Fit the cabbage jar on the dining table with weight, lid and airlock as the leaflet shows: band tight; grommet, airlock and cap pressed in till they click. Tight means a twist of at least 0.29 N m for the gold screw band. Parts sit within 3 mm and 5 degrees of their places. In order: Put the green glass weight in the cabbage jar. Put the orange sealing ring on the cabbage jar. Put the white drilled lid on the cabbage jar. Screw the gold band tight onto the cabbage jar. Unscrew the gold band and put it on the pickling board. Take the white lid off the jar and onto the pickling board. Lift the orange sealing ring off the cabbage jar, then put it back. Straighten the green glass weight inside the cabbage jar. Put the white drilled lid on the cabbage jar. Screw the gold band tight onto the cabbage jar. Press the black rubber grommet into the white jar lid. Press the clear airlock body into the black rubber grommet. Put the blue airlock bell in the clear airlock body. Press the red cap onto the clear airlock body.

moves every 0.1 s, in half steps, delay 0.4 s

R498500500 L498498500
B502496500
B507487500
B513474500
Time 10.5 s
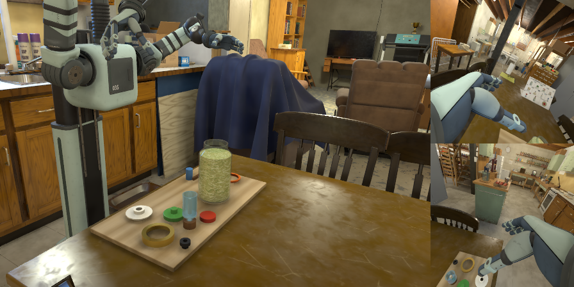C519 R452514443541581459432497427081t513490603i518589604m503589605r489590602e393466499 L510513549507524403400501493080t513510603i518411604m503411605r489410602e469503660

B519463500
R496506485 B524453500
B528447500
B529445500
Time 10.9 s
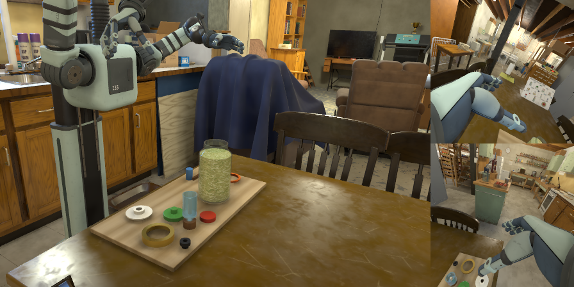C519 R453513440541581458432497427081t513490603i518589604m503589605r489590602e393466497 L510513546507523403400501493080t513510603i518411604m503411605r489410602e469503657

B528446500
B525451500
B522458500
B516469500
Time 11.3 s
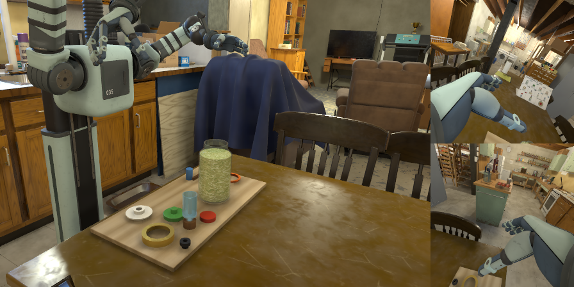C519 R454514415541581459432497427081t513490603i518589604m503589605r489590602e395466476 L512513521507524403400501493080t513510603i518411604m503411605r489410602e471503636

B510481500
hold
hold
hold
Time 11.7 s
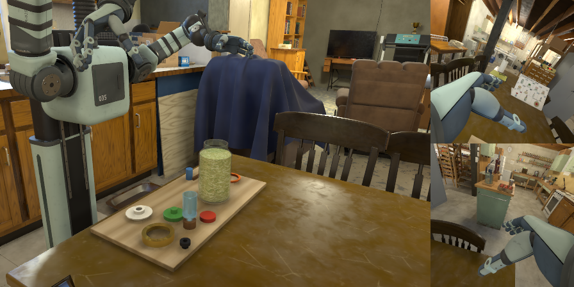C519 R456514393541581459432497427081t513490603i518589604m503589605r489590602e396466453 L514513499507524403400501493080t513510603i518411604m503411605r489410602e472503613

hold
hold
hold
hold
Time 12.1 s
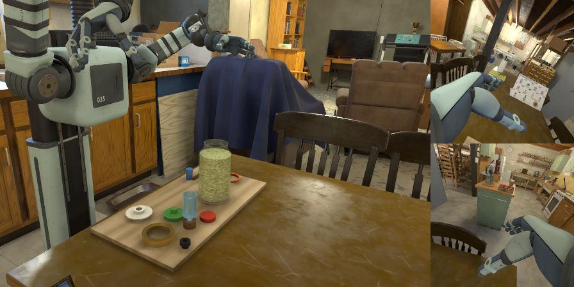C519 R456513391541581459432497427081t513490603i518589604m503589605r489590602e397466448 L514513497507523403400501493080t513510603i518411604m503411605r489410602e473504608

hold
hold
Rm500497500
Ri498500500m500480498r500487501
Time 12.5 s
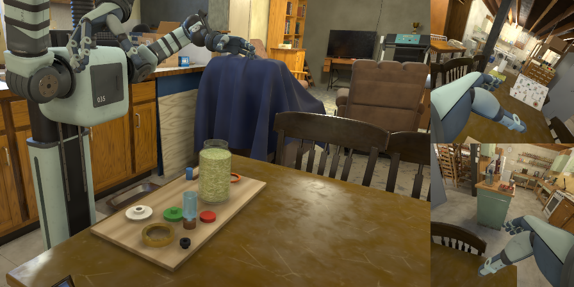C519 R457514390541581459432497427081t513490603i518589604m503589605r489590602e397466447 L514513496507524403400501493080t513510603i518411604m503411605r489410602e473503608

Ri496500500m501457483r500463494
Ri495500500m502453463r502447471
Rm501470463r502458456
Rm501489477r502482463
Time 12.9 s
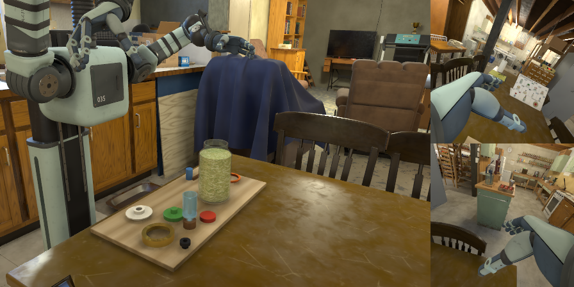C519 R457514391541581459432497427081t513490603i518589604m503588605r489590602e397466447 L514513497507523403400501493080t513510603i518411604m503411605r489410602e473503608

Rr501496482
Rm500499495r500499494
R498502500t500501500i500499500r500500496 L498500500
R503516508498496502500t500504501i500495501e503498508 L500514498503504496500
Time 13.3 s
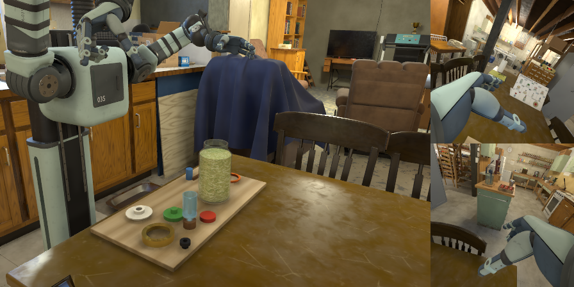C519 R457514391541581459432497427061t513490603i513588604m505538569r491534569e397466447 L514513497507524403400501493080t513510603i518411604m503411605r489410602e473503608

R507536521497488506500t500507501i500493501e504498513 L504530497507508491500
R509544527495480509500t500510501i500492500e500500502 L506538499512514483500
R509546527492472511500t500511501i500494499e495502489 L506534499517520480500
R507542523490466513500t500511500e492502485 L504530497519522476500
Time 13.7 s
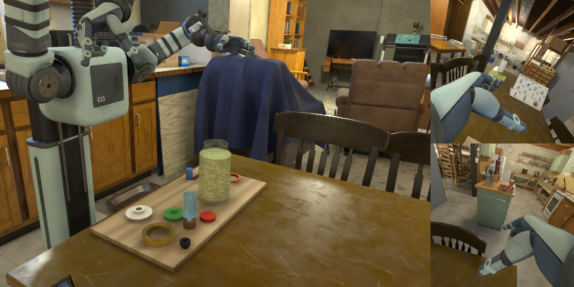C519 R457514391541581459432497426058t513490603i513585605m505537563r491533557e397466447 L514513497507524403400501493080t513510603i518411604m503411605r489410602e473503608

R507538521490464513500t500511500i500495499e492502483 L503528496520524474500
R506536519490466515500t500510500i500493500e496504485 L503528496517524476500
R507536521490466515500t500510500i500490500 L504530497519524476500
R507536521490466515500t500499500i500499500 L506528497519522476500
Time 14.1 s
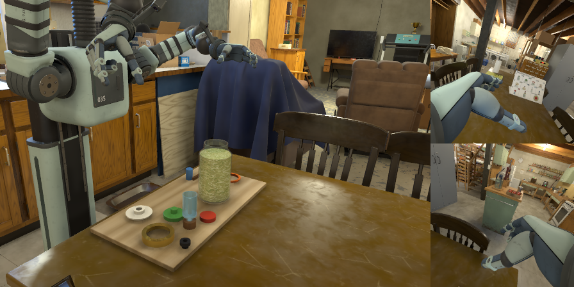C519 R459524396542582461446489417042t513501605i513574606m505537562r491534556e397466448 L516521496500533406401513505080t513510603i518411604m503411605r489410602e475509610

R507536521490464513500t500510498i501488498m500500499r500500498 L504528497520522474500
R506536519490466513500t500499500i500497500m501500500r500500499 L503528494520522474500
R506536519490466515500t500503500i500496500r500499500e507508477 L503528494519524476500
R508536519490466515500t500502500i500498500r500500501e508510471 L503530494519524476500
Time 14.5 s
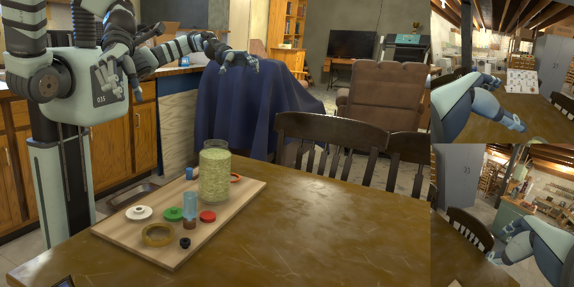C519 R461532401542584466470477407026t513513605i513566606m505537562r491534556e395466445 L517528496491547412407529525080t513510603i518411604m503411605r489410602e476513611

R508536519490464515500t501516497i501485496m500500498r500500499 L503530494519524476500
R508536519490466515500t500501500i499500500m499500500r500500501 L503528494519522476500
R505536521490466513500t499498501i499504501 L503528496519522476500
R505536521490466513500t499494501r500500501 L503528496520522474500
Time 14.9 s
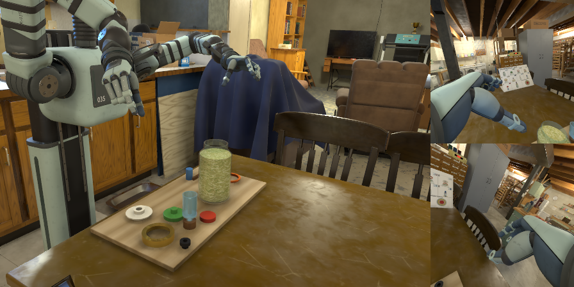C519 R463539405541586470497468405022t513515605i513562605m506537562r491534555e396467443 L518535495487560421419539544080t513510603i518411604m503411605r489410602e477514609

R506536519490466515500 L503528496520522474500
R508536519490464515500t500499500i500501500 L503528494519524476500
R508538519490464515500 L503528494519524476500
R508536519490466513500 L501530494519522476500
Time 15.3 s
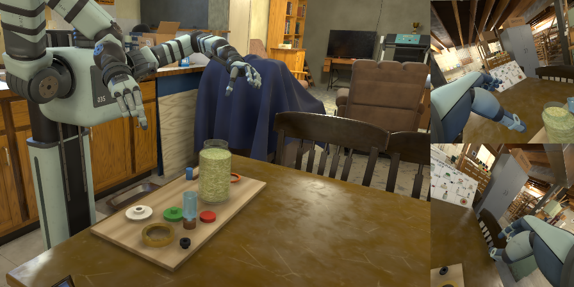C519 R465547410539588473524462411016t513519604i513559605m505537562r491533556e397469439 L519542494487573433436545562080t513510603i518411604m503411605r489410602e479513606

R507536521490466513500 L501530496519522476500
R507536521490466515500 L503528496519522476500
R506536519490466515500 L501528496520522474500
R506536519490464515500e492540438 L501530496520524474500
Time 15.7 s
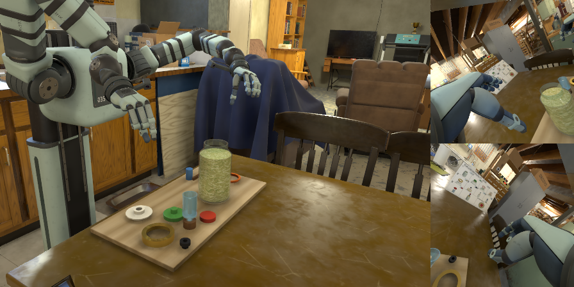C519 R467555414536590476550460423019t512517605i513561605m505537562r491534556e399471434 L520548494491584446456545578080t513510603i518411604m503411605r489410602e482511602

R506536519490464513500 L501530496519524476500
R508538519490466515500 L501530494519522476500
R508538519490466515500 L501530494519522476500
R507536521490464515500 L503530496519522476500
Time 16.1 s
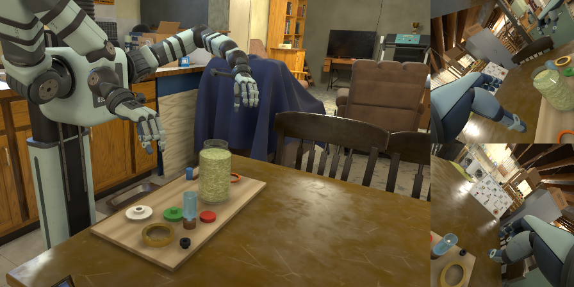C519 R469563418532592477571461442019t512517605i513561605m505537562r491534556e400476426 L521555493499591460477539589080t513510603i518411604m503411605r489410602e483507596

R507536521490464515500 L500530498520522474500
R507536521490464515500 L501530496520522474500
R507536521490466513500 L501532496519522476500e509494465
R507538521490464513500 L500532498519522476500
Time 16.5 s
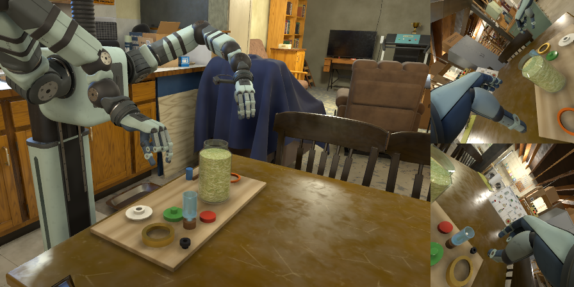C519 R471571422527594478587466465019t512517605i513561605m505537562r491534556e398485414 L522562492509596472499528596080t513510603i518411604m503411605r489410602e485504589

R508538519490464515500e506530483 L502530498517522478500
R506538519490464515500 L502528498515518482500
R506538519490464515500 L500528498510512487500
R506538519490466515500 L500520500505506493500
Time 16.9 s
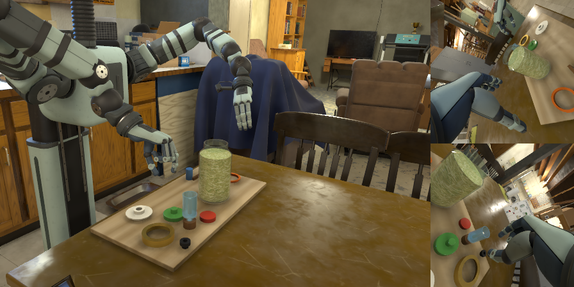C519 R473579426523595477596474490019t512517605i513561605m505537562r491534556e396494406 L523569492523596483518513598080t513510603i518411604m503411605r489410602e486501582

R506538519490466515500
R506538519490466513500
R504538517490468513500 L498498502500500500500
R504540515492474511500
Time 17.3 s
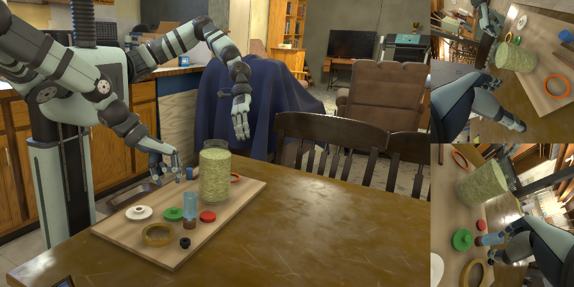C519 R475588430518595476597485517019t512517605i513561605m505537562r491534556e398500403 L524575491533594489530501595080t513510603i518411604m503411605r489410602e487500576

R503540510495482507500
R501528506497490504500
hold
R498500502
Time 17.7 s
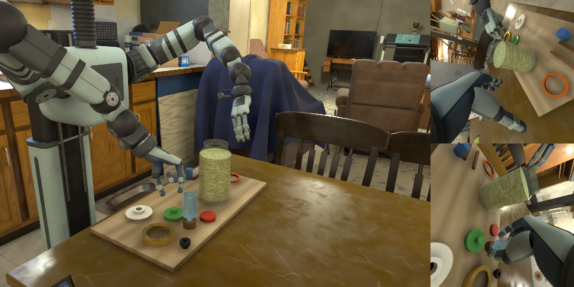C519 R476596433515595472592497540019t512517605i513561605m505537562r491534556e404503403 L525576491534594489531500595080t513510603i518411604m503411605r489410602e487500575

hold
hold
hold
hold
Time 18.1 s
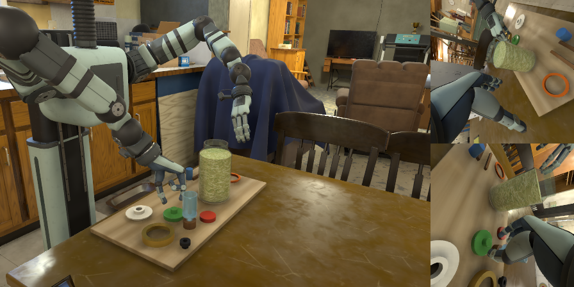C519 R477601434514595472589500546019t512517605i513561605m505537562r491534556e408506403 L525576491534594489531500595080t513510603i518411604m503411605r489410602e487500575

R498496502 L498498502
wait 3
R502508498
R504520497
R504526497
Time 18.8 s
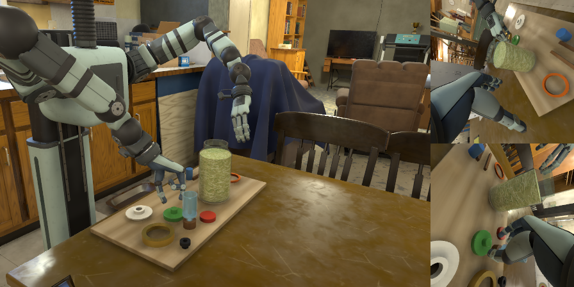C519 R476601434514595472589500546019t512517605i513561605m505537562r491534556e408505403 L525575491534594489530500595080t513510603i518411604m503411605r489410602e487500575

R502528498
R498524500
R498518502
R498508502
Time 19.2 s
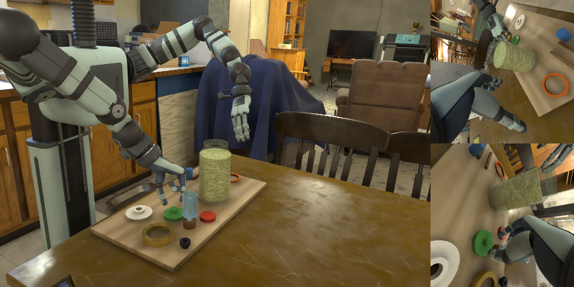C519 R477603434514595472589500546019t512517605i513561605m505537562r491534556e409507403 L525575491534594489530500595080t513510603i518411604m503411605r489410602e487500575

hold
hold
hold
Rt500503500i500498500
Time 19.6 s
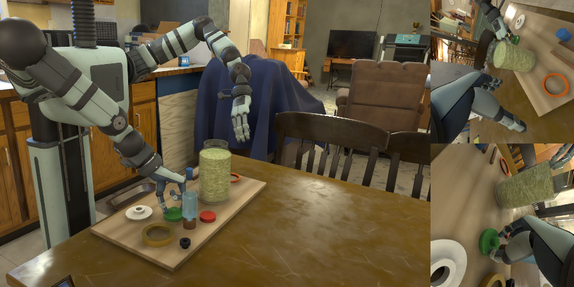C519 R477608433514595472589500545019t512517605i513561605m505537562r491534556e412510403 L525575491534594489530500595080t513510603i518411604m503411605r489410602e487500575

Rt500506500i500495500
hold
Rt500505500i500494500
Rt500505500i500494500
Ri501494500
Rt501505500i501494500
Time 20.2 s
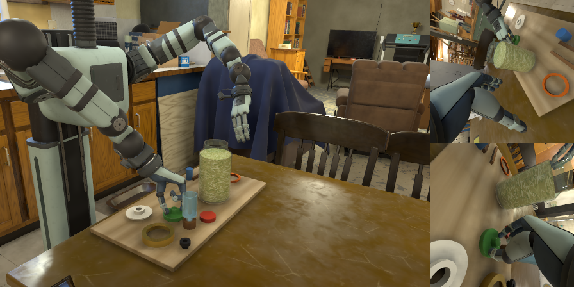C519 R478608434514595472589500546015t512521605i512559605m505537562r491534556e412510403 L525575491534594489530500595080t513510603i518411604m503411605r489410602e487500575

R500498502t501500500i501493500
R501484504
R507466509500498500500t501506498i501494498r500500499e495482505
R516442520500490500500t500513497i501492497m500500497r500500497
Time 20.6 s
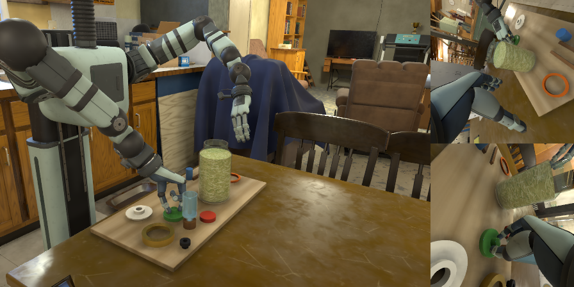C519 R478608434514595472589500546008t512525605i513553606m505537562r491534556e412510403 L525575491534594489530500595080t513510603i518411604m503411605r489410602e487500575

R522426529500484500500t500511498i501495498
R524414529500478500500t500510498i501494498
R521406525500472500500t501509497i501492497m500500497r500500498
R516400520500470500500t501509497i501490496r500500498
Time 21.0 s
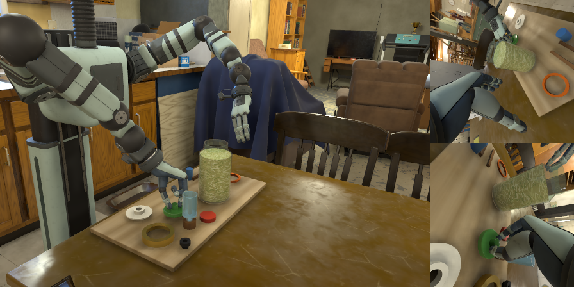C519 R479604435515595472588500547007t513524605i513550606m505537562r491534555e411508403 L525576491533594489530500595080t513510603i518411604m503411605r489410602e487500575

R514400518500470498500m500500497r500500498
R517402520500470498500r500500498e478470513
R523408527500470500500i501492497m500500498r500500498e494474517
R537424543500470500500
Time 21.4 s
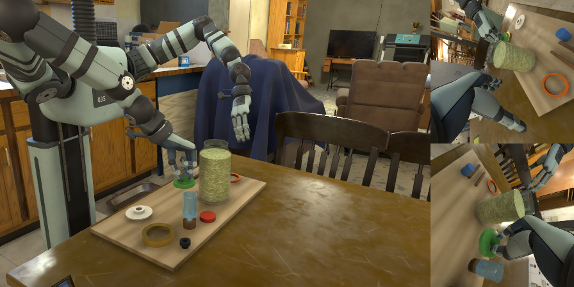C519 R484585440519595475579500562005t512526605i513551606m505537558r491534552e408498407 L525575492533594489530500595080t513510603i518411604m503411605r489410602e487500575

R547446557500472500500i501492498m500500498r500501498
R554474566500472500500
R554496566500474500500m500500498
R543510554500482500500
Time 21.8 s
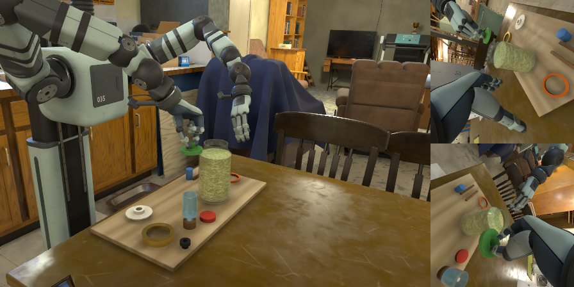C519 R488566445525595480563500577006t512526605i513551605m505537556r491534550e403491410 L524575491534594489530500595080t513510603i518411604m503411605r489410602e487500575

R530510536500490498500i502491497m500501498r500501499
R512506518
R501502506
hold
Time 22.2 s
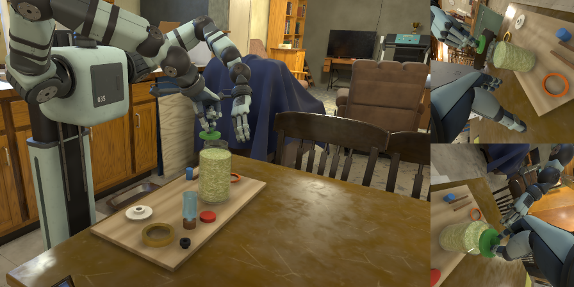C519 R500562459527595485547501588005t512526604i513551606m505537554r491535548e414488418 L525575492533594489530500595080t513510603i518411604m503411605r489410602e487500575

hold
R499504496504500503500
R499510494505500505500
R499512494506500503500
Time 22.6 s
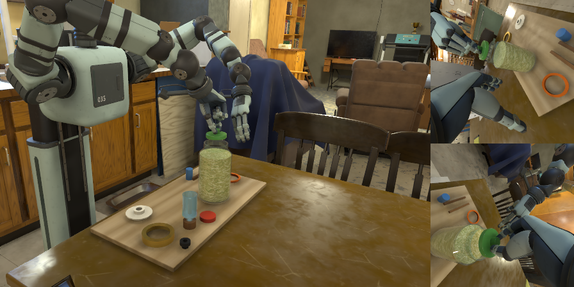C519 R503563462529595486545500589006t512526604i514551606m505538552r491536547e419490421 L525575492534594489530500595080t513510603i518411604m503411605r489410602e487500576

R496512497504500503500
R496510499
R498512502
R498516502
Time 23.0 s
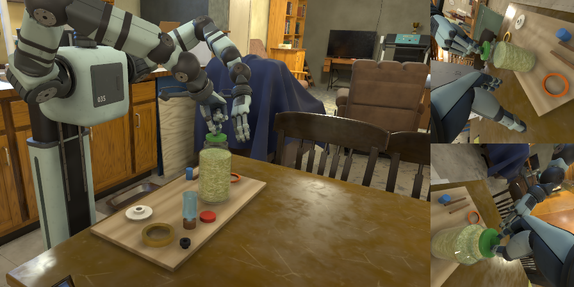C519 R503564461527596488545499589006t512526604i514551606m505538552r491536547e420491420 L525575492534594489530500595080t513510603i518411604m503411605r489410602e487500575

R498522500
R498524500
R498524502
R496520501
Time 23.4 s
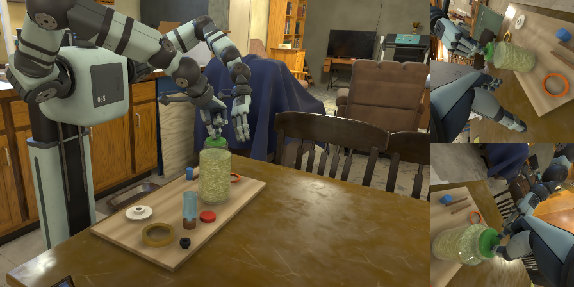C519 R503567461526596489545498589006t512526604i514551606m505538552r491536547e421492420 L525575492534594489530500595080t513510603i518411604m503411605r489410602e487500575

R496518501
hold
hold
hold
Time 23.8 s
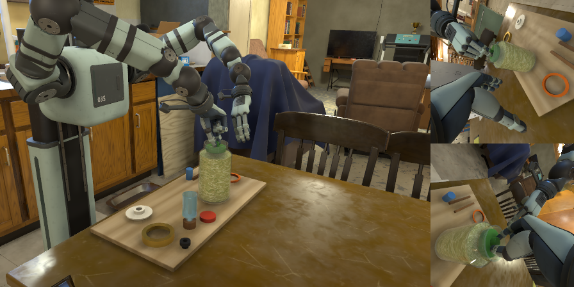C519 R503573461526596489545498589006t512526604i514551606m505538552r491536547e423494419 L525575491534594489530500595080t513510603i518411604m503411605r489410602e487500575

R498500500t501507498i500493498
Rt501502499i500498499
Rt500499500i500501500
hold
Rt500499500i500501500
Rt500499500i500501500
Rt500497500i500503500
Rt500495500i500504500
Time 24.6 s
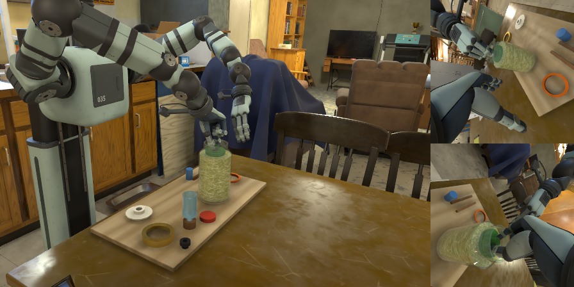C519 R502574461526596489545498589008t512525604i513552606m505538552r491536547e423496419 L525575492534594489530500595080t513510603i518411604m503411605r489410602e487500575

Rt500494500
hold
R498498500t501496500
R498488500t501496500
R498476500i500502500
R498470500i500501500
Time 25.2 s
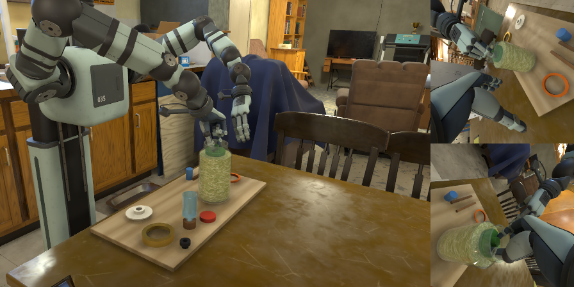C519 R503574461526596489545498589013t512521604i514556605m505538552r491536547e423496419 L525575492534594489530500595080t513510603i518411604m503411605r489410602e487500575

R498472500t500502500m500499504r500499503
R498482502i499500500m500498506r500499504
R498492502t500503500m500499507r500499505
Rm500500506r500499505
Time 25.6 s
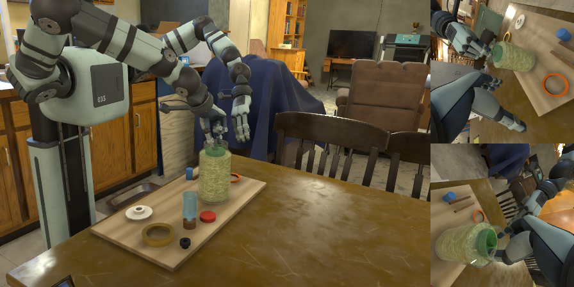C519 R503571461526596489545498589017t513518604i514557605m505538552r491536547e423494419 L525575491533594489530500595080t513510603i518411604m503411605r489410602e487500575

Rm500500504r500499504
Rm500500502
Rm500500502 Li499500500m500506500r500501500
Rr500500501 Li498500500m500528495r500517501
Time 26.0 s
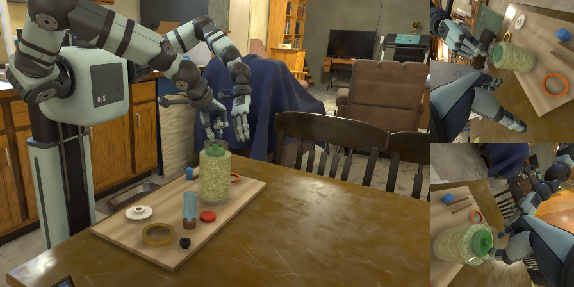C519 R503569461526596489545498589014t513520604i513558605m505536559r491534552e421493420 L525575492534594489530500595080t513510603i518411604m503411605r489410602e487500575

Li496500500m501547477r501544490
Li496500500m502544463r502553464
Lm503525466r502538456
Lr501514467
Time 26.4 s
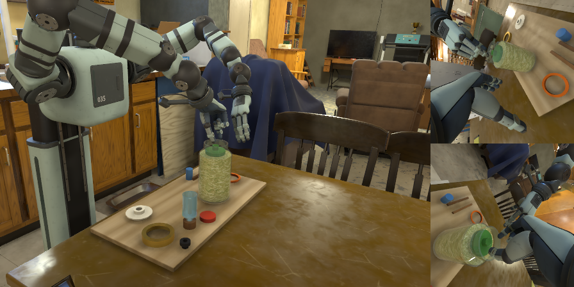C519 R503569461526596489545498589014t513521604i513558605m505536562r491534555e421493420 L525575492534594489530500595080t513510603i517411604m503414605r489411602e487500575

Lm500502493r501502487
Lm500500495r500500495
R496496497e499508494 L496502501t500499501i500502501r500499496
R492484487500504498500 L490520503500502500500
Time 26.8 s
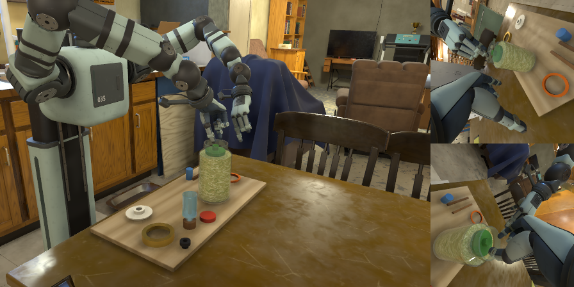C519 R503569461526596489545498589014t513521604i513558605m505536562r491534556e421493420 L525575492534594489530500595060t513510603i513412604m505463569r491467566e487500575

R482472471500508498500 L481544504500504500500t500490503i500510503m500500498r500500498
R469478447498516500500 L471568506500506500500t500498500i500501500m499500500
R457494428496524499500 L465582507498508502500t500495501i500504501m499500500
R450510417496528497500 L467586508498508502500t500502500i500496499m500500501
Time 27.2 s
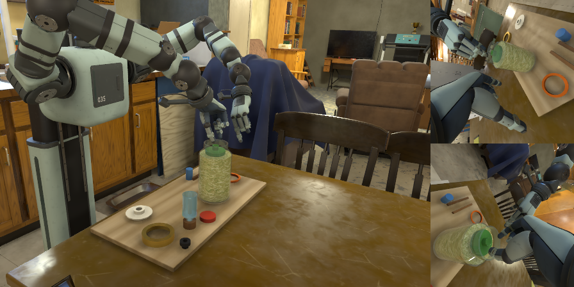C519 R502568461526596489545498589014t513521604i513558605m505536562r491534556e421493419 L524576492534594489531500595059t513510603i513413605m505463563r491466556e487500576

R451520415496528497500 L471584506500508502500t500502500
R454528421496528499500 L479568505500506500500
R459534430496526499500 L486550502500504500500
R467534447496520499500e471522474 L492526501
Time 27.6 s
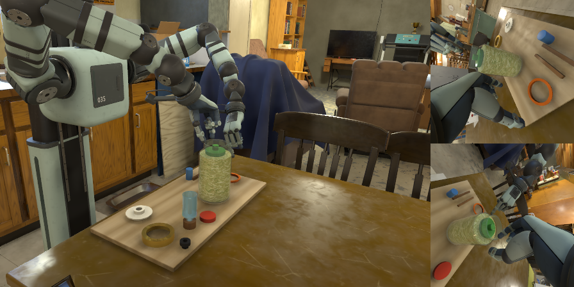C519 R495565449525595484557499582014t513521604i513558605m505536563r491534556e412491415 L519591493532594487535501594052t513505605i513418606m505463562r492467555e490506575

R478526465496512499500 L498508502500502500500
R488516482
hold
hold
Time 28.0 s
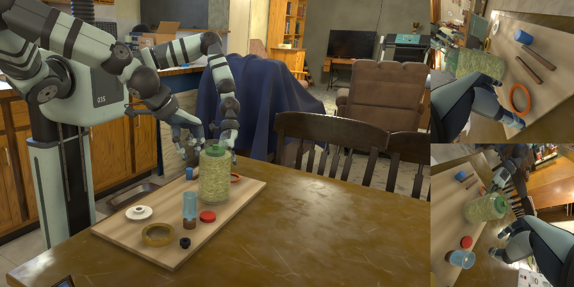C519 R486572432523595478571500570014t513521604i513558605m505536563r491534556e400493408 L515604493531594486539501592055t513507604i513415605m505463562r492467555e493513573

hold
hold
hold
L500512502
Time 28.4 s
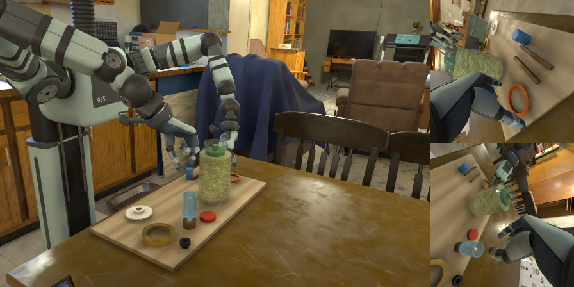C519 R484575429522594476574500567014t513521604i513558605m505536563r491534556e397496405 L515605493531594486539501592055t513507604i513415605m505463562r492467555e494514573

R498498502 L502524502
L502528502
L500522500
L498512500
Le503514504
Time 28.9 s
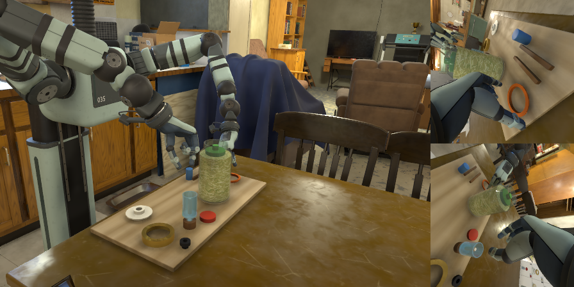C519 R484575429522594476574500567014t513521604i513558605m505536563r491534556e397496405 L515606493531594486539501592055t513507604i513415605m505463562r492467555e494515573

L498498502
hold
Lt500498500i500501500
Lt500495500i500504500
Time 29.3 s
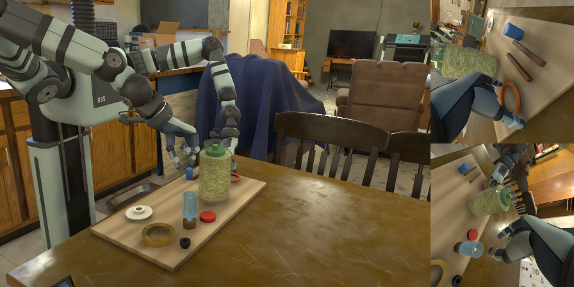C519 R484575429522594476574500568014t513521604i513558605m505536563r491534556e397496405 L516611493531594486539501592055t513507604i513415605m505463562r492467555e495518571

Lt500495500i500504500
Lt500495500i500505500
Lt500495500i500505500
Lt500495500i500505500
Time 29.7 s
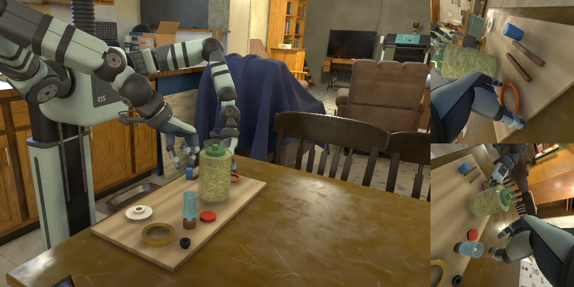C519 R484575429522594476574500568014t513521604i513558605m505536563r491534556e397496405 L515611493531594486539501592054t513507604i513415605m505463562r492467555e495519572

Lt500495500i500505500
Lt500498500i500502500
Lt500494501i500506501m500500499r500500499
Lt500489501i500511501m500500497r500500497
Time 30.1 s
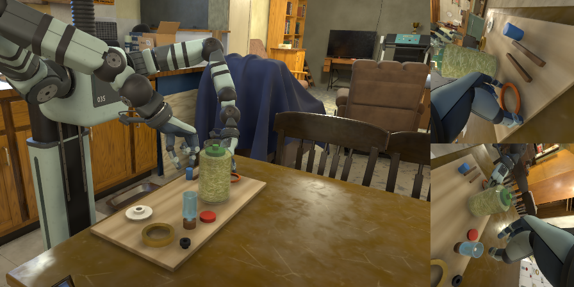C519 R484575429522594476574500568014t513521604i513558605m505536563r491534556e397496405 L515611493531594486539501592045t513500605i513422605m505463562r492467555e495519572

Lt500488501i500512501
Lt501488500m500500497
Lt501493500i500506500m500500497r500500498
Li501504500r500500498
Lt502494500m500500497r500499498
hold
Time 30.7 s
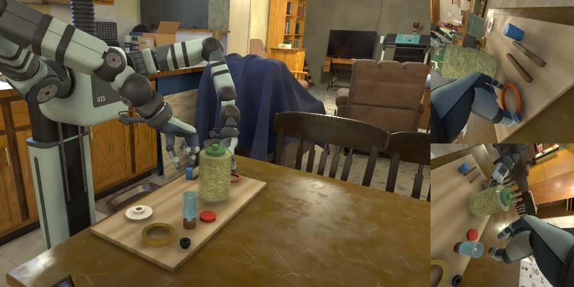C519 R484575429522594476574500568014t513521604i513558605m505536563r491534556e397496405 L515610493531594486539501592041t512497605i513425606m505463560r492467553e495519572

L500496502
L500488502
L498480502t501493500i500507500m500500501
L498476502t500493500i500507500r500499500
L498482502t500492499i500508499m500500499r500499499
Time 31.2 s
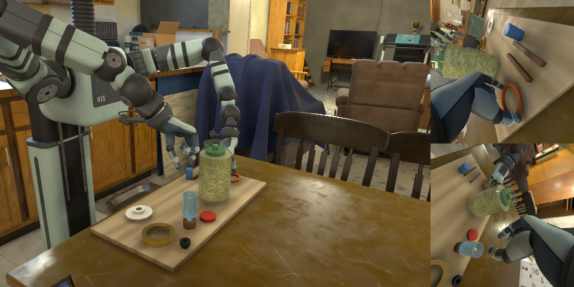C519 R484575429522594476574500568014t513521604i513558605m505536563r491534556e397496405 L515610493531594486539501592040t512497605i513425606m505463556r492466550e495519572

Lt499501500i499500500m500500506r500501506
Lt499500500i499500500
Lt499498500i499503500r500501505
Li500505500
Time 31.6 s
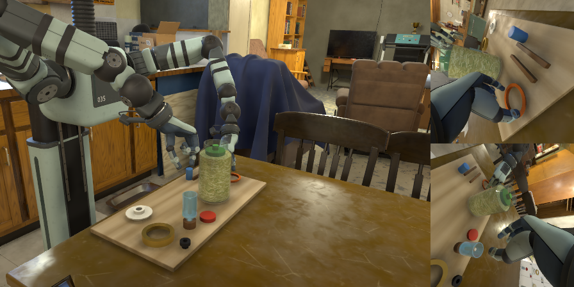C519 R484575429522594476574500568014t513521604i513558605m505536563r491534556e397496405 L515607493531594486539501592030t513490605i513432606m505463556r492465550e494516573

Lt500495500i500506500
Lt500495500i500506500
Li500506500
Lt500496500i500507500
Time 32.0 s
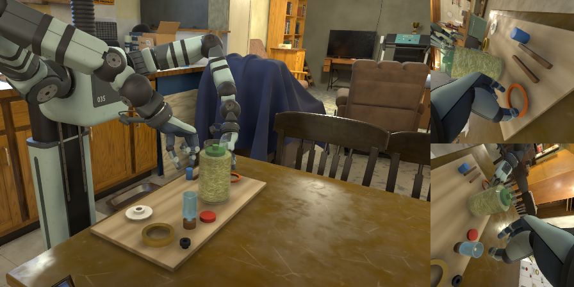C519 R484575429522594476574500568014t513521604i513558605m505536563r491534556e397496405 L515606493531594486539501592026t513488605i512434606m505463562r492466555e494516573

Lt500496500i500506500
Lt500496500i501507500
Lt500496500i501507500
Lt500495500i501507500
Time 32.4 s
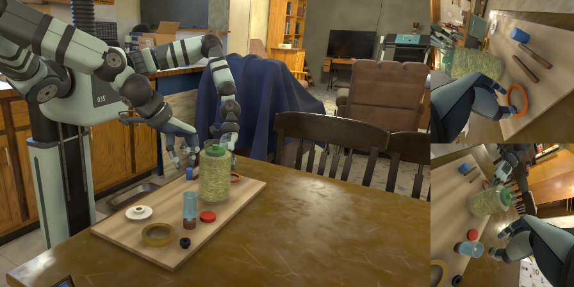C519 R484575429522594476574500568014t513521604i513558605m505536563r491534556e397496405 L515606493531594486539501592017t513482604i512442606m505463562r492466556e494516573

Li501507500
Lt500495500i501507499
Lt500495500
Lt500498500i499495500
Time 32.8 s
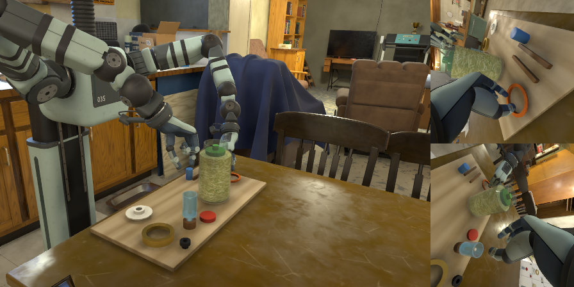C519 R484575429522594476574500568014t513521604i513558605m505536563r491534556e397496405 L515606493531594486539501592009t513478605i513449606m505463562r492466556e494516573

Lt500503500i499488500
Lt500508500i499485500
Lt500511500i499486500
Lt500512500i499487500
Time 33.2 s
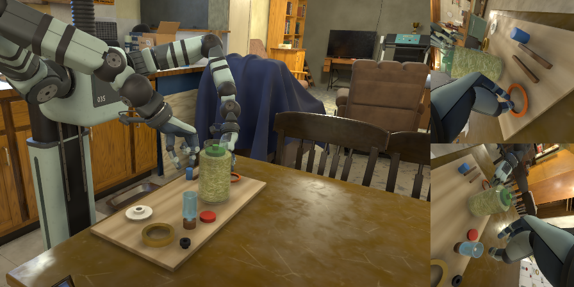C519 R484575429522594476574500568014t513521604i513558605m505536563r491534556e397496405 L515606493531594486539501592000t513472605i514457605m505463562r492466556e494516573

Lt500512500i500488500
Lt500512500i500488500
Lt500512500i500489500
Lt500512500i500489500
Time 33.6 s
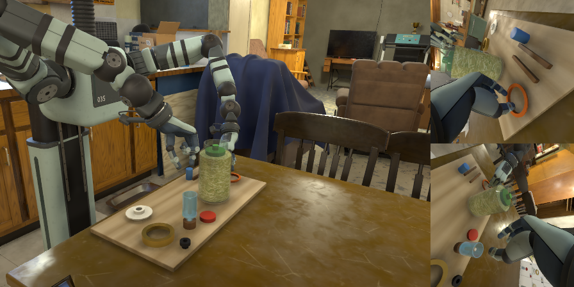C519 R484575429522594476574500568014t513521604i513558605m505536563r491534556e397496405 L515606493531594486539501592012t513478605i513444605m505463562r492466556e494516573

Lt500512500i500489500
Lt500511499i500489499
hold
Lt500504500
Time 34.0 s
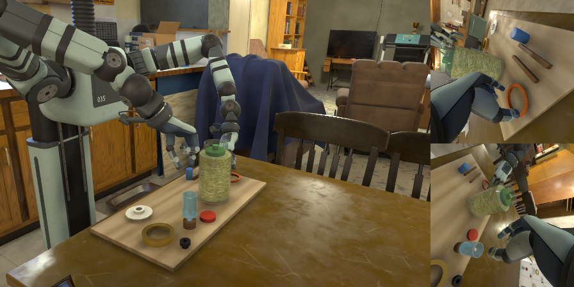C519 R484575429522594476574500568014t513521604i513558605m505536563r491534556e397496405 L515606493531594486539501592033t513492605i513429606m505463562r492466556e494516573

Li500499500
hold
hold
L500504500
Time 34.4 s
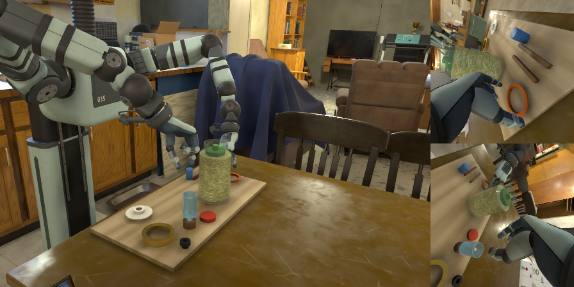C519 R484575429522594476574500568014t513521604i513558605m505536563r491534556e397496405 L515606493531594486539501592053t513505604i513416605m505463562r492466556e494516573

L502516498
L502526498
L502524498
L500516500
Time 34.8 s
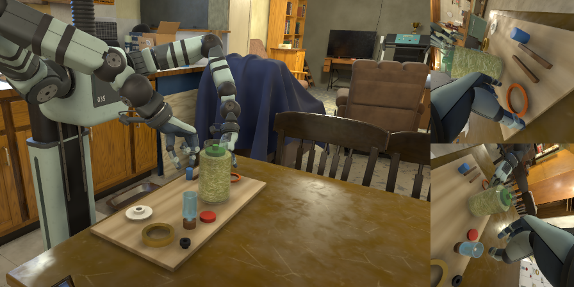C519 R484575429522594476574500568014t513521604i513558605m505536563r491534556e397496405 L515606493531594486539501592055t513507604i513414605m505463562r492466556e494516573

hold
hold
hold
L498498502t500497500i500504500
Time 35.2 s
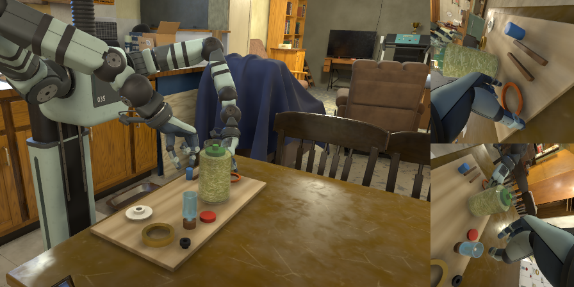C519 R484575429522594476574500568014t513521604i513558605m505536563r491534556e397496405 L516611493531594486539501592055t513507604i513414605m505463562r492466556e495519572

L497498504t500494500i500506500
Li500506500
L498498502t500495500i500506500
Lt500495500i500506500
Lt500495500i500506500
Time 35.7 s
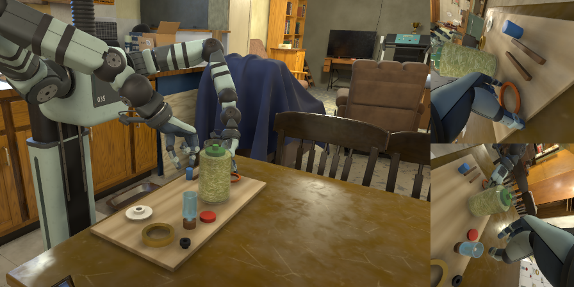C519 R484575429522594476574500568014t513521604i513558605m505536563r491534556e397496405 L516611493531594486539501592054t513506604i513416605m505463562r492466556e495519571

Lt500497500i500502500
Lt500493501i500506501m500500499r500500499
Lt501488501i501510501m500500497r500500497
Lt501486501i501512501
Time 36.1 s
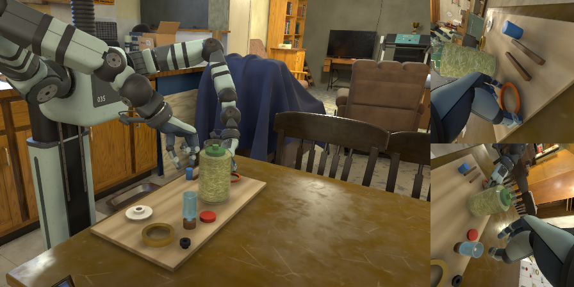C519 R484575429522594476574500568014t513521604i513558605m505536563r491534556e397496405 L516611493531594486539501592044t513500604i513423605m505463562r492466556e495519572

L498488502i501512500m500500497
L498468502m500500497r500500498
L498444500r500500498
L498420498m500500497r500500498
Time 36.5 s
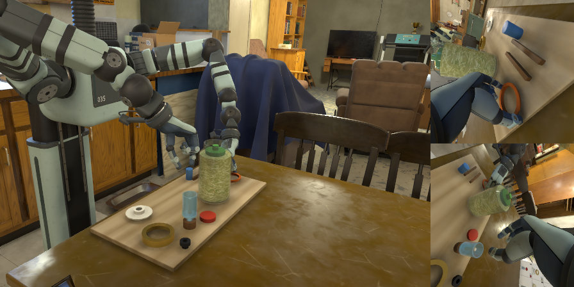C519 R484575429522594476574500568014t513521604i513558605m505536563r491534556e397496405 L516611493531594486539501592043t512500604i513425605m505463561r492466554e495519572

L497406496500502500500
L495398491500504500500t500487500i500511500m500500498r500500498
L492396487m500500498
L491396479500504500500e476452501
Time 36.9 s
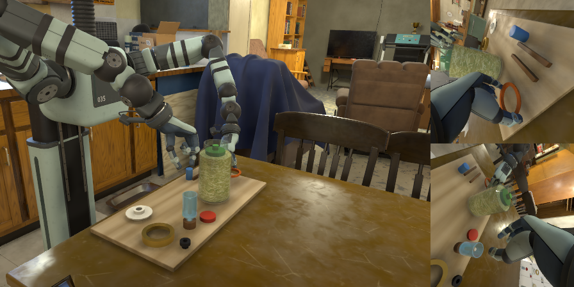C519 R485575429522594476574500568014t513521604i513558605m505536563r491534556e397496405 L516605493531594486539501592042t513499605i513425606m505463557r492466552e494515573

L486400468t500488500m500499498r500499498e477458489
L481408457502502500500e479460475
L473420442502504500500
L465440427
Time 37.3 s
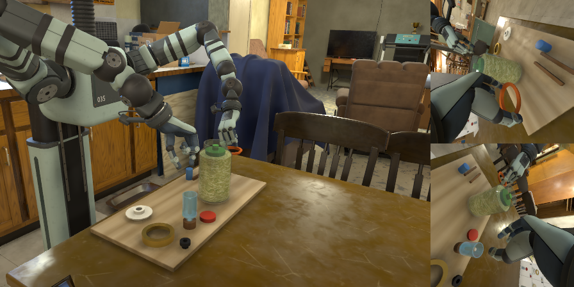C519 R484575429522594476574500568014t513521604i513558605m505536563r491534556e397496405 L515585491531594485541501591042t513499605i513425606m505463555r492466549e489503575

L460470418500504500500r500499499
L463500416
L469520429
L475526448
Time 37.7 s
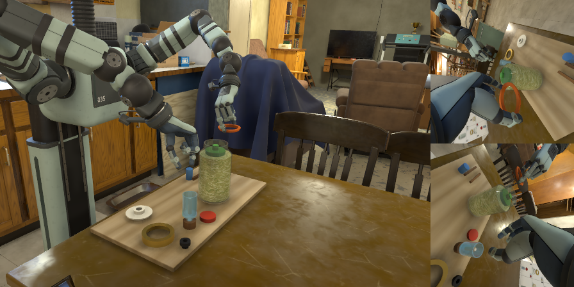C519 R484575429522594476574500568014t513521604i513558605m505536563r491534556e397496405 L511565482530594485543500590042t513499605i512425606m505462553r492465548e484494571

L484522472500502498500
hold
L498502502498500500500
hold
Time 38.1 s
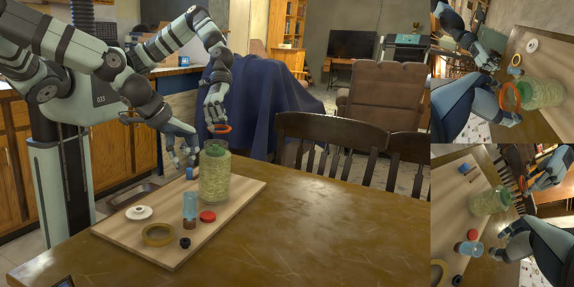C519 R484575429522594476574500567014t513521604i513558605m505536563r491534556e397496405 L504563465530594485545500589042t513499604i512425606m505462553r492464547e483493557

hold
L501504504498500502500
L503512504497500504500
L503514504
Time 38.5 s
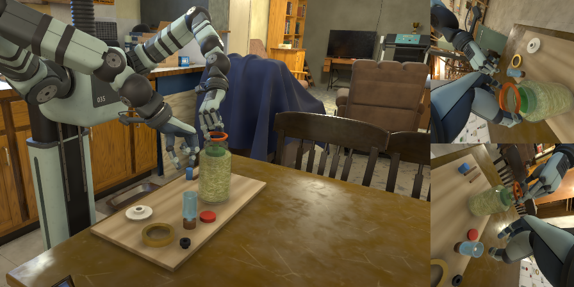C519 R484575429522594476574500568014t513521604i513558605m505536563r491534556e397496405 L502566461530594485545500589042t513499604i512425606m505462553r492464547e483494553

L502512502
L500510502
L497508504
L497510504
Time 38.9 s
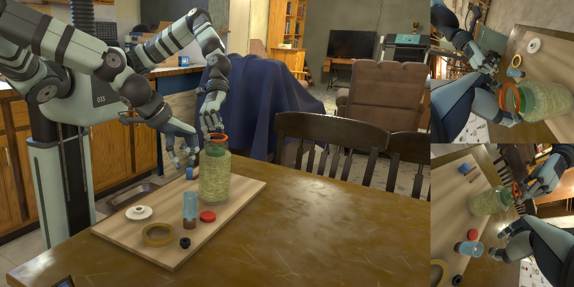C519 R484575429522594476574500568014t513521604i513558605m505536563r491534556e397496405 L502568461529594484545501589042t513499604i512425606m505462553r492464547e484495553

L497510504
hold
hold
hold
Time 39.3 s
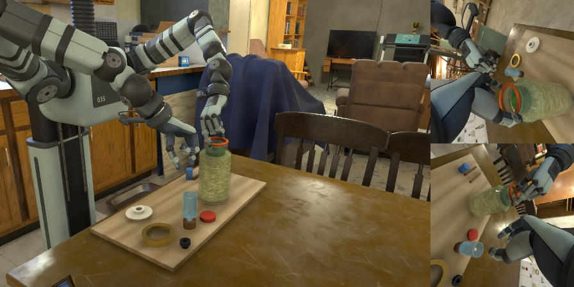C519 R484575429522594476574500568014t513521604i513558605m505536563r491534556e397496405 L503570461529594484545502589042t513499604i512425606m505462553r492464547e485496553

R481514504500498500500t500496500i500504500 L500502502t500494500i501506500
R463530507500494500500t500493500i500508500 Lt500499500i501500500
R444546511502488500500t500490500i500510500 Lt500501500i500499500
R434558512504482501500t500489500i500511500
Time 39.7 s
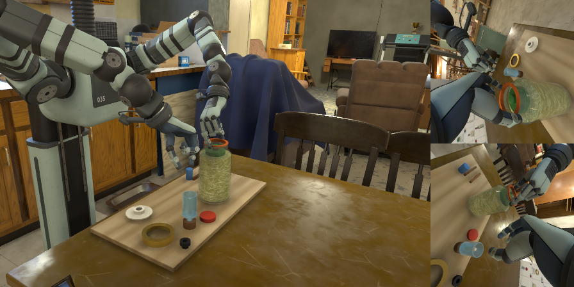C519 R484575429522594476574500568014t513521604i513558605m505536563r491534556e397496405 L502571461529594483545502589042t512499604i512425605m505462553r492464547e485497553

R426564512504480503500t500488500i500511500 Lt500501500i499500500
R424566512502480502500t500488500i500511500 Lt500501500i500499500
R427560515502480502500t500488500i500511500 Lt500505500i500495500
R434556513502482502500t500489500i500511499e464550479 Lt500506500i500493500m500501504r500501504
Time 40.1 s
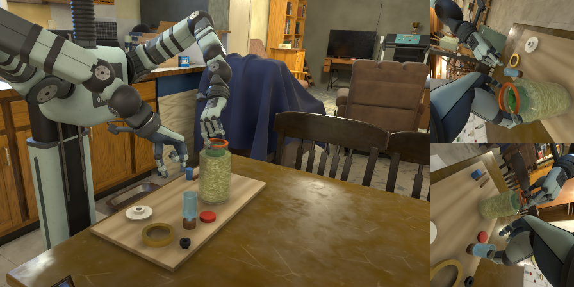C519 R476582430523595478569500572025t513513604i513566606m505536563r491534556e393499402 L503572461529594484545502589045t512500604i512423605m505462553r492464547e485497553

R448546511502488502500e472540484 Lt500504500m500502506r500502505
R463534507502492500500 Li501498500m500501506r500502506
R479516505i500501500 Lm500500505r500501505
L500494502m500500504
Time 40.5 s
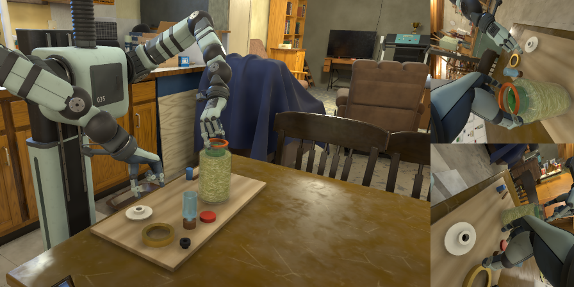C519 R461596433525595483558499581047t512499604i513580606m505536563r491534556e385508397 L502572461529594484545502589050t512503604i512420605m505462553r492464547e486497553

L499480504497498504500t501500500
L501468506497494508500r500500501
L504470513494488515500e509508525
L506482515491484523500
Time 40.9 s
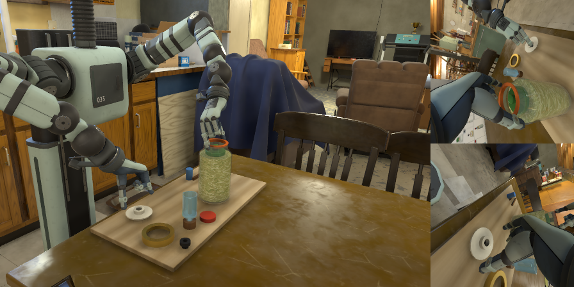C519 R455602434526596486554498584055t512493604i513586605m505536563r491534556e379515394 L503572461529594484545502589053t512506604i513416605m505463560r492467554e486497553

L508492519490480529500
L510496517490478531500
L508500517488478531500
L508502519488478529500
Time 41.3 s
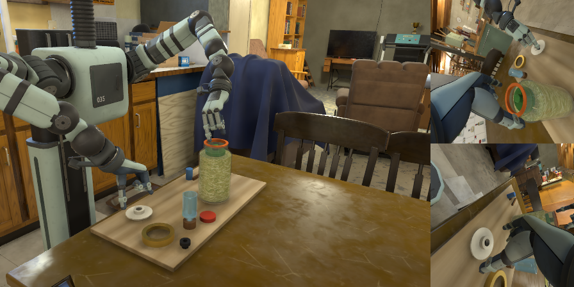C519 R454602434526596486554498584055t512493604i513586605m505536563r491534556e379515394 L503567463522596482539508592053t513506604i513416605m505464562r492467555e486497556

L506502519490480529500
L508502517490480529500
L508504517488478529500
L508504519488478529500
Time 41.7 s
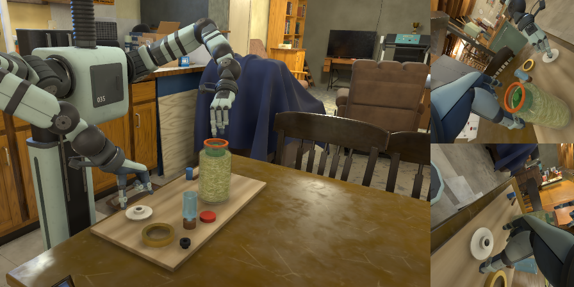C519 R455602434525596486554498584055t512493604i513586605m505536563r491534556e379515394 L504567466504597476522522595053t513506604i513416605m505464562r492467555e490502563

L506504519490480531500
L506504517490480531500
L506506517488478529500
L508506519488478529500
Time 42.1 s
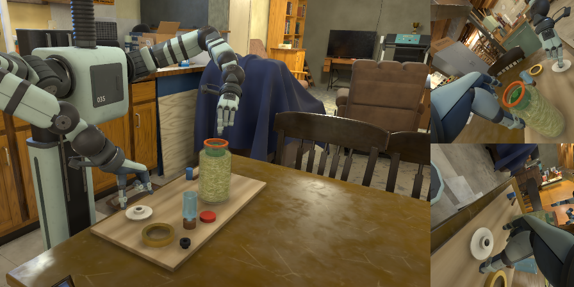C519 R455602434525596486554498584055t512493604i513586605m505536563r491534556e379515394 L506567469488594468501532595053t513506604i513416605m505464562r492467555e492509571

L506506519488480529500
L506506517490480529500
L506506517490478529500
L506506517490478531500
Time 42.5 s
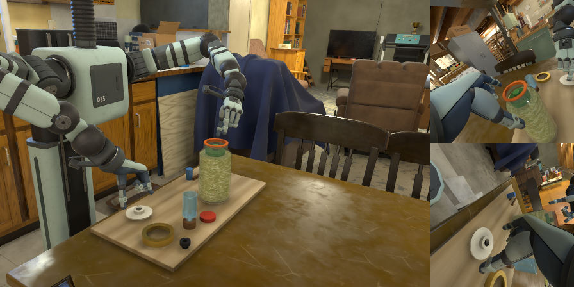C519 R455602434525596486554498584055t512493604i513586605m505536563r491534556e379515394 L507568472473587458479537590053t513506604i513416605m505464562r492467555e493516578

L506506519488480529500
L506508519488480529500
L504508517490478529500
L504506517490478529500
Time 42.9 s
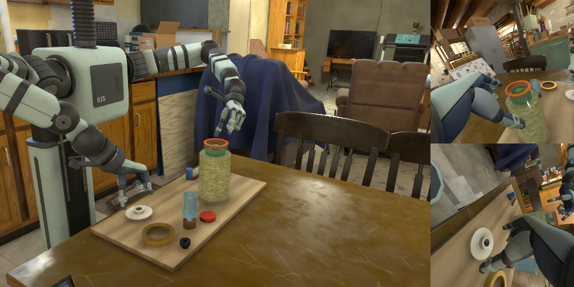C519 R455602434525596486554498584055t512493604i513586605m505536563r491534556e379515394 L508569475463576447457537583053t513506604i513416605m505464562r492467555e493522584

L504506517490478529500e493534525
L504508517488478531500e493532521
L504508519488480531500e491528523
L504508519490480529500
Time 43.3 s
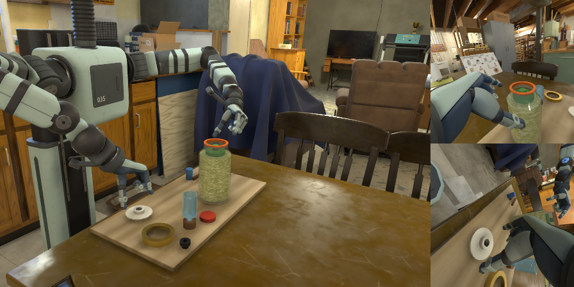C519 R455602434525596486554498584055t512493604i513586605m505536563r491534556e379515394 L509571478457563435438531572053t513506604i513416605m505464562r492467555e492528590

L504508517490480529500
L504506515488478529500
L502506516488478529500
L502506516491480525500
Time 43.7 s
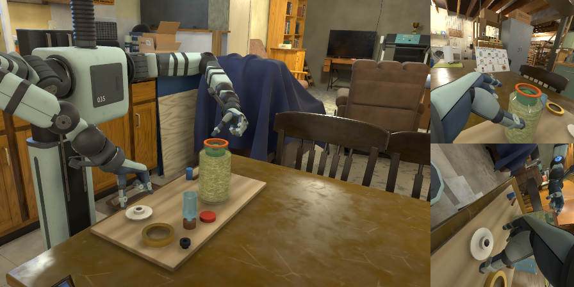C519 R455602434525596486554498584055t512493604i513586605m505536563r491534556e379515394 L511572481455547424422521559053t513506604i513416605m505464562r492467555e491534595

L502506514493486519500
L502506514494490515500
hold
L499500504
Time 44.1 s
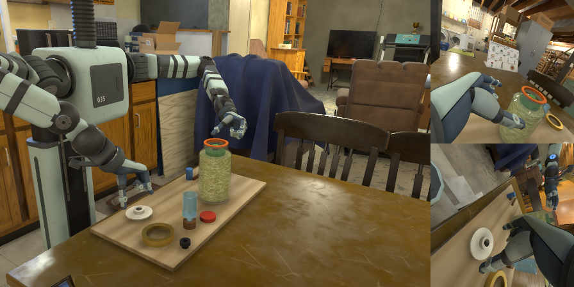C519 R455602434525596486554498584055t512493604i513586605m505536563r491534556e379515394 L512573484460532414411507545053t513506604i513416605m505464562r492467555e488538599

L500498502500500500500
hold
R498502502
R498512500
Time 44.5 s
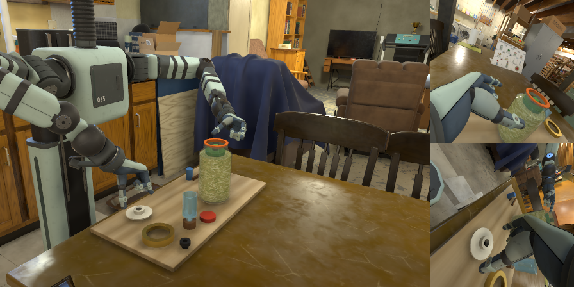C519 R455602434525596486554498584055t512493604i513586605m505536563r491534556e379515394 L513574486462526411408500539053t513506604i513416605m505464562r492467555e487540601

R500522500
R500532500
R498534502
R498528502
R498520502
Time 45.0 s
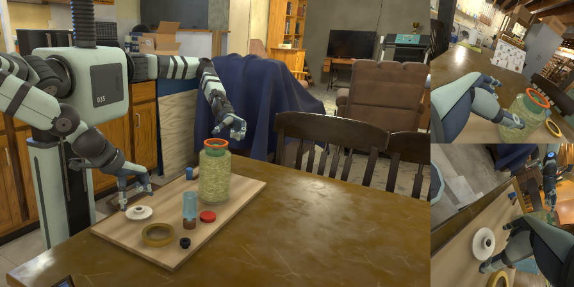C519 R455604434525596486554498584055t512493604i513586605m505536563r491534556e380516394 L513574486462526411408500539053t513506604i513416605m505464562r492467555e487540601

R498510502
hold
hold
Rt500502500i500498500
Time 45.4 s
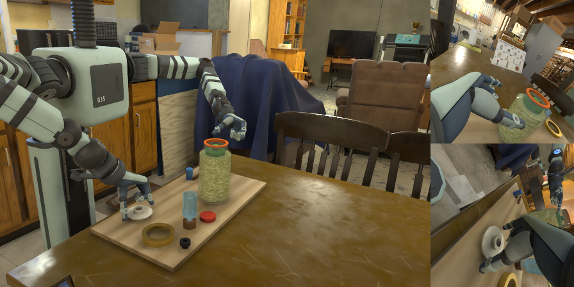C519 R455610434525596486554498584055t512493604i513586605m505536563r491534556e384518393 L513574486462526411408500539053t513506604i513416605m505464562r492467555e487540601

R498500500t500506500i500495500
Ri500495500
Rt500505500i500495500
Rt500505500i500494500
Rt500506500i500494500
Ri500494500
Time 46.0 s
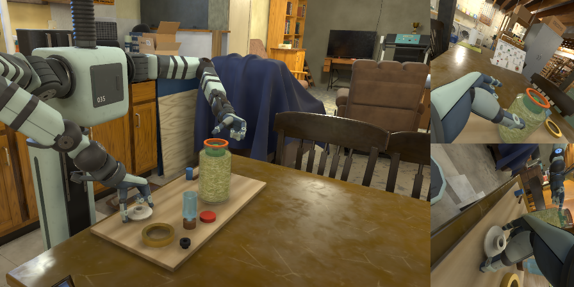C519 R455611434525596486554498584051t513496605i513583605m505536563r491534556e385519393 L513574486462526411408500539053t513506604i513416605m505464562r492467555e487540601

Ri500496501
Rt501508501i501492501m500500498r500500498
Rt501513501i501487501m500500497
Rr500500497
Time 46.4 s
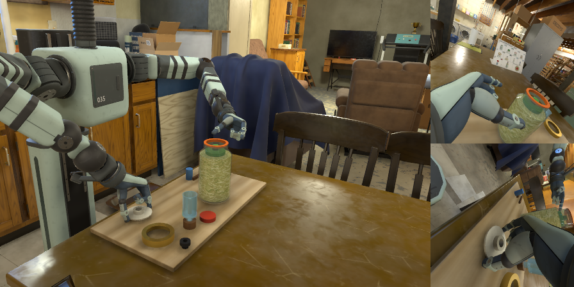C519 R455611434525596486554498584043t512501604i513577605m505536563r491534556e385519393 L513574486462526411408500539053t513506604i513416605m505464562r492467555e487540601

Rm500500497
Ri500489500m500500497r500500498
Rr500500498
Rm500500497r500500498
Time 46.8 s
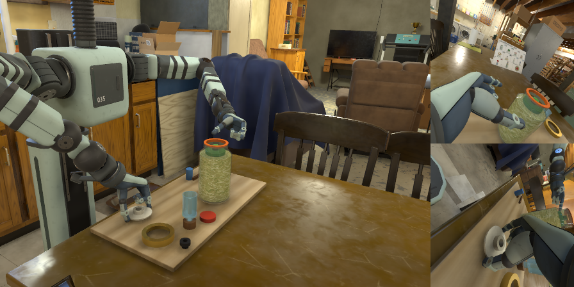C519 R455611434525596486554498584042t512501604i513576606m505537561r491534554e385519393 L513574486462526411408500539053t513506604i513416605m505464562r492467555e487540601

R500496502
R500476502m500500497r500500498
R503452504
R515426510500498500500
R526410518500496502500m500501498r500501498
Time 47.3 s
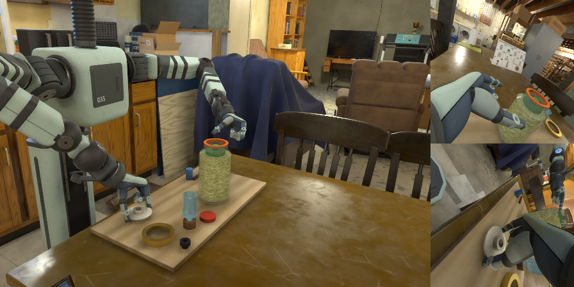C519 R455611434525596486554498584042t512501605i513575606m505537557r492534551e385519393 L513574486462526411408500539053t513506604i513416605m505464562r492467555e487540601

R537402525500496502500
R546402530498496500500
R554406533498496500500e536442531
R560410538500494500500r500501499
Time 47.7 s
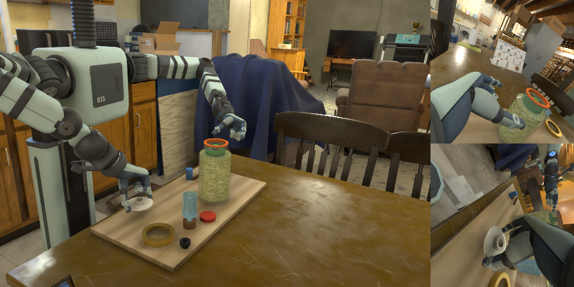C519 R456602435526596486554498584042t513502605i513575606m505537554r492534549e382514395 L512574486462526411408500539053t513506604i513416605m505464562r492467555e487540601

R565418541500494500500
R573426546500494500500 L498498500
R582440551500496500500
R587456556500496500500
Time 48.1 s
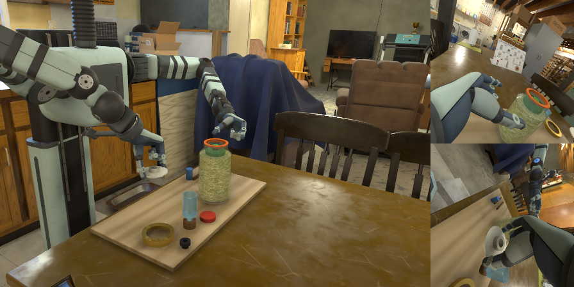C519 R466582441525596485551500586042t513502605i513575606m505538553r491535548e387501400 L513574486462526411408500539053t513506604i513416605m505464562r492467555e487540601

R587476556500496498500
R582494553500496498500
R565506543500496498500
R546510530
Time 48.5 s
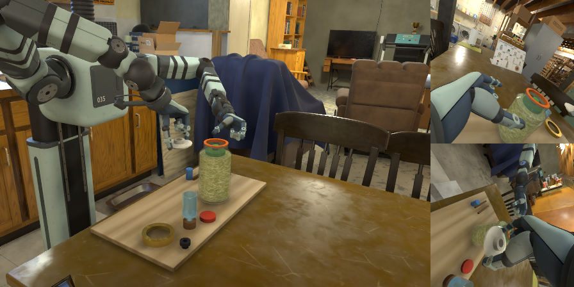C519 R481567450525596486548500588042t513502605i513575606m505538553r491536547e400491410 L513574486462526411408500539053t513506604i513416605m505464562r492467555e487540601

R524506515
hold
hold
Rt499512500i501489500r500501500
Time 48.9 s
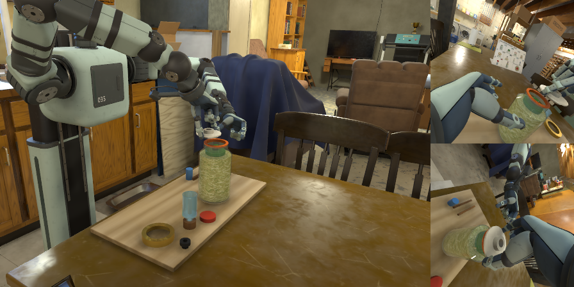C519 R498565461525596487545500589042t513502605i513575606m505538553r491536547e417490419 L513574486462526411408500539053t513506604i513416605m505464562r492467555e487540601

hold
hold
hold
R496498497
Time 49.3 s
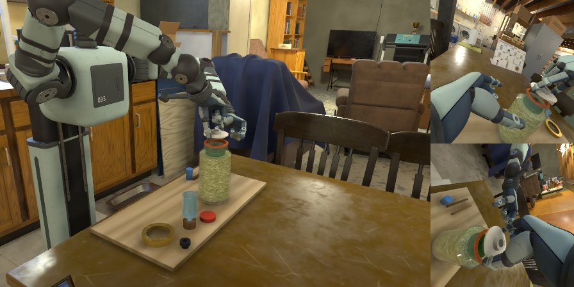C519 R502566463526596487545500589042t513502605i513575606m505538553r491536547e420491421 L513574486462526411408500539053t513506604i513416605m505464562r492467555e487540601

hold
hold
hold
R499506496502500500500t501512500
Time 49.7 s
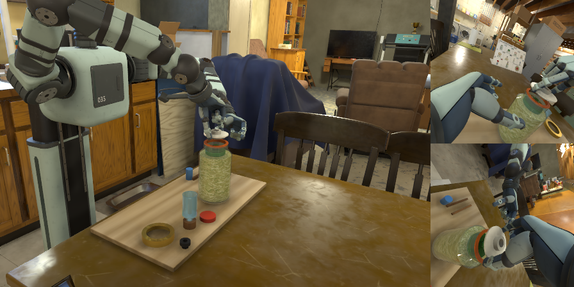C519 R502566463526596487545500589042t511502605i513576606m505538553r491536547e420491421 L513574486462526411408500539053t513506604i513416605m505464562r492467555e487540601

R501512492504500503500
R499516494504500503500
R498512498
R498510500
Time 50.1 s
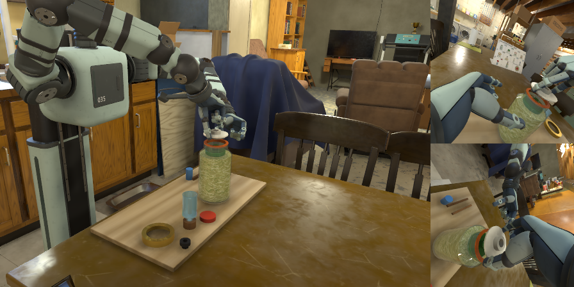C519 R502566462526596487545500589042t511502605i513576606m505538553r491536547e420491421 L513574486462526411408500539053t513506604i513416605m505464562r492467555e487540601

R498510502
R496512501
R496510499
Rt502512500
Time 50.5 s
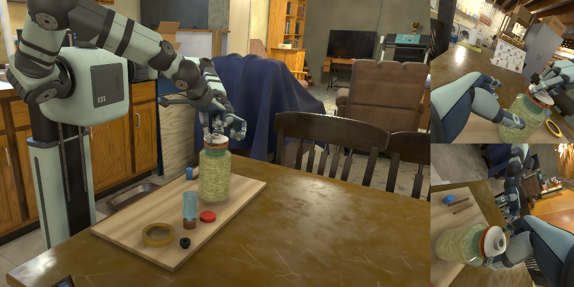C519 R502569461525596489545499589042t512502605i513576606m505538553r491536547e421493420 L513574486462526411408500539053t513506604i513416605m505464562r492467555e487540601

R498502498
hold
hold
Li500499500
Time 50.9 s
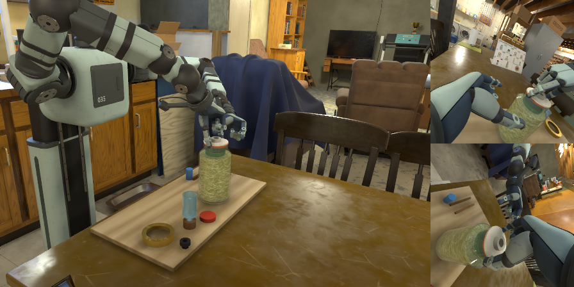C519 R502571462525596489545499589042t512503605i513576606m505538553r491536547e422493420 L513574486462526411408500539053t513506604i513416605m505464562r492467555e487540601

Lt500503499i500495498m500499504r500500501
Lt500511496i502487494m499489521r500500511
Lt499519491i504481490m498460534r498478536
Lt500521487i504479488m498434525r497447540
Lt499515489i503483487m499436507r496424519
Lt501507493i502490491r500440498
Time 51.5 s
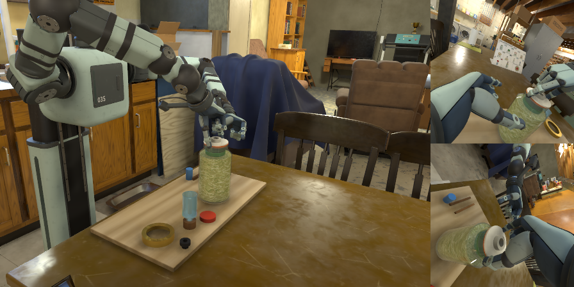C519 R502571461525596489545499589042t513503604i513576605m505538553r491536547e422494420 L513574486462526411408500539056t513507604i513414605m505463565r492467556e487540601

Lt500503496i501495494
Lr501490494
Rt500508500i500491500 L496500497t500499501i500504503m500501502r500502502
Rt500503500i500497500 L493508491t500496504i500506505m500504504r500505504
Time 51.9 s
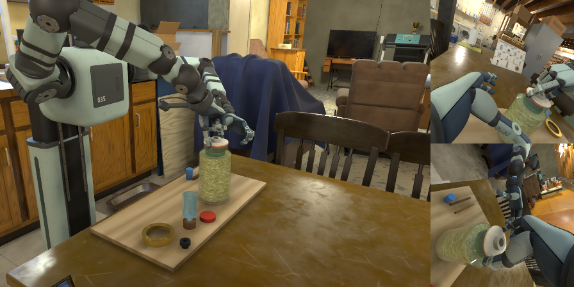C519 R502571461525596489545499589042t513503604i513576605m505538553r491536547e422494420 L513574486462526411408500539080t512529591i517393594m503398595r488407597e487540601

Rt500499500i500501500 L488518482m500505504
L486522480t500496504i500505504m500505504r500505504
Rt500499500i500501500 L488518482m500505503
Rt500499500 L491508489
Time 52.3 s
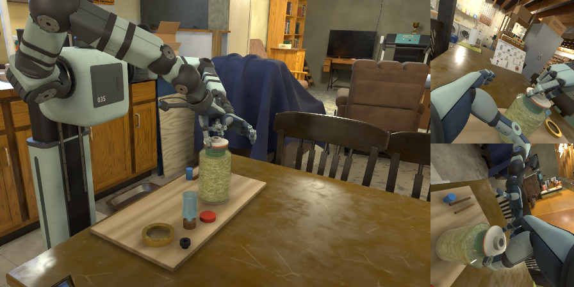C519 R502571461525596489545499589042t513502604i513576605m505538553r491536547e422494420 L512574486462525411408500539080t513530590i518392592m503391592r489391590e487540601

Rt500497500i500502500 L495502495t500498501m500502501
Rt500494500i500506500m500499503r500499502 Lt500500499i500502500
Rm500500505r500498505 Lt500496502i500504502m500502501
Ri500503500m500500505r500498506 Lt500498501i500499500m500500501
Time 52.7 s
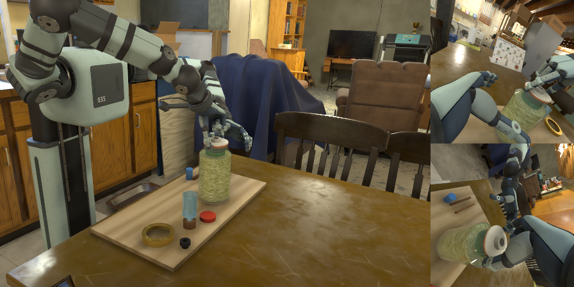C519 R502571461525596489545499589045t512501604i513579605m505538553r491536547e422494420 L510578482462526411408500539080t513526595i517398596m503397597r489397594e489542598

Rm500500505r500498505 Lt500499501i500500501m500499500
Rm500500505r500499504 Lt500496502i500502501m500501500
R498494500m500499504 Lt500501500i500499500m500499500
R496478497r500500502 Li500498499
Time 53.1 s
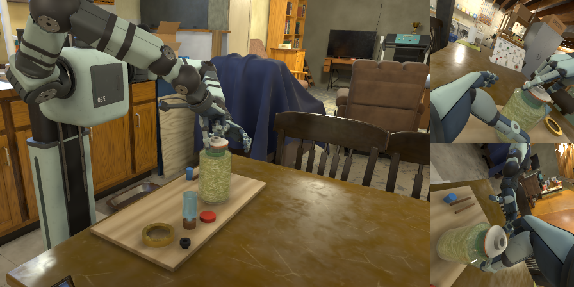C519 R502571461525596489545499589053t512495604i513584605m505537556r492535550e422494420 L510579482462526411408500539080t513524595i517401597m503399598r489397595e489543597

R491460491502498500500m500500501 Lm500499500
R478450469502494502500e468490482
R465452445501488504500 L498498500
R453468425501482508500
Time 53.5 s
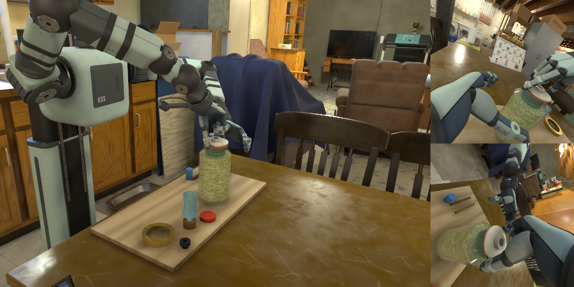C519 R502571461525596489545499589053t512495604i513584605m505537562r492533555e422494420 L510579482462526411408500539080t513522597i517399598m503398598r489397595e489543597

R449486415501478510500
R447510412500476512500
R449532415500476512500
R452548423500476512500
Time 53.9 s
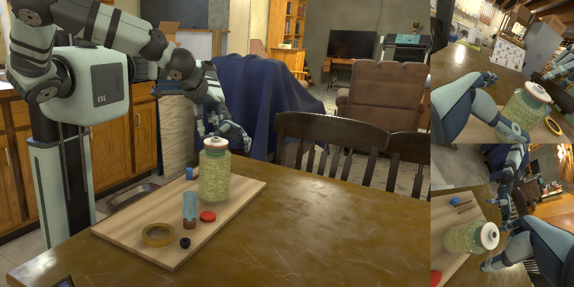C519 R497561453524597491539499592053t512495604i512584605m505537562r492534555e415491417 L510578482462526411408500539080t513523596i517398597m503398598r489397595e489542597

R457560428500476512500
R460570434500476512500
R461576440500478512500
R463580443500476512500
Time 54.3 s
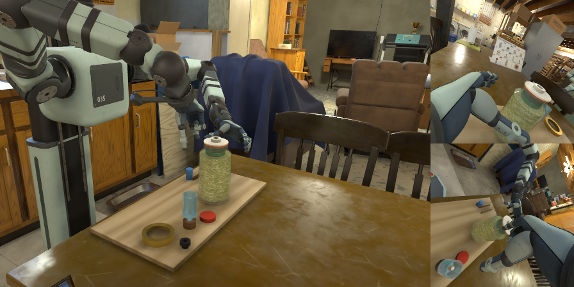C519 R486565435517598495523501597053t512495604i512584605m505537562r492534555e408492411 L510579482462526411408500539080t513523596i517398597m503398598r489397595e489542597

R467584447500476512500
R471582456501478510500
R475580462501480510500
R481564473499486508500
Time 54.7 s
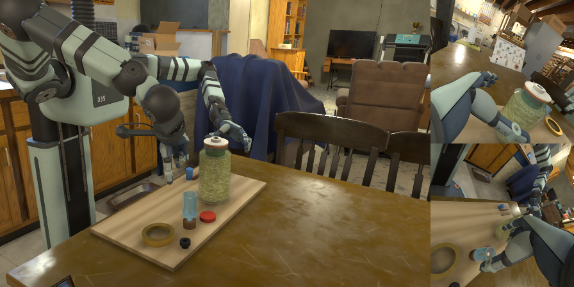C519 R478580422508600499506501600053t512495604i512584605m505537562r492534555e412498409 L510579482462526411408500539080t513523596i517398597m503398598r489397595e489542597

R486548484499492504500
R493524493500496500500
hold
hold
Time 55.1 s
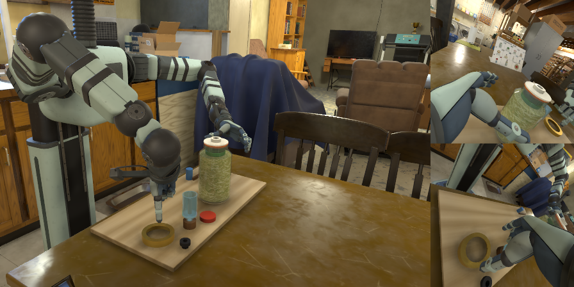C519 R472597412501600500490500599053t512495604i512584605m505537562r492534555e421507409 L510579482462526411408500539080t513523596i517398597m503398598r489397595e489542597

hold
hold
hold
R499498504
hold
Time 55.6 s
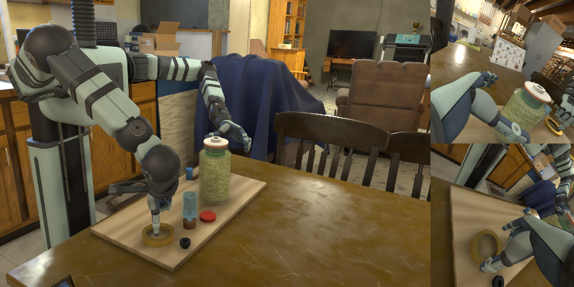C519 R471602411500600500487500599053t512495604i513584605m505537562r492534555e424512409 L510578482462526411408500539080t513523596i517398597m503398598r489397595e489542597

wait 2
Rm500500501
Rt500498500i502502500m500501510r500499504
Rt500497500i503503500m499508527r499502522
Rt500496499i504504499m498531539r498524543
Rt500497499i504503499m498550532r498548542
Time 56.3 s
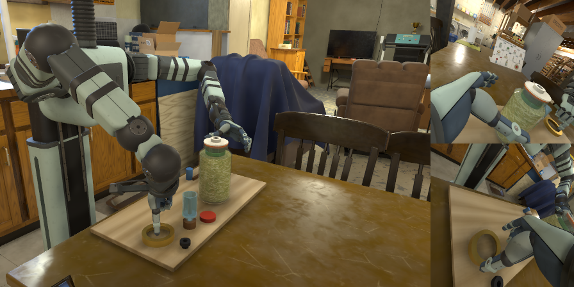C519 R471602411500600500487500599053t512495604i512584605m505537562r492534555e424512409 L510579482462526411408500539080t513523596i517398597m503398598r489397595e489542597

Rm499545516r499550525
Ri501503499m500523502r499536505
Rm500510499
Rr500508498
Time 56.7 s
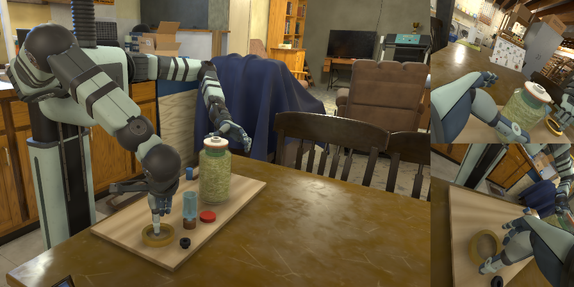C519 R471602411500600500487500599065t512491604i516586605m504553597r491542589e424512409 L510579482462526411408500539080t513523596i517398597m503398598r489397595e489542597

Rm500503500
hold
hold
hold
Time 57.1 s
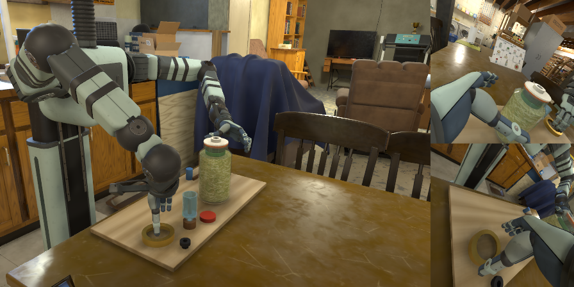C519 R471602411500600500487500599081t512490603i518587605m503588605r489587603e424512409 L510579482462526411408500539080t513523596i517398597m503398598r489397595e489542597

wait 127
R498510500 L495512491498500502500
R498524498 L493526479494500503500
R500534498 L488536466487500504500
R500534500 L485536458483498506500
R498528502 L480534451483498508500
R496520501 L477526447483500508500
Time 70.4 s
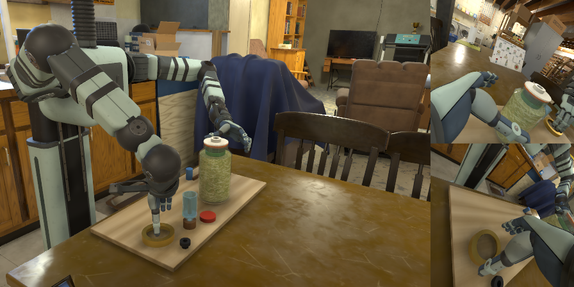C519 R471603411500600500487500599081t512490603i518588605m503590605r489590602e424512409 L510579481462525411408500539080t513523596i517398597m503398598r489397595e489543596

R496510501 L477516449487500504500e503548448
R498502502 L480510455492500503500
L482504465
L487500476
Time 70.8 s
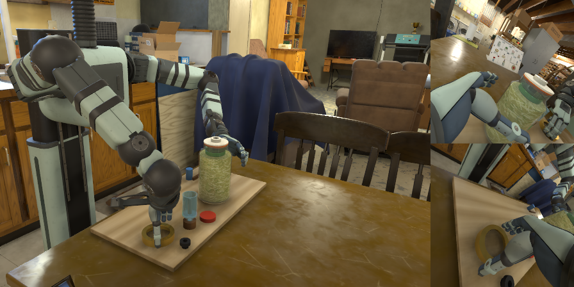C519 R472610411500600500487500599081t512490603i518588605m503590605r489590602e426517408 L508587472462514409408500539080t513523596i517398597m503398598r489397595e492553587

L493500489
hold
Lt499500500
hold
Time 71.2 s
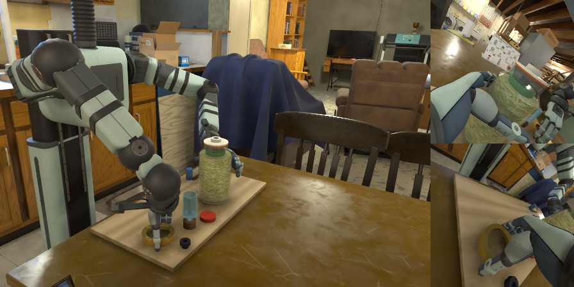C519 R471611411500600500487500599081t512490603i518588605m503590605r489590602e426518408 L503589462461507408408500539080t513523596i517398597m503398598r489397595e492560578

Lt498500500
hold
hold
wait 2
Lt499499499
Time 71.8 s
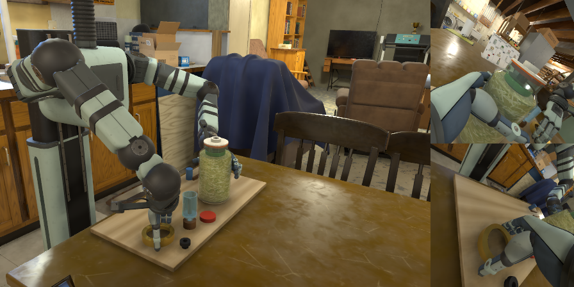C519 R471611411500600500487500599081t512490603i518588605m503590605r489590602e426518408 L503589461461507408408500539080t511523596i517398597m503398598r489397595e492560576

hold
Lt500499499
Lt502501499
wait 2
Lt503503499
hold
Lt503503499
Lt502501499
hold
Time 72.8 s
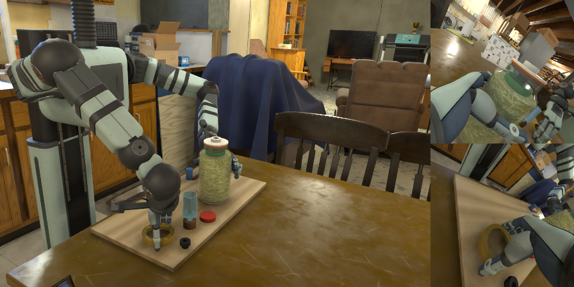C519 R471611411500600500487500599081t512490603i518588605m503590605r489590602e426518408 L503589461461507408408500539080t511521596i517398597m503398598r489397595e492560576

hold
Rt500506501i500498500m500498500r500498500 Lt500501499i500505502m500502501r500502501
Rt500509501i500495500m500495500r500495500 Lt500501500i500508505m500506504r500505503
Rt500509501i500496500m500494500r500495500 Li500507504r500505503
Rt500504500i500501499m500494500r500495500 Lt500501499i500505503m500505503r500505503
Rt500501500i500505498m500495500r500495500 L498498500t500501499i500505503m500506503r500504503
Rm500495500r500495500 Li500501500m500505503r500504503
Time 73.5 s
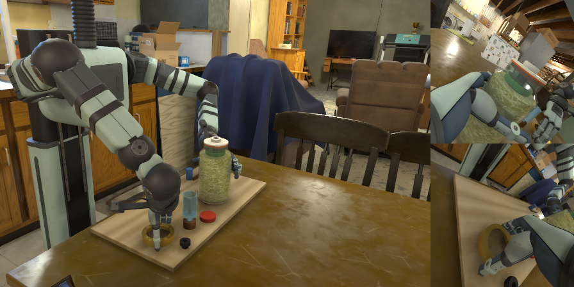C519 R471611411500600500487500599081t512491603i517587605m503589605r489590602e426518408 L503589461461507408408500539080t513524595i517399597m503398598r489398595e492560576

Rm500495500r500495500 Lt500500499m500505503r500505503
Rm500495500r500495500 Lm500505502r500506503
Rm500495500r500495500 Lm500506501r500506502
Rt500508501i500501500m500499500r500499500 Lt499500500m500505500r500505501
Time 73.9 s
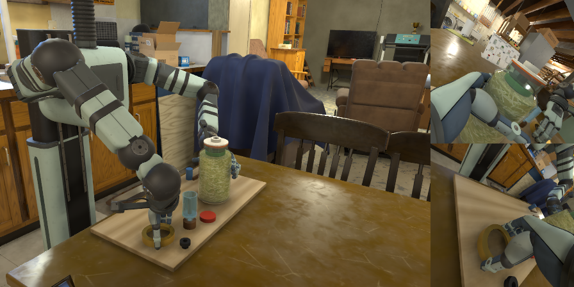C519 R471611411500600500487500599074t512496604i517583606m503582605r490583602e426518408 L503589461461507408408500539080t513527594i517405601m503405602r489404599e492560576

Rt500513501i500498500m500499500 Lm500505500r500505500
Rt500517501i500496501m500498500 Lt500499501i500507503m500500501r500505500
Rt500513501i500495501m501494500 Lt501495503i500510504m500501500r500501500
Rt500512501i500495501m501490500r500499500 Lt501495504r500501500
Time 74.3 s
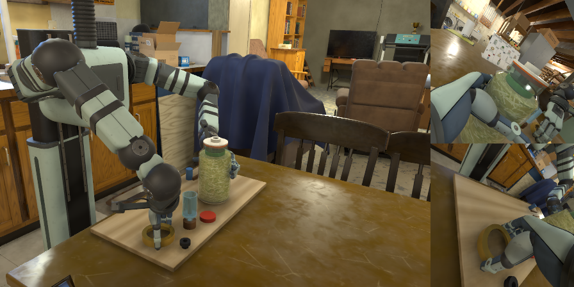C519 R471611411500600500487500599073t513495604i517584606m503578605r490577602e426518408 L503589461462507408408500539080t513529591i517404601m503411605r489410602e492560576

R496498501 Li500507503m500502500
Rm500491500 Lt500495503
Lt499499500m500502500r500502501
hold
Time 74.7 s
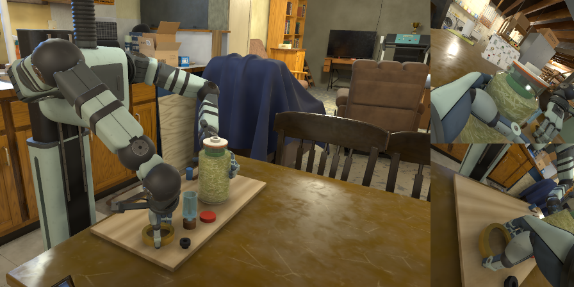C519 R471611411500600500487500599069t513501604i517584606m503581605r490577602e426518408 L503589461462507408408500539080t513529591i517406602m503413606r489414602e492560576

hold
R498476502t500516500i500495501m501491500
R500450502500496500500t500525499i500490502m501488500
R501430504500484500500t501528498i500489502m501487499 Li500505502r500501500
R501422508500472500500i499488502m500487499
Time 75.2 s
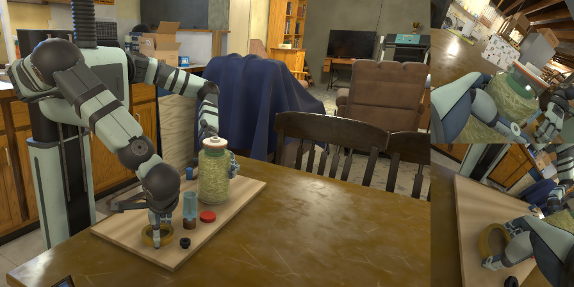C519 R471611411500600500487500599068t513500605i517582606m503580605r490576602e426518408 L503589461461507408408500539080t513526594i517408603m503414605r489414602e492560576

R502424512500466500500
R506428515500462500500
R508432519500460500500
R511434522500460500500
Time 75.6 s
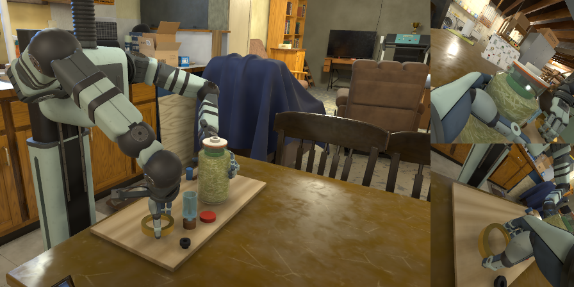C519 R471603411500600500483500598067t513501605i518582606m503580605r490576602e425512410 L503589461461507408408500539080t513528592i517408603m503414605r489414603e492560576

R513438526500462500500
R516440532500462500500
R519444537500460500500
R521448541500460500500
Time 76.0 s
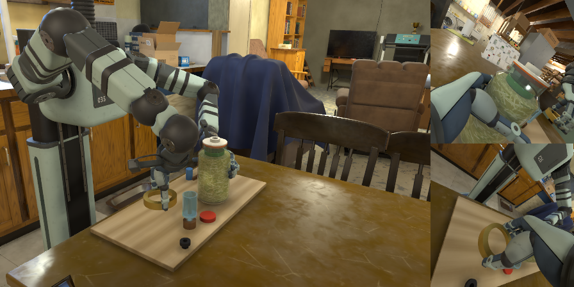C519 R473588414500600500457500590067t513501605i517582606m503580605r490576602e428504417 L503589461461507408408500539080t513528592i517407603m503414605r489414602e492560576

R522454545500462500500
R524458550500462500500
R525464552500460500500
R527468554500460500500 Lt500498501i500504502m500502501
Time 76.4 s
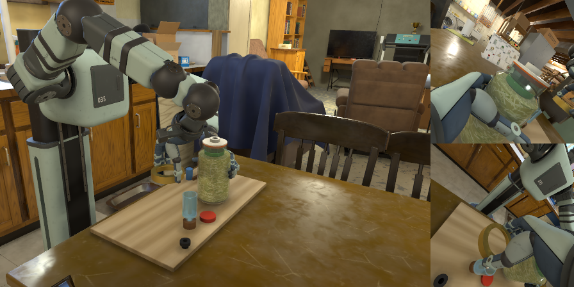C519 R477575420500600500433500574067t513501605i517582606m503580605r490576602e432498426 L503589461461507408408500539080t513528592i517407603m503414605r489414602e492560576

R529474556500462500500
R531480557500462500500
R531484558500460500500
R530488560500460500500
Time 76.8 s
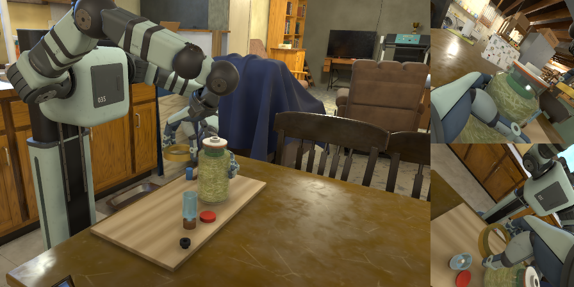C519 R482566430500600500415500552067t513501605i517582606m503580605r490576602e437496436 L503589461461507408408500539080t513528592i517408603m503414605r489414602e492560576

R531492558500462500500
R530496560502462500500
R529500558502462500500
R527502556500464498500
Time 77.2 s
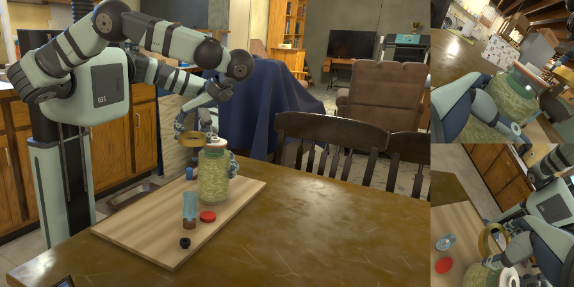C519 R490562442500600500403500526067t513501605i517582606m503580605r490576602e443499446 L503589461461507408408500539080t513529591i517407603m503414606r489414602e492560576

R524504550500474498500t500526498i500487502e520534551
R517506541500484498500e514526548
R507504523e508518529
hold
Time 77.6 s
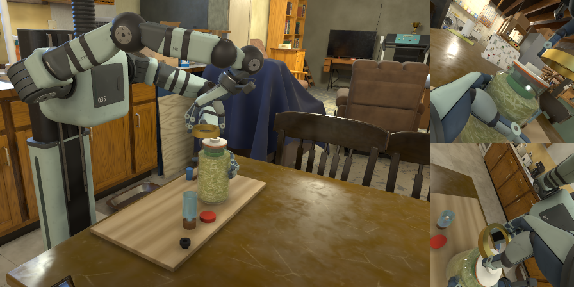C519 R497561454499600500400499498067t513501605i517582606m503580605r490576602e449505456 L503589461461507408408500539080t513529591i517407603m503414606r489414602e492560576

R494500497500500500500
hold
hold
R497506496
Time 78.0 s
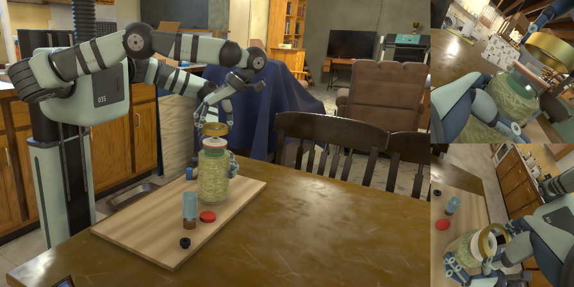C519 R502562463500600500401500484067t512501605i518582606m503580605r490576602e451509465 L503589461461507408408500539080t513529592i517407603m503414606r489414602e492560576

R499512492 L494500499
R499514492
R497512496
R494512499
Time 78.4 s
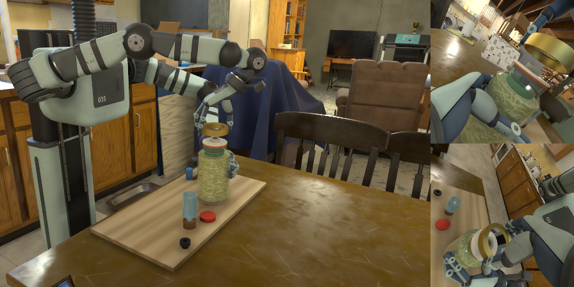C519 R502562463500600500401500484067t512501605i518582606m503580605r490576602e451509465 L503589461461507408408500539080t513529591i517408603m503414606r489414602e492560576

R494514499e507520491
R496516499e508524489 Lt500496503m500501500
R496516497e507522493
R494514499e509520495
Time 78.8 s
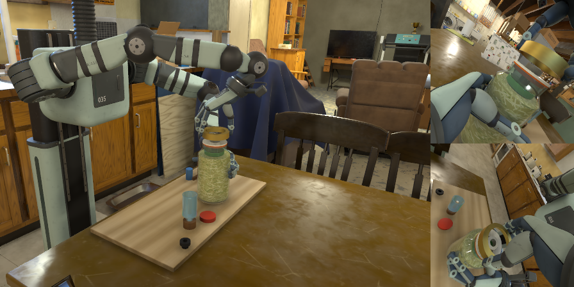C519 R502565461500600500401500484067t512501605i518582606m503580605r490576602e452512464 L503589461461507408408500539080t513529591i518408603m503414606r489414602e492560576

R494514499i499487502m501487499
hold
hold
hold
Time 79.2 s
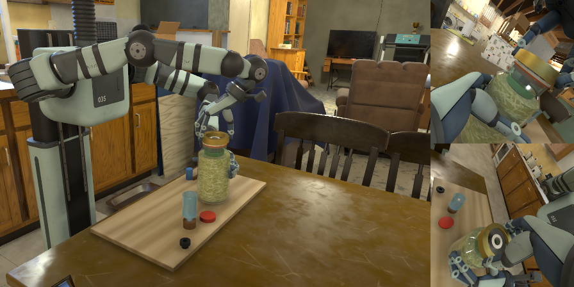C519 R502569461500600500401500484067t512501605i518582606m503580605r490576602e453514463 L503589461461507408408500539080t513528592i518408603m503414606r489414602e492560576

R496504499
R496496499 Lt499498501r500502500
R494496497
R492496497
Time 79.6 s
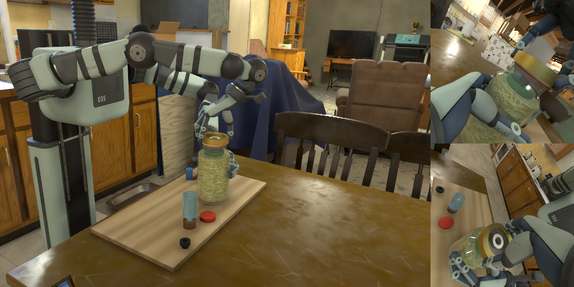C519 R502569461500600499401500484067t512501605i517582606m503579605r490576602e453515462 L503589461461507408408500539080t513528593i518408603m503414606r489414602e492560576

Rt502524497i499487500m501488499r500498500
hold
hold
hold
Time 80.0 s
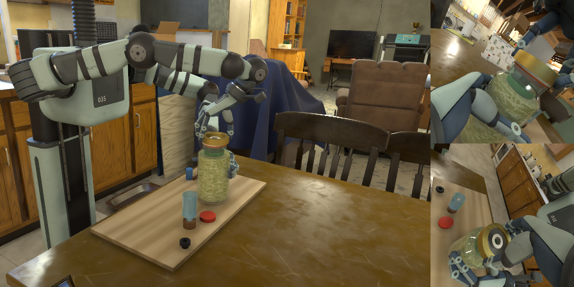C519 R502569461500600500401500484061t512505605i517580607m503577605r490576602e453515462 L503589461461507408408500539080t513528592i518408603m503414606r489414602e492560576

Rt501526497i499490501
hold
hold
R492500497
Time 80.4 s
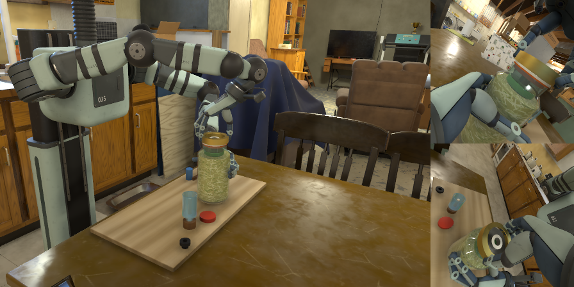C519 R502568461500600500401500484062t513503605i517578606m503577605r490575602e453514462 L503589461461507408408500539080t513528592i518408603m503414606r489414602e492560576

hold
hold
Rt501527497i500486501r500499500
hold
R494498499
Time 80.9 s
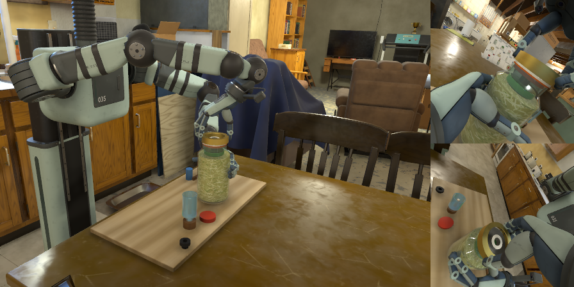C519 R502569461500600500401500484065t513502604i517580606m503578605r490574602e453513462 L503589461461507408408500539080t513528592i518408603m503414606r489414602e492560576

R494496499504500501500
R496496501
R496498503e505516495
R496498503e504514497
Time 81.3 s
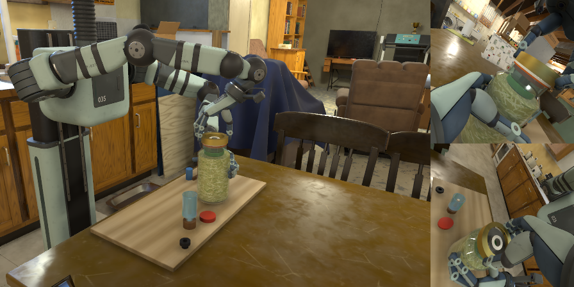C519 R502569461500600500401500484064t513502604i518581606m503578605r490574602e452513462 L503589461461507408408500539080t513528592i518408603m503414606r489414602e492560576

Re503512496
hold
hold
hold
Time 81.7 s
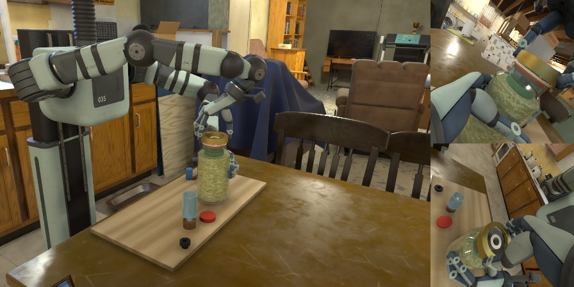C519 R502568462500600502401500484066t513502604i518581606m503579605r490574602e453514461 L503589461461507408408500539080t513528592i518408603m503414606r489414602e492560576

R496498501
R496500501
hold
R496502499
R496502499
R494504499
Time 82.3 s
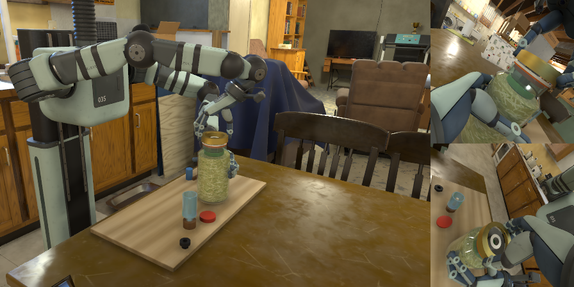C519 R502568462500600502401500484066t513502604i518581606m503579605r490574602e453514461 L503589461461507408408500539080t513528592i518408603m503414606r489414602e492560576

R494506499
R494506499t501527497i499486501m501486499
R494508499
R494506499t501526496i499486500m501486498r500498500
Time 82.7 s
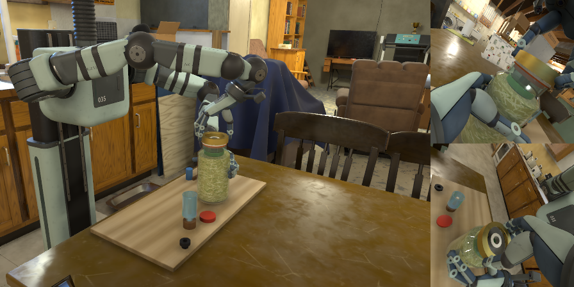C519 R502569462500600502401500484066t513502604i518581606m503579605r490574602e453515461 L503589461461507408408500539080t513528592i518408603m503414606r489414602e492560576

hold
R496504497
hold
R496504499
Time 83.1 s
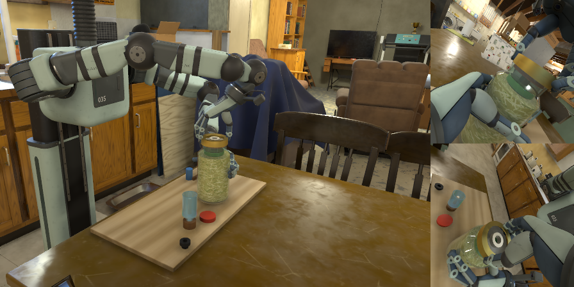C519 R502570462500600502401500484060t513505605i518579606m503576605r490574602e453515461 L503589461461507408408500539080t513528592i518408603m503414606r489414602e492560576

Rt502527497i499486501m501488499
Rt502521499i498489501m501490500
Rt502515500i498493501m501491500
Ri499493501m501490500
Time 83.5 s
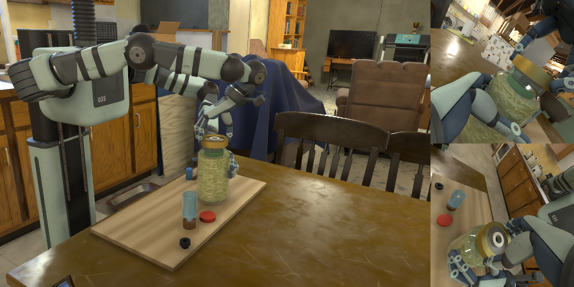C519 R502571462500600502401500484063t512503604i518580606m503577605r490572602e453516461 L503589461461507408408500539080t513528592i518408603m503414606r489414602e492560576

Rm501489499
Rm501490499
hold
R496500497500502498500t502518499i499491501m501489499 Lt499498501r500502501
R496500497498516500500t501523498i500489501m500490499
R496500497496532499500 Lt500498501
R498500498496552499500 L496502497r500501500
R498500498498570500500m500490499
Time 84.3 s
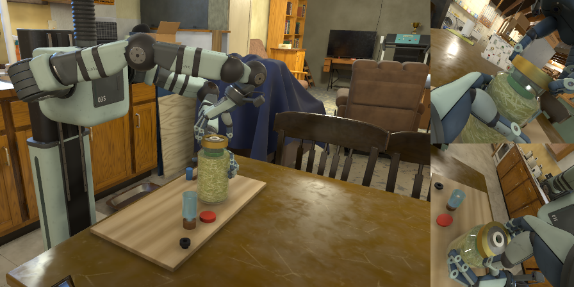C519 R502571462500600502401500484064t512502604i517581606m503577606r490572602e453516461 L503589461461507408408500539080t513528592i518408603m503414606r489414602e492560576

R499500496500590500500
R499500494500604500500
R497500494500610500500 L496502499
R497500494500612500500
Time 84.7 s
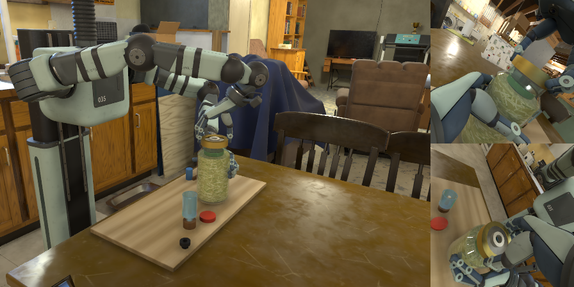C519 R502571462500600500400500505063t511503604i518581605m503577605r490572602e453516459 L503589461461507408408500539080t513529592i518409603m503414606r489415603e492560576

R497500494500614500500t503523499
R497500494500614500500
R495500495500612500500e433488398
R493500495500612500500 L496502499
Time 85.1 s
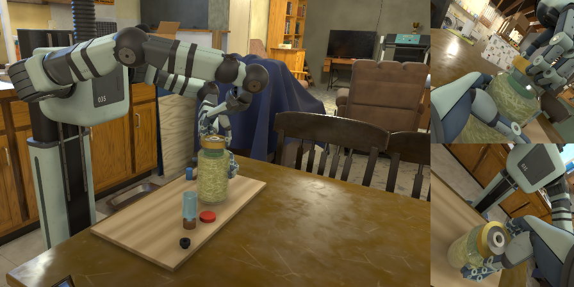C519 R502571462500600500428500570065t511502604i518581605m503578605r490572602e449511447 L503590461461507408408500539080t513529591i518409603m503414606r490415602e492560576

R493500495498612500500
R492500497500612500500 L496502499
R492500499500612500500t501523498e459500462
R492500501500612500500e479492487
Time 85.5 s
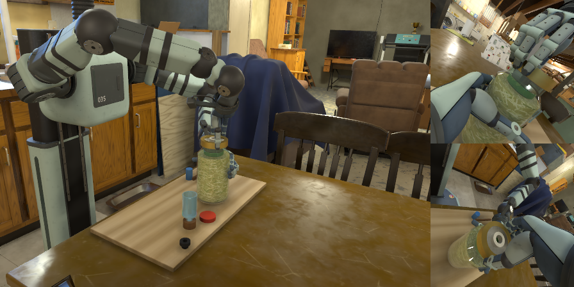C519 R503571461499600500502500600063t512503604i518580606m502577605r490572602e437504427 L503590461461507408408500539080t514529591i518409603m503414606r490415602e492560576

R492500503498614500500e502478516
R493500505498612500500e526466548
R495500505498612500500 Lt498496503
R495500505498612500500
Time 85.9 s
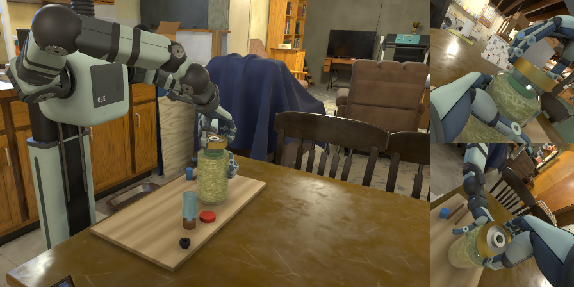C519 R502571460499600500574500567065t512502604i518581605m502578605r490572602e424504414 L503590461461507408408500539080t514529591i518409603m503414606r490415602e492560576

R495502507498614500500
R495502507498612500500e555464650
R497500508500598500500t503523498e537466652
R497500506498582500500e525484632
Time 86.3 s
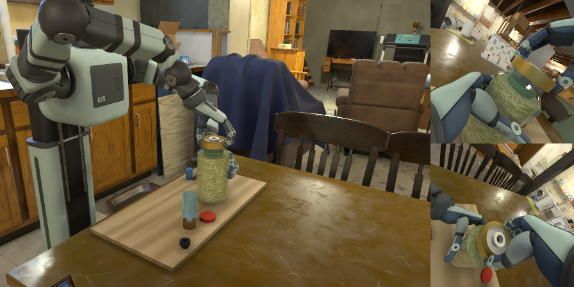C519 R501571460499600501600501492063t511503604i518580606m502577605r490572602e427497421 L503590461461507408408500539080t513529592i518409603m503414606r490415602e492560576

R497500506500562500500e517500599
R499500504500544500500 Lt499499500m500502500r500502500
R500500502500524500500t504523498e509508539
R500500502
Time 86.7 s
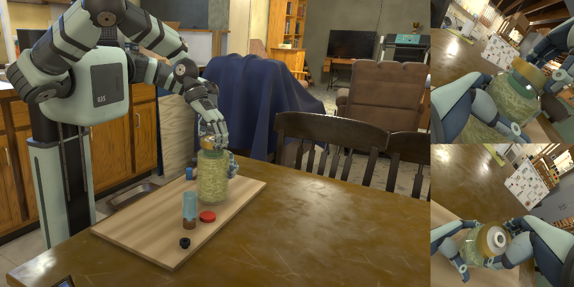C519 R500572460500600500566500424065t510502604i518581605m502578605r490572602e438490449 L503590461461507408408500539080t513527593i518409603m503414606r490415602e492560576

hold
hold
Rt502512500i499494501m501494500
Rt499500500i500500501m500499500
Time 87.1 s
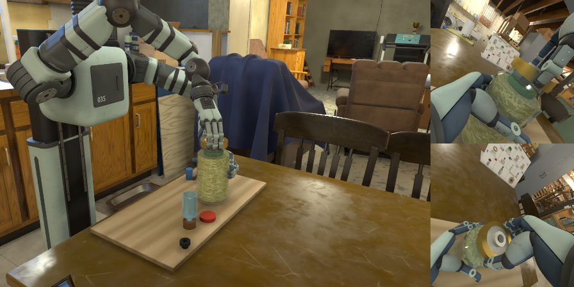C519 R500572461501600500536500407065t511502604i518581605m502578605r490572602e440490463 L503590461461507408408500539080t513528592i518409603m503415606r490415602e492560576

Rt500499500i500501500m500501500r500501500 Lt500497502i499503501m500501500
hold
Rt501500500i500501500m500501500r500502500
Rt501500500m500501500r500502500
Rt501495500i500504499m500505500r500506500
Rt502489499i500505498m501509500r500511500
Rt502489499i500505498m502509500r500512500
Rt501494499i500503499m501505500
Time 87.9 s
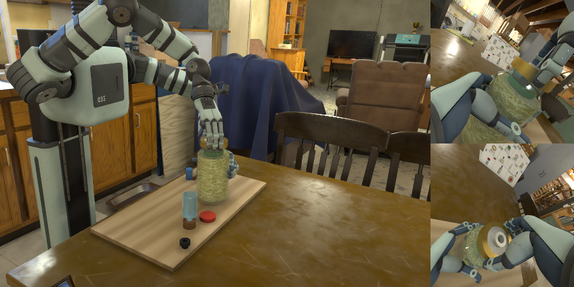C519 R500572461501600500536500407070t510500604i518585605m502581605r489574602e440490464 L503590461461507408408500539080t513529591i518409604m503415606r490415602e492560576

Ri500500501m501501500r500506500
Rr500504500
hold
hold
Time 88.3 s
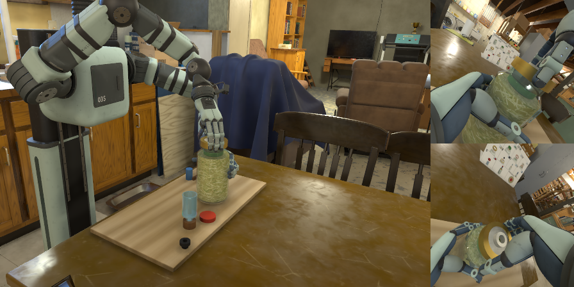C519 R500572461501600500536500407081t512489603i518590603m503590605r489585602e440490464 L503590461461507408408500539080t513529591i518409604m503415606r490415602e492560576

hold
hold
Lt499496503
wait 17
Lt499498501
hold
hold
hold
hold
hold
hold
hold
hold
hold
hold
hold
hold
hold
hold
hold
R496490497500492500500
R498474498500480500500 L496498499
R498470498500454500500
R498482498502422500500
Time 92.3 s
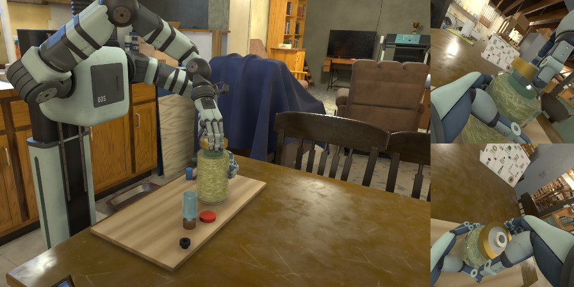C519 R500572461500600500536500407081t512489603i518589604m503590605r489590602e440490464 L503590461461507408408500539080t513528592i518409604m503415606r490415602e492560576

R496496497502402500500 L496498497
R496500497502396498500
R498498500502396498500
R498498500502394498500
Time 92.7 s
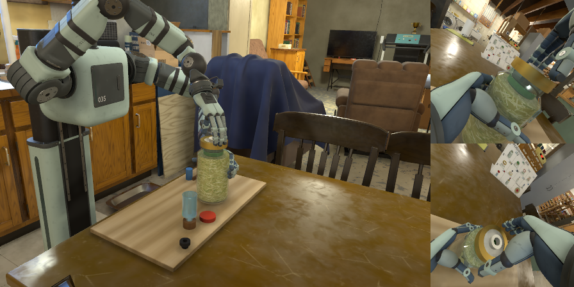C519 R500568461500600499558500418081t512489603i518589604m503590605r489590602e436486460 L503590461461507408408500539080t513528592i518409604m503415606r489415602e492560576

R498500498500394500500e469534399
R498500498500392500500 Lt501497502
R500500498502392498500
R498500498502394498500
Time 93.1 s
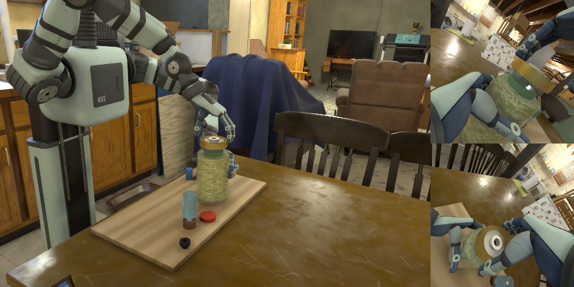C519 R500567461500600500598500480081t512489603i518589604m503590605r489590602e426482440 L503590461461507408408500539080t512528592i517409604m503415606r489415602e492560576

R498500500502394500500
R498500500500394500500
R500500500500392500500
R498500500500394500500
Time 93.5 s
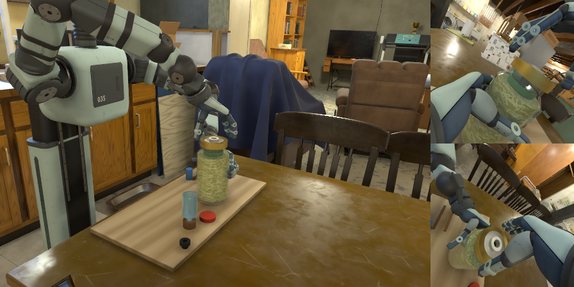C519 R500568461500600500584500554081t512489603i518589604m503590605r489590602e421489423 L503590461461507408408500539080t513529592i517409604m503415606r489415602e492560576

R498500502502396500500
R496500501502394500500
R496500501500394500500
R496500499500394500500
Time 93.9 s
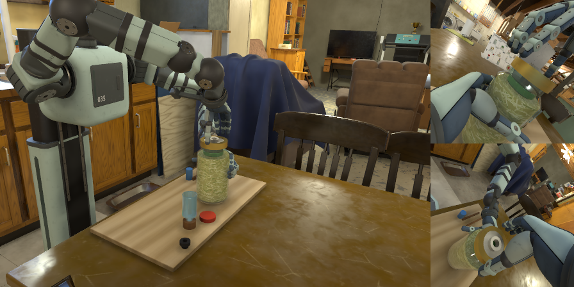C519 R501568461500600500522500598081t512489603i518589604m503590605r489590602e429495425 L503590461461507408408500539080t513528592i517409604m503415606r489415602e492560576

R496500499500396500500
R496500499500396500500
R496500501498398500500e533550575
R494500501498406500500e518514575
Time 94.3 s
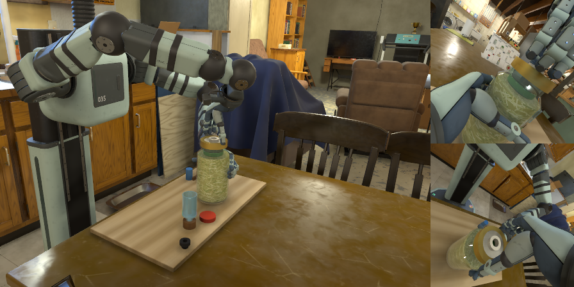C519 R501568461500600500447500585081t512489603i518589604m503590605r489590602e443505437 L503590461461507408408500539080t513528592i517409604m503415606r489415602e492560576

R494500501500416500500e508494566
R494514499500436500500
R494528497500456500500
R494522497500480500500
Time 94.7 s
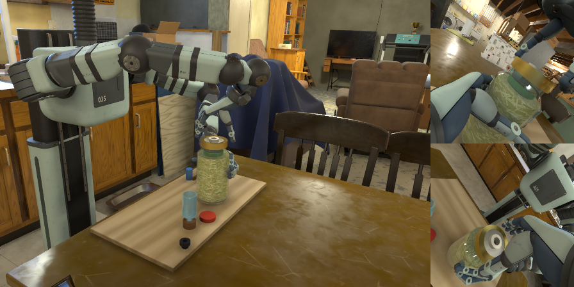C519 R502568461500600500403500526081t512489603i518589604m503590605r489590602e452516451 L503590461461507408408500539080t513528592i517409604m503415606r489415602e492560576

hold
hold
R496498499500500500500
hold
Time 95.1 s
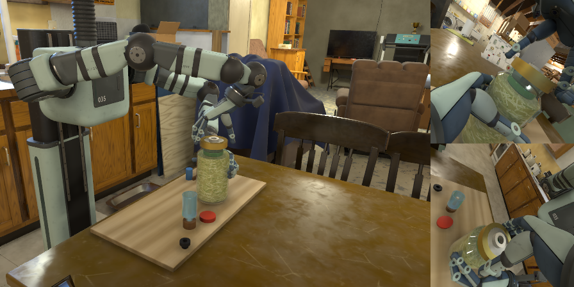C519 R501572461500600500401500484081t512489603i518589604m503590605r489590602e453515461 L503590461461507408408500539080t513528592i517409604m503415606r489415602e492560576

hold
hold
hold
hold
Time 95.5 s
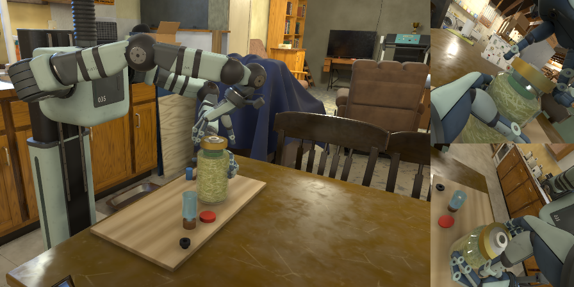C519 R501572461500600500401499484081t512489603i518589604m503590605r489590602e453516461 L503590461461507408408500539080t513528592i517409604m503415606r489415602e492560576

hold
hold
hold
Lt502497502i500502501
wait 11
Lt500497501
hold
hold
hold
hold
hold
hold
Lt503495504
hold
hold
hold
hold
hold
hold
hold
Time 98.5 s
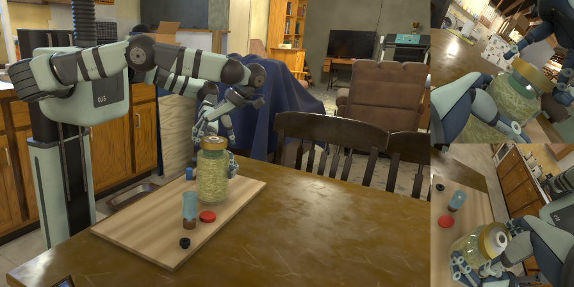C519 R501572461499600500401499484081t512489603i518589604m503590605r489590602e453516461 L503590461461507408408500539080t514528592i517409604m503414606r489415602e492560576

hold
hold
hold
hold
hold
Lt500496503
hold
hold
hold
hold
hold
hold
hold
hold
hold
Lt500498500
hold
hold
hold
hold
hold
Lt502495504
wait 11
R494500497
R493500495
R493498495 Lt502495503
hold
hold
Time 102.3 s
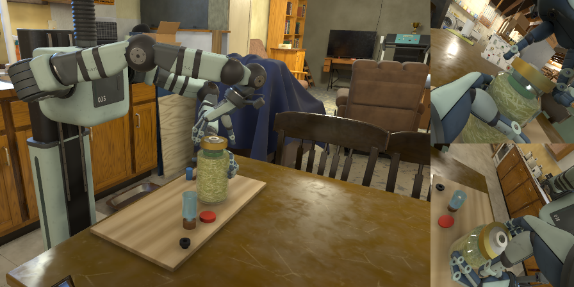C519 R501572461499600500401499484081t512489603i518589604m503590605r489590602e453516461 L503590461461507408408500539080t513529591i517409604m503414606r489415602e492560576

hold
hold
hold
Rt500507502i500495501m500498500r500498500
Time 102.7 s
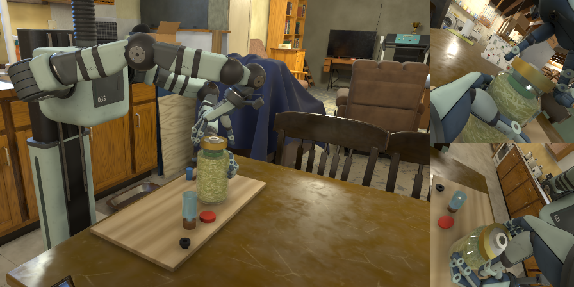C519 R501572461499600500401499484081t512489603i518589604m503590605r489590602e453515461 L503590461461507408408500539080t513528591i517409604m503414606r489415602e492560576

Rt500510502i500492501m500495500r500495500
Ri500493501r500495500
Rt500506500i500495500m500495500r500495500 Lt502495504
Rt500499500i499500500m500495500r500495500
Rm500495500r500495500
Rm500495500r500495500
Ri500499500m500495500r500495500
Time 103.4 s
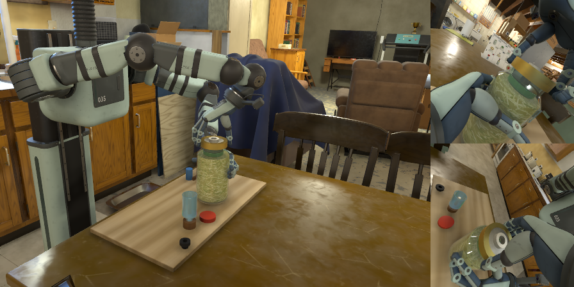C519 R501572461499600500401499484074t512497605i518582605m503585605r489585602e453515461 L503590461461506408408500539080t512529591i518409604m503414606r489415602e492561576

Rm499500500r500496500 Lt504494504
Rt500513501i500493501m500497500
Rt501526501i500486502m500493500
Rt502536498i500480501m500489500
Rt502535497i500478500m500488499
Rt502535496i500477500m500488499r500499500 Lt505495503
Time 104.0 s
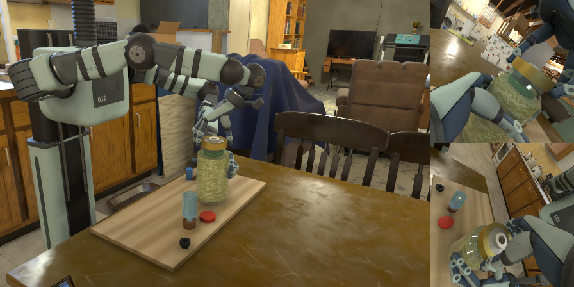C519 R501572461499600500401499484071t512497605i517581605m503580605r490576602e453515461 L503590461461506408408501539080t512529592i518409604m503414606r489415602e492561576

Rt501535496m501488499
Ri499478500
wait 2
R494498499500506498500
R494498499500512498500 L498500500
R496498499500522500500
R496500499500534500500 Lt502494504
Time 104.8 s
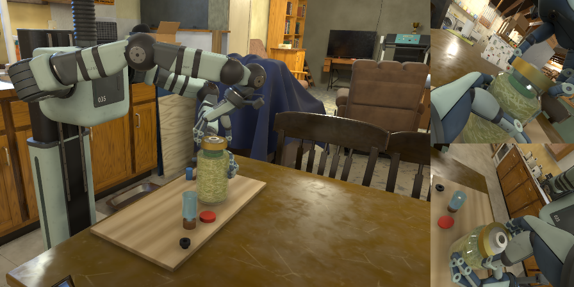C519 R501572461499600500401499484066t513500605i518580606m503579605r490575602e453515461 L503590461461506408408501539080t514529591i518409604m503414606r489415602e492561576

R494500499500552498500 L498500498
R494500499500570498500 L498502498
R494500499500590500500
R494500499500600500500t503536496
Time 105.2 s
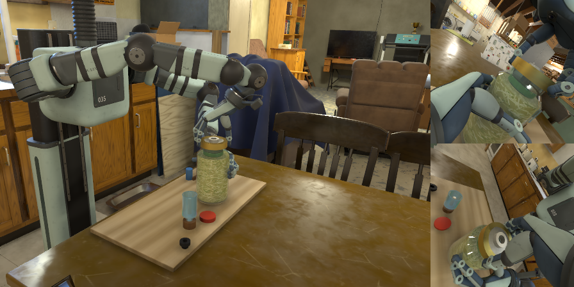C519 R501572461499600500400499496066t512500605i518580606m504579605r490575602e453516460 L503590461461506408408501539080t514529592i518409604m503414606r490415602e492561576

R494500499500606500500
R494500499500608500500 Lt500495504
R494500501500606500500t505536495i499479499m500489499r500498500
R494500501500606500500
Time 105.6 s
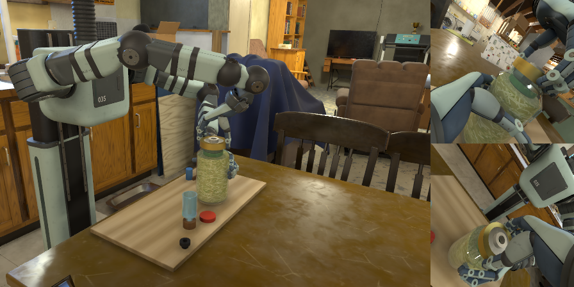C519 R501572461499600500413500549067t512500605i518579606m504578605r490575602e452514452 L503590461461506408408501539080t514528592i518410604m503414606r490415602e492561576

R496500501500606500500 L496502499t497496502i500507502m500502500
R496500501500608500500e435494415 Lt497496502i500507502m500503500
R496500503498608500500 Lt498495502i500506502
R496500503498608500500
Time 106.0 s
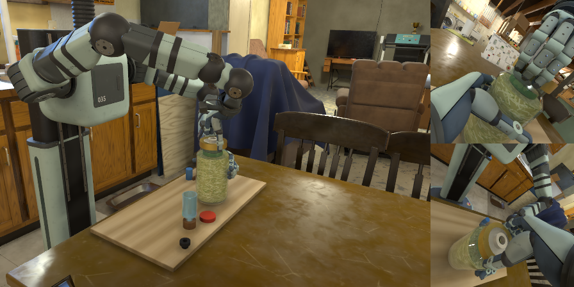C519 R501573461499600500471500596065t511500605i518578606m503577605r490575602e443505436 L503590461461506408408500539080t515525595i517411604m503415606r490416602e492561576

R497500506500608500500 Lt499494503i500503501
R497500506500606500500e479492489 Lt499493504
R499502508498606500500r500499500
R499502508498604500500t506537495m501489499
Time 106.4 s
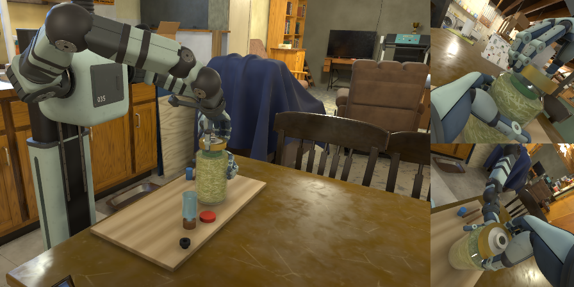C519 R501573460499600500547500588066t512500605i518579606m503577605r490574602e429502419 L503590461461507408408500539080t515525595i518414605m503417606r490416602e492560576

R499500508500592500500
R499502508500576500500
R499502506500558500500
R499502508500544500500
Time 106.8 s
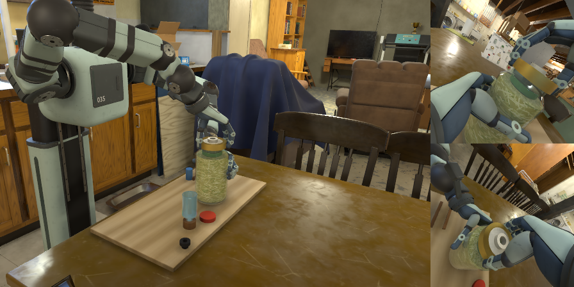C519 R500573460500600500595500531064t511501605i518578606m503577605r489574602e423500415 L503590461461507408408500539080t515524596i518414605m503417606r490416602e492561576

R501502508500536500500i499478499m501487499e529498540
R501500508500534500500t503537494i500478499m501488499r500495500e529500540
R501500508500536500500e527500542
R501500508500536500500
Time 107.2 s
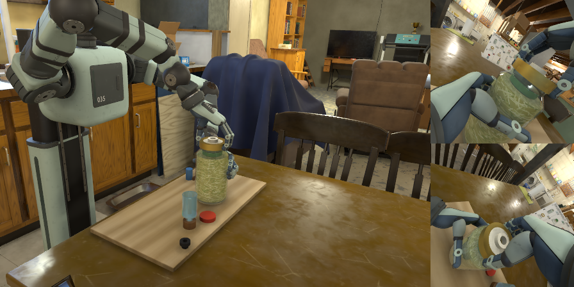C519 R500573460500600500598500480062t512502605i517578605m503577605r489573602e428494426 L503590461461507408408500539080t515523596i518413605m503417606r490416602e492561576

R501500508500536502500t505539494r501495500
R501500506502536502500t505499500i498499500m501498500r501499500
R501500506502536500500t506509501i497495500m500496500e520496551
R501500506502534502500t508525500i497486500m500491500r501497500
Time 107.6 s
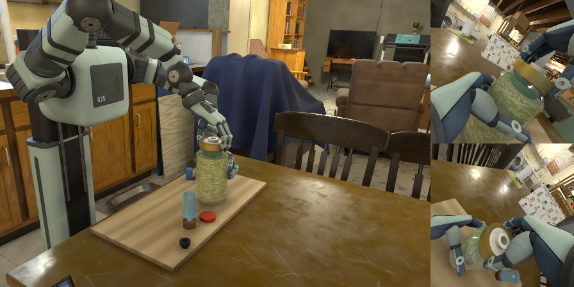C519 R500573460501600500590499456065t509501604i519578605m502578605r489573602e433493434 L503590461461507408408500539080t515523596i518413605m503417606r490416602e492561576

R497500504500522502500t505539495i498479499m500487500r501495500e511496538
R496500501t504540494i498478499r501494500
Rm501485499r501494500
hold
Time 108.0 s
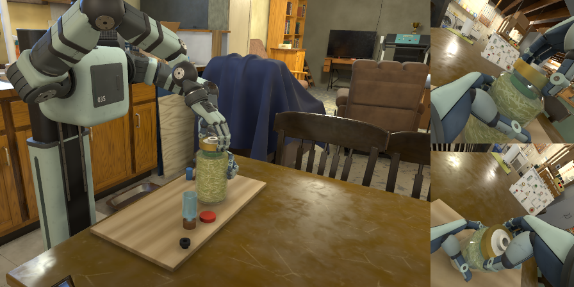C519 R501573461501600500576499435066t510500604i519577605m503579605r489575602e437492443 L503590461461507408408500540080t515523596i518414605m503417606r490416602e492560576

R498500502502504502500
R498500502502514502500e505498523
R498500502502524502500r502494500e507494541
R500500502500528502500m500485499e507496551
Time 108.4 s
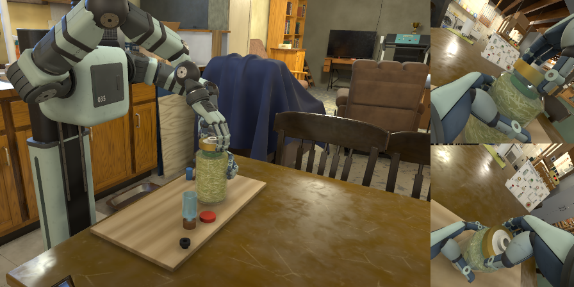C519 R501573461501600500572499430064t510502605i520577606m503580605r488576602e438491447 L503590461461507408408500539080t515523596i518414605m503417606r490416602e492560576

R500500502500528502500r502494500e508500547
R498500502502520500500 Lt500495503i499502501
hold
hold
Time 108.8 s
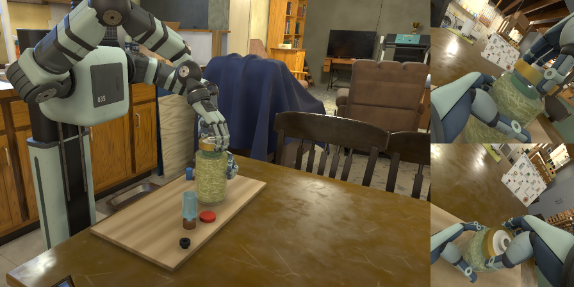C519 R501573461501600500564499423063t508503604i521576606m504580605r488577602e439490451 L503590461461507408408500540080t515523596i518415606m503417606r490416602e492560576

Lm500501500
R500502502500502502500
R499502504500512502500 L497498496
R499502504502524502500
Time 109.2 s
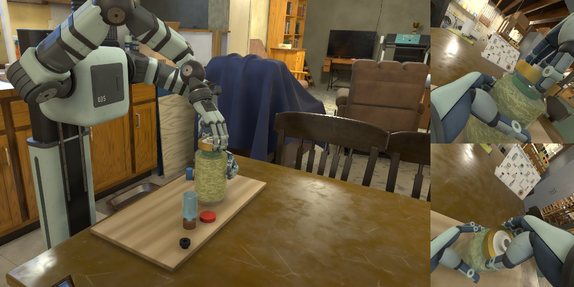C519 R501573461501600500556499417063t507503604i521576606m504580605r488578602e439490457 L503590462460507408408500540080t515523596i517416606m503418606r490416602e492560576

R499502504502530502500e513512540 Lt501494503
R499502504502528502500r502493501e510508548
R500502502502518502500
R500502502502508502500r501493501
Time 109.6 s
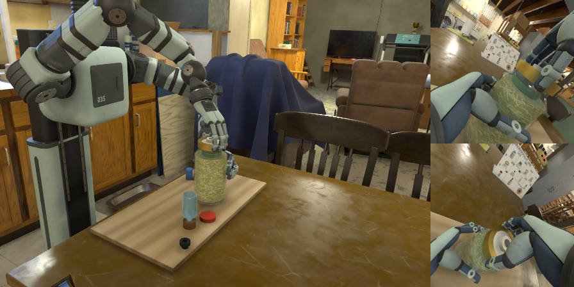C519 R501573461501600499551499414063t507502604i520576606m504581605r488578602e440490458 L503590462461507408408500540080t514523596i517417606m503418606r490416602e492561576

Rr501494500
Lt500494503
Rt509538494r502495500
Rt507527499i497486501m500489501r502498501
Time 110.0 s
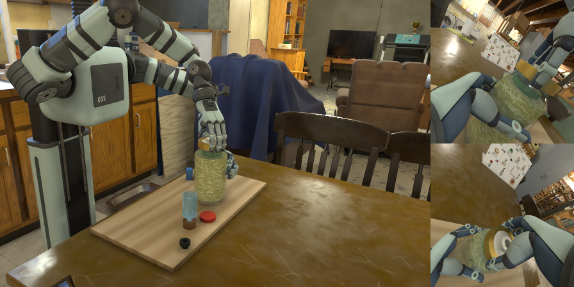C519 R502573462501600500538499407063t506503604i521576606m504581605r488579602e441491464 L503590462460507408408500540080t515523596i517417606m503419606r490416602e492560577

Rt506504502i497501501m500500501r502505501
Rt506488500i497509500m499507501r501510500
Rt506485498i498512498m499508500
Rt503486498r500506500
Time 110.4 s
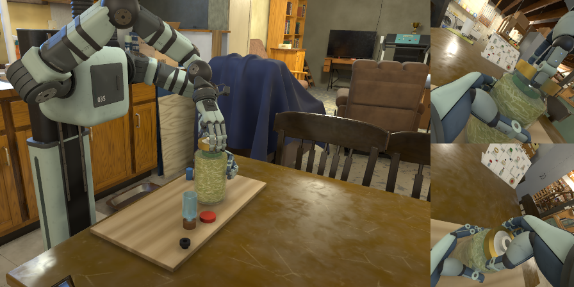C519 R502573461501600499537499407064t506503604i520577606m504581605r488579602e441491464 L503590462460507408408500540080t515523596i517417606m503419606r490416602e492560576

hold
hold
hold
hold
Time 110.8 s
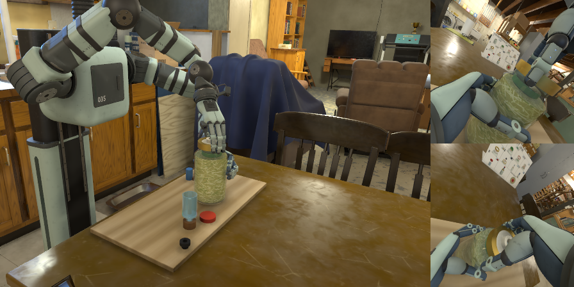C519 R502573462500600500537500407081t512493604i518587605m503588606r489589602e441491465 L503591461461507408408500539080t515523596i517417606m503418606r490416602e492561576

hold
hold
Rt500501500
Lt501495503
hold
hold
Lt501495502
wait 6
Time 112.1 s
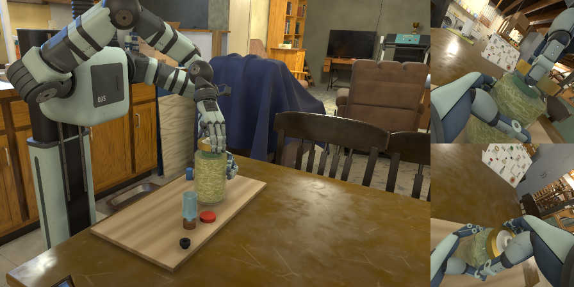C519 R502573462500600500537500407081t513490603i518589604m503590605r489590603e441491465 L503591461461507408408500539080t515522597i517416606m503418606r490416602e492561576

hold
hold
hold
hold
hold
hold
hold
hold
Lt500493504i501500500m499501500
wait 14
Lt501495502m501501500
hold
hold
hold
R496498499
R496490497 L499496496
R496478497 L499494496
R498462498 L499492496
R498454500
R496468499 L498492498
R496486499
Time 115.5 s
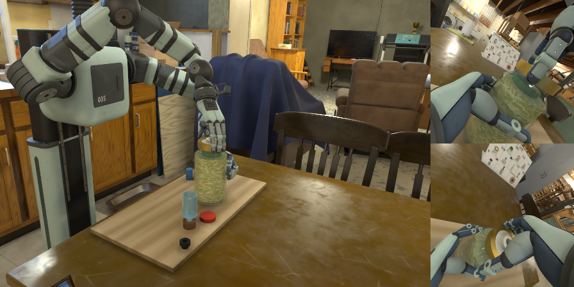C519 R502572462500600500537500407081t513490603i518590604m503590605r489590603e441491465 L503591461461507408408500539080t515523596i518416606m504418606r490416602e492561576

hold
hold
hold
hold
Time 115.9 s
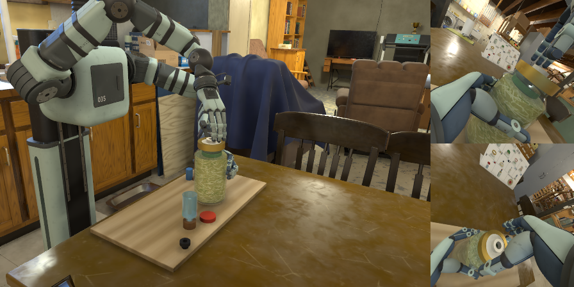C519 R501565462500600500537500407081t513490603i518590604m503590605r489590603e438488466 L503590461461507408408500539080t514523596i517416606m504418606r490416602e492560576

R498500498
hold
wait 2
Lt504494503i500501500m499502500
hold
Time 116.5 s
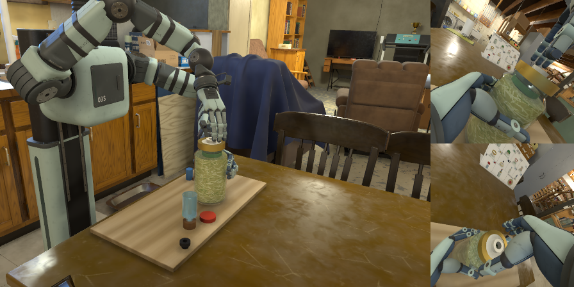C519 R502565462500600500537500407081t513490603i518590604m503590605r489590603e438488466 L503590461461507408408500539080t513523596i517416606m504418606r490416602e492560576

hold
hold
L496496497
hold
hold
hold
hold
hold
hold
hold
hold
hold
hold
hold
hold
hold
hold
hold
hold
hold
hold
hold
hold
hold
hold
hold
hold
hold
hold
hold
hold
hold
hold
hold
hold
hold
hold
Lt504496502i500501500m501502500
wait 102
R486506486
R477514477 L496498497
R480522481 L496500497
R491526493
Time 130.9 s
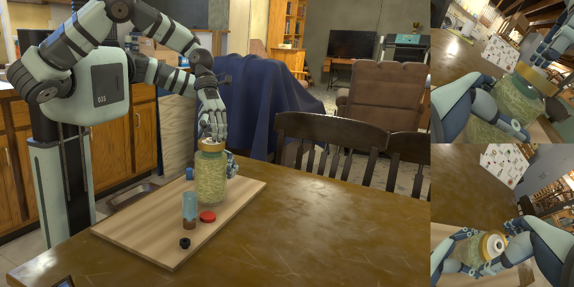C519 R502565462500600500537500407081t513490603i518590604m503590605r489590603e438488466 L503590461461506408408500539080t514522596i516416606m503418606r490416602e492560576

R496528497 L498502498
R496522499
R496512499
Lt501495503i501501500m499502500
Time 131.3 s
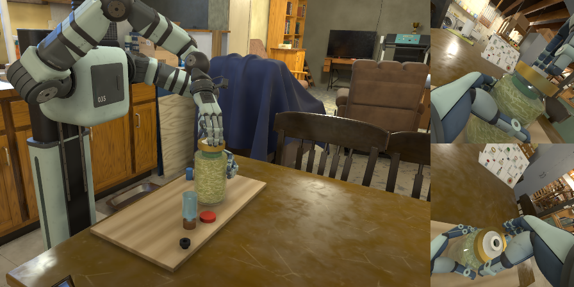C519 R499568459500600500537500407081t513490603i518590604m503590605r489590603e438487462 L503590461461506408408500539080t515522596i516416606m503418606r490416602e492561576

hold
hold
hold
hold
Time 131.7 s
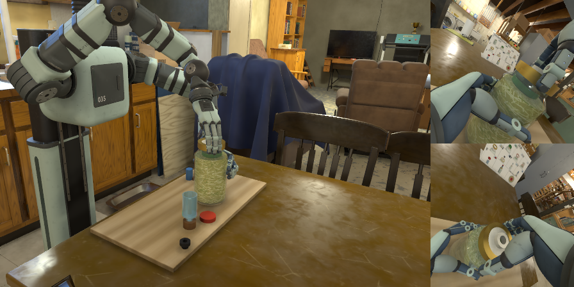C519 R499573459500600500537500407081t513490603i518590604m503590605r489590603e440489462 L503590461461506408408500539080t516522596i517416606m503418606r490416602e492561576

hold
hold
hold
Lt499496502m501501501
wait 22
Lt498497501m500501499
hold
hold
hold
hold
hold
hold
Lt500495503
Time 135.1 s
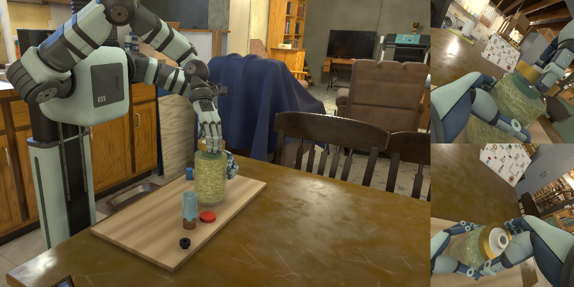C519 R499573459500600500537500407081t513490603i518590604m503590605r489590603e440489462 L503590461461507408408500539080t515522597i518417606m503418605r490416602e492561576

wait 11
Lt499497501i499500500
hold
hold
Rt500501501i500499500m500499500
Rt500509501i500496501m500496500r500496500 Li500501500
Rt500510501i500495501m500495500r500495500
Rt500508501i500493501m500495500
Rt500506500i500493500m500495500r500497499
Rt500501500i500495500m500495500r500496500 L498498498
Ri500501500m500495500r500496500
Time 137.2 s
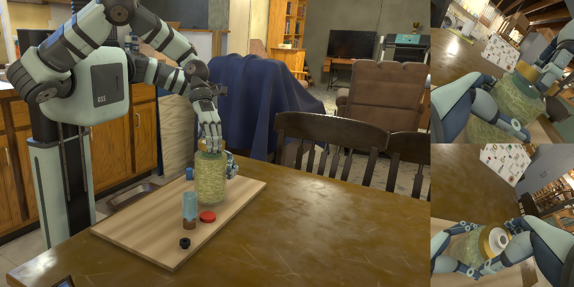C519 R499573459500600500537500407081t513492604i518588605m503588605r489589603e440489462 L503590461461507408408500539080t515522596i517416606m503418605r490416602e492561576

Rm500495500r500495500 Lm500503501
Rt500503500i500499500m501500500r500495500
Rt500516501i500490501m500497500r500494500 Lt500497502
Rt501528499i500483501m500493500 Lt499498502i500503501m500502500
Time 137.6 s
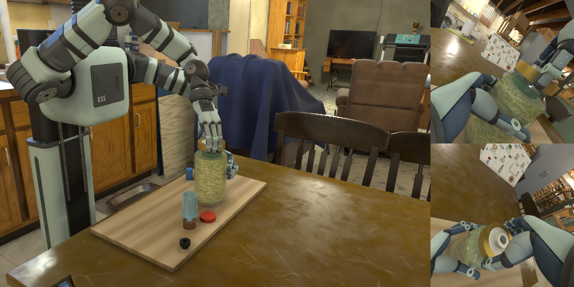C519 R499573459500600500537500407070t513498604i518581605m503581605r489583602e440489462 L503590461461507408408500539080t515522596i517416606m503417605r490416602e492561576

Rt502536496i500480500m500489499
R498500498500498500500m500489500
R498500498500492500500i499479500r500499500 L496500497t500497501i500502500
R498498498500482500500
R498500498500472498500
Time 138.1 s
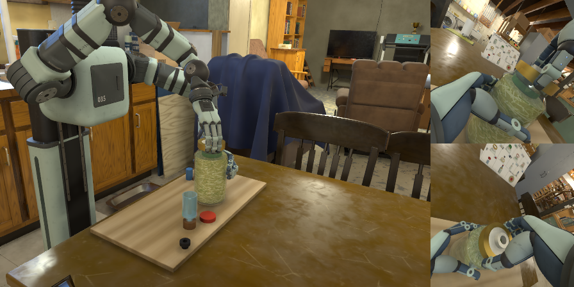C519 R499573459500600500537500407067t513501604i518581605m503580605r489576602e440489462 L503590461461507408408500539080t515522597i517417606m503418606r490416602e492561576

R498500498500466498500 L498502498t500496502i500502501m500503500
R498500498500462500500 Lt500495503i500503501r500501500
R498500498500462500500 Lt500494503i500504501
R498498498500464498500 Lt499494503i500505501m500504500
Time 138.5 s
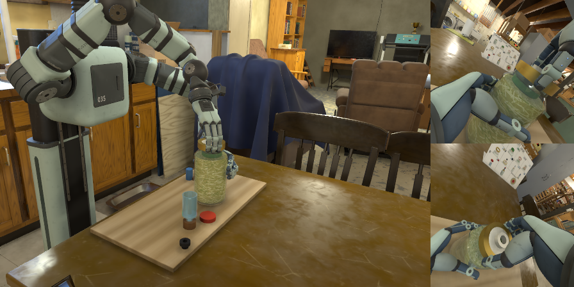C519 R499573459500600500542500409066t514501605i517580605m502579605r489575602e439489460 L503590461461507408408500539080t515522597i517417606m503418606r490416602e492561576

R498498498500464498500t500534495m502489499 Lt499493503i500506501r500501500
R498498500500466500500 Lm500504500r500502500
R498498500500466500500 Lt499492503i500506501m500505500
R498498500500464500500 Lt499490504i500506501r500502500
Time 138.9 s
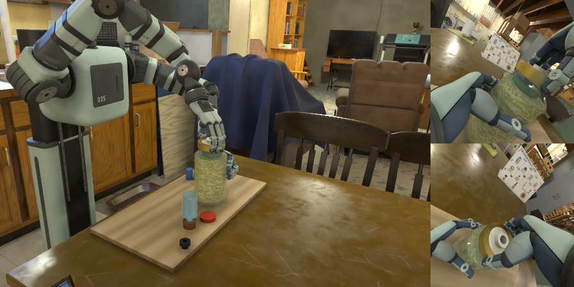C519 R499573459500600500564500423066t514501605i517580605m502579605r489575602e435486454 L503590461461507408408500539080t516521597i517418606m504418606r490417602e492561576

R498498498500454500500 Lt499489505i499507501r500502500
R498498498502442500500r500496500
R498498498502422500500
R498498498502406498500t503533495r500496500e462528404 Lt499489505i500509501m500506500r500503500
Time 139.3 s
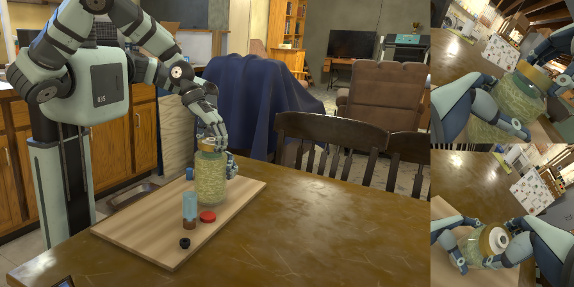C519 R499573459500600500581500442066t512501604i518580605m503580605r489575602e431484448 L503590461461507408408500539080t516521597i518419606m504418605r490418602e492561576

R498498500502396498500 Lt499488505m500507500
R496498499500392500500 Lt499487505i500510501r500504500
R498498502500390500500 Lt498485505i499510501m500507500r500504501
R498498502500390498500 Lt498485505i499511501m500508500r500505501
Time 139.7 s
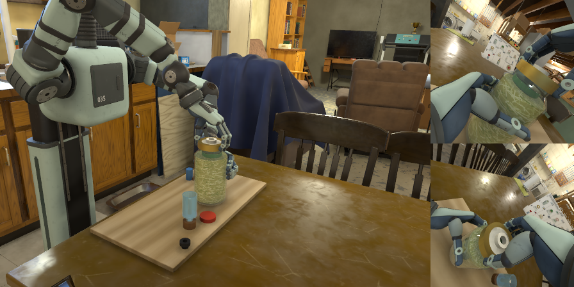C519 R499573459499600500598501480063t512503605i518579605m503579605r489574602e426484436 L503590461461507408408500539080t516520597i517419606m504418605r490418602e492561576

R496498501500392498500 Lt498485505i499513501
R496498501500394500500 L498500500t498485504i499514501m499510500
R496498501502394500500 Lt498484504i499515501
R494500501502392500500 Lt497483504
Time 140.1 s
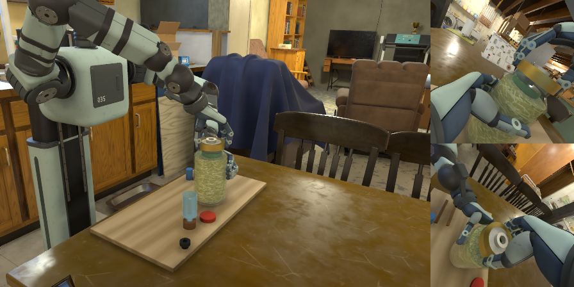C519 R499573458499600500584501554065t512503605i518581605m503580605r489574602e421491421 L503591461461507408408500539080t517518599i518420606m504419605r490419602e492561576

R494500501500392500500 Lt497482504i500517501m500511500r501505500
R494498501500392500500
R494498501500392502500
R494500501500394502500t501535495i499478500r501497500 Lt496482503i499518501m500512500r500506501
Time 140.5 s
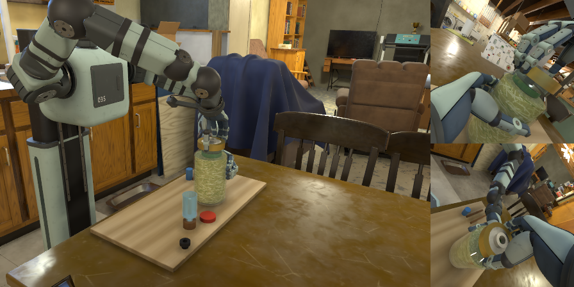C519 R499572458500600500522500597066t512502605i518581605m503580605r489574602e430497424 L503591461461507408408500539080t517516600i517419606m504419606r490419602e492561576

R494500501500394502500e545552572
R492498499500392500500
R494498501500402500500t503534494i500479499m500488499r501495500 Lt496484503
R494498499500418502500
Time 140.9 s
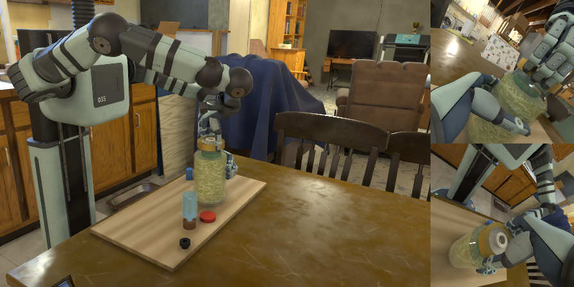C519 R500572458500600500446500584066t512502604i518581605m503580605r489573602e444507437 L503591461461507408408501539080t517516601i518419606m504419606r490419602e492561576

R494498499500434502500
R494498497500452500500m501489499 Lt495485503
R494498497500472500500
R496500497498488500500
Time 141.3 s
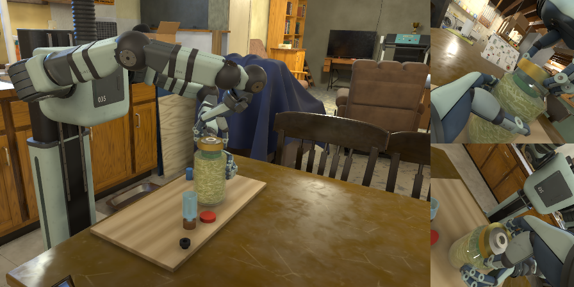C519 R499572459500600500403500525062t511503605i518578605m503578605r489573602e452515451 L503591461461506408408501539080t516516601i518419606m504418606r490419602e492561576

Lt495486503
hold
Rt502535495i499479500m501489500r500497500
Rt501518500i499490501m500495500r500498500 Lt498493502i500508501m500506500r500503500
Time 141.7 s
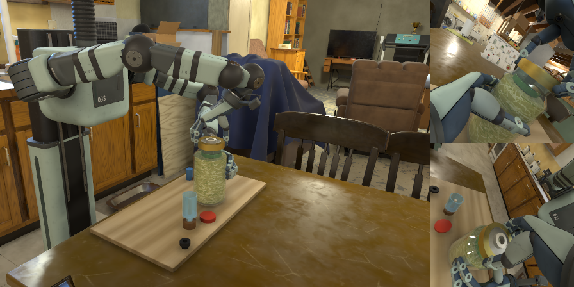C519 R499572459500600500401500488064t512502604i518579605m503578605r489572602e453516456 L503591461461506408408500539080t516516601i518419606m504418606r490419602e492561576

Rt500501500i500500501m500499500r501500500 Lt500499500i500499500m500499500r500499500
Rt501500500i500501500m500501500r500501500 Lt500500499
Rt501500500 Lt500500499i500499500m500499500r500499500
Rt500501500m500501500r500501500 Lt501500499m500499500r500499500
Rt500500501i500501500m500501500r500502500 Lt499500500i500499500m500498500r500498500
Rt500496500i500505500m500505500r501507500 Lt499504498i500495499m500494500r500494500
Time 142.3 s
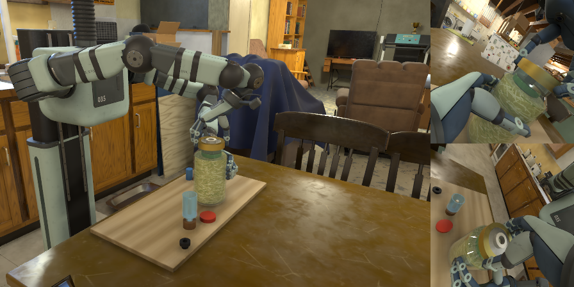C519 R499572459500600499401500486068t512499604i518581605m503579605r489573603e453517457 L503591461461507408408500539080t516517601i518418606m504417606r490418602e492561576

Rt501493500i500505500m500508500r501512499 Lt497506496i500488495m500487496r500487497
Rt501491498i500506499m500508500r501512500 Lt497509494i500487493m499485493r500488496
Rt501494499 Lt497508493i500486492m499488493r500488494
Ri499502499r500506500 Lt498504496i500489492m499490493r500493495
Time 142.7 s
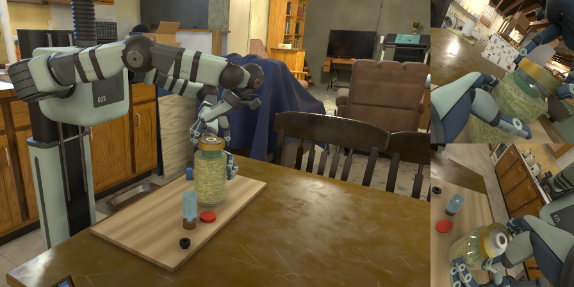C519 R499572459500600499401499487071t511498604i518582605m503581605r489575603e453517457 L503591461461507408408500539080t517519599i518416606m504416606r490416602e492561576

Lt498500500m500494496r500492495
Lt500497502r500495496
Rt500501500 Lt500497502
Lt500497502
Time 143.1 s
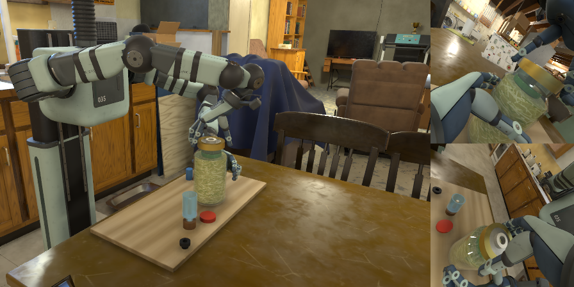C519 R499572459500600499401500487081t513489603i518589604m503589605r490588603e453516457 L503591461461507408408500539080t513529592i518401599m503400599r490402598e492561576

hold
hold
hold
hold
hold
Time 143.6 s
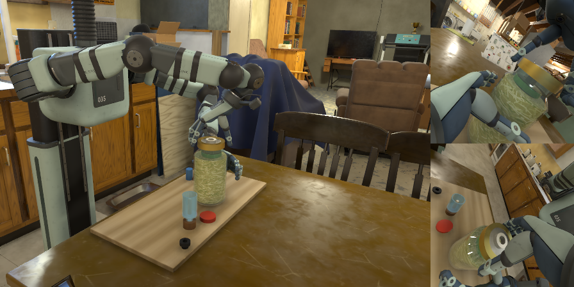C519 R499572459500600499401500487081t513490603i517589604m503590605r490590602e453516457 L503591461461507408408500539080t512525595i518396595m503396596r490396593e492561576

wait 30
R494488499500510500500 L503496510
R496472499500526500500e493488491 L509492527
R496470499500554498500e493484479 L515490542
R494484499500586498500e487482458 L518486549
R494496497500608500500e480478441 L517474555506500497500
R495498495500616500500 L514456560515500494500
R494498497500614500500 L512442562519500492500
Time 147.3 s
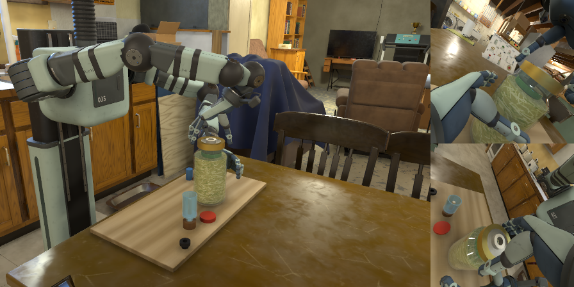C519 R499570459500600499400499495081t513490603i517589604m503590605r490590602e452515456 L504590463461507408408500539080t512525595i518396595m503396596r490396593e492560578

R494496499500614500500 L508436560519500492500
R496496499500614500500 L506442549517500492500
R496496497500614498500 L503458537513502494500
R496498497500614498500 L503476523
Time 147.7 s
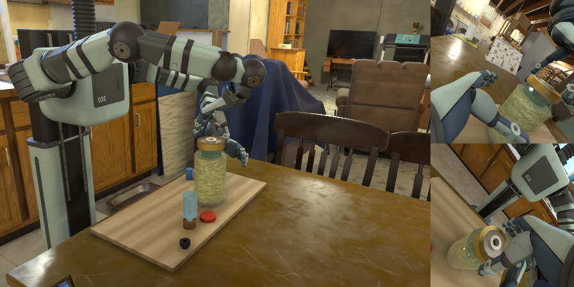C519 R499568458500600499422500563081t513490603i517589604m503590605r490590602e447508444 L508585475462512408408500539080t512525595i518396595m503396596r490396593e491552590

R498498498500614498500e430484434 L501488508502500498500
R498498498500614500500
R498496498500612500500
R498496500500614500500
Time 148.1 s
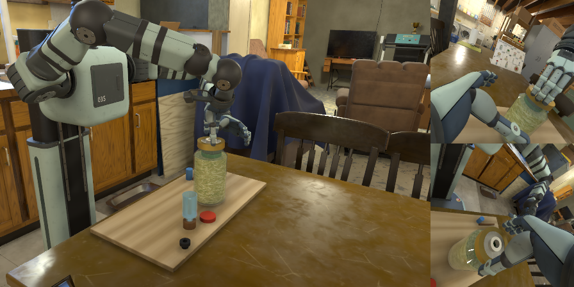C519 R499568458499600499494501600081t513490603i517589604m503590605r490590602e434499428 L510574486463525411408500539080t512525595i518396595m503396596r490396593e487540602

R498498502498616498500 L498500502
R500498502498616498500
R500498502498614500500
R500498500500616500500
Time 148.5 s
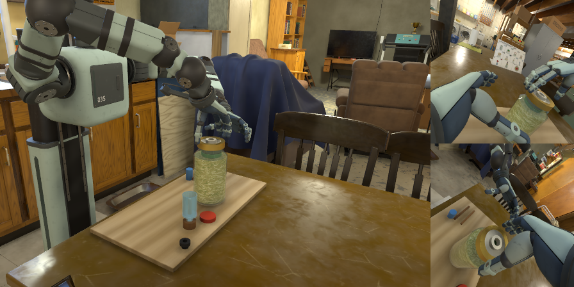C519 R498567458499600500570501572081t513490603i517589604m503590605r490590602e420494417 L510573487463526411408500538080t512525595i518396595m503396596r490396593e486539603

R500498500500614500500e558482611
R498508502498596500500
R498526502498566500500
R498528500500536500500
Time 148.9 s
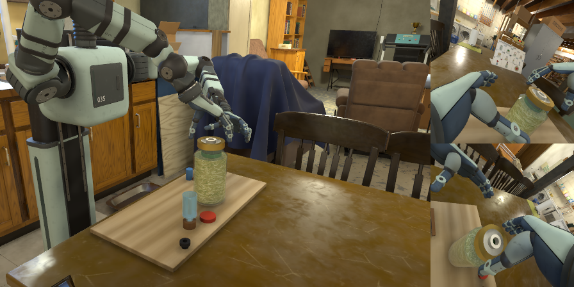C519 R498567458499600500600501496081t513490603i517589604m503590605r490590602e421486427 L510573487463526411408500539080t512525595i518396595m503396596r490396593e486539603

R496514497500516500500
R496502497
hold
hold
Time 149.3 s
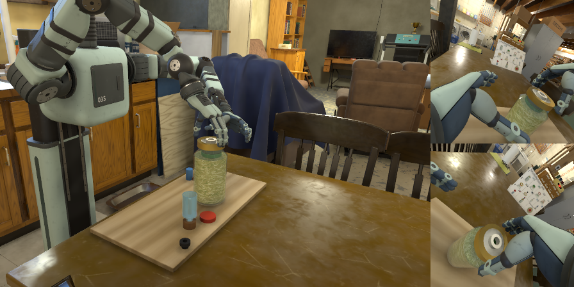C519 R498569458500600500576500435081t513490603i517589604m503590605r490590602e432485446 L510573487463526411408500539080t512525595i518396595m503396596r490396593e486539603

hold
hold
R498500500
hold
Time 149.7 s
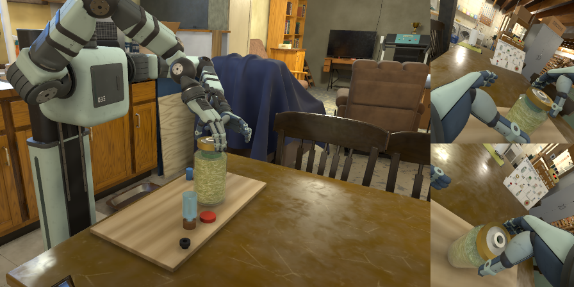C519 R498571458500600500571500430081t513490603i517589604m503590605r490590602e433486448 L510573487463526411408500539080t512525595i518396595m503396596r490396593e486539603

hold
R498498500
hold
hold
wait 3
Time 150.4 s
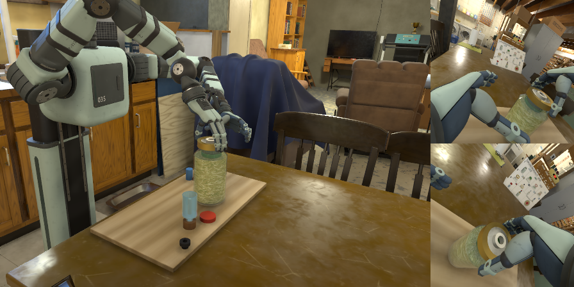C519 R498571458500600500571500430081t513490603i517589604m503590605r490590602e434486448 L510573487463526411408500539080t512525595i518396595m503396596r490396593e486539603

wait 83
R500498500t500508501i500492501m500497500r500497500
Rt500510501i500490501m500495500r500495500
R500498500t500509501
Rt500508500i500493500m500495500r500496500
Rt500502501i500498501m500495500r500496500
Rm500495500r500496500
Rm500495500r500496500
Rt500501500i500499500m500495500r500496500
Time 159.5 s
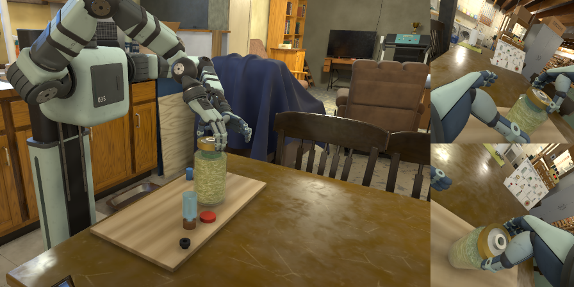C519 R499571458500600500571500430073t512498604i517581605m503585605r490585602e434486449 L510573487463526411408500539080t512525595i518396595m503396596r490396593e486539603

R496500499500492500500m501500500r500495500
R496500499500478500500t501507501i500497501m500499500r500495500
R496498499500456500500t501513501i500493501m500498500
R498498498502436500500t500516501i500491501m500495500
R498498498502416498500i500491501e460512406
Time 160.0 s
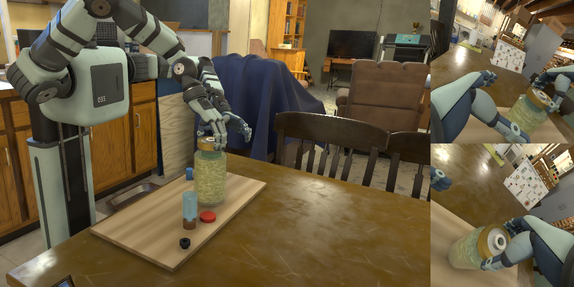C519 R499571458500600500571500430070t512497604i517581605m503580605r490580602e434486449 L510573487463526411408500539080t512525595i518396595m503396596r490396593e486539603

R498498498502402498500i500490501m501494500
R498498498502394500500r500499500
R498498500500390500500
R496498499500388498500
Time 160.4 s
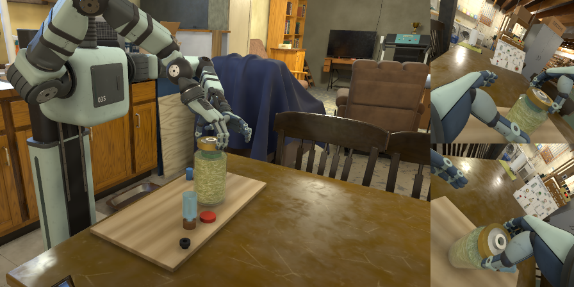C519 R499571458499600500589500454068t513500605i517580605m503580605r490575602e429485440 L510573487463526411408500539080t512525595i518396595m503396596r490396593e486539603

R496498499500388498500
R496498499500390500500
R496498499500388500500
R496498499502390500500
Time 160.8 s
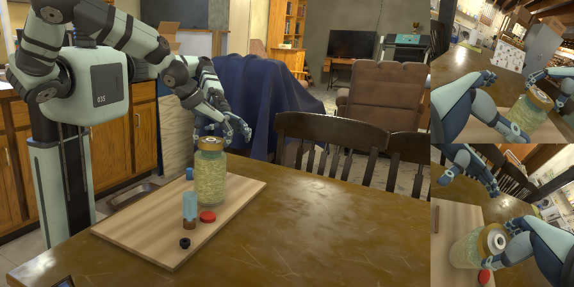C519 R499571458499600500597501525067t513500605i518580605m503579605r490575602e421490421 L510573487463526411408500539080t512525595i518396595m503396596r490396593e486539603

R496498499502390500500
R496498499500390500500
R496500499500390500500
R496498499500390500500
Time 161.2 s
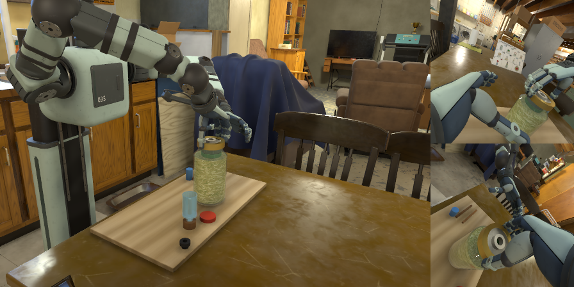C519 R499571458500600500549500587067t513500605i518580605m503580605r490575602e425496419 L510573487463526411408500538080t512525595i518396595m503396596r490396593e486539603

R496498499500390500500
R496500499500392500500e552550579
R494498499500390500500
R494498499500400500500
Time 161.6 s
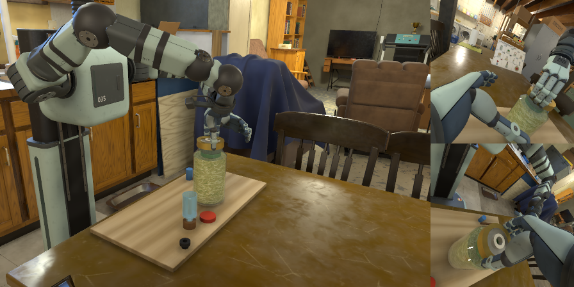C519 R499571458500600500471500596067t513500605i518580605m503580605r490575602e439502432 L510573487463526411408500538080t512525595i518396595m503396596r490396593e486539603

R496500497500414500500
R496498497500430500500
R496500497500448500500
R496500497500470500500t500514501r500498500
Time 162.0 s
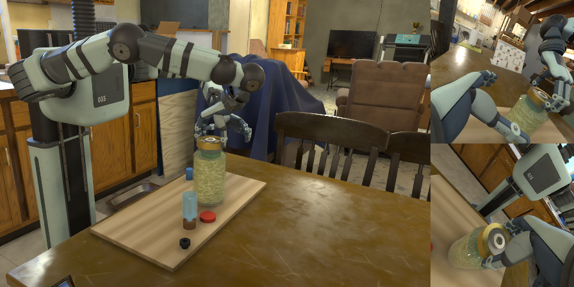C519 R499570458500600500411500546067t513500605i518580605m503580605r490575602e450511448 L510573487463526411408500539080t512525595i518396595m503396596r490396593e486539603

R496500499500486500500
hold
hold
R496500497500502500500
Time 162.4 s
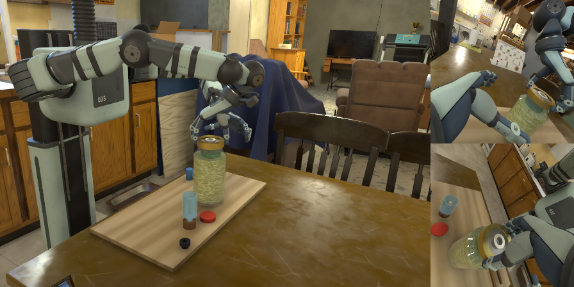C519 R499570458500600500400500494067t512500605i518580605m503580605r490575602e452514456 L510573487463526411408500539080t512525595i518396595m503396596r490396593e486539603

hold
L498498498
Rt502514501
hold
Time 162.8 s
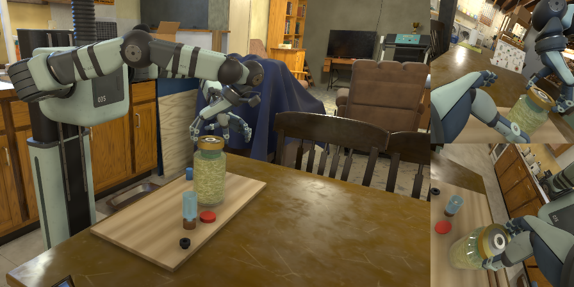C519 R499570458500600500401500488067t511500605i518580605m503580605r490574602e452514457 L510573487463526411408500539080t512525595i518396595m503396596r490396593e486539603

hold
R496496499
R496492499
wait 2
L496498499
R494498499
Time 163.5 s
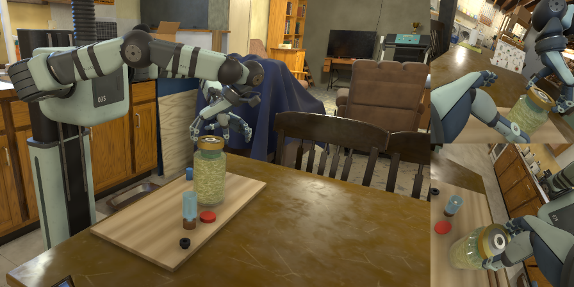C519 R499570458500600500401500489067t512500605i518580606m503580605r490574602e452514457 L510573487463526411408500539080t512525595i518396595m503396596r490396593e486539603

hold
hold
hold
hold
hold
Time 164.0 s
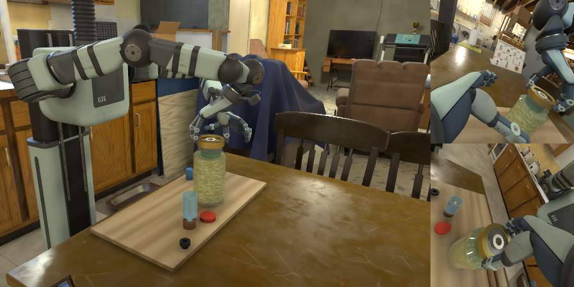C519 R499569458500600500401500489067t512500605i518580606m503579605r490574602e452513457 L510573487463526411408500539080t512525595i518396595m503396596r490396593e486539603

R494498497
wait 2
R496498499
hold
R496492499
R496478499
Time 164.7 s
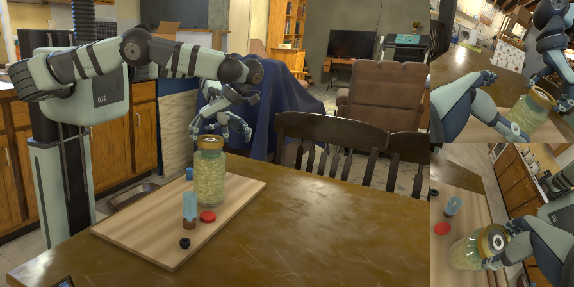C519 R499569458500600500401500489067t512500605i518580606m503579605r490574602e452513457 L510573487463526411408500539080t512525595i518396595m503396596r490396593e486539603

R496468499e499488508
R496466497e494482511
R488468486500504500500e490474501
R475472462500514500500e483468478
R465482443500524500500
R462492437500532500500
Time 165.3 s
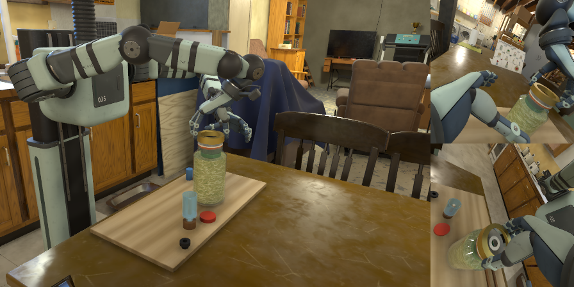C519 R499566458500600500401500489067t512500605i518580606m503579605r490574602e451511457 L510573487463526411408500539080t512525595i518396595m503396596r490396593e486539603

R462500438500538500500
R463506441500538500500
R463512441500540500500
R465516443500538500500
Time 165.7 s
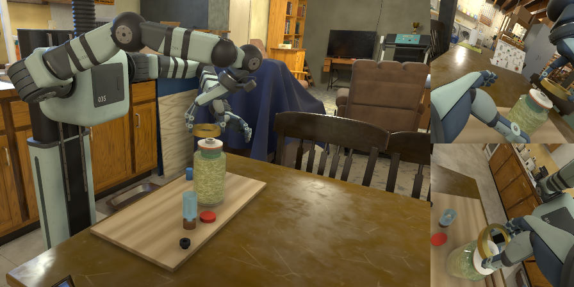C519 R495560452500600500400500498067t512500605i518580606m503579605r490574602e447503454 L510573487463526411408500539080t512525595i518396595m503396596r490396593e486539603

R465522443500540500500
R465526445500540500500
R467530447498540500500
R468536451498538500500
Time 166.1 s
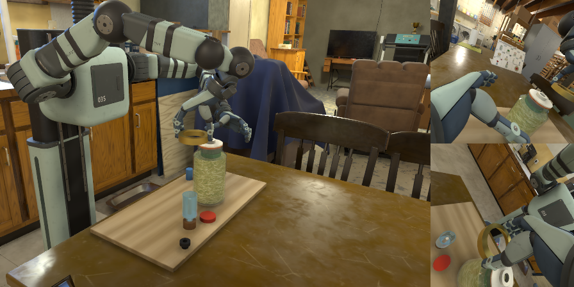C519 R488561439500600500403500526067t512500605i518580606m503579605r490574602e442498443 L510573487463526411408500539080t512525595i518396595m503396596r490396593e486539603

R472540454500538500500
R473546456500538500500
R475550460500538500500
R476554467500538500500
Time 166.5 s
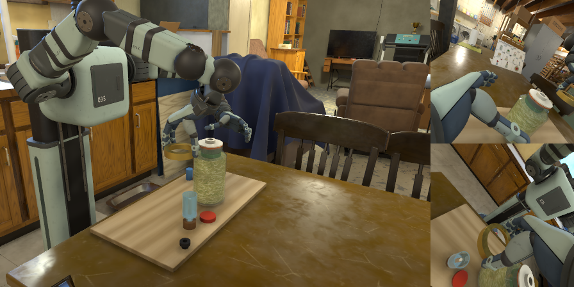C519 R481567427500600500415500553067t512500605i518580606m503579605r490574602e437497434 L510573487463526411408500539080t512525595i518396595m503396596r490396593e486539603

R480556471500538500500
R483560476500538500500
R484562480498538500500
R488562484498538498500
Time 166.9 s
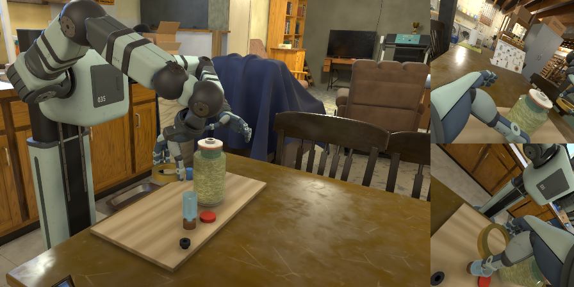C519 R476577418499600500433500574067t512500605i518580606m503579605r490574602e433500425 L510573487463526411408500539080t512525595i518396595m503396596r490396593e486539603

R489562489500538498500
R491564491500538500500
R495560493500532500500
R496556497500524500500
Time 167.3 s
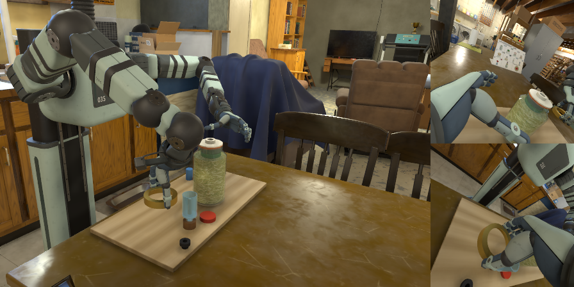C519 R473590413499600500456500590067t512500605i518580606m503579605r490574602e430506417 L510573487463526411408500539080t512525595i518396595m503396596r490396593e486539603

R496544499500514498500
R496528501
R498514502
R500508502
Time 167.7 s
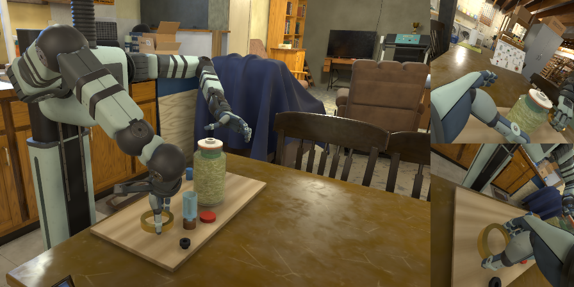C519 R471603410499600500481500598067t512500605i518580606m503579605r490574602e427513411 L510573487463526411408500539080t512525595i518396595m503396596r490396593e486539603

R500504502
hold
hold
Rt500507500i499495500m500498500
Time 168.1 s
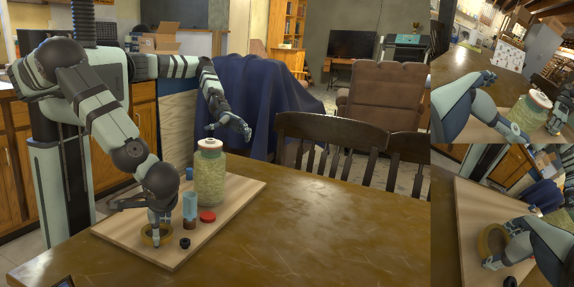C519 R471610410500600500487499599067t512500605i518580606m503579605r490574602e427518409 L510573487463526411408500539080t512525595i518396595m503396596r490396593e486539603

Rt500501500i500501500m500501500r500501500
Rt500499500
Ri500501500m500501500
Rt500500501i500501500m500501500r500502500
Rt500499500m500502500
Rt500496500i500504500m500505500r500506500
Rt500494499i500505500m500507500r500509500
Ri500504499r500509500
Rr500507500
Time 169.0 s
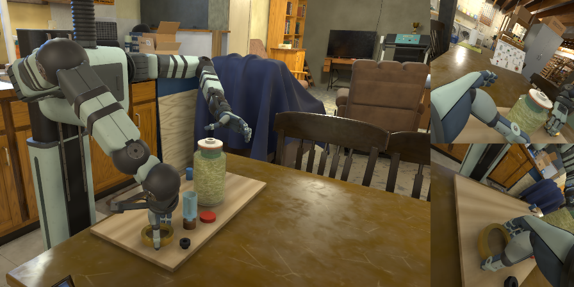C519 R471611410500600500487500599072t513497605i518582605m503581605r490575602e428518410 L510573487463526411408500539080t512525595i518396595m503396596r490396593e486539603

Rr500505500
R498498500i500503499
R498486500
R498466500
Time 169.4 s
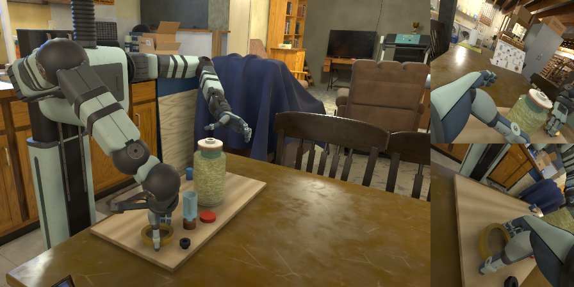C519 R471611410500600500487500599081t513492604i518586605m503588605r490585602e428518410 L510573487463526411408500539080t512525595i518396595m503396596r490396593e486539603

R498442502498502500500
R497424504498506498500
R501408508499510492500e458440497
R504398515500516488500
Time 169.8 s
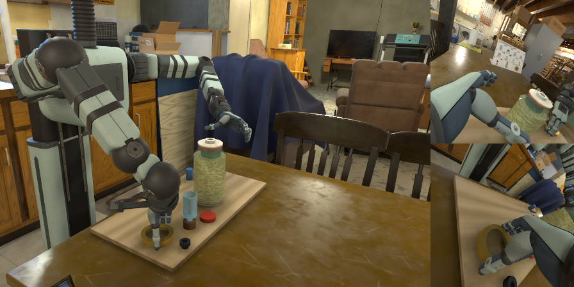C519 R471609410500600501487499599081t513491604i518586605m503588605r490589602e427518410 L510573487463526411408500539080t512525595i518396595m503396596r490396593e486539603

R511392526500520486500
R516396534498522486500
R524406548498522486500
R530414560500522486500
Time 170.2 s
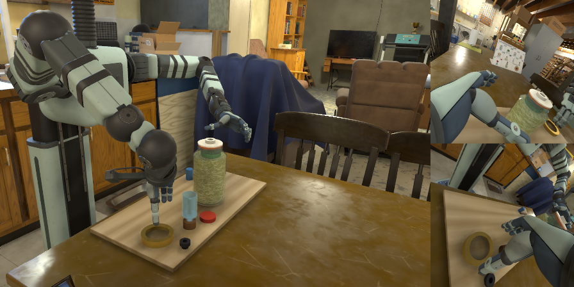C519 R472593411504600499493501600081t513491604i518586605m503588605r490589602e421506410 L510573487463526411408500539080t512525595i518396595m503396596r490396593e486539603

R535428571500522486500
R540442580500522486500
R545456589498520486500e500482516
R548472595498520486500e514488520
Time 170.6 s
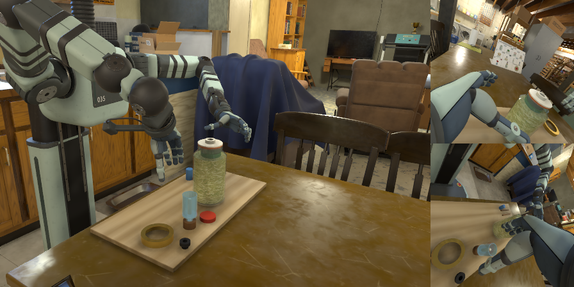C519 R476572420514599497509502600081t513491604i518586605m503588605r490589602e409493412 L510573487463526411408500539080t512525595i518396595m503396596r490396593e486539603

R548486595500520486500
R547498591500520486500
R540504580500516488500
R530508562499510490500
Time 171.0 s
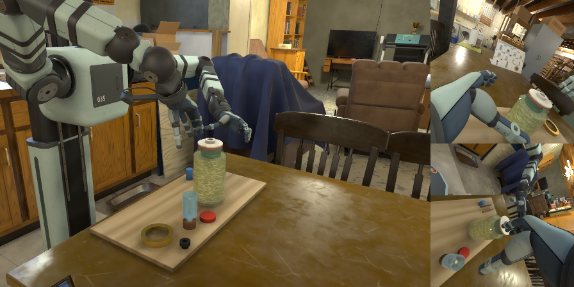C519 R486561437523597493524502597081t513491604i518586605m503588605r490589602e405486415 L510573487463526411408500539080t512525595i518396595m503396596r490396593e486539603

R517508539501506494500
R506504515
hold
hold
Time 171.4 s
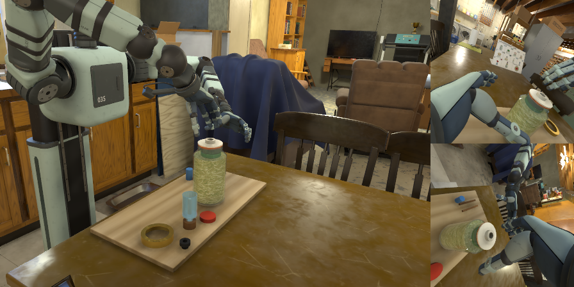C519 R496560455531595488537500593081t513491604i518586605m503588605r490589602e411484422 L510573487463526411408500539080t512525595i518396595m503396596r490396593e486539603

hold
Rm500499500
Rt500499500i498502499m500488500r500494501
Ri497502499m500466489r500472497
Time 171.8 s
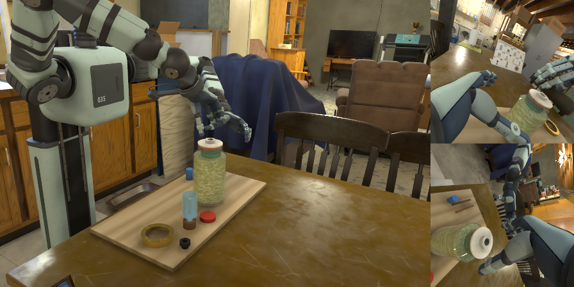C519 R498561458532594488538499592081t513491604i518586605m503588605r490589602e414484424 L510573487463526411408500539080t512525595i518396595m503396596r490396593e486539603

Rt500499500i496503499m501454470r501449476
Rt500499500i497503499m502463460r502455459
Rm502482469r502475458
hold
Rm500499495
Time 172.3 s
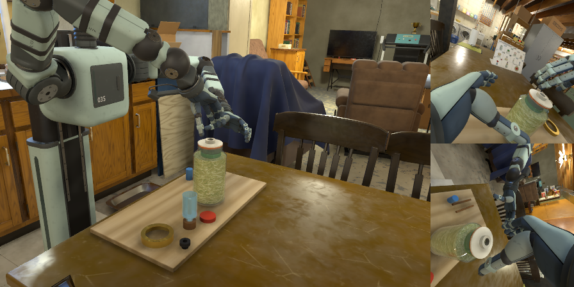C519 R498561458532594488538499592077t512490604i516586605m503574604r490579603e414484424 L510573487463526411408500539080t512525595i518396595m503396596r490396593e486539603

Rr500500497
Rt500507501i499497501m500500499
R498502502t500511501i499493501
R500506502t500513501i500490501
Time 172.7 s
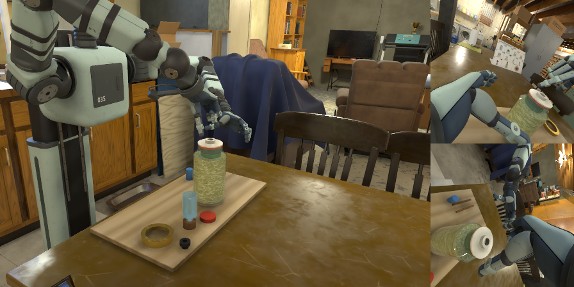C519 R498561458532594488538499592060t513490603i513588604m505537565r492534559e414484424 L510573487463526411408500539080t512525595i518396595m503396596r490396593e486539603

R500506502t500512500i500489500
R500506500t500512500i500490500
R498506500t500506500i500490500
R498506500t500506500i500495500
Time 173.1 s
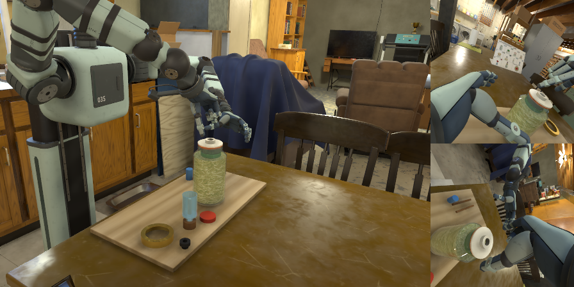C519 R498562458532594488538499592050t513498604i512583605m505537563r492534556e414484424 L510573487463526411408500539080t512525595i518396595m503396596r490396593e486539603

R498506500t500503500i500495500
R498506500t500503500m500500499r500500499
R498506500t501507499i501493499m500500498r500500498
R496506499t500501500i500499500m500499500r500499500
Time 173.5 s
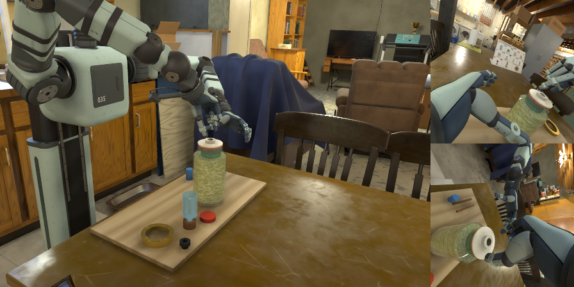C519 R498563458532594488538499592032t513509604i513570605m505537563r492534556e415485424 L510573487463526411408500539080t512525595i518396595m503396596r490396593e486539603

R496506499t500499500m500500501
R498506500m500500501r500500501
R498506500
R498506500
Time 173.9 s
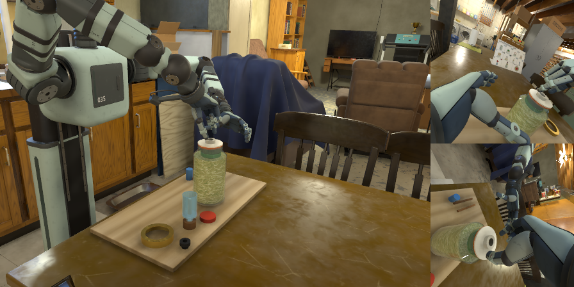C519 R498565458532594488538499592023t513515604i513564605m505537561r492534555e416485424 L510573487463526411408500539080t512525595i518396595m503396596r490396593e486539603

R498506500
R498506500
R498506500
R496506501
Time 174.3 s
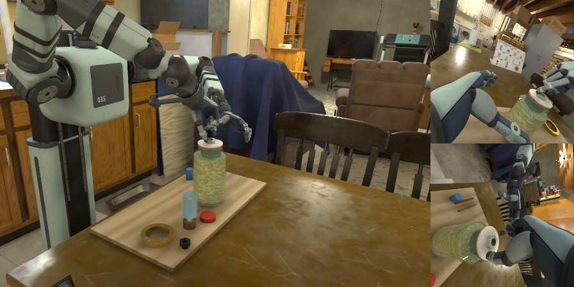C519 R498566458532594488538499592026t513512604i513566605m505537563r492534556e416486423 L510573487463526411408500539080t512525595i518396595m503396596r490396593e486539603

R496506499
R498504500
R498502500
hold
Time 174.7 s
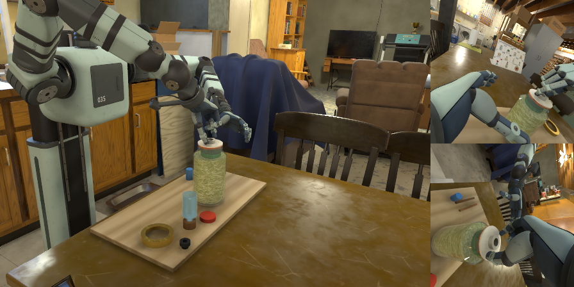C519 R498568458532594488538499592027t513512604i513566605m505537563r492534556e417486423 L510573487463526411408500539080t512525595i518396595m503396596r490396593e486539603

hold
Rt500504500i500496500
Rt500506500i500495500
Ri500495500
Rt501505500i500495500
R498500500t501504500i500495500
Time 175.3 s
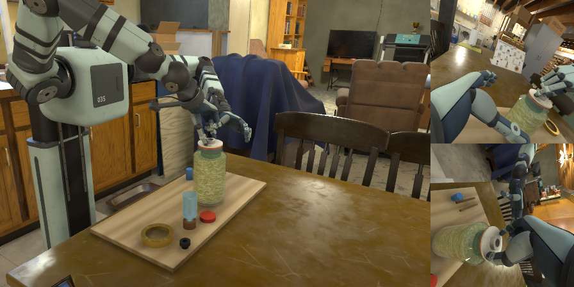C519 R498569458532594488538499592027t512512604i513566605m505537563r492534556e417487423 L510573487463526411408500539080t512525595i518396595m503396596r490396593e486539603

Rt501504500i500494500
Rt501504500i500494500
Rt501504500i500499500
Rt501505500
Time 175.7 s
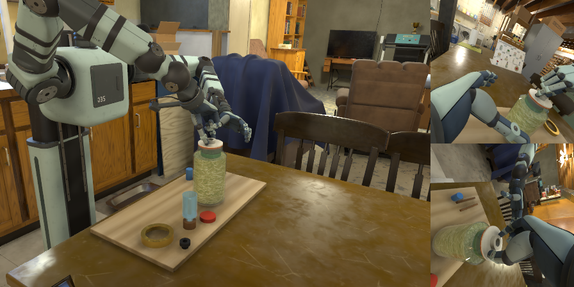C519 R498569458532594488538499592020t511516604i513561605m505537562r492534556e417487423 L510573487463526411408500539080t512525595i518396595m503396596r490396593e486539603

Rt501505500
Rt501505500
Rt501503499i501493498
Rt501506498i501488497m500500498r500500498
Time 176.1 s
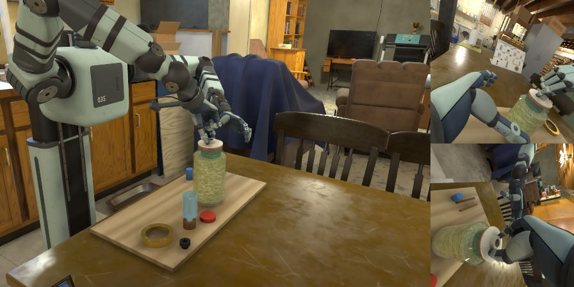C519 R498569458532594488538499592015t512519604i512558606m505537562r492534556e417487423 L510573487463526411408500539080t512525595i518396595m503396596r490396593e486539603

Rt502509498i502486497m500500497
Rt502510498i502488498r500500497
R498494500m500500497
R498482498i501490497m500500497r500500498
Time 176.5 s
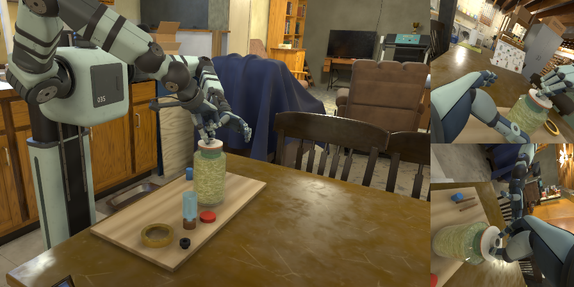C519 R498569458532594488538499592013t512521605i513558605m505537562r492534556e417487423 L510573487463526411408500539080t512525595i518396595m503396596r490396593e486539603

R491470495t501509498r500500498
R474464486t500506499i500494499m500500497r500500498
R453470476500502500500t500505499i500495499r500500498
R430480463500504500500r500501498
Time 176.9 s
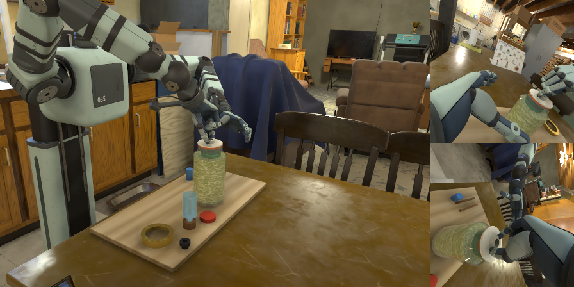C519 R498568458532594488538499592011t513522604i514555606m505537559r492534553e417486423 L510573487463526411408500539080t512525595i518396595m503396596r490396593e486539603

R417500457500506500500m500500501r500501499
R413522454500508500500i501493499m500500501e429508460
R417544455500508500500t500507498i501492498
R423558458500508502500t500506499i501493499
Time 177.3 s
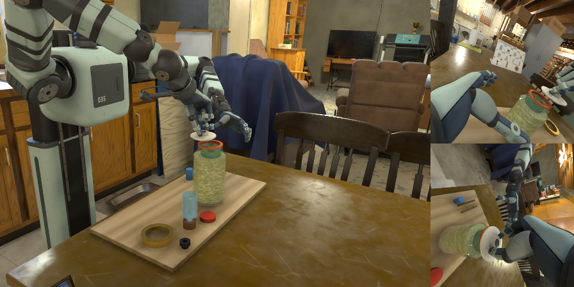C519 R491562455532594488539499592013t513521605i512557606m505537556r492534550e410483422 L510573487463526411408500539080t512525595i518396595m503396596r490396593e486539603

R430570463500508502500
R438576468500508500500
R443582472500508500500t500506499r500500501
R449586475500508502500
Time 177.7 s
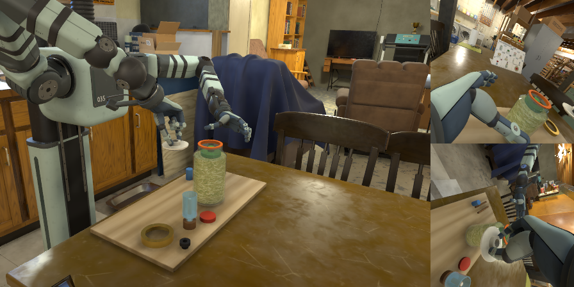C519 R474568445531594486544498590013t512521604i512557606m506537556r492535550e394484414 L510573487463526411408500539080t512525595i518396595m503396596r490396593e486539603

R456590478498508502500
R464592483498508500500
R475582489500506500500e512562467
R485566494500504500500
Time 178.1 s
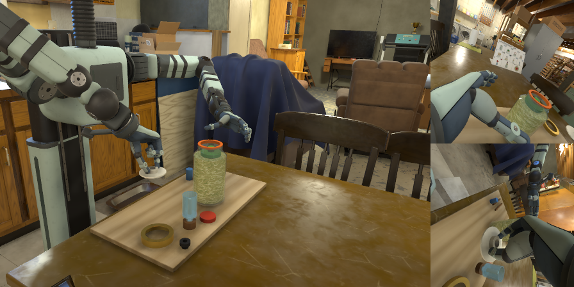C519 R462585438530594485549498587013t512521605i512557606m506537556r492535550e387492406 L510573487463526411408500539080t512525595i518396595m503396596r490396593e486539603

R494544497
R498526502
R500514502
R498510502
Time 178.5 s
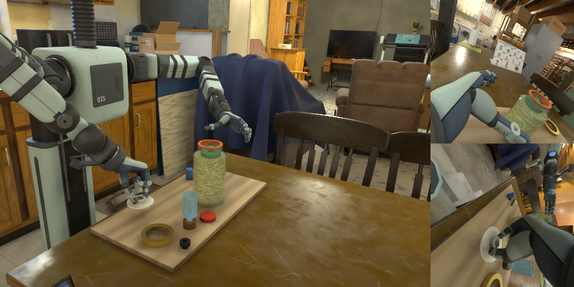C519 R455603435529594483554499584013t512521605i512557606m506537556r492535551e389504399 L510573487463526411408500539080t512525595i518396595m503396596r490396593e486539603

hold
hold
Rt500507499i501493498
Rt501508498i502492497r500500499
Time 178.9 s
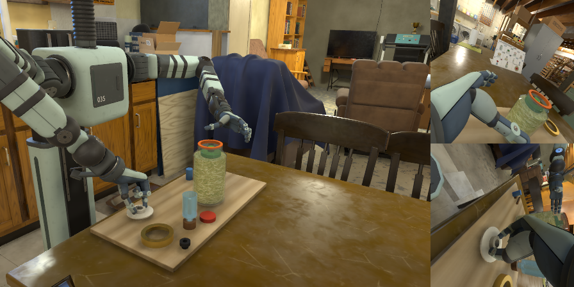C519 R455609435529594483554499584013t512521605i512557606m506537556r492535551e391509397 L510573487463526411408500539080t512525595i518396595m503396596r490396593e486539603

Rt501509498i502491497m500501499
Rt501510498i501490498m500501498r500501498 Li499501501m500501500
Ri501491498 Lt500497502i498504503m500513503r500507503
Rm500500498r500501498 Lt501493505i496509506m500547497r500537505
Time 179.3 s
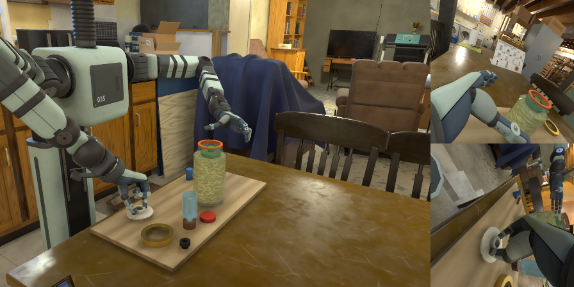C519 R455609435529594483554499584013t511521605i512556606m506537556r492535550e392509397 L510573487463526411408500539080t512525595i518396595m503396596r490396593e486539603

Lt500488507i496512507m501560479r501564485
Lt499488506i497511506m502550467r501559464
Lt501492504r503533459
hold
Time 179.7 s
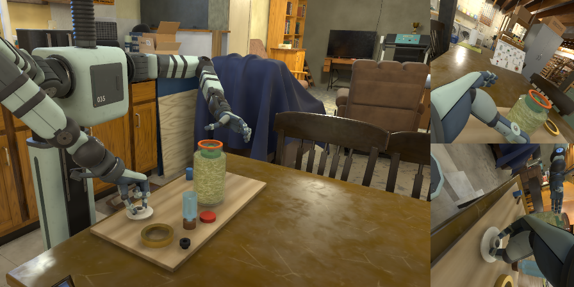C519 R455609435529594483554499584013t511521605i513556606m506538554r492536549e392509397 L510573487463526411408500539080t512524596i517398597m503404598r490400595e486539603

Lt501498501m500502494
Lm500501495
Rt502510498i501490498
Rt501505499i501495499 L497496496501504496500t500497501i500504501r500500499
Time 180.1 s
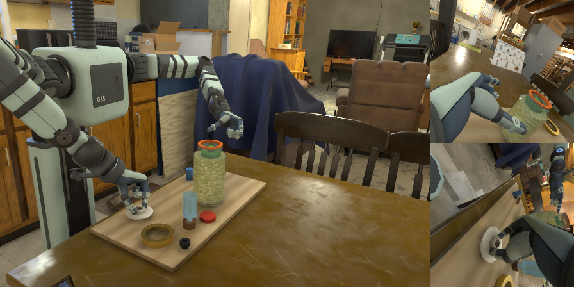C519 R455609435529594483554499584013t511521605i513556606m506537553r492536548e392509397 L510573487463526411408500539063t513512603i513410603m505462568r491465561e486539603

Rt499500500i501500500 L494494487501508490500t500496501i500507502
Rt500499500i500501500 L492492481504514482500t500492502i500511503m500500498r500500498e510498483
Ri500501500 L492490481505518476500t499499500i499500500m500500501r500501500e511494481
Rt500499500i500501500 L492490485506520472500m500500501e510490485
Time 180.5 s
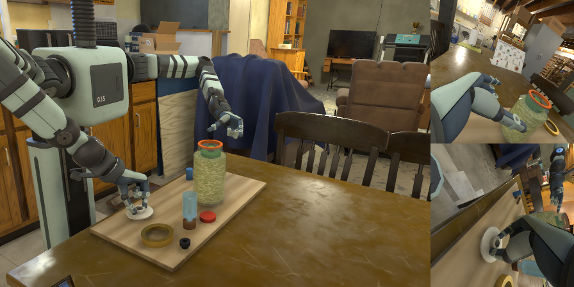C519 R455609435529594483554499584013t511521605i513556606m506537553r492536547e392509397 L510573487463526411408500539060t513510603i513411604m505463563r492466556e486539603

Rt500499500i500501500 L494490485506522471500i500495499m500500501r500500501e510488483
Rt500495500i500506500 L494492485506522471500t500501500
Rt501491500i500510500m500499504r500499504 L494490485506522469500
Rt502491499i500510499m500500505r500498505 L494490485506524469500
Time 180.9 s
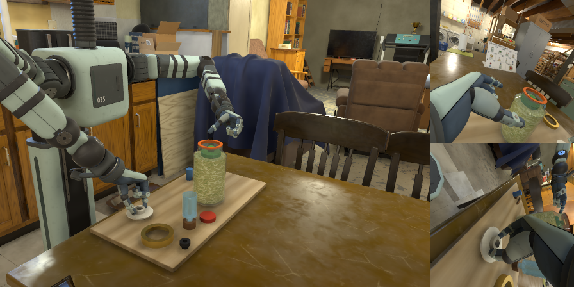C519 R455609435529594483554499584016t511519605i513558606m506537553r492536547e391510397 L509571483457534416413512549052t513505605i513418606m505464562r492466555e488538600

Rt502493499i500508499m500500505r500498506 L492490485506524471500
Rt502495500i500503500m500500505r500499504 L492492485506522471500
Rt502500500i500499500m500500504r500500503 L492492485506522471500
R500486500t501505500i500496500 L492490487506522471500
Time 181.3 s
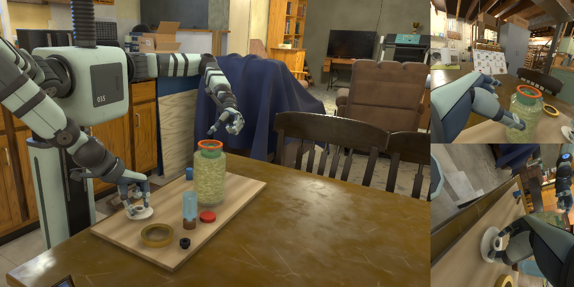C519 R455609435529594483554499584024t511514605i513564606m506537555r492535549e392509397 L507570480454548425427527562056t513507604i513414605m505463563r492466556e490535596

R504464499500502500500t501511500i501492500m499500500r500500499 L492490487506522469500
R519440494500506500500t500513499i501490499m500500497r500500497 L492490487506522471500
R542426487500514500500t500510499i501491499 L492490487506522471500
R559420480500518502500t499495501i499504501m500500502r500500502 L492492485506522471500
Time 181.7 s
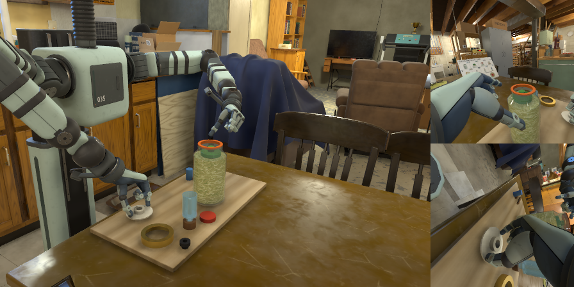C519 R455609435529594483554499584030t513510604i513568605m506537561r492534555e392509397 L506569477454561435445538575055t513507604i513414605m505463563r492466556e492531591

R570418477500522502500i499507501 L492492485506522469500
R570422477500522500500t500492501 L492492487508522471500
R567424479500520500500 L492490487508522471500
R557432481500516500500e519472527 L490490485506524469500
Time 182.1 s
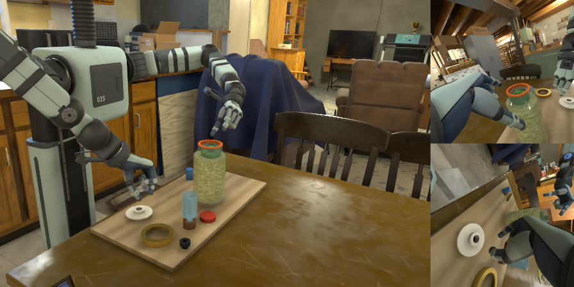C519 R461596433528594481560499580013t513522603i514558604m505537559r492534552e390502400 L505568474459573446468544584055t513507604i513414605m505463563r492466556e494526586

R542446485500512500500e514482520 L490494485506524469500
R523466491500508500500e511490511 L490494485506522471500
R510484497e507494505 L490492485506522471500
R502496500498500500500e506500501 L488492486506522471500
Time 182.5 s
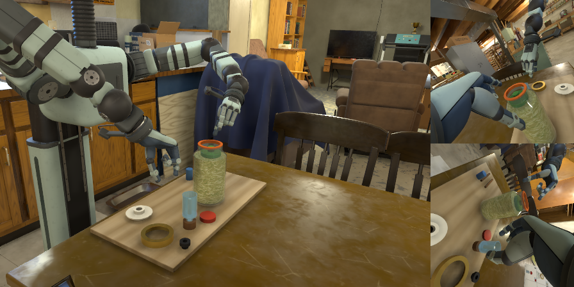C519 R475580427523595477571499571025t513514605i513565605m505537563r492534555e394491407 L504566471468584456492544589055t513507604i513414605m505463563r492466556e494519579

L488494486506522471500
L490492487506522471500
L490494487506522471500
L490496487506522471500
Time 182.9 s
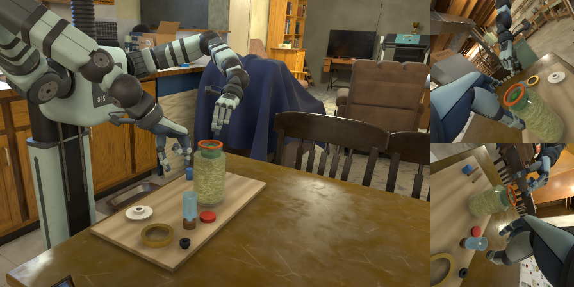C519 R480574426522595476574500567025t513514605i513565605m505537563r492534555e395488410 L502566468481591464516539591055t513507604i513414605m505463563r492466556e493513572

L490496487506522469500
R498498502 L490496487506522469500
L490496487506522471500
L490498487506522471500
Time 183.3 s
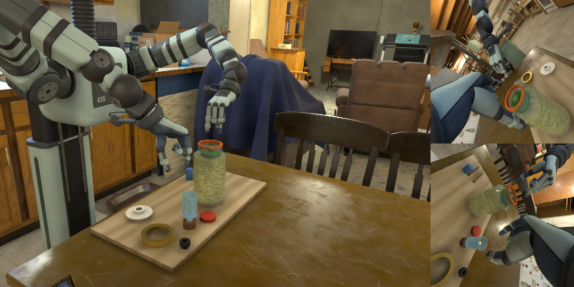C519 R480574425522594476574500567025t513514605i513565605m505537563r492534555e395488410 L501565465496595470538530588055t513507604i513414605m505463563r492466556e491506565

L490498487506522472500
L489500489505518476500e486484470
L491500489504512482500e491492475
L493500491502508488500
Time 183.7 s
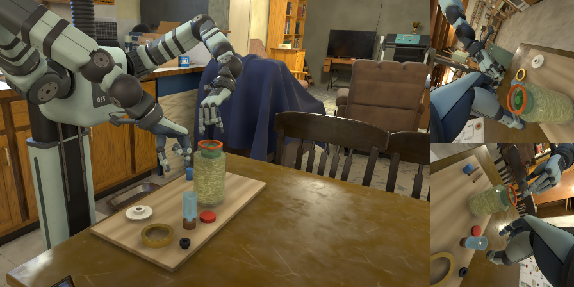C519 R480574425522594476574500567025t513514605i513565605m505537563r492534555e395488410 L500564461513596473557515581055t513507604i513414605m505463563r492466556e488500557

L496500497501504494500
hold
hold
hold
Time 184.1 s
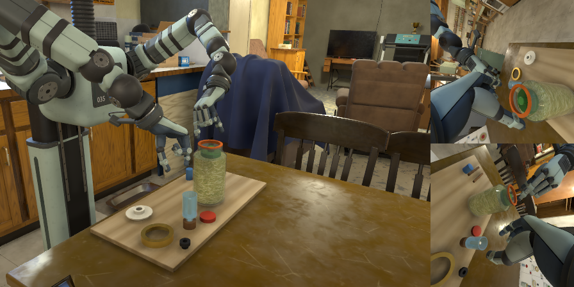C519 R480574425522594476574500567025t513514605i513565605m505537563r492534555e395488410 L498564458524594475568502574055t513507604i513414605m505463563r492466556e484496551

hold
R499498504 L499498504
R501498506
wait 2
L497498504
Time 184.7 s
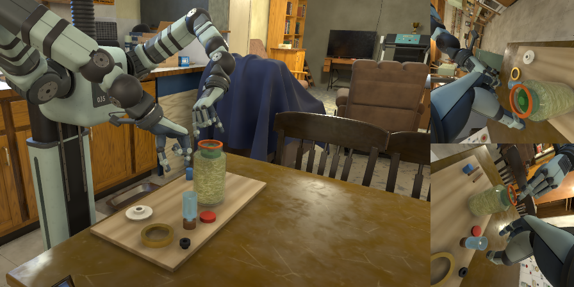C519 R480574425522594476574500567025t513514605i513565605m505537563r492534555e395488410 L498565458526593475568501573055t513507604i513414605m505463563r492466556e484495550

L497500504
L501508504
L503518504
L503524504
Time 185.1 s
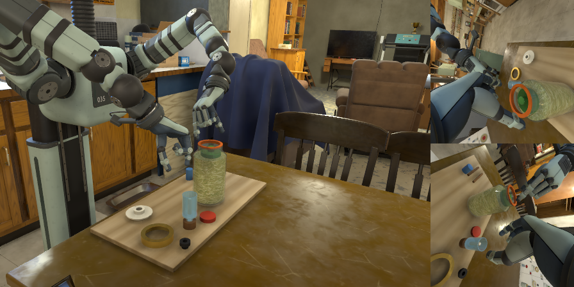C519 R480574426522594476574500567025t513514605i513565605m505537563r492534555e396488410 L498564458525593475568501573055t513507604i513414605m505463563r492466556e484495550

L500526502
L498522502
R498498502 L498514502
L497506504
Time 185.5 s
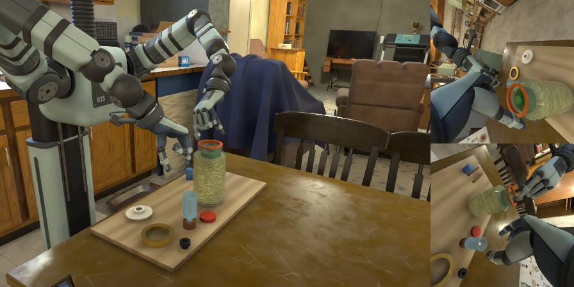C519 R480574426522594476574500567025t513514605i513565605m505537563r492534555e396488410 L499567459526593475568501573055t513507604i513414605m505463563r492466556e484496550

L497502504
hold
hold
L500498502t500496500i500503500
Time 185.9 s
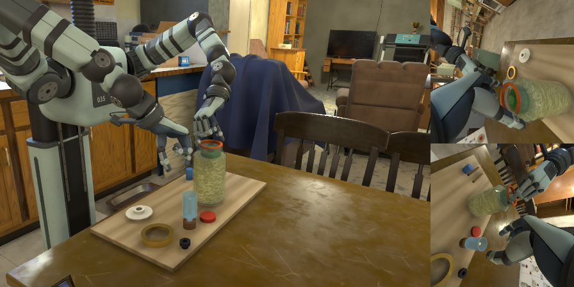C519 R480574426522594476574500567025t513514605i513565605m505537563r492534555e396488410 L499571459526593475568501573055t513507604i513414605m505463563r492466556e486498549

L500496500t500495500i500505500
Lt500495500i500505500
L500498502t500496500i500505500
Lt500495500i500506500
Li500506500
Lt499500500i500501500
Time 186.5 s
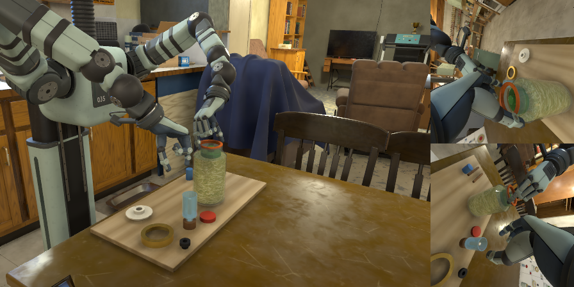C519 R480574426522594476574500567025t513514605i513565605m505537563r492534555e396488410 L499571459526593475568501573050t513504605i513418605m505463563r492466556e486498549

Lt500496501i500504501m500500499r500500499
Lt500492501i500507501m500500497r500500497
hold
Lm500500497
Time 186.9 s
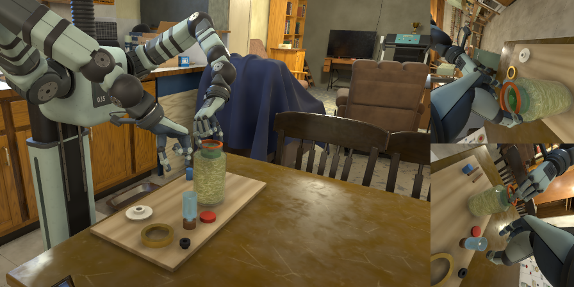C519 R480574426522594476574500567025t513514605i513565605m505537563r492534555e396488410 L499571458525593475568501573043t513500604i513423605m505463563r492466556e486498549

L497494504m500500497r500500498
L498490502r500500498
L500486502t501494500i500507500m500500497r500500498
L500484502
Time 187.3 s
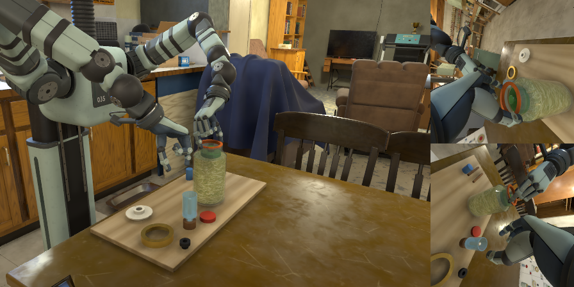C519 R480574426522594476574500567025t513514605i513565605m505537563r492534555e396488410 L499571458525593475568501573042t512499605i513424606m505463560r492466553e486498549

Lm500500498r500500498
L497494504
hold
hold
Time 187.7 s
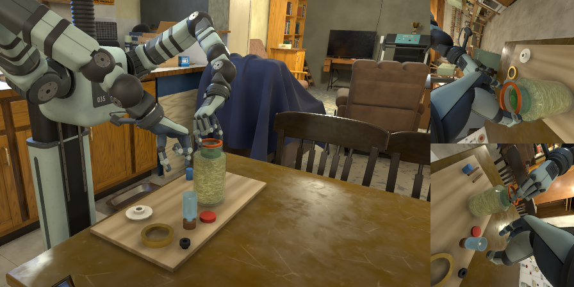C519 R480574426522594476574500567025t513514605i513565605m505537563r492534555e396488410 L499570458525593475568501573042t512499605i513424606m505463557r492466551e485497549

R506484517500498500500t500503500i500498500 L508484513500496500500t500493501m500499499r500499499
R515468536500494500500t500506500i500495500 L520470529500490500500
R529458558500488500500 L537474553500480500500
R537458573498482500500t500504500i500495500 L549488575500472500500
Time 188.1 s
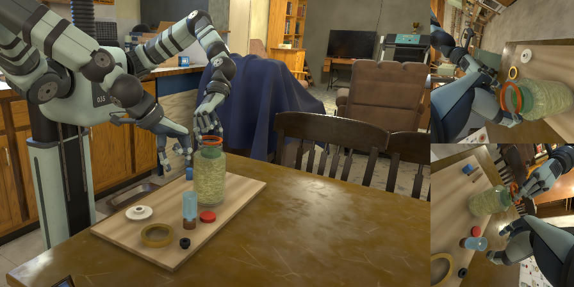C519 R480574426522594476574500567025t513514605i513565605m505537563r492534555e396488410 L499568459526593475568501573042t513499605i512425605m505463555r492466549e485497550

R542466582498480500500t500503500 L558502582502468500500
R543476586500480498500t500507499i501493499m500500498r500500498 L558514582502466500500e504506559
R541490584500480498500t499500500i500499500m500499500r500499500 L555524576502466498500e507514555
R537502575500482498500t500499500m500500501 L548530567502470498500e506516545
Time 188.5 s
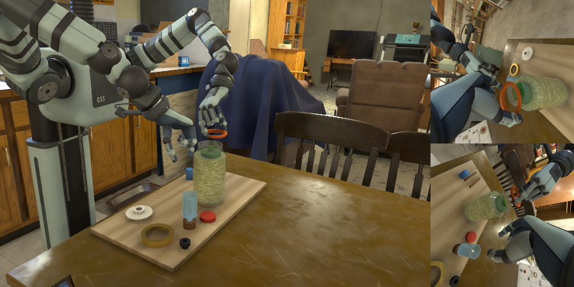C519 R484569432523595477571500570019t513518605i513562605m505537563r492534555e398485414 L503564464527593477563501578043t513499605i512425605m505462554r492465548e484494555

R530508560500486498500m500500501r500500501 L537530553502478500500e506514529
R521508543500492500500 L524526535500486500500
R509506523 L510516517500492500500
hold
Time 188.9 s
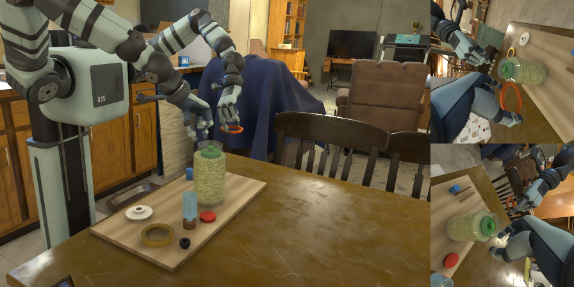C519 R493564449527594480560500580011t513523604i513557605m505537561r492534554e408482422 L516567481532593485542500591043t513499605i512424605m505462554r492465548e485494569

hold
hold
Lt499493500r500499500
hold
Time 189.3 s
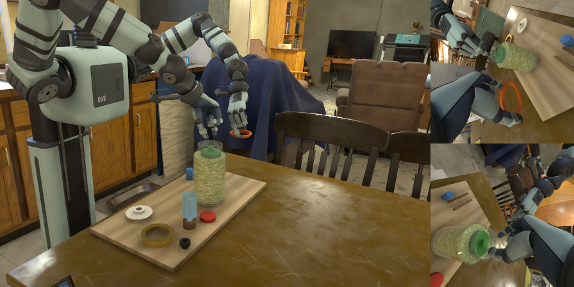C519 R498566459528594481554501584015t513520604i513559605m505537563r492534555e416483426 L522573489533594489531500595043t513499605i512424605m505462554r492465548e486497574

R498498500
R498498498 L498500498
hold
hold
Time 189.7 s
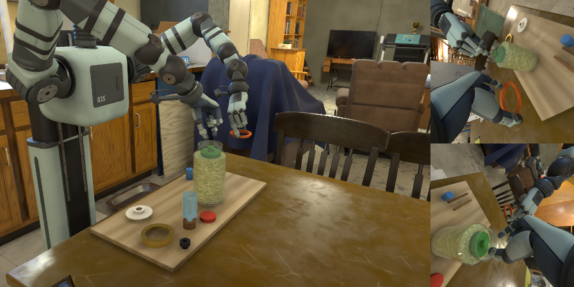C519 R498566459528594481554500584015t513520604i513559605m505537562r492534555e416483426 L522573489533594489530500595043t513499605i512424605m505462554r492465548e485497574

hold
R500506498 L498498502
R504516497
R503526496
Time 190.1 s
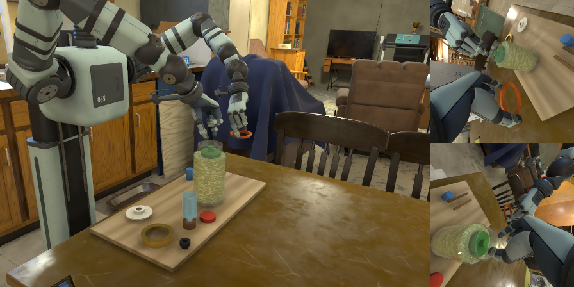C519 R498566459528594481554500584015t513520604i513559605m505537562r492534555e416483426 L522573489533594489531500595043t512499605i512424605m505462554r492464548e486497573

R500530500
R496528501
R496520501
R498512500
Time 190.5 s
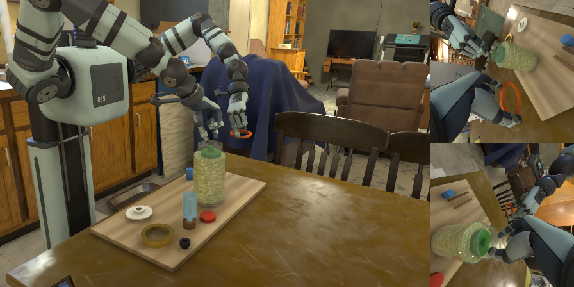C519 R499568458528594481554500584015t513520604i513559605m505537562r492534555e417484426 L522573489533594489531500595043t512499605i512424605m505462554r492464548e486497573

R498506500
hold
R498502502
hold
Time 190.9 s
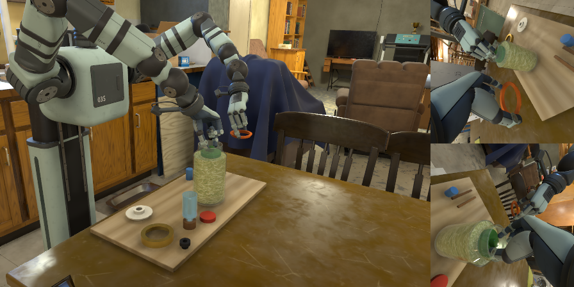C519 R499574458528594481554500584014t513520604i513558605m505537562r492534555e420486425 L522573489533594489531500595043t512499605i512424605m505462554r492464548e486497573

Rt500499500
Rt500502500i499500500
Rt500505500i500496500
hold
Rt500504500i500496500
Rt500504500i500495500
Rt500499500
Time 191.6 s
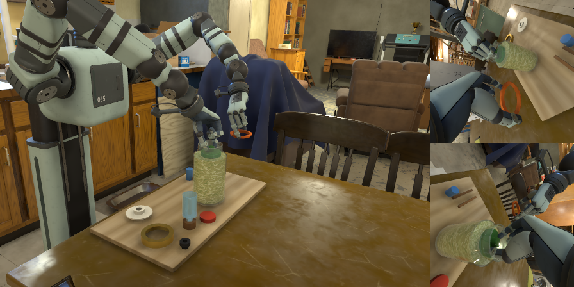C519 R499574458528594481554500584012t513522604i513557605m505536562r492534555e420487425 L522573489533594489531500595043t512499605i512424605m505462554r492464548e486497573

Rt500502499i500498499 Lt502493501
Rt500506498i501494498m500500498r500500499
R498498500t501510497i501493497m500500497r500500497
R498494502i501493498
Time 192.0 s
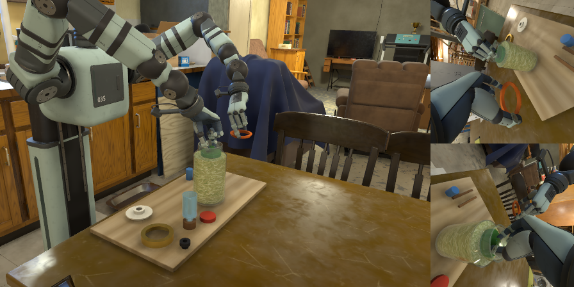C519 R499574458528594481554500584007t513525605i513553606m505536562r492534555e420487425 L522573489533594489531500595043t512499605i512424605m505462554r492464548e486497573

R496494503m500500497 Lt499493500
R494496503m500500497r500500498
R496500501r500500498
R498502500m500500497r500500498
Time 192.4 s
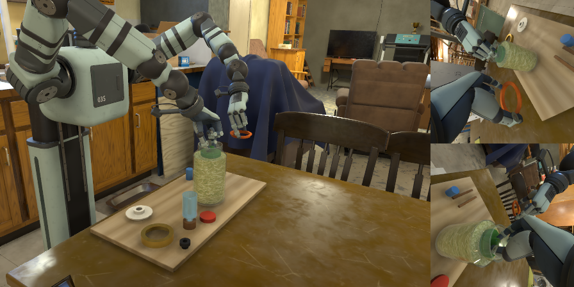C519 R499574458528594481554500584006t513526604i513552605m505537560r492534554e420487425 L522573489533594489531500595043t513499605i512424605m505462554r492464548e486497573

R498502502
Rm500500498r500500498
Rm500500498
hold
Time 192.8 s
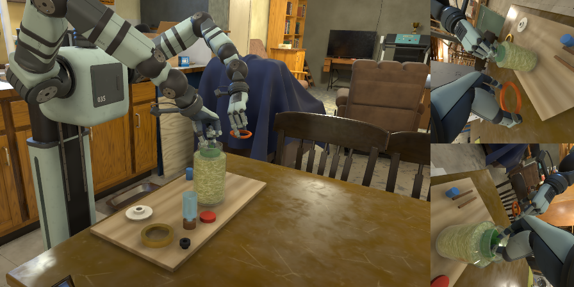C519 R498574459528594481554500584005t513526604i513552605m505537557r492534551e420487425 L522573489533594489531500595043t512499605i512424605m505462554r492464548e486497573

Rm500501498r500501498
hold
Rt500504499i500496499r500500499
Rt499500500i500499500m500499501r500499501
Rt500499500i500501500m500499501
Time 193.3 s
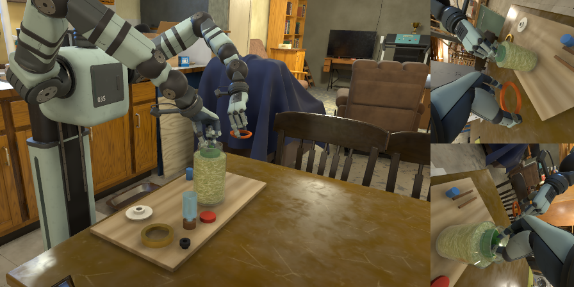C519 R498574459528594481554500584006t513526604i513552605m505537554r492534549e420487425 L522573489533594489531500595043t512499605i512424605m505462554r492464548e486497573

hold
Rt500499500i500501500
Rt500499500i500501500
Rt500498500i500503500
Ri500502500
Ri500503500m500500502r500500502
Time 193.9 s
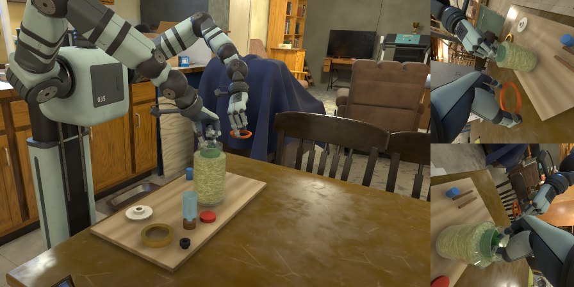C519 R498574459528594481554500584009t513524604i513554605m505537554r492534549e420487425 L522573489533594489531500595043t512499605i512424605m505462554r492464548e486497573

hold
R498492500
R498482502
R498472502i499502500
R498470500t500499500i500501500m500500503r500500502
R498476500m500500505r500500503
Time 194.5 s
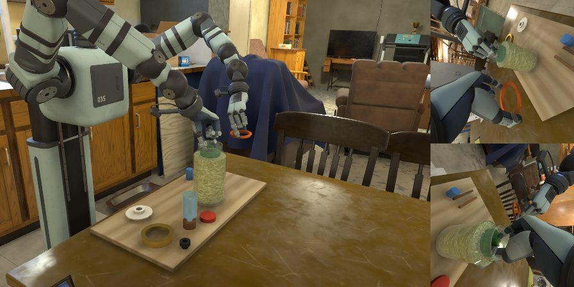C519 R498574459528594481554500584011t513523604i513555605m505537556r492534550e420487425 L522573489533594489531500595043t512499605i512424605m505462554r492464548e486497573

Rr500500504 L498498500
Rm500499503
Rt500499500m500500502
Rr500500501
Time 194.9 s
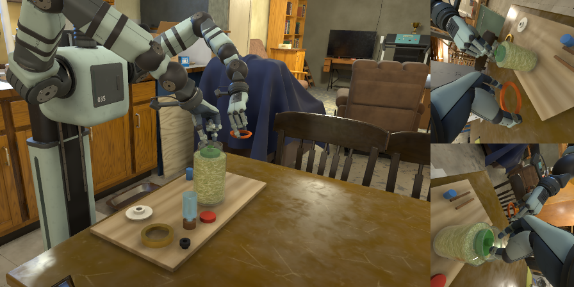C519 R498569459528594481554500584012t513523604i513558605m505537557r492534552e418485426 L522573489533594489531500595043t512499605i512424605m505462554r492464548e486497573

R493492493 L491494491500502500500
R486476480500502500500 L477488475500504500500
R475474458500508500500 L463476457500506500500
R462486435500516500500e452500465 L453464441500510500500
R454502417502520500500e445508456 L444460432500514500500
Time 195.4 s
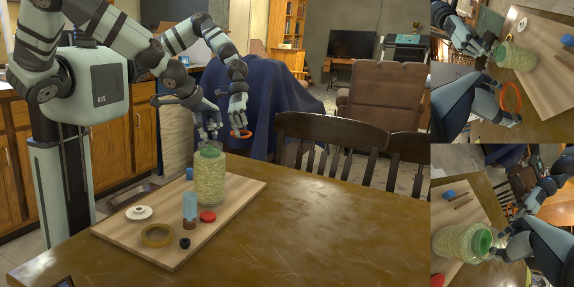C519 R498568459528594481554500584013t512522604i513558605m505536562r492534555e417484426 L522573489533594489531500595043t512499605i512424605m505462554r492464548e486497573

R451516411502520500500e447514457 L441464424500516500500
R453526415500520500500 L441480426500516500500
R458532424500518502500 L445496430500514502500
R464534437500516502500 L451508441500512502500
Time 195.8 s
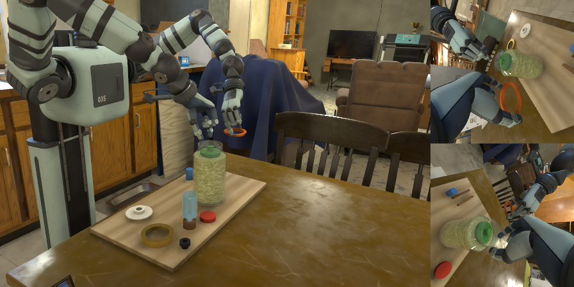C519 R494565451527594480559500581013t512521604i513558605m505536562r492534555e410483422 L516568481533594488535500594043t512499605i512424605m505462554r492464548e484494568

R474530454500512500500 L464512455500508500500
R485520476 L477508475498504500500
R493508493498502500500 L489502491
hold
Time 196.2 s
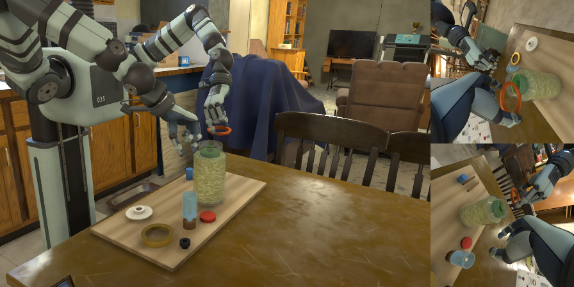C519 R484570433524595477570500571013t512521604i513558605m505536562r492534555e399486414 L504564465531594485545500589043t512499605i512424605m505462554r492464548e482492556

hold
L499500504
hold
hold
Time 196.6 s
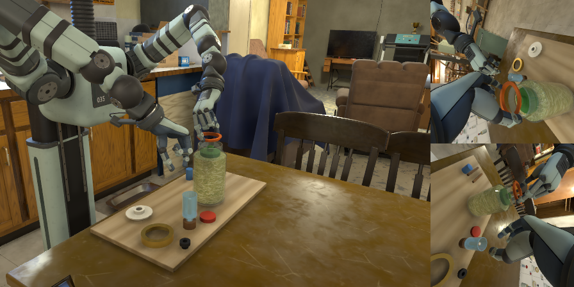C519 R481575426523595476574499568013t512521604i513558605m505536562r492534555e396488410 L498566458530594483549500587043t512499605i512424605m505462554r492464548e482493550

L499500504
hold
hold
hold
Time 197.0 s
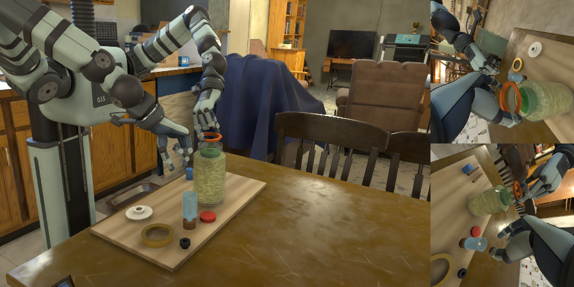C519 R481575426522594476574500567013t512521604i513558605m505536562r492534555e396488411 L498566458530594483549500587043t512499605i512424605m505462554r492464548e482493550

R498500502 L501506504
L503512504500500502500
L504514503
L502510502
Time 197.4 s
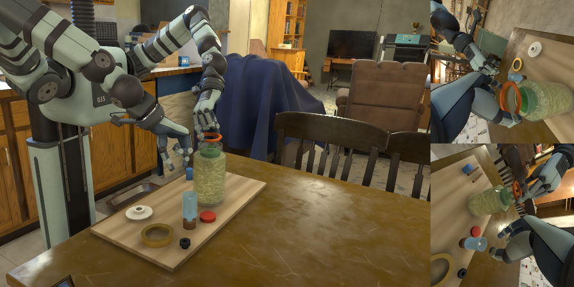C519 R481575426522594476574500567013t512521604i513558605m505536562r492534555e396488411 L498566458530594483549500587043t512499605i512424605m505462554r492464548e482493550

L500510502
L498510502
L498510502
L497510504
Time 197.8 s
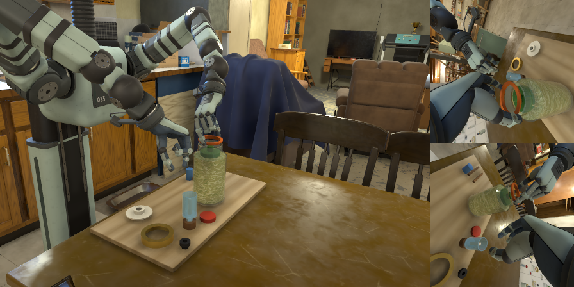C519 R481575426522594476574500567013t512521604i513558605m505536562r492534555e396488411 L499569458529594483549501587043t512499605i512424605m505462554r492464548e483494550

hold
hold
hold
R485512508500498500500t500495500i499504500 Lt501497500i501503500
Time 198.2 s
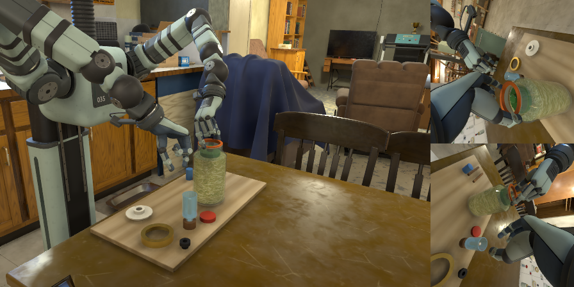C519 R481575426522594476574500567013t512521604i513558605m505536562r492534555e396488411 L499571458529594483549501587043t512499605i512424605m505462554r492464548e484495549

R468530512502494502500t500492500i499508500 L500500502t501500500i500501500
R452546516502488502500t500489500i500510500 Lt500501500i500499500
R443558521502482500500t500488500i500511500 Lt500501500
R436564524502480500500t500488500i500511500 Lt500501500i500499500
R434564524502480502500t500488500i500511500e484542468 Lt500501500i500499500
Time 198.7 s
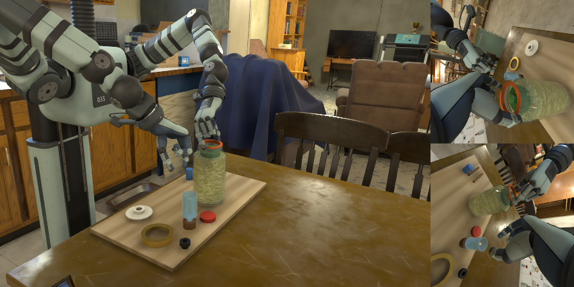C519 R480576426522594476573500568014t512521604i513559605m505537562r492534555e396488410 L499571458529594483549501587043t511499604i512424605m505462554r492464548e484495549

R437562522502480502500t500488500i500511500e486542470 Lt500504500i500495500
R443556521502482502500t500489500i500510499 Lt500506500i500493500m500501504r500501503
R453544518502486502500 Lt501504500m500501506r500502505
R468530512502492500500 Li501498500m500501506r500502505
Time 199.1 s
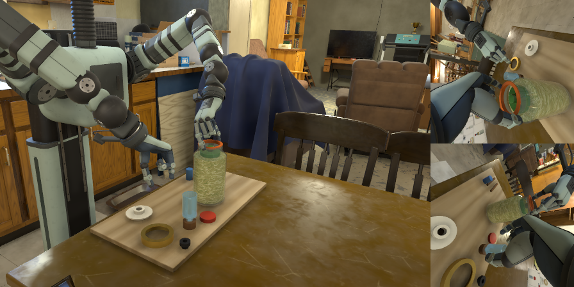C519 R469588430524595480565499576034t512507604i512572605m505537562r492534555e392494405 L499572458529594483549501587045t512500604i512422605m505462554r492464548e484496549

R483516508 Lm500500504r500501504
L499496504
L499480504497498504500m500500502
L501466506497494508500m500500501r500500501
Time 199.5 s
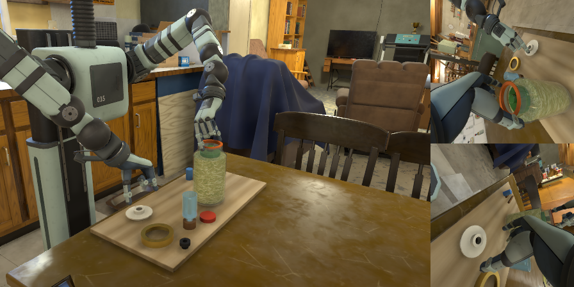C519 R457599434525596484555499583054t512494604i512584605m505537562r492534555e390502400 L499572458529594483549501587054t512506604i512415605m505463558r492465551e484496549

L505470511494488515500e510510528
L506484517491484525500e520524535
L508494519490480531500e523530537
L508496517490478531500
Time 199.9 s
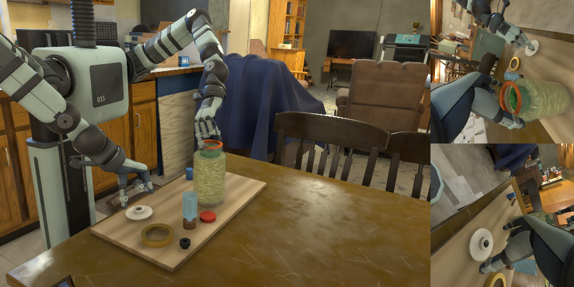C519 R455602435525596486554498584056t512493604i512585604m505537562r492534555e389503399 L499570458528594483548502588053t513505604i513416605m505463562r492466555e484495550

L508500517490478529500
L506502519490478529500
L508502519490478529500
L508504517488478531500
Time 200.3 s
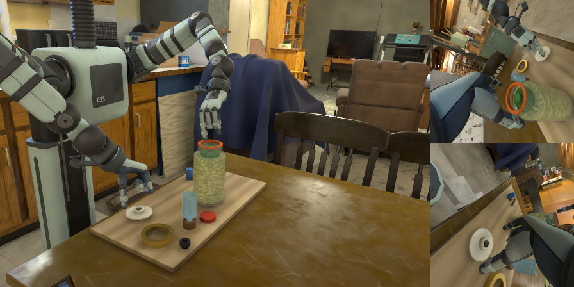C519 R455602435525596486554498584056t512493604i512585604m505537562r492534555e389503399 L500566461515597480537514592053t513506604i513416605m505464562r492466555e487498557

L508504517488478531500
L506504519490478529500
L506504519490478529500
L506504517490478529500
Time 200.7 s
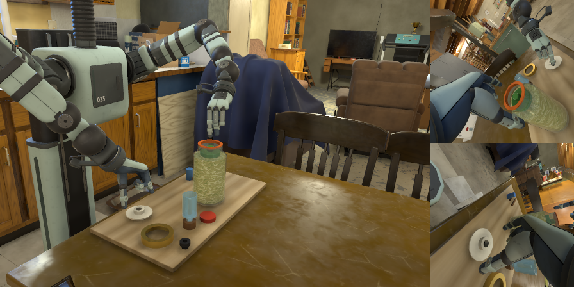C519 R455602435525596486554498584056t512493604i512585604m505537562r492534555e389503399 L501567464497597474517526595053t513506604i513416605m505464562r492466555e490504564

L508506517490480529500
L508506519490478531500
L506506519488478531500
L504506517488478529500
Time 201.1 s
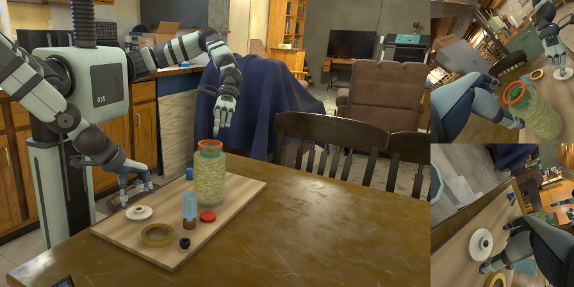C519 R455602435525596485554498584056t512493604i512585604m505537562r492534555e389503399 L503568467481592465495535594053t513506604i513416605m505464562r492466555e493511572

L506506517490480529500
L506508517490478531500
L506508517490478529500
L504508519490478529500
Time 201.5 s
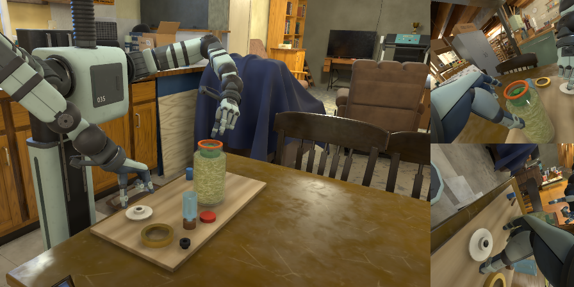C519 R455602435525596485554498584056t512493604i512585604m505537562r492534555e389503399 L504569470468583454472538588053t513506604i513416605m505464562r492466555e494518579

L504506519490478529500
L504506517488478531500
L504506517488478529500
L504508517490478529500
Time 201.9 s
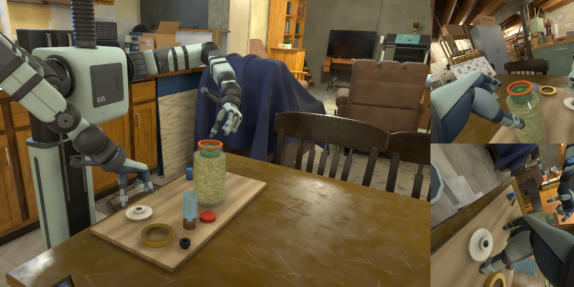C519 R455602435525596485554499584056t512493604i512585604m505537562r492534555e389503399 L505570473460571443451536579053t513506604i513416605m505464562r492466555e493524585

L502508516490480531500
L504508517490480531500
L504508517490478529500
L504508519490478529500e489528523
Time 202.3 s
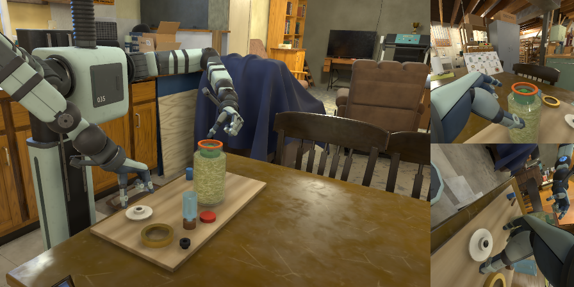C519 R455602435525596485554499584056t512493604i512585604m505537562r492534555e389503399 L506571476456557431432529567053t513506604i513416605m505464562r492466555e492530590

L500506516490480529500
L502506516490480527500
L502504514491484521500
L502506514494488515500
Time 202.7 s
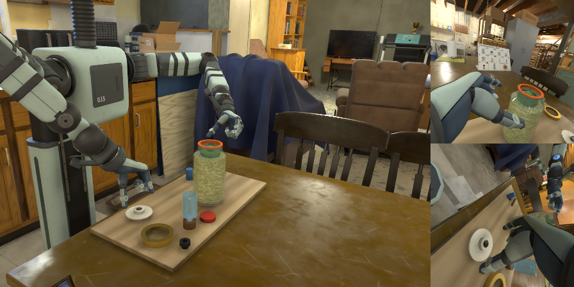C519 R455602435525596485554499584056t512493604i512585604m505537562r492534555e389503399 L507573479456542420417516554053t513506604i513416605m505464562r492466555e491534595

hold
L499502504
hold
hold
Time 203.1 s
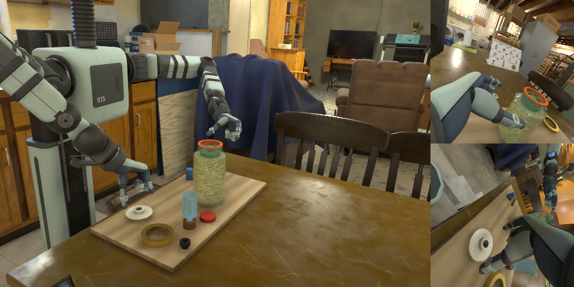C519 R455602435525596485554499584056t512493604i512585604m505537562r492534555e389503399 L508574482461528412409503541053t513506604i513416605m505464562r492466555e489539598

hold
hold
L498496500
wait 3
R498512498
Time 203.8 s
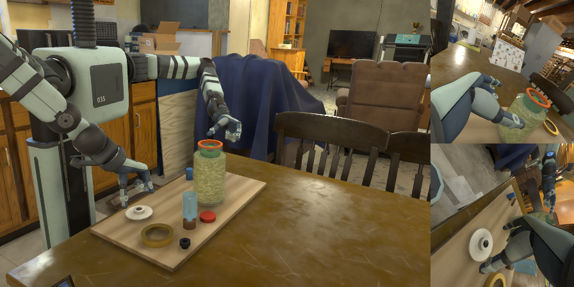C519 R455602435525596485554499584056t512493604i512585604m505537562r492534555e389503399 L509574483462526411408500539053t513506604i513416605m505464562r492466555e488540599

R496524497
R496534497
R498536500
R498530500
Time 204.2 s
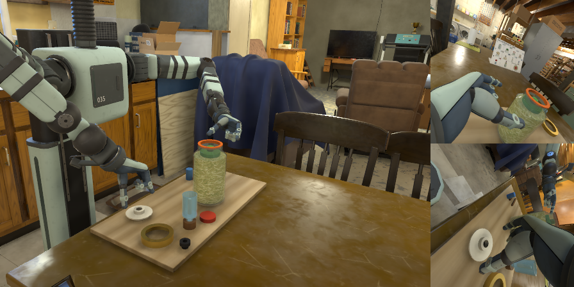C519 R455602435525596485554499584056t512493604i512585604m505537562r492534555e389503399 L509574483462526411408500539053t513506604i513416605m505464562r492466555e488539599

R498522500 L498498502
R498510502
hold
hold
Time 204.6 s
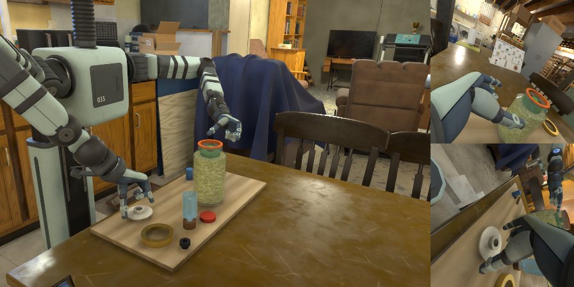C519 R455609434525596485554499584056t512493604i512585604m505537562r492534555e392508398 L509574483462526411408500539053t513506604i513416605m505464562r492466555e488539599

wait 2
Rt500504500i500494501
Rt500506500i500492501
hold
Rt500505500i500495500
Rt500505500i500496500
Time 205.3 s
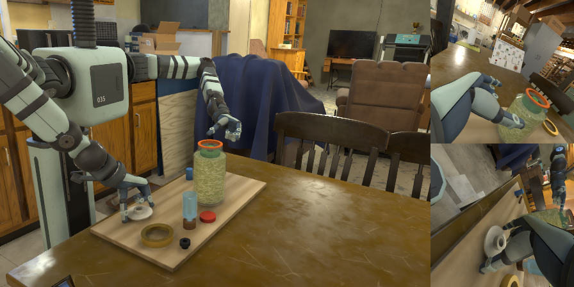C519 R455611434525596485554499584056t512493604i512585604m505537562r492534555e393510397 L509574483462526411408500539053t513506604i513416605m505464562r492466555e488539599

Rt500506500i500496500
Rt500503500i500498500
Rt501506501i501494501m500500499r500500499
Rt501511501i501489501m500500497r500500497
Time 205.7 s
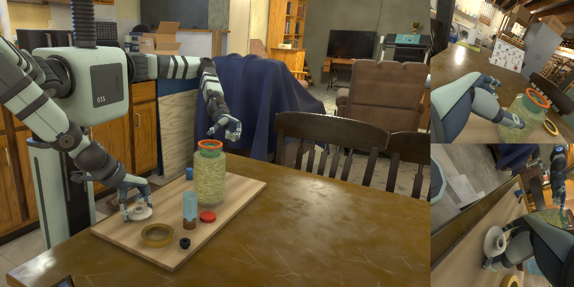C519 R455611434525596485554499584045t512499604i512577605m505537562r492534555e393510397 L509574483462526411408500539053t513506604i513416605m505464562r492466555e488539599

Rt501512501i501487501
Rm500500497
Rm500500497r500500498
Rr500500498
Rt500512500m500500497r500500498
hold
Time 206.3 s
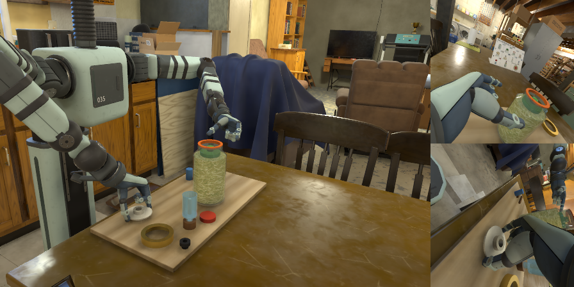C519 R455611434525596485554499584042t513502605i513575606m505537560r492534553e393510397 L509574483462526411408500539053t513506604i513416605m505464562r492466555e488539599

R500488502m500500498r500500498
R502466502m500500498
R505442505500498500500
R515420510m500501498r500501498
R524406517500498502500
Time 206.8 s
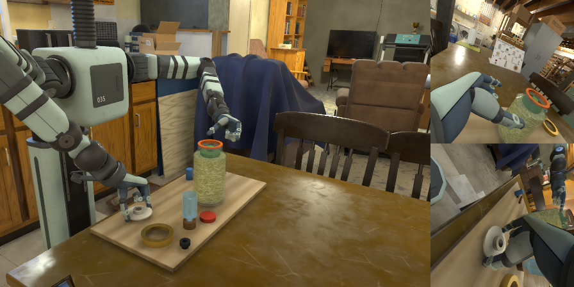C519 R455611434525596485554499584042t513502605i513575606m506537555r492534550e393510397 L509574483462526411408500539053t513506604i513416605m505464562r492466555e488539599

R533402523500496502500e495440536
R543402526498496500500e501446536
R549406529498496500500r500501499
R556412536500496500500
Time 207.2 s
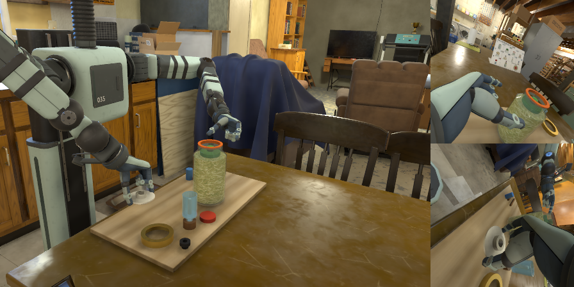C519 R457598436525596486553498585042t513502605i513575606m506537553r492534548e390502400 L509574483462526411408500539053t513506604i513416605m505464562r492466555e488539599

R563420541500496500500
R571434546500496500500
R580448549500496500500
R584466553500496500500
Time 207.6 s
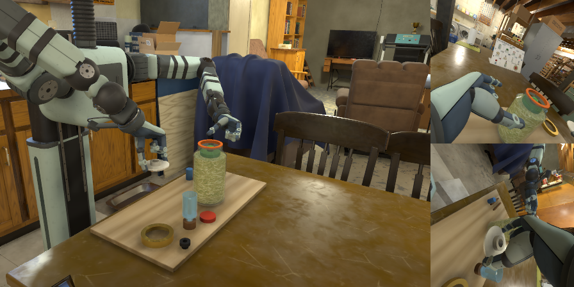C519 R467578441525596485551500586042t513502605i513575606m506538553r492535547e390490408 L509574483462526411408500539053t513506604i513416605m505464562r492466555e488539599

R584486553500496500500
R573502546
R556508536500498498500
R533508523
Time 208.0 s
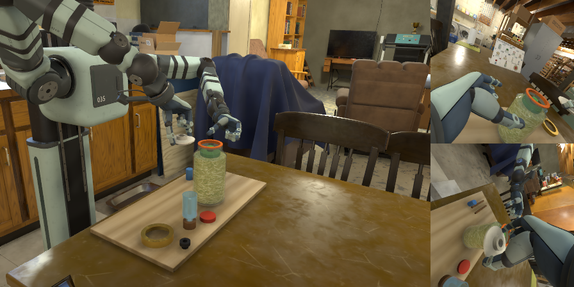C519 R483565450525596486549500587042t513502605i513575606m506538553r492536547e400483417 L509574483462526411408500539053t513506604i513416605m505464562r492466555e488539599

hold
hold
R496498497
hold
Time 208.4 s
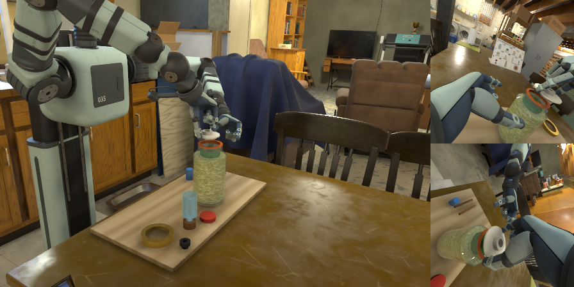C519 R497565459525596486547501588042t513502605i513575606m506538553r492536547e415484425 L509574483462526411408500539053t513506604i513416605m505464562r492466555e488539599

hold
R501506496502500498500
R501512492504500499500
R501514492
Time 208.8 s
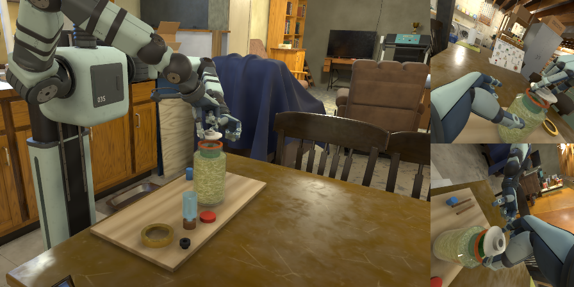C519 R498565460525596486547500588042t513502605i513575606m506538553r492536547e417484426 L509574483462526411408500539053t513506604i513416605m505464562r492466555e488539599

R501512496502500498500
R498512500
R496512499
R496510499
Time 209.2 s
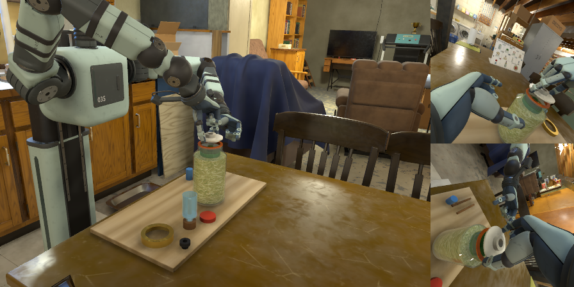C519 R498567459526596488547499588042t513502605i513575606m506538553r492536547e417485424 L509574483462526411408500539053t513506604i513416605m505464562r492466555e488539599

R498508500
R498506500
hold
hold
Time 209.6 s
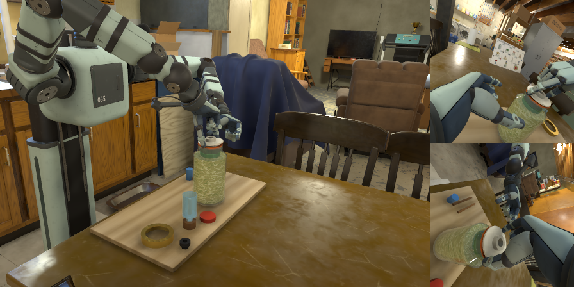C519 R499570459526596488547498588042t512502605i513575606m506538553r492536547e419487424 L509574483462526411408500539053t513506604i513416605m505464562r492466555e488539599

R498502500
R496498499
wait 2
R496502499t502512501i500489500r500501500
R496506499
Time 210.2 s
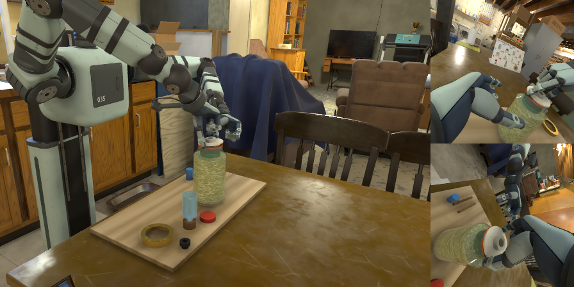C519 R499570459527596488547498588042t512502604i513575606m506538553r492536547e419487423 L509574483462526411408500539053t513506604i513416605m505464562r492466555e488539599

R498506500
R498506500
hold
hold
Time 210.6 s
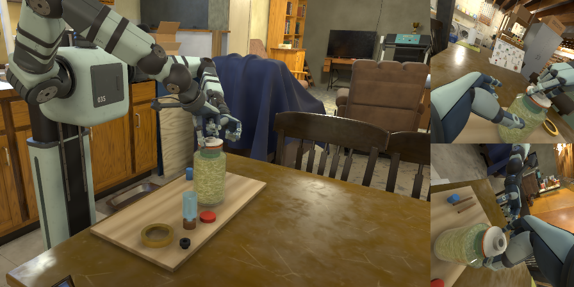C519 R498570459526596488547498588042t512502605i513575606m506538553r492536547e419487423 L509574483462526411408500539053t513506604i513416605m505464562r492466555e488539599

hold
Lt500503499i500496498m500499504r500500501
Lt500512496i502487494m499492518r499498513
Lt500519491i503483491m498462534r498479536
Lt499521487i504479487m498434526r497447539
Lt499515489m499434509r499425518
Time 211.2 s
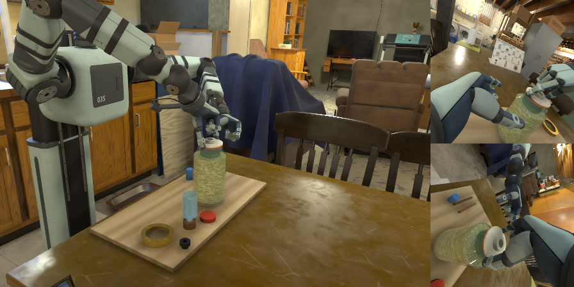C519 R498571459527596489547497588042t512502605i511575606m506538553r492537547e419487423 L509574483462526411408500539053t513506604i513416605m505464562r492466555e488539599

Lt500508493i502491493
Rt500512500i502489500 Lt501503496
Lr500491494
Rt500509500i501492500 L498500498t500499501i500502502m500502502r500503502
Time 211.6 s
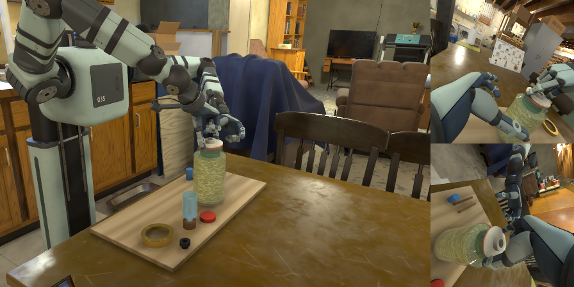C519 R498571459527596489547497588042t512502605i511575606m506538553r492537547e419487423 L509574483462526411408500539080t512523597i516399597m503432597r490449591e488539599

Rt500503500i500497500 L493510491t500496504i500505504m500505504r500506504
Rt501500500i499500500 L488518482t500496504m500505504r500505504
Rt501499500i500501500 L487522478t500496503i500505504m500505504r500504503
L488518480t500497502i500504503m500504503
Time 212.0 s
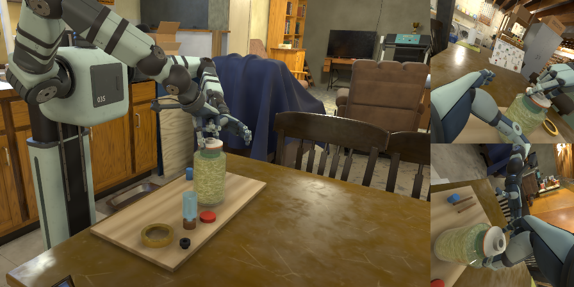C519 R498571459527596489547497588042t512502605i512575606m506538553r492537547e419487423 L509574483462526411408500539080t513531589i517390590m503390591r490390589e488539599

Rt500499501i500501501 L491510489
Rt500497501i500502501 Lt500498502
Rt500496500i500503500 Lt500500501
Ri500503500m500500501r500500501 Lt500498502i500503502m500502501
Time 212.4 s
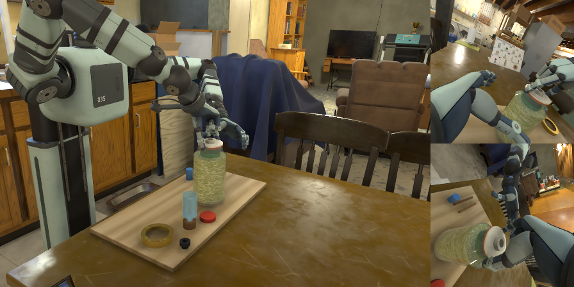C519 R498571459527596488547498588045t512500604i511577605m506538553r492537547e419488423 L507577480462526411408500539080t513527593i517395594m503395595r490396593e490541596

Ri501503500m500499505r500499504 Lt500499500i500501500m501500500
Rt500499500i501503500r500497505 Lt500498500i500501500m500501500
Rt500499500m500500505r500498506 Li500499500m500499500
R498496500m500500505
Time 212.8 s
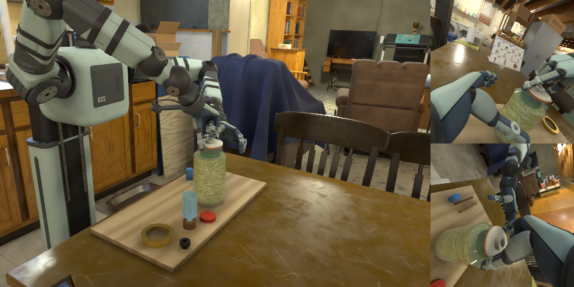C519 R498572459526596488547498588049t512497605i511580606m506538553r492537547e419488423 L506579478462526411408500539080t513524595i517398596m503398597r490397594e490542595

R496478497r500500504 Lt500501500
R493460491m500500503
R482450471500494502500
R467452447501488506500
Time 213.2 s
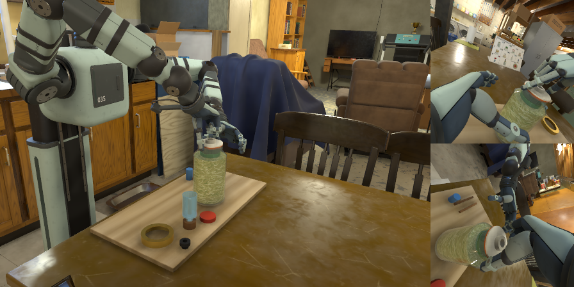C519 R498572459526596488547498588052t512495605i512583606m506537558r492534552e419488423 L506579478462526411408500539080t513522596i517399596m503398598r490397594e490542595

R457466428501482510500
R451484415500478512500
R451508413500474512500
R452530417502474512500e494528467
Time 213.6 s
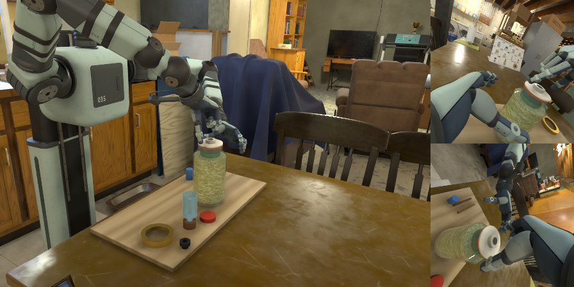C519 R497565456526596489545498589052t512495605i512583606m506537562r492534555e415485423 L506579479462526411408500539080t513523596i517398597m503397598r490397594e490542595

R456550424502476512500e508534471
R457564430500476512500e521536479
R462572437500474514500
R465574443500474514500
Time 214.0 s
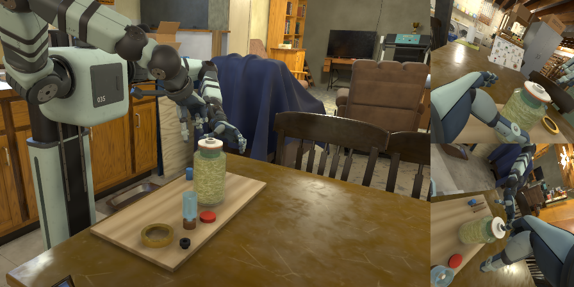C519 R487561440520598493531500595053t512495605i512583606m506537562r492534555e407486417 L506579478462526411408500539080t513523596i517398597m503397598r490397594e490542595

R469580447500474512500
R470584452500474512500
R473584458500476512500
R478576467501480510500
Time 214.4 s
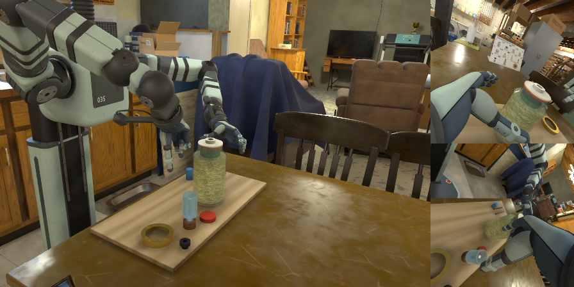C519 R478574425512599497513501599053t512495605i512583606m506537562r492534555e410493412 L506579478462526411408500539080t513523596i517398597m503397598r490397594e490542595

R483564476501486506500
R490546487500492502500
R495524495
R498506500
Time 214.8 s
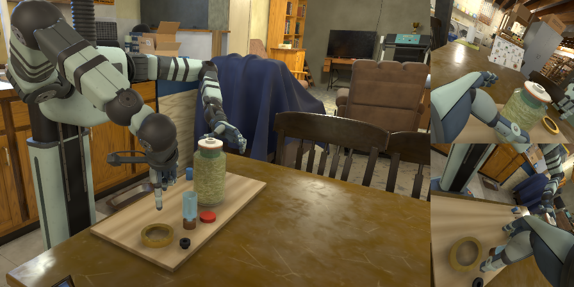C519 R472591414503600500495500600053t512495605i512583606m506537562r492534555e419503410 L506579478463526411408500539080t513523596i517398597m503397598r490397594e490542595

hold
R498498502
hold
hold
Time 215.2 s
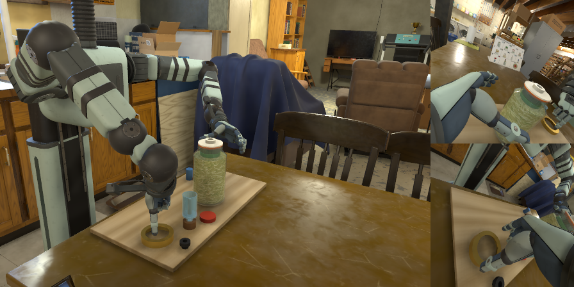C519 R470602410500600500488500599053t512495605i512583606m506537562r492534555e424511410 L506579478462526411408500539080t513523596i517398597m503397598r490397594e490542595

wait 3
Ri501502500m500500501
Rt501498499i502503499m499500510r500499504
Rt501497499i503504499m498512529r499500521
Rt500495499i504505499m498531540r498522542
Rt500496499i504504499m499549532r497546542
Rm500537515r499554525
Ri501500500m500522502r500532507
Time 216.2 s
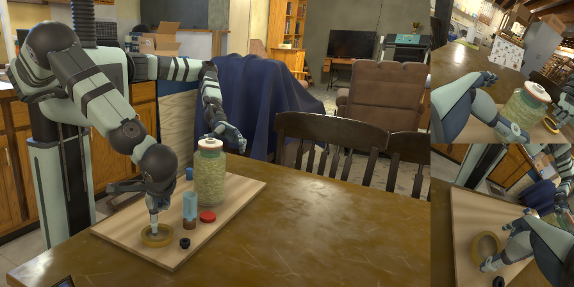C519 R470602411500600500488500599053t512495605i513584605m505536564r492534556e424511410 L506579478462526411408500539080t513523596i517398597m503397598r490397594e490542595

Rm500511499r500515498
Rr500508498
hold
hold
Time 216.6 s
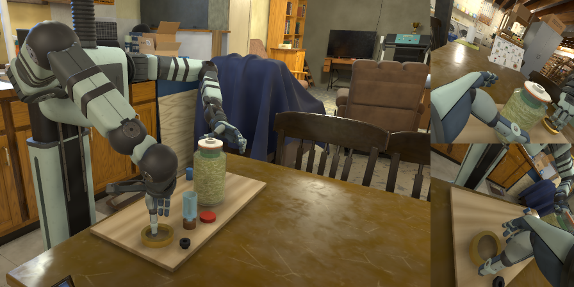C519 R470602410500600500488500599081t512490603i518588605m503579606r489572604e424511410 L506579478462526411408500539080t513523596i517398597m503397598r490397594e490542595

Rr500501500
hold
hold
hold
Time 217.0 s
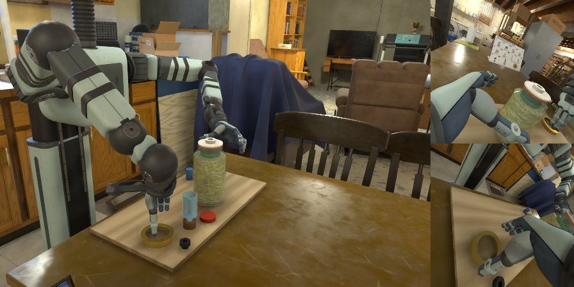C519 R470602411500600500488500599081t513490603i518587605m503589605r490589602e424511410 L506579478462526411408500539080t513523596i517398597m503397598r490397594e490542595

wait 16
R500510500t500501500i500501500m500499500r500498500
R502524498
R502534498r500499500
R500534500
R500528502
R498520502500500500500
R498510502
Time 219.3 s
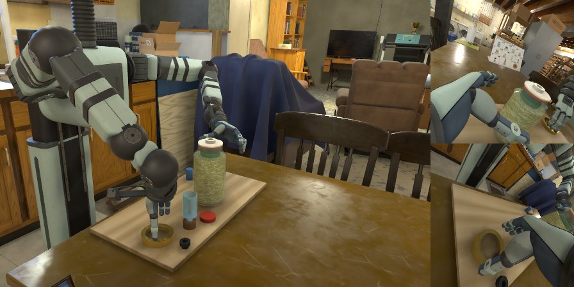C519 R471605410500600500488500599081t513491603i518588605m503589605r490588602e425513410 L506579478462526411408500539080t513523596i517398597m503397598r490397594e490542595

hold
hold
hold
Rt500508501i500495501m500496500r500496500
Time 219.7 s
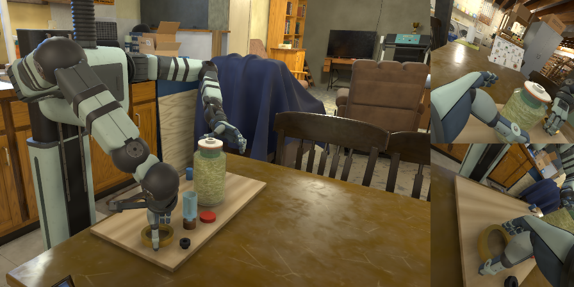C519 R471611410500600500488500599081t513491603i518588604m503589605r490589602e427517409 L506579478462526411408500539080t513523596i517398597m503397598r490397594e490542595

Rt500510501i500493501m500495500r500495500
Rm500495500r500495500
Rt500507500i500495500m500495500r500495500
Rt500501500i500501500m500495500r500495500
Rm500495500r500495500
Rt500506501i500496501m500499501r500495500
Rt500514501i500493501m500498501
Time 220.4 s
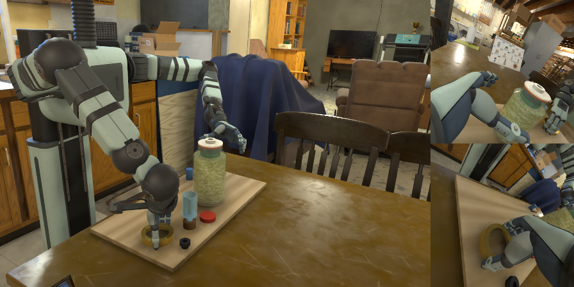C519 R471611410500600500488500599072t513499604i518582605m503584605r490584602e427518409 L506579478462526411408500539080t513523596i517398597m503397598r490397594e490542595

Rt500520500i500490501m500497500
Rm500495500
Rt500517500r500497500
R498486502500498500500
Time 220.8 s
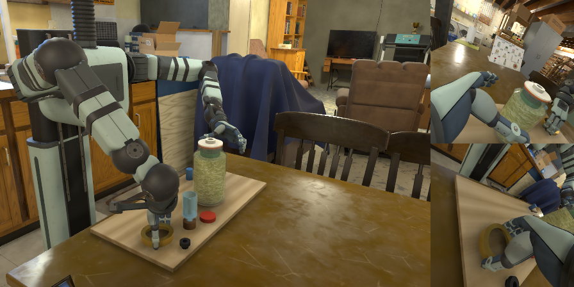C519 R471611410500600500488500599070t513499604i518583605m503581605r490578602e427518409 L506579478462526411408500539080t513523596i517398597m503397598r490397594e490542595

R498464502i499490501
R499442504500490500500
R501430506500478500500
R505426511500468500500
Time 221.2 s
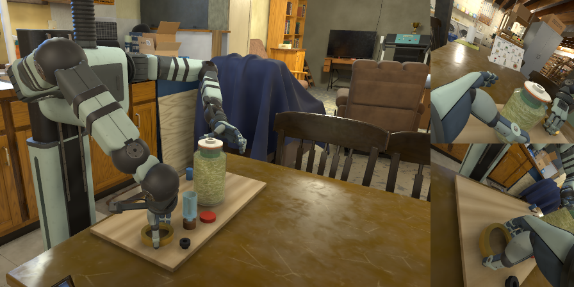C519 R471611410500600500488500599068t513502605i518582605m503582605r490577602e427518409 L506579478462526411408500539080t513523596i517398597m503397598r490397594e490542595

R506430513500464500500
R508436517500462500500
R509438521500460500500
R511440526500462502500
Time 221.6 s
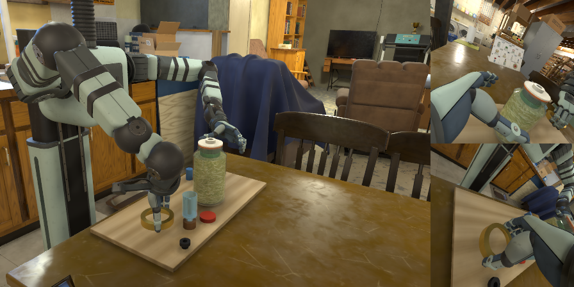C519 R471599411500600500477500597068t513502605i518582605m503582605r489576602e426511411 L506579478462526411408500539080t513523596i517398597m503397598r490397594e490542595

R514442528500462500500
R516444532500460500500
R517448537500460500500
R521452539500460500500e523486543
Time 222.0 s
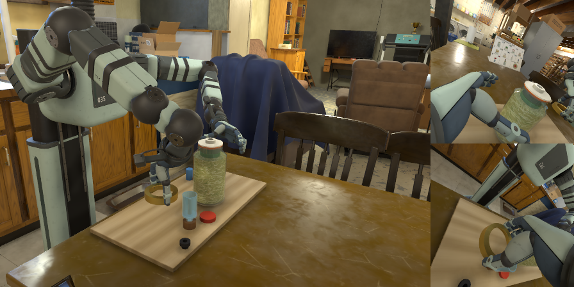C519 R473585415500600500451500587068t513502605i518582605m503582605r489576602e429504418 L506579478462526411408500539080t513523596i517398597m503397598r490397594e490542595

R521456541500462500500
R522458545500462500500
R524462550500462500500
R526468550500462500500
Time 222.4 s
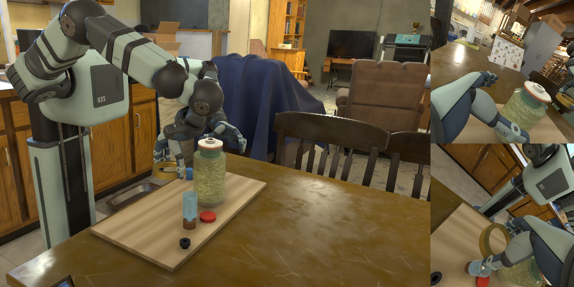C519 R477574421500600500428500569068t513502605i518582605m503582605r489576602e433499426 L506579478462526411408500539080t513523596i517398597m503397598r490397594e490542595

R525472552500460500500
R525476552500460500500
R527480554502462500500
R529486556502462500500
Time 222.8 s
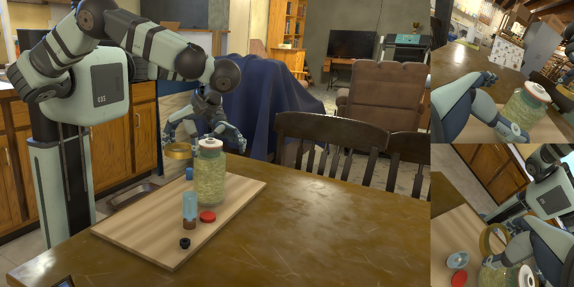C519 R483566431500600500411500546068t513502605i518582605m503582605r489576602e437497436 L506579479462526411408500539080t513523596i517398597m503397598r490397594e490542595

R529492556500462500500
R527496556500462500500
R525502554500464500500
R524506550500468498500
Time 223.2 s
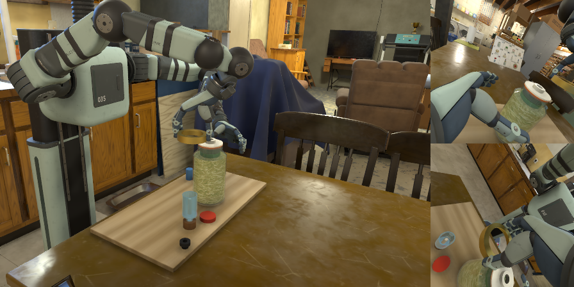C519 R489561442500600500402500519068t513502605i518582605m503582605r489576602e442498445 L506579479462526411408500539080t513523596i517398597m503397598r490397594e490542595

R522510545500478498500
R514508532500488500500
R504504515
hold
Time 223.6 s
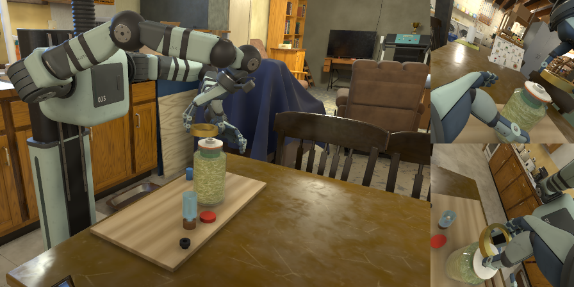C519 R496561454499600500400499492068t513502605i518582605m503582605r489576602e448503454 L506579479462526411408500539080t513523596i517398597m503397598r490397594e490542595

R494498497502500498500
hold
R496500497
R498504498
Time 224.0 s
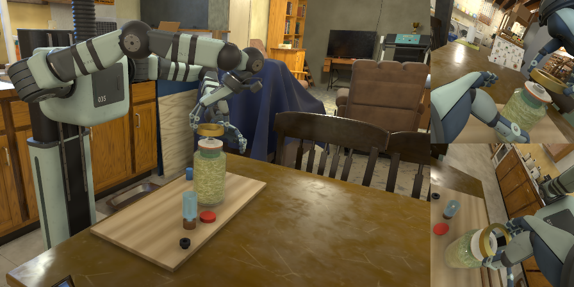C519 R499562460499600499401499484068t513502605i518582605m503582605r489576602e451509459 L507579479462526411408500539080t513523596i517398597m503397598r490397594e490542595

R499510494500500498500
R499516492503500496500
R497520492
R497520496
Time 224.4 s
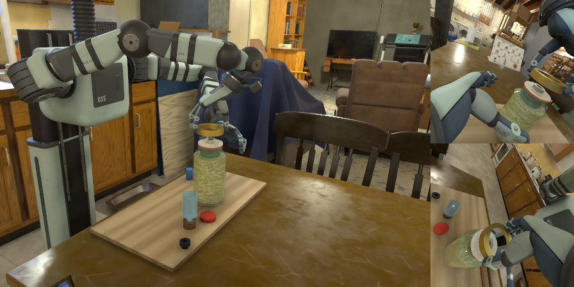C519 R499562459500600500401500484068t513502605i518582605m503582605r489576602e450508459 L506579479462526411408500539080t513523596i517398597m503397598r490397594e490542595

R496516497
R496510499
hold
hold
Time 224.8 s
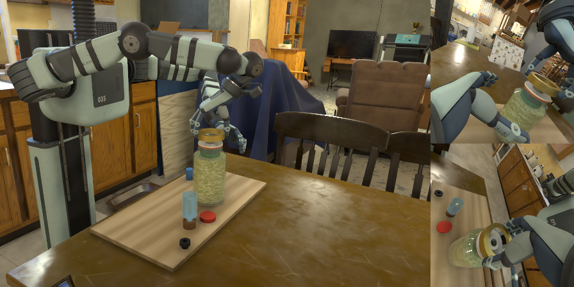C519 R499566458501600501401502484068t513502605i518582605m503582605r489576602e451509458 L506579479462526411408500539080t513523596i517398597m503397598r490397594e490542595

hold
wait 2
R494500497
hold
R494498497
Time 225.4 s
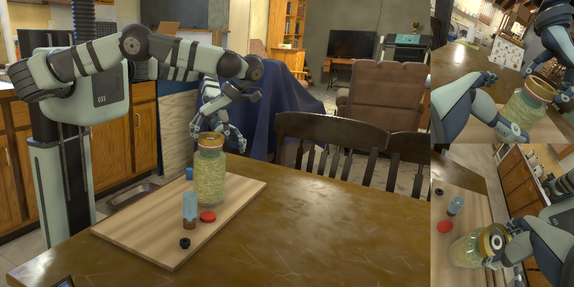C519 R499568458501600501401502484068t513502605i518582605m503582605r489576602e451510458 L506579479462526411408500539080t513523596i517398597m503397598r490397594e490542595

R496498497
hold
hold
hold
R498500502
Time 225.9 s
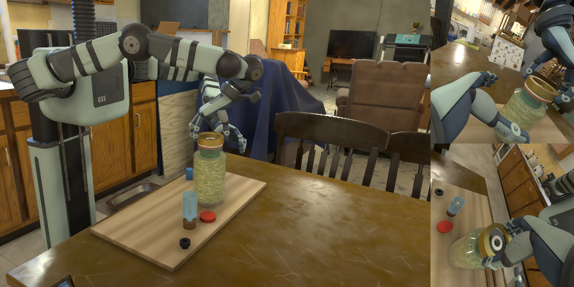C519 R499568458501600501401502484068t513502605i518582605m503582605r489576602e451510458 L506579479462526411408500539080t513523596i517398597m503397598r490397594e490542595

hold
R498502502
R496504499
R496504499
R496504499
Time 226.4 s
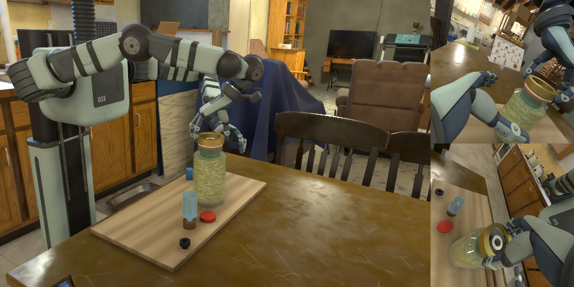C519 R499568458501600501401502484068t513502605i518582605m503582605r489576602e451510458 L506579479462526411408500539080t513523596i517398597m503397598r490397594e490542595

R496506499
R496508499t499516499i499490501
R496508499e503506506
hold
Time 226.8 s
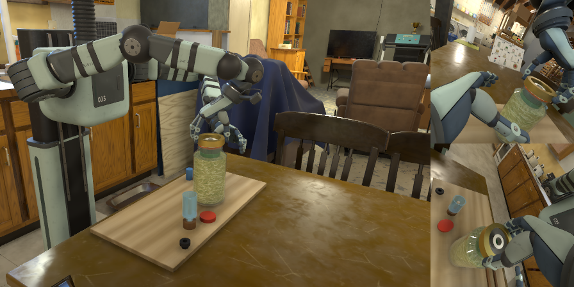C519 R500569458501600501401502484068t513502605i518582605m503582605r489576602e451511458 L506579479462526411408500539080t513523596i517398597m503397598r490397594e490542595

hold
R496506497m501496500r501499500
hold
R496504499
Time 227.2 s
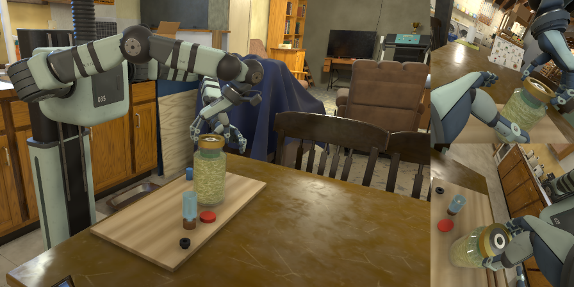C519 R499570458501600501401501484068t512501604i517581605m503581605r489576602e452511459 L506579479462526411408500539080t513523596i517398597m503397598r490397594e490542595

R496500499
R496498499
hold
Rt501517500m500496500
R494500497 L498498500
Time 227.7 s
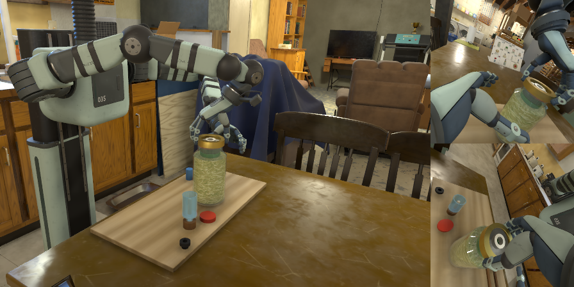C519 R499570458501600501401501484068t512501604i517581605m504581605r490576602e452511459 L506579479462526411408500539080t513523596i517398597m503397598r490397594e490542595

R494502497
R496504499
R496506499
hold
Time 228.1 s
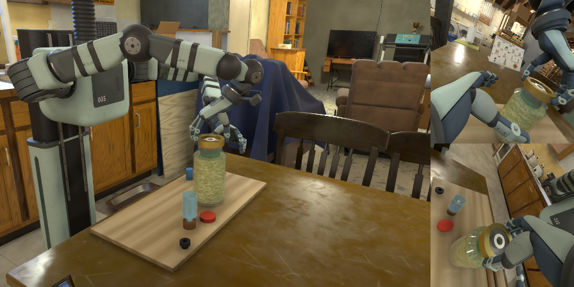C519 R499570458501600501401501484068t512501604i517581605m504581605r490576602e451511459 L506579479462526411408500539080t513523596i517398597m503397598r490397594e490542595

hold
R496500499498514502500t502517500r500499501
R496500499497532504500
R496500497498556502500
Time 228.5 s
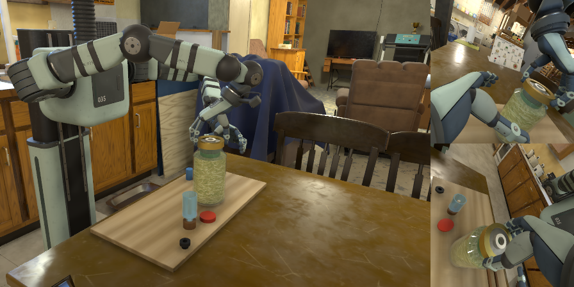C519 R499571458501600501401502484068t512501604i517581605m503581605r490576602e451511459 L507579479462526411408500539080t513523596i517398597m503397598r490397594e490542595

R496500497500574500500
R494502497500590500500
R495502495500602502500
R494500497500610502500
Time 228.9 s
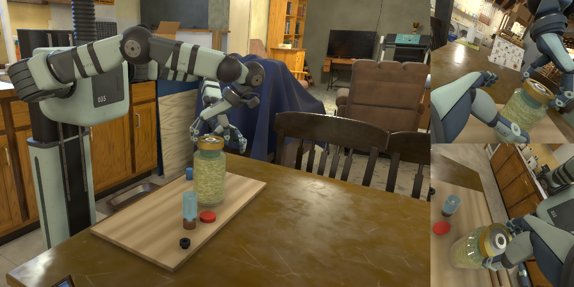C519 R499571458500600500400500500068t512501604i518581605m503581605r490576603e452512458 L507579479462526411408500539080t513523596i517398597m503397598r490397594e490542595

R492500497500610500500
R492502499502608500500
R494502499502610500500
R494500499500608500500e433490411
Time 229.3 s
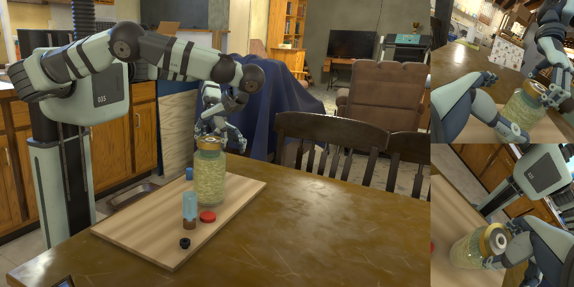C519 R499571458500600499422500563068t512501604i518581605m503582605r490576603e449509447 L507579479462526411408500539080t513523596i517398597m503397598r490397594e490542595

R494500501500610500500
R494502501500610500500
R496502501500610500500t504517500r500499500
R496500501500608500500
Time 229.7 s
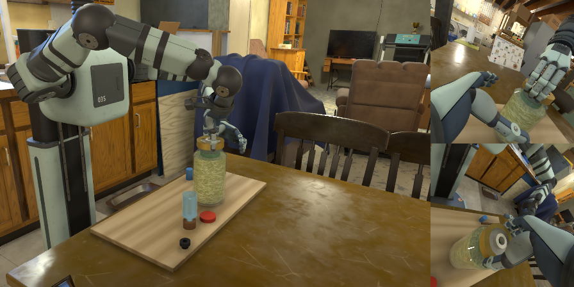C519 R499571458500600500490500600068t512501604i517581605m503582605r490576603e437502429 L506579479462526411408500539080t513523596i517398597m503397598r490397594e490542595

R496500503500608500500
R496502503500610500500
R497502506500608498500
R497502506500608500500t502516500i500488502
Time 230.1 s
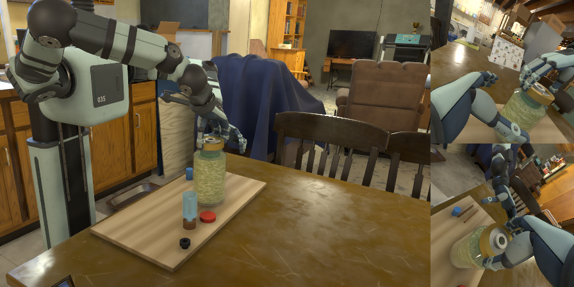C519 R498571458499600499565501576068t512502604i517582605m503582605r489577603e423500415 L506579478462526411408500539080t513523596i517398597m503397598r490397594e490542595

R499502506500608500500
R499502506498596500500e558480594
R499502504498578500500
R499502504500558500500
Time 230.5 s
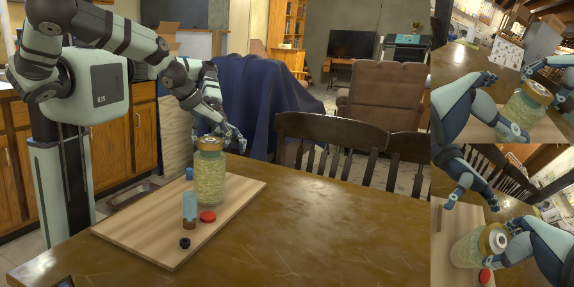C519 R498571458500600500600500508068t514502604i517582605m503582605r489577603e421495418 L506579478462526411408500539080t513523596i517398597m503397598r490397594e490542595

R497502504500542500500
R498502502500524500500
hold
hold
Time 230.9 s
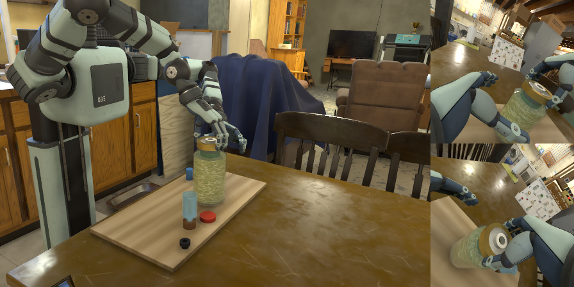C519 R498571459500600500585500447068t513502604i518582605m503582605r489577603e431490435 L507579479462526411408500539080t513523596i517398597m503397598r490397594e490542595

Rt501512500i499492501m500497500
Rt500504500i500497500m500499500r500499500
Rt500499500i500501500m500501500r500501500
hold
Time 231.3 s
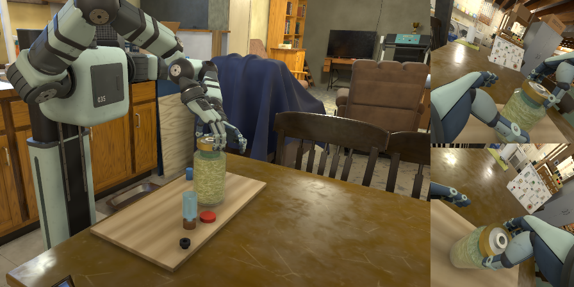C519 R498571459501600501576500435068t513502604i518582605m503582605r489577603e435489442 L506579479462526411408500539080t513523596i517398597m503397598r490397594e490542595

Rt500499500m500501500r500502500
R498500502i500500501m500501500
Rt501497500i500502500m500503500r500503500
Rt500492500i500505499m500507500r500508500
Rt500491499m500506500r500508500
Rt500494499i500503499m500503500r500507499
R498496500500498500500m500499500
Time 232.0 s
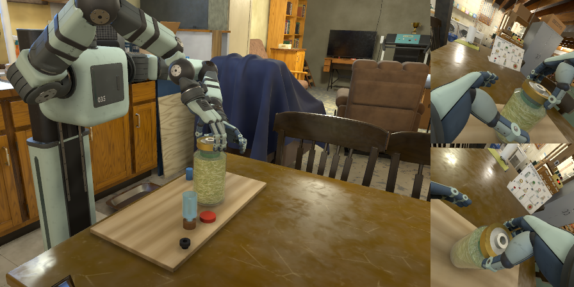C519 R498572459500600500576500435073t512500604i518586605m503584605r489579603e435489442 L507579479462526411408500539080t513523596i517398597m503397598r490397594e490542595

R498482498500486500500
R498468498500468500500i500499500
R496474497500438500500
R496488497500410500500
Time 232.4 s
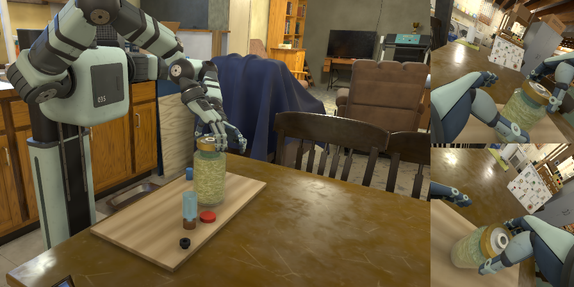C519 R498572459500600500576500435081t512491603i518590604m503590605r489587602e435489442 L506579479462526411408500539080t513523596i517398597m503397598r490397594e490542595

R499498496502396498500i500499500
R499500496502394498500i500499501e456546405
R499498496502392498500
R498498498500392498500
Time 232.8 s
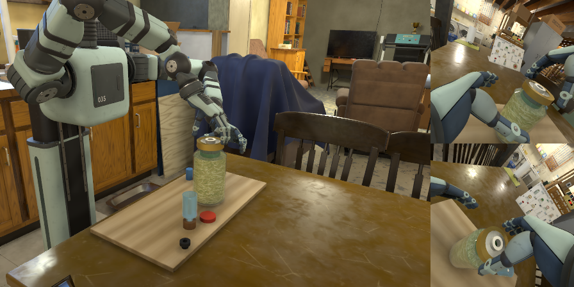C519 R498567459499600500593500463081t513491603i518589604m503589605r489588602e429487435 L506579479462526411408500539080t513523596i517398597m503397598r490397594e490542595

R498498500500392500500
R500498500502394500500
R500500500502394500500
R498500500500392498500
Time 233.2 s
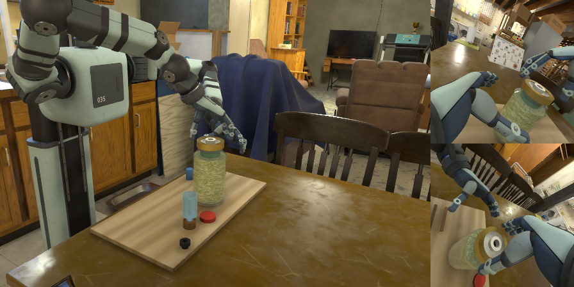C519 R498567459500600500592500539081t513490603i518588604m503589605r489588602e420495417 L506579478462526411408500539080t513523596i517398597m503397598r490397594e490542595

R498498500500392498500
R498498500500392500500
R496498501500394500500
R496498501500396500500
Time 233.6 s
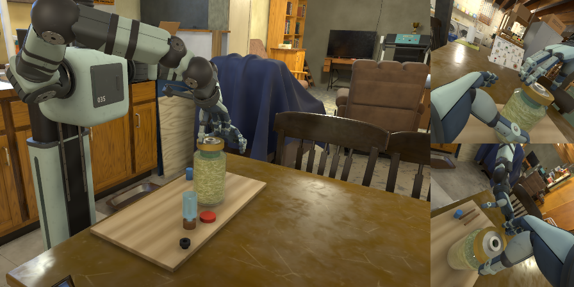C519 R499567458499600500539500592081t513490603i518588605m503589605r489588602e424499417 L506579478463526411408500539080t513523596i517398597m503397598r490397594e490542595

R496498499500394500500
R496498499500394502500
R496498499500394502500e544546578
R496502499500398500500
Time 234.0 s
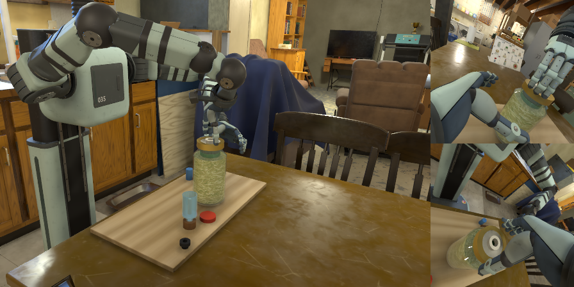C519 R499567458501600500463500593081t513490603i518588605m503589605r489588602e438501432 L507579479462526411408500539080t513523596i517398597m503397598r490397594e490542595

R494514501500422500500
R494528499500452500500
R494522497500478500500
R496510497
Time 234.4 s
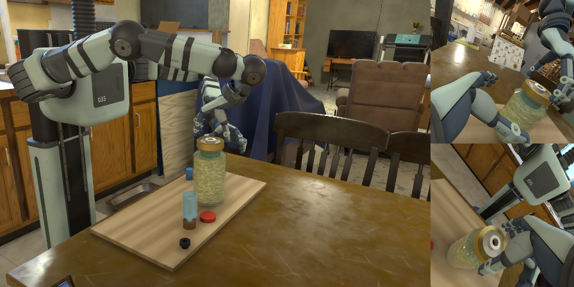C519 R499567458500600500409500540081t513490603i518588605m503589605r489588602e449508449 L507579479462526411408500539080t513523596i517398597m503397598r490397594e490542595

hold
hold
R494498501t500506501i500497501m500498500r500497500
R494500501t500509501i500494501m500494500r500494500
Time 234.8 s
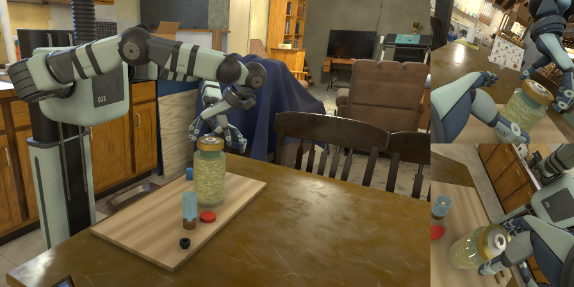C519 R499571458500600500400500510081t513490603i518588605m503589605r489588602e452512455 L507579479462526411408500539080t513523596i517398597m503397598r490397594e490542595

R494500499
Rt500506500i500496500m500494500r500494500
Rt500501500i500497499m500495500r500494500
Ri500501499m500495500r500494500
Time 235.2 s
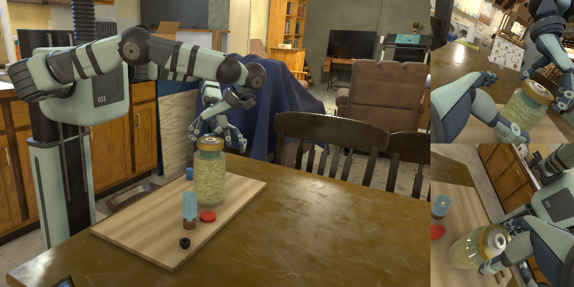C519 R499571459500600500401500510081t513493604i518587605m503587605r489587602e452512456 L507579479462526411408500539080t513523596i517398597m503397598r490397594e490542595

R494498499500502500500i500501500m500499500r500494500
R496498499500514500500t500509501i500497501m500499500r500498500
R496498499500530500500t500516501i500493501m500498500
R496500497500554500500t501519500i500490501m500496500
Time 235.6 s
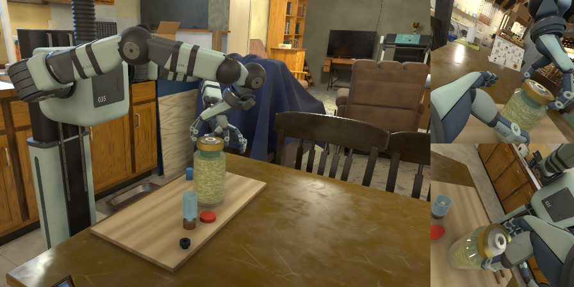C519 R499571458500600500401500510071t513498604i518582605m503581605r489579602e451512455 L507579479462526411408500539080t513523596i517398597m503397598r490397594e490542595

R494500497500574500500i499492501m500495500
R494500497500592500500t503517500i499492501
R494500497500604500500
R494500497500608500500
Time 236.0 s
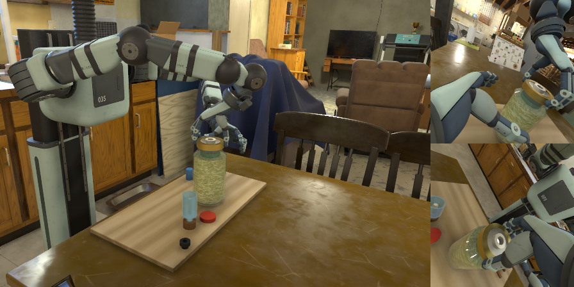C519 R499571459500600500403500525068t511500604i518581605m503580605r489576602e451512454 L507579479462526411408500539080t513523596i517398597m503397598r490397594e490542595

R494500497500610500500
R494500499500610500500
R494500499500610500500e431490412
R494500499500610500500t505516500
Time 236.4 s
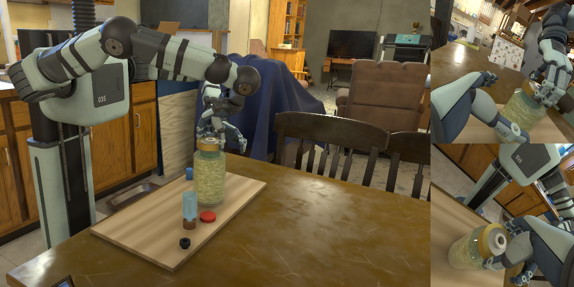C519 R499571458500600500440500580068t511500604i518581605m503580605r489576602e446507442 L507579479462526411408500539080t513523596i517398597m503397598r490397594e490542595

R494500499498610500500
R494500501500612500500
R494500501500610500500e463492475
R494500503500610502500
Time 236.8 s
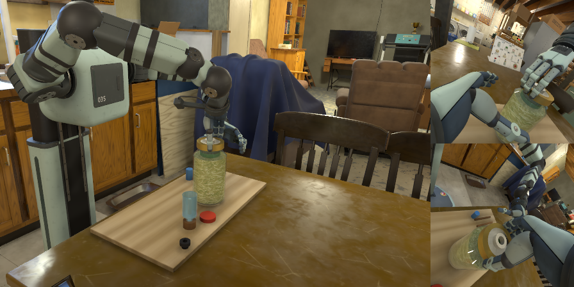C519 R499572458500600500516500599068t511500604i518581605m503580605r489576602e432501424 L506579478462526411408500539080t513523596i517398597m503397598r490397594e490542595

R496500503500610502500
R495500505498610500500t502515500i499489501m501494500
R495500505498606500500e545464574
R497500506498594500500
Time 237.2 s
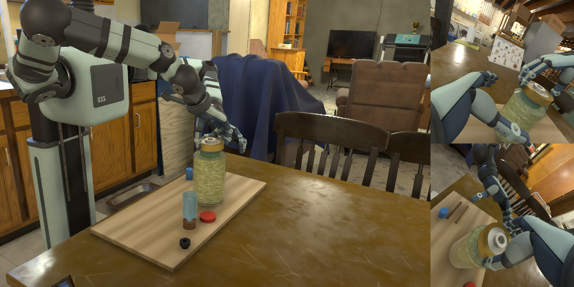C519 R498572458500600500582500558067t513501604i518582605m503581605r489576602e421500414 L506579478462526411408500539080t513523596i517398597m503397598r490397594e490542595

R497500504498580500500
R497500504500560500500
R498500502500542500500
R498498502500524500500
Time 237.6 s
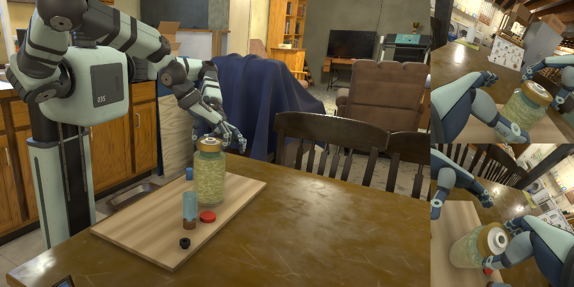C519 R498572458500600501599500484067t513501604i518582605m503581605r489576602e424492423 L506579478462526411408500539080t513523596i517398597m503397598r490397594e490542595

hold
hold
Rt502511500i500493501m500496500 Lt500501499i500499499m500499499r500499500
Rt501504500i500498500m500499500 Lt500505496i500495496m500496496r500496497
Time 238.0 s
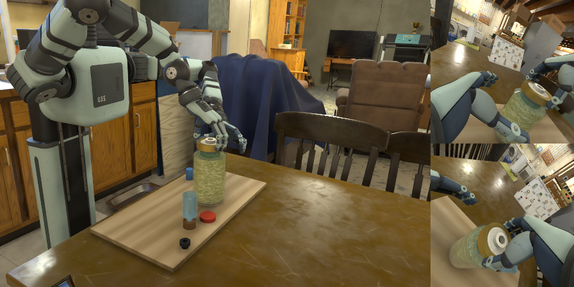C519 R498572458501600500585500447067t513501604i517581605m503581605r489576602e431489436 L506579479462526411408500539080t513523596i517398597m503397598r490397594e490542595

Rt500499500i500501500m500501500 Lt500506496i500493495m500494495r500494495
Rr500501500
Rt500499500i500501500m500501500r500502500 Lt500502498
Rm500501500
R498500500t500497500i500503500m500503500r500504500
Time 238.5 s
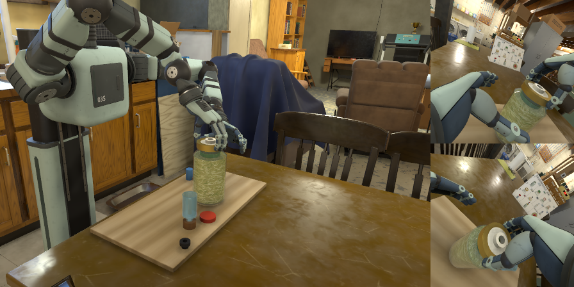C519 R498572458501600500584500446068t513501604i518582605m503581605r489576602e432489438 L506579478462526411408500539080t513524595i517397596m503396597r490396594e490542595

Rt500493500m501507500r500508500 Lt500501499
Rt500492500i500504500r500510500
Rm501504500
Ri500501500m500500501
Ri500499500m500499500
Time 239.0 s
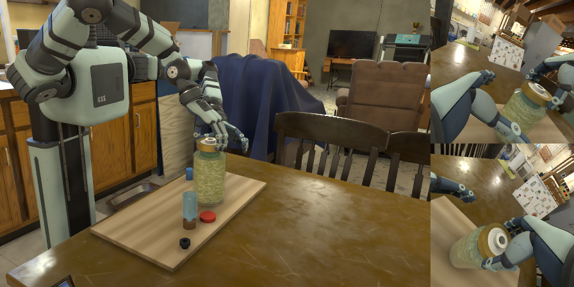C519 R498572458500600500584500446073t512498604i518585605m502583605r489578602e432489438 L507579479462526411408500539080t513529591i517392592m503391593r490391589e490542595

R498496500500498500500
R498478500500486500500m500499500
R498462500500468500500
R496470497500438500500e457506432
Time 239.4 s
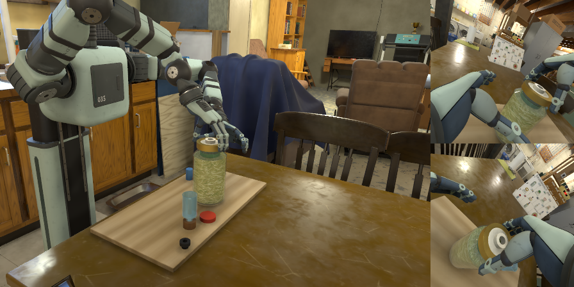C519 R498572458500600500584500446081t512491604i518588604m503589605r489588602e432489438 L507579479462526411408500539080t513530591i517392592m503391593r490391589e490542595

R496488497502412500500e452528407
R497500496502398500500e454542405
R499500496502394498500 L499502496
R500500500500392498500 L497512492498500502500
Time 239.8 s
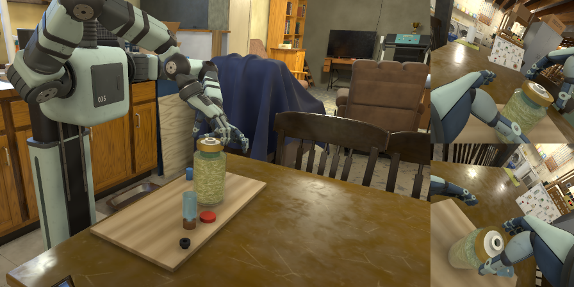C519 R498567459500600500592500461081t512491604i518587604m503588605r489588602e429488435 L507579479462526411408500539080t513530591i517392592m503391593r490391589e490542595

R500500502500394498500 L496524483494500503500
R500502500500394500500 L495528475489500505500
R498502500502394500500 L494530471487500504500
R498500500502394500500 L490526466487498504500
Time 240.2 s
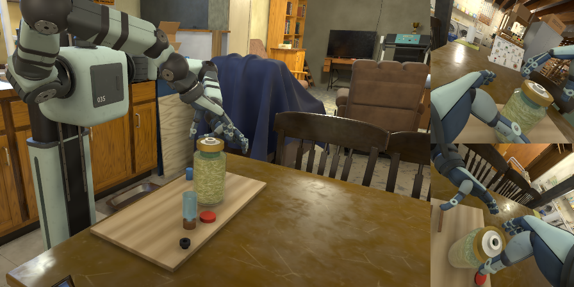C519 R498567458500600500595500532081t512491604i518587604m503588605r489588602e420494417 L506579478462526411408500539080t513530591i517392592m503391593r490391589e491542595

R498500502500394500500 L486524466487498504500
R498500502500394498500 L485518464487500504500
R498500502502394500500 L485514464487500504500
R496500501500394500500 L483508461491500505500
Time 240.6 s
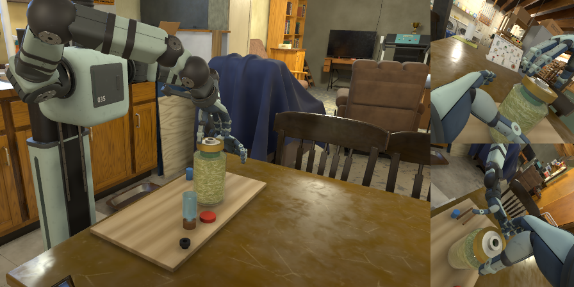C519 R498567458499600500546500589081t512491604i518587604m503588605r489588602e423499416 L506585472462518409408500539080t513530591i517392592m503391593r490391589e492548589

R496500501500394500500 L483506461496500503500
R496498501500396500500 L486502468
R496498501500396500500 L487500478
R496500501500394500500e538540578 L491498489
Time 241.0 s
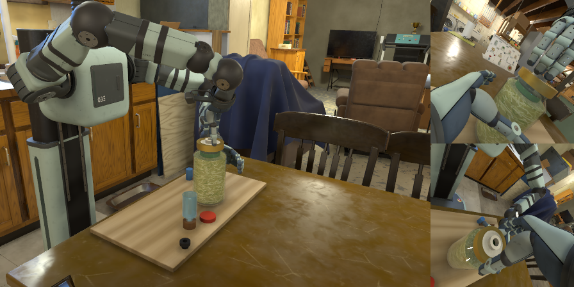C519 R499567458500600500470500595081t512491604i518587604m503588605r489588602e437501430 L503589464461508408408500539080t513530591i517392592m503391593r490391589e493556580

R496504501500400500500
R496518501500424500500 L498498498
R496534499498452500500
R496528497500478500500
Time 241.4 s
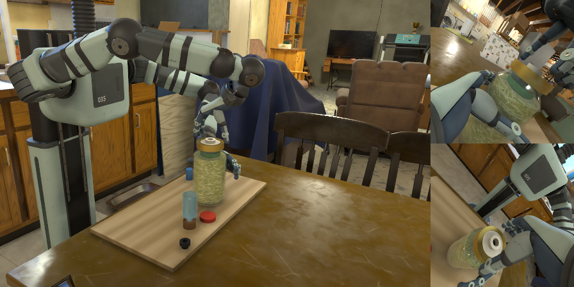C519 R499567458500600500412500548081t512491604i518587604m503588605r489588602e448507447 L500589458461507408408500539080t513530591i517392592m503391593r490391589e493559574

hold
R496500497500500500500
hold
Rt500505501i500495501m500498500r500498500 Li500505503m500502501r500501501
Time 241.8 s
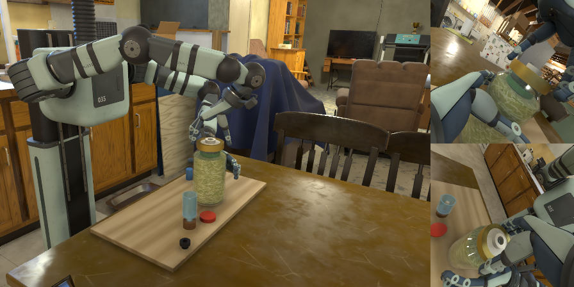C519 R499572459500600500400500500081t512491604i518587604m503588605r489588602e452512457 L500589458461507408408500539080t513530591i517392592m503391593r490391589e493559573

R494500499t500508501i500492501m500495500r500494500 Li500508505m500505504r500504504
R492502499 Lm500505504
Rt500505500i500495500m500495500r500494500 Li500505504m500505504r500505504
Rt500499500i500501500m500495500r500494500 Li500504503m500505504r500506504
Rm500495500r500494500 Li501504503m500505504r500506504
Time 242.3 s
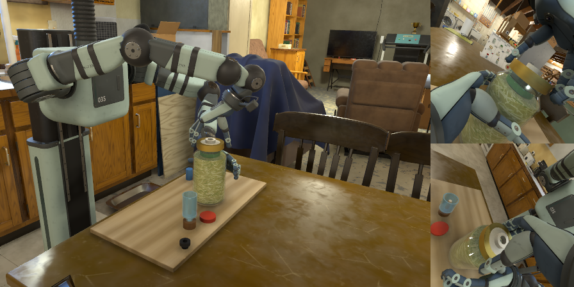C519 R499573458500600500400500500080t512493604i518585605m503587605r489587602e452513458 L500589458461507408408500539080t513530591i517394593m503392593r490392590e493559573

Rm500495500r500494500 Li501506504m500505504r500505504
R496502497t500501500i500499500m499500500r500497500 Li500505503m500506503r500505503
Rt501514501i500492501m500497500 Li500506503m500506503r500506503
Rt501526501i500486501m500493500 Li500506503m500506503r500506503
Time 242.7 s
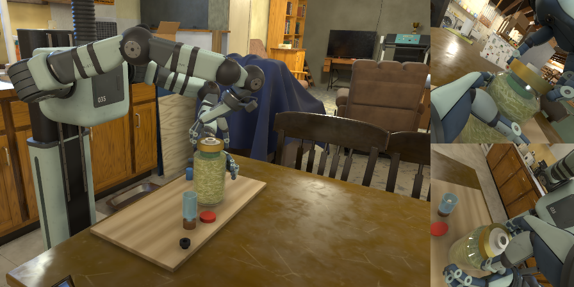C519 R499573458500600500400500500072t512496604i518581605m503580605r489579602e452512458 L500589458461507408408500539080t513530591i517401598m503399599r490398595e493559573

R496500499t502535498i499481500m501489499 Lm500505503r500505503
Rt502533498 Li500504502m500505502r500504502
Rt502533497i499481500m501488499r500499500 Li500504502m500505501r500504502
Li500499500m500505500r500505501
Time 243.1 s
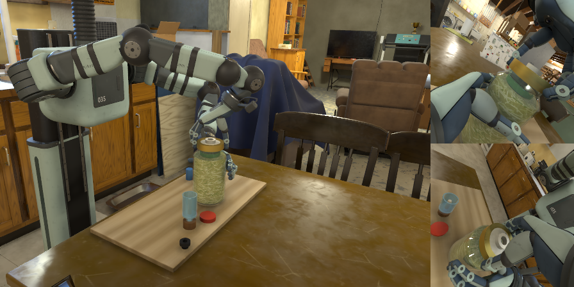C519 R499573458500600500400500500069t512498605i518580605m503579605r489575602e452512458 L500589458461507408408500539080t513530591i518407602m503406603r490405599e493559573

R494502499500504500500 Lm500505500
R494502499500510500500i499481500 L496500497t501500500m500505500r500505500
R494502499500518500500 Lt501500499m500506500r500505500
R496502497500524500500 Lt500497502i500505502m500502501r499505500
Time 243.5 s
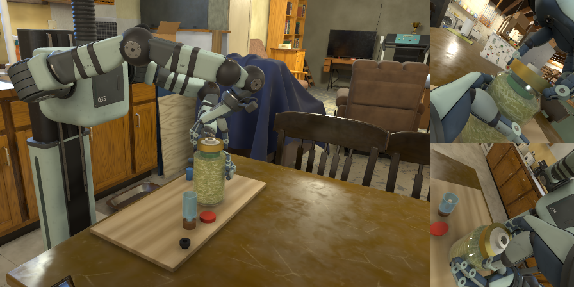C519 R499573458500600500400500500067t512500605i518579605m503579605r489575602e452512458 L501589458461507408408500539080t512531590i518410604m503412605r490410602e493559573

R494502497500532500500 Lt499488508i499512504m500505501r500503501
R494502497500536500500 L496502497t499479512i499518504m500508500r500504501
R494502497500538500500 L496502497500500500500t499477511i499518504m500510500r500505501
R494502497500540500500 Lt499482507i499520503m500516499r500506501
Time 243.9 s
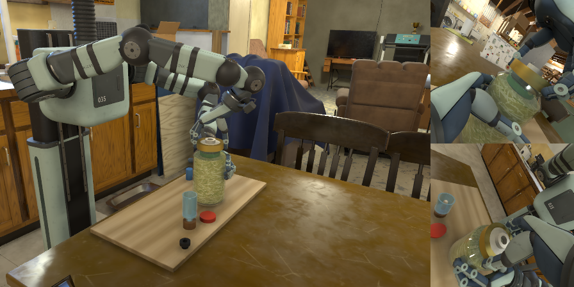C519 R499573458500600500400500509067t512500605i518579605m503579605r489574602e452512457 L501589458461507408408500539080t513531589i518409603m504416605r490416602e493559573

R494502497500540500500 Lt498481506i499522502m500517499r500507501
R495502495500540500500t504532497
R495502495500538500500 Lt498482505i499519501
R495502495500538498500
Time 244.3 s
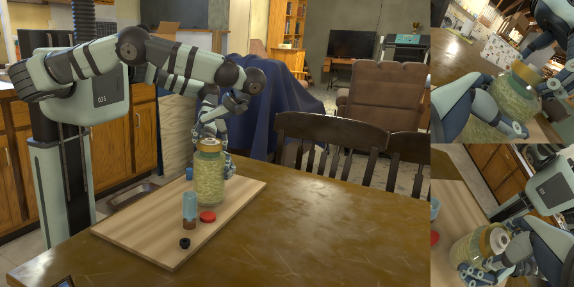C519 R499573458500600500406500533066t511500605i518579605m503579605r489574602e451512452 L501590458461507408408500539080t514517599i518414605m504417605r490417603e493560573

R494502497500524498500t507532497i498481500
Rt509532498r500495500 Lt497484504m500517499
R496500499500504500500
Rt511533498m499488499 Lt497485504
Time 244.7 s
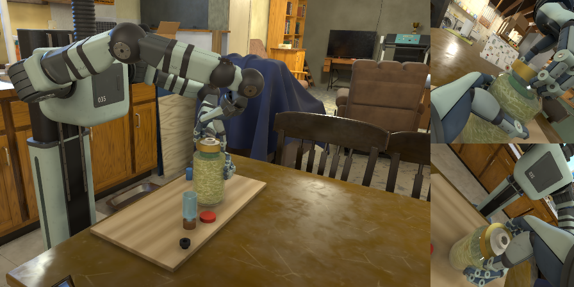C519 R498573458499600500418499558066t509500604i519579605m504579605r489574602e449510447 L501590459461506408408501539080t513517600i518418606m504418606r490418603e493560573

Rt508526500i498486501m499491500r500499500 Lt501488504i500514502m500513500r500505501
Rt502509501i499496500m500497500 Lt498496501i500505501m500505500r500502500
Rt499500500i500501500m500501500r500501500 Lt501500500i499500500m500499500r500499500
Rt499500500r500501500 Lt500500499i499500500
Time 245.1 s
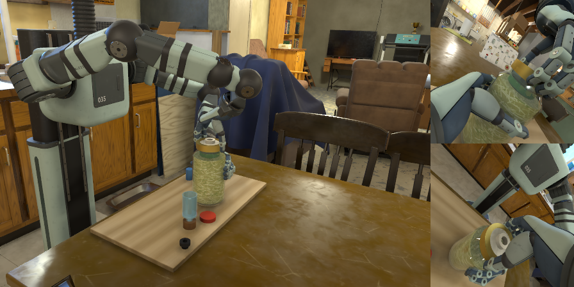C519 R498573458499600500422499563067t509499604i519578606m504578605r489573602e448509445 L501590458461506408408501540080t513517600i518417605m504417606r490417603e493560573

Ri500501500m500501500r500502500 Lt500501499i500500501r500499500
Rt501500500i500501500m500501500r500502500 Li500500501m500499500r500499500
R496500497t501498500i500503500m500503500r500504500 Lt499502499i500499500m500497500r500497500
Rt503494500i500506500m500508500r500508500 Lt498505497i500494497m500491498r500491497
Rt504493499i499505500r500512500 Lt499508494i499487492m500486494r500487494
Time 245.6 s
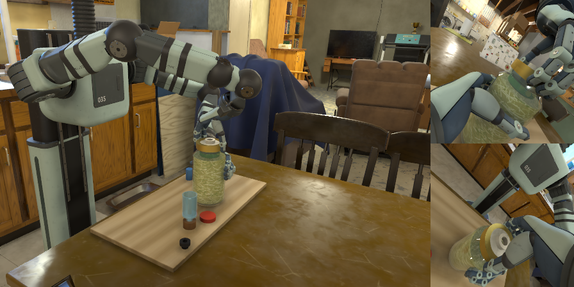C519 R498574458499600500423499563070t507497604i519580605m504580605r489574602e448509445 L501590458461507408408500539080t513519599i518415605m504416606r490416603e493560573

Rt504496500i499504499 Lt500510490i499483488m499486492r500486492
Rr501506500 Lt497507491i499485490m499489493r500491495
Lt498504492i500494495r500493495
R498496500i499502499 L500498502
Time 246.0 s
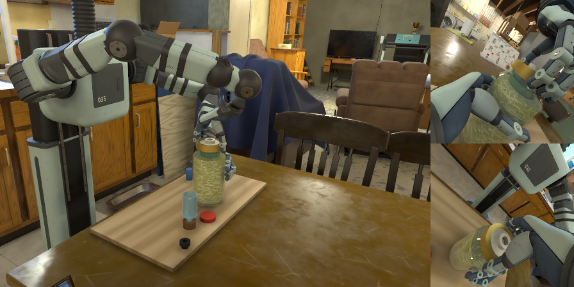C519 R498574458500600500423500564077t508494604i519584605m504583605r489578602e448509444 L501590458461507408408500539080t513522598i518411604m504412605r490412602e493560573

R498476500i499503499 L508494519t499501497i500502501m500498499
R499456496 L515490536500500498500t501502497e495492536
R494446481500506498500 L515486542505504493500t503501501
R489448464499514496500 L511484540510508485500t503499503
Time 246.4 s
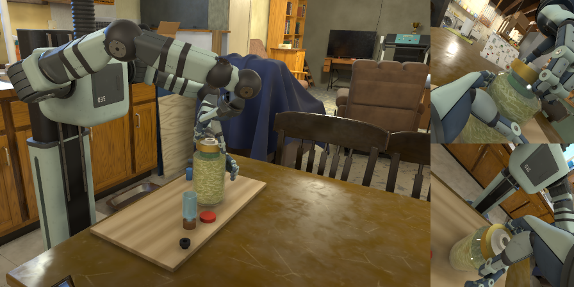C519 R498574458500600500423500564081t512490603i518586605m504588605r490589602e447508444 L500590458461507408408500539080t512531588i517394594m503397597r490398595e493560573

R484462450499524494500t501500500 L508482529515512476500
R483478441501534492500 L505484521518514472500t501498503
R483488441501538492500 L504486517520514472500t500497503
R483492443499538492500 L502486516520514472500t500497503
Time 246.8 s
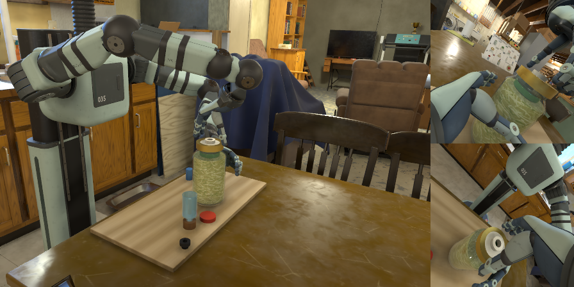C519 R498566456500600500424500565081t512490603i517588605m504588605r490589602e446505443 L503588464461509408408501539080t511530589i517396595m503396596r490396593e493557579

R485494444499538492500 L502484516520516470500t500497502
R485498446499538490500 L502484516520516470500
R485504444499538490500 L504484517522514471500
R483506445499538492500 L502484516520514472500
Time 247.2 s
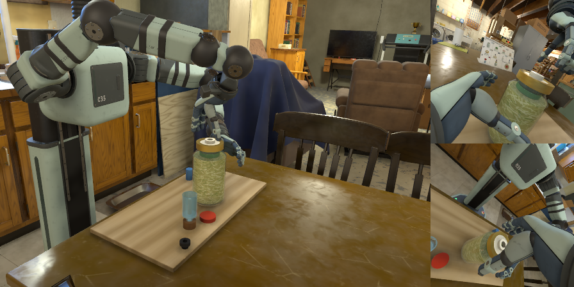C519 R495561445505600499440504580081t513490603i517588605m504588605r490589602e438499434 L505586470456527414413512548080t513528593i517396595m503396596r490396593e494548584

R485510446499538492500 L502484516520514470500
R485514448499538490500 L500484516520514470500
R484520450499538490500 L500484516520514470500
R486524452499538492500e463514461 L500484516520516472500
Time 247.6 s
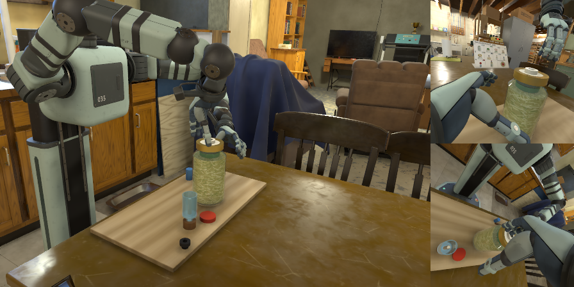C519 R493561433511599497465507593081t513490603i517588605m504588605r490589602e429495425 L506584473456549425423522560080t513525595i517396595m503396596r490396593e494538586

R488530454499538492500e465520461 L500484516522516471500
R488534456501538490500e464518465 L500484516522514471500
R489536460499538490500e466516469 L500484516520514472500
R488540466499538492500 L500484518520514472500
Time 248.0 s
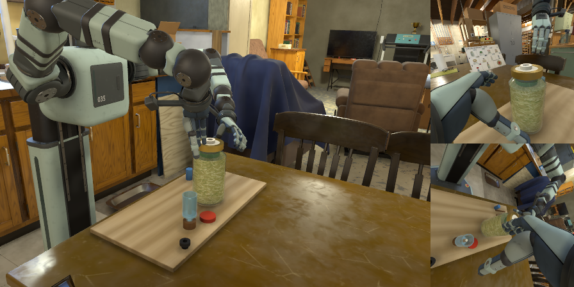C519 R490564422516598493493509599081t513490603i517588605m504588605r490589602e420494417 L506581477461567437434528570080t513525595i517396595m503396596r490396593e493528588

R490544470499538492500 L500484516520514470500
R491548475499538490500 L500486516520514470500e493466491
R493552479499538490500 L500486516520516472500e493468491
R492552481499538492500 L498486518520516472500e491466489
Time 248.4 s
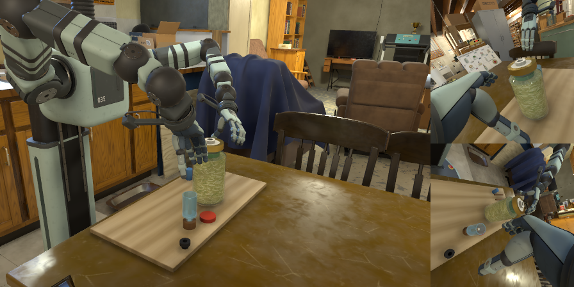C519 R489571412520597488521508597081t513490603i517588605m504588605r490589602e411497410 L507579481471583452448528581080t513525595i517396595m503396596r490396593e492519587

R494552485499538492500 L498488518520514470500e490464487
R495554491499538490500 L498486516520514470500
R497554496499536490500 L500486518520514470500
R497552496499534492500 L500488518520514472500
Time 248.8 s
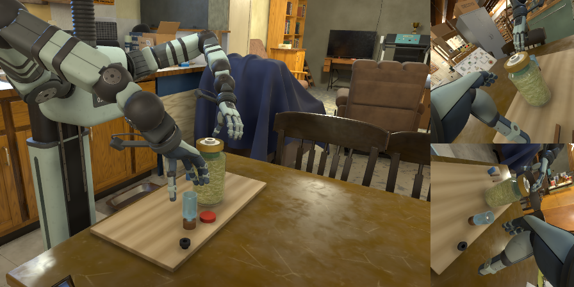C519 R487581406522596482548506588081t513490603i517588605m504588605r490589602e405502404 L508576485485593467463525589080t513525595i517396595m503396596r490396593e490512586

R498548498499526494500 L500488518520514472500
R498542502501518496500 L498488516520514472500
R498524502 L498488516520514472500
R498508502 L498490518520512474500
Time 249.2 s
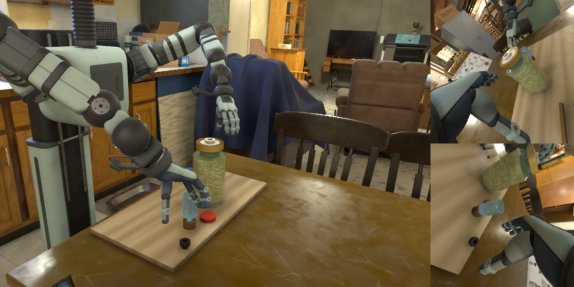C519 R486593403522594475570502571081t513490603i517588605m504588605r490589602e402508400 L508574488503598482478518596080t513525595i517396595m503396596r490396593e487504584

R500498502498500498500 L500488518515510480500
L500488516510508485500
L500494512
hold
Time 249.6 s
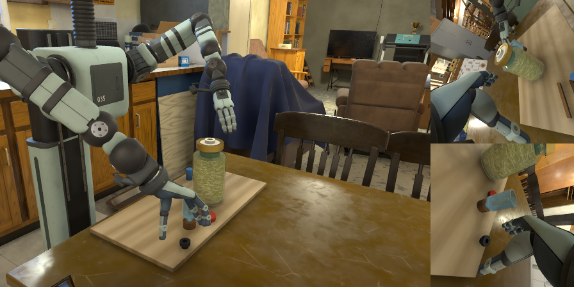C519 R486602402521594473580500560081t513490603i517588605m504588605r490589602e403512398 L509571492522597495490507599080t513525595i517396595m503396596r490396593e484496581

hold
hold
R498498502
hold
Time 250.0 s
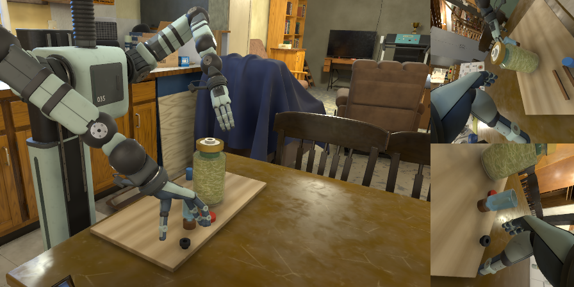C519 R486602402521594472580500560081t513490603i517588605m504588605r490589602e402512398 L509569495533594501496500600080t513525595i517396595m503396596r490396593e481493581

hold
R499498504
hold
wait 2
Rm499499500
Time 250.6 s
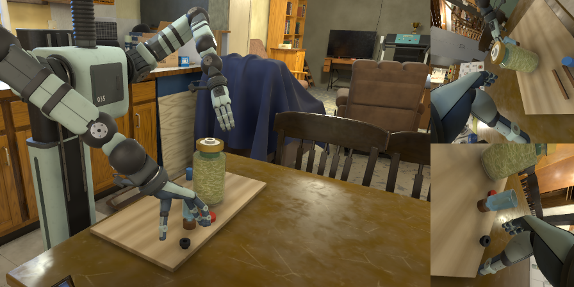C519 R486602402521594472580500560081t513490603i517588605m504588605r490589602e402512398 L509570495533594501496500600080t513525595i517396595m503396596r490396593e481493581

Ri499500500m499487499r500493501
R500498502i497500500m500461487r500469496
Rt500499500i496501500m501455471r501448475
Rm502465461r502455458
Rm501484470r502477461
Rr501495478
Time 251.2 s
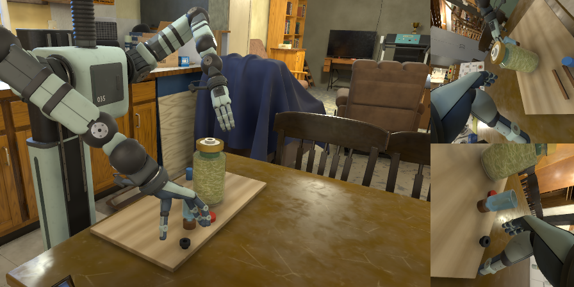C519 R486602403521594472580500560081t513490603i517588605m503580605r490584603e403512398 L509570495533594501496500600080t513525595i517396595m503396596r490396593e481493581

hold
Rm500500498r500500495
R498500502t500503501i500496501r500500497
R500502502t500507501i500493501
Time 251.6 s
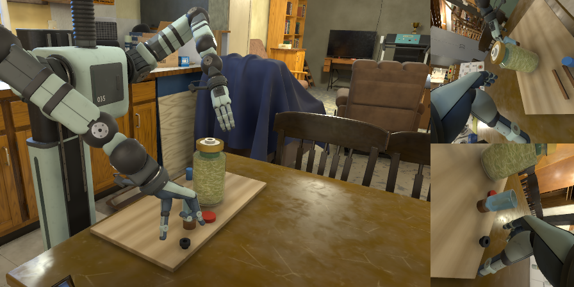C519 R487602403521594472580500560060t513489603i513587604m505537565r492534562e403512398 L509570495533594501496500600080t513525595i517396595m503396596r490396593e481493581

R500504502t500510501i500491500
R500504502t499511500i499492499
R500504502t499511500
R500504500t500511500i500494499
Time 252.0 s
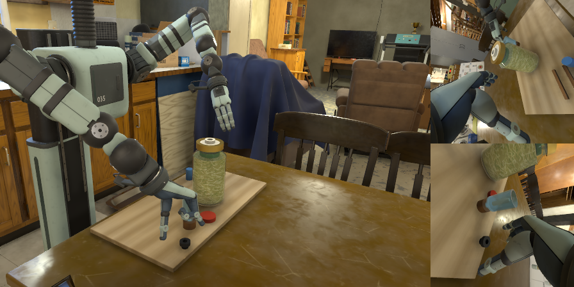C519 R487602403521594472580500560057t513491604i513584605m505537562r492534556e403512398 L509570495533594501496500600080t513525595i517396595m503396596r490396593e481493581

R498504500t500511500i500492500
R498504502t500505500i500494500
R498504502t500503500i500495500
R500504502t500503500i500496500
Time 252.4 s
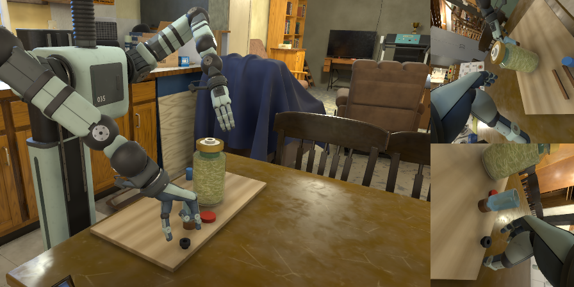C519 R487603403521594472580500560039t512504604i512574605m505537562r492534556e403513398 L509570495533594501496500600080t513525595i517396595m503396596r490396593e481493581

R500504502
R500504502t501500500i500499500
R498504502t501508499i501491499m500500499r500500499
R498504502t500501500i500499500m501500500
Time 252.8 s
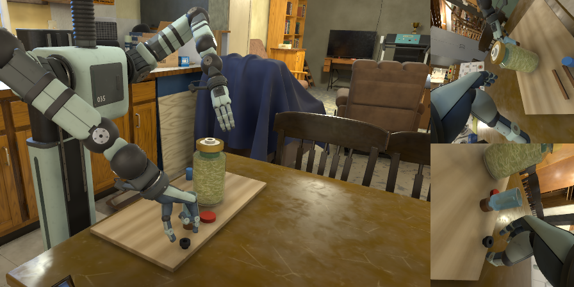C519 R487604403521594472580500560027t512512605i513566605m505537562r492534556e404514398 L509570495533594501496500600080t513525595i517396595m503396596r490396593e481493581

R498506502t500505500i500496500
R500506502t499498500i499504500m500500501
R500504502
R498504502r500500501
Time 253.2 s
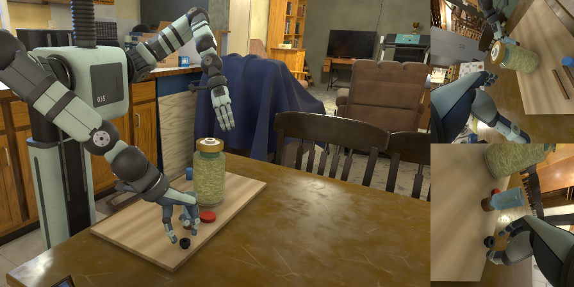C519 R487606403521594472580500560020t513516604i513561605m505537562r492534555e404514398 L509570495533594501496500600080t513525595i517396595m503396596r490396593e481493581

R498504502t500499500
R498504502
R498504502
R498504502
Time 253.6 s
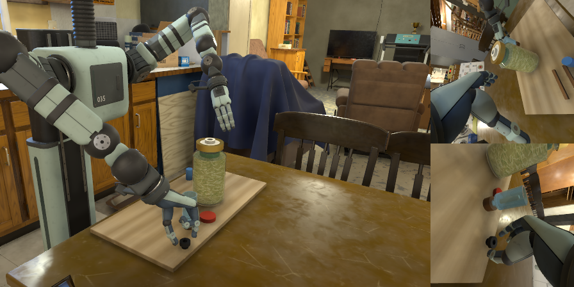C519 R487607403521594472580500560022t513516604i513563605m505537563r492534555e405515398 L509570495533594501496500600080t513525595i517396595m503396596r490396593e481493581

R500504502
R500504502
hold
R498500500
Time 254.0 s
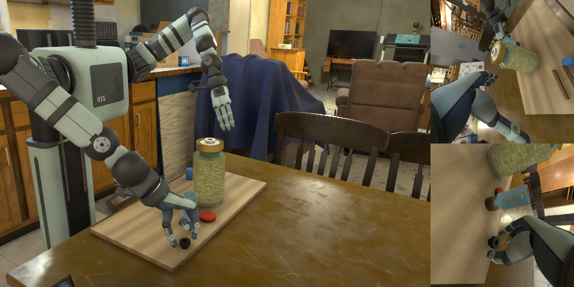C519 R487608403521594472580500560023t512515604i512564605m505537563r492534556e405516398 L509570495533594501496500600080t513525595i517396595m503396596r490396593e481493581

hold
hold
hold
Rt500504500i500497500
Rt500505500i500496500
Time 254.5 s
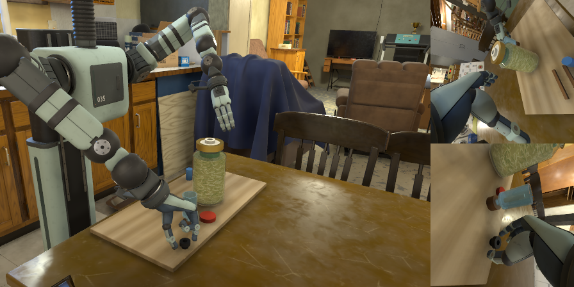C519 R487609403521594472580500560023t512515604i512564605m505537563r492534556e406516398 L509570495533594501496500600080t513525595i517396595m503396596r490396593e481493581

Ri500496500
Rt500504500i500496500
Rt500503500i500496500
Rt500503500i500496500
Rt500503500i500496500
Rt500504500i500496500
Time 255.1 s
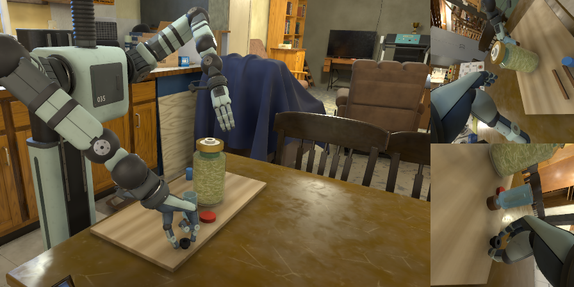C519 R487609403521594472580500560017t513519604i513561605m505537563r492534556e406517398 L509570495533594501496500600080t513525595i517396595m503396596r490396593e481493581

Rt500501500i500501500
Rt500503499i500497499m500500499r500500499
Rt501507498i501492498m500500497r500500498
Rt501510497i502488497r500500497
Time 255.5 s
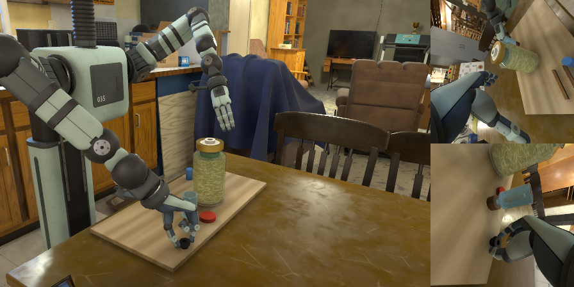C519 R487609403521594472580500560012t513522604i513557605m505537563r492534556e406517398 L509570495533594501496500600080t513525595i517396595m503396596r490396593e481493581

Ri502490497m500500497
Rt501510497i501490497m500500497r500500498
Rr500500498
Ri501491498m500500497r500500498
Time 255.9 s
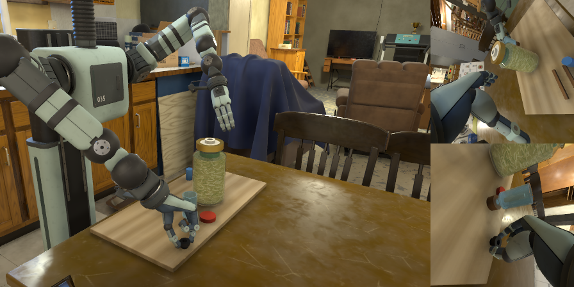C519 R487609403521594472580500560010t513524604i513556605m505537561r492534555e406517398 L509570495533594501496500600080t513525595i517396595m503396596r490396593e481493581

Rr500500498
R500488502
R499468504t501510498i501490497m500500498r500500498e490488501
R499444508500496500500e482476502
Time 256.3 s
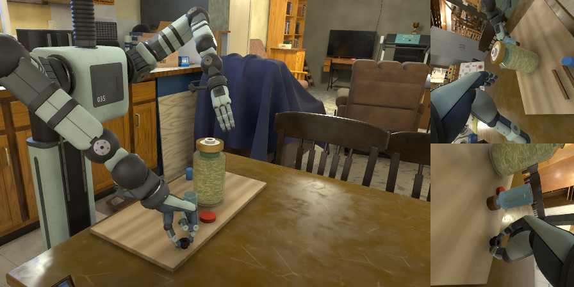C519 R487609403521594472580500560010t513524604i513555605m505537558r492534552e406517398 L509570495533594501496500600080t513525595i517396595m503396596r490396593e481493581

R500424514500492500500
R503412527500488500500m500501498r500501498
R505408541500486502500
R509408552500484502500
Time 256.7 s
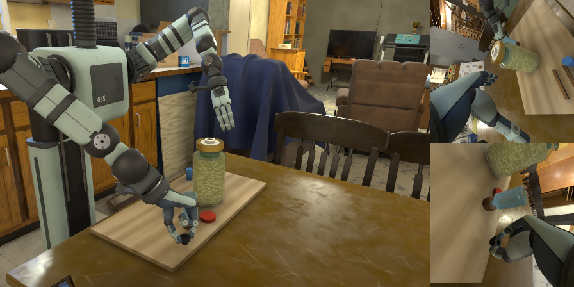C519 R487605403521594472580500561010t513524604i513555605m505537555r492534550e405515398 L510570495533594501496500600080t513525595i517396595m503396596r490396593e481493581

R510414560500482500500
R511420568500482500500r500501499
R512424574500484500500e507464525 L498498502
R512432580500484500500
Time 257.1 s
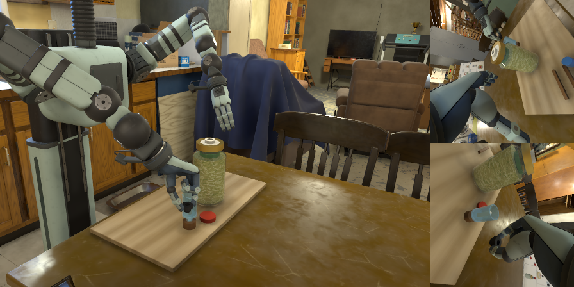C519 R488587409524594474574500568010t513524604i513555605m505538553r492535548e400506400 L509570495533594501496500600080t513525595i517396595m503396596r490396593e481493581

R513440584502482500500
R515448589502482500500
R516456593500482500500
R516468597500484500500
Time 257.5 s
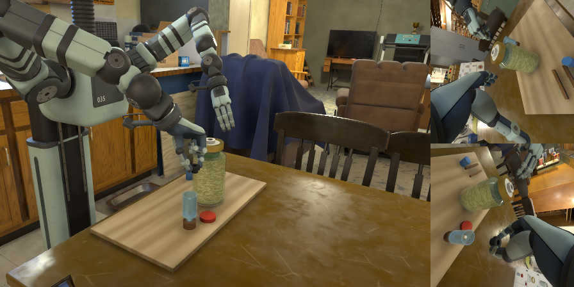C519 R491571423527594477565500576010t513524604i513555605m505538553r492536547e400496405 L509570495533594501496500600080t513525595i517396595m503396596r490396593e481493581

R514482593500484500500
R512496580500488500500
R510504562500492500500
R505506539502496498500
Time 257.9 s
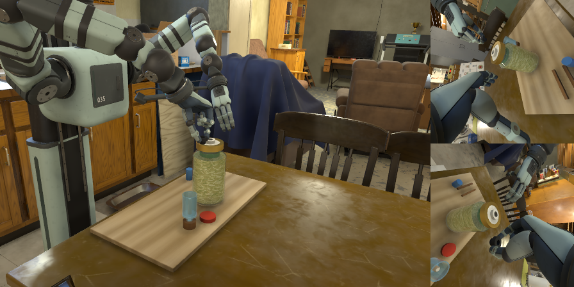C519 R494561442529594481554500584010t513524604i513555605m505538553r492536547e404490412 L509569495533594501496500600080t513525595i517396595m503396596r490396593e481493581

hold
R497498504
hold
hold
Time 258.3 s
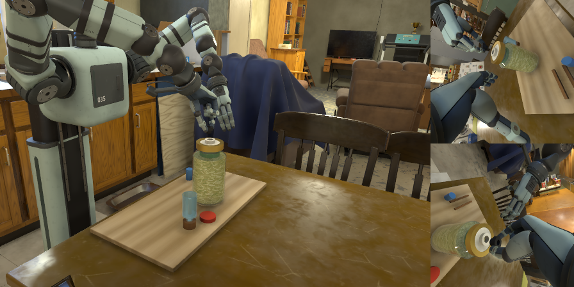C519 R497560458530594483548501588010t513524604i513555605m505538553r492536547e412487419 L510569495533594501496500600080t513525595i517396595m503396596r490396593e481493581

R500508498498500500500
R503516496496500499500e512510498
R502516498
R500512500498500500500
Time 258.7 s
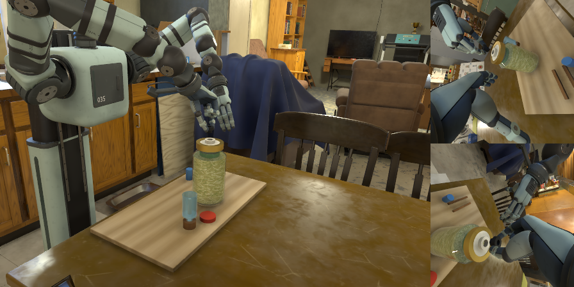C519 R497561459531594484548499588010t513524604i513555605m505538553r492536547e413487419 L509569495533594501496500600080t513525595i517396595m503396596r490396593e481493581

R498510500
R496510499
R496510501
R498508502
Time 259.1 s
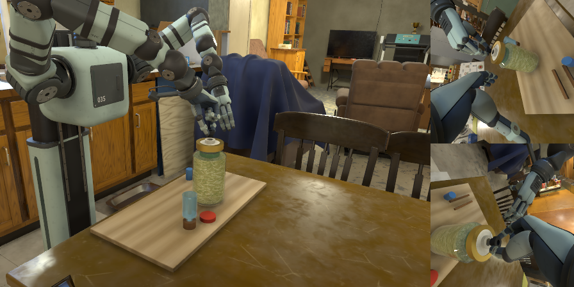C519 R498563458531593482548501588010t513524604i513555605m505538553r492536547e414488419 L510569495533594501496500600080t513525595i517396595m503396596r490396593e481493581

hold
R498502500
hold
hold
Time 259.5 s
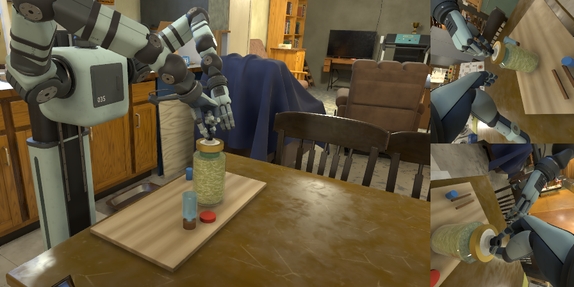C519 R498566458531593482548501588010t513524604i513555605m505538553r492536547e415489419 L509569495533594501496500600080t513525595i517396595m503396596r490396593e481493581

Rt501508498i501493498
Rt500503499i500498499
Rt500499500i500501500
hold
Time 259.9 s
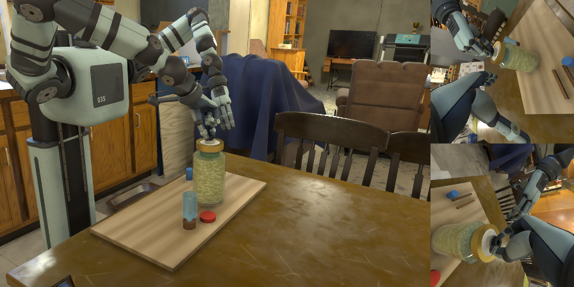C519 R498566458531593482548501588010t513524604i513555605m505538553r492536547e415489419 L509569495533594501496500600080t513525595i517396595m503396596r490396593e481493581

Rt500499500
Rt500499500i500501500
Rt500497500i500503500
Rt500496500i500504500
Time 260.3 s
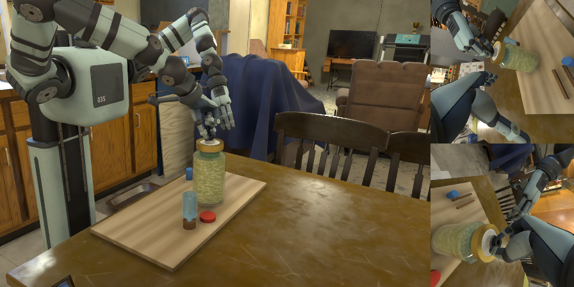C519 R498566458531593482548501588012t512523604i513557605m505538553r492536547e415489419 L509569495533594501496500600080t513525595i517396595m503396596r490396593e481493581

Rt500496500m500499502r500499502
Rm500499505r500499504
R498496502i500501500r500499504
R498488502m500500505r500499505
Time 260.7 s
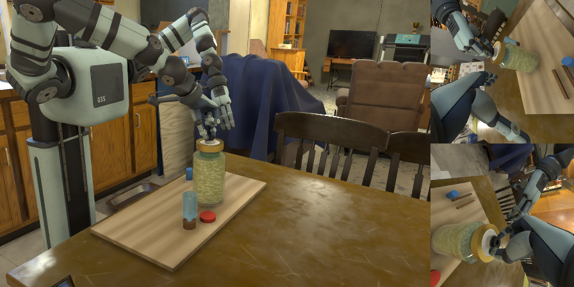C519 R498566458531593482548501588015t512521604i513558605m505538553r492536547e415489419 L509569495533594501496500600080t513525595i517396595m503396596r490396593e481493581

R498480502t500499500m500500505r500499505
R496480503
R496482503m500500502
R496490503m500500501r500500501
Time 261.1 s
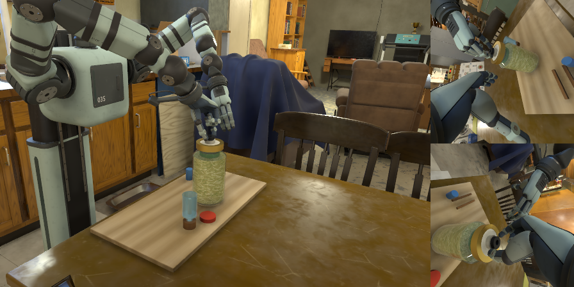C519 R498566458531593482548501588019t512518604i513561605m505537557r492534550e415489419 L509569495533594501496500600080t513525595i517396595m503396596r490396593e481493581

Rm500500501
hold
R498498500
Rt500501500
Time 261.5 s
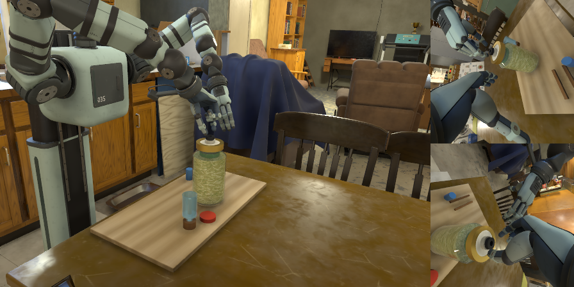C519 R497562459531593482547501588019t512517604i513561605m505537561r492533555e414487419 L509569495533594501496500600080t513525595i517396595m503396596r490396593e481493581

Rt500505500i500496500
Rt500508500i500492500
Rt500511500i500490500
Rt500502500i500497500
Rt502513496i502488496m500500498r500501499
Rt501500500i500499500m500500501r500500501
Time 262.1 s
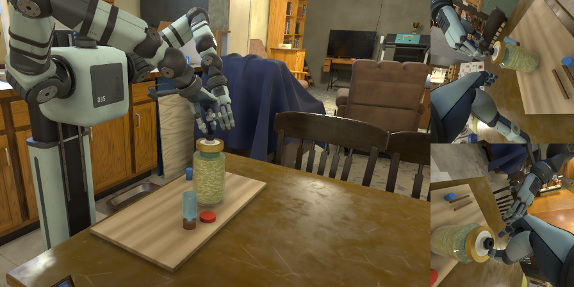C519 R497562459531593482548501588016t512519604i513560605m505536562r492533555e413487419 L509569495533594501496500600080t513525595i517396595m503396596r490396593e481493581

Rt500502501i500498501m500500501r500500501
Rm500500501r500500501
Rt500505499i501495499r500500499
Rt502520492i503481492m500500498r500500498
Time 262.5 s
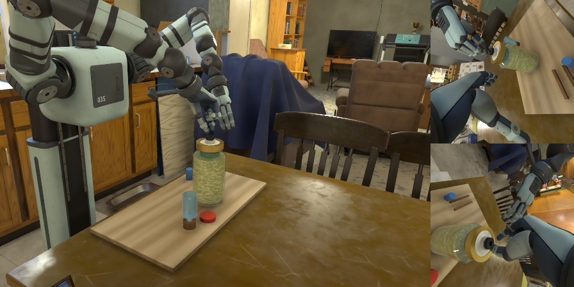C519 R497562459531593482548501588000t513530603i514549603m505537561r492534555e413487419 L509569495533594501496500600080t513525595i517396595m503396596r490396593e481493581

Rt500501500i500500501m499500500r499500500
Rt499495502i499505502m500500501r500500501
R498504500m500500501r500500501
R498508500t500497501
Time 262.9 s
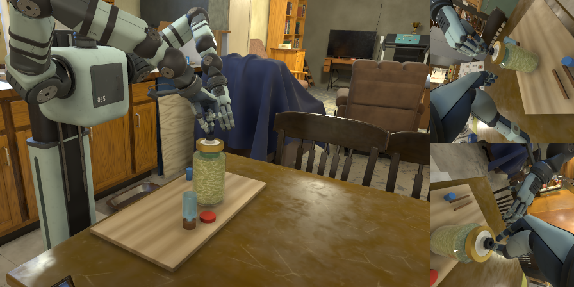C519 R497562459531593482548501588000t513531604i514547605m505536562r492534555e413487419 L509569495533594501496500600080t513525595i517396595m503396596r490396593e481493581

R498510502
R498510502
R498510502
R498510502
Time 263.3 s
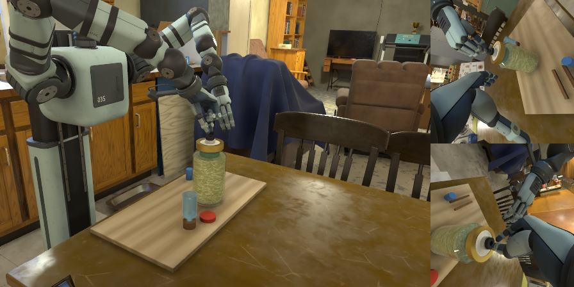C519 R497563459531593482548501588000t512530605i513548605m505536563r492534556e414487419 L509569495533594501496500600080t513525595i517396595m503396596r490396593e481493581

hold
hold
R498502500
R498498500
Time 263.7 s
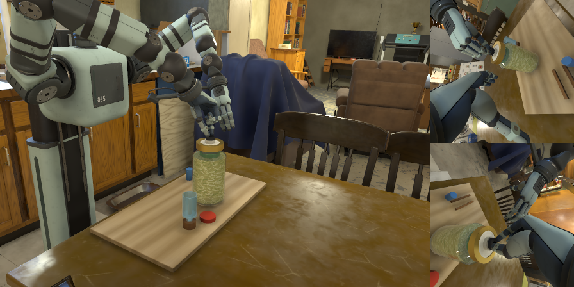C519 R497565459531593482548501588001t512529605i513549605m505537563r492534556e414488419 L509569495533594501496500600080t513525595i517396595m503396596r490396593e481493581

R498492500
R498488500
R498488500
hold
hold
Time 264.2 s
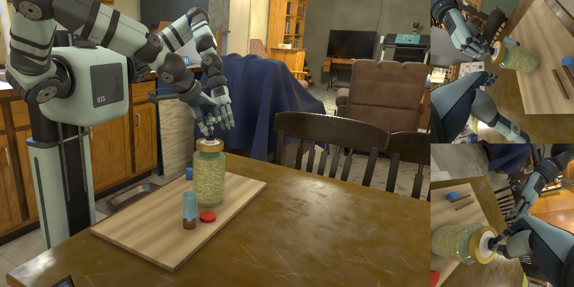C519 R497565459531593482548501588002t512529605i513549605m505537563r492534556e415488419 L509570495533594501496500600080t513525595i517396595m503396596r490396593e481493581

hold
hold
hold
R498500500
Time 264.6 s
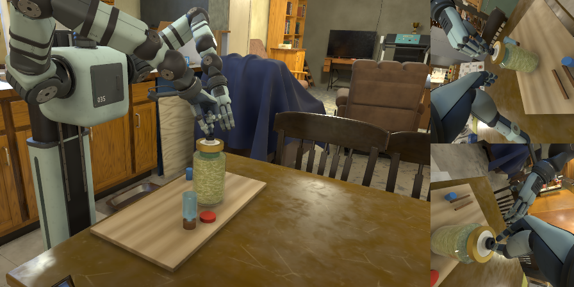C519 R497563459531593482548501588001t512529605i513549605m505537563r492534556e414487419 L509569495533594501496500600080t513525595i517396595m503396596r490396593e481493581

hold
R498500500
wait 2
R494484487t500497500i500503500
R488470468t500494500i499507500
R481470443500502500500t500490500i499510500
R476488422502504500500t500489500i499511500
R475518416502506500500t500488500i500511500e467526459
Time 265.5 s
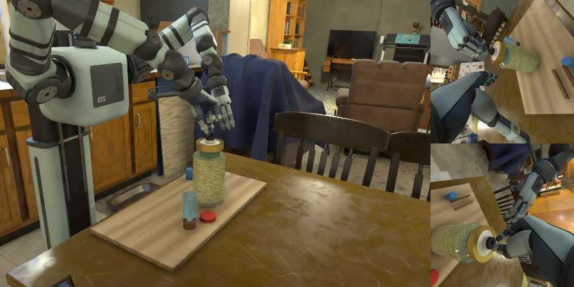C519 R497563458531593482547501588001t512529605i513549605m505537563r492534556e414488419 L509569495533594501496500600080t513525595i517396595m503396596r490396593e481493581

R476544420502506502500t500488500i500512500e477536459
R479566429i500508500
R482574437500504500500
R483574447500506500500
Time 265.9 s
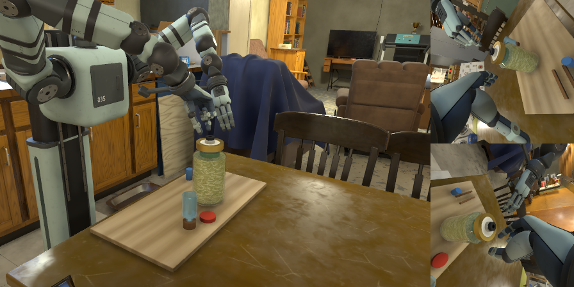C519 R494559446531593482549500587016t512519605i512560605m505537563r492534556e406487415 L509569495533594501496500600080t513525595i517396595m503396596r490396593e481493581

R484568455
R487556464500504500500
R491540475
R494520487
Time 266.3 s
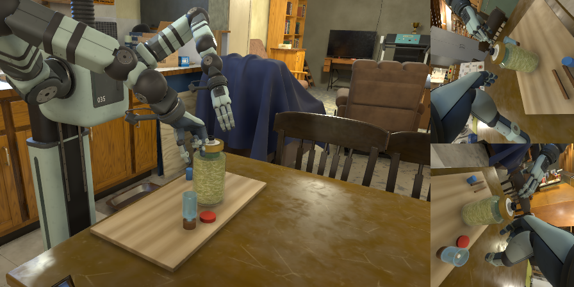C519 R490573431529594482552500585031t512509605i512569605m505536563r492534556e402495407 L510570495533594501496500600080t513525595i517396595m503396596r490396593e481493581

R498504498500500500500
hold
hold
R498498502
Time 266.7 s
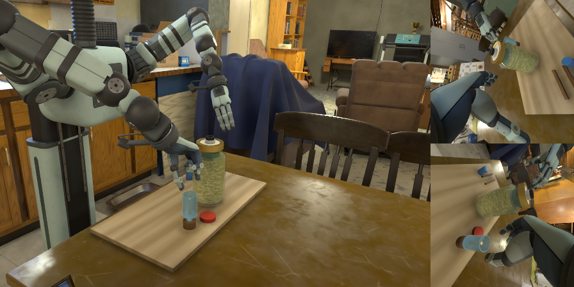C519 R487584424529594482554500584031t512509605i512569605m505536563r492534556e402502403 L509569495533594501496500600080t513525595i517396595m503396596r490396593e481493581

R498500502
R498512500
R500526500
R500538500
R498540500
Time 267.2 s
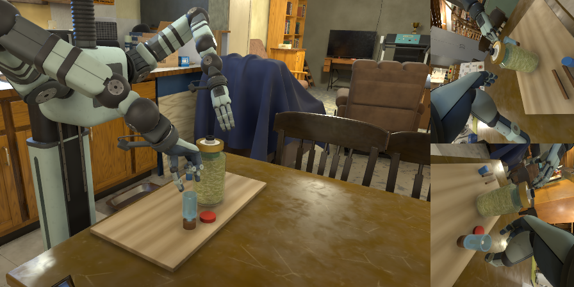C519 R487584424529594482554500584031t512509605i512569605m505536563r492534556e403502403 L509569495533594501496500600080t513525595i517396595m503396596r490396593e481493581

R498534502
R498524502
R498512502
hold
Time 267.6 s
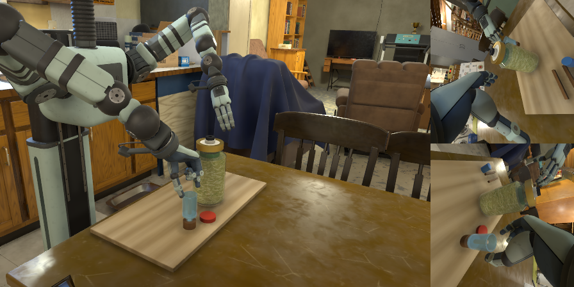C519 R488589423528594482554500584031t512509605i512569605m505536563r492534556e405504402 L509569495533594501496500600080t513525595i517396595m503396596r490396593e481493581

hold
Rt500503500i500498500
Rt500506500i500495500
hold
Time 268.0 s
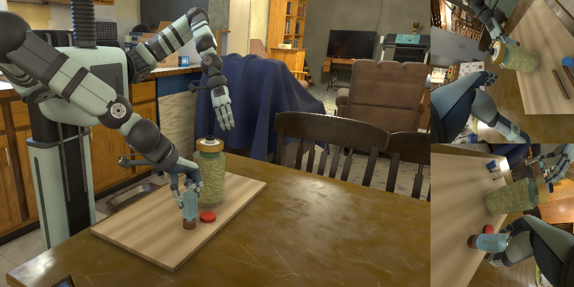C519 R488595423529594482554500584031t512509605i512569605m505536563r492534556e407507402 L509569495533594501496500600080t513525595i517396595m503396596r490396593e481493581

Rt500505500i500495500
Rt500504500i500495500
Rt500504500i500495500
Rt500505500i500495500
Rt501505499i501495499
Rt501512497i502488497m500500498r500500498
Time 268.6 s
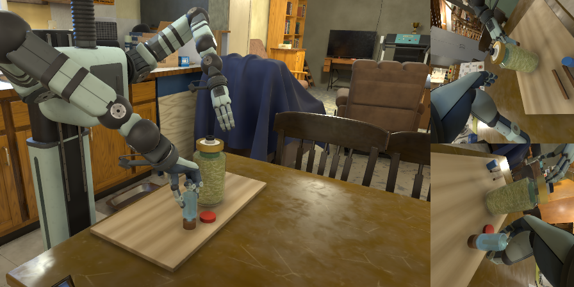C519 R488595423529594482554500584023t512514605i512565605m505536563r492534556e407507402 L509569495533594501496500600080t513525595i517396595m503396596r490396593e481493581

Rt502520494i503480494m500500497
Rt502521494i503480494r500500497
Rt502522494i502479494m500500497
Rm500500497r500500498
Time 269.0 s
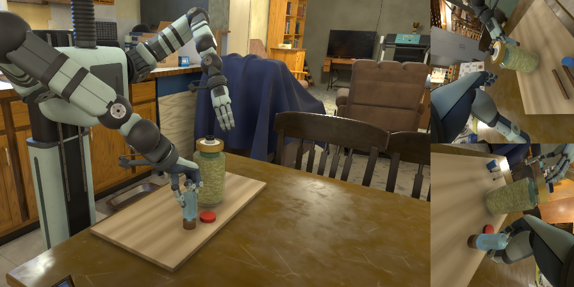C519 R488595423529594482554500584020t512517605i512562606m505536562r492534556e407507402 L509569495533594501496500600080t513525595i517396595m503396596r490396593e481493581

Rt502521494r500500498
Rm500500497r500500498
R498496502
R498480502m500500497r500500498
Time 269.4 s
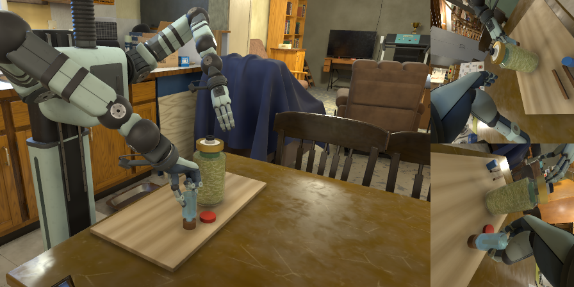C519 R488595423529594482554500584017t513518604i514560605m505536559r492534553e407507402 L509569495533594501496500600080t513525595i517396595m503396596r490396593e481493581

R498460502
R499444504
R501436506m500501499r500501498e483476506
R502422514500498500500
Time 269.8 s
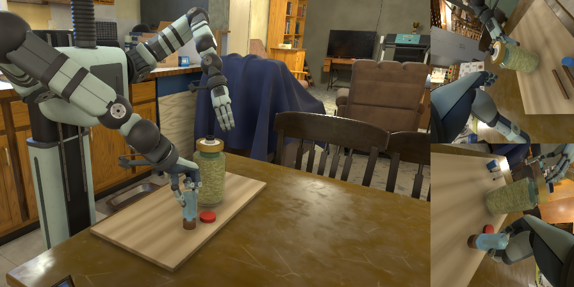C519 R488595423529594482554500584018t513518604i512560605m505537556r492534550e407507402 L509569495533594501496500600080t513525595i517396595m503396596r490396593e481493581

R505410523500496500500
R509404536
R512404544500496502500r500501499
R513410554500496502500
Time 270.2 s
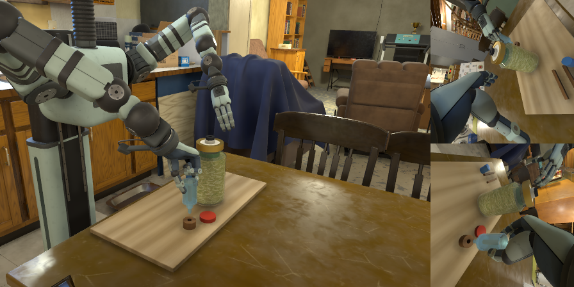C519 R488585424529594482554500584018t513518604i512560605m505537554r492534549e403502403 L509569495533594501496500600080t513525595i517396595m503396596r490396593e481493581

R514418560500496500500
R517424569500496500500
R519432573500496500500
R520446579500496500500
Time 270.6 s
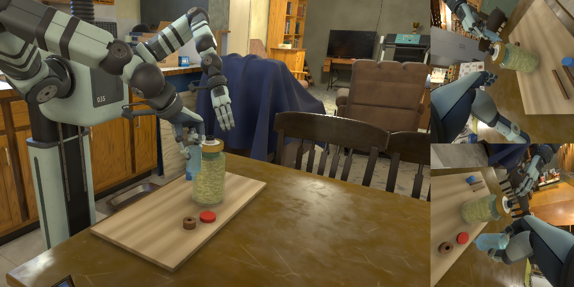C519 R490566430529594483552500586018t513518604i512560605m505537553r492535547e400493408 L509569495533594501496500600080t513525595i517396595m503396596r490396593e481493581

R520462579500496500500e532486530
R517482567e531494524
R512496548502498498500
R505502525
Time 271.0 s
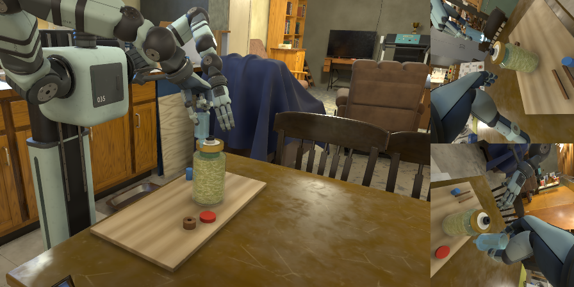C519 R493550444529594483549500587018t513518604i512560605m505537553r492536547e402485416 L509569495533594501496500600080t513525595i517396595m503396596r490396593e481493581

R499500510
hold
hold
R498506498498500500500
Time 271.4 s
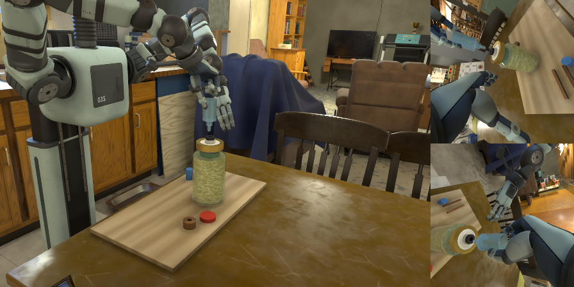C519 R497545458529594484548500588018t513518604i512560605m505537553r492536547e408483421 L510570495533594501496500600080t513525595i517396595m503396596r490396593e481493581

R501514496
R498518498
R498514500
R498512500
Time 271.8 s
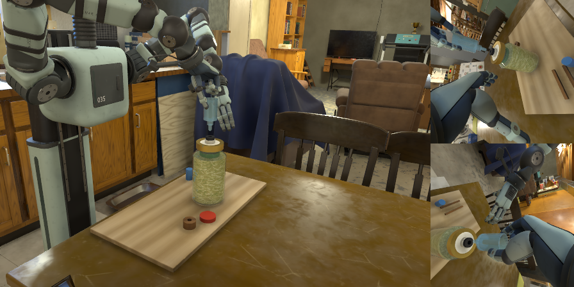C519 R497545459530594484547500588018t513518604i512560605m505537553r492536547e408483421 L509569495533594501496500600080t513525595i517396595m503396596r490396593e481493581

R498512500
R498512500
R498512500
R498512500
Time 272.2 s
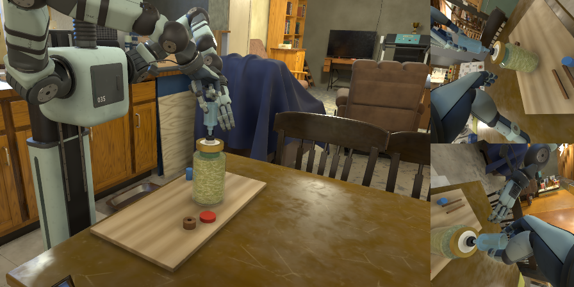C519 R498548458530594484547500588018t513518604i512560605m505537553r492536547e409483421 L510569495533594501496500600080t513525595i517396595m503396596r490396593e481493581

R498512502
R496512501500500502500
R496510501
R498508500
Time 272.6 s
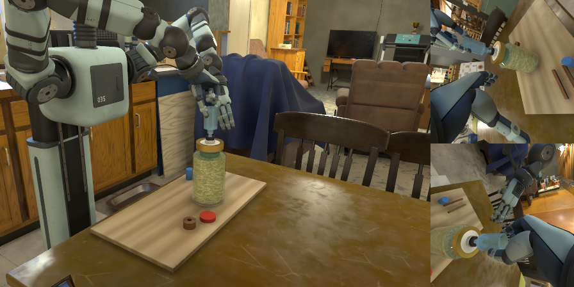C519 R498551458530594484547500588018t513518604i512560605m505537553r492536547e410484421 L509569495533594501496500600080t513525595i517396595m503396596r490396593e481493581

hold
hold
hold
Lt500499501i499502502m500507502r500501501
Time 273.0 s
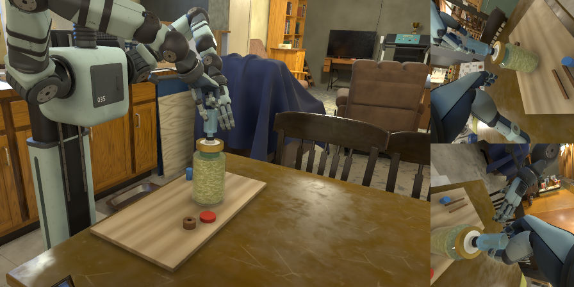C519 R498553458529594483547501588018t512518604i512560605m505537553r492536547e411485420 L509569495533594501496500600080t513525595i517396595m503396596r490396593e481493581

Lt500495504i498507505m500530503r499516505
Lt501490507i497511508m501558486r500554497
Lt500488507i496513507m502557470r501565475
Lt500490505m502536465r502549460
Lr502521468
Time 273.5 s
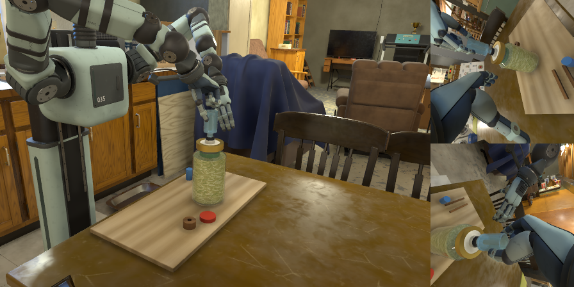C519 R498553458529594483547501588018t512518604i512560605m505537553r492536547e411485420 L509569495533594501496500600080t513525595i517397596m503400597r490397593e481493581

Lr501505485
Lm500501497r501501495
Lr500500496
Rt501521494r500501500
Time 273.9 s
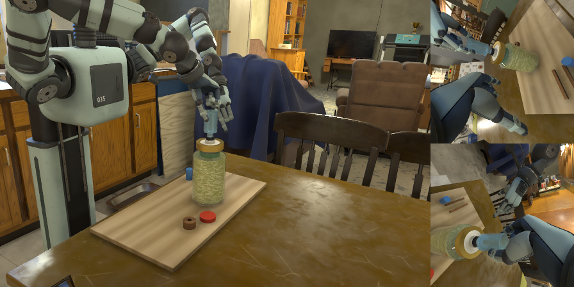C519 R498553458529594483547501588018t512518604i512560605m505537553r492536547e411485420 L509569495533594501496500600064t513513603i513410603m505461568r491464566e481493581

hold
hold
hold
hold
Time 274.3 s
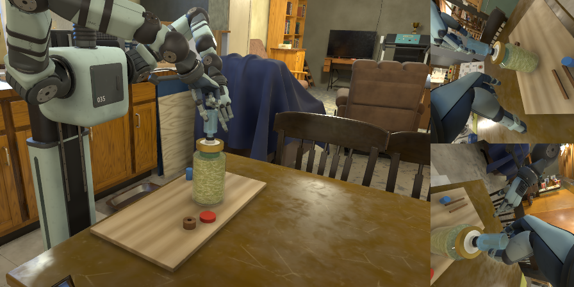C519 R498553458529594483547501588018t512518604i512560605m505537553r492536547e411485420 L509569495533594501496500600061t513511603i513411603m505463563r492466557e481493581

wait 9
Rt501514497i502486497 L484514498500506500500t500497501i500508502
Rt500503500i500497500 L468530496500514500500t500494501i500512502
Rt500499500i500501500 L456542494500524500500t500491501i500514501
L452546496500530500500t500490500i500512500
Rt500499500i500501500 L448548493500534502500t500489500i500511500
L446550493500536502500t500489500i500511500
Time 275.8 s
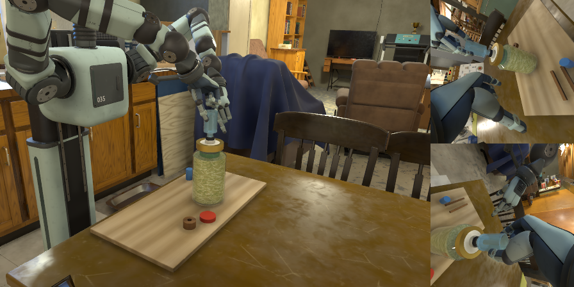C519 R498553458529594483547501588018t512518604i512561605m505537553r492537547e411485420 L507571495533594500499500600058t513510604i513415605m505463563r491466556e481493581

Rt500497500i500503500 L444552493500536502500t500489500i500505500e524536489
Rt501492500i501508500m500499503r500499503 L446550495500536502500t500489500i500505500e524538487
Rt501493500m500500505r500498505 L448548493500536502500t500494500i501507499m500500499r500500499
Ri501504500m500500505r500498506 L452544494500532502500t500501500i500501500r500500499
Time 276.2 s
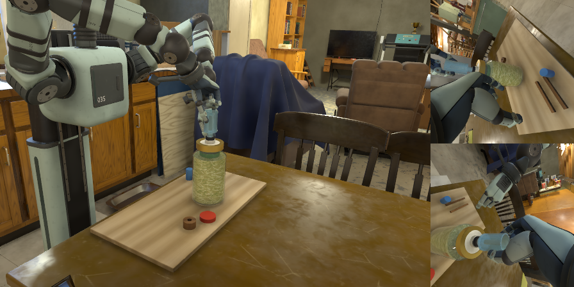C519 R498554458529594483547501588021t512516604i512563605m505537553r492537547e411485420 L498581493532595493521500598037t513497604i513431605m505463563r491466556e485498580

Rt500499500m500500505r500498505 L460538495500524502500t500501500i499500500r501500500
R498496502m500500504r500499504 L470528498500516500500t499500500i500499500r500500501
R498478502m500500503 L482514500500508500500t501487498i501512498m500500499r500500499
R496460497m500500502 L492504501t500498500i500500501m500500501r499500500
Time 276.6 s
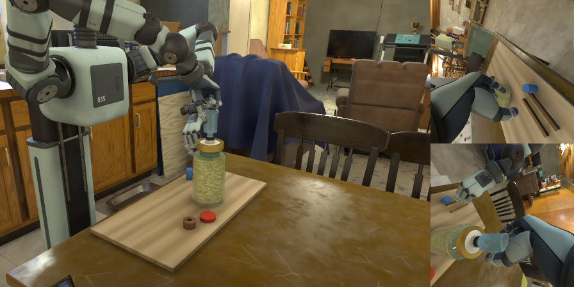C519 R498554458529594483547501588031t512510605i512570605m505537557r492535550e411485420 L487592492528595486546500589023t513486604i513439605m505463562r491466555e489505577

R494454481500496498500 Lt500497500i500501500m500500501
R493458461500490498500 Lt499503501i499494501r500500501
R489472432500482500500 Lt500501500
R485488411500476500500 Lt500501500
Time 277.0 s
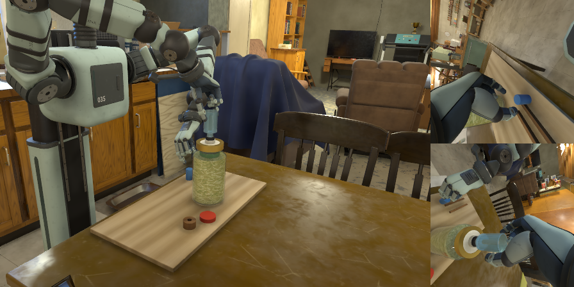C519 R498551458529594484547501588032t512509605i513570605m505537561r492534555e411484421 L482597491526595483554500584017t513482604i513443604m505463561r492466555e491508574

R484502403500474498500
R484514403500472498500
R485522411500474500500
R488528424500476500500
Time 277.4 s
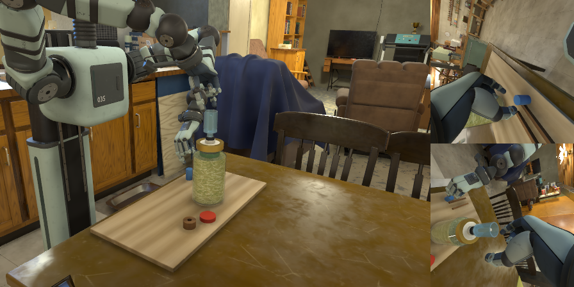C519 R496544448531594486539501592031t512509605i513570605m505537562r492534555e406484419 L482597491526595483554500584020t512484604i513438606m505463563r491466556e491508574

R489528442500482500500
R493526463500490500500
R494514483
R497504496
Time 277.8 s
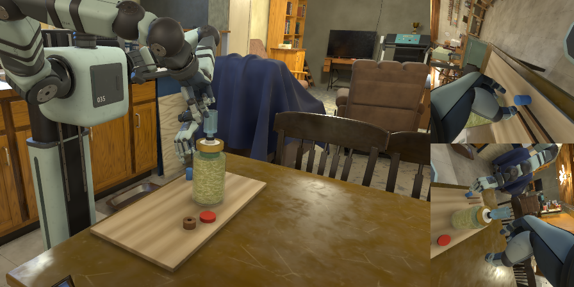C519 R494548428534594493520500598031t512509605i513570605m505537562r492534555e404489413 L482597491526595483554500584021t512484604i512438606m505463563r492466556e491508574

R498498502498500500500
hold
L500500500
L503510496
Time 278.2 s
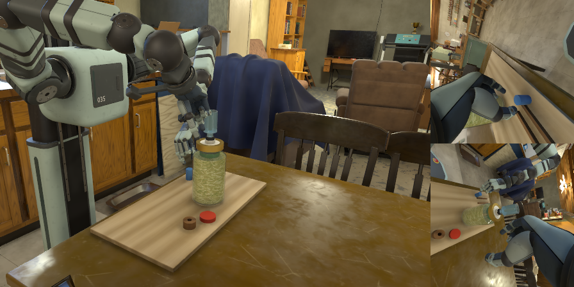C519 R493552421534594496514499599031t512509605i513570605m505537562r492534555e406492410 L482597491526595483554500584021t512484604i512438606m505463563r492466556e491508574

L503520494
L503528496
L502530500
L500526502
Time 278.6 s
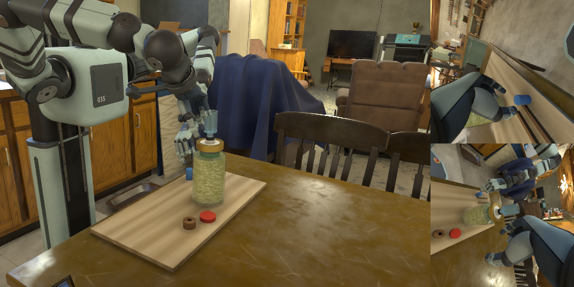C519 R493552421534594495514500599031t512509605i513570605m505537562r492534555e406492411 L482597491526595483554500584021t512484604i512438606m505463563r492466556e491508574

L500518502
hold
L498502500
hold
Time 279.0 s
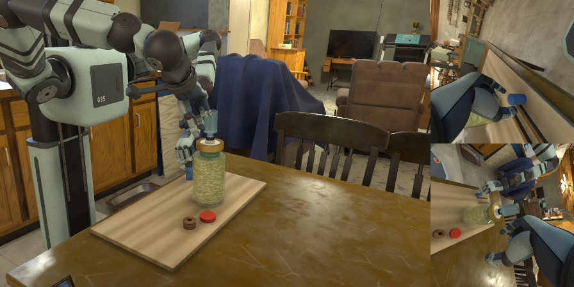C519 R493552421534594495514500599031t512509605i513570605m505537562r492534555e406492411 L483603490526595483554500584021t512484604i512438606m505463563r492466556e493512571

hold
Lt500498500i500503500
Lt500495500i500506500
Li500506500
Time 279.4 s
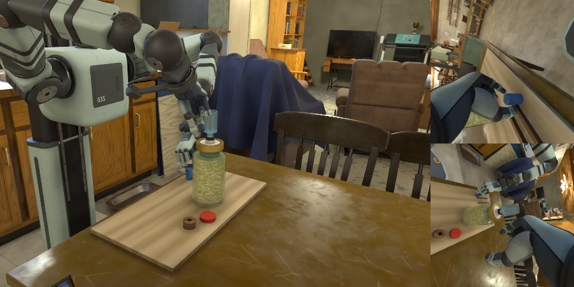C519 R493552421534594495514500599031t512509605i513570605m505537562r492534555e406492411 L483605490526595483554500584021t512484604i512438606m505463563r492466556e494514570

Lt500496500i500506500
Lt500496500i500506500
Li500506500
Lt500496500i501507500
Lt500497499i501505498r500500499
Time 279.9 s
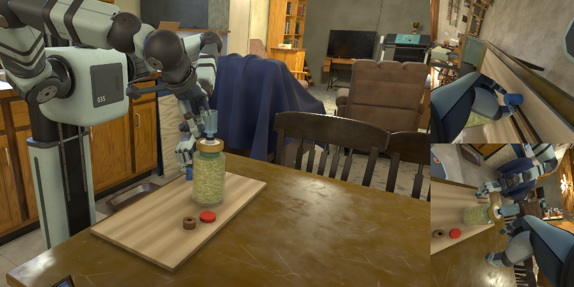C519 R493552421534594495514500599031t512509605i513570605m505537562r492534555e406492411 L483605490526595483554500584014t513480604i513443606m505463563r492466556e494514570

Lt500493498i501508497m500500497r500500498
Lt501491498i501508497r500500497
Lt501490498i501508498
Lt501490498m500500497r500500498
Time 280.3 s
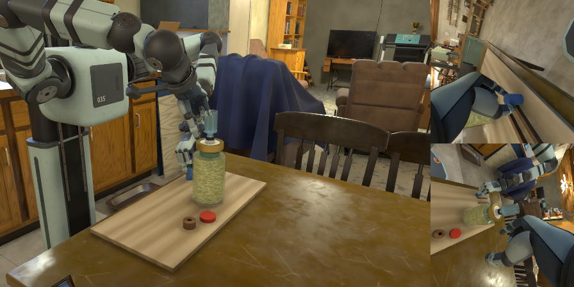C519 R493552421534594495514500599031t512509605i513570605m505537562r492534555e406492411 L483605490526595483554500584010t513478605i513447606m505463563r492466556e494514570

Lr500500498
Lm500500497r500500498
hold
L498496502m500500497r500500498
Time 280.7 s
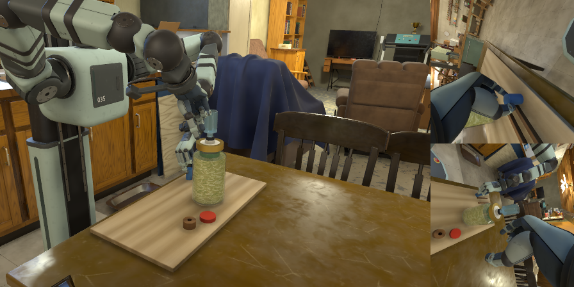C519 R493552421534594495514500599031t512509605i513570605m505537562r492534555e406492411 L483605490526595483554500584009t513478604i513448606m505463560r492466553e494514570

L498478502
L500454502
L500430500m500500498r500499498e481458520
L500414498e477454523
L503402494
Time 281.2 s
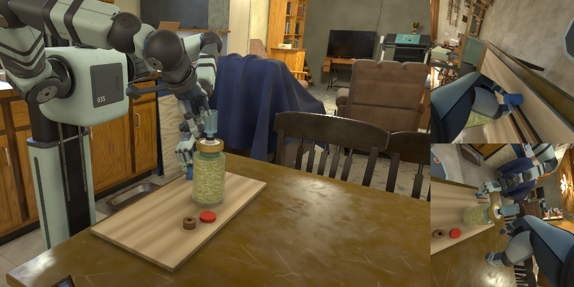C519 R493552421534594495514500599031t512509605i513570605m505537562r492534555e406492411 L483605490526595483554500584009t513477604i513448606m505463556r492466551e494513570

L505394491
L506394487m500499499r500499499
L508394483
L509394477
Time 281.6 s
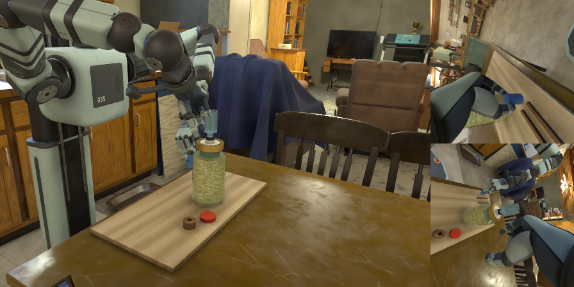C519 R493552421534594495514500599031t512509605i513570605m505537562r492534555e406492411 L483592489526595483554500584009t513477604i513448606m505463554r492465548e490505574

L512398473
L515402466
L520404458
L523412447e490480452
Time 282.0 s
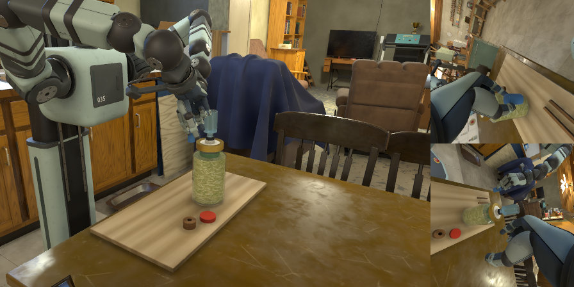C519 R493552421534594495514500599031t512509605i513570605m505537562r492534555e406492411 L484570486526595483554500584010t513477604i513448606m505462553r491464547e482493578

L528424437
L532446428
L532468424
L527490435
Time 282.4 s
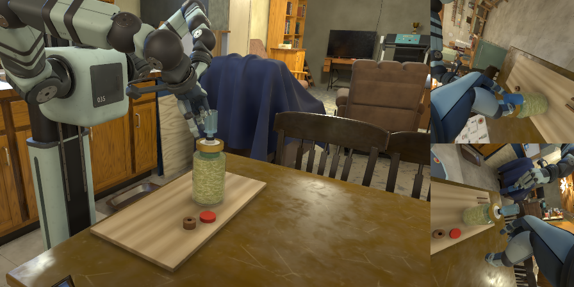C519 R493552421534594495514500599031t512509605i513570605m505537562r492534555e406492411 L487549479526595483554500584010t513477604i513448606m505462553r492464547e477486574

L520502454
L511504479
hold
hold
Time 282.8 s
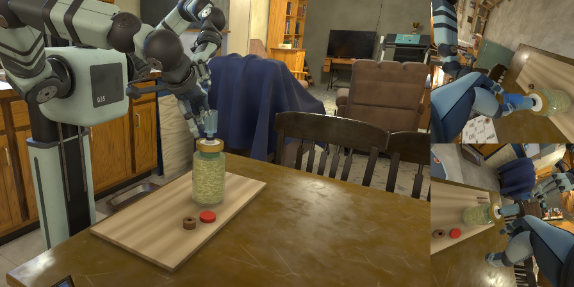C519 R493552421534594495514500599031t512509605i513570605m505537562r492534555e406492411 L494537464525595484554500584010t513477604i513448606m505462553r492464547e476484559

hold
hold
hold
L500500502
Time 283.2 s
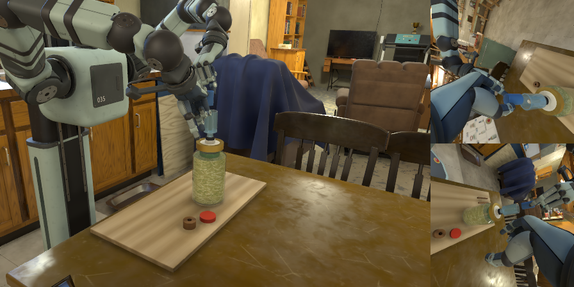C519 R493552421534594495514500599031t512509605i513570605m505537562r492534555e406492411 L497537458526595483554500584010t513477604i513448606m505462553r492464547e476485552

hold
L499500504
hold
hold
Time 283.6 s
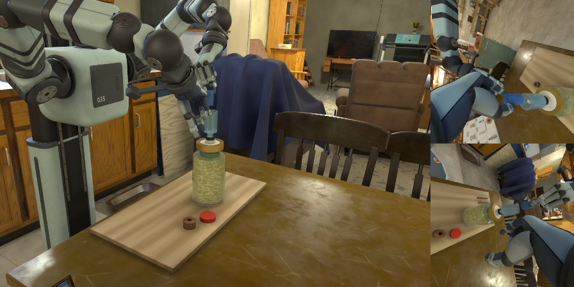C519 R493552421534594495514500599031t512509605i513570605m505537562r492534555e406492411 L497537458526595483554500584010t513477604i513448606m505462553r492464547e476485552

hold
L503506504
L507514505498500500500
L505516505
L501514504
L499514504
R497498504 L497516504
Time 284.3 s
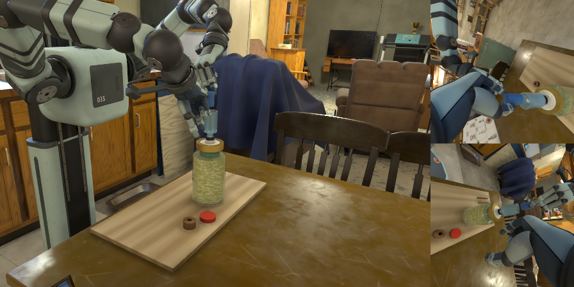C519 R492552421534594495514500599031t512509605i513570605m505537562r492534555e406492411 L498538458526595483554500584010t513477604i513448606m505462553r492464547e476485552

L498520502
L500522502
L499522504
L499518504
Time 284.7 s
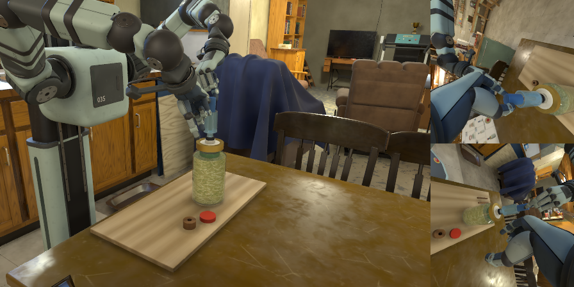C519 R493552421534594495514500599031t512509605i513570605m505537562r492534555e406492411 L498542458526595483554501584010t513477604i513448606m505462553r492464547e478487553

hold
hold
Lt502491498
L498500502
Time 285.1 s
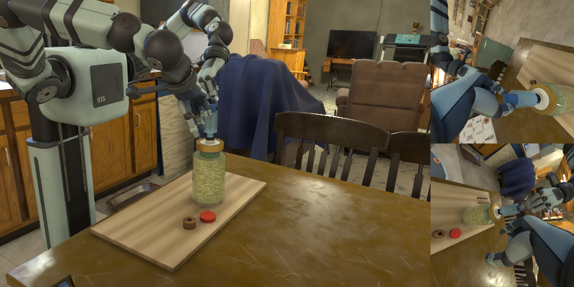C519 R493552421534594495514500599031t512509605i513570605m505537562r492534555e406492411 L498546458526595483554501584010t513477604i513448606m505462553r492464547e479488552

hold
hold
L496500501
hold
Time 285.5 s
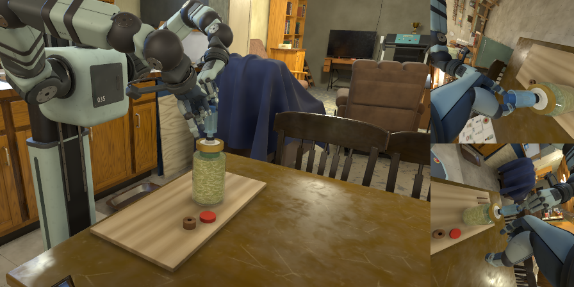C519 R493552421534594495514500599031t512509605i513570605m505537562r492534555e406492411 L499547458526595482554501584010t513477604i513448606m505462553r492464547e479489552

hold
hold
hold
Lt500496499i500504499
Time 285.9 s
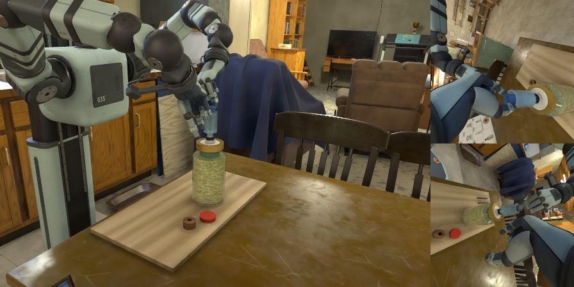C519 R493552421534594495514500599031t512509605i513570605m505537562r492534555e406492411 L498547458526595482554501584010t514478604i513448606m505462553r492464547e479489552

Lt501500500i500501500
Lt500501500i500499500
hold
Lt500501500i500499500
Lt500501500i500498500
Lt500505500i500494500
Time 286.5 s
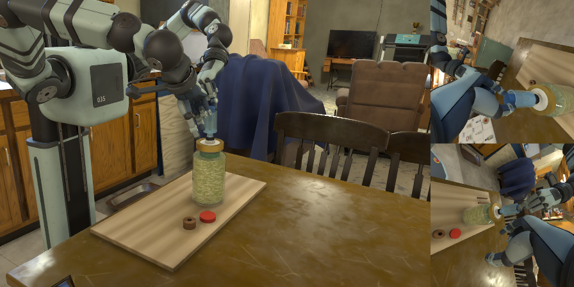C519 R493552421534594495514500599031t512509605i513570605m505537562r492534555e406492411 L498547458526595483554501584011t514479605i513448606m505462553r492464547e479489552

Lt500509500i500489499m500499503r500501504
Lt500507500i500492500m500501504r500502505
Lt500502500i500496500m500502507r500502506
Lt499498500m500502506r500501505
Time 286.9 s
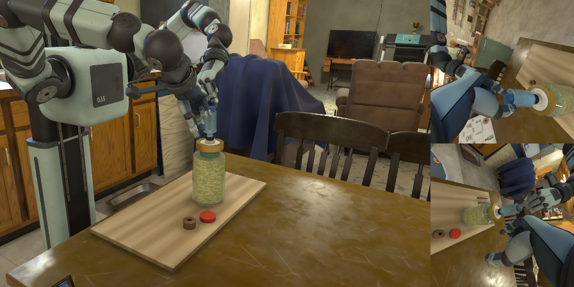C519 R493552421534594495514500599031t512509605i513570605m505537562r492534555e406492411 L498547458526595483554501584013t513480605i513446606m505462553r492464547e479489552

Lm500501505
hold
Lt500499500m500500502
L500492502
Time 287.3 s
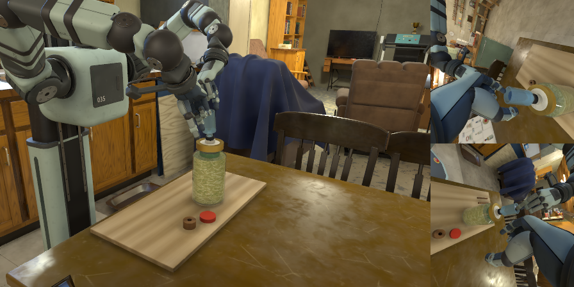C519 R493552421534594495514500599031t512509605i513570605m505537562r492534555e406492411 L498547458526595483554501584023t513486605i513437606m505463558r492466553e479489552

L499484504
L497482504
hold
hold
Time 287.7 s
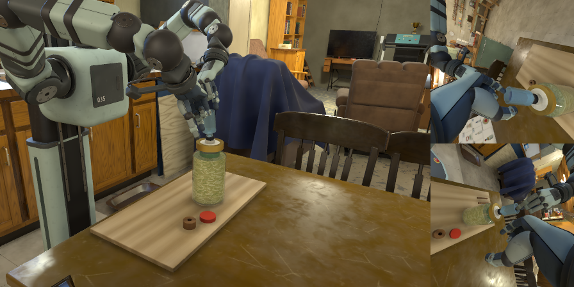C519 R493552421534594495514500599031t512509605i513570605m505537562r492534555e406492411 L498547458526595483554501584021t513484605i513438606m505464562r492466555e479489552

hold
hold
hold
hold
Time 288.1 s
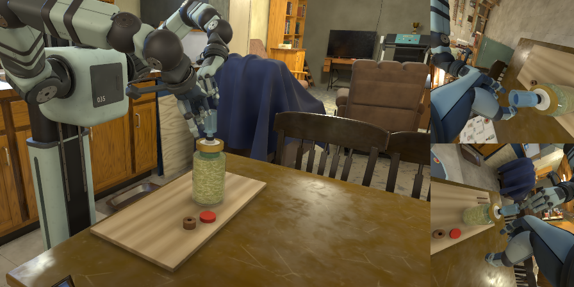C519 R492552421534594495514500599031t512509605i513570605m505537562r492534555e406492411 L498545458526595482554501584021t513484605i513438606m505464562r492466555e479488553

hold
hold
hold
L500488502
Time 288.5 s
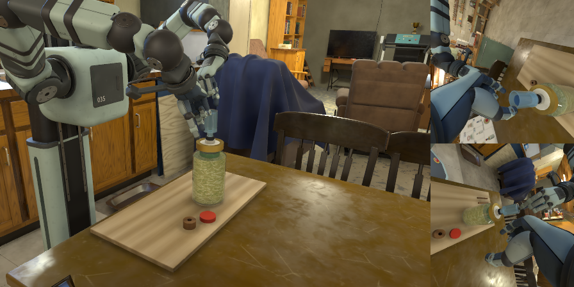C519 R493552421534594495514500599031t512509605i513570605m505537562r492534555e406492411 L498545458526595483554501584021t513484605i513438606m505464562r492466555e479488552

L500480502
L498484502
hold
hold
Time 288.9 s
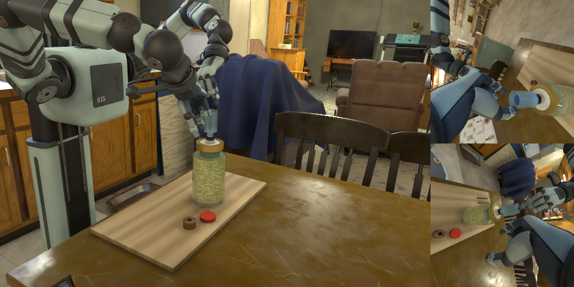C519 R493552421534594495514500599031t512509605i513570605m505537562r492534555e406492411 L498545458526595483554501584021t513484605i513438606m505464562r492466555e479488552

hold
Lt504498500i500497500m500500501
Lt524486498i501481499m499501512r500501506
Lt541468488i504465493m498476538r499493528
Lt540452473i508451480m498432537r496459545
Lt518445463i507463480m499414513r494421528
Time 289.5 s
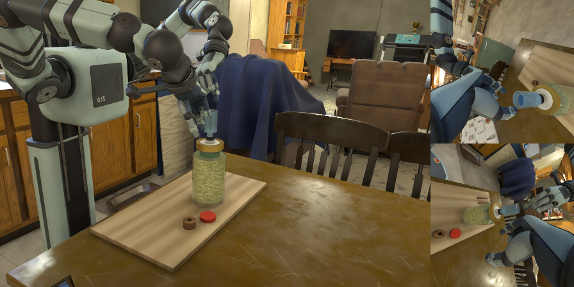C519 R493552421534594495514500599031t512509605i513570605m505537562r492534555e406492411 L498542458526595483554501584021t513484605i513438606m505464562r492466555e478487552

Lt493454466i506480486m500433490r495422502
Lt489475481i503493494
Lt493493495i500501501m500492494
Lt498506505i495518514m500516509r500503502
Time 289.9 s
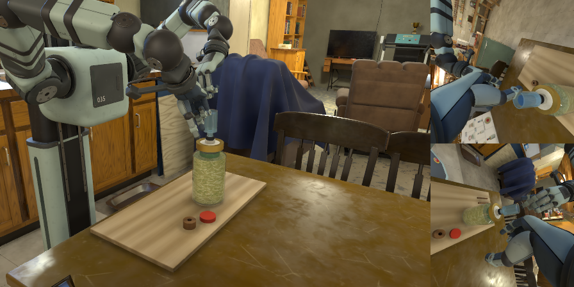C519 R493552421534594495514500599031t512509605i513570605m505537562r492534555e406492411 L498542458526595483554501584022t552458595i516404600m504443600r491460584e478487552

Lt495518511i492546523m500556512r502537514
Lt485529510i494566517m501581486r505573499
Lt475536502i498558506m502566464r506573468
Lt475530494m502533463r504546459
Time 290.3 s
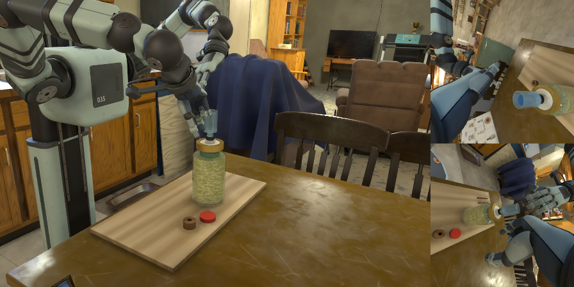C519 R493552421534594495514500599031t512509605i513570605m505537562r492534555e406492411 L498542458526595483554501584022t551415563i522383586m503376591r486383587e478487552

Lt483520494
Lt491509497i500502499m500502494
Lt496504497i500502499m500500496r500501495
L499500504499500504500t498503499r500500496
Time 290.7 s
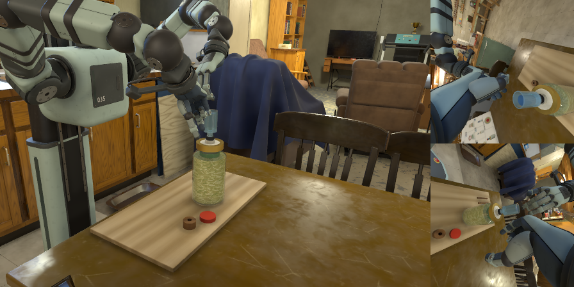C519 R493552421534594495514500599031t512509605i513570605m505537562r492534555e406492411 L498542458526595483554501584000t536441574i514445608m504456585r490453588e478487552

L501502504499500510500t499502499i500504499r500499496
L501502504498500514500m500500499
L503502506496500518500
L501504506495500520500i500499500
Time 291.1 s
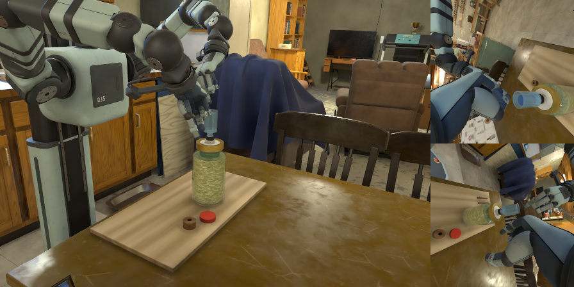C519 R493552421534594495514500599031t512509605i513570605m505537562r492534555e406492411 L498542458526595483554501584000t519461569i515458605m505464565r492467559e478487552

L503504504497500522500i500499500
L503504504497500522500
L503504504497500522500
L501504504497500520500
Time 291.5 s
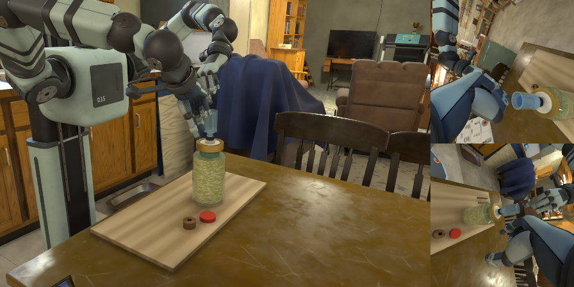C519 R493552421534594495514500599031t512509605i513570605m505537562r492534555e406492411 L498543458517597481554507584000t518463568i515461604m505463563r492466555e481490553

L499502504497500520500
L501502504498500518500
L501502504498500514500
L499502504
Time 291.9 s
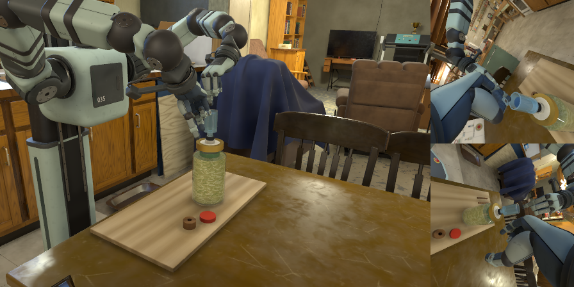C519 R493552421534594495514500599031t512509605i513570605m505537562r492534555e406492411 L499544459501598479552517584000t518463568i515462604m505463563r492466555e485496554

hold
hold
hold
L499506504
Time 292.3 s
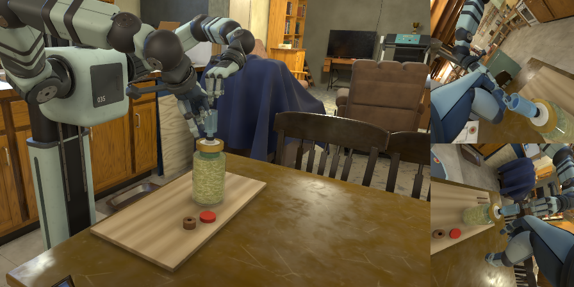C519 R493552421534594495514500599031t512509605i513570605m505537562r492534555e406492411 L499545459489597478550525583000t518463568i515462604m505463563r492466555e488500554

L501512504
L501516504
L499514504
L497510504500500502500
L497506504
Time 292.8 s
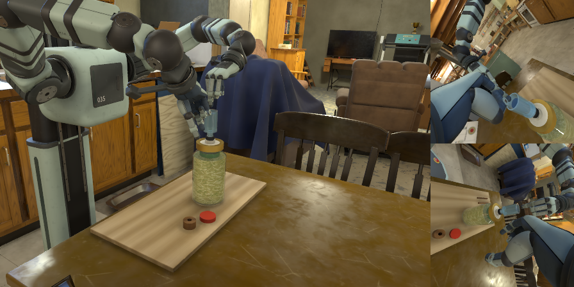C519 R493552421534594495514500599031t512509605i513570605m505537562r492534555e406492411 L499546459488597478549525583000t518463568i515462604m505463563r492466555e488501554

hold
hold
L498500500
hold
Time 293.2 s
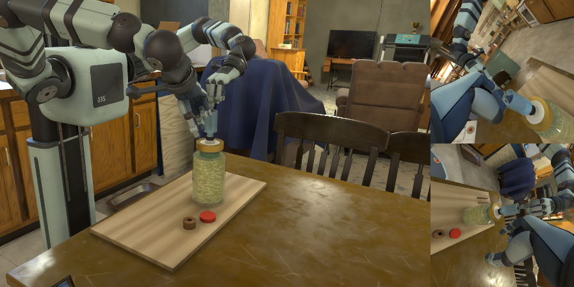C519 R493552421534594495514500599031t512509605i513570605m505537562r492534555e406492411 L500549459488597478549525583000t518463568i515462604m505463563r492466555e489502554

L496500497
hold
hold
L498498502
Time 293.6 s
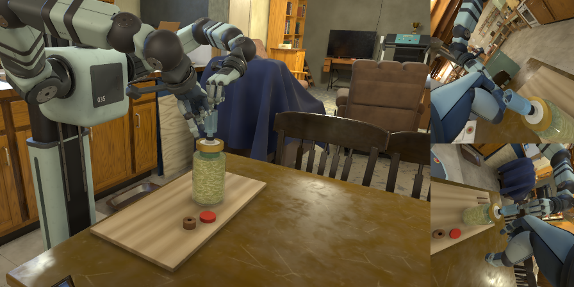C519 R493552421534594495514500599031t512509605i513570605m505537562r492534555e406492411 L500549459488597478549525583000t518463568i515462604m505463563r492466555e489502554

L498496502
L498490502
L500480502
L498472502
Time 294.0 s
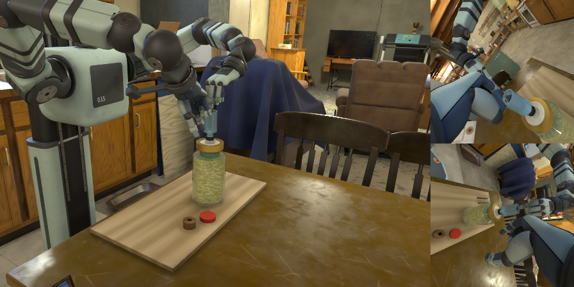C519 R493552421534594495514500599031t512509605i513570605m505537562r492534555e406492411 L499549458488597478549525583000t518463568i515462604m505463563r492466555e489502554

L497478504i500499501
hold
hold
Li499499501
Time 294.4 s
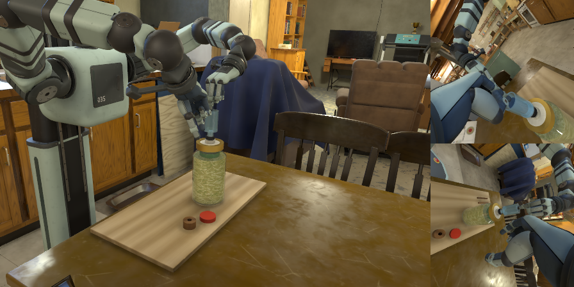C519 R493552421534594495514500599031t512509605i513570605m505537562r492534555e406492411 L499547458488597478549525583000t518463568i515462604m505463563r492466555e488502553

hold
hold
L500510500
L502520500
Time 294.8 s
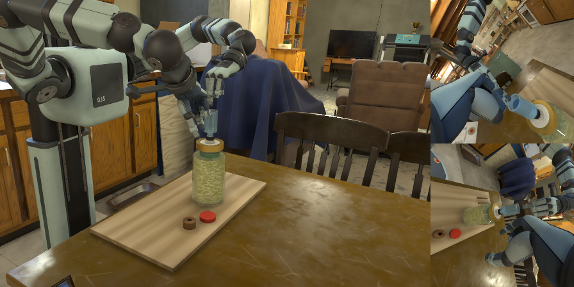C519 R493552421534594495514500599031t512509605i513570605m505537562r492534555e406492411 L499545458488597478549525583000t518463568i515461604m505463563r492466555e488501553

L502522500
L500516502
L498510502
L497504504
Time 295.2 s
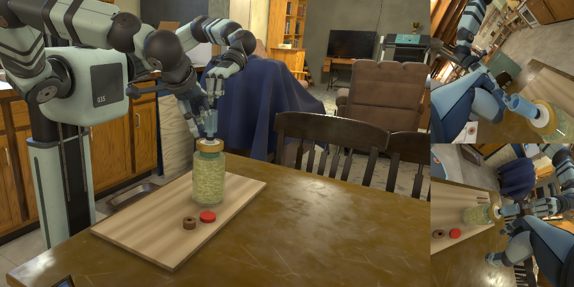C519 R493552421534594495514500599031t512509605i513570605m505537562r492534555e406492411 L499545458488597478549525583000t518463568i515461604m505463563r492466555e488501553

hold
L500502502i500498501
L498502500
hold
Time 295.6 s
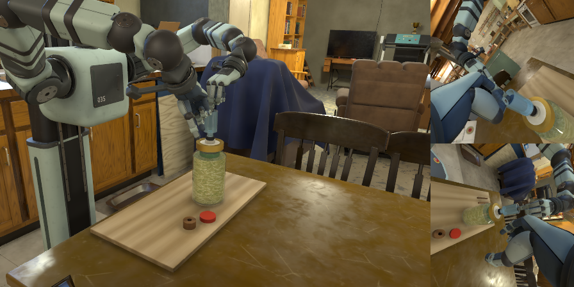C519 R493552421534594495514500599031t512509605i513570605m505537562r492534555e406492411 L500549458488597478549525583000t518463568i515461604m505463563r492466555e489502553

L496502499
L496502499
L496502499
Li500501500
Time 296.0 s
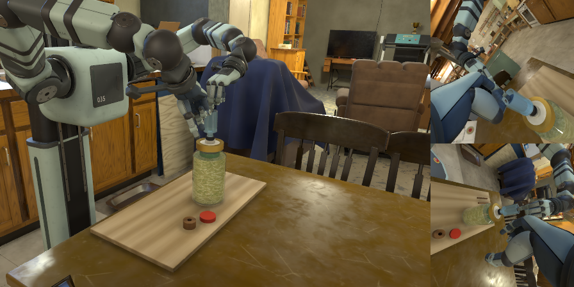C519 R493552421534594495514500599031t512509605i513570605m505537562r492534555e406492411 L500549458488597478549526583000t518463568i515459605m505463563r492466555e489503553

L498498502
L498492502
L498480502
L498472502
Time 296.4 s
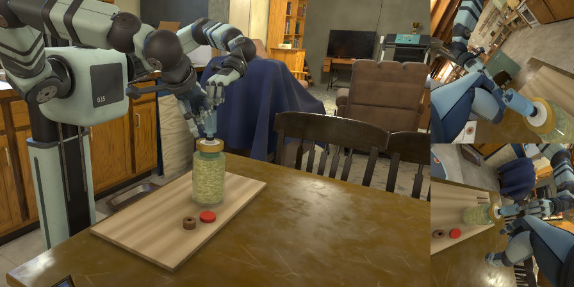C519 R493552421534594495514500599031t512509605i513570605m505537562r492534555e406492411 L499549457488597478549526583000t518463568i515459605m505463563r492466555e489503552

L498480502
L497492504
hold
hold
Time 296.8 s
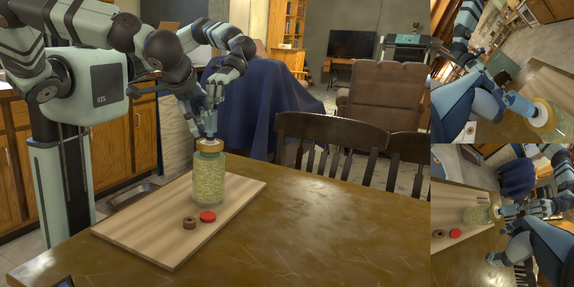C519 R493552421534594495514500599031t512509605i513570605m505537562r492534555e406492411 L499548457488597478549525583000t518463568i515460605m505463563r492466555e488502552

L500498502
hold
L497498504498500500500
L499500506492500503500e513522512
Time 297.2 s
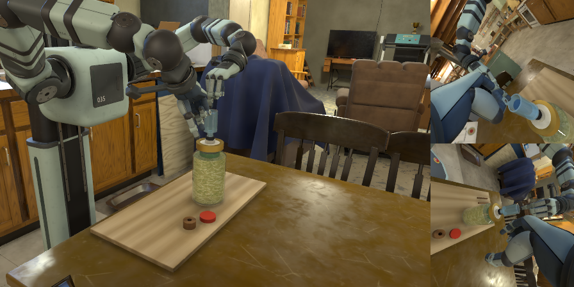C519 R493552421534594495514500599031t512509605i513570605m505537562r492534555e406492411 L499545457488597478549525583000t518463568i515460605m505463563r492466555e488501552

L501500506485500508500
L503502508482500512500
L501500508480500512500
L499500506480500512500
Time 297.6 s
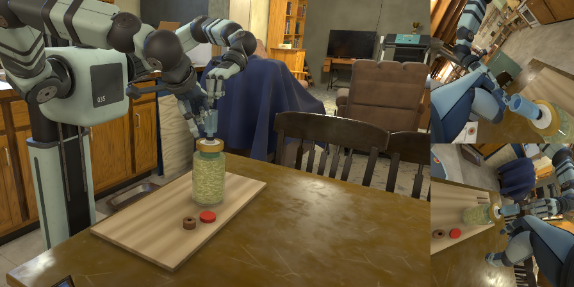C519 R493552421534594495514500599031t512509605i513570605m505537562r492534555e406492411 L499545457488597477549526583000t518463568i515460605m505463563r492466555e488501552

L499500506481500510500
L499500506481500510500
L501500506480500512500
L501500506482500512500
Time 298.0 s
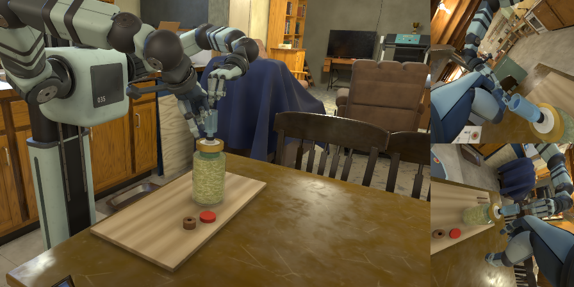C519 R493552421534594495514500599031t512509605i513570605m505537562r492534555e406492411 L500545458481592466547539579000t518463568i515460605m505463563r492466555e492508557

L499502508482500512500
L499500506480500512500
L499502506481500510500
L499500506483500508500
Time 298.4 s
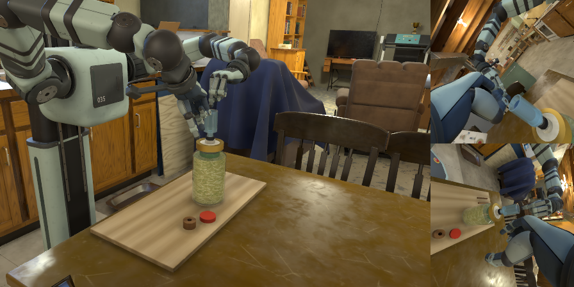C519 R493552421534594495514500599031t512509605i513570605m505537562r492534555e406492411 L500545458474585454543553573000t518463568i515460605m505463563r492466555e495515562

L499502506487500508500
L499510504
L498518502
L498516502
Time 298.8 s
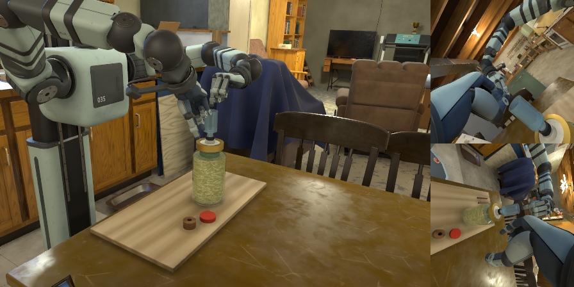C519 R493552421534594495514500599031t512509605i513570605m505537562r492534555e406492411 L500545459468576443539565565000t518463568i515460605m505463563r492466555e496523566

L496510501
L498506502
hold
hold
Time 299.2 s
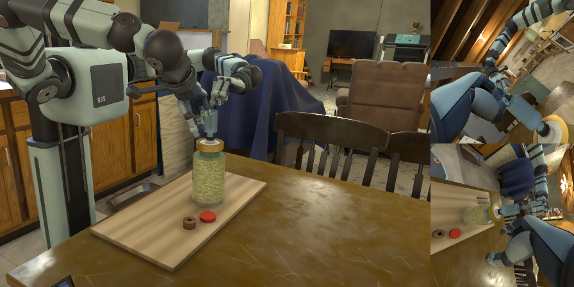C519 R493552421534594495514500599031t512509605i513570605m505537562r492534555e406492411 L500547459465571439536570561000t518463568i515460605m505463563r492466555e497527567

hold
hold
hold
L496498501
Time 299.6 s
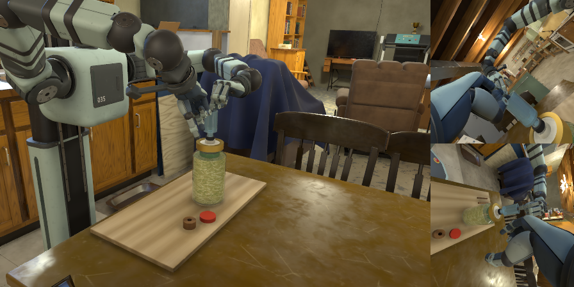C519 R493552421534594495514500599031t512509605i513570605m505537562r492534555e406492411 L500549459465571439536570561000t518463568i515460605m505463563r492466555e497528567

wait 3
L500498502
L502500502
L500502502
hold
L497502504
hold
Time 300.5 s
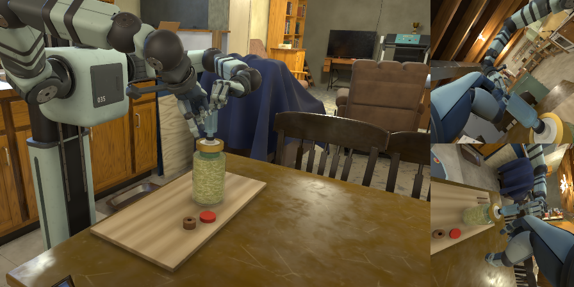C519 R493552421534594495514500599031t512509605i513570605m505537562r492534555e406492411 L500549459465571439536570561000t518463568i515460605m505463563r492466555e497528567

L498500502
L496500497
hold
L496500497
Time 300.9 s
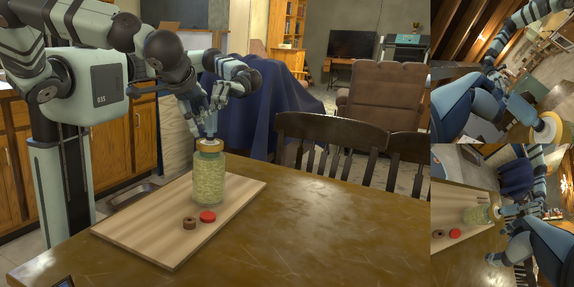C519 R493552421534594495514500599031t512509605i513570605m505537562r492534555e406492411 L500550459465571439536570561000t518463568i515460605m505463563r492466555e497528567

hold
hold
hold
Li499500500
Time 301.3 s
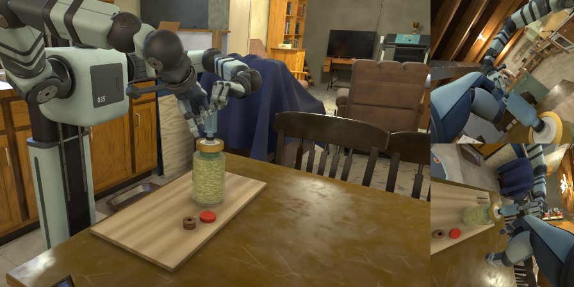C519 R493552421534594495514500599031t512509605i513570605m505537562r492534555e406492411 L500550458465571439536570561000t518463568i515460605m505463563r492466555e497528566

L498498502
hold
hold
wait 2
L498496502
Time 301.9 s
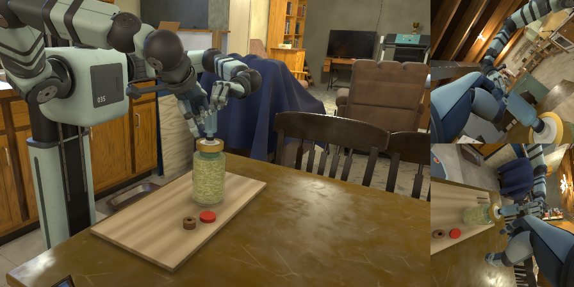C519 R493552421534594495514500599031t512509605i513570605m505537562r492534555e406492411 L500550458465571439536570561000t518463568i514459605m505463563r492466555e497528566

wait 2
Li500501500
hold
L500496502
L500492502
L497488504
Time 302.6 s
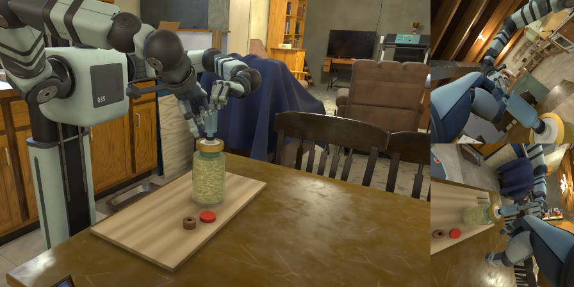C519 R493552421534594495514500599031t512509605i513570605m505537562r492534555e406492411 L500549458465571439536570561000t518463568i514459605m505463563r492466555e497528566

L499480506
L501474508
L499480506
L497492504
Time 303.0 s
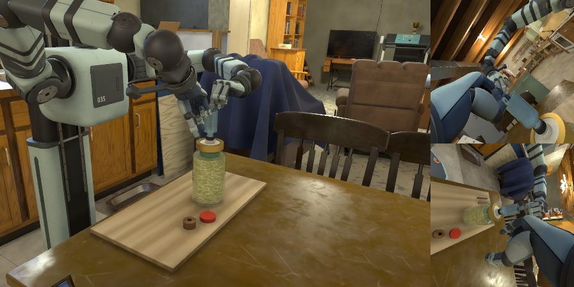C519 R493552421534594495514500599031t512509605i513570605m505537562r492534555e406492411 L500549458465571439536570561000t518463568i515460604m505463563r492466555e497528566

hold
hold
hold
R501522508500496500500t500498500i500501500 L503484510503500496500
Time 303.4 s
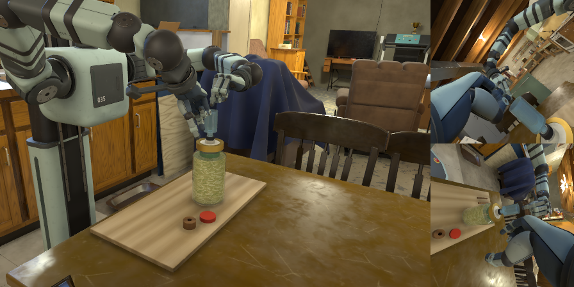C519 R493552421534594495514500599031t512509605i513570605m505537562r492534555e406492411 L500545459465571439536570561000t518463568i515460604m505463563r492466555e497526567

R502548512500492500500t500496500i500503500 L510474519505500491500
R506572519500484500500 L518480529511500481500
R507586521500478500500 L521494537515500476500
R509596523500474500500 L523502541518500472500
R509600525500474500500e555556497 L525508542518500470500
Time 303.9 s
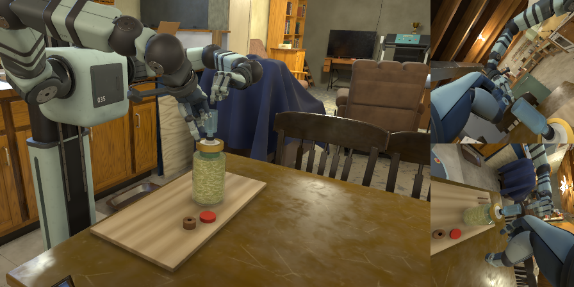C519 R493555422534594496512500599032t512509605i513570605m505537562r492534555e406493411 L501543460467572440538569562000t518463568i515460604m505463563r492466555e497525567

R507598525500474498500 L523512541520500470500
R507598523500474498500 L523514541520498470500
R507594521500474500500 L523514541520498470500e481460504
R506586519500476500500 L523514539520500470500e482464502
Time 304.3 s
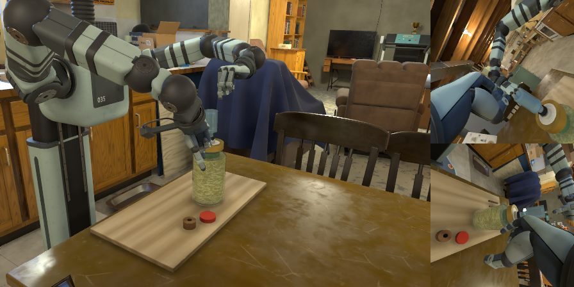C519 R495574427534594502496500600036t512506605i513572605m505537562r492534555e415500410 L506542468481583448548554569000t518463568i515460604m505463563r492466555e494515570

R502568514500484498500 L521514539520500470500
R501550510500490498500 L521514539520500470500
R499524506 L519514539518500472500
R498508502 L520512535516500474500
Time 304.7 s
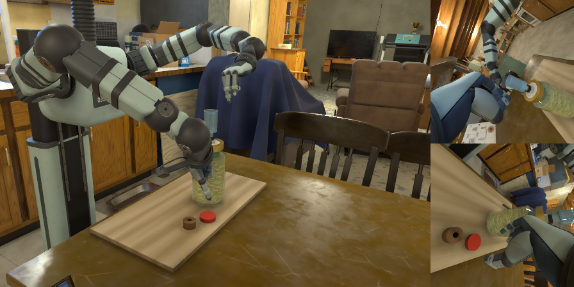C519 R497594431533594508477500597036t512506605i513573605m505537562r492534555e427512411 L512546476500592460557533575000t518463568i515460604m505463563r492466555e490505573

L516512530513498479500
L513510526510498485500
L508506515505500493500
hold
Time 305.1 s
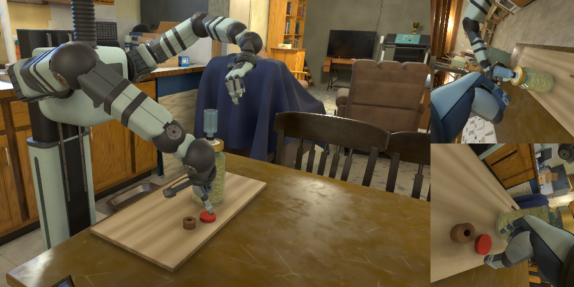C519 R498603433533594511470500596036t512506605i513573605m505537562r492534555e432520413 L518549485519594473561510578000t518463568i515460604m505463563r492466555e485497573

hold
L498498502
Li500499500
Lt499500506i499492502
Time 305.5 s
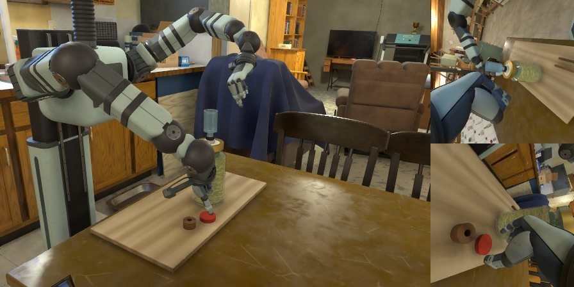C519 R498604433533594511470500596036t512506605i513573605m505537562r492534555e432520413 L521551489528594478561500579000t518463568i515460604m505463563r492466555e483493574

Lt498507524i498476504
Lt496528536i498466503
Lt495543529i499461498
Lt497539514
Lt498525500i500484496
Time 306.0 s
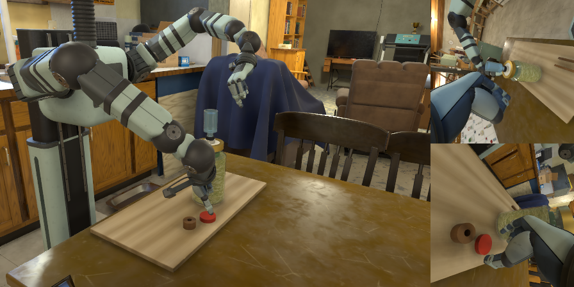C519 R498603433533594511471500596036t512506605i513573605m505537562r492534555e432520413 L521551489528594478561500579000t518463571i514456606m505463563r492466555e483493574

Lt500511498
hold
Li500498500
hold
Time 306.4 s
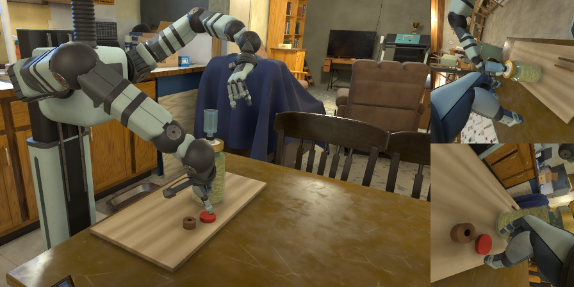C519 R498603433533594511471500596036t512506605i513573605m505537562r492534555e432520413 L521551489528594478561500579051t513503605i512415605m505463563r492466555e483493574

hold
R500508498
R503518496
R502526498
R500528500
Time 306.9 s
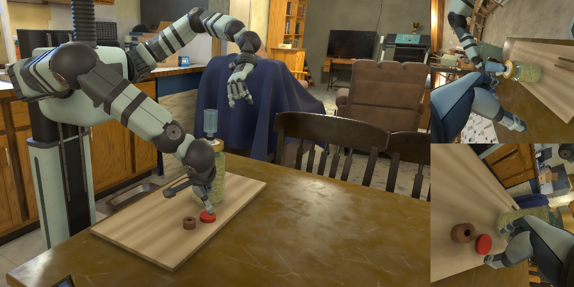C519 R498603433533594511471500596036t512506605i513573605m505537562r492534555e432520413 L521551489528594478561500579060t513510603i512411604m505463563r492466555e483493574

R500524500
R498516502
R498508502
hold
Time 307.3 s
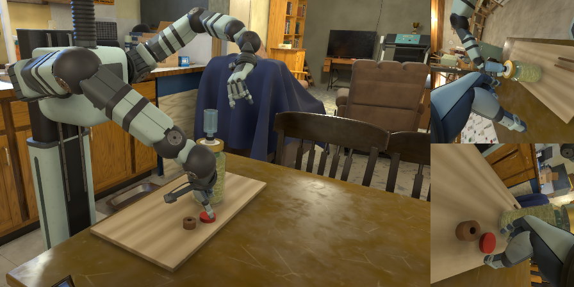C519 R498607432533594511470500596036t512506605i513573605m505537562r492534555e433523413 L521551489528594478561500579060t513510603i512413604m505463563r492466555e483493574

hold
hold
Rt501504500i500496500
Rt501505500i500495500
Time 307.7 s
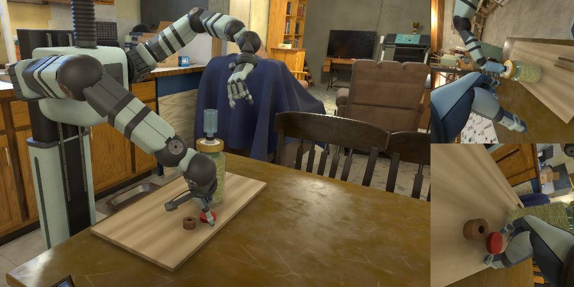C519 R499611432533594511470500596036t512506605i513573605m505537562r492534555e434526414 L521551489528594478561500579060t513510603i512413604m505463563r492466555e483493574

Ri500495500
Rt501504500i500495500
Rt500504500i500495500
Rt500504500i500495500
Rt500504500i500495500
Rt501505500i500495500
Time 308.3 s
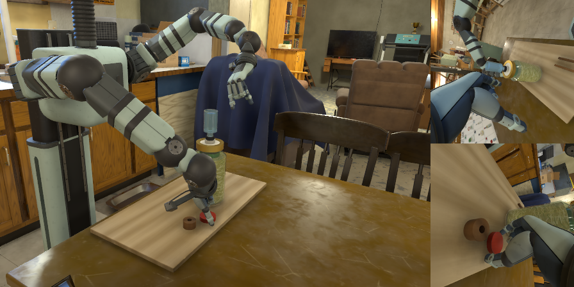C519 R499611432533594511471500596032t512508604i513568605m505537562r492534555e434525414 L521551489528594478561500579060t513510603i512413604m505463563r492466555e483493574

Rt501503500i500497500
Rt501509499i501493499m500500498r500500499
Rt501515498i501487497m500500497r500500497
hold
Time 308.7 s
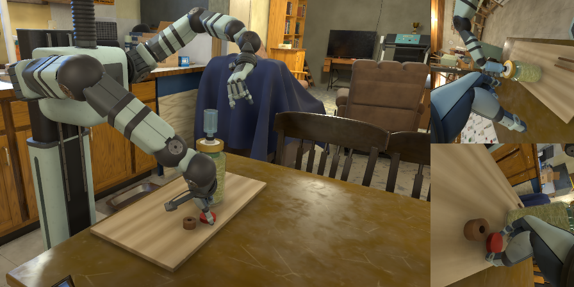C519 R499611432533594511471500596027t512511605i513563605m505537562r492534555e434525414 L521551489528594478561500579060t513510603i512413604m505463563r492466555e483493574

Rt502516498i502485497m500500497
R498488502t501509499i501492499r500500498
R498466502t501507499i501494499m500500497r500500498
R498440500500502500500r500500498
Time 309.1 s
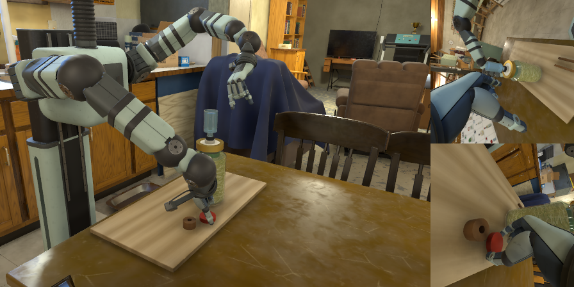C519 R499611432533594511470500596024t512512604i513562605m505537560r492534554e434525414 L521551489528594478561500579060t513510603i512413604m505463563r492466555e483493574

R498420502500504500500i501493499m500500497r500501498
R497406504500506500500
R499396504500508500500
R499392504500510500500
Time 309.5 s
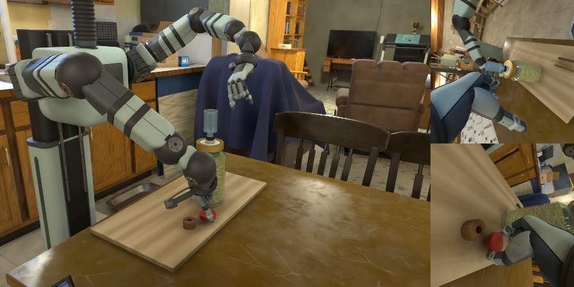C519 R499608432533594511471500596024t512513604i513562605m505537557r492534551e434523414 L521551489528594478561500579060t513510603i512413604m505463563r492466555e483493574

R499392506500512500500
R499392510500512502500
R498392514500510502500
R498392518500510500500
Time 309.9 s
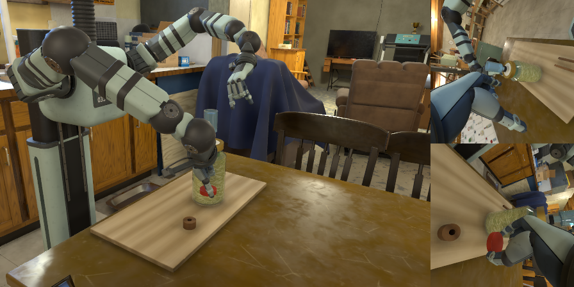C519 R499590432534594509475500597024t512513604i513562605m505537555r492535549e428511413 L521551489528594478561500579060t513510603i512413604m505463563r492466555e483493574

R497396526500510500500
R495402538500510500500e476466511
R495410554500510500500e480470514
R495432570500510500500
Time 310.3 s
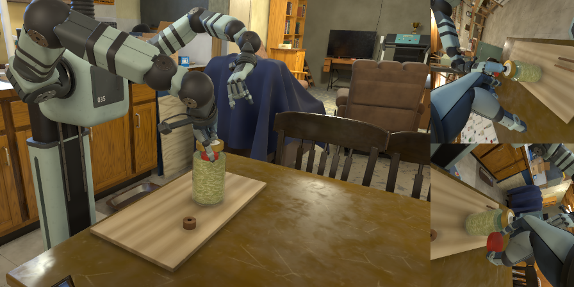C519 R499567434534594506483500599024t512513604i513562605m505537554r492535549e421499414 L521551489528594478561500579060t513510603i512413604m505463563r492466555e483493574

R495462584500510500500
R495488582500508500500
R494504564500506500500
R495508542
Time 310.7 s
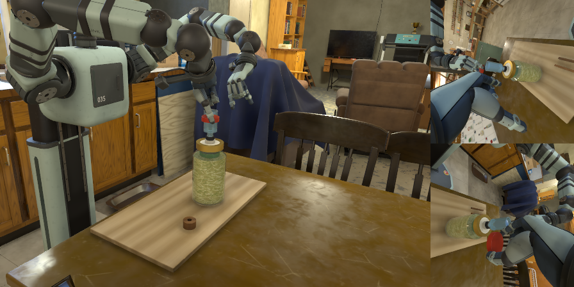C519 R498547441535594503490500600024t512513604i513562605m505537554r492535549e415491417 L521551489528594478561500579060t513510603i512413604m505463563r492466555e483493574

hold
R497500504
R498500500
hold
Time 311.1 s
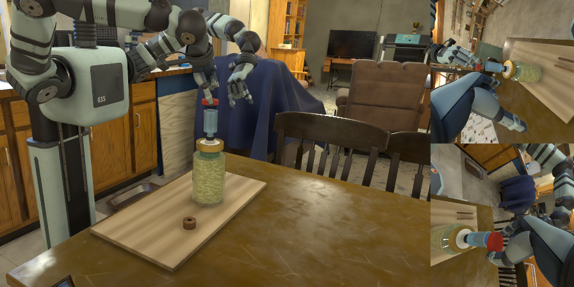C519 R497542457534594501497500600024t512513604i513562605m505537554r492535549e414487420 L521551489528594478561500579060t513510603i512413604m505463563r492466555e483493574

R498502500500500498500
R500506498503500496500
R503510496
R503514496
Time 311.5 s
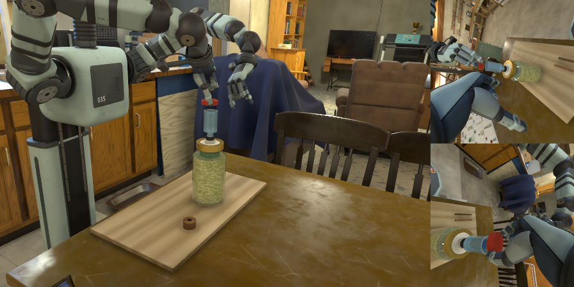C519 R497543459535594501497500600024t512513604i513562605m505537554r492535549e414487421 L521551489528594478561500579060t513510603i512413604m505463563r492466555e483493574

R500512498
R498510500
hold
hold
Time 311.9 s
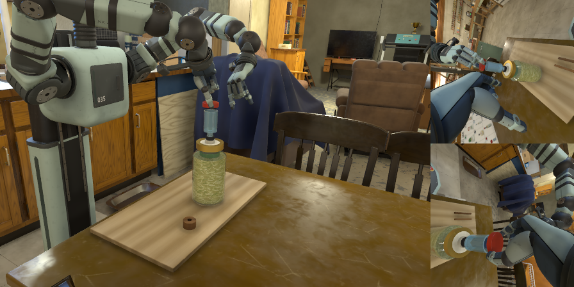C519 R498545459536593502497499600024t512513604i513562605m505537554r492535549e415488420 L521551489528594478561500579060t513510603i512413604m505463563r492466555e483493574

hold
R498500502
R498502500
R498504500
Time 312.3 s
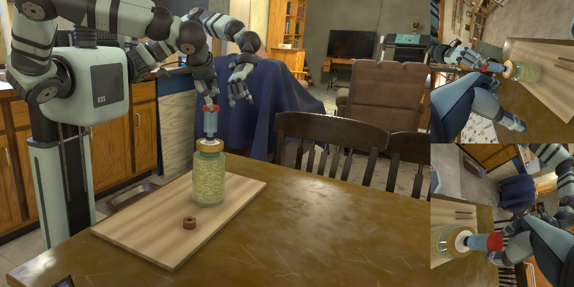C519 R498547459536593502497499600024t512513604i513562605m505537554r492535549e415488419 L521551489528594478561500579060t513510603i512413604m505463563r492466555e483493574

R498506500
R498506502
R498506502
R498504502
R496504501
hold
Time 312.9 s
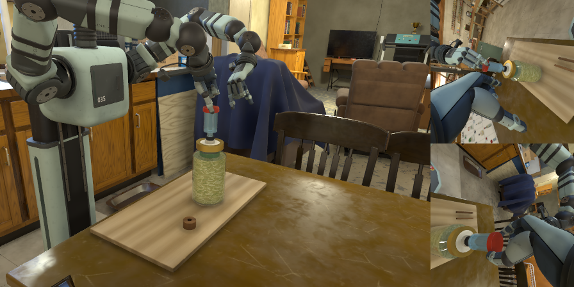C519 R498548458536593502497499600024t512513604i513562605m505537554r492535549e415489419 L521551489528594478561500579060t513510603i512413604m505463563r492466555e483493574

R498500500
hold
hold
Rt500505500i500494499
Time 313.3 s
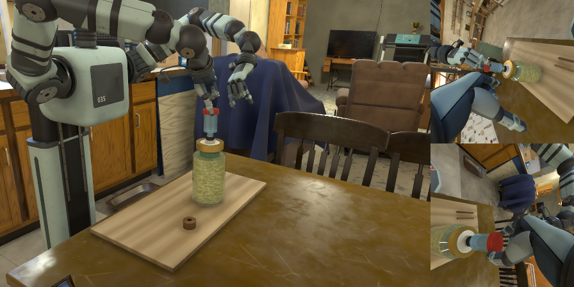C519 R498549459536593502497499600024t512513604i513562605m505537554r492535549e416489419 L521551489528594478561500579060t513510603i512413604m505463563r492466555e483493574

Rt500502500i500498500
Rt500499500i500501500
hold
Rt500499500i500501500
Rt500499500i500501500
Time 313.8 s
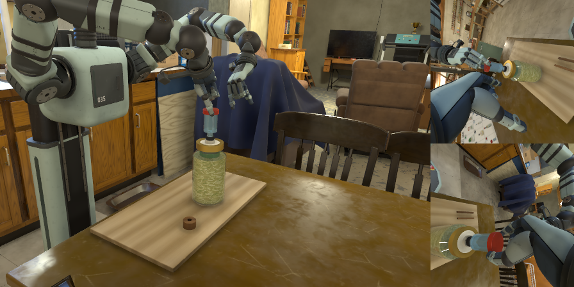C519 R498549459536593502497499600024t512513604i513562605m505537554r492535549e416489419 L521551489528594478561500579060t513510603i512413604m505463563r492466555e483493574

Rt500497500i500503500
Rt500494500i500508500m500500502r500500502
Rt500496500i500507500m500500505r500499504
Rt501498500m500500505r500499505
R498496502t501501500m500500505
R498488502r500500502
R496478499m500500502r500500501
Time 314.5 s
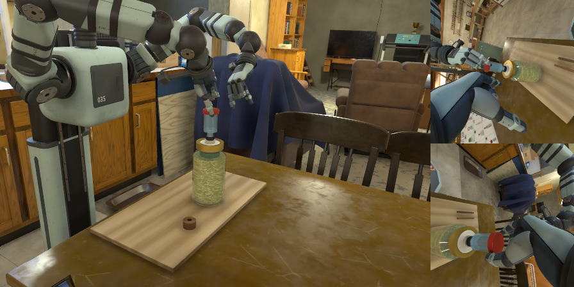C519 R498549459536593502497499600030t512509604i513567606m505537555r492535549e416489419 L521551489528594478561500579060t513510603i512413604m505463563r492466555e483493574

R494476499r500500501
R494480499m500500501
hold
hold
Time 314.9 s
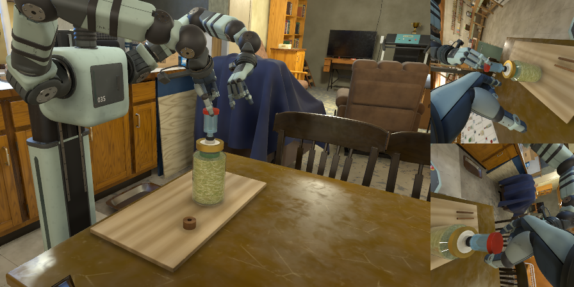C519 R498548459536593502497499600034t513507604i513571605m505537561r492534554e415489419 L521551489528594478561500579060t513510603i512413604m505463563r492466555e483493574

hold
R498498502t500504500i500497500
Rt500507500i500494500
Rt500510500i500491500
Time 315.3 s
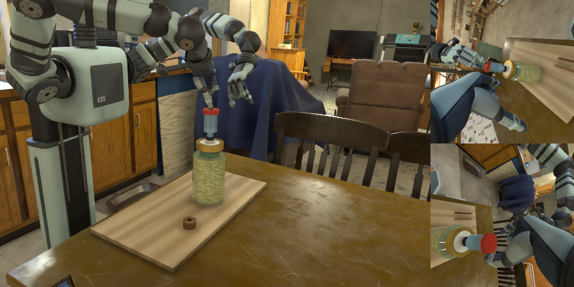C519 R497545458536593502497499600034t513508604i513571605m505537562r492534555e414487420 L521551489528594478561500579060t513510603i512413604m505463563r492466555e483493574

Rt500511500i500489500
Rt500510500i500489500
Rt500503499i500495499
Rt501514496i502484495m500500498r500500498
Rt500499500i500498500m500500501r500500501
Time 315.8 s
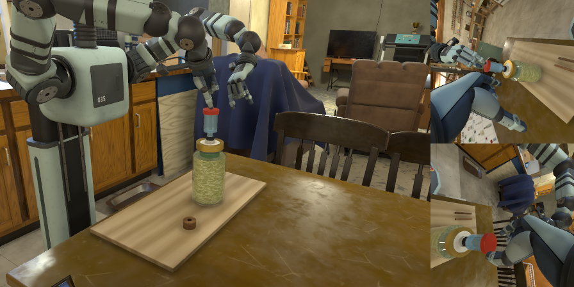C519 R498544458536593502497499600025t513514604i513566606m505537562r492534555e414487420 L521551489528594478561500579060t513510603i512413604m505463563r492466555e483493574

Rt500501501m500500501r500500501
Rt500503500i500497500m500500501r500500501
Rt502519494i503481493m500500497r500500498
Rt500499500i500502500m499500500r500501500
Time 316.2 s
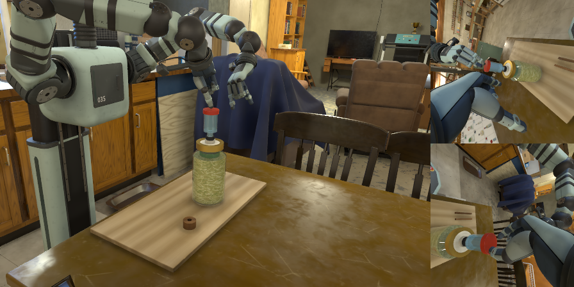C519 R498544458536593502497499600010t513523603i513554604m505537562r492534555e414487420 L521551489528594478561500579060t513510603i512413604m505463563r492466555e483493574

R498502500t499494502m500500501r500500501
R498508500i498511503r500500501
R496512501
R496512501
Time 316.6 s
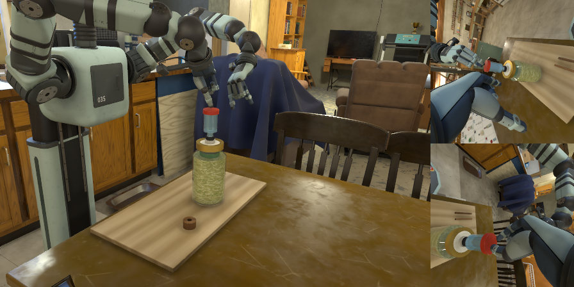C519 R498544458536593502497499600000t513530603i514546603m505537562r492534555e414487420 L521551489528594478561500579060t513510603i512413604m505463563r492466555e483493574

R496512499
R498516500
R498518500t502499500
hold
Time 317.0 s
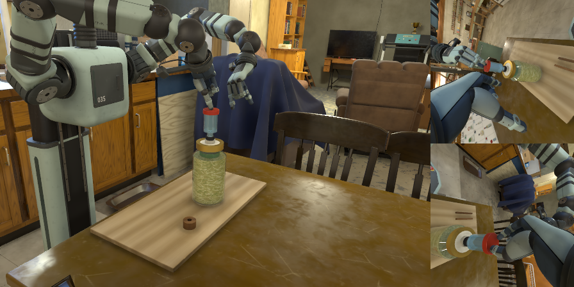C519 R498546458536593502497499600008t512525604i513554605m505537563r492534556e414488419 L521551489528594478561500579060t513510603i512413604m505463563r492466555e483493574

R500512500i500501501
R500506498t503499501
R498500498
R498492500t504500501
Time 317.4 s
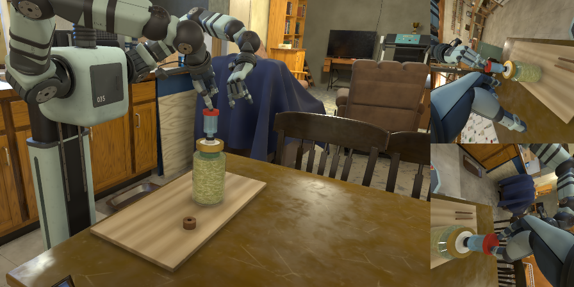C519 R497546459537593502497499600008t511524604i513554605m505537563r492534555e414488419 L520551489528594478561500579060t513510603i512413604m505463563r492466555e483493574

R498488500i500502500
Rt502500500i500501500
Rt499500500i500500499
hold
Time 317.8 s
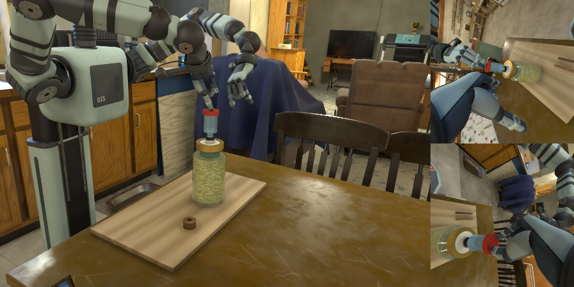C519 R497546459536593502497499600008t512524604i513554606m505537563r492534555e414488419 L521551489528594478561500579060t513510603i512413604m505463563r492466555e483493574

Rt498500500
R494490499t499497499i500503500
R486472498t499494499i500506500
R466460496t500491500i500509501
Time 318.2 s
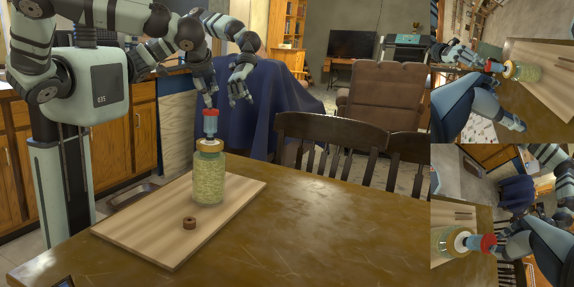C519 R497545458536593502497499600009t515524605i513555606m505537563r492534555e414487420 L521551489528594478561500579060t513510603i512413604m505463563r492466555e483493574

R443458490t500489500i500511500
R421466484t500488500i500511500e431490475
R412472480t500488500i500511500e421496471
R412480480t500488500i500511500e421500475
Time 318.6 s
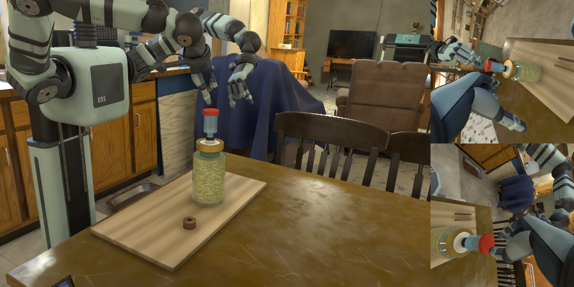C519 R496541458536593502497499600014t513521604i513558605m505537563r492534555e413487420 L521551489528594478561500579060t513510603i512413604m505463563r492466555e483493574

R419488483t500488500i500512500e426504480
R431492487t500490500i500509500
R445496491t500494500
R465498493e473512488
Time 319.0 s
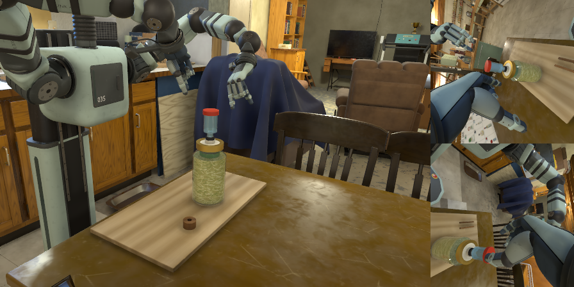C519 R480535455537593502497499600035t513507605i513572605m505537563r492534555e398484415 L521551489528594478561500579060t513510603i512413604m505463563r492466555e483493574

R484498498e493508491
hold
hold
hold
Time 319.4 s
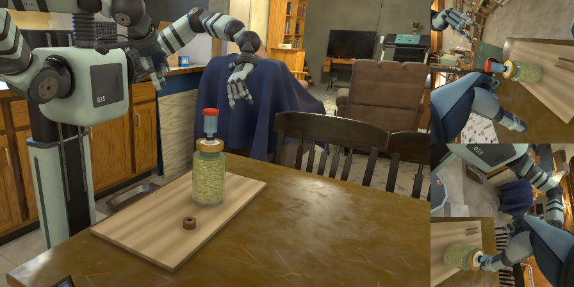C519 R466534452536593502497499600052t513496605i513583605m505537563r492534555e383485412 L521551489528594478561500579060t513510603i512413604m505463563r492466555e483493574

hold
hold
hold
hold
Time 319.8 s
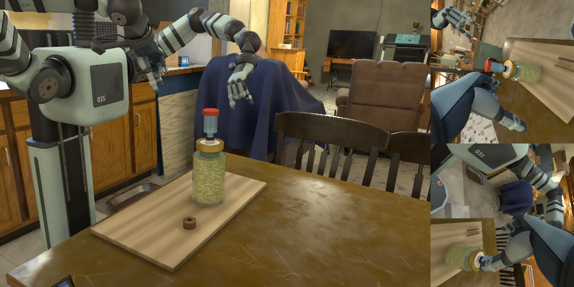C519 R466534452536593502497499600052t513495605i513583605m505537563r492534555e382486410 L521551489528594478561500579060t513510603i512413604m505463563r492466555e483493574

hold
hold
hold
hold
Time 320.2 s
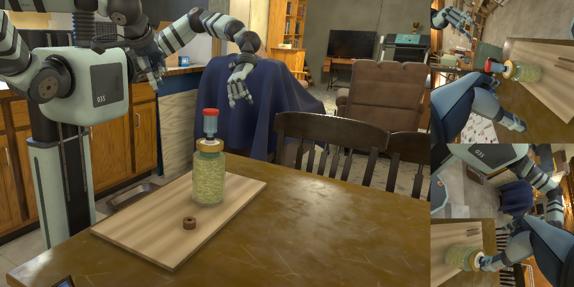C519 R465534452536593502497499600052t513495605i513583605m505537563r492534555e382486410 L521551489528594478561500579060t513510603i512413604m505463563r492466555e483493574

hold
hold
hold
hold
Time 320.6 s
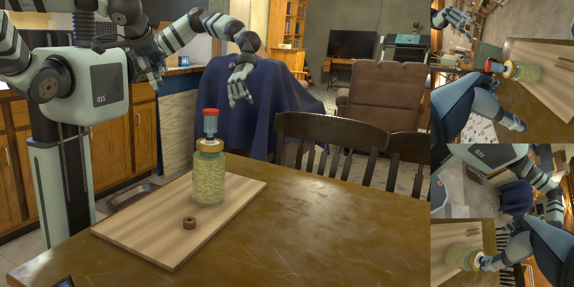C519 R466534452536593502497499600052t513495605i513583605m505537563r492534555e382486410 L521551489528594478561500579060t513510603i512413604m505463563r492466555e483493574

done
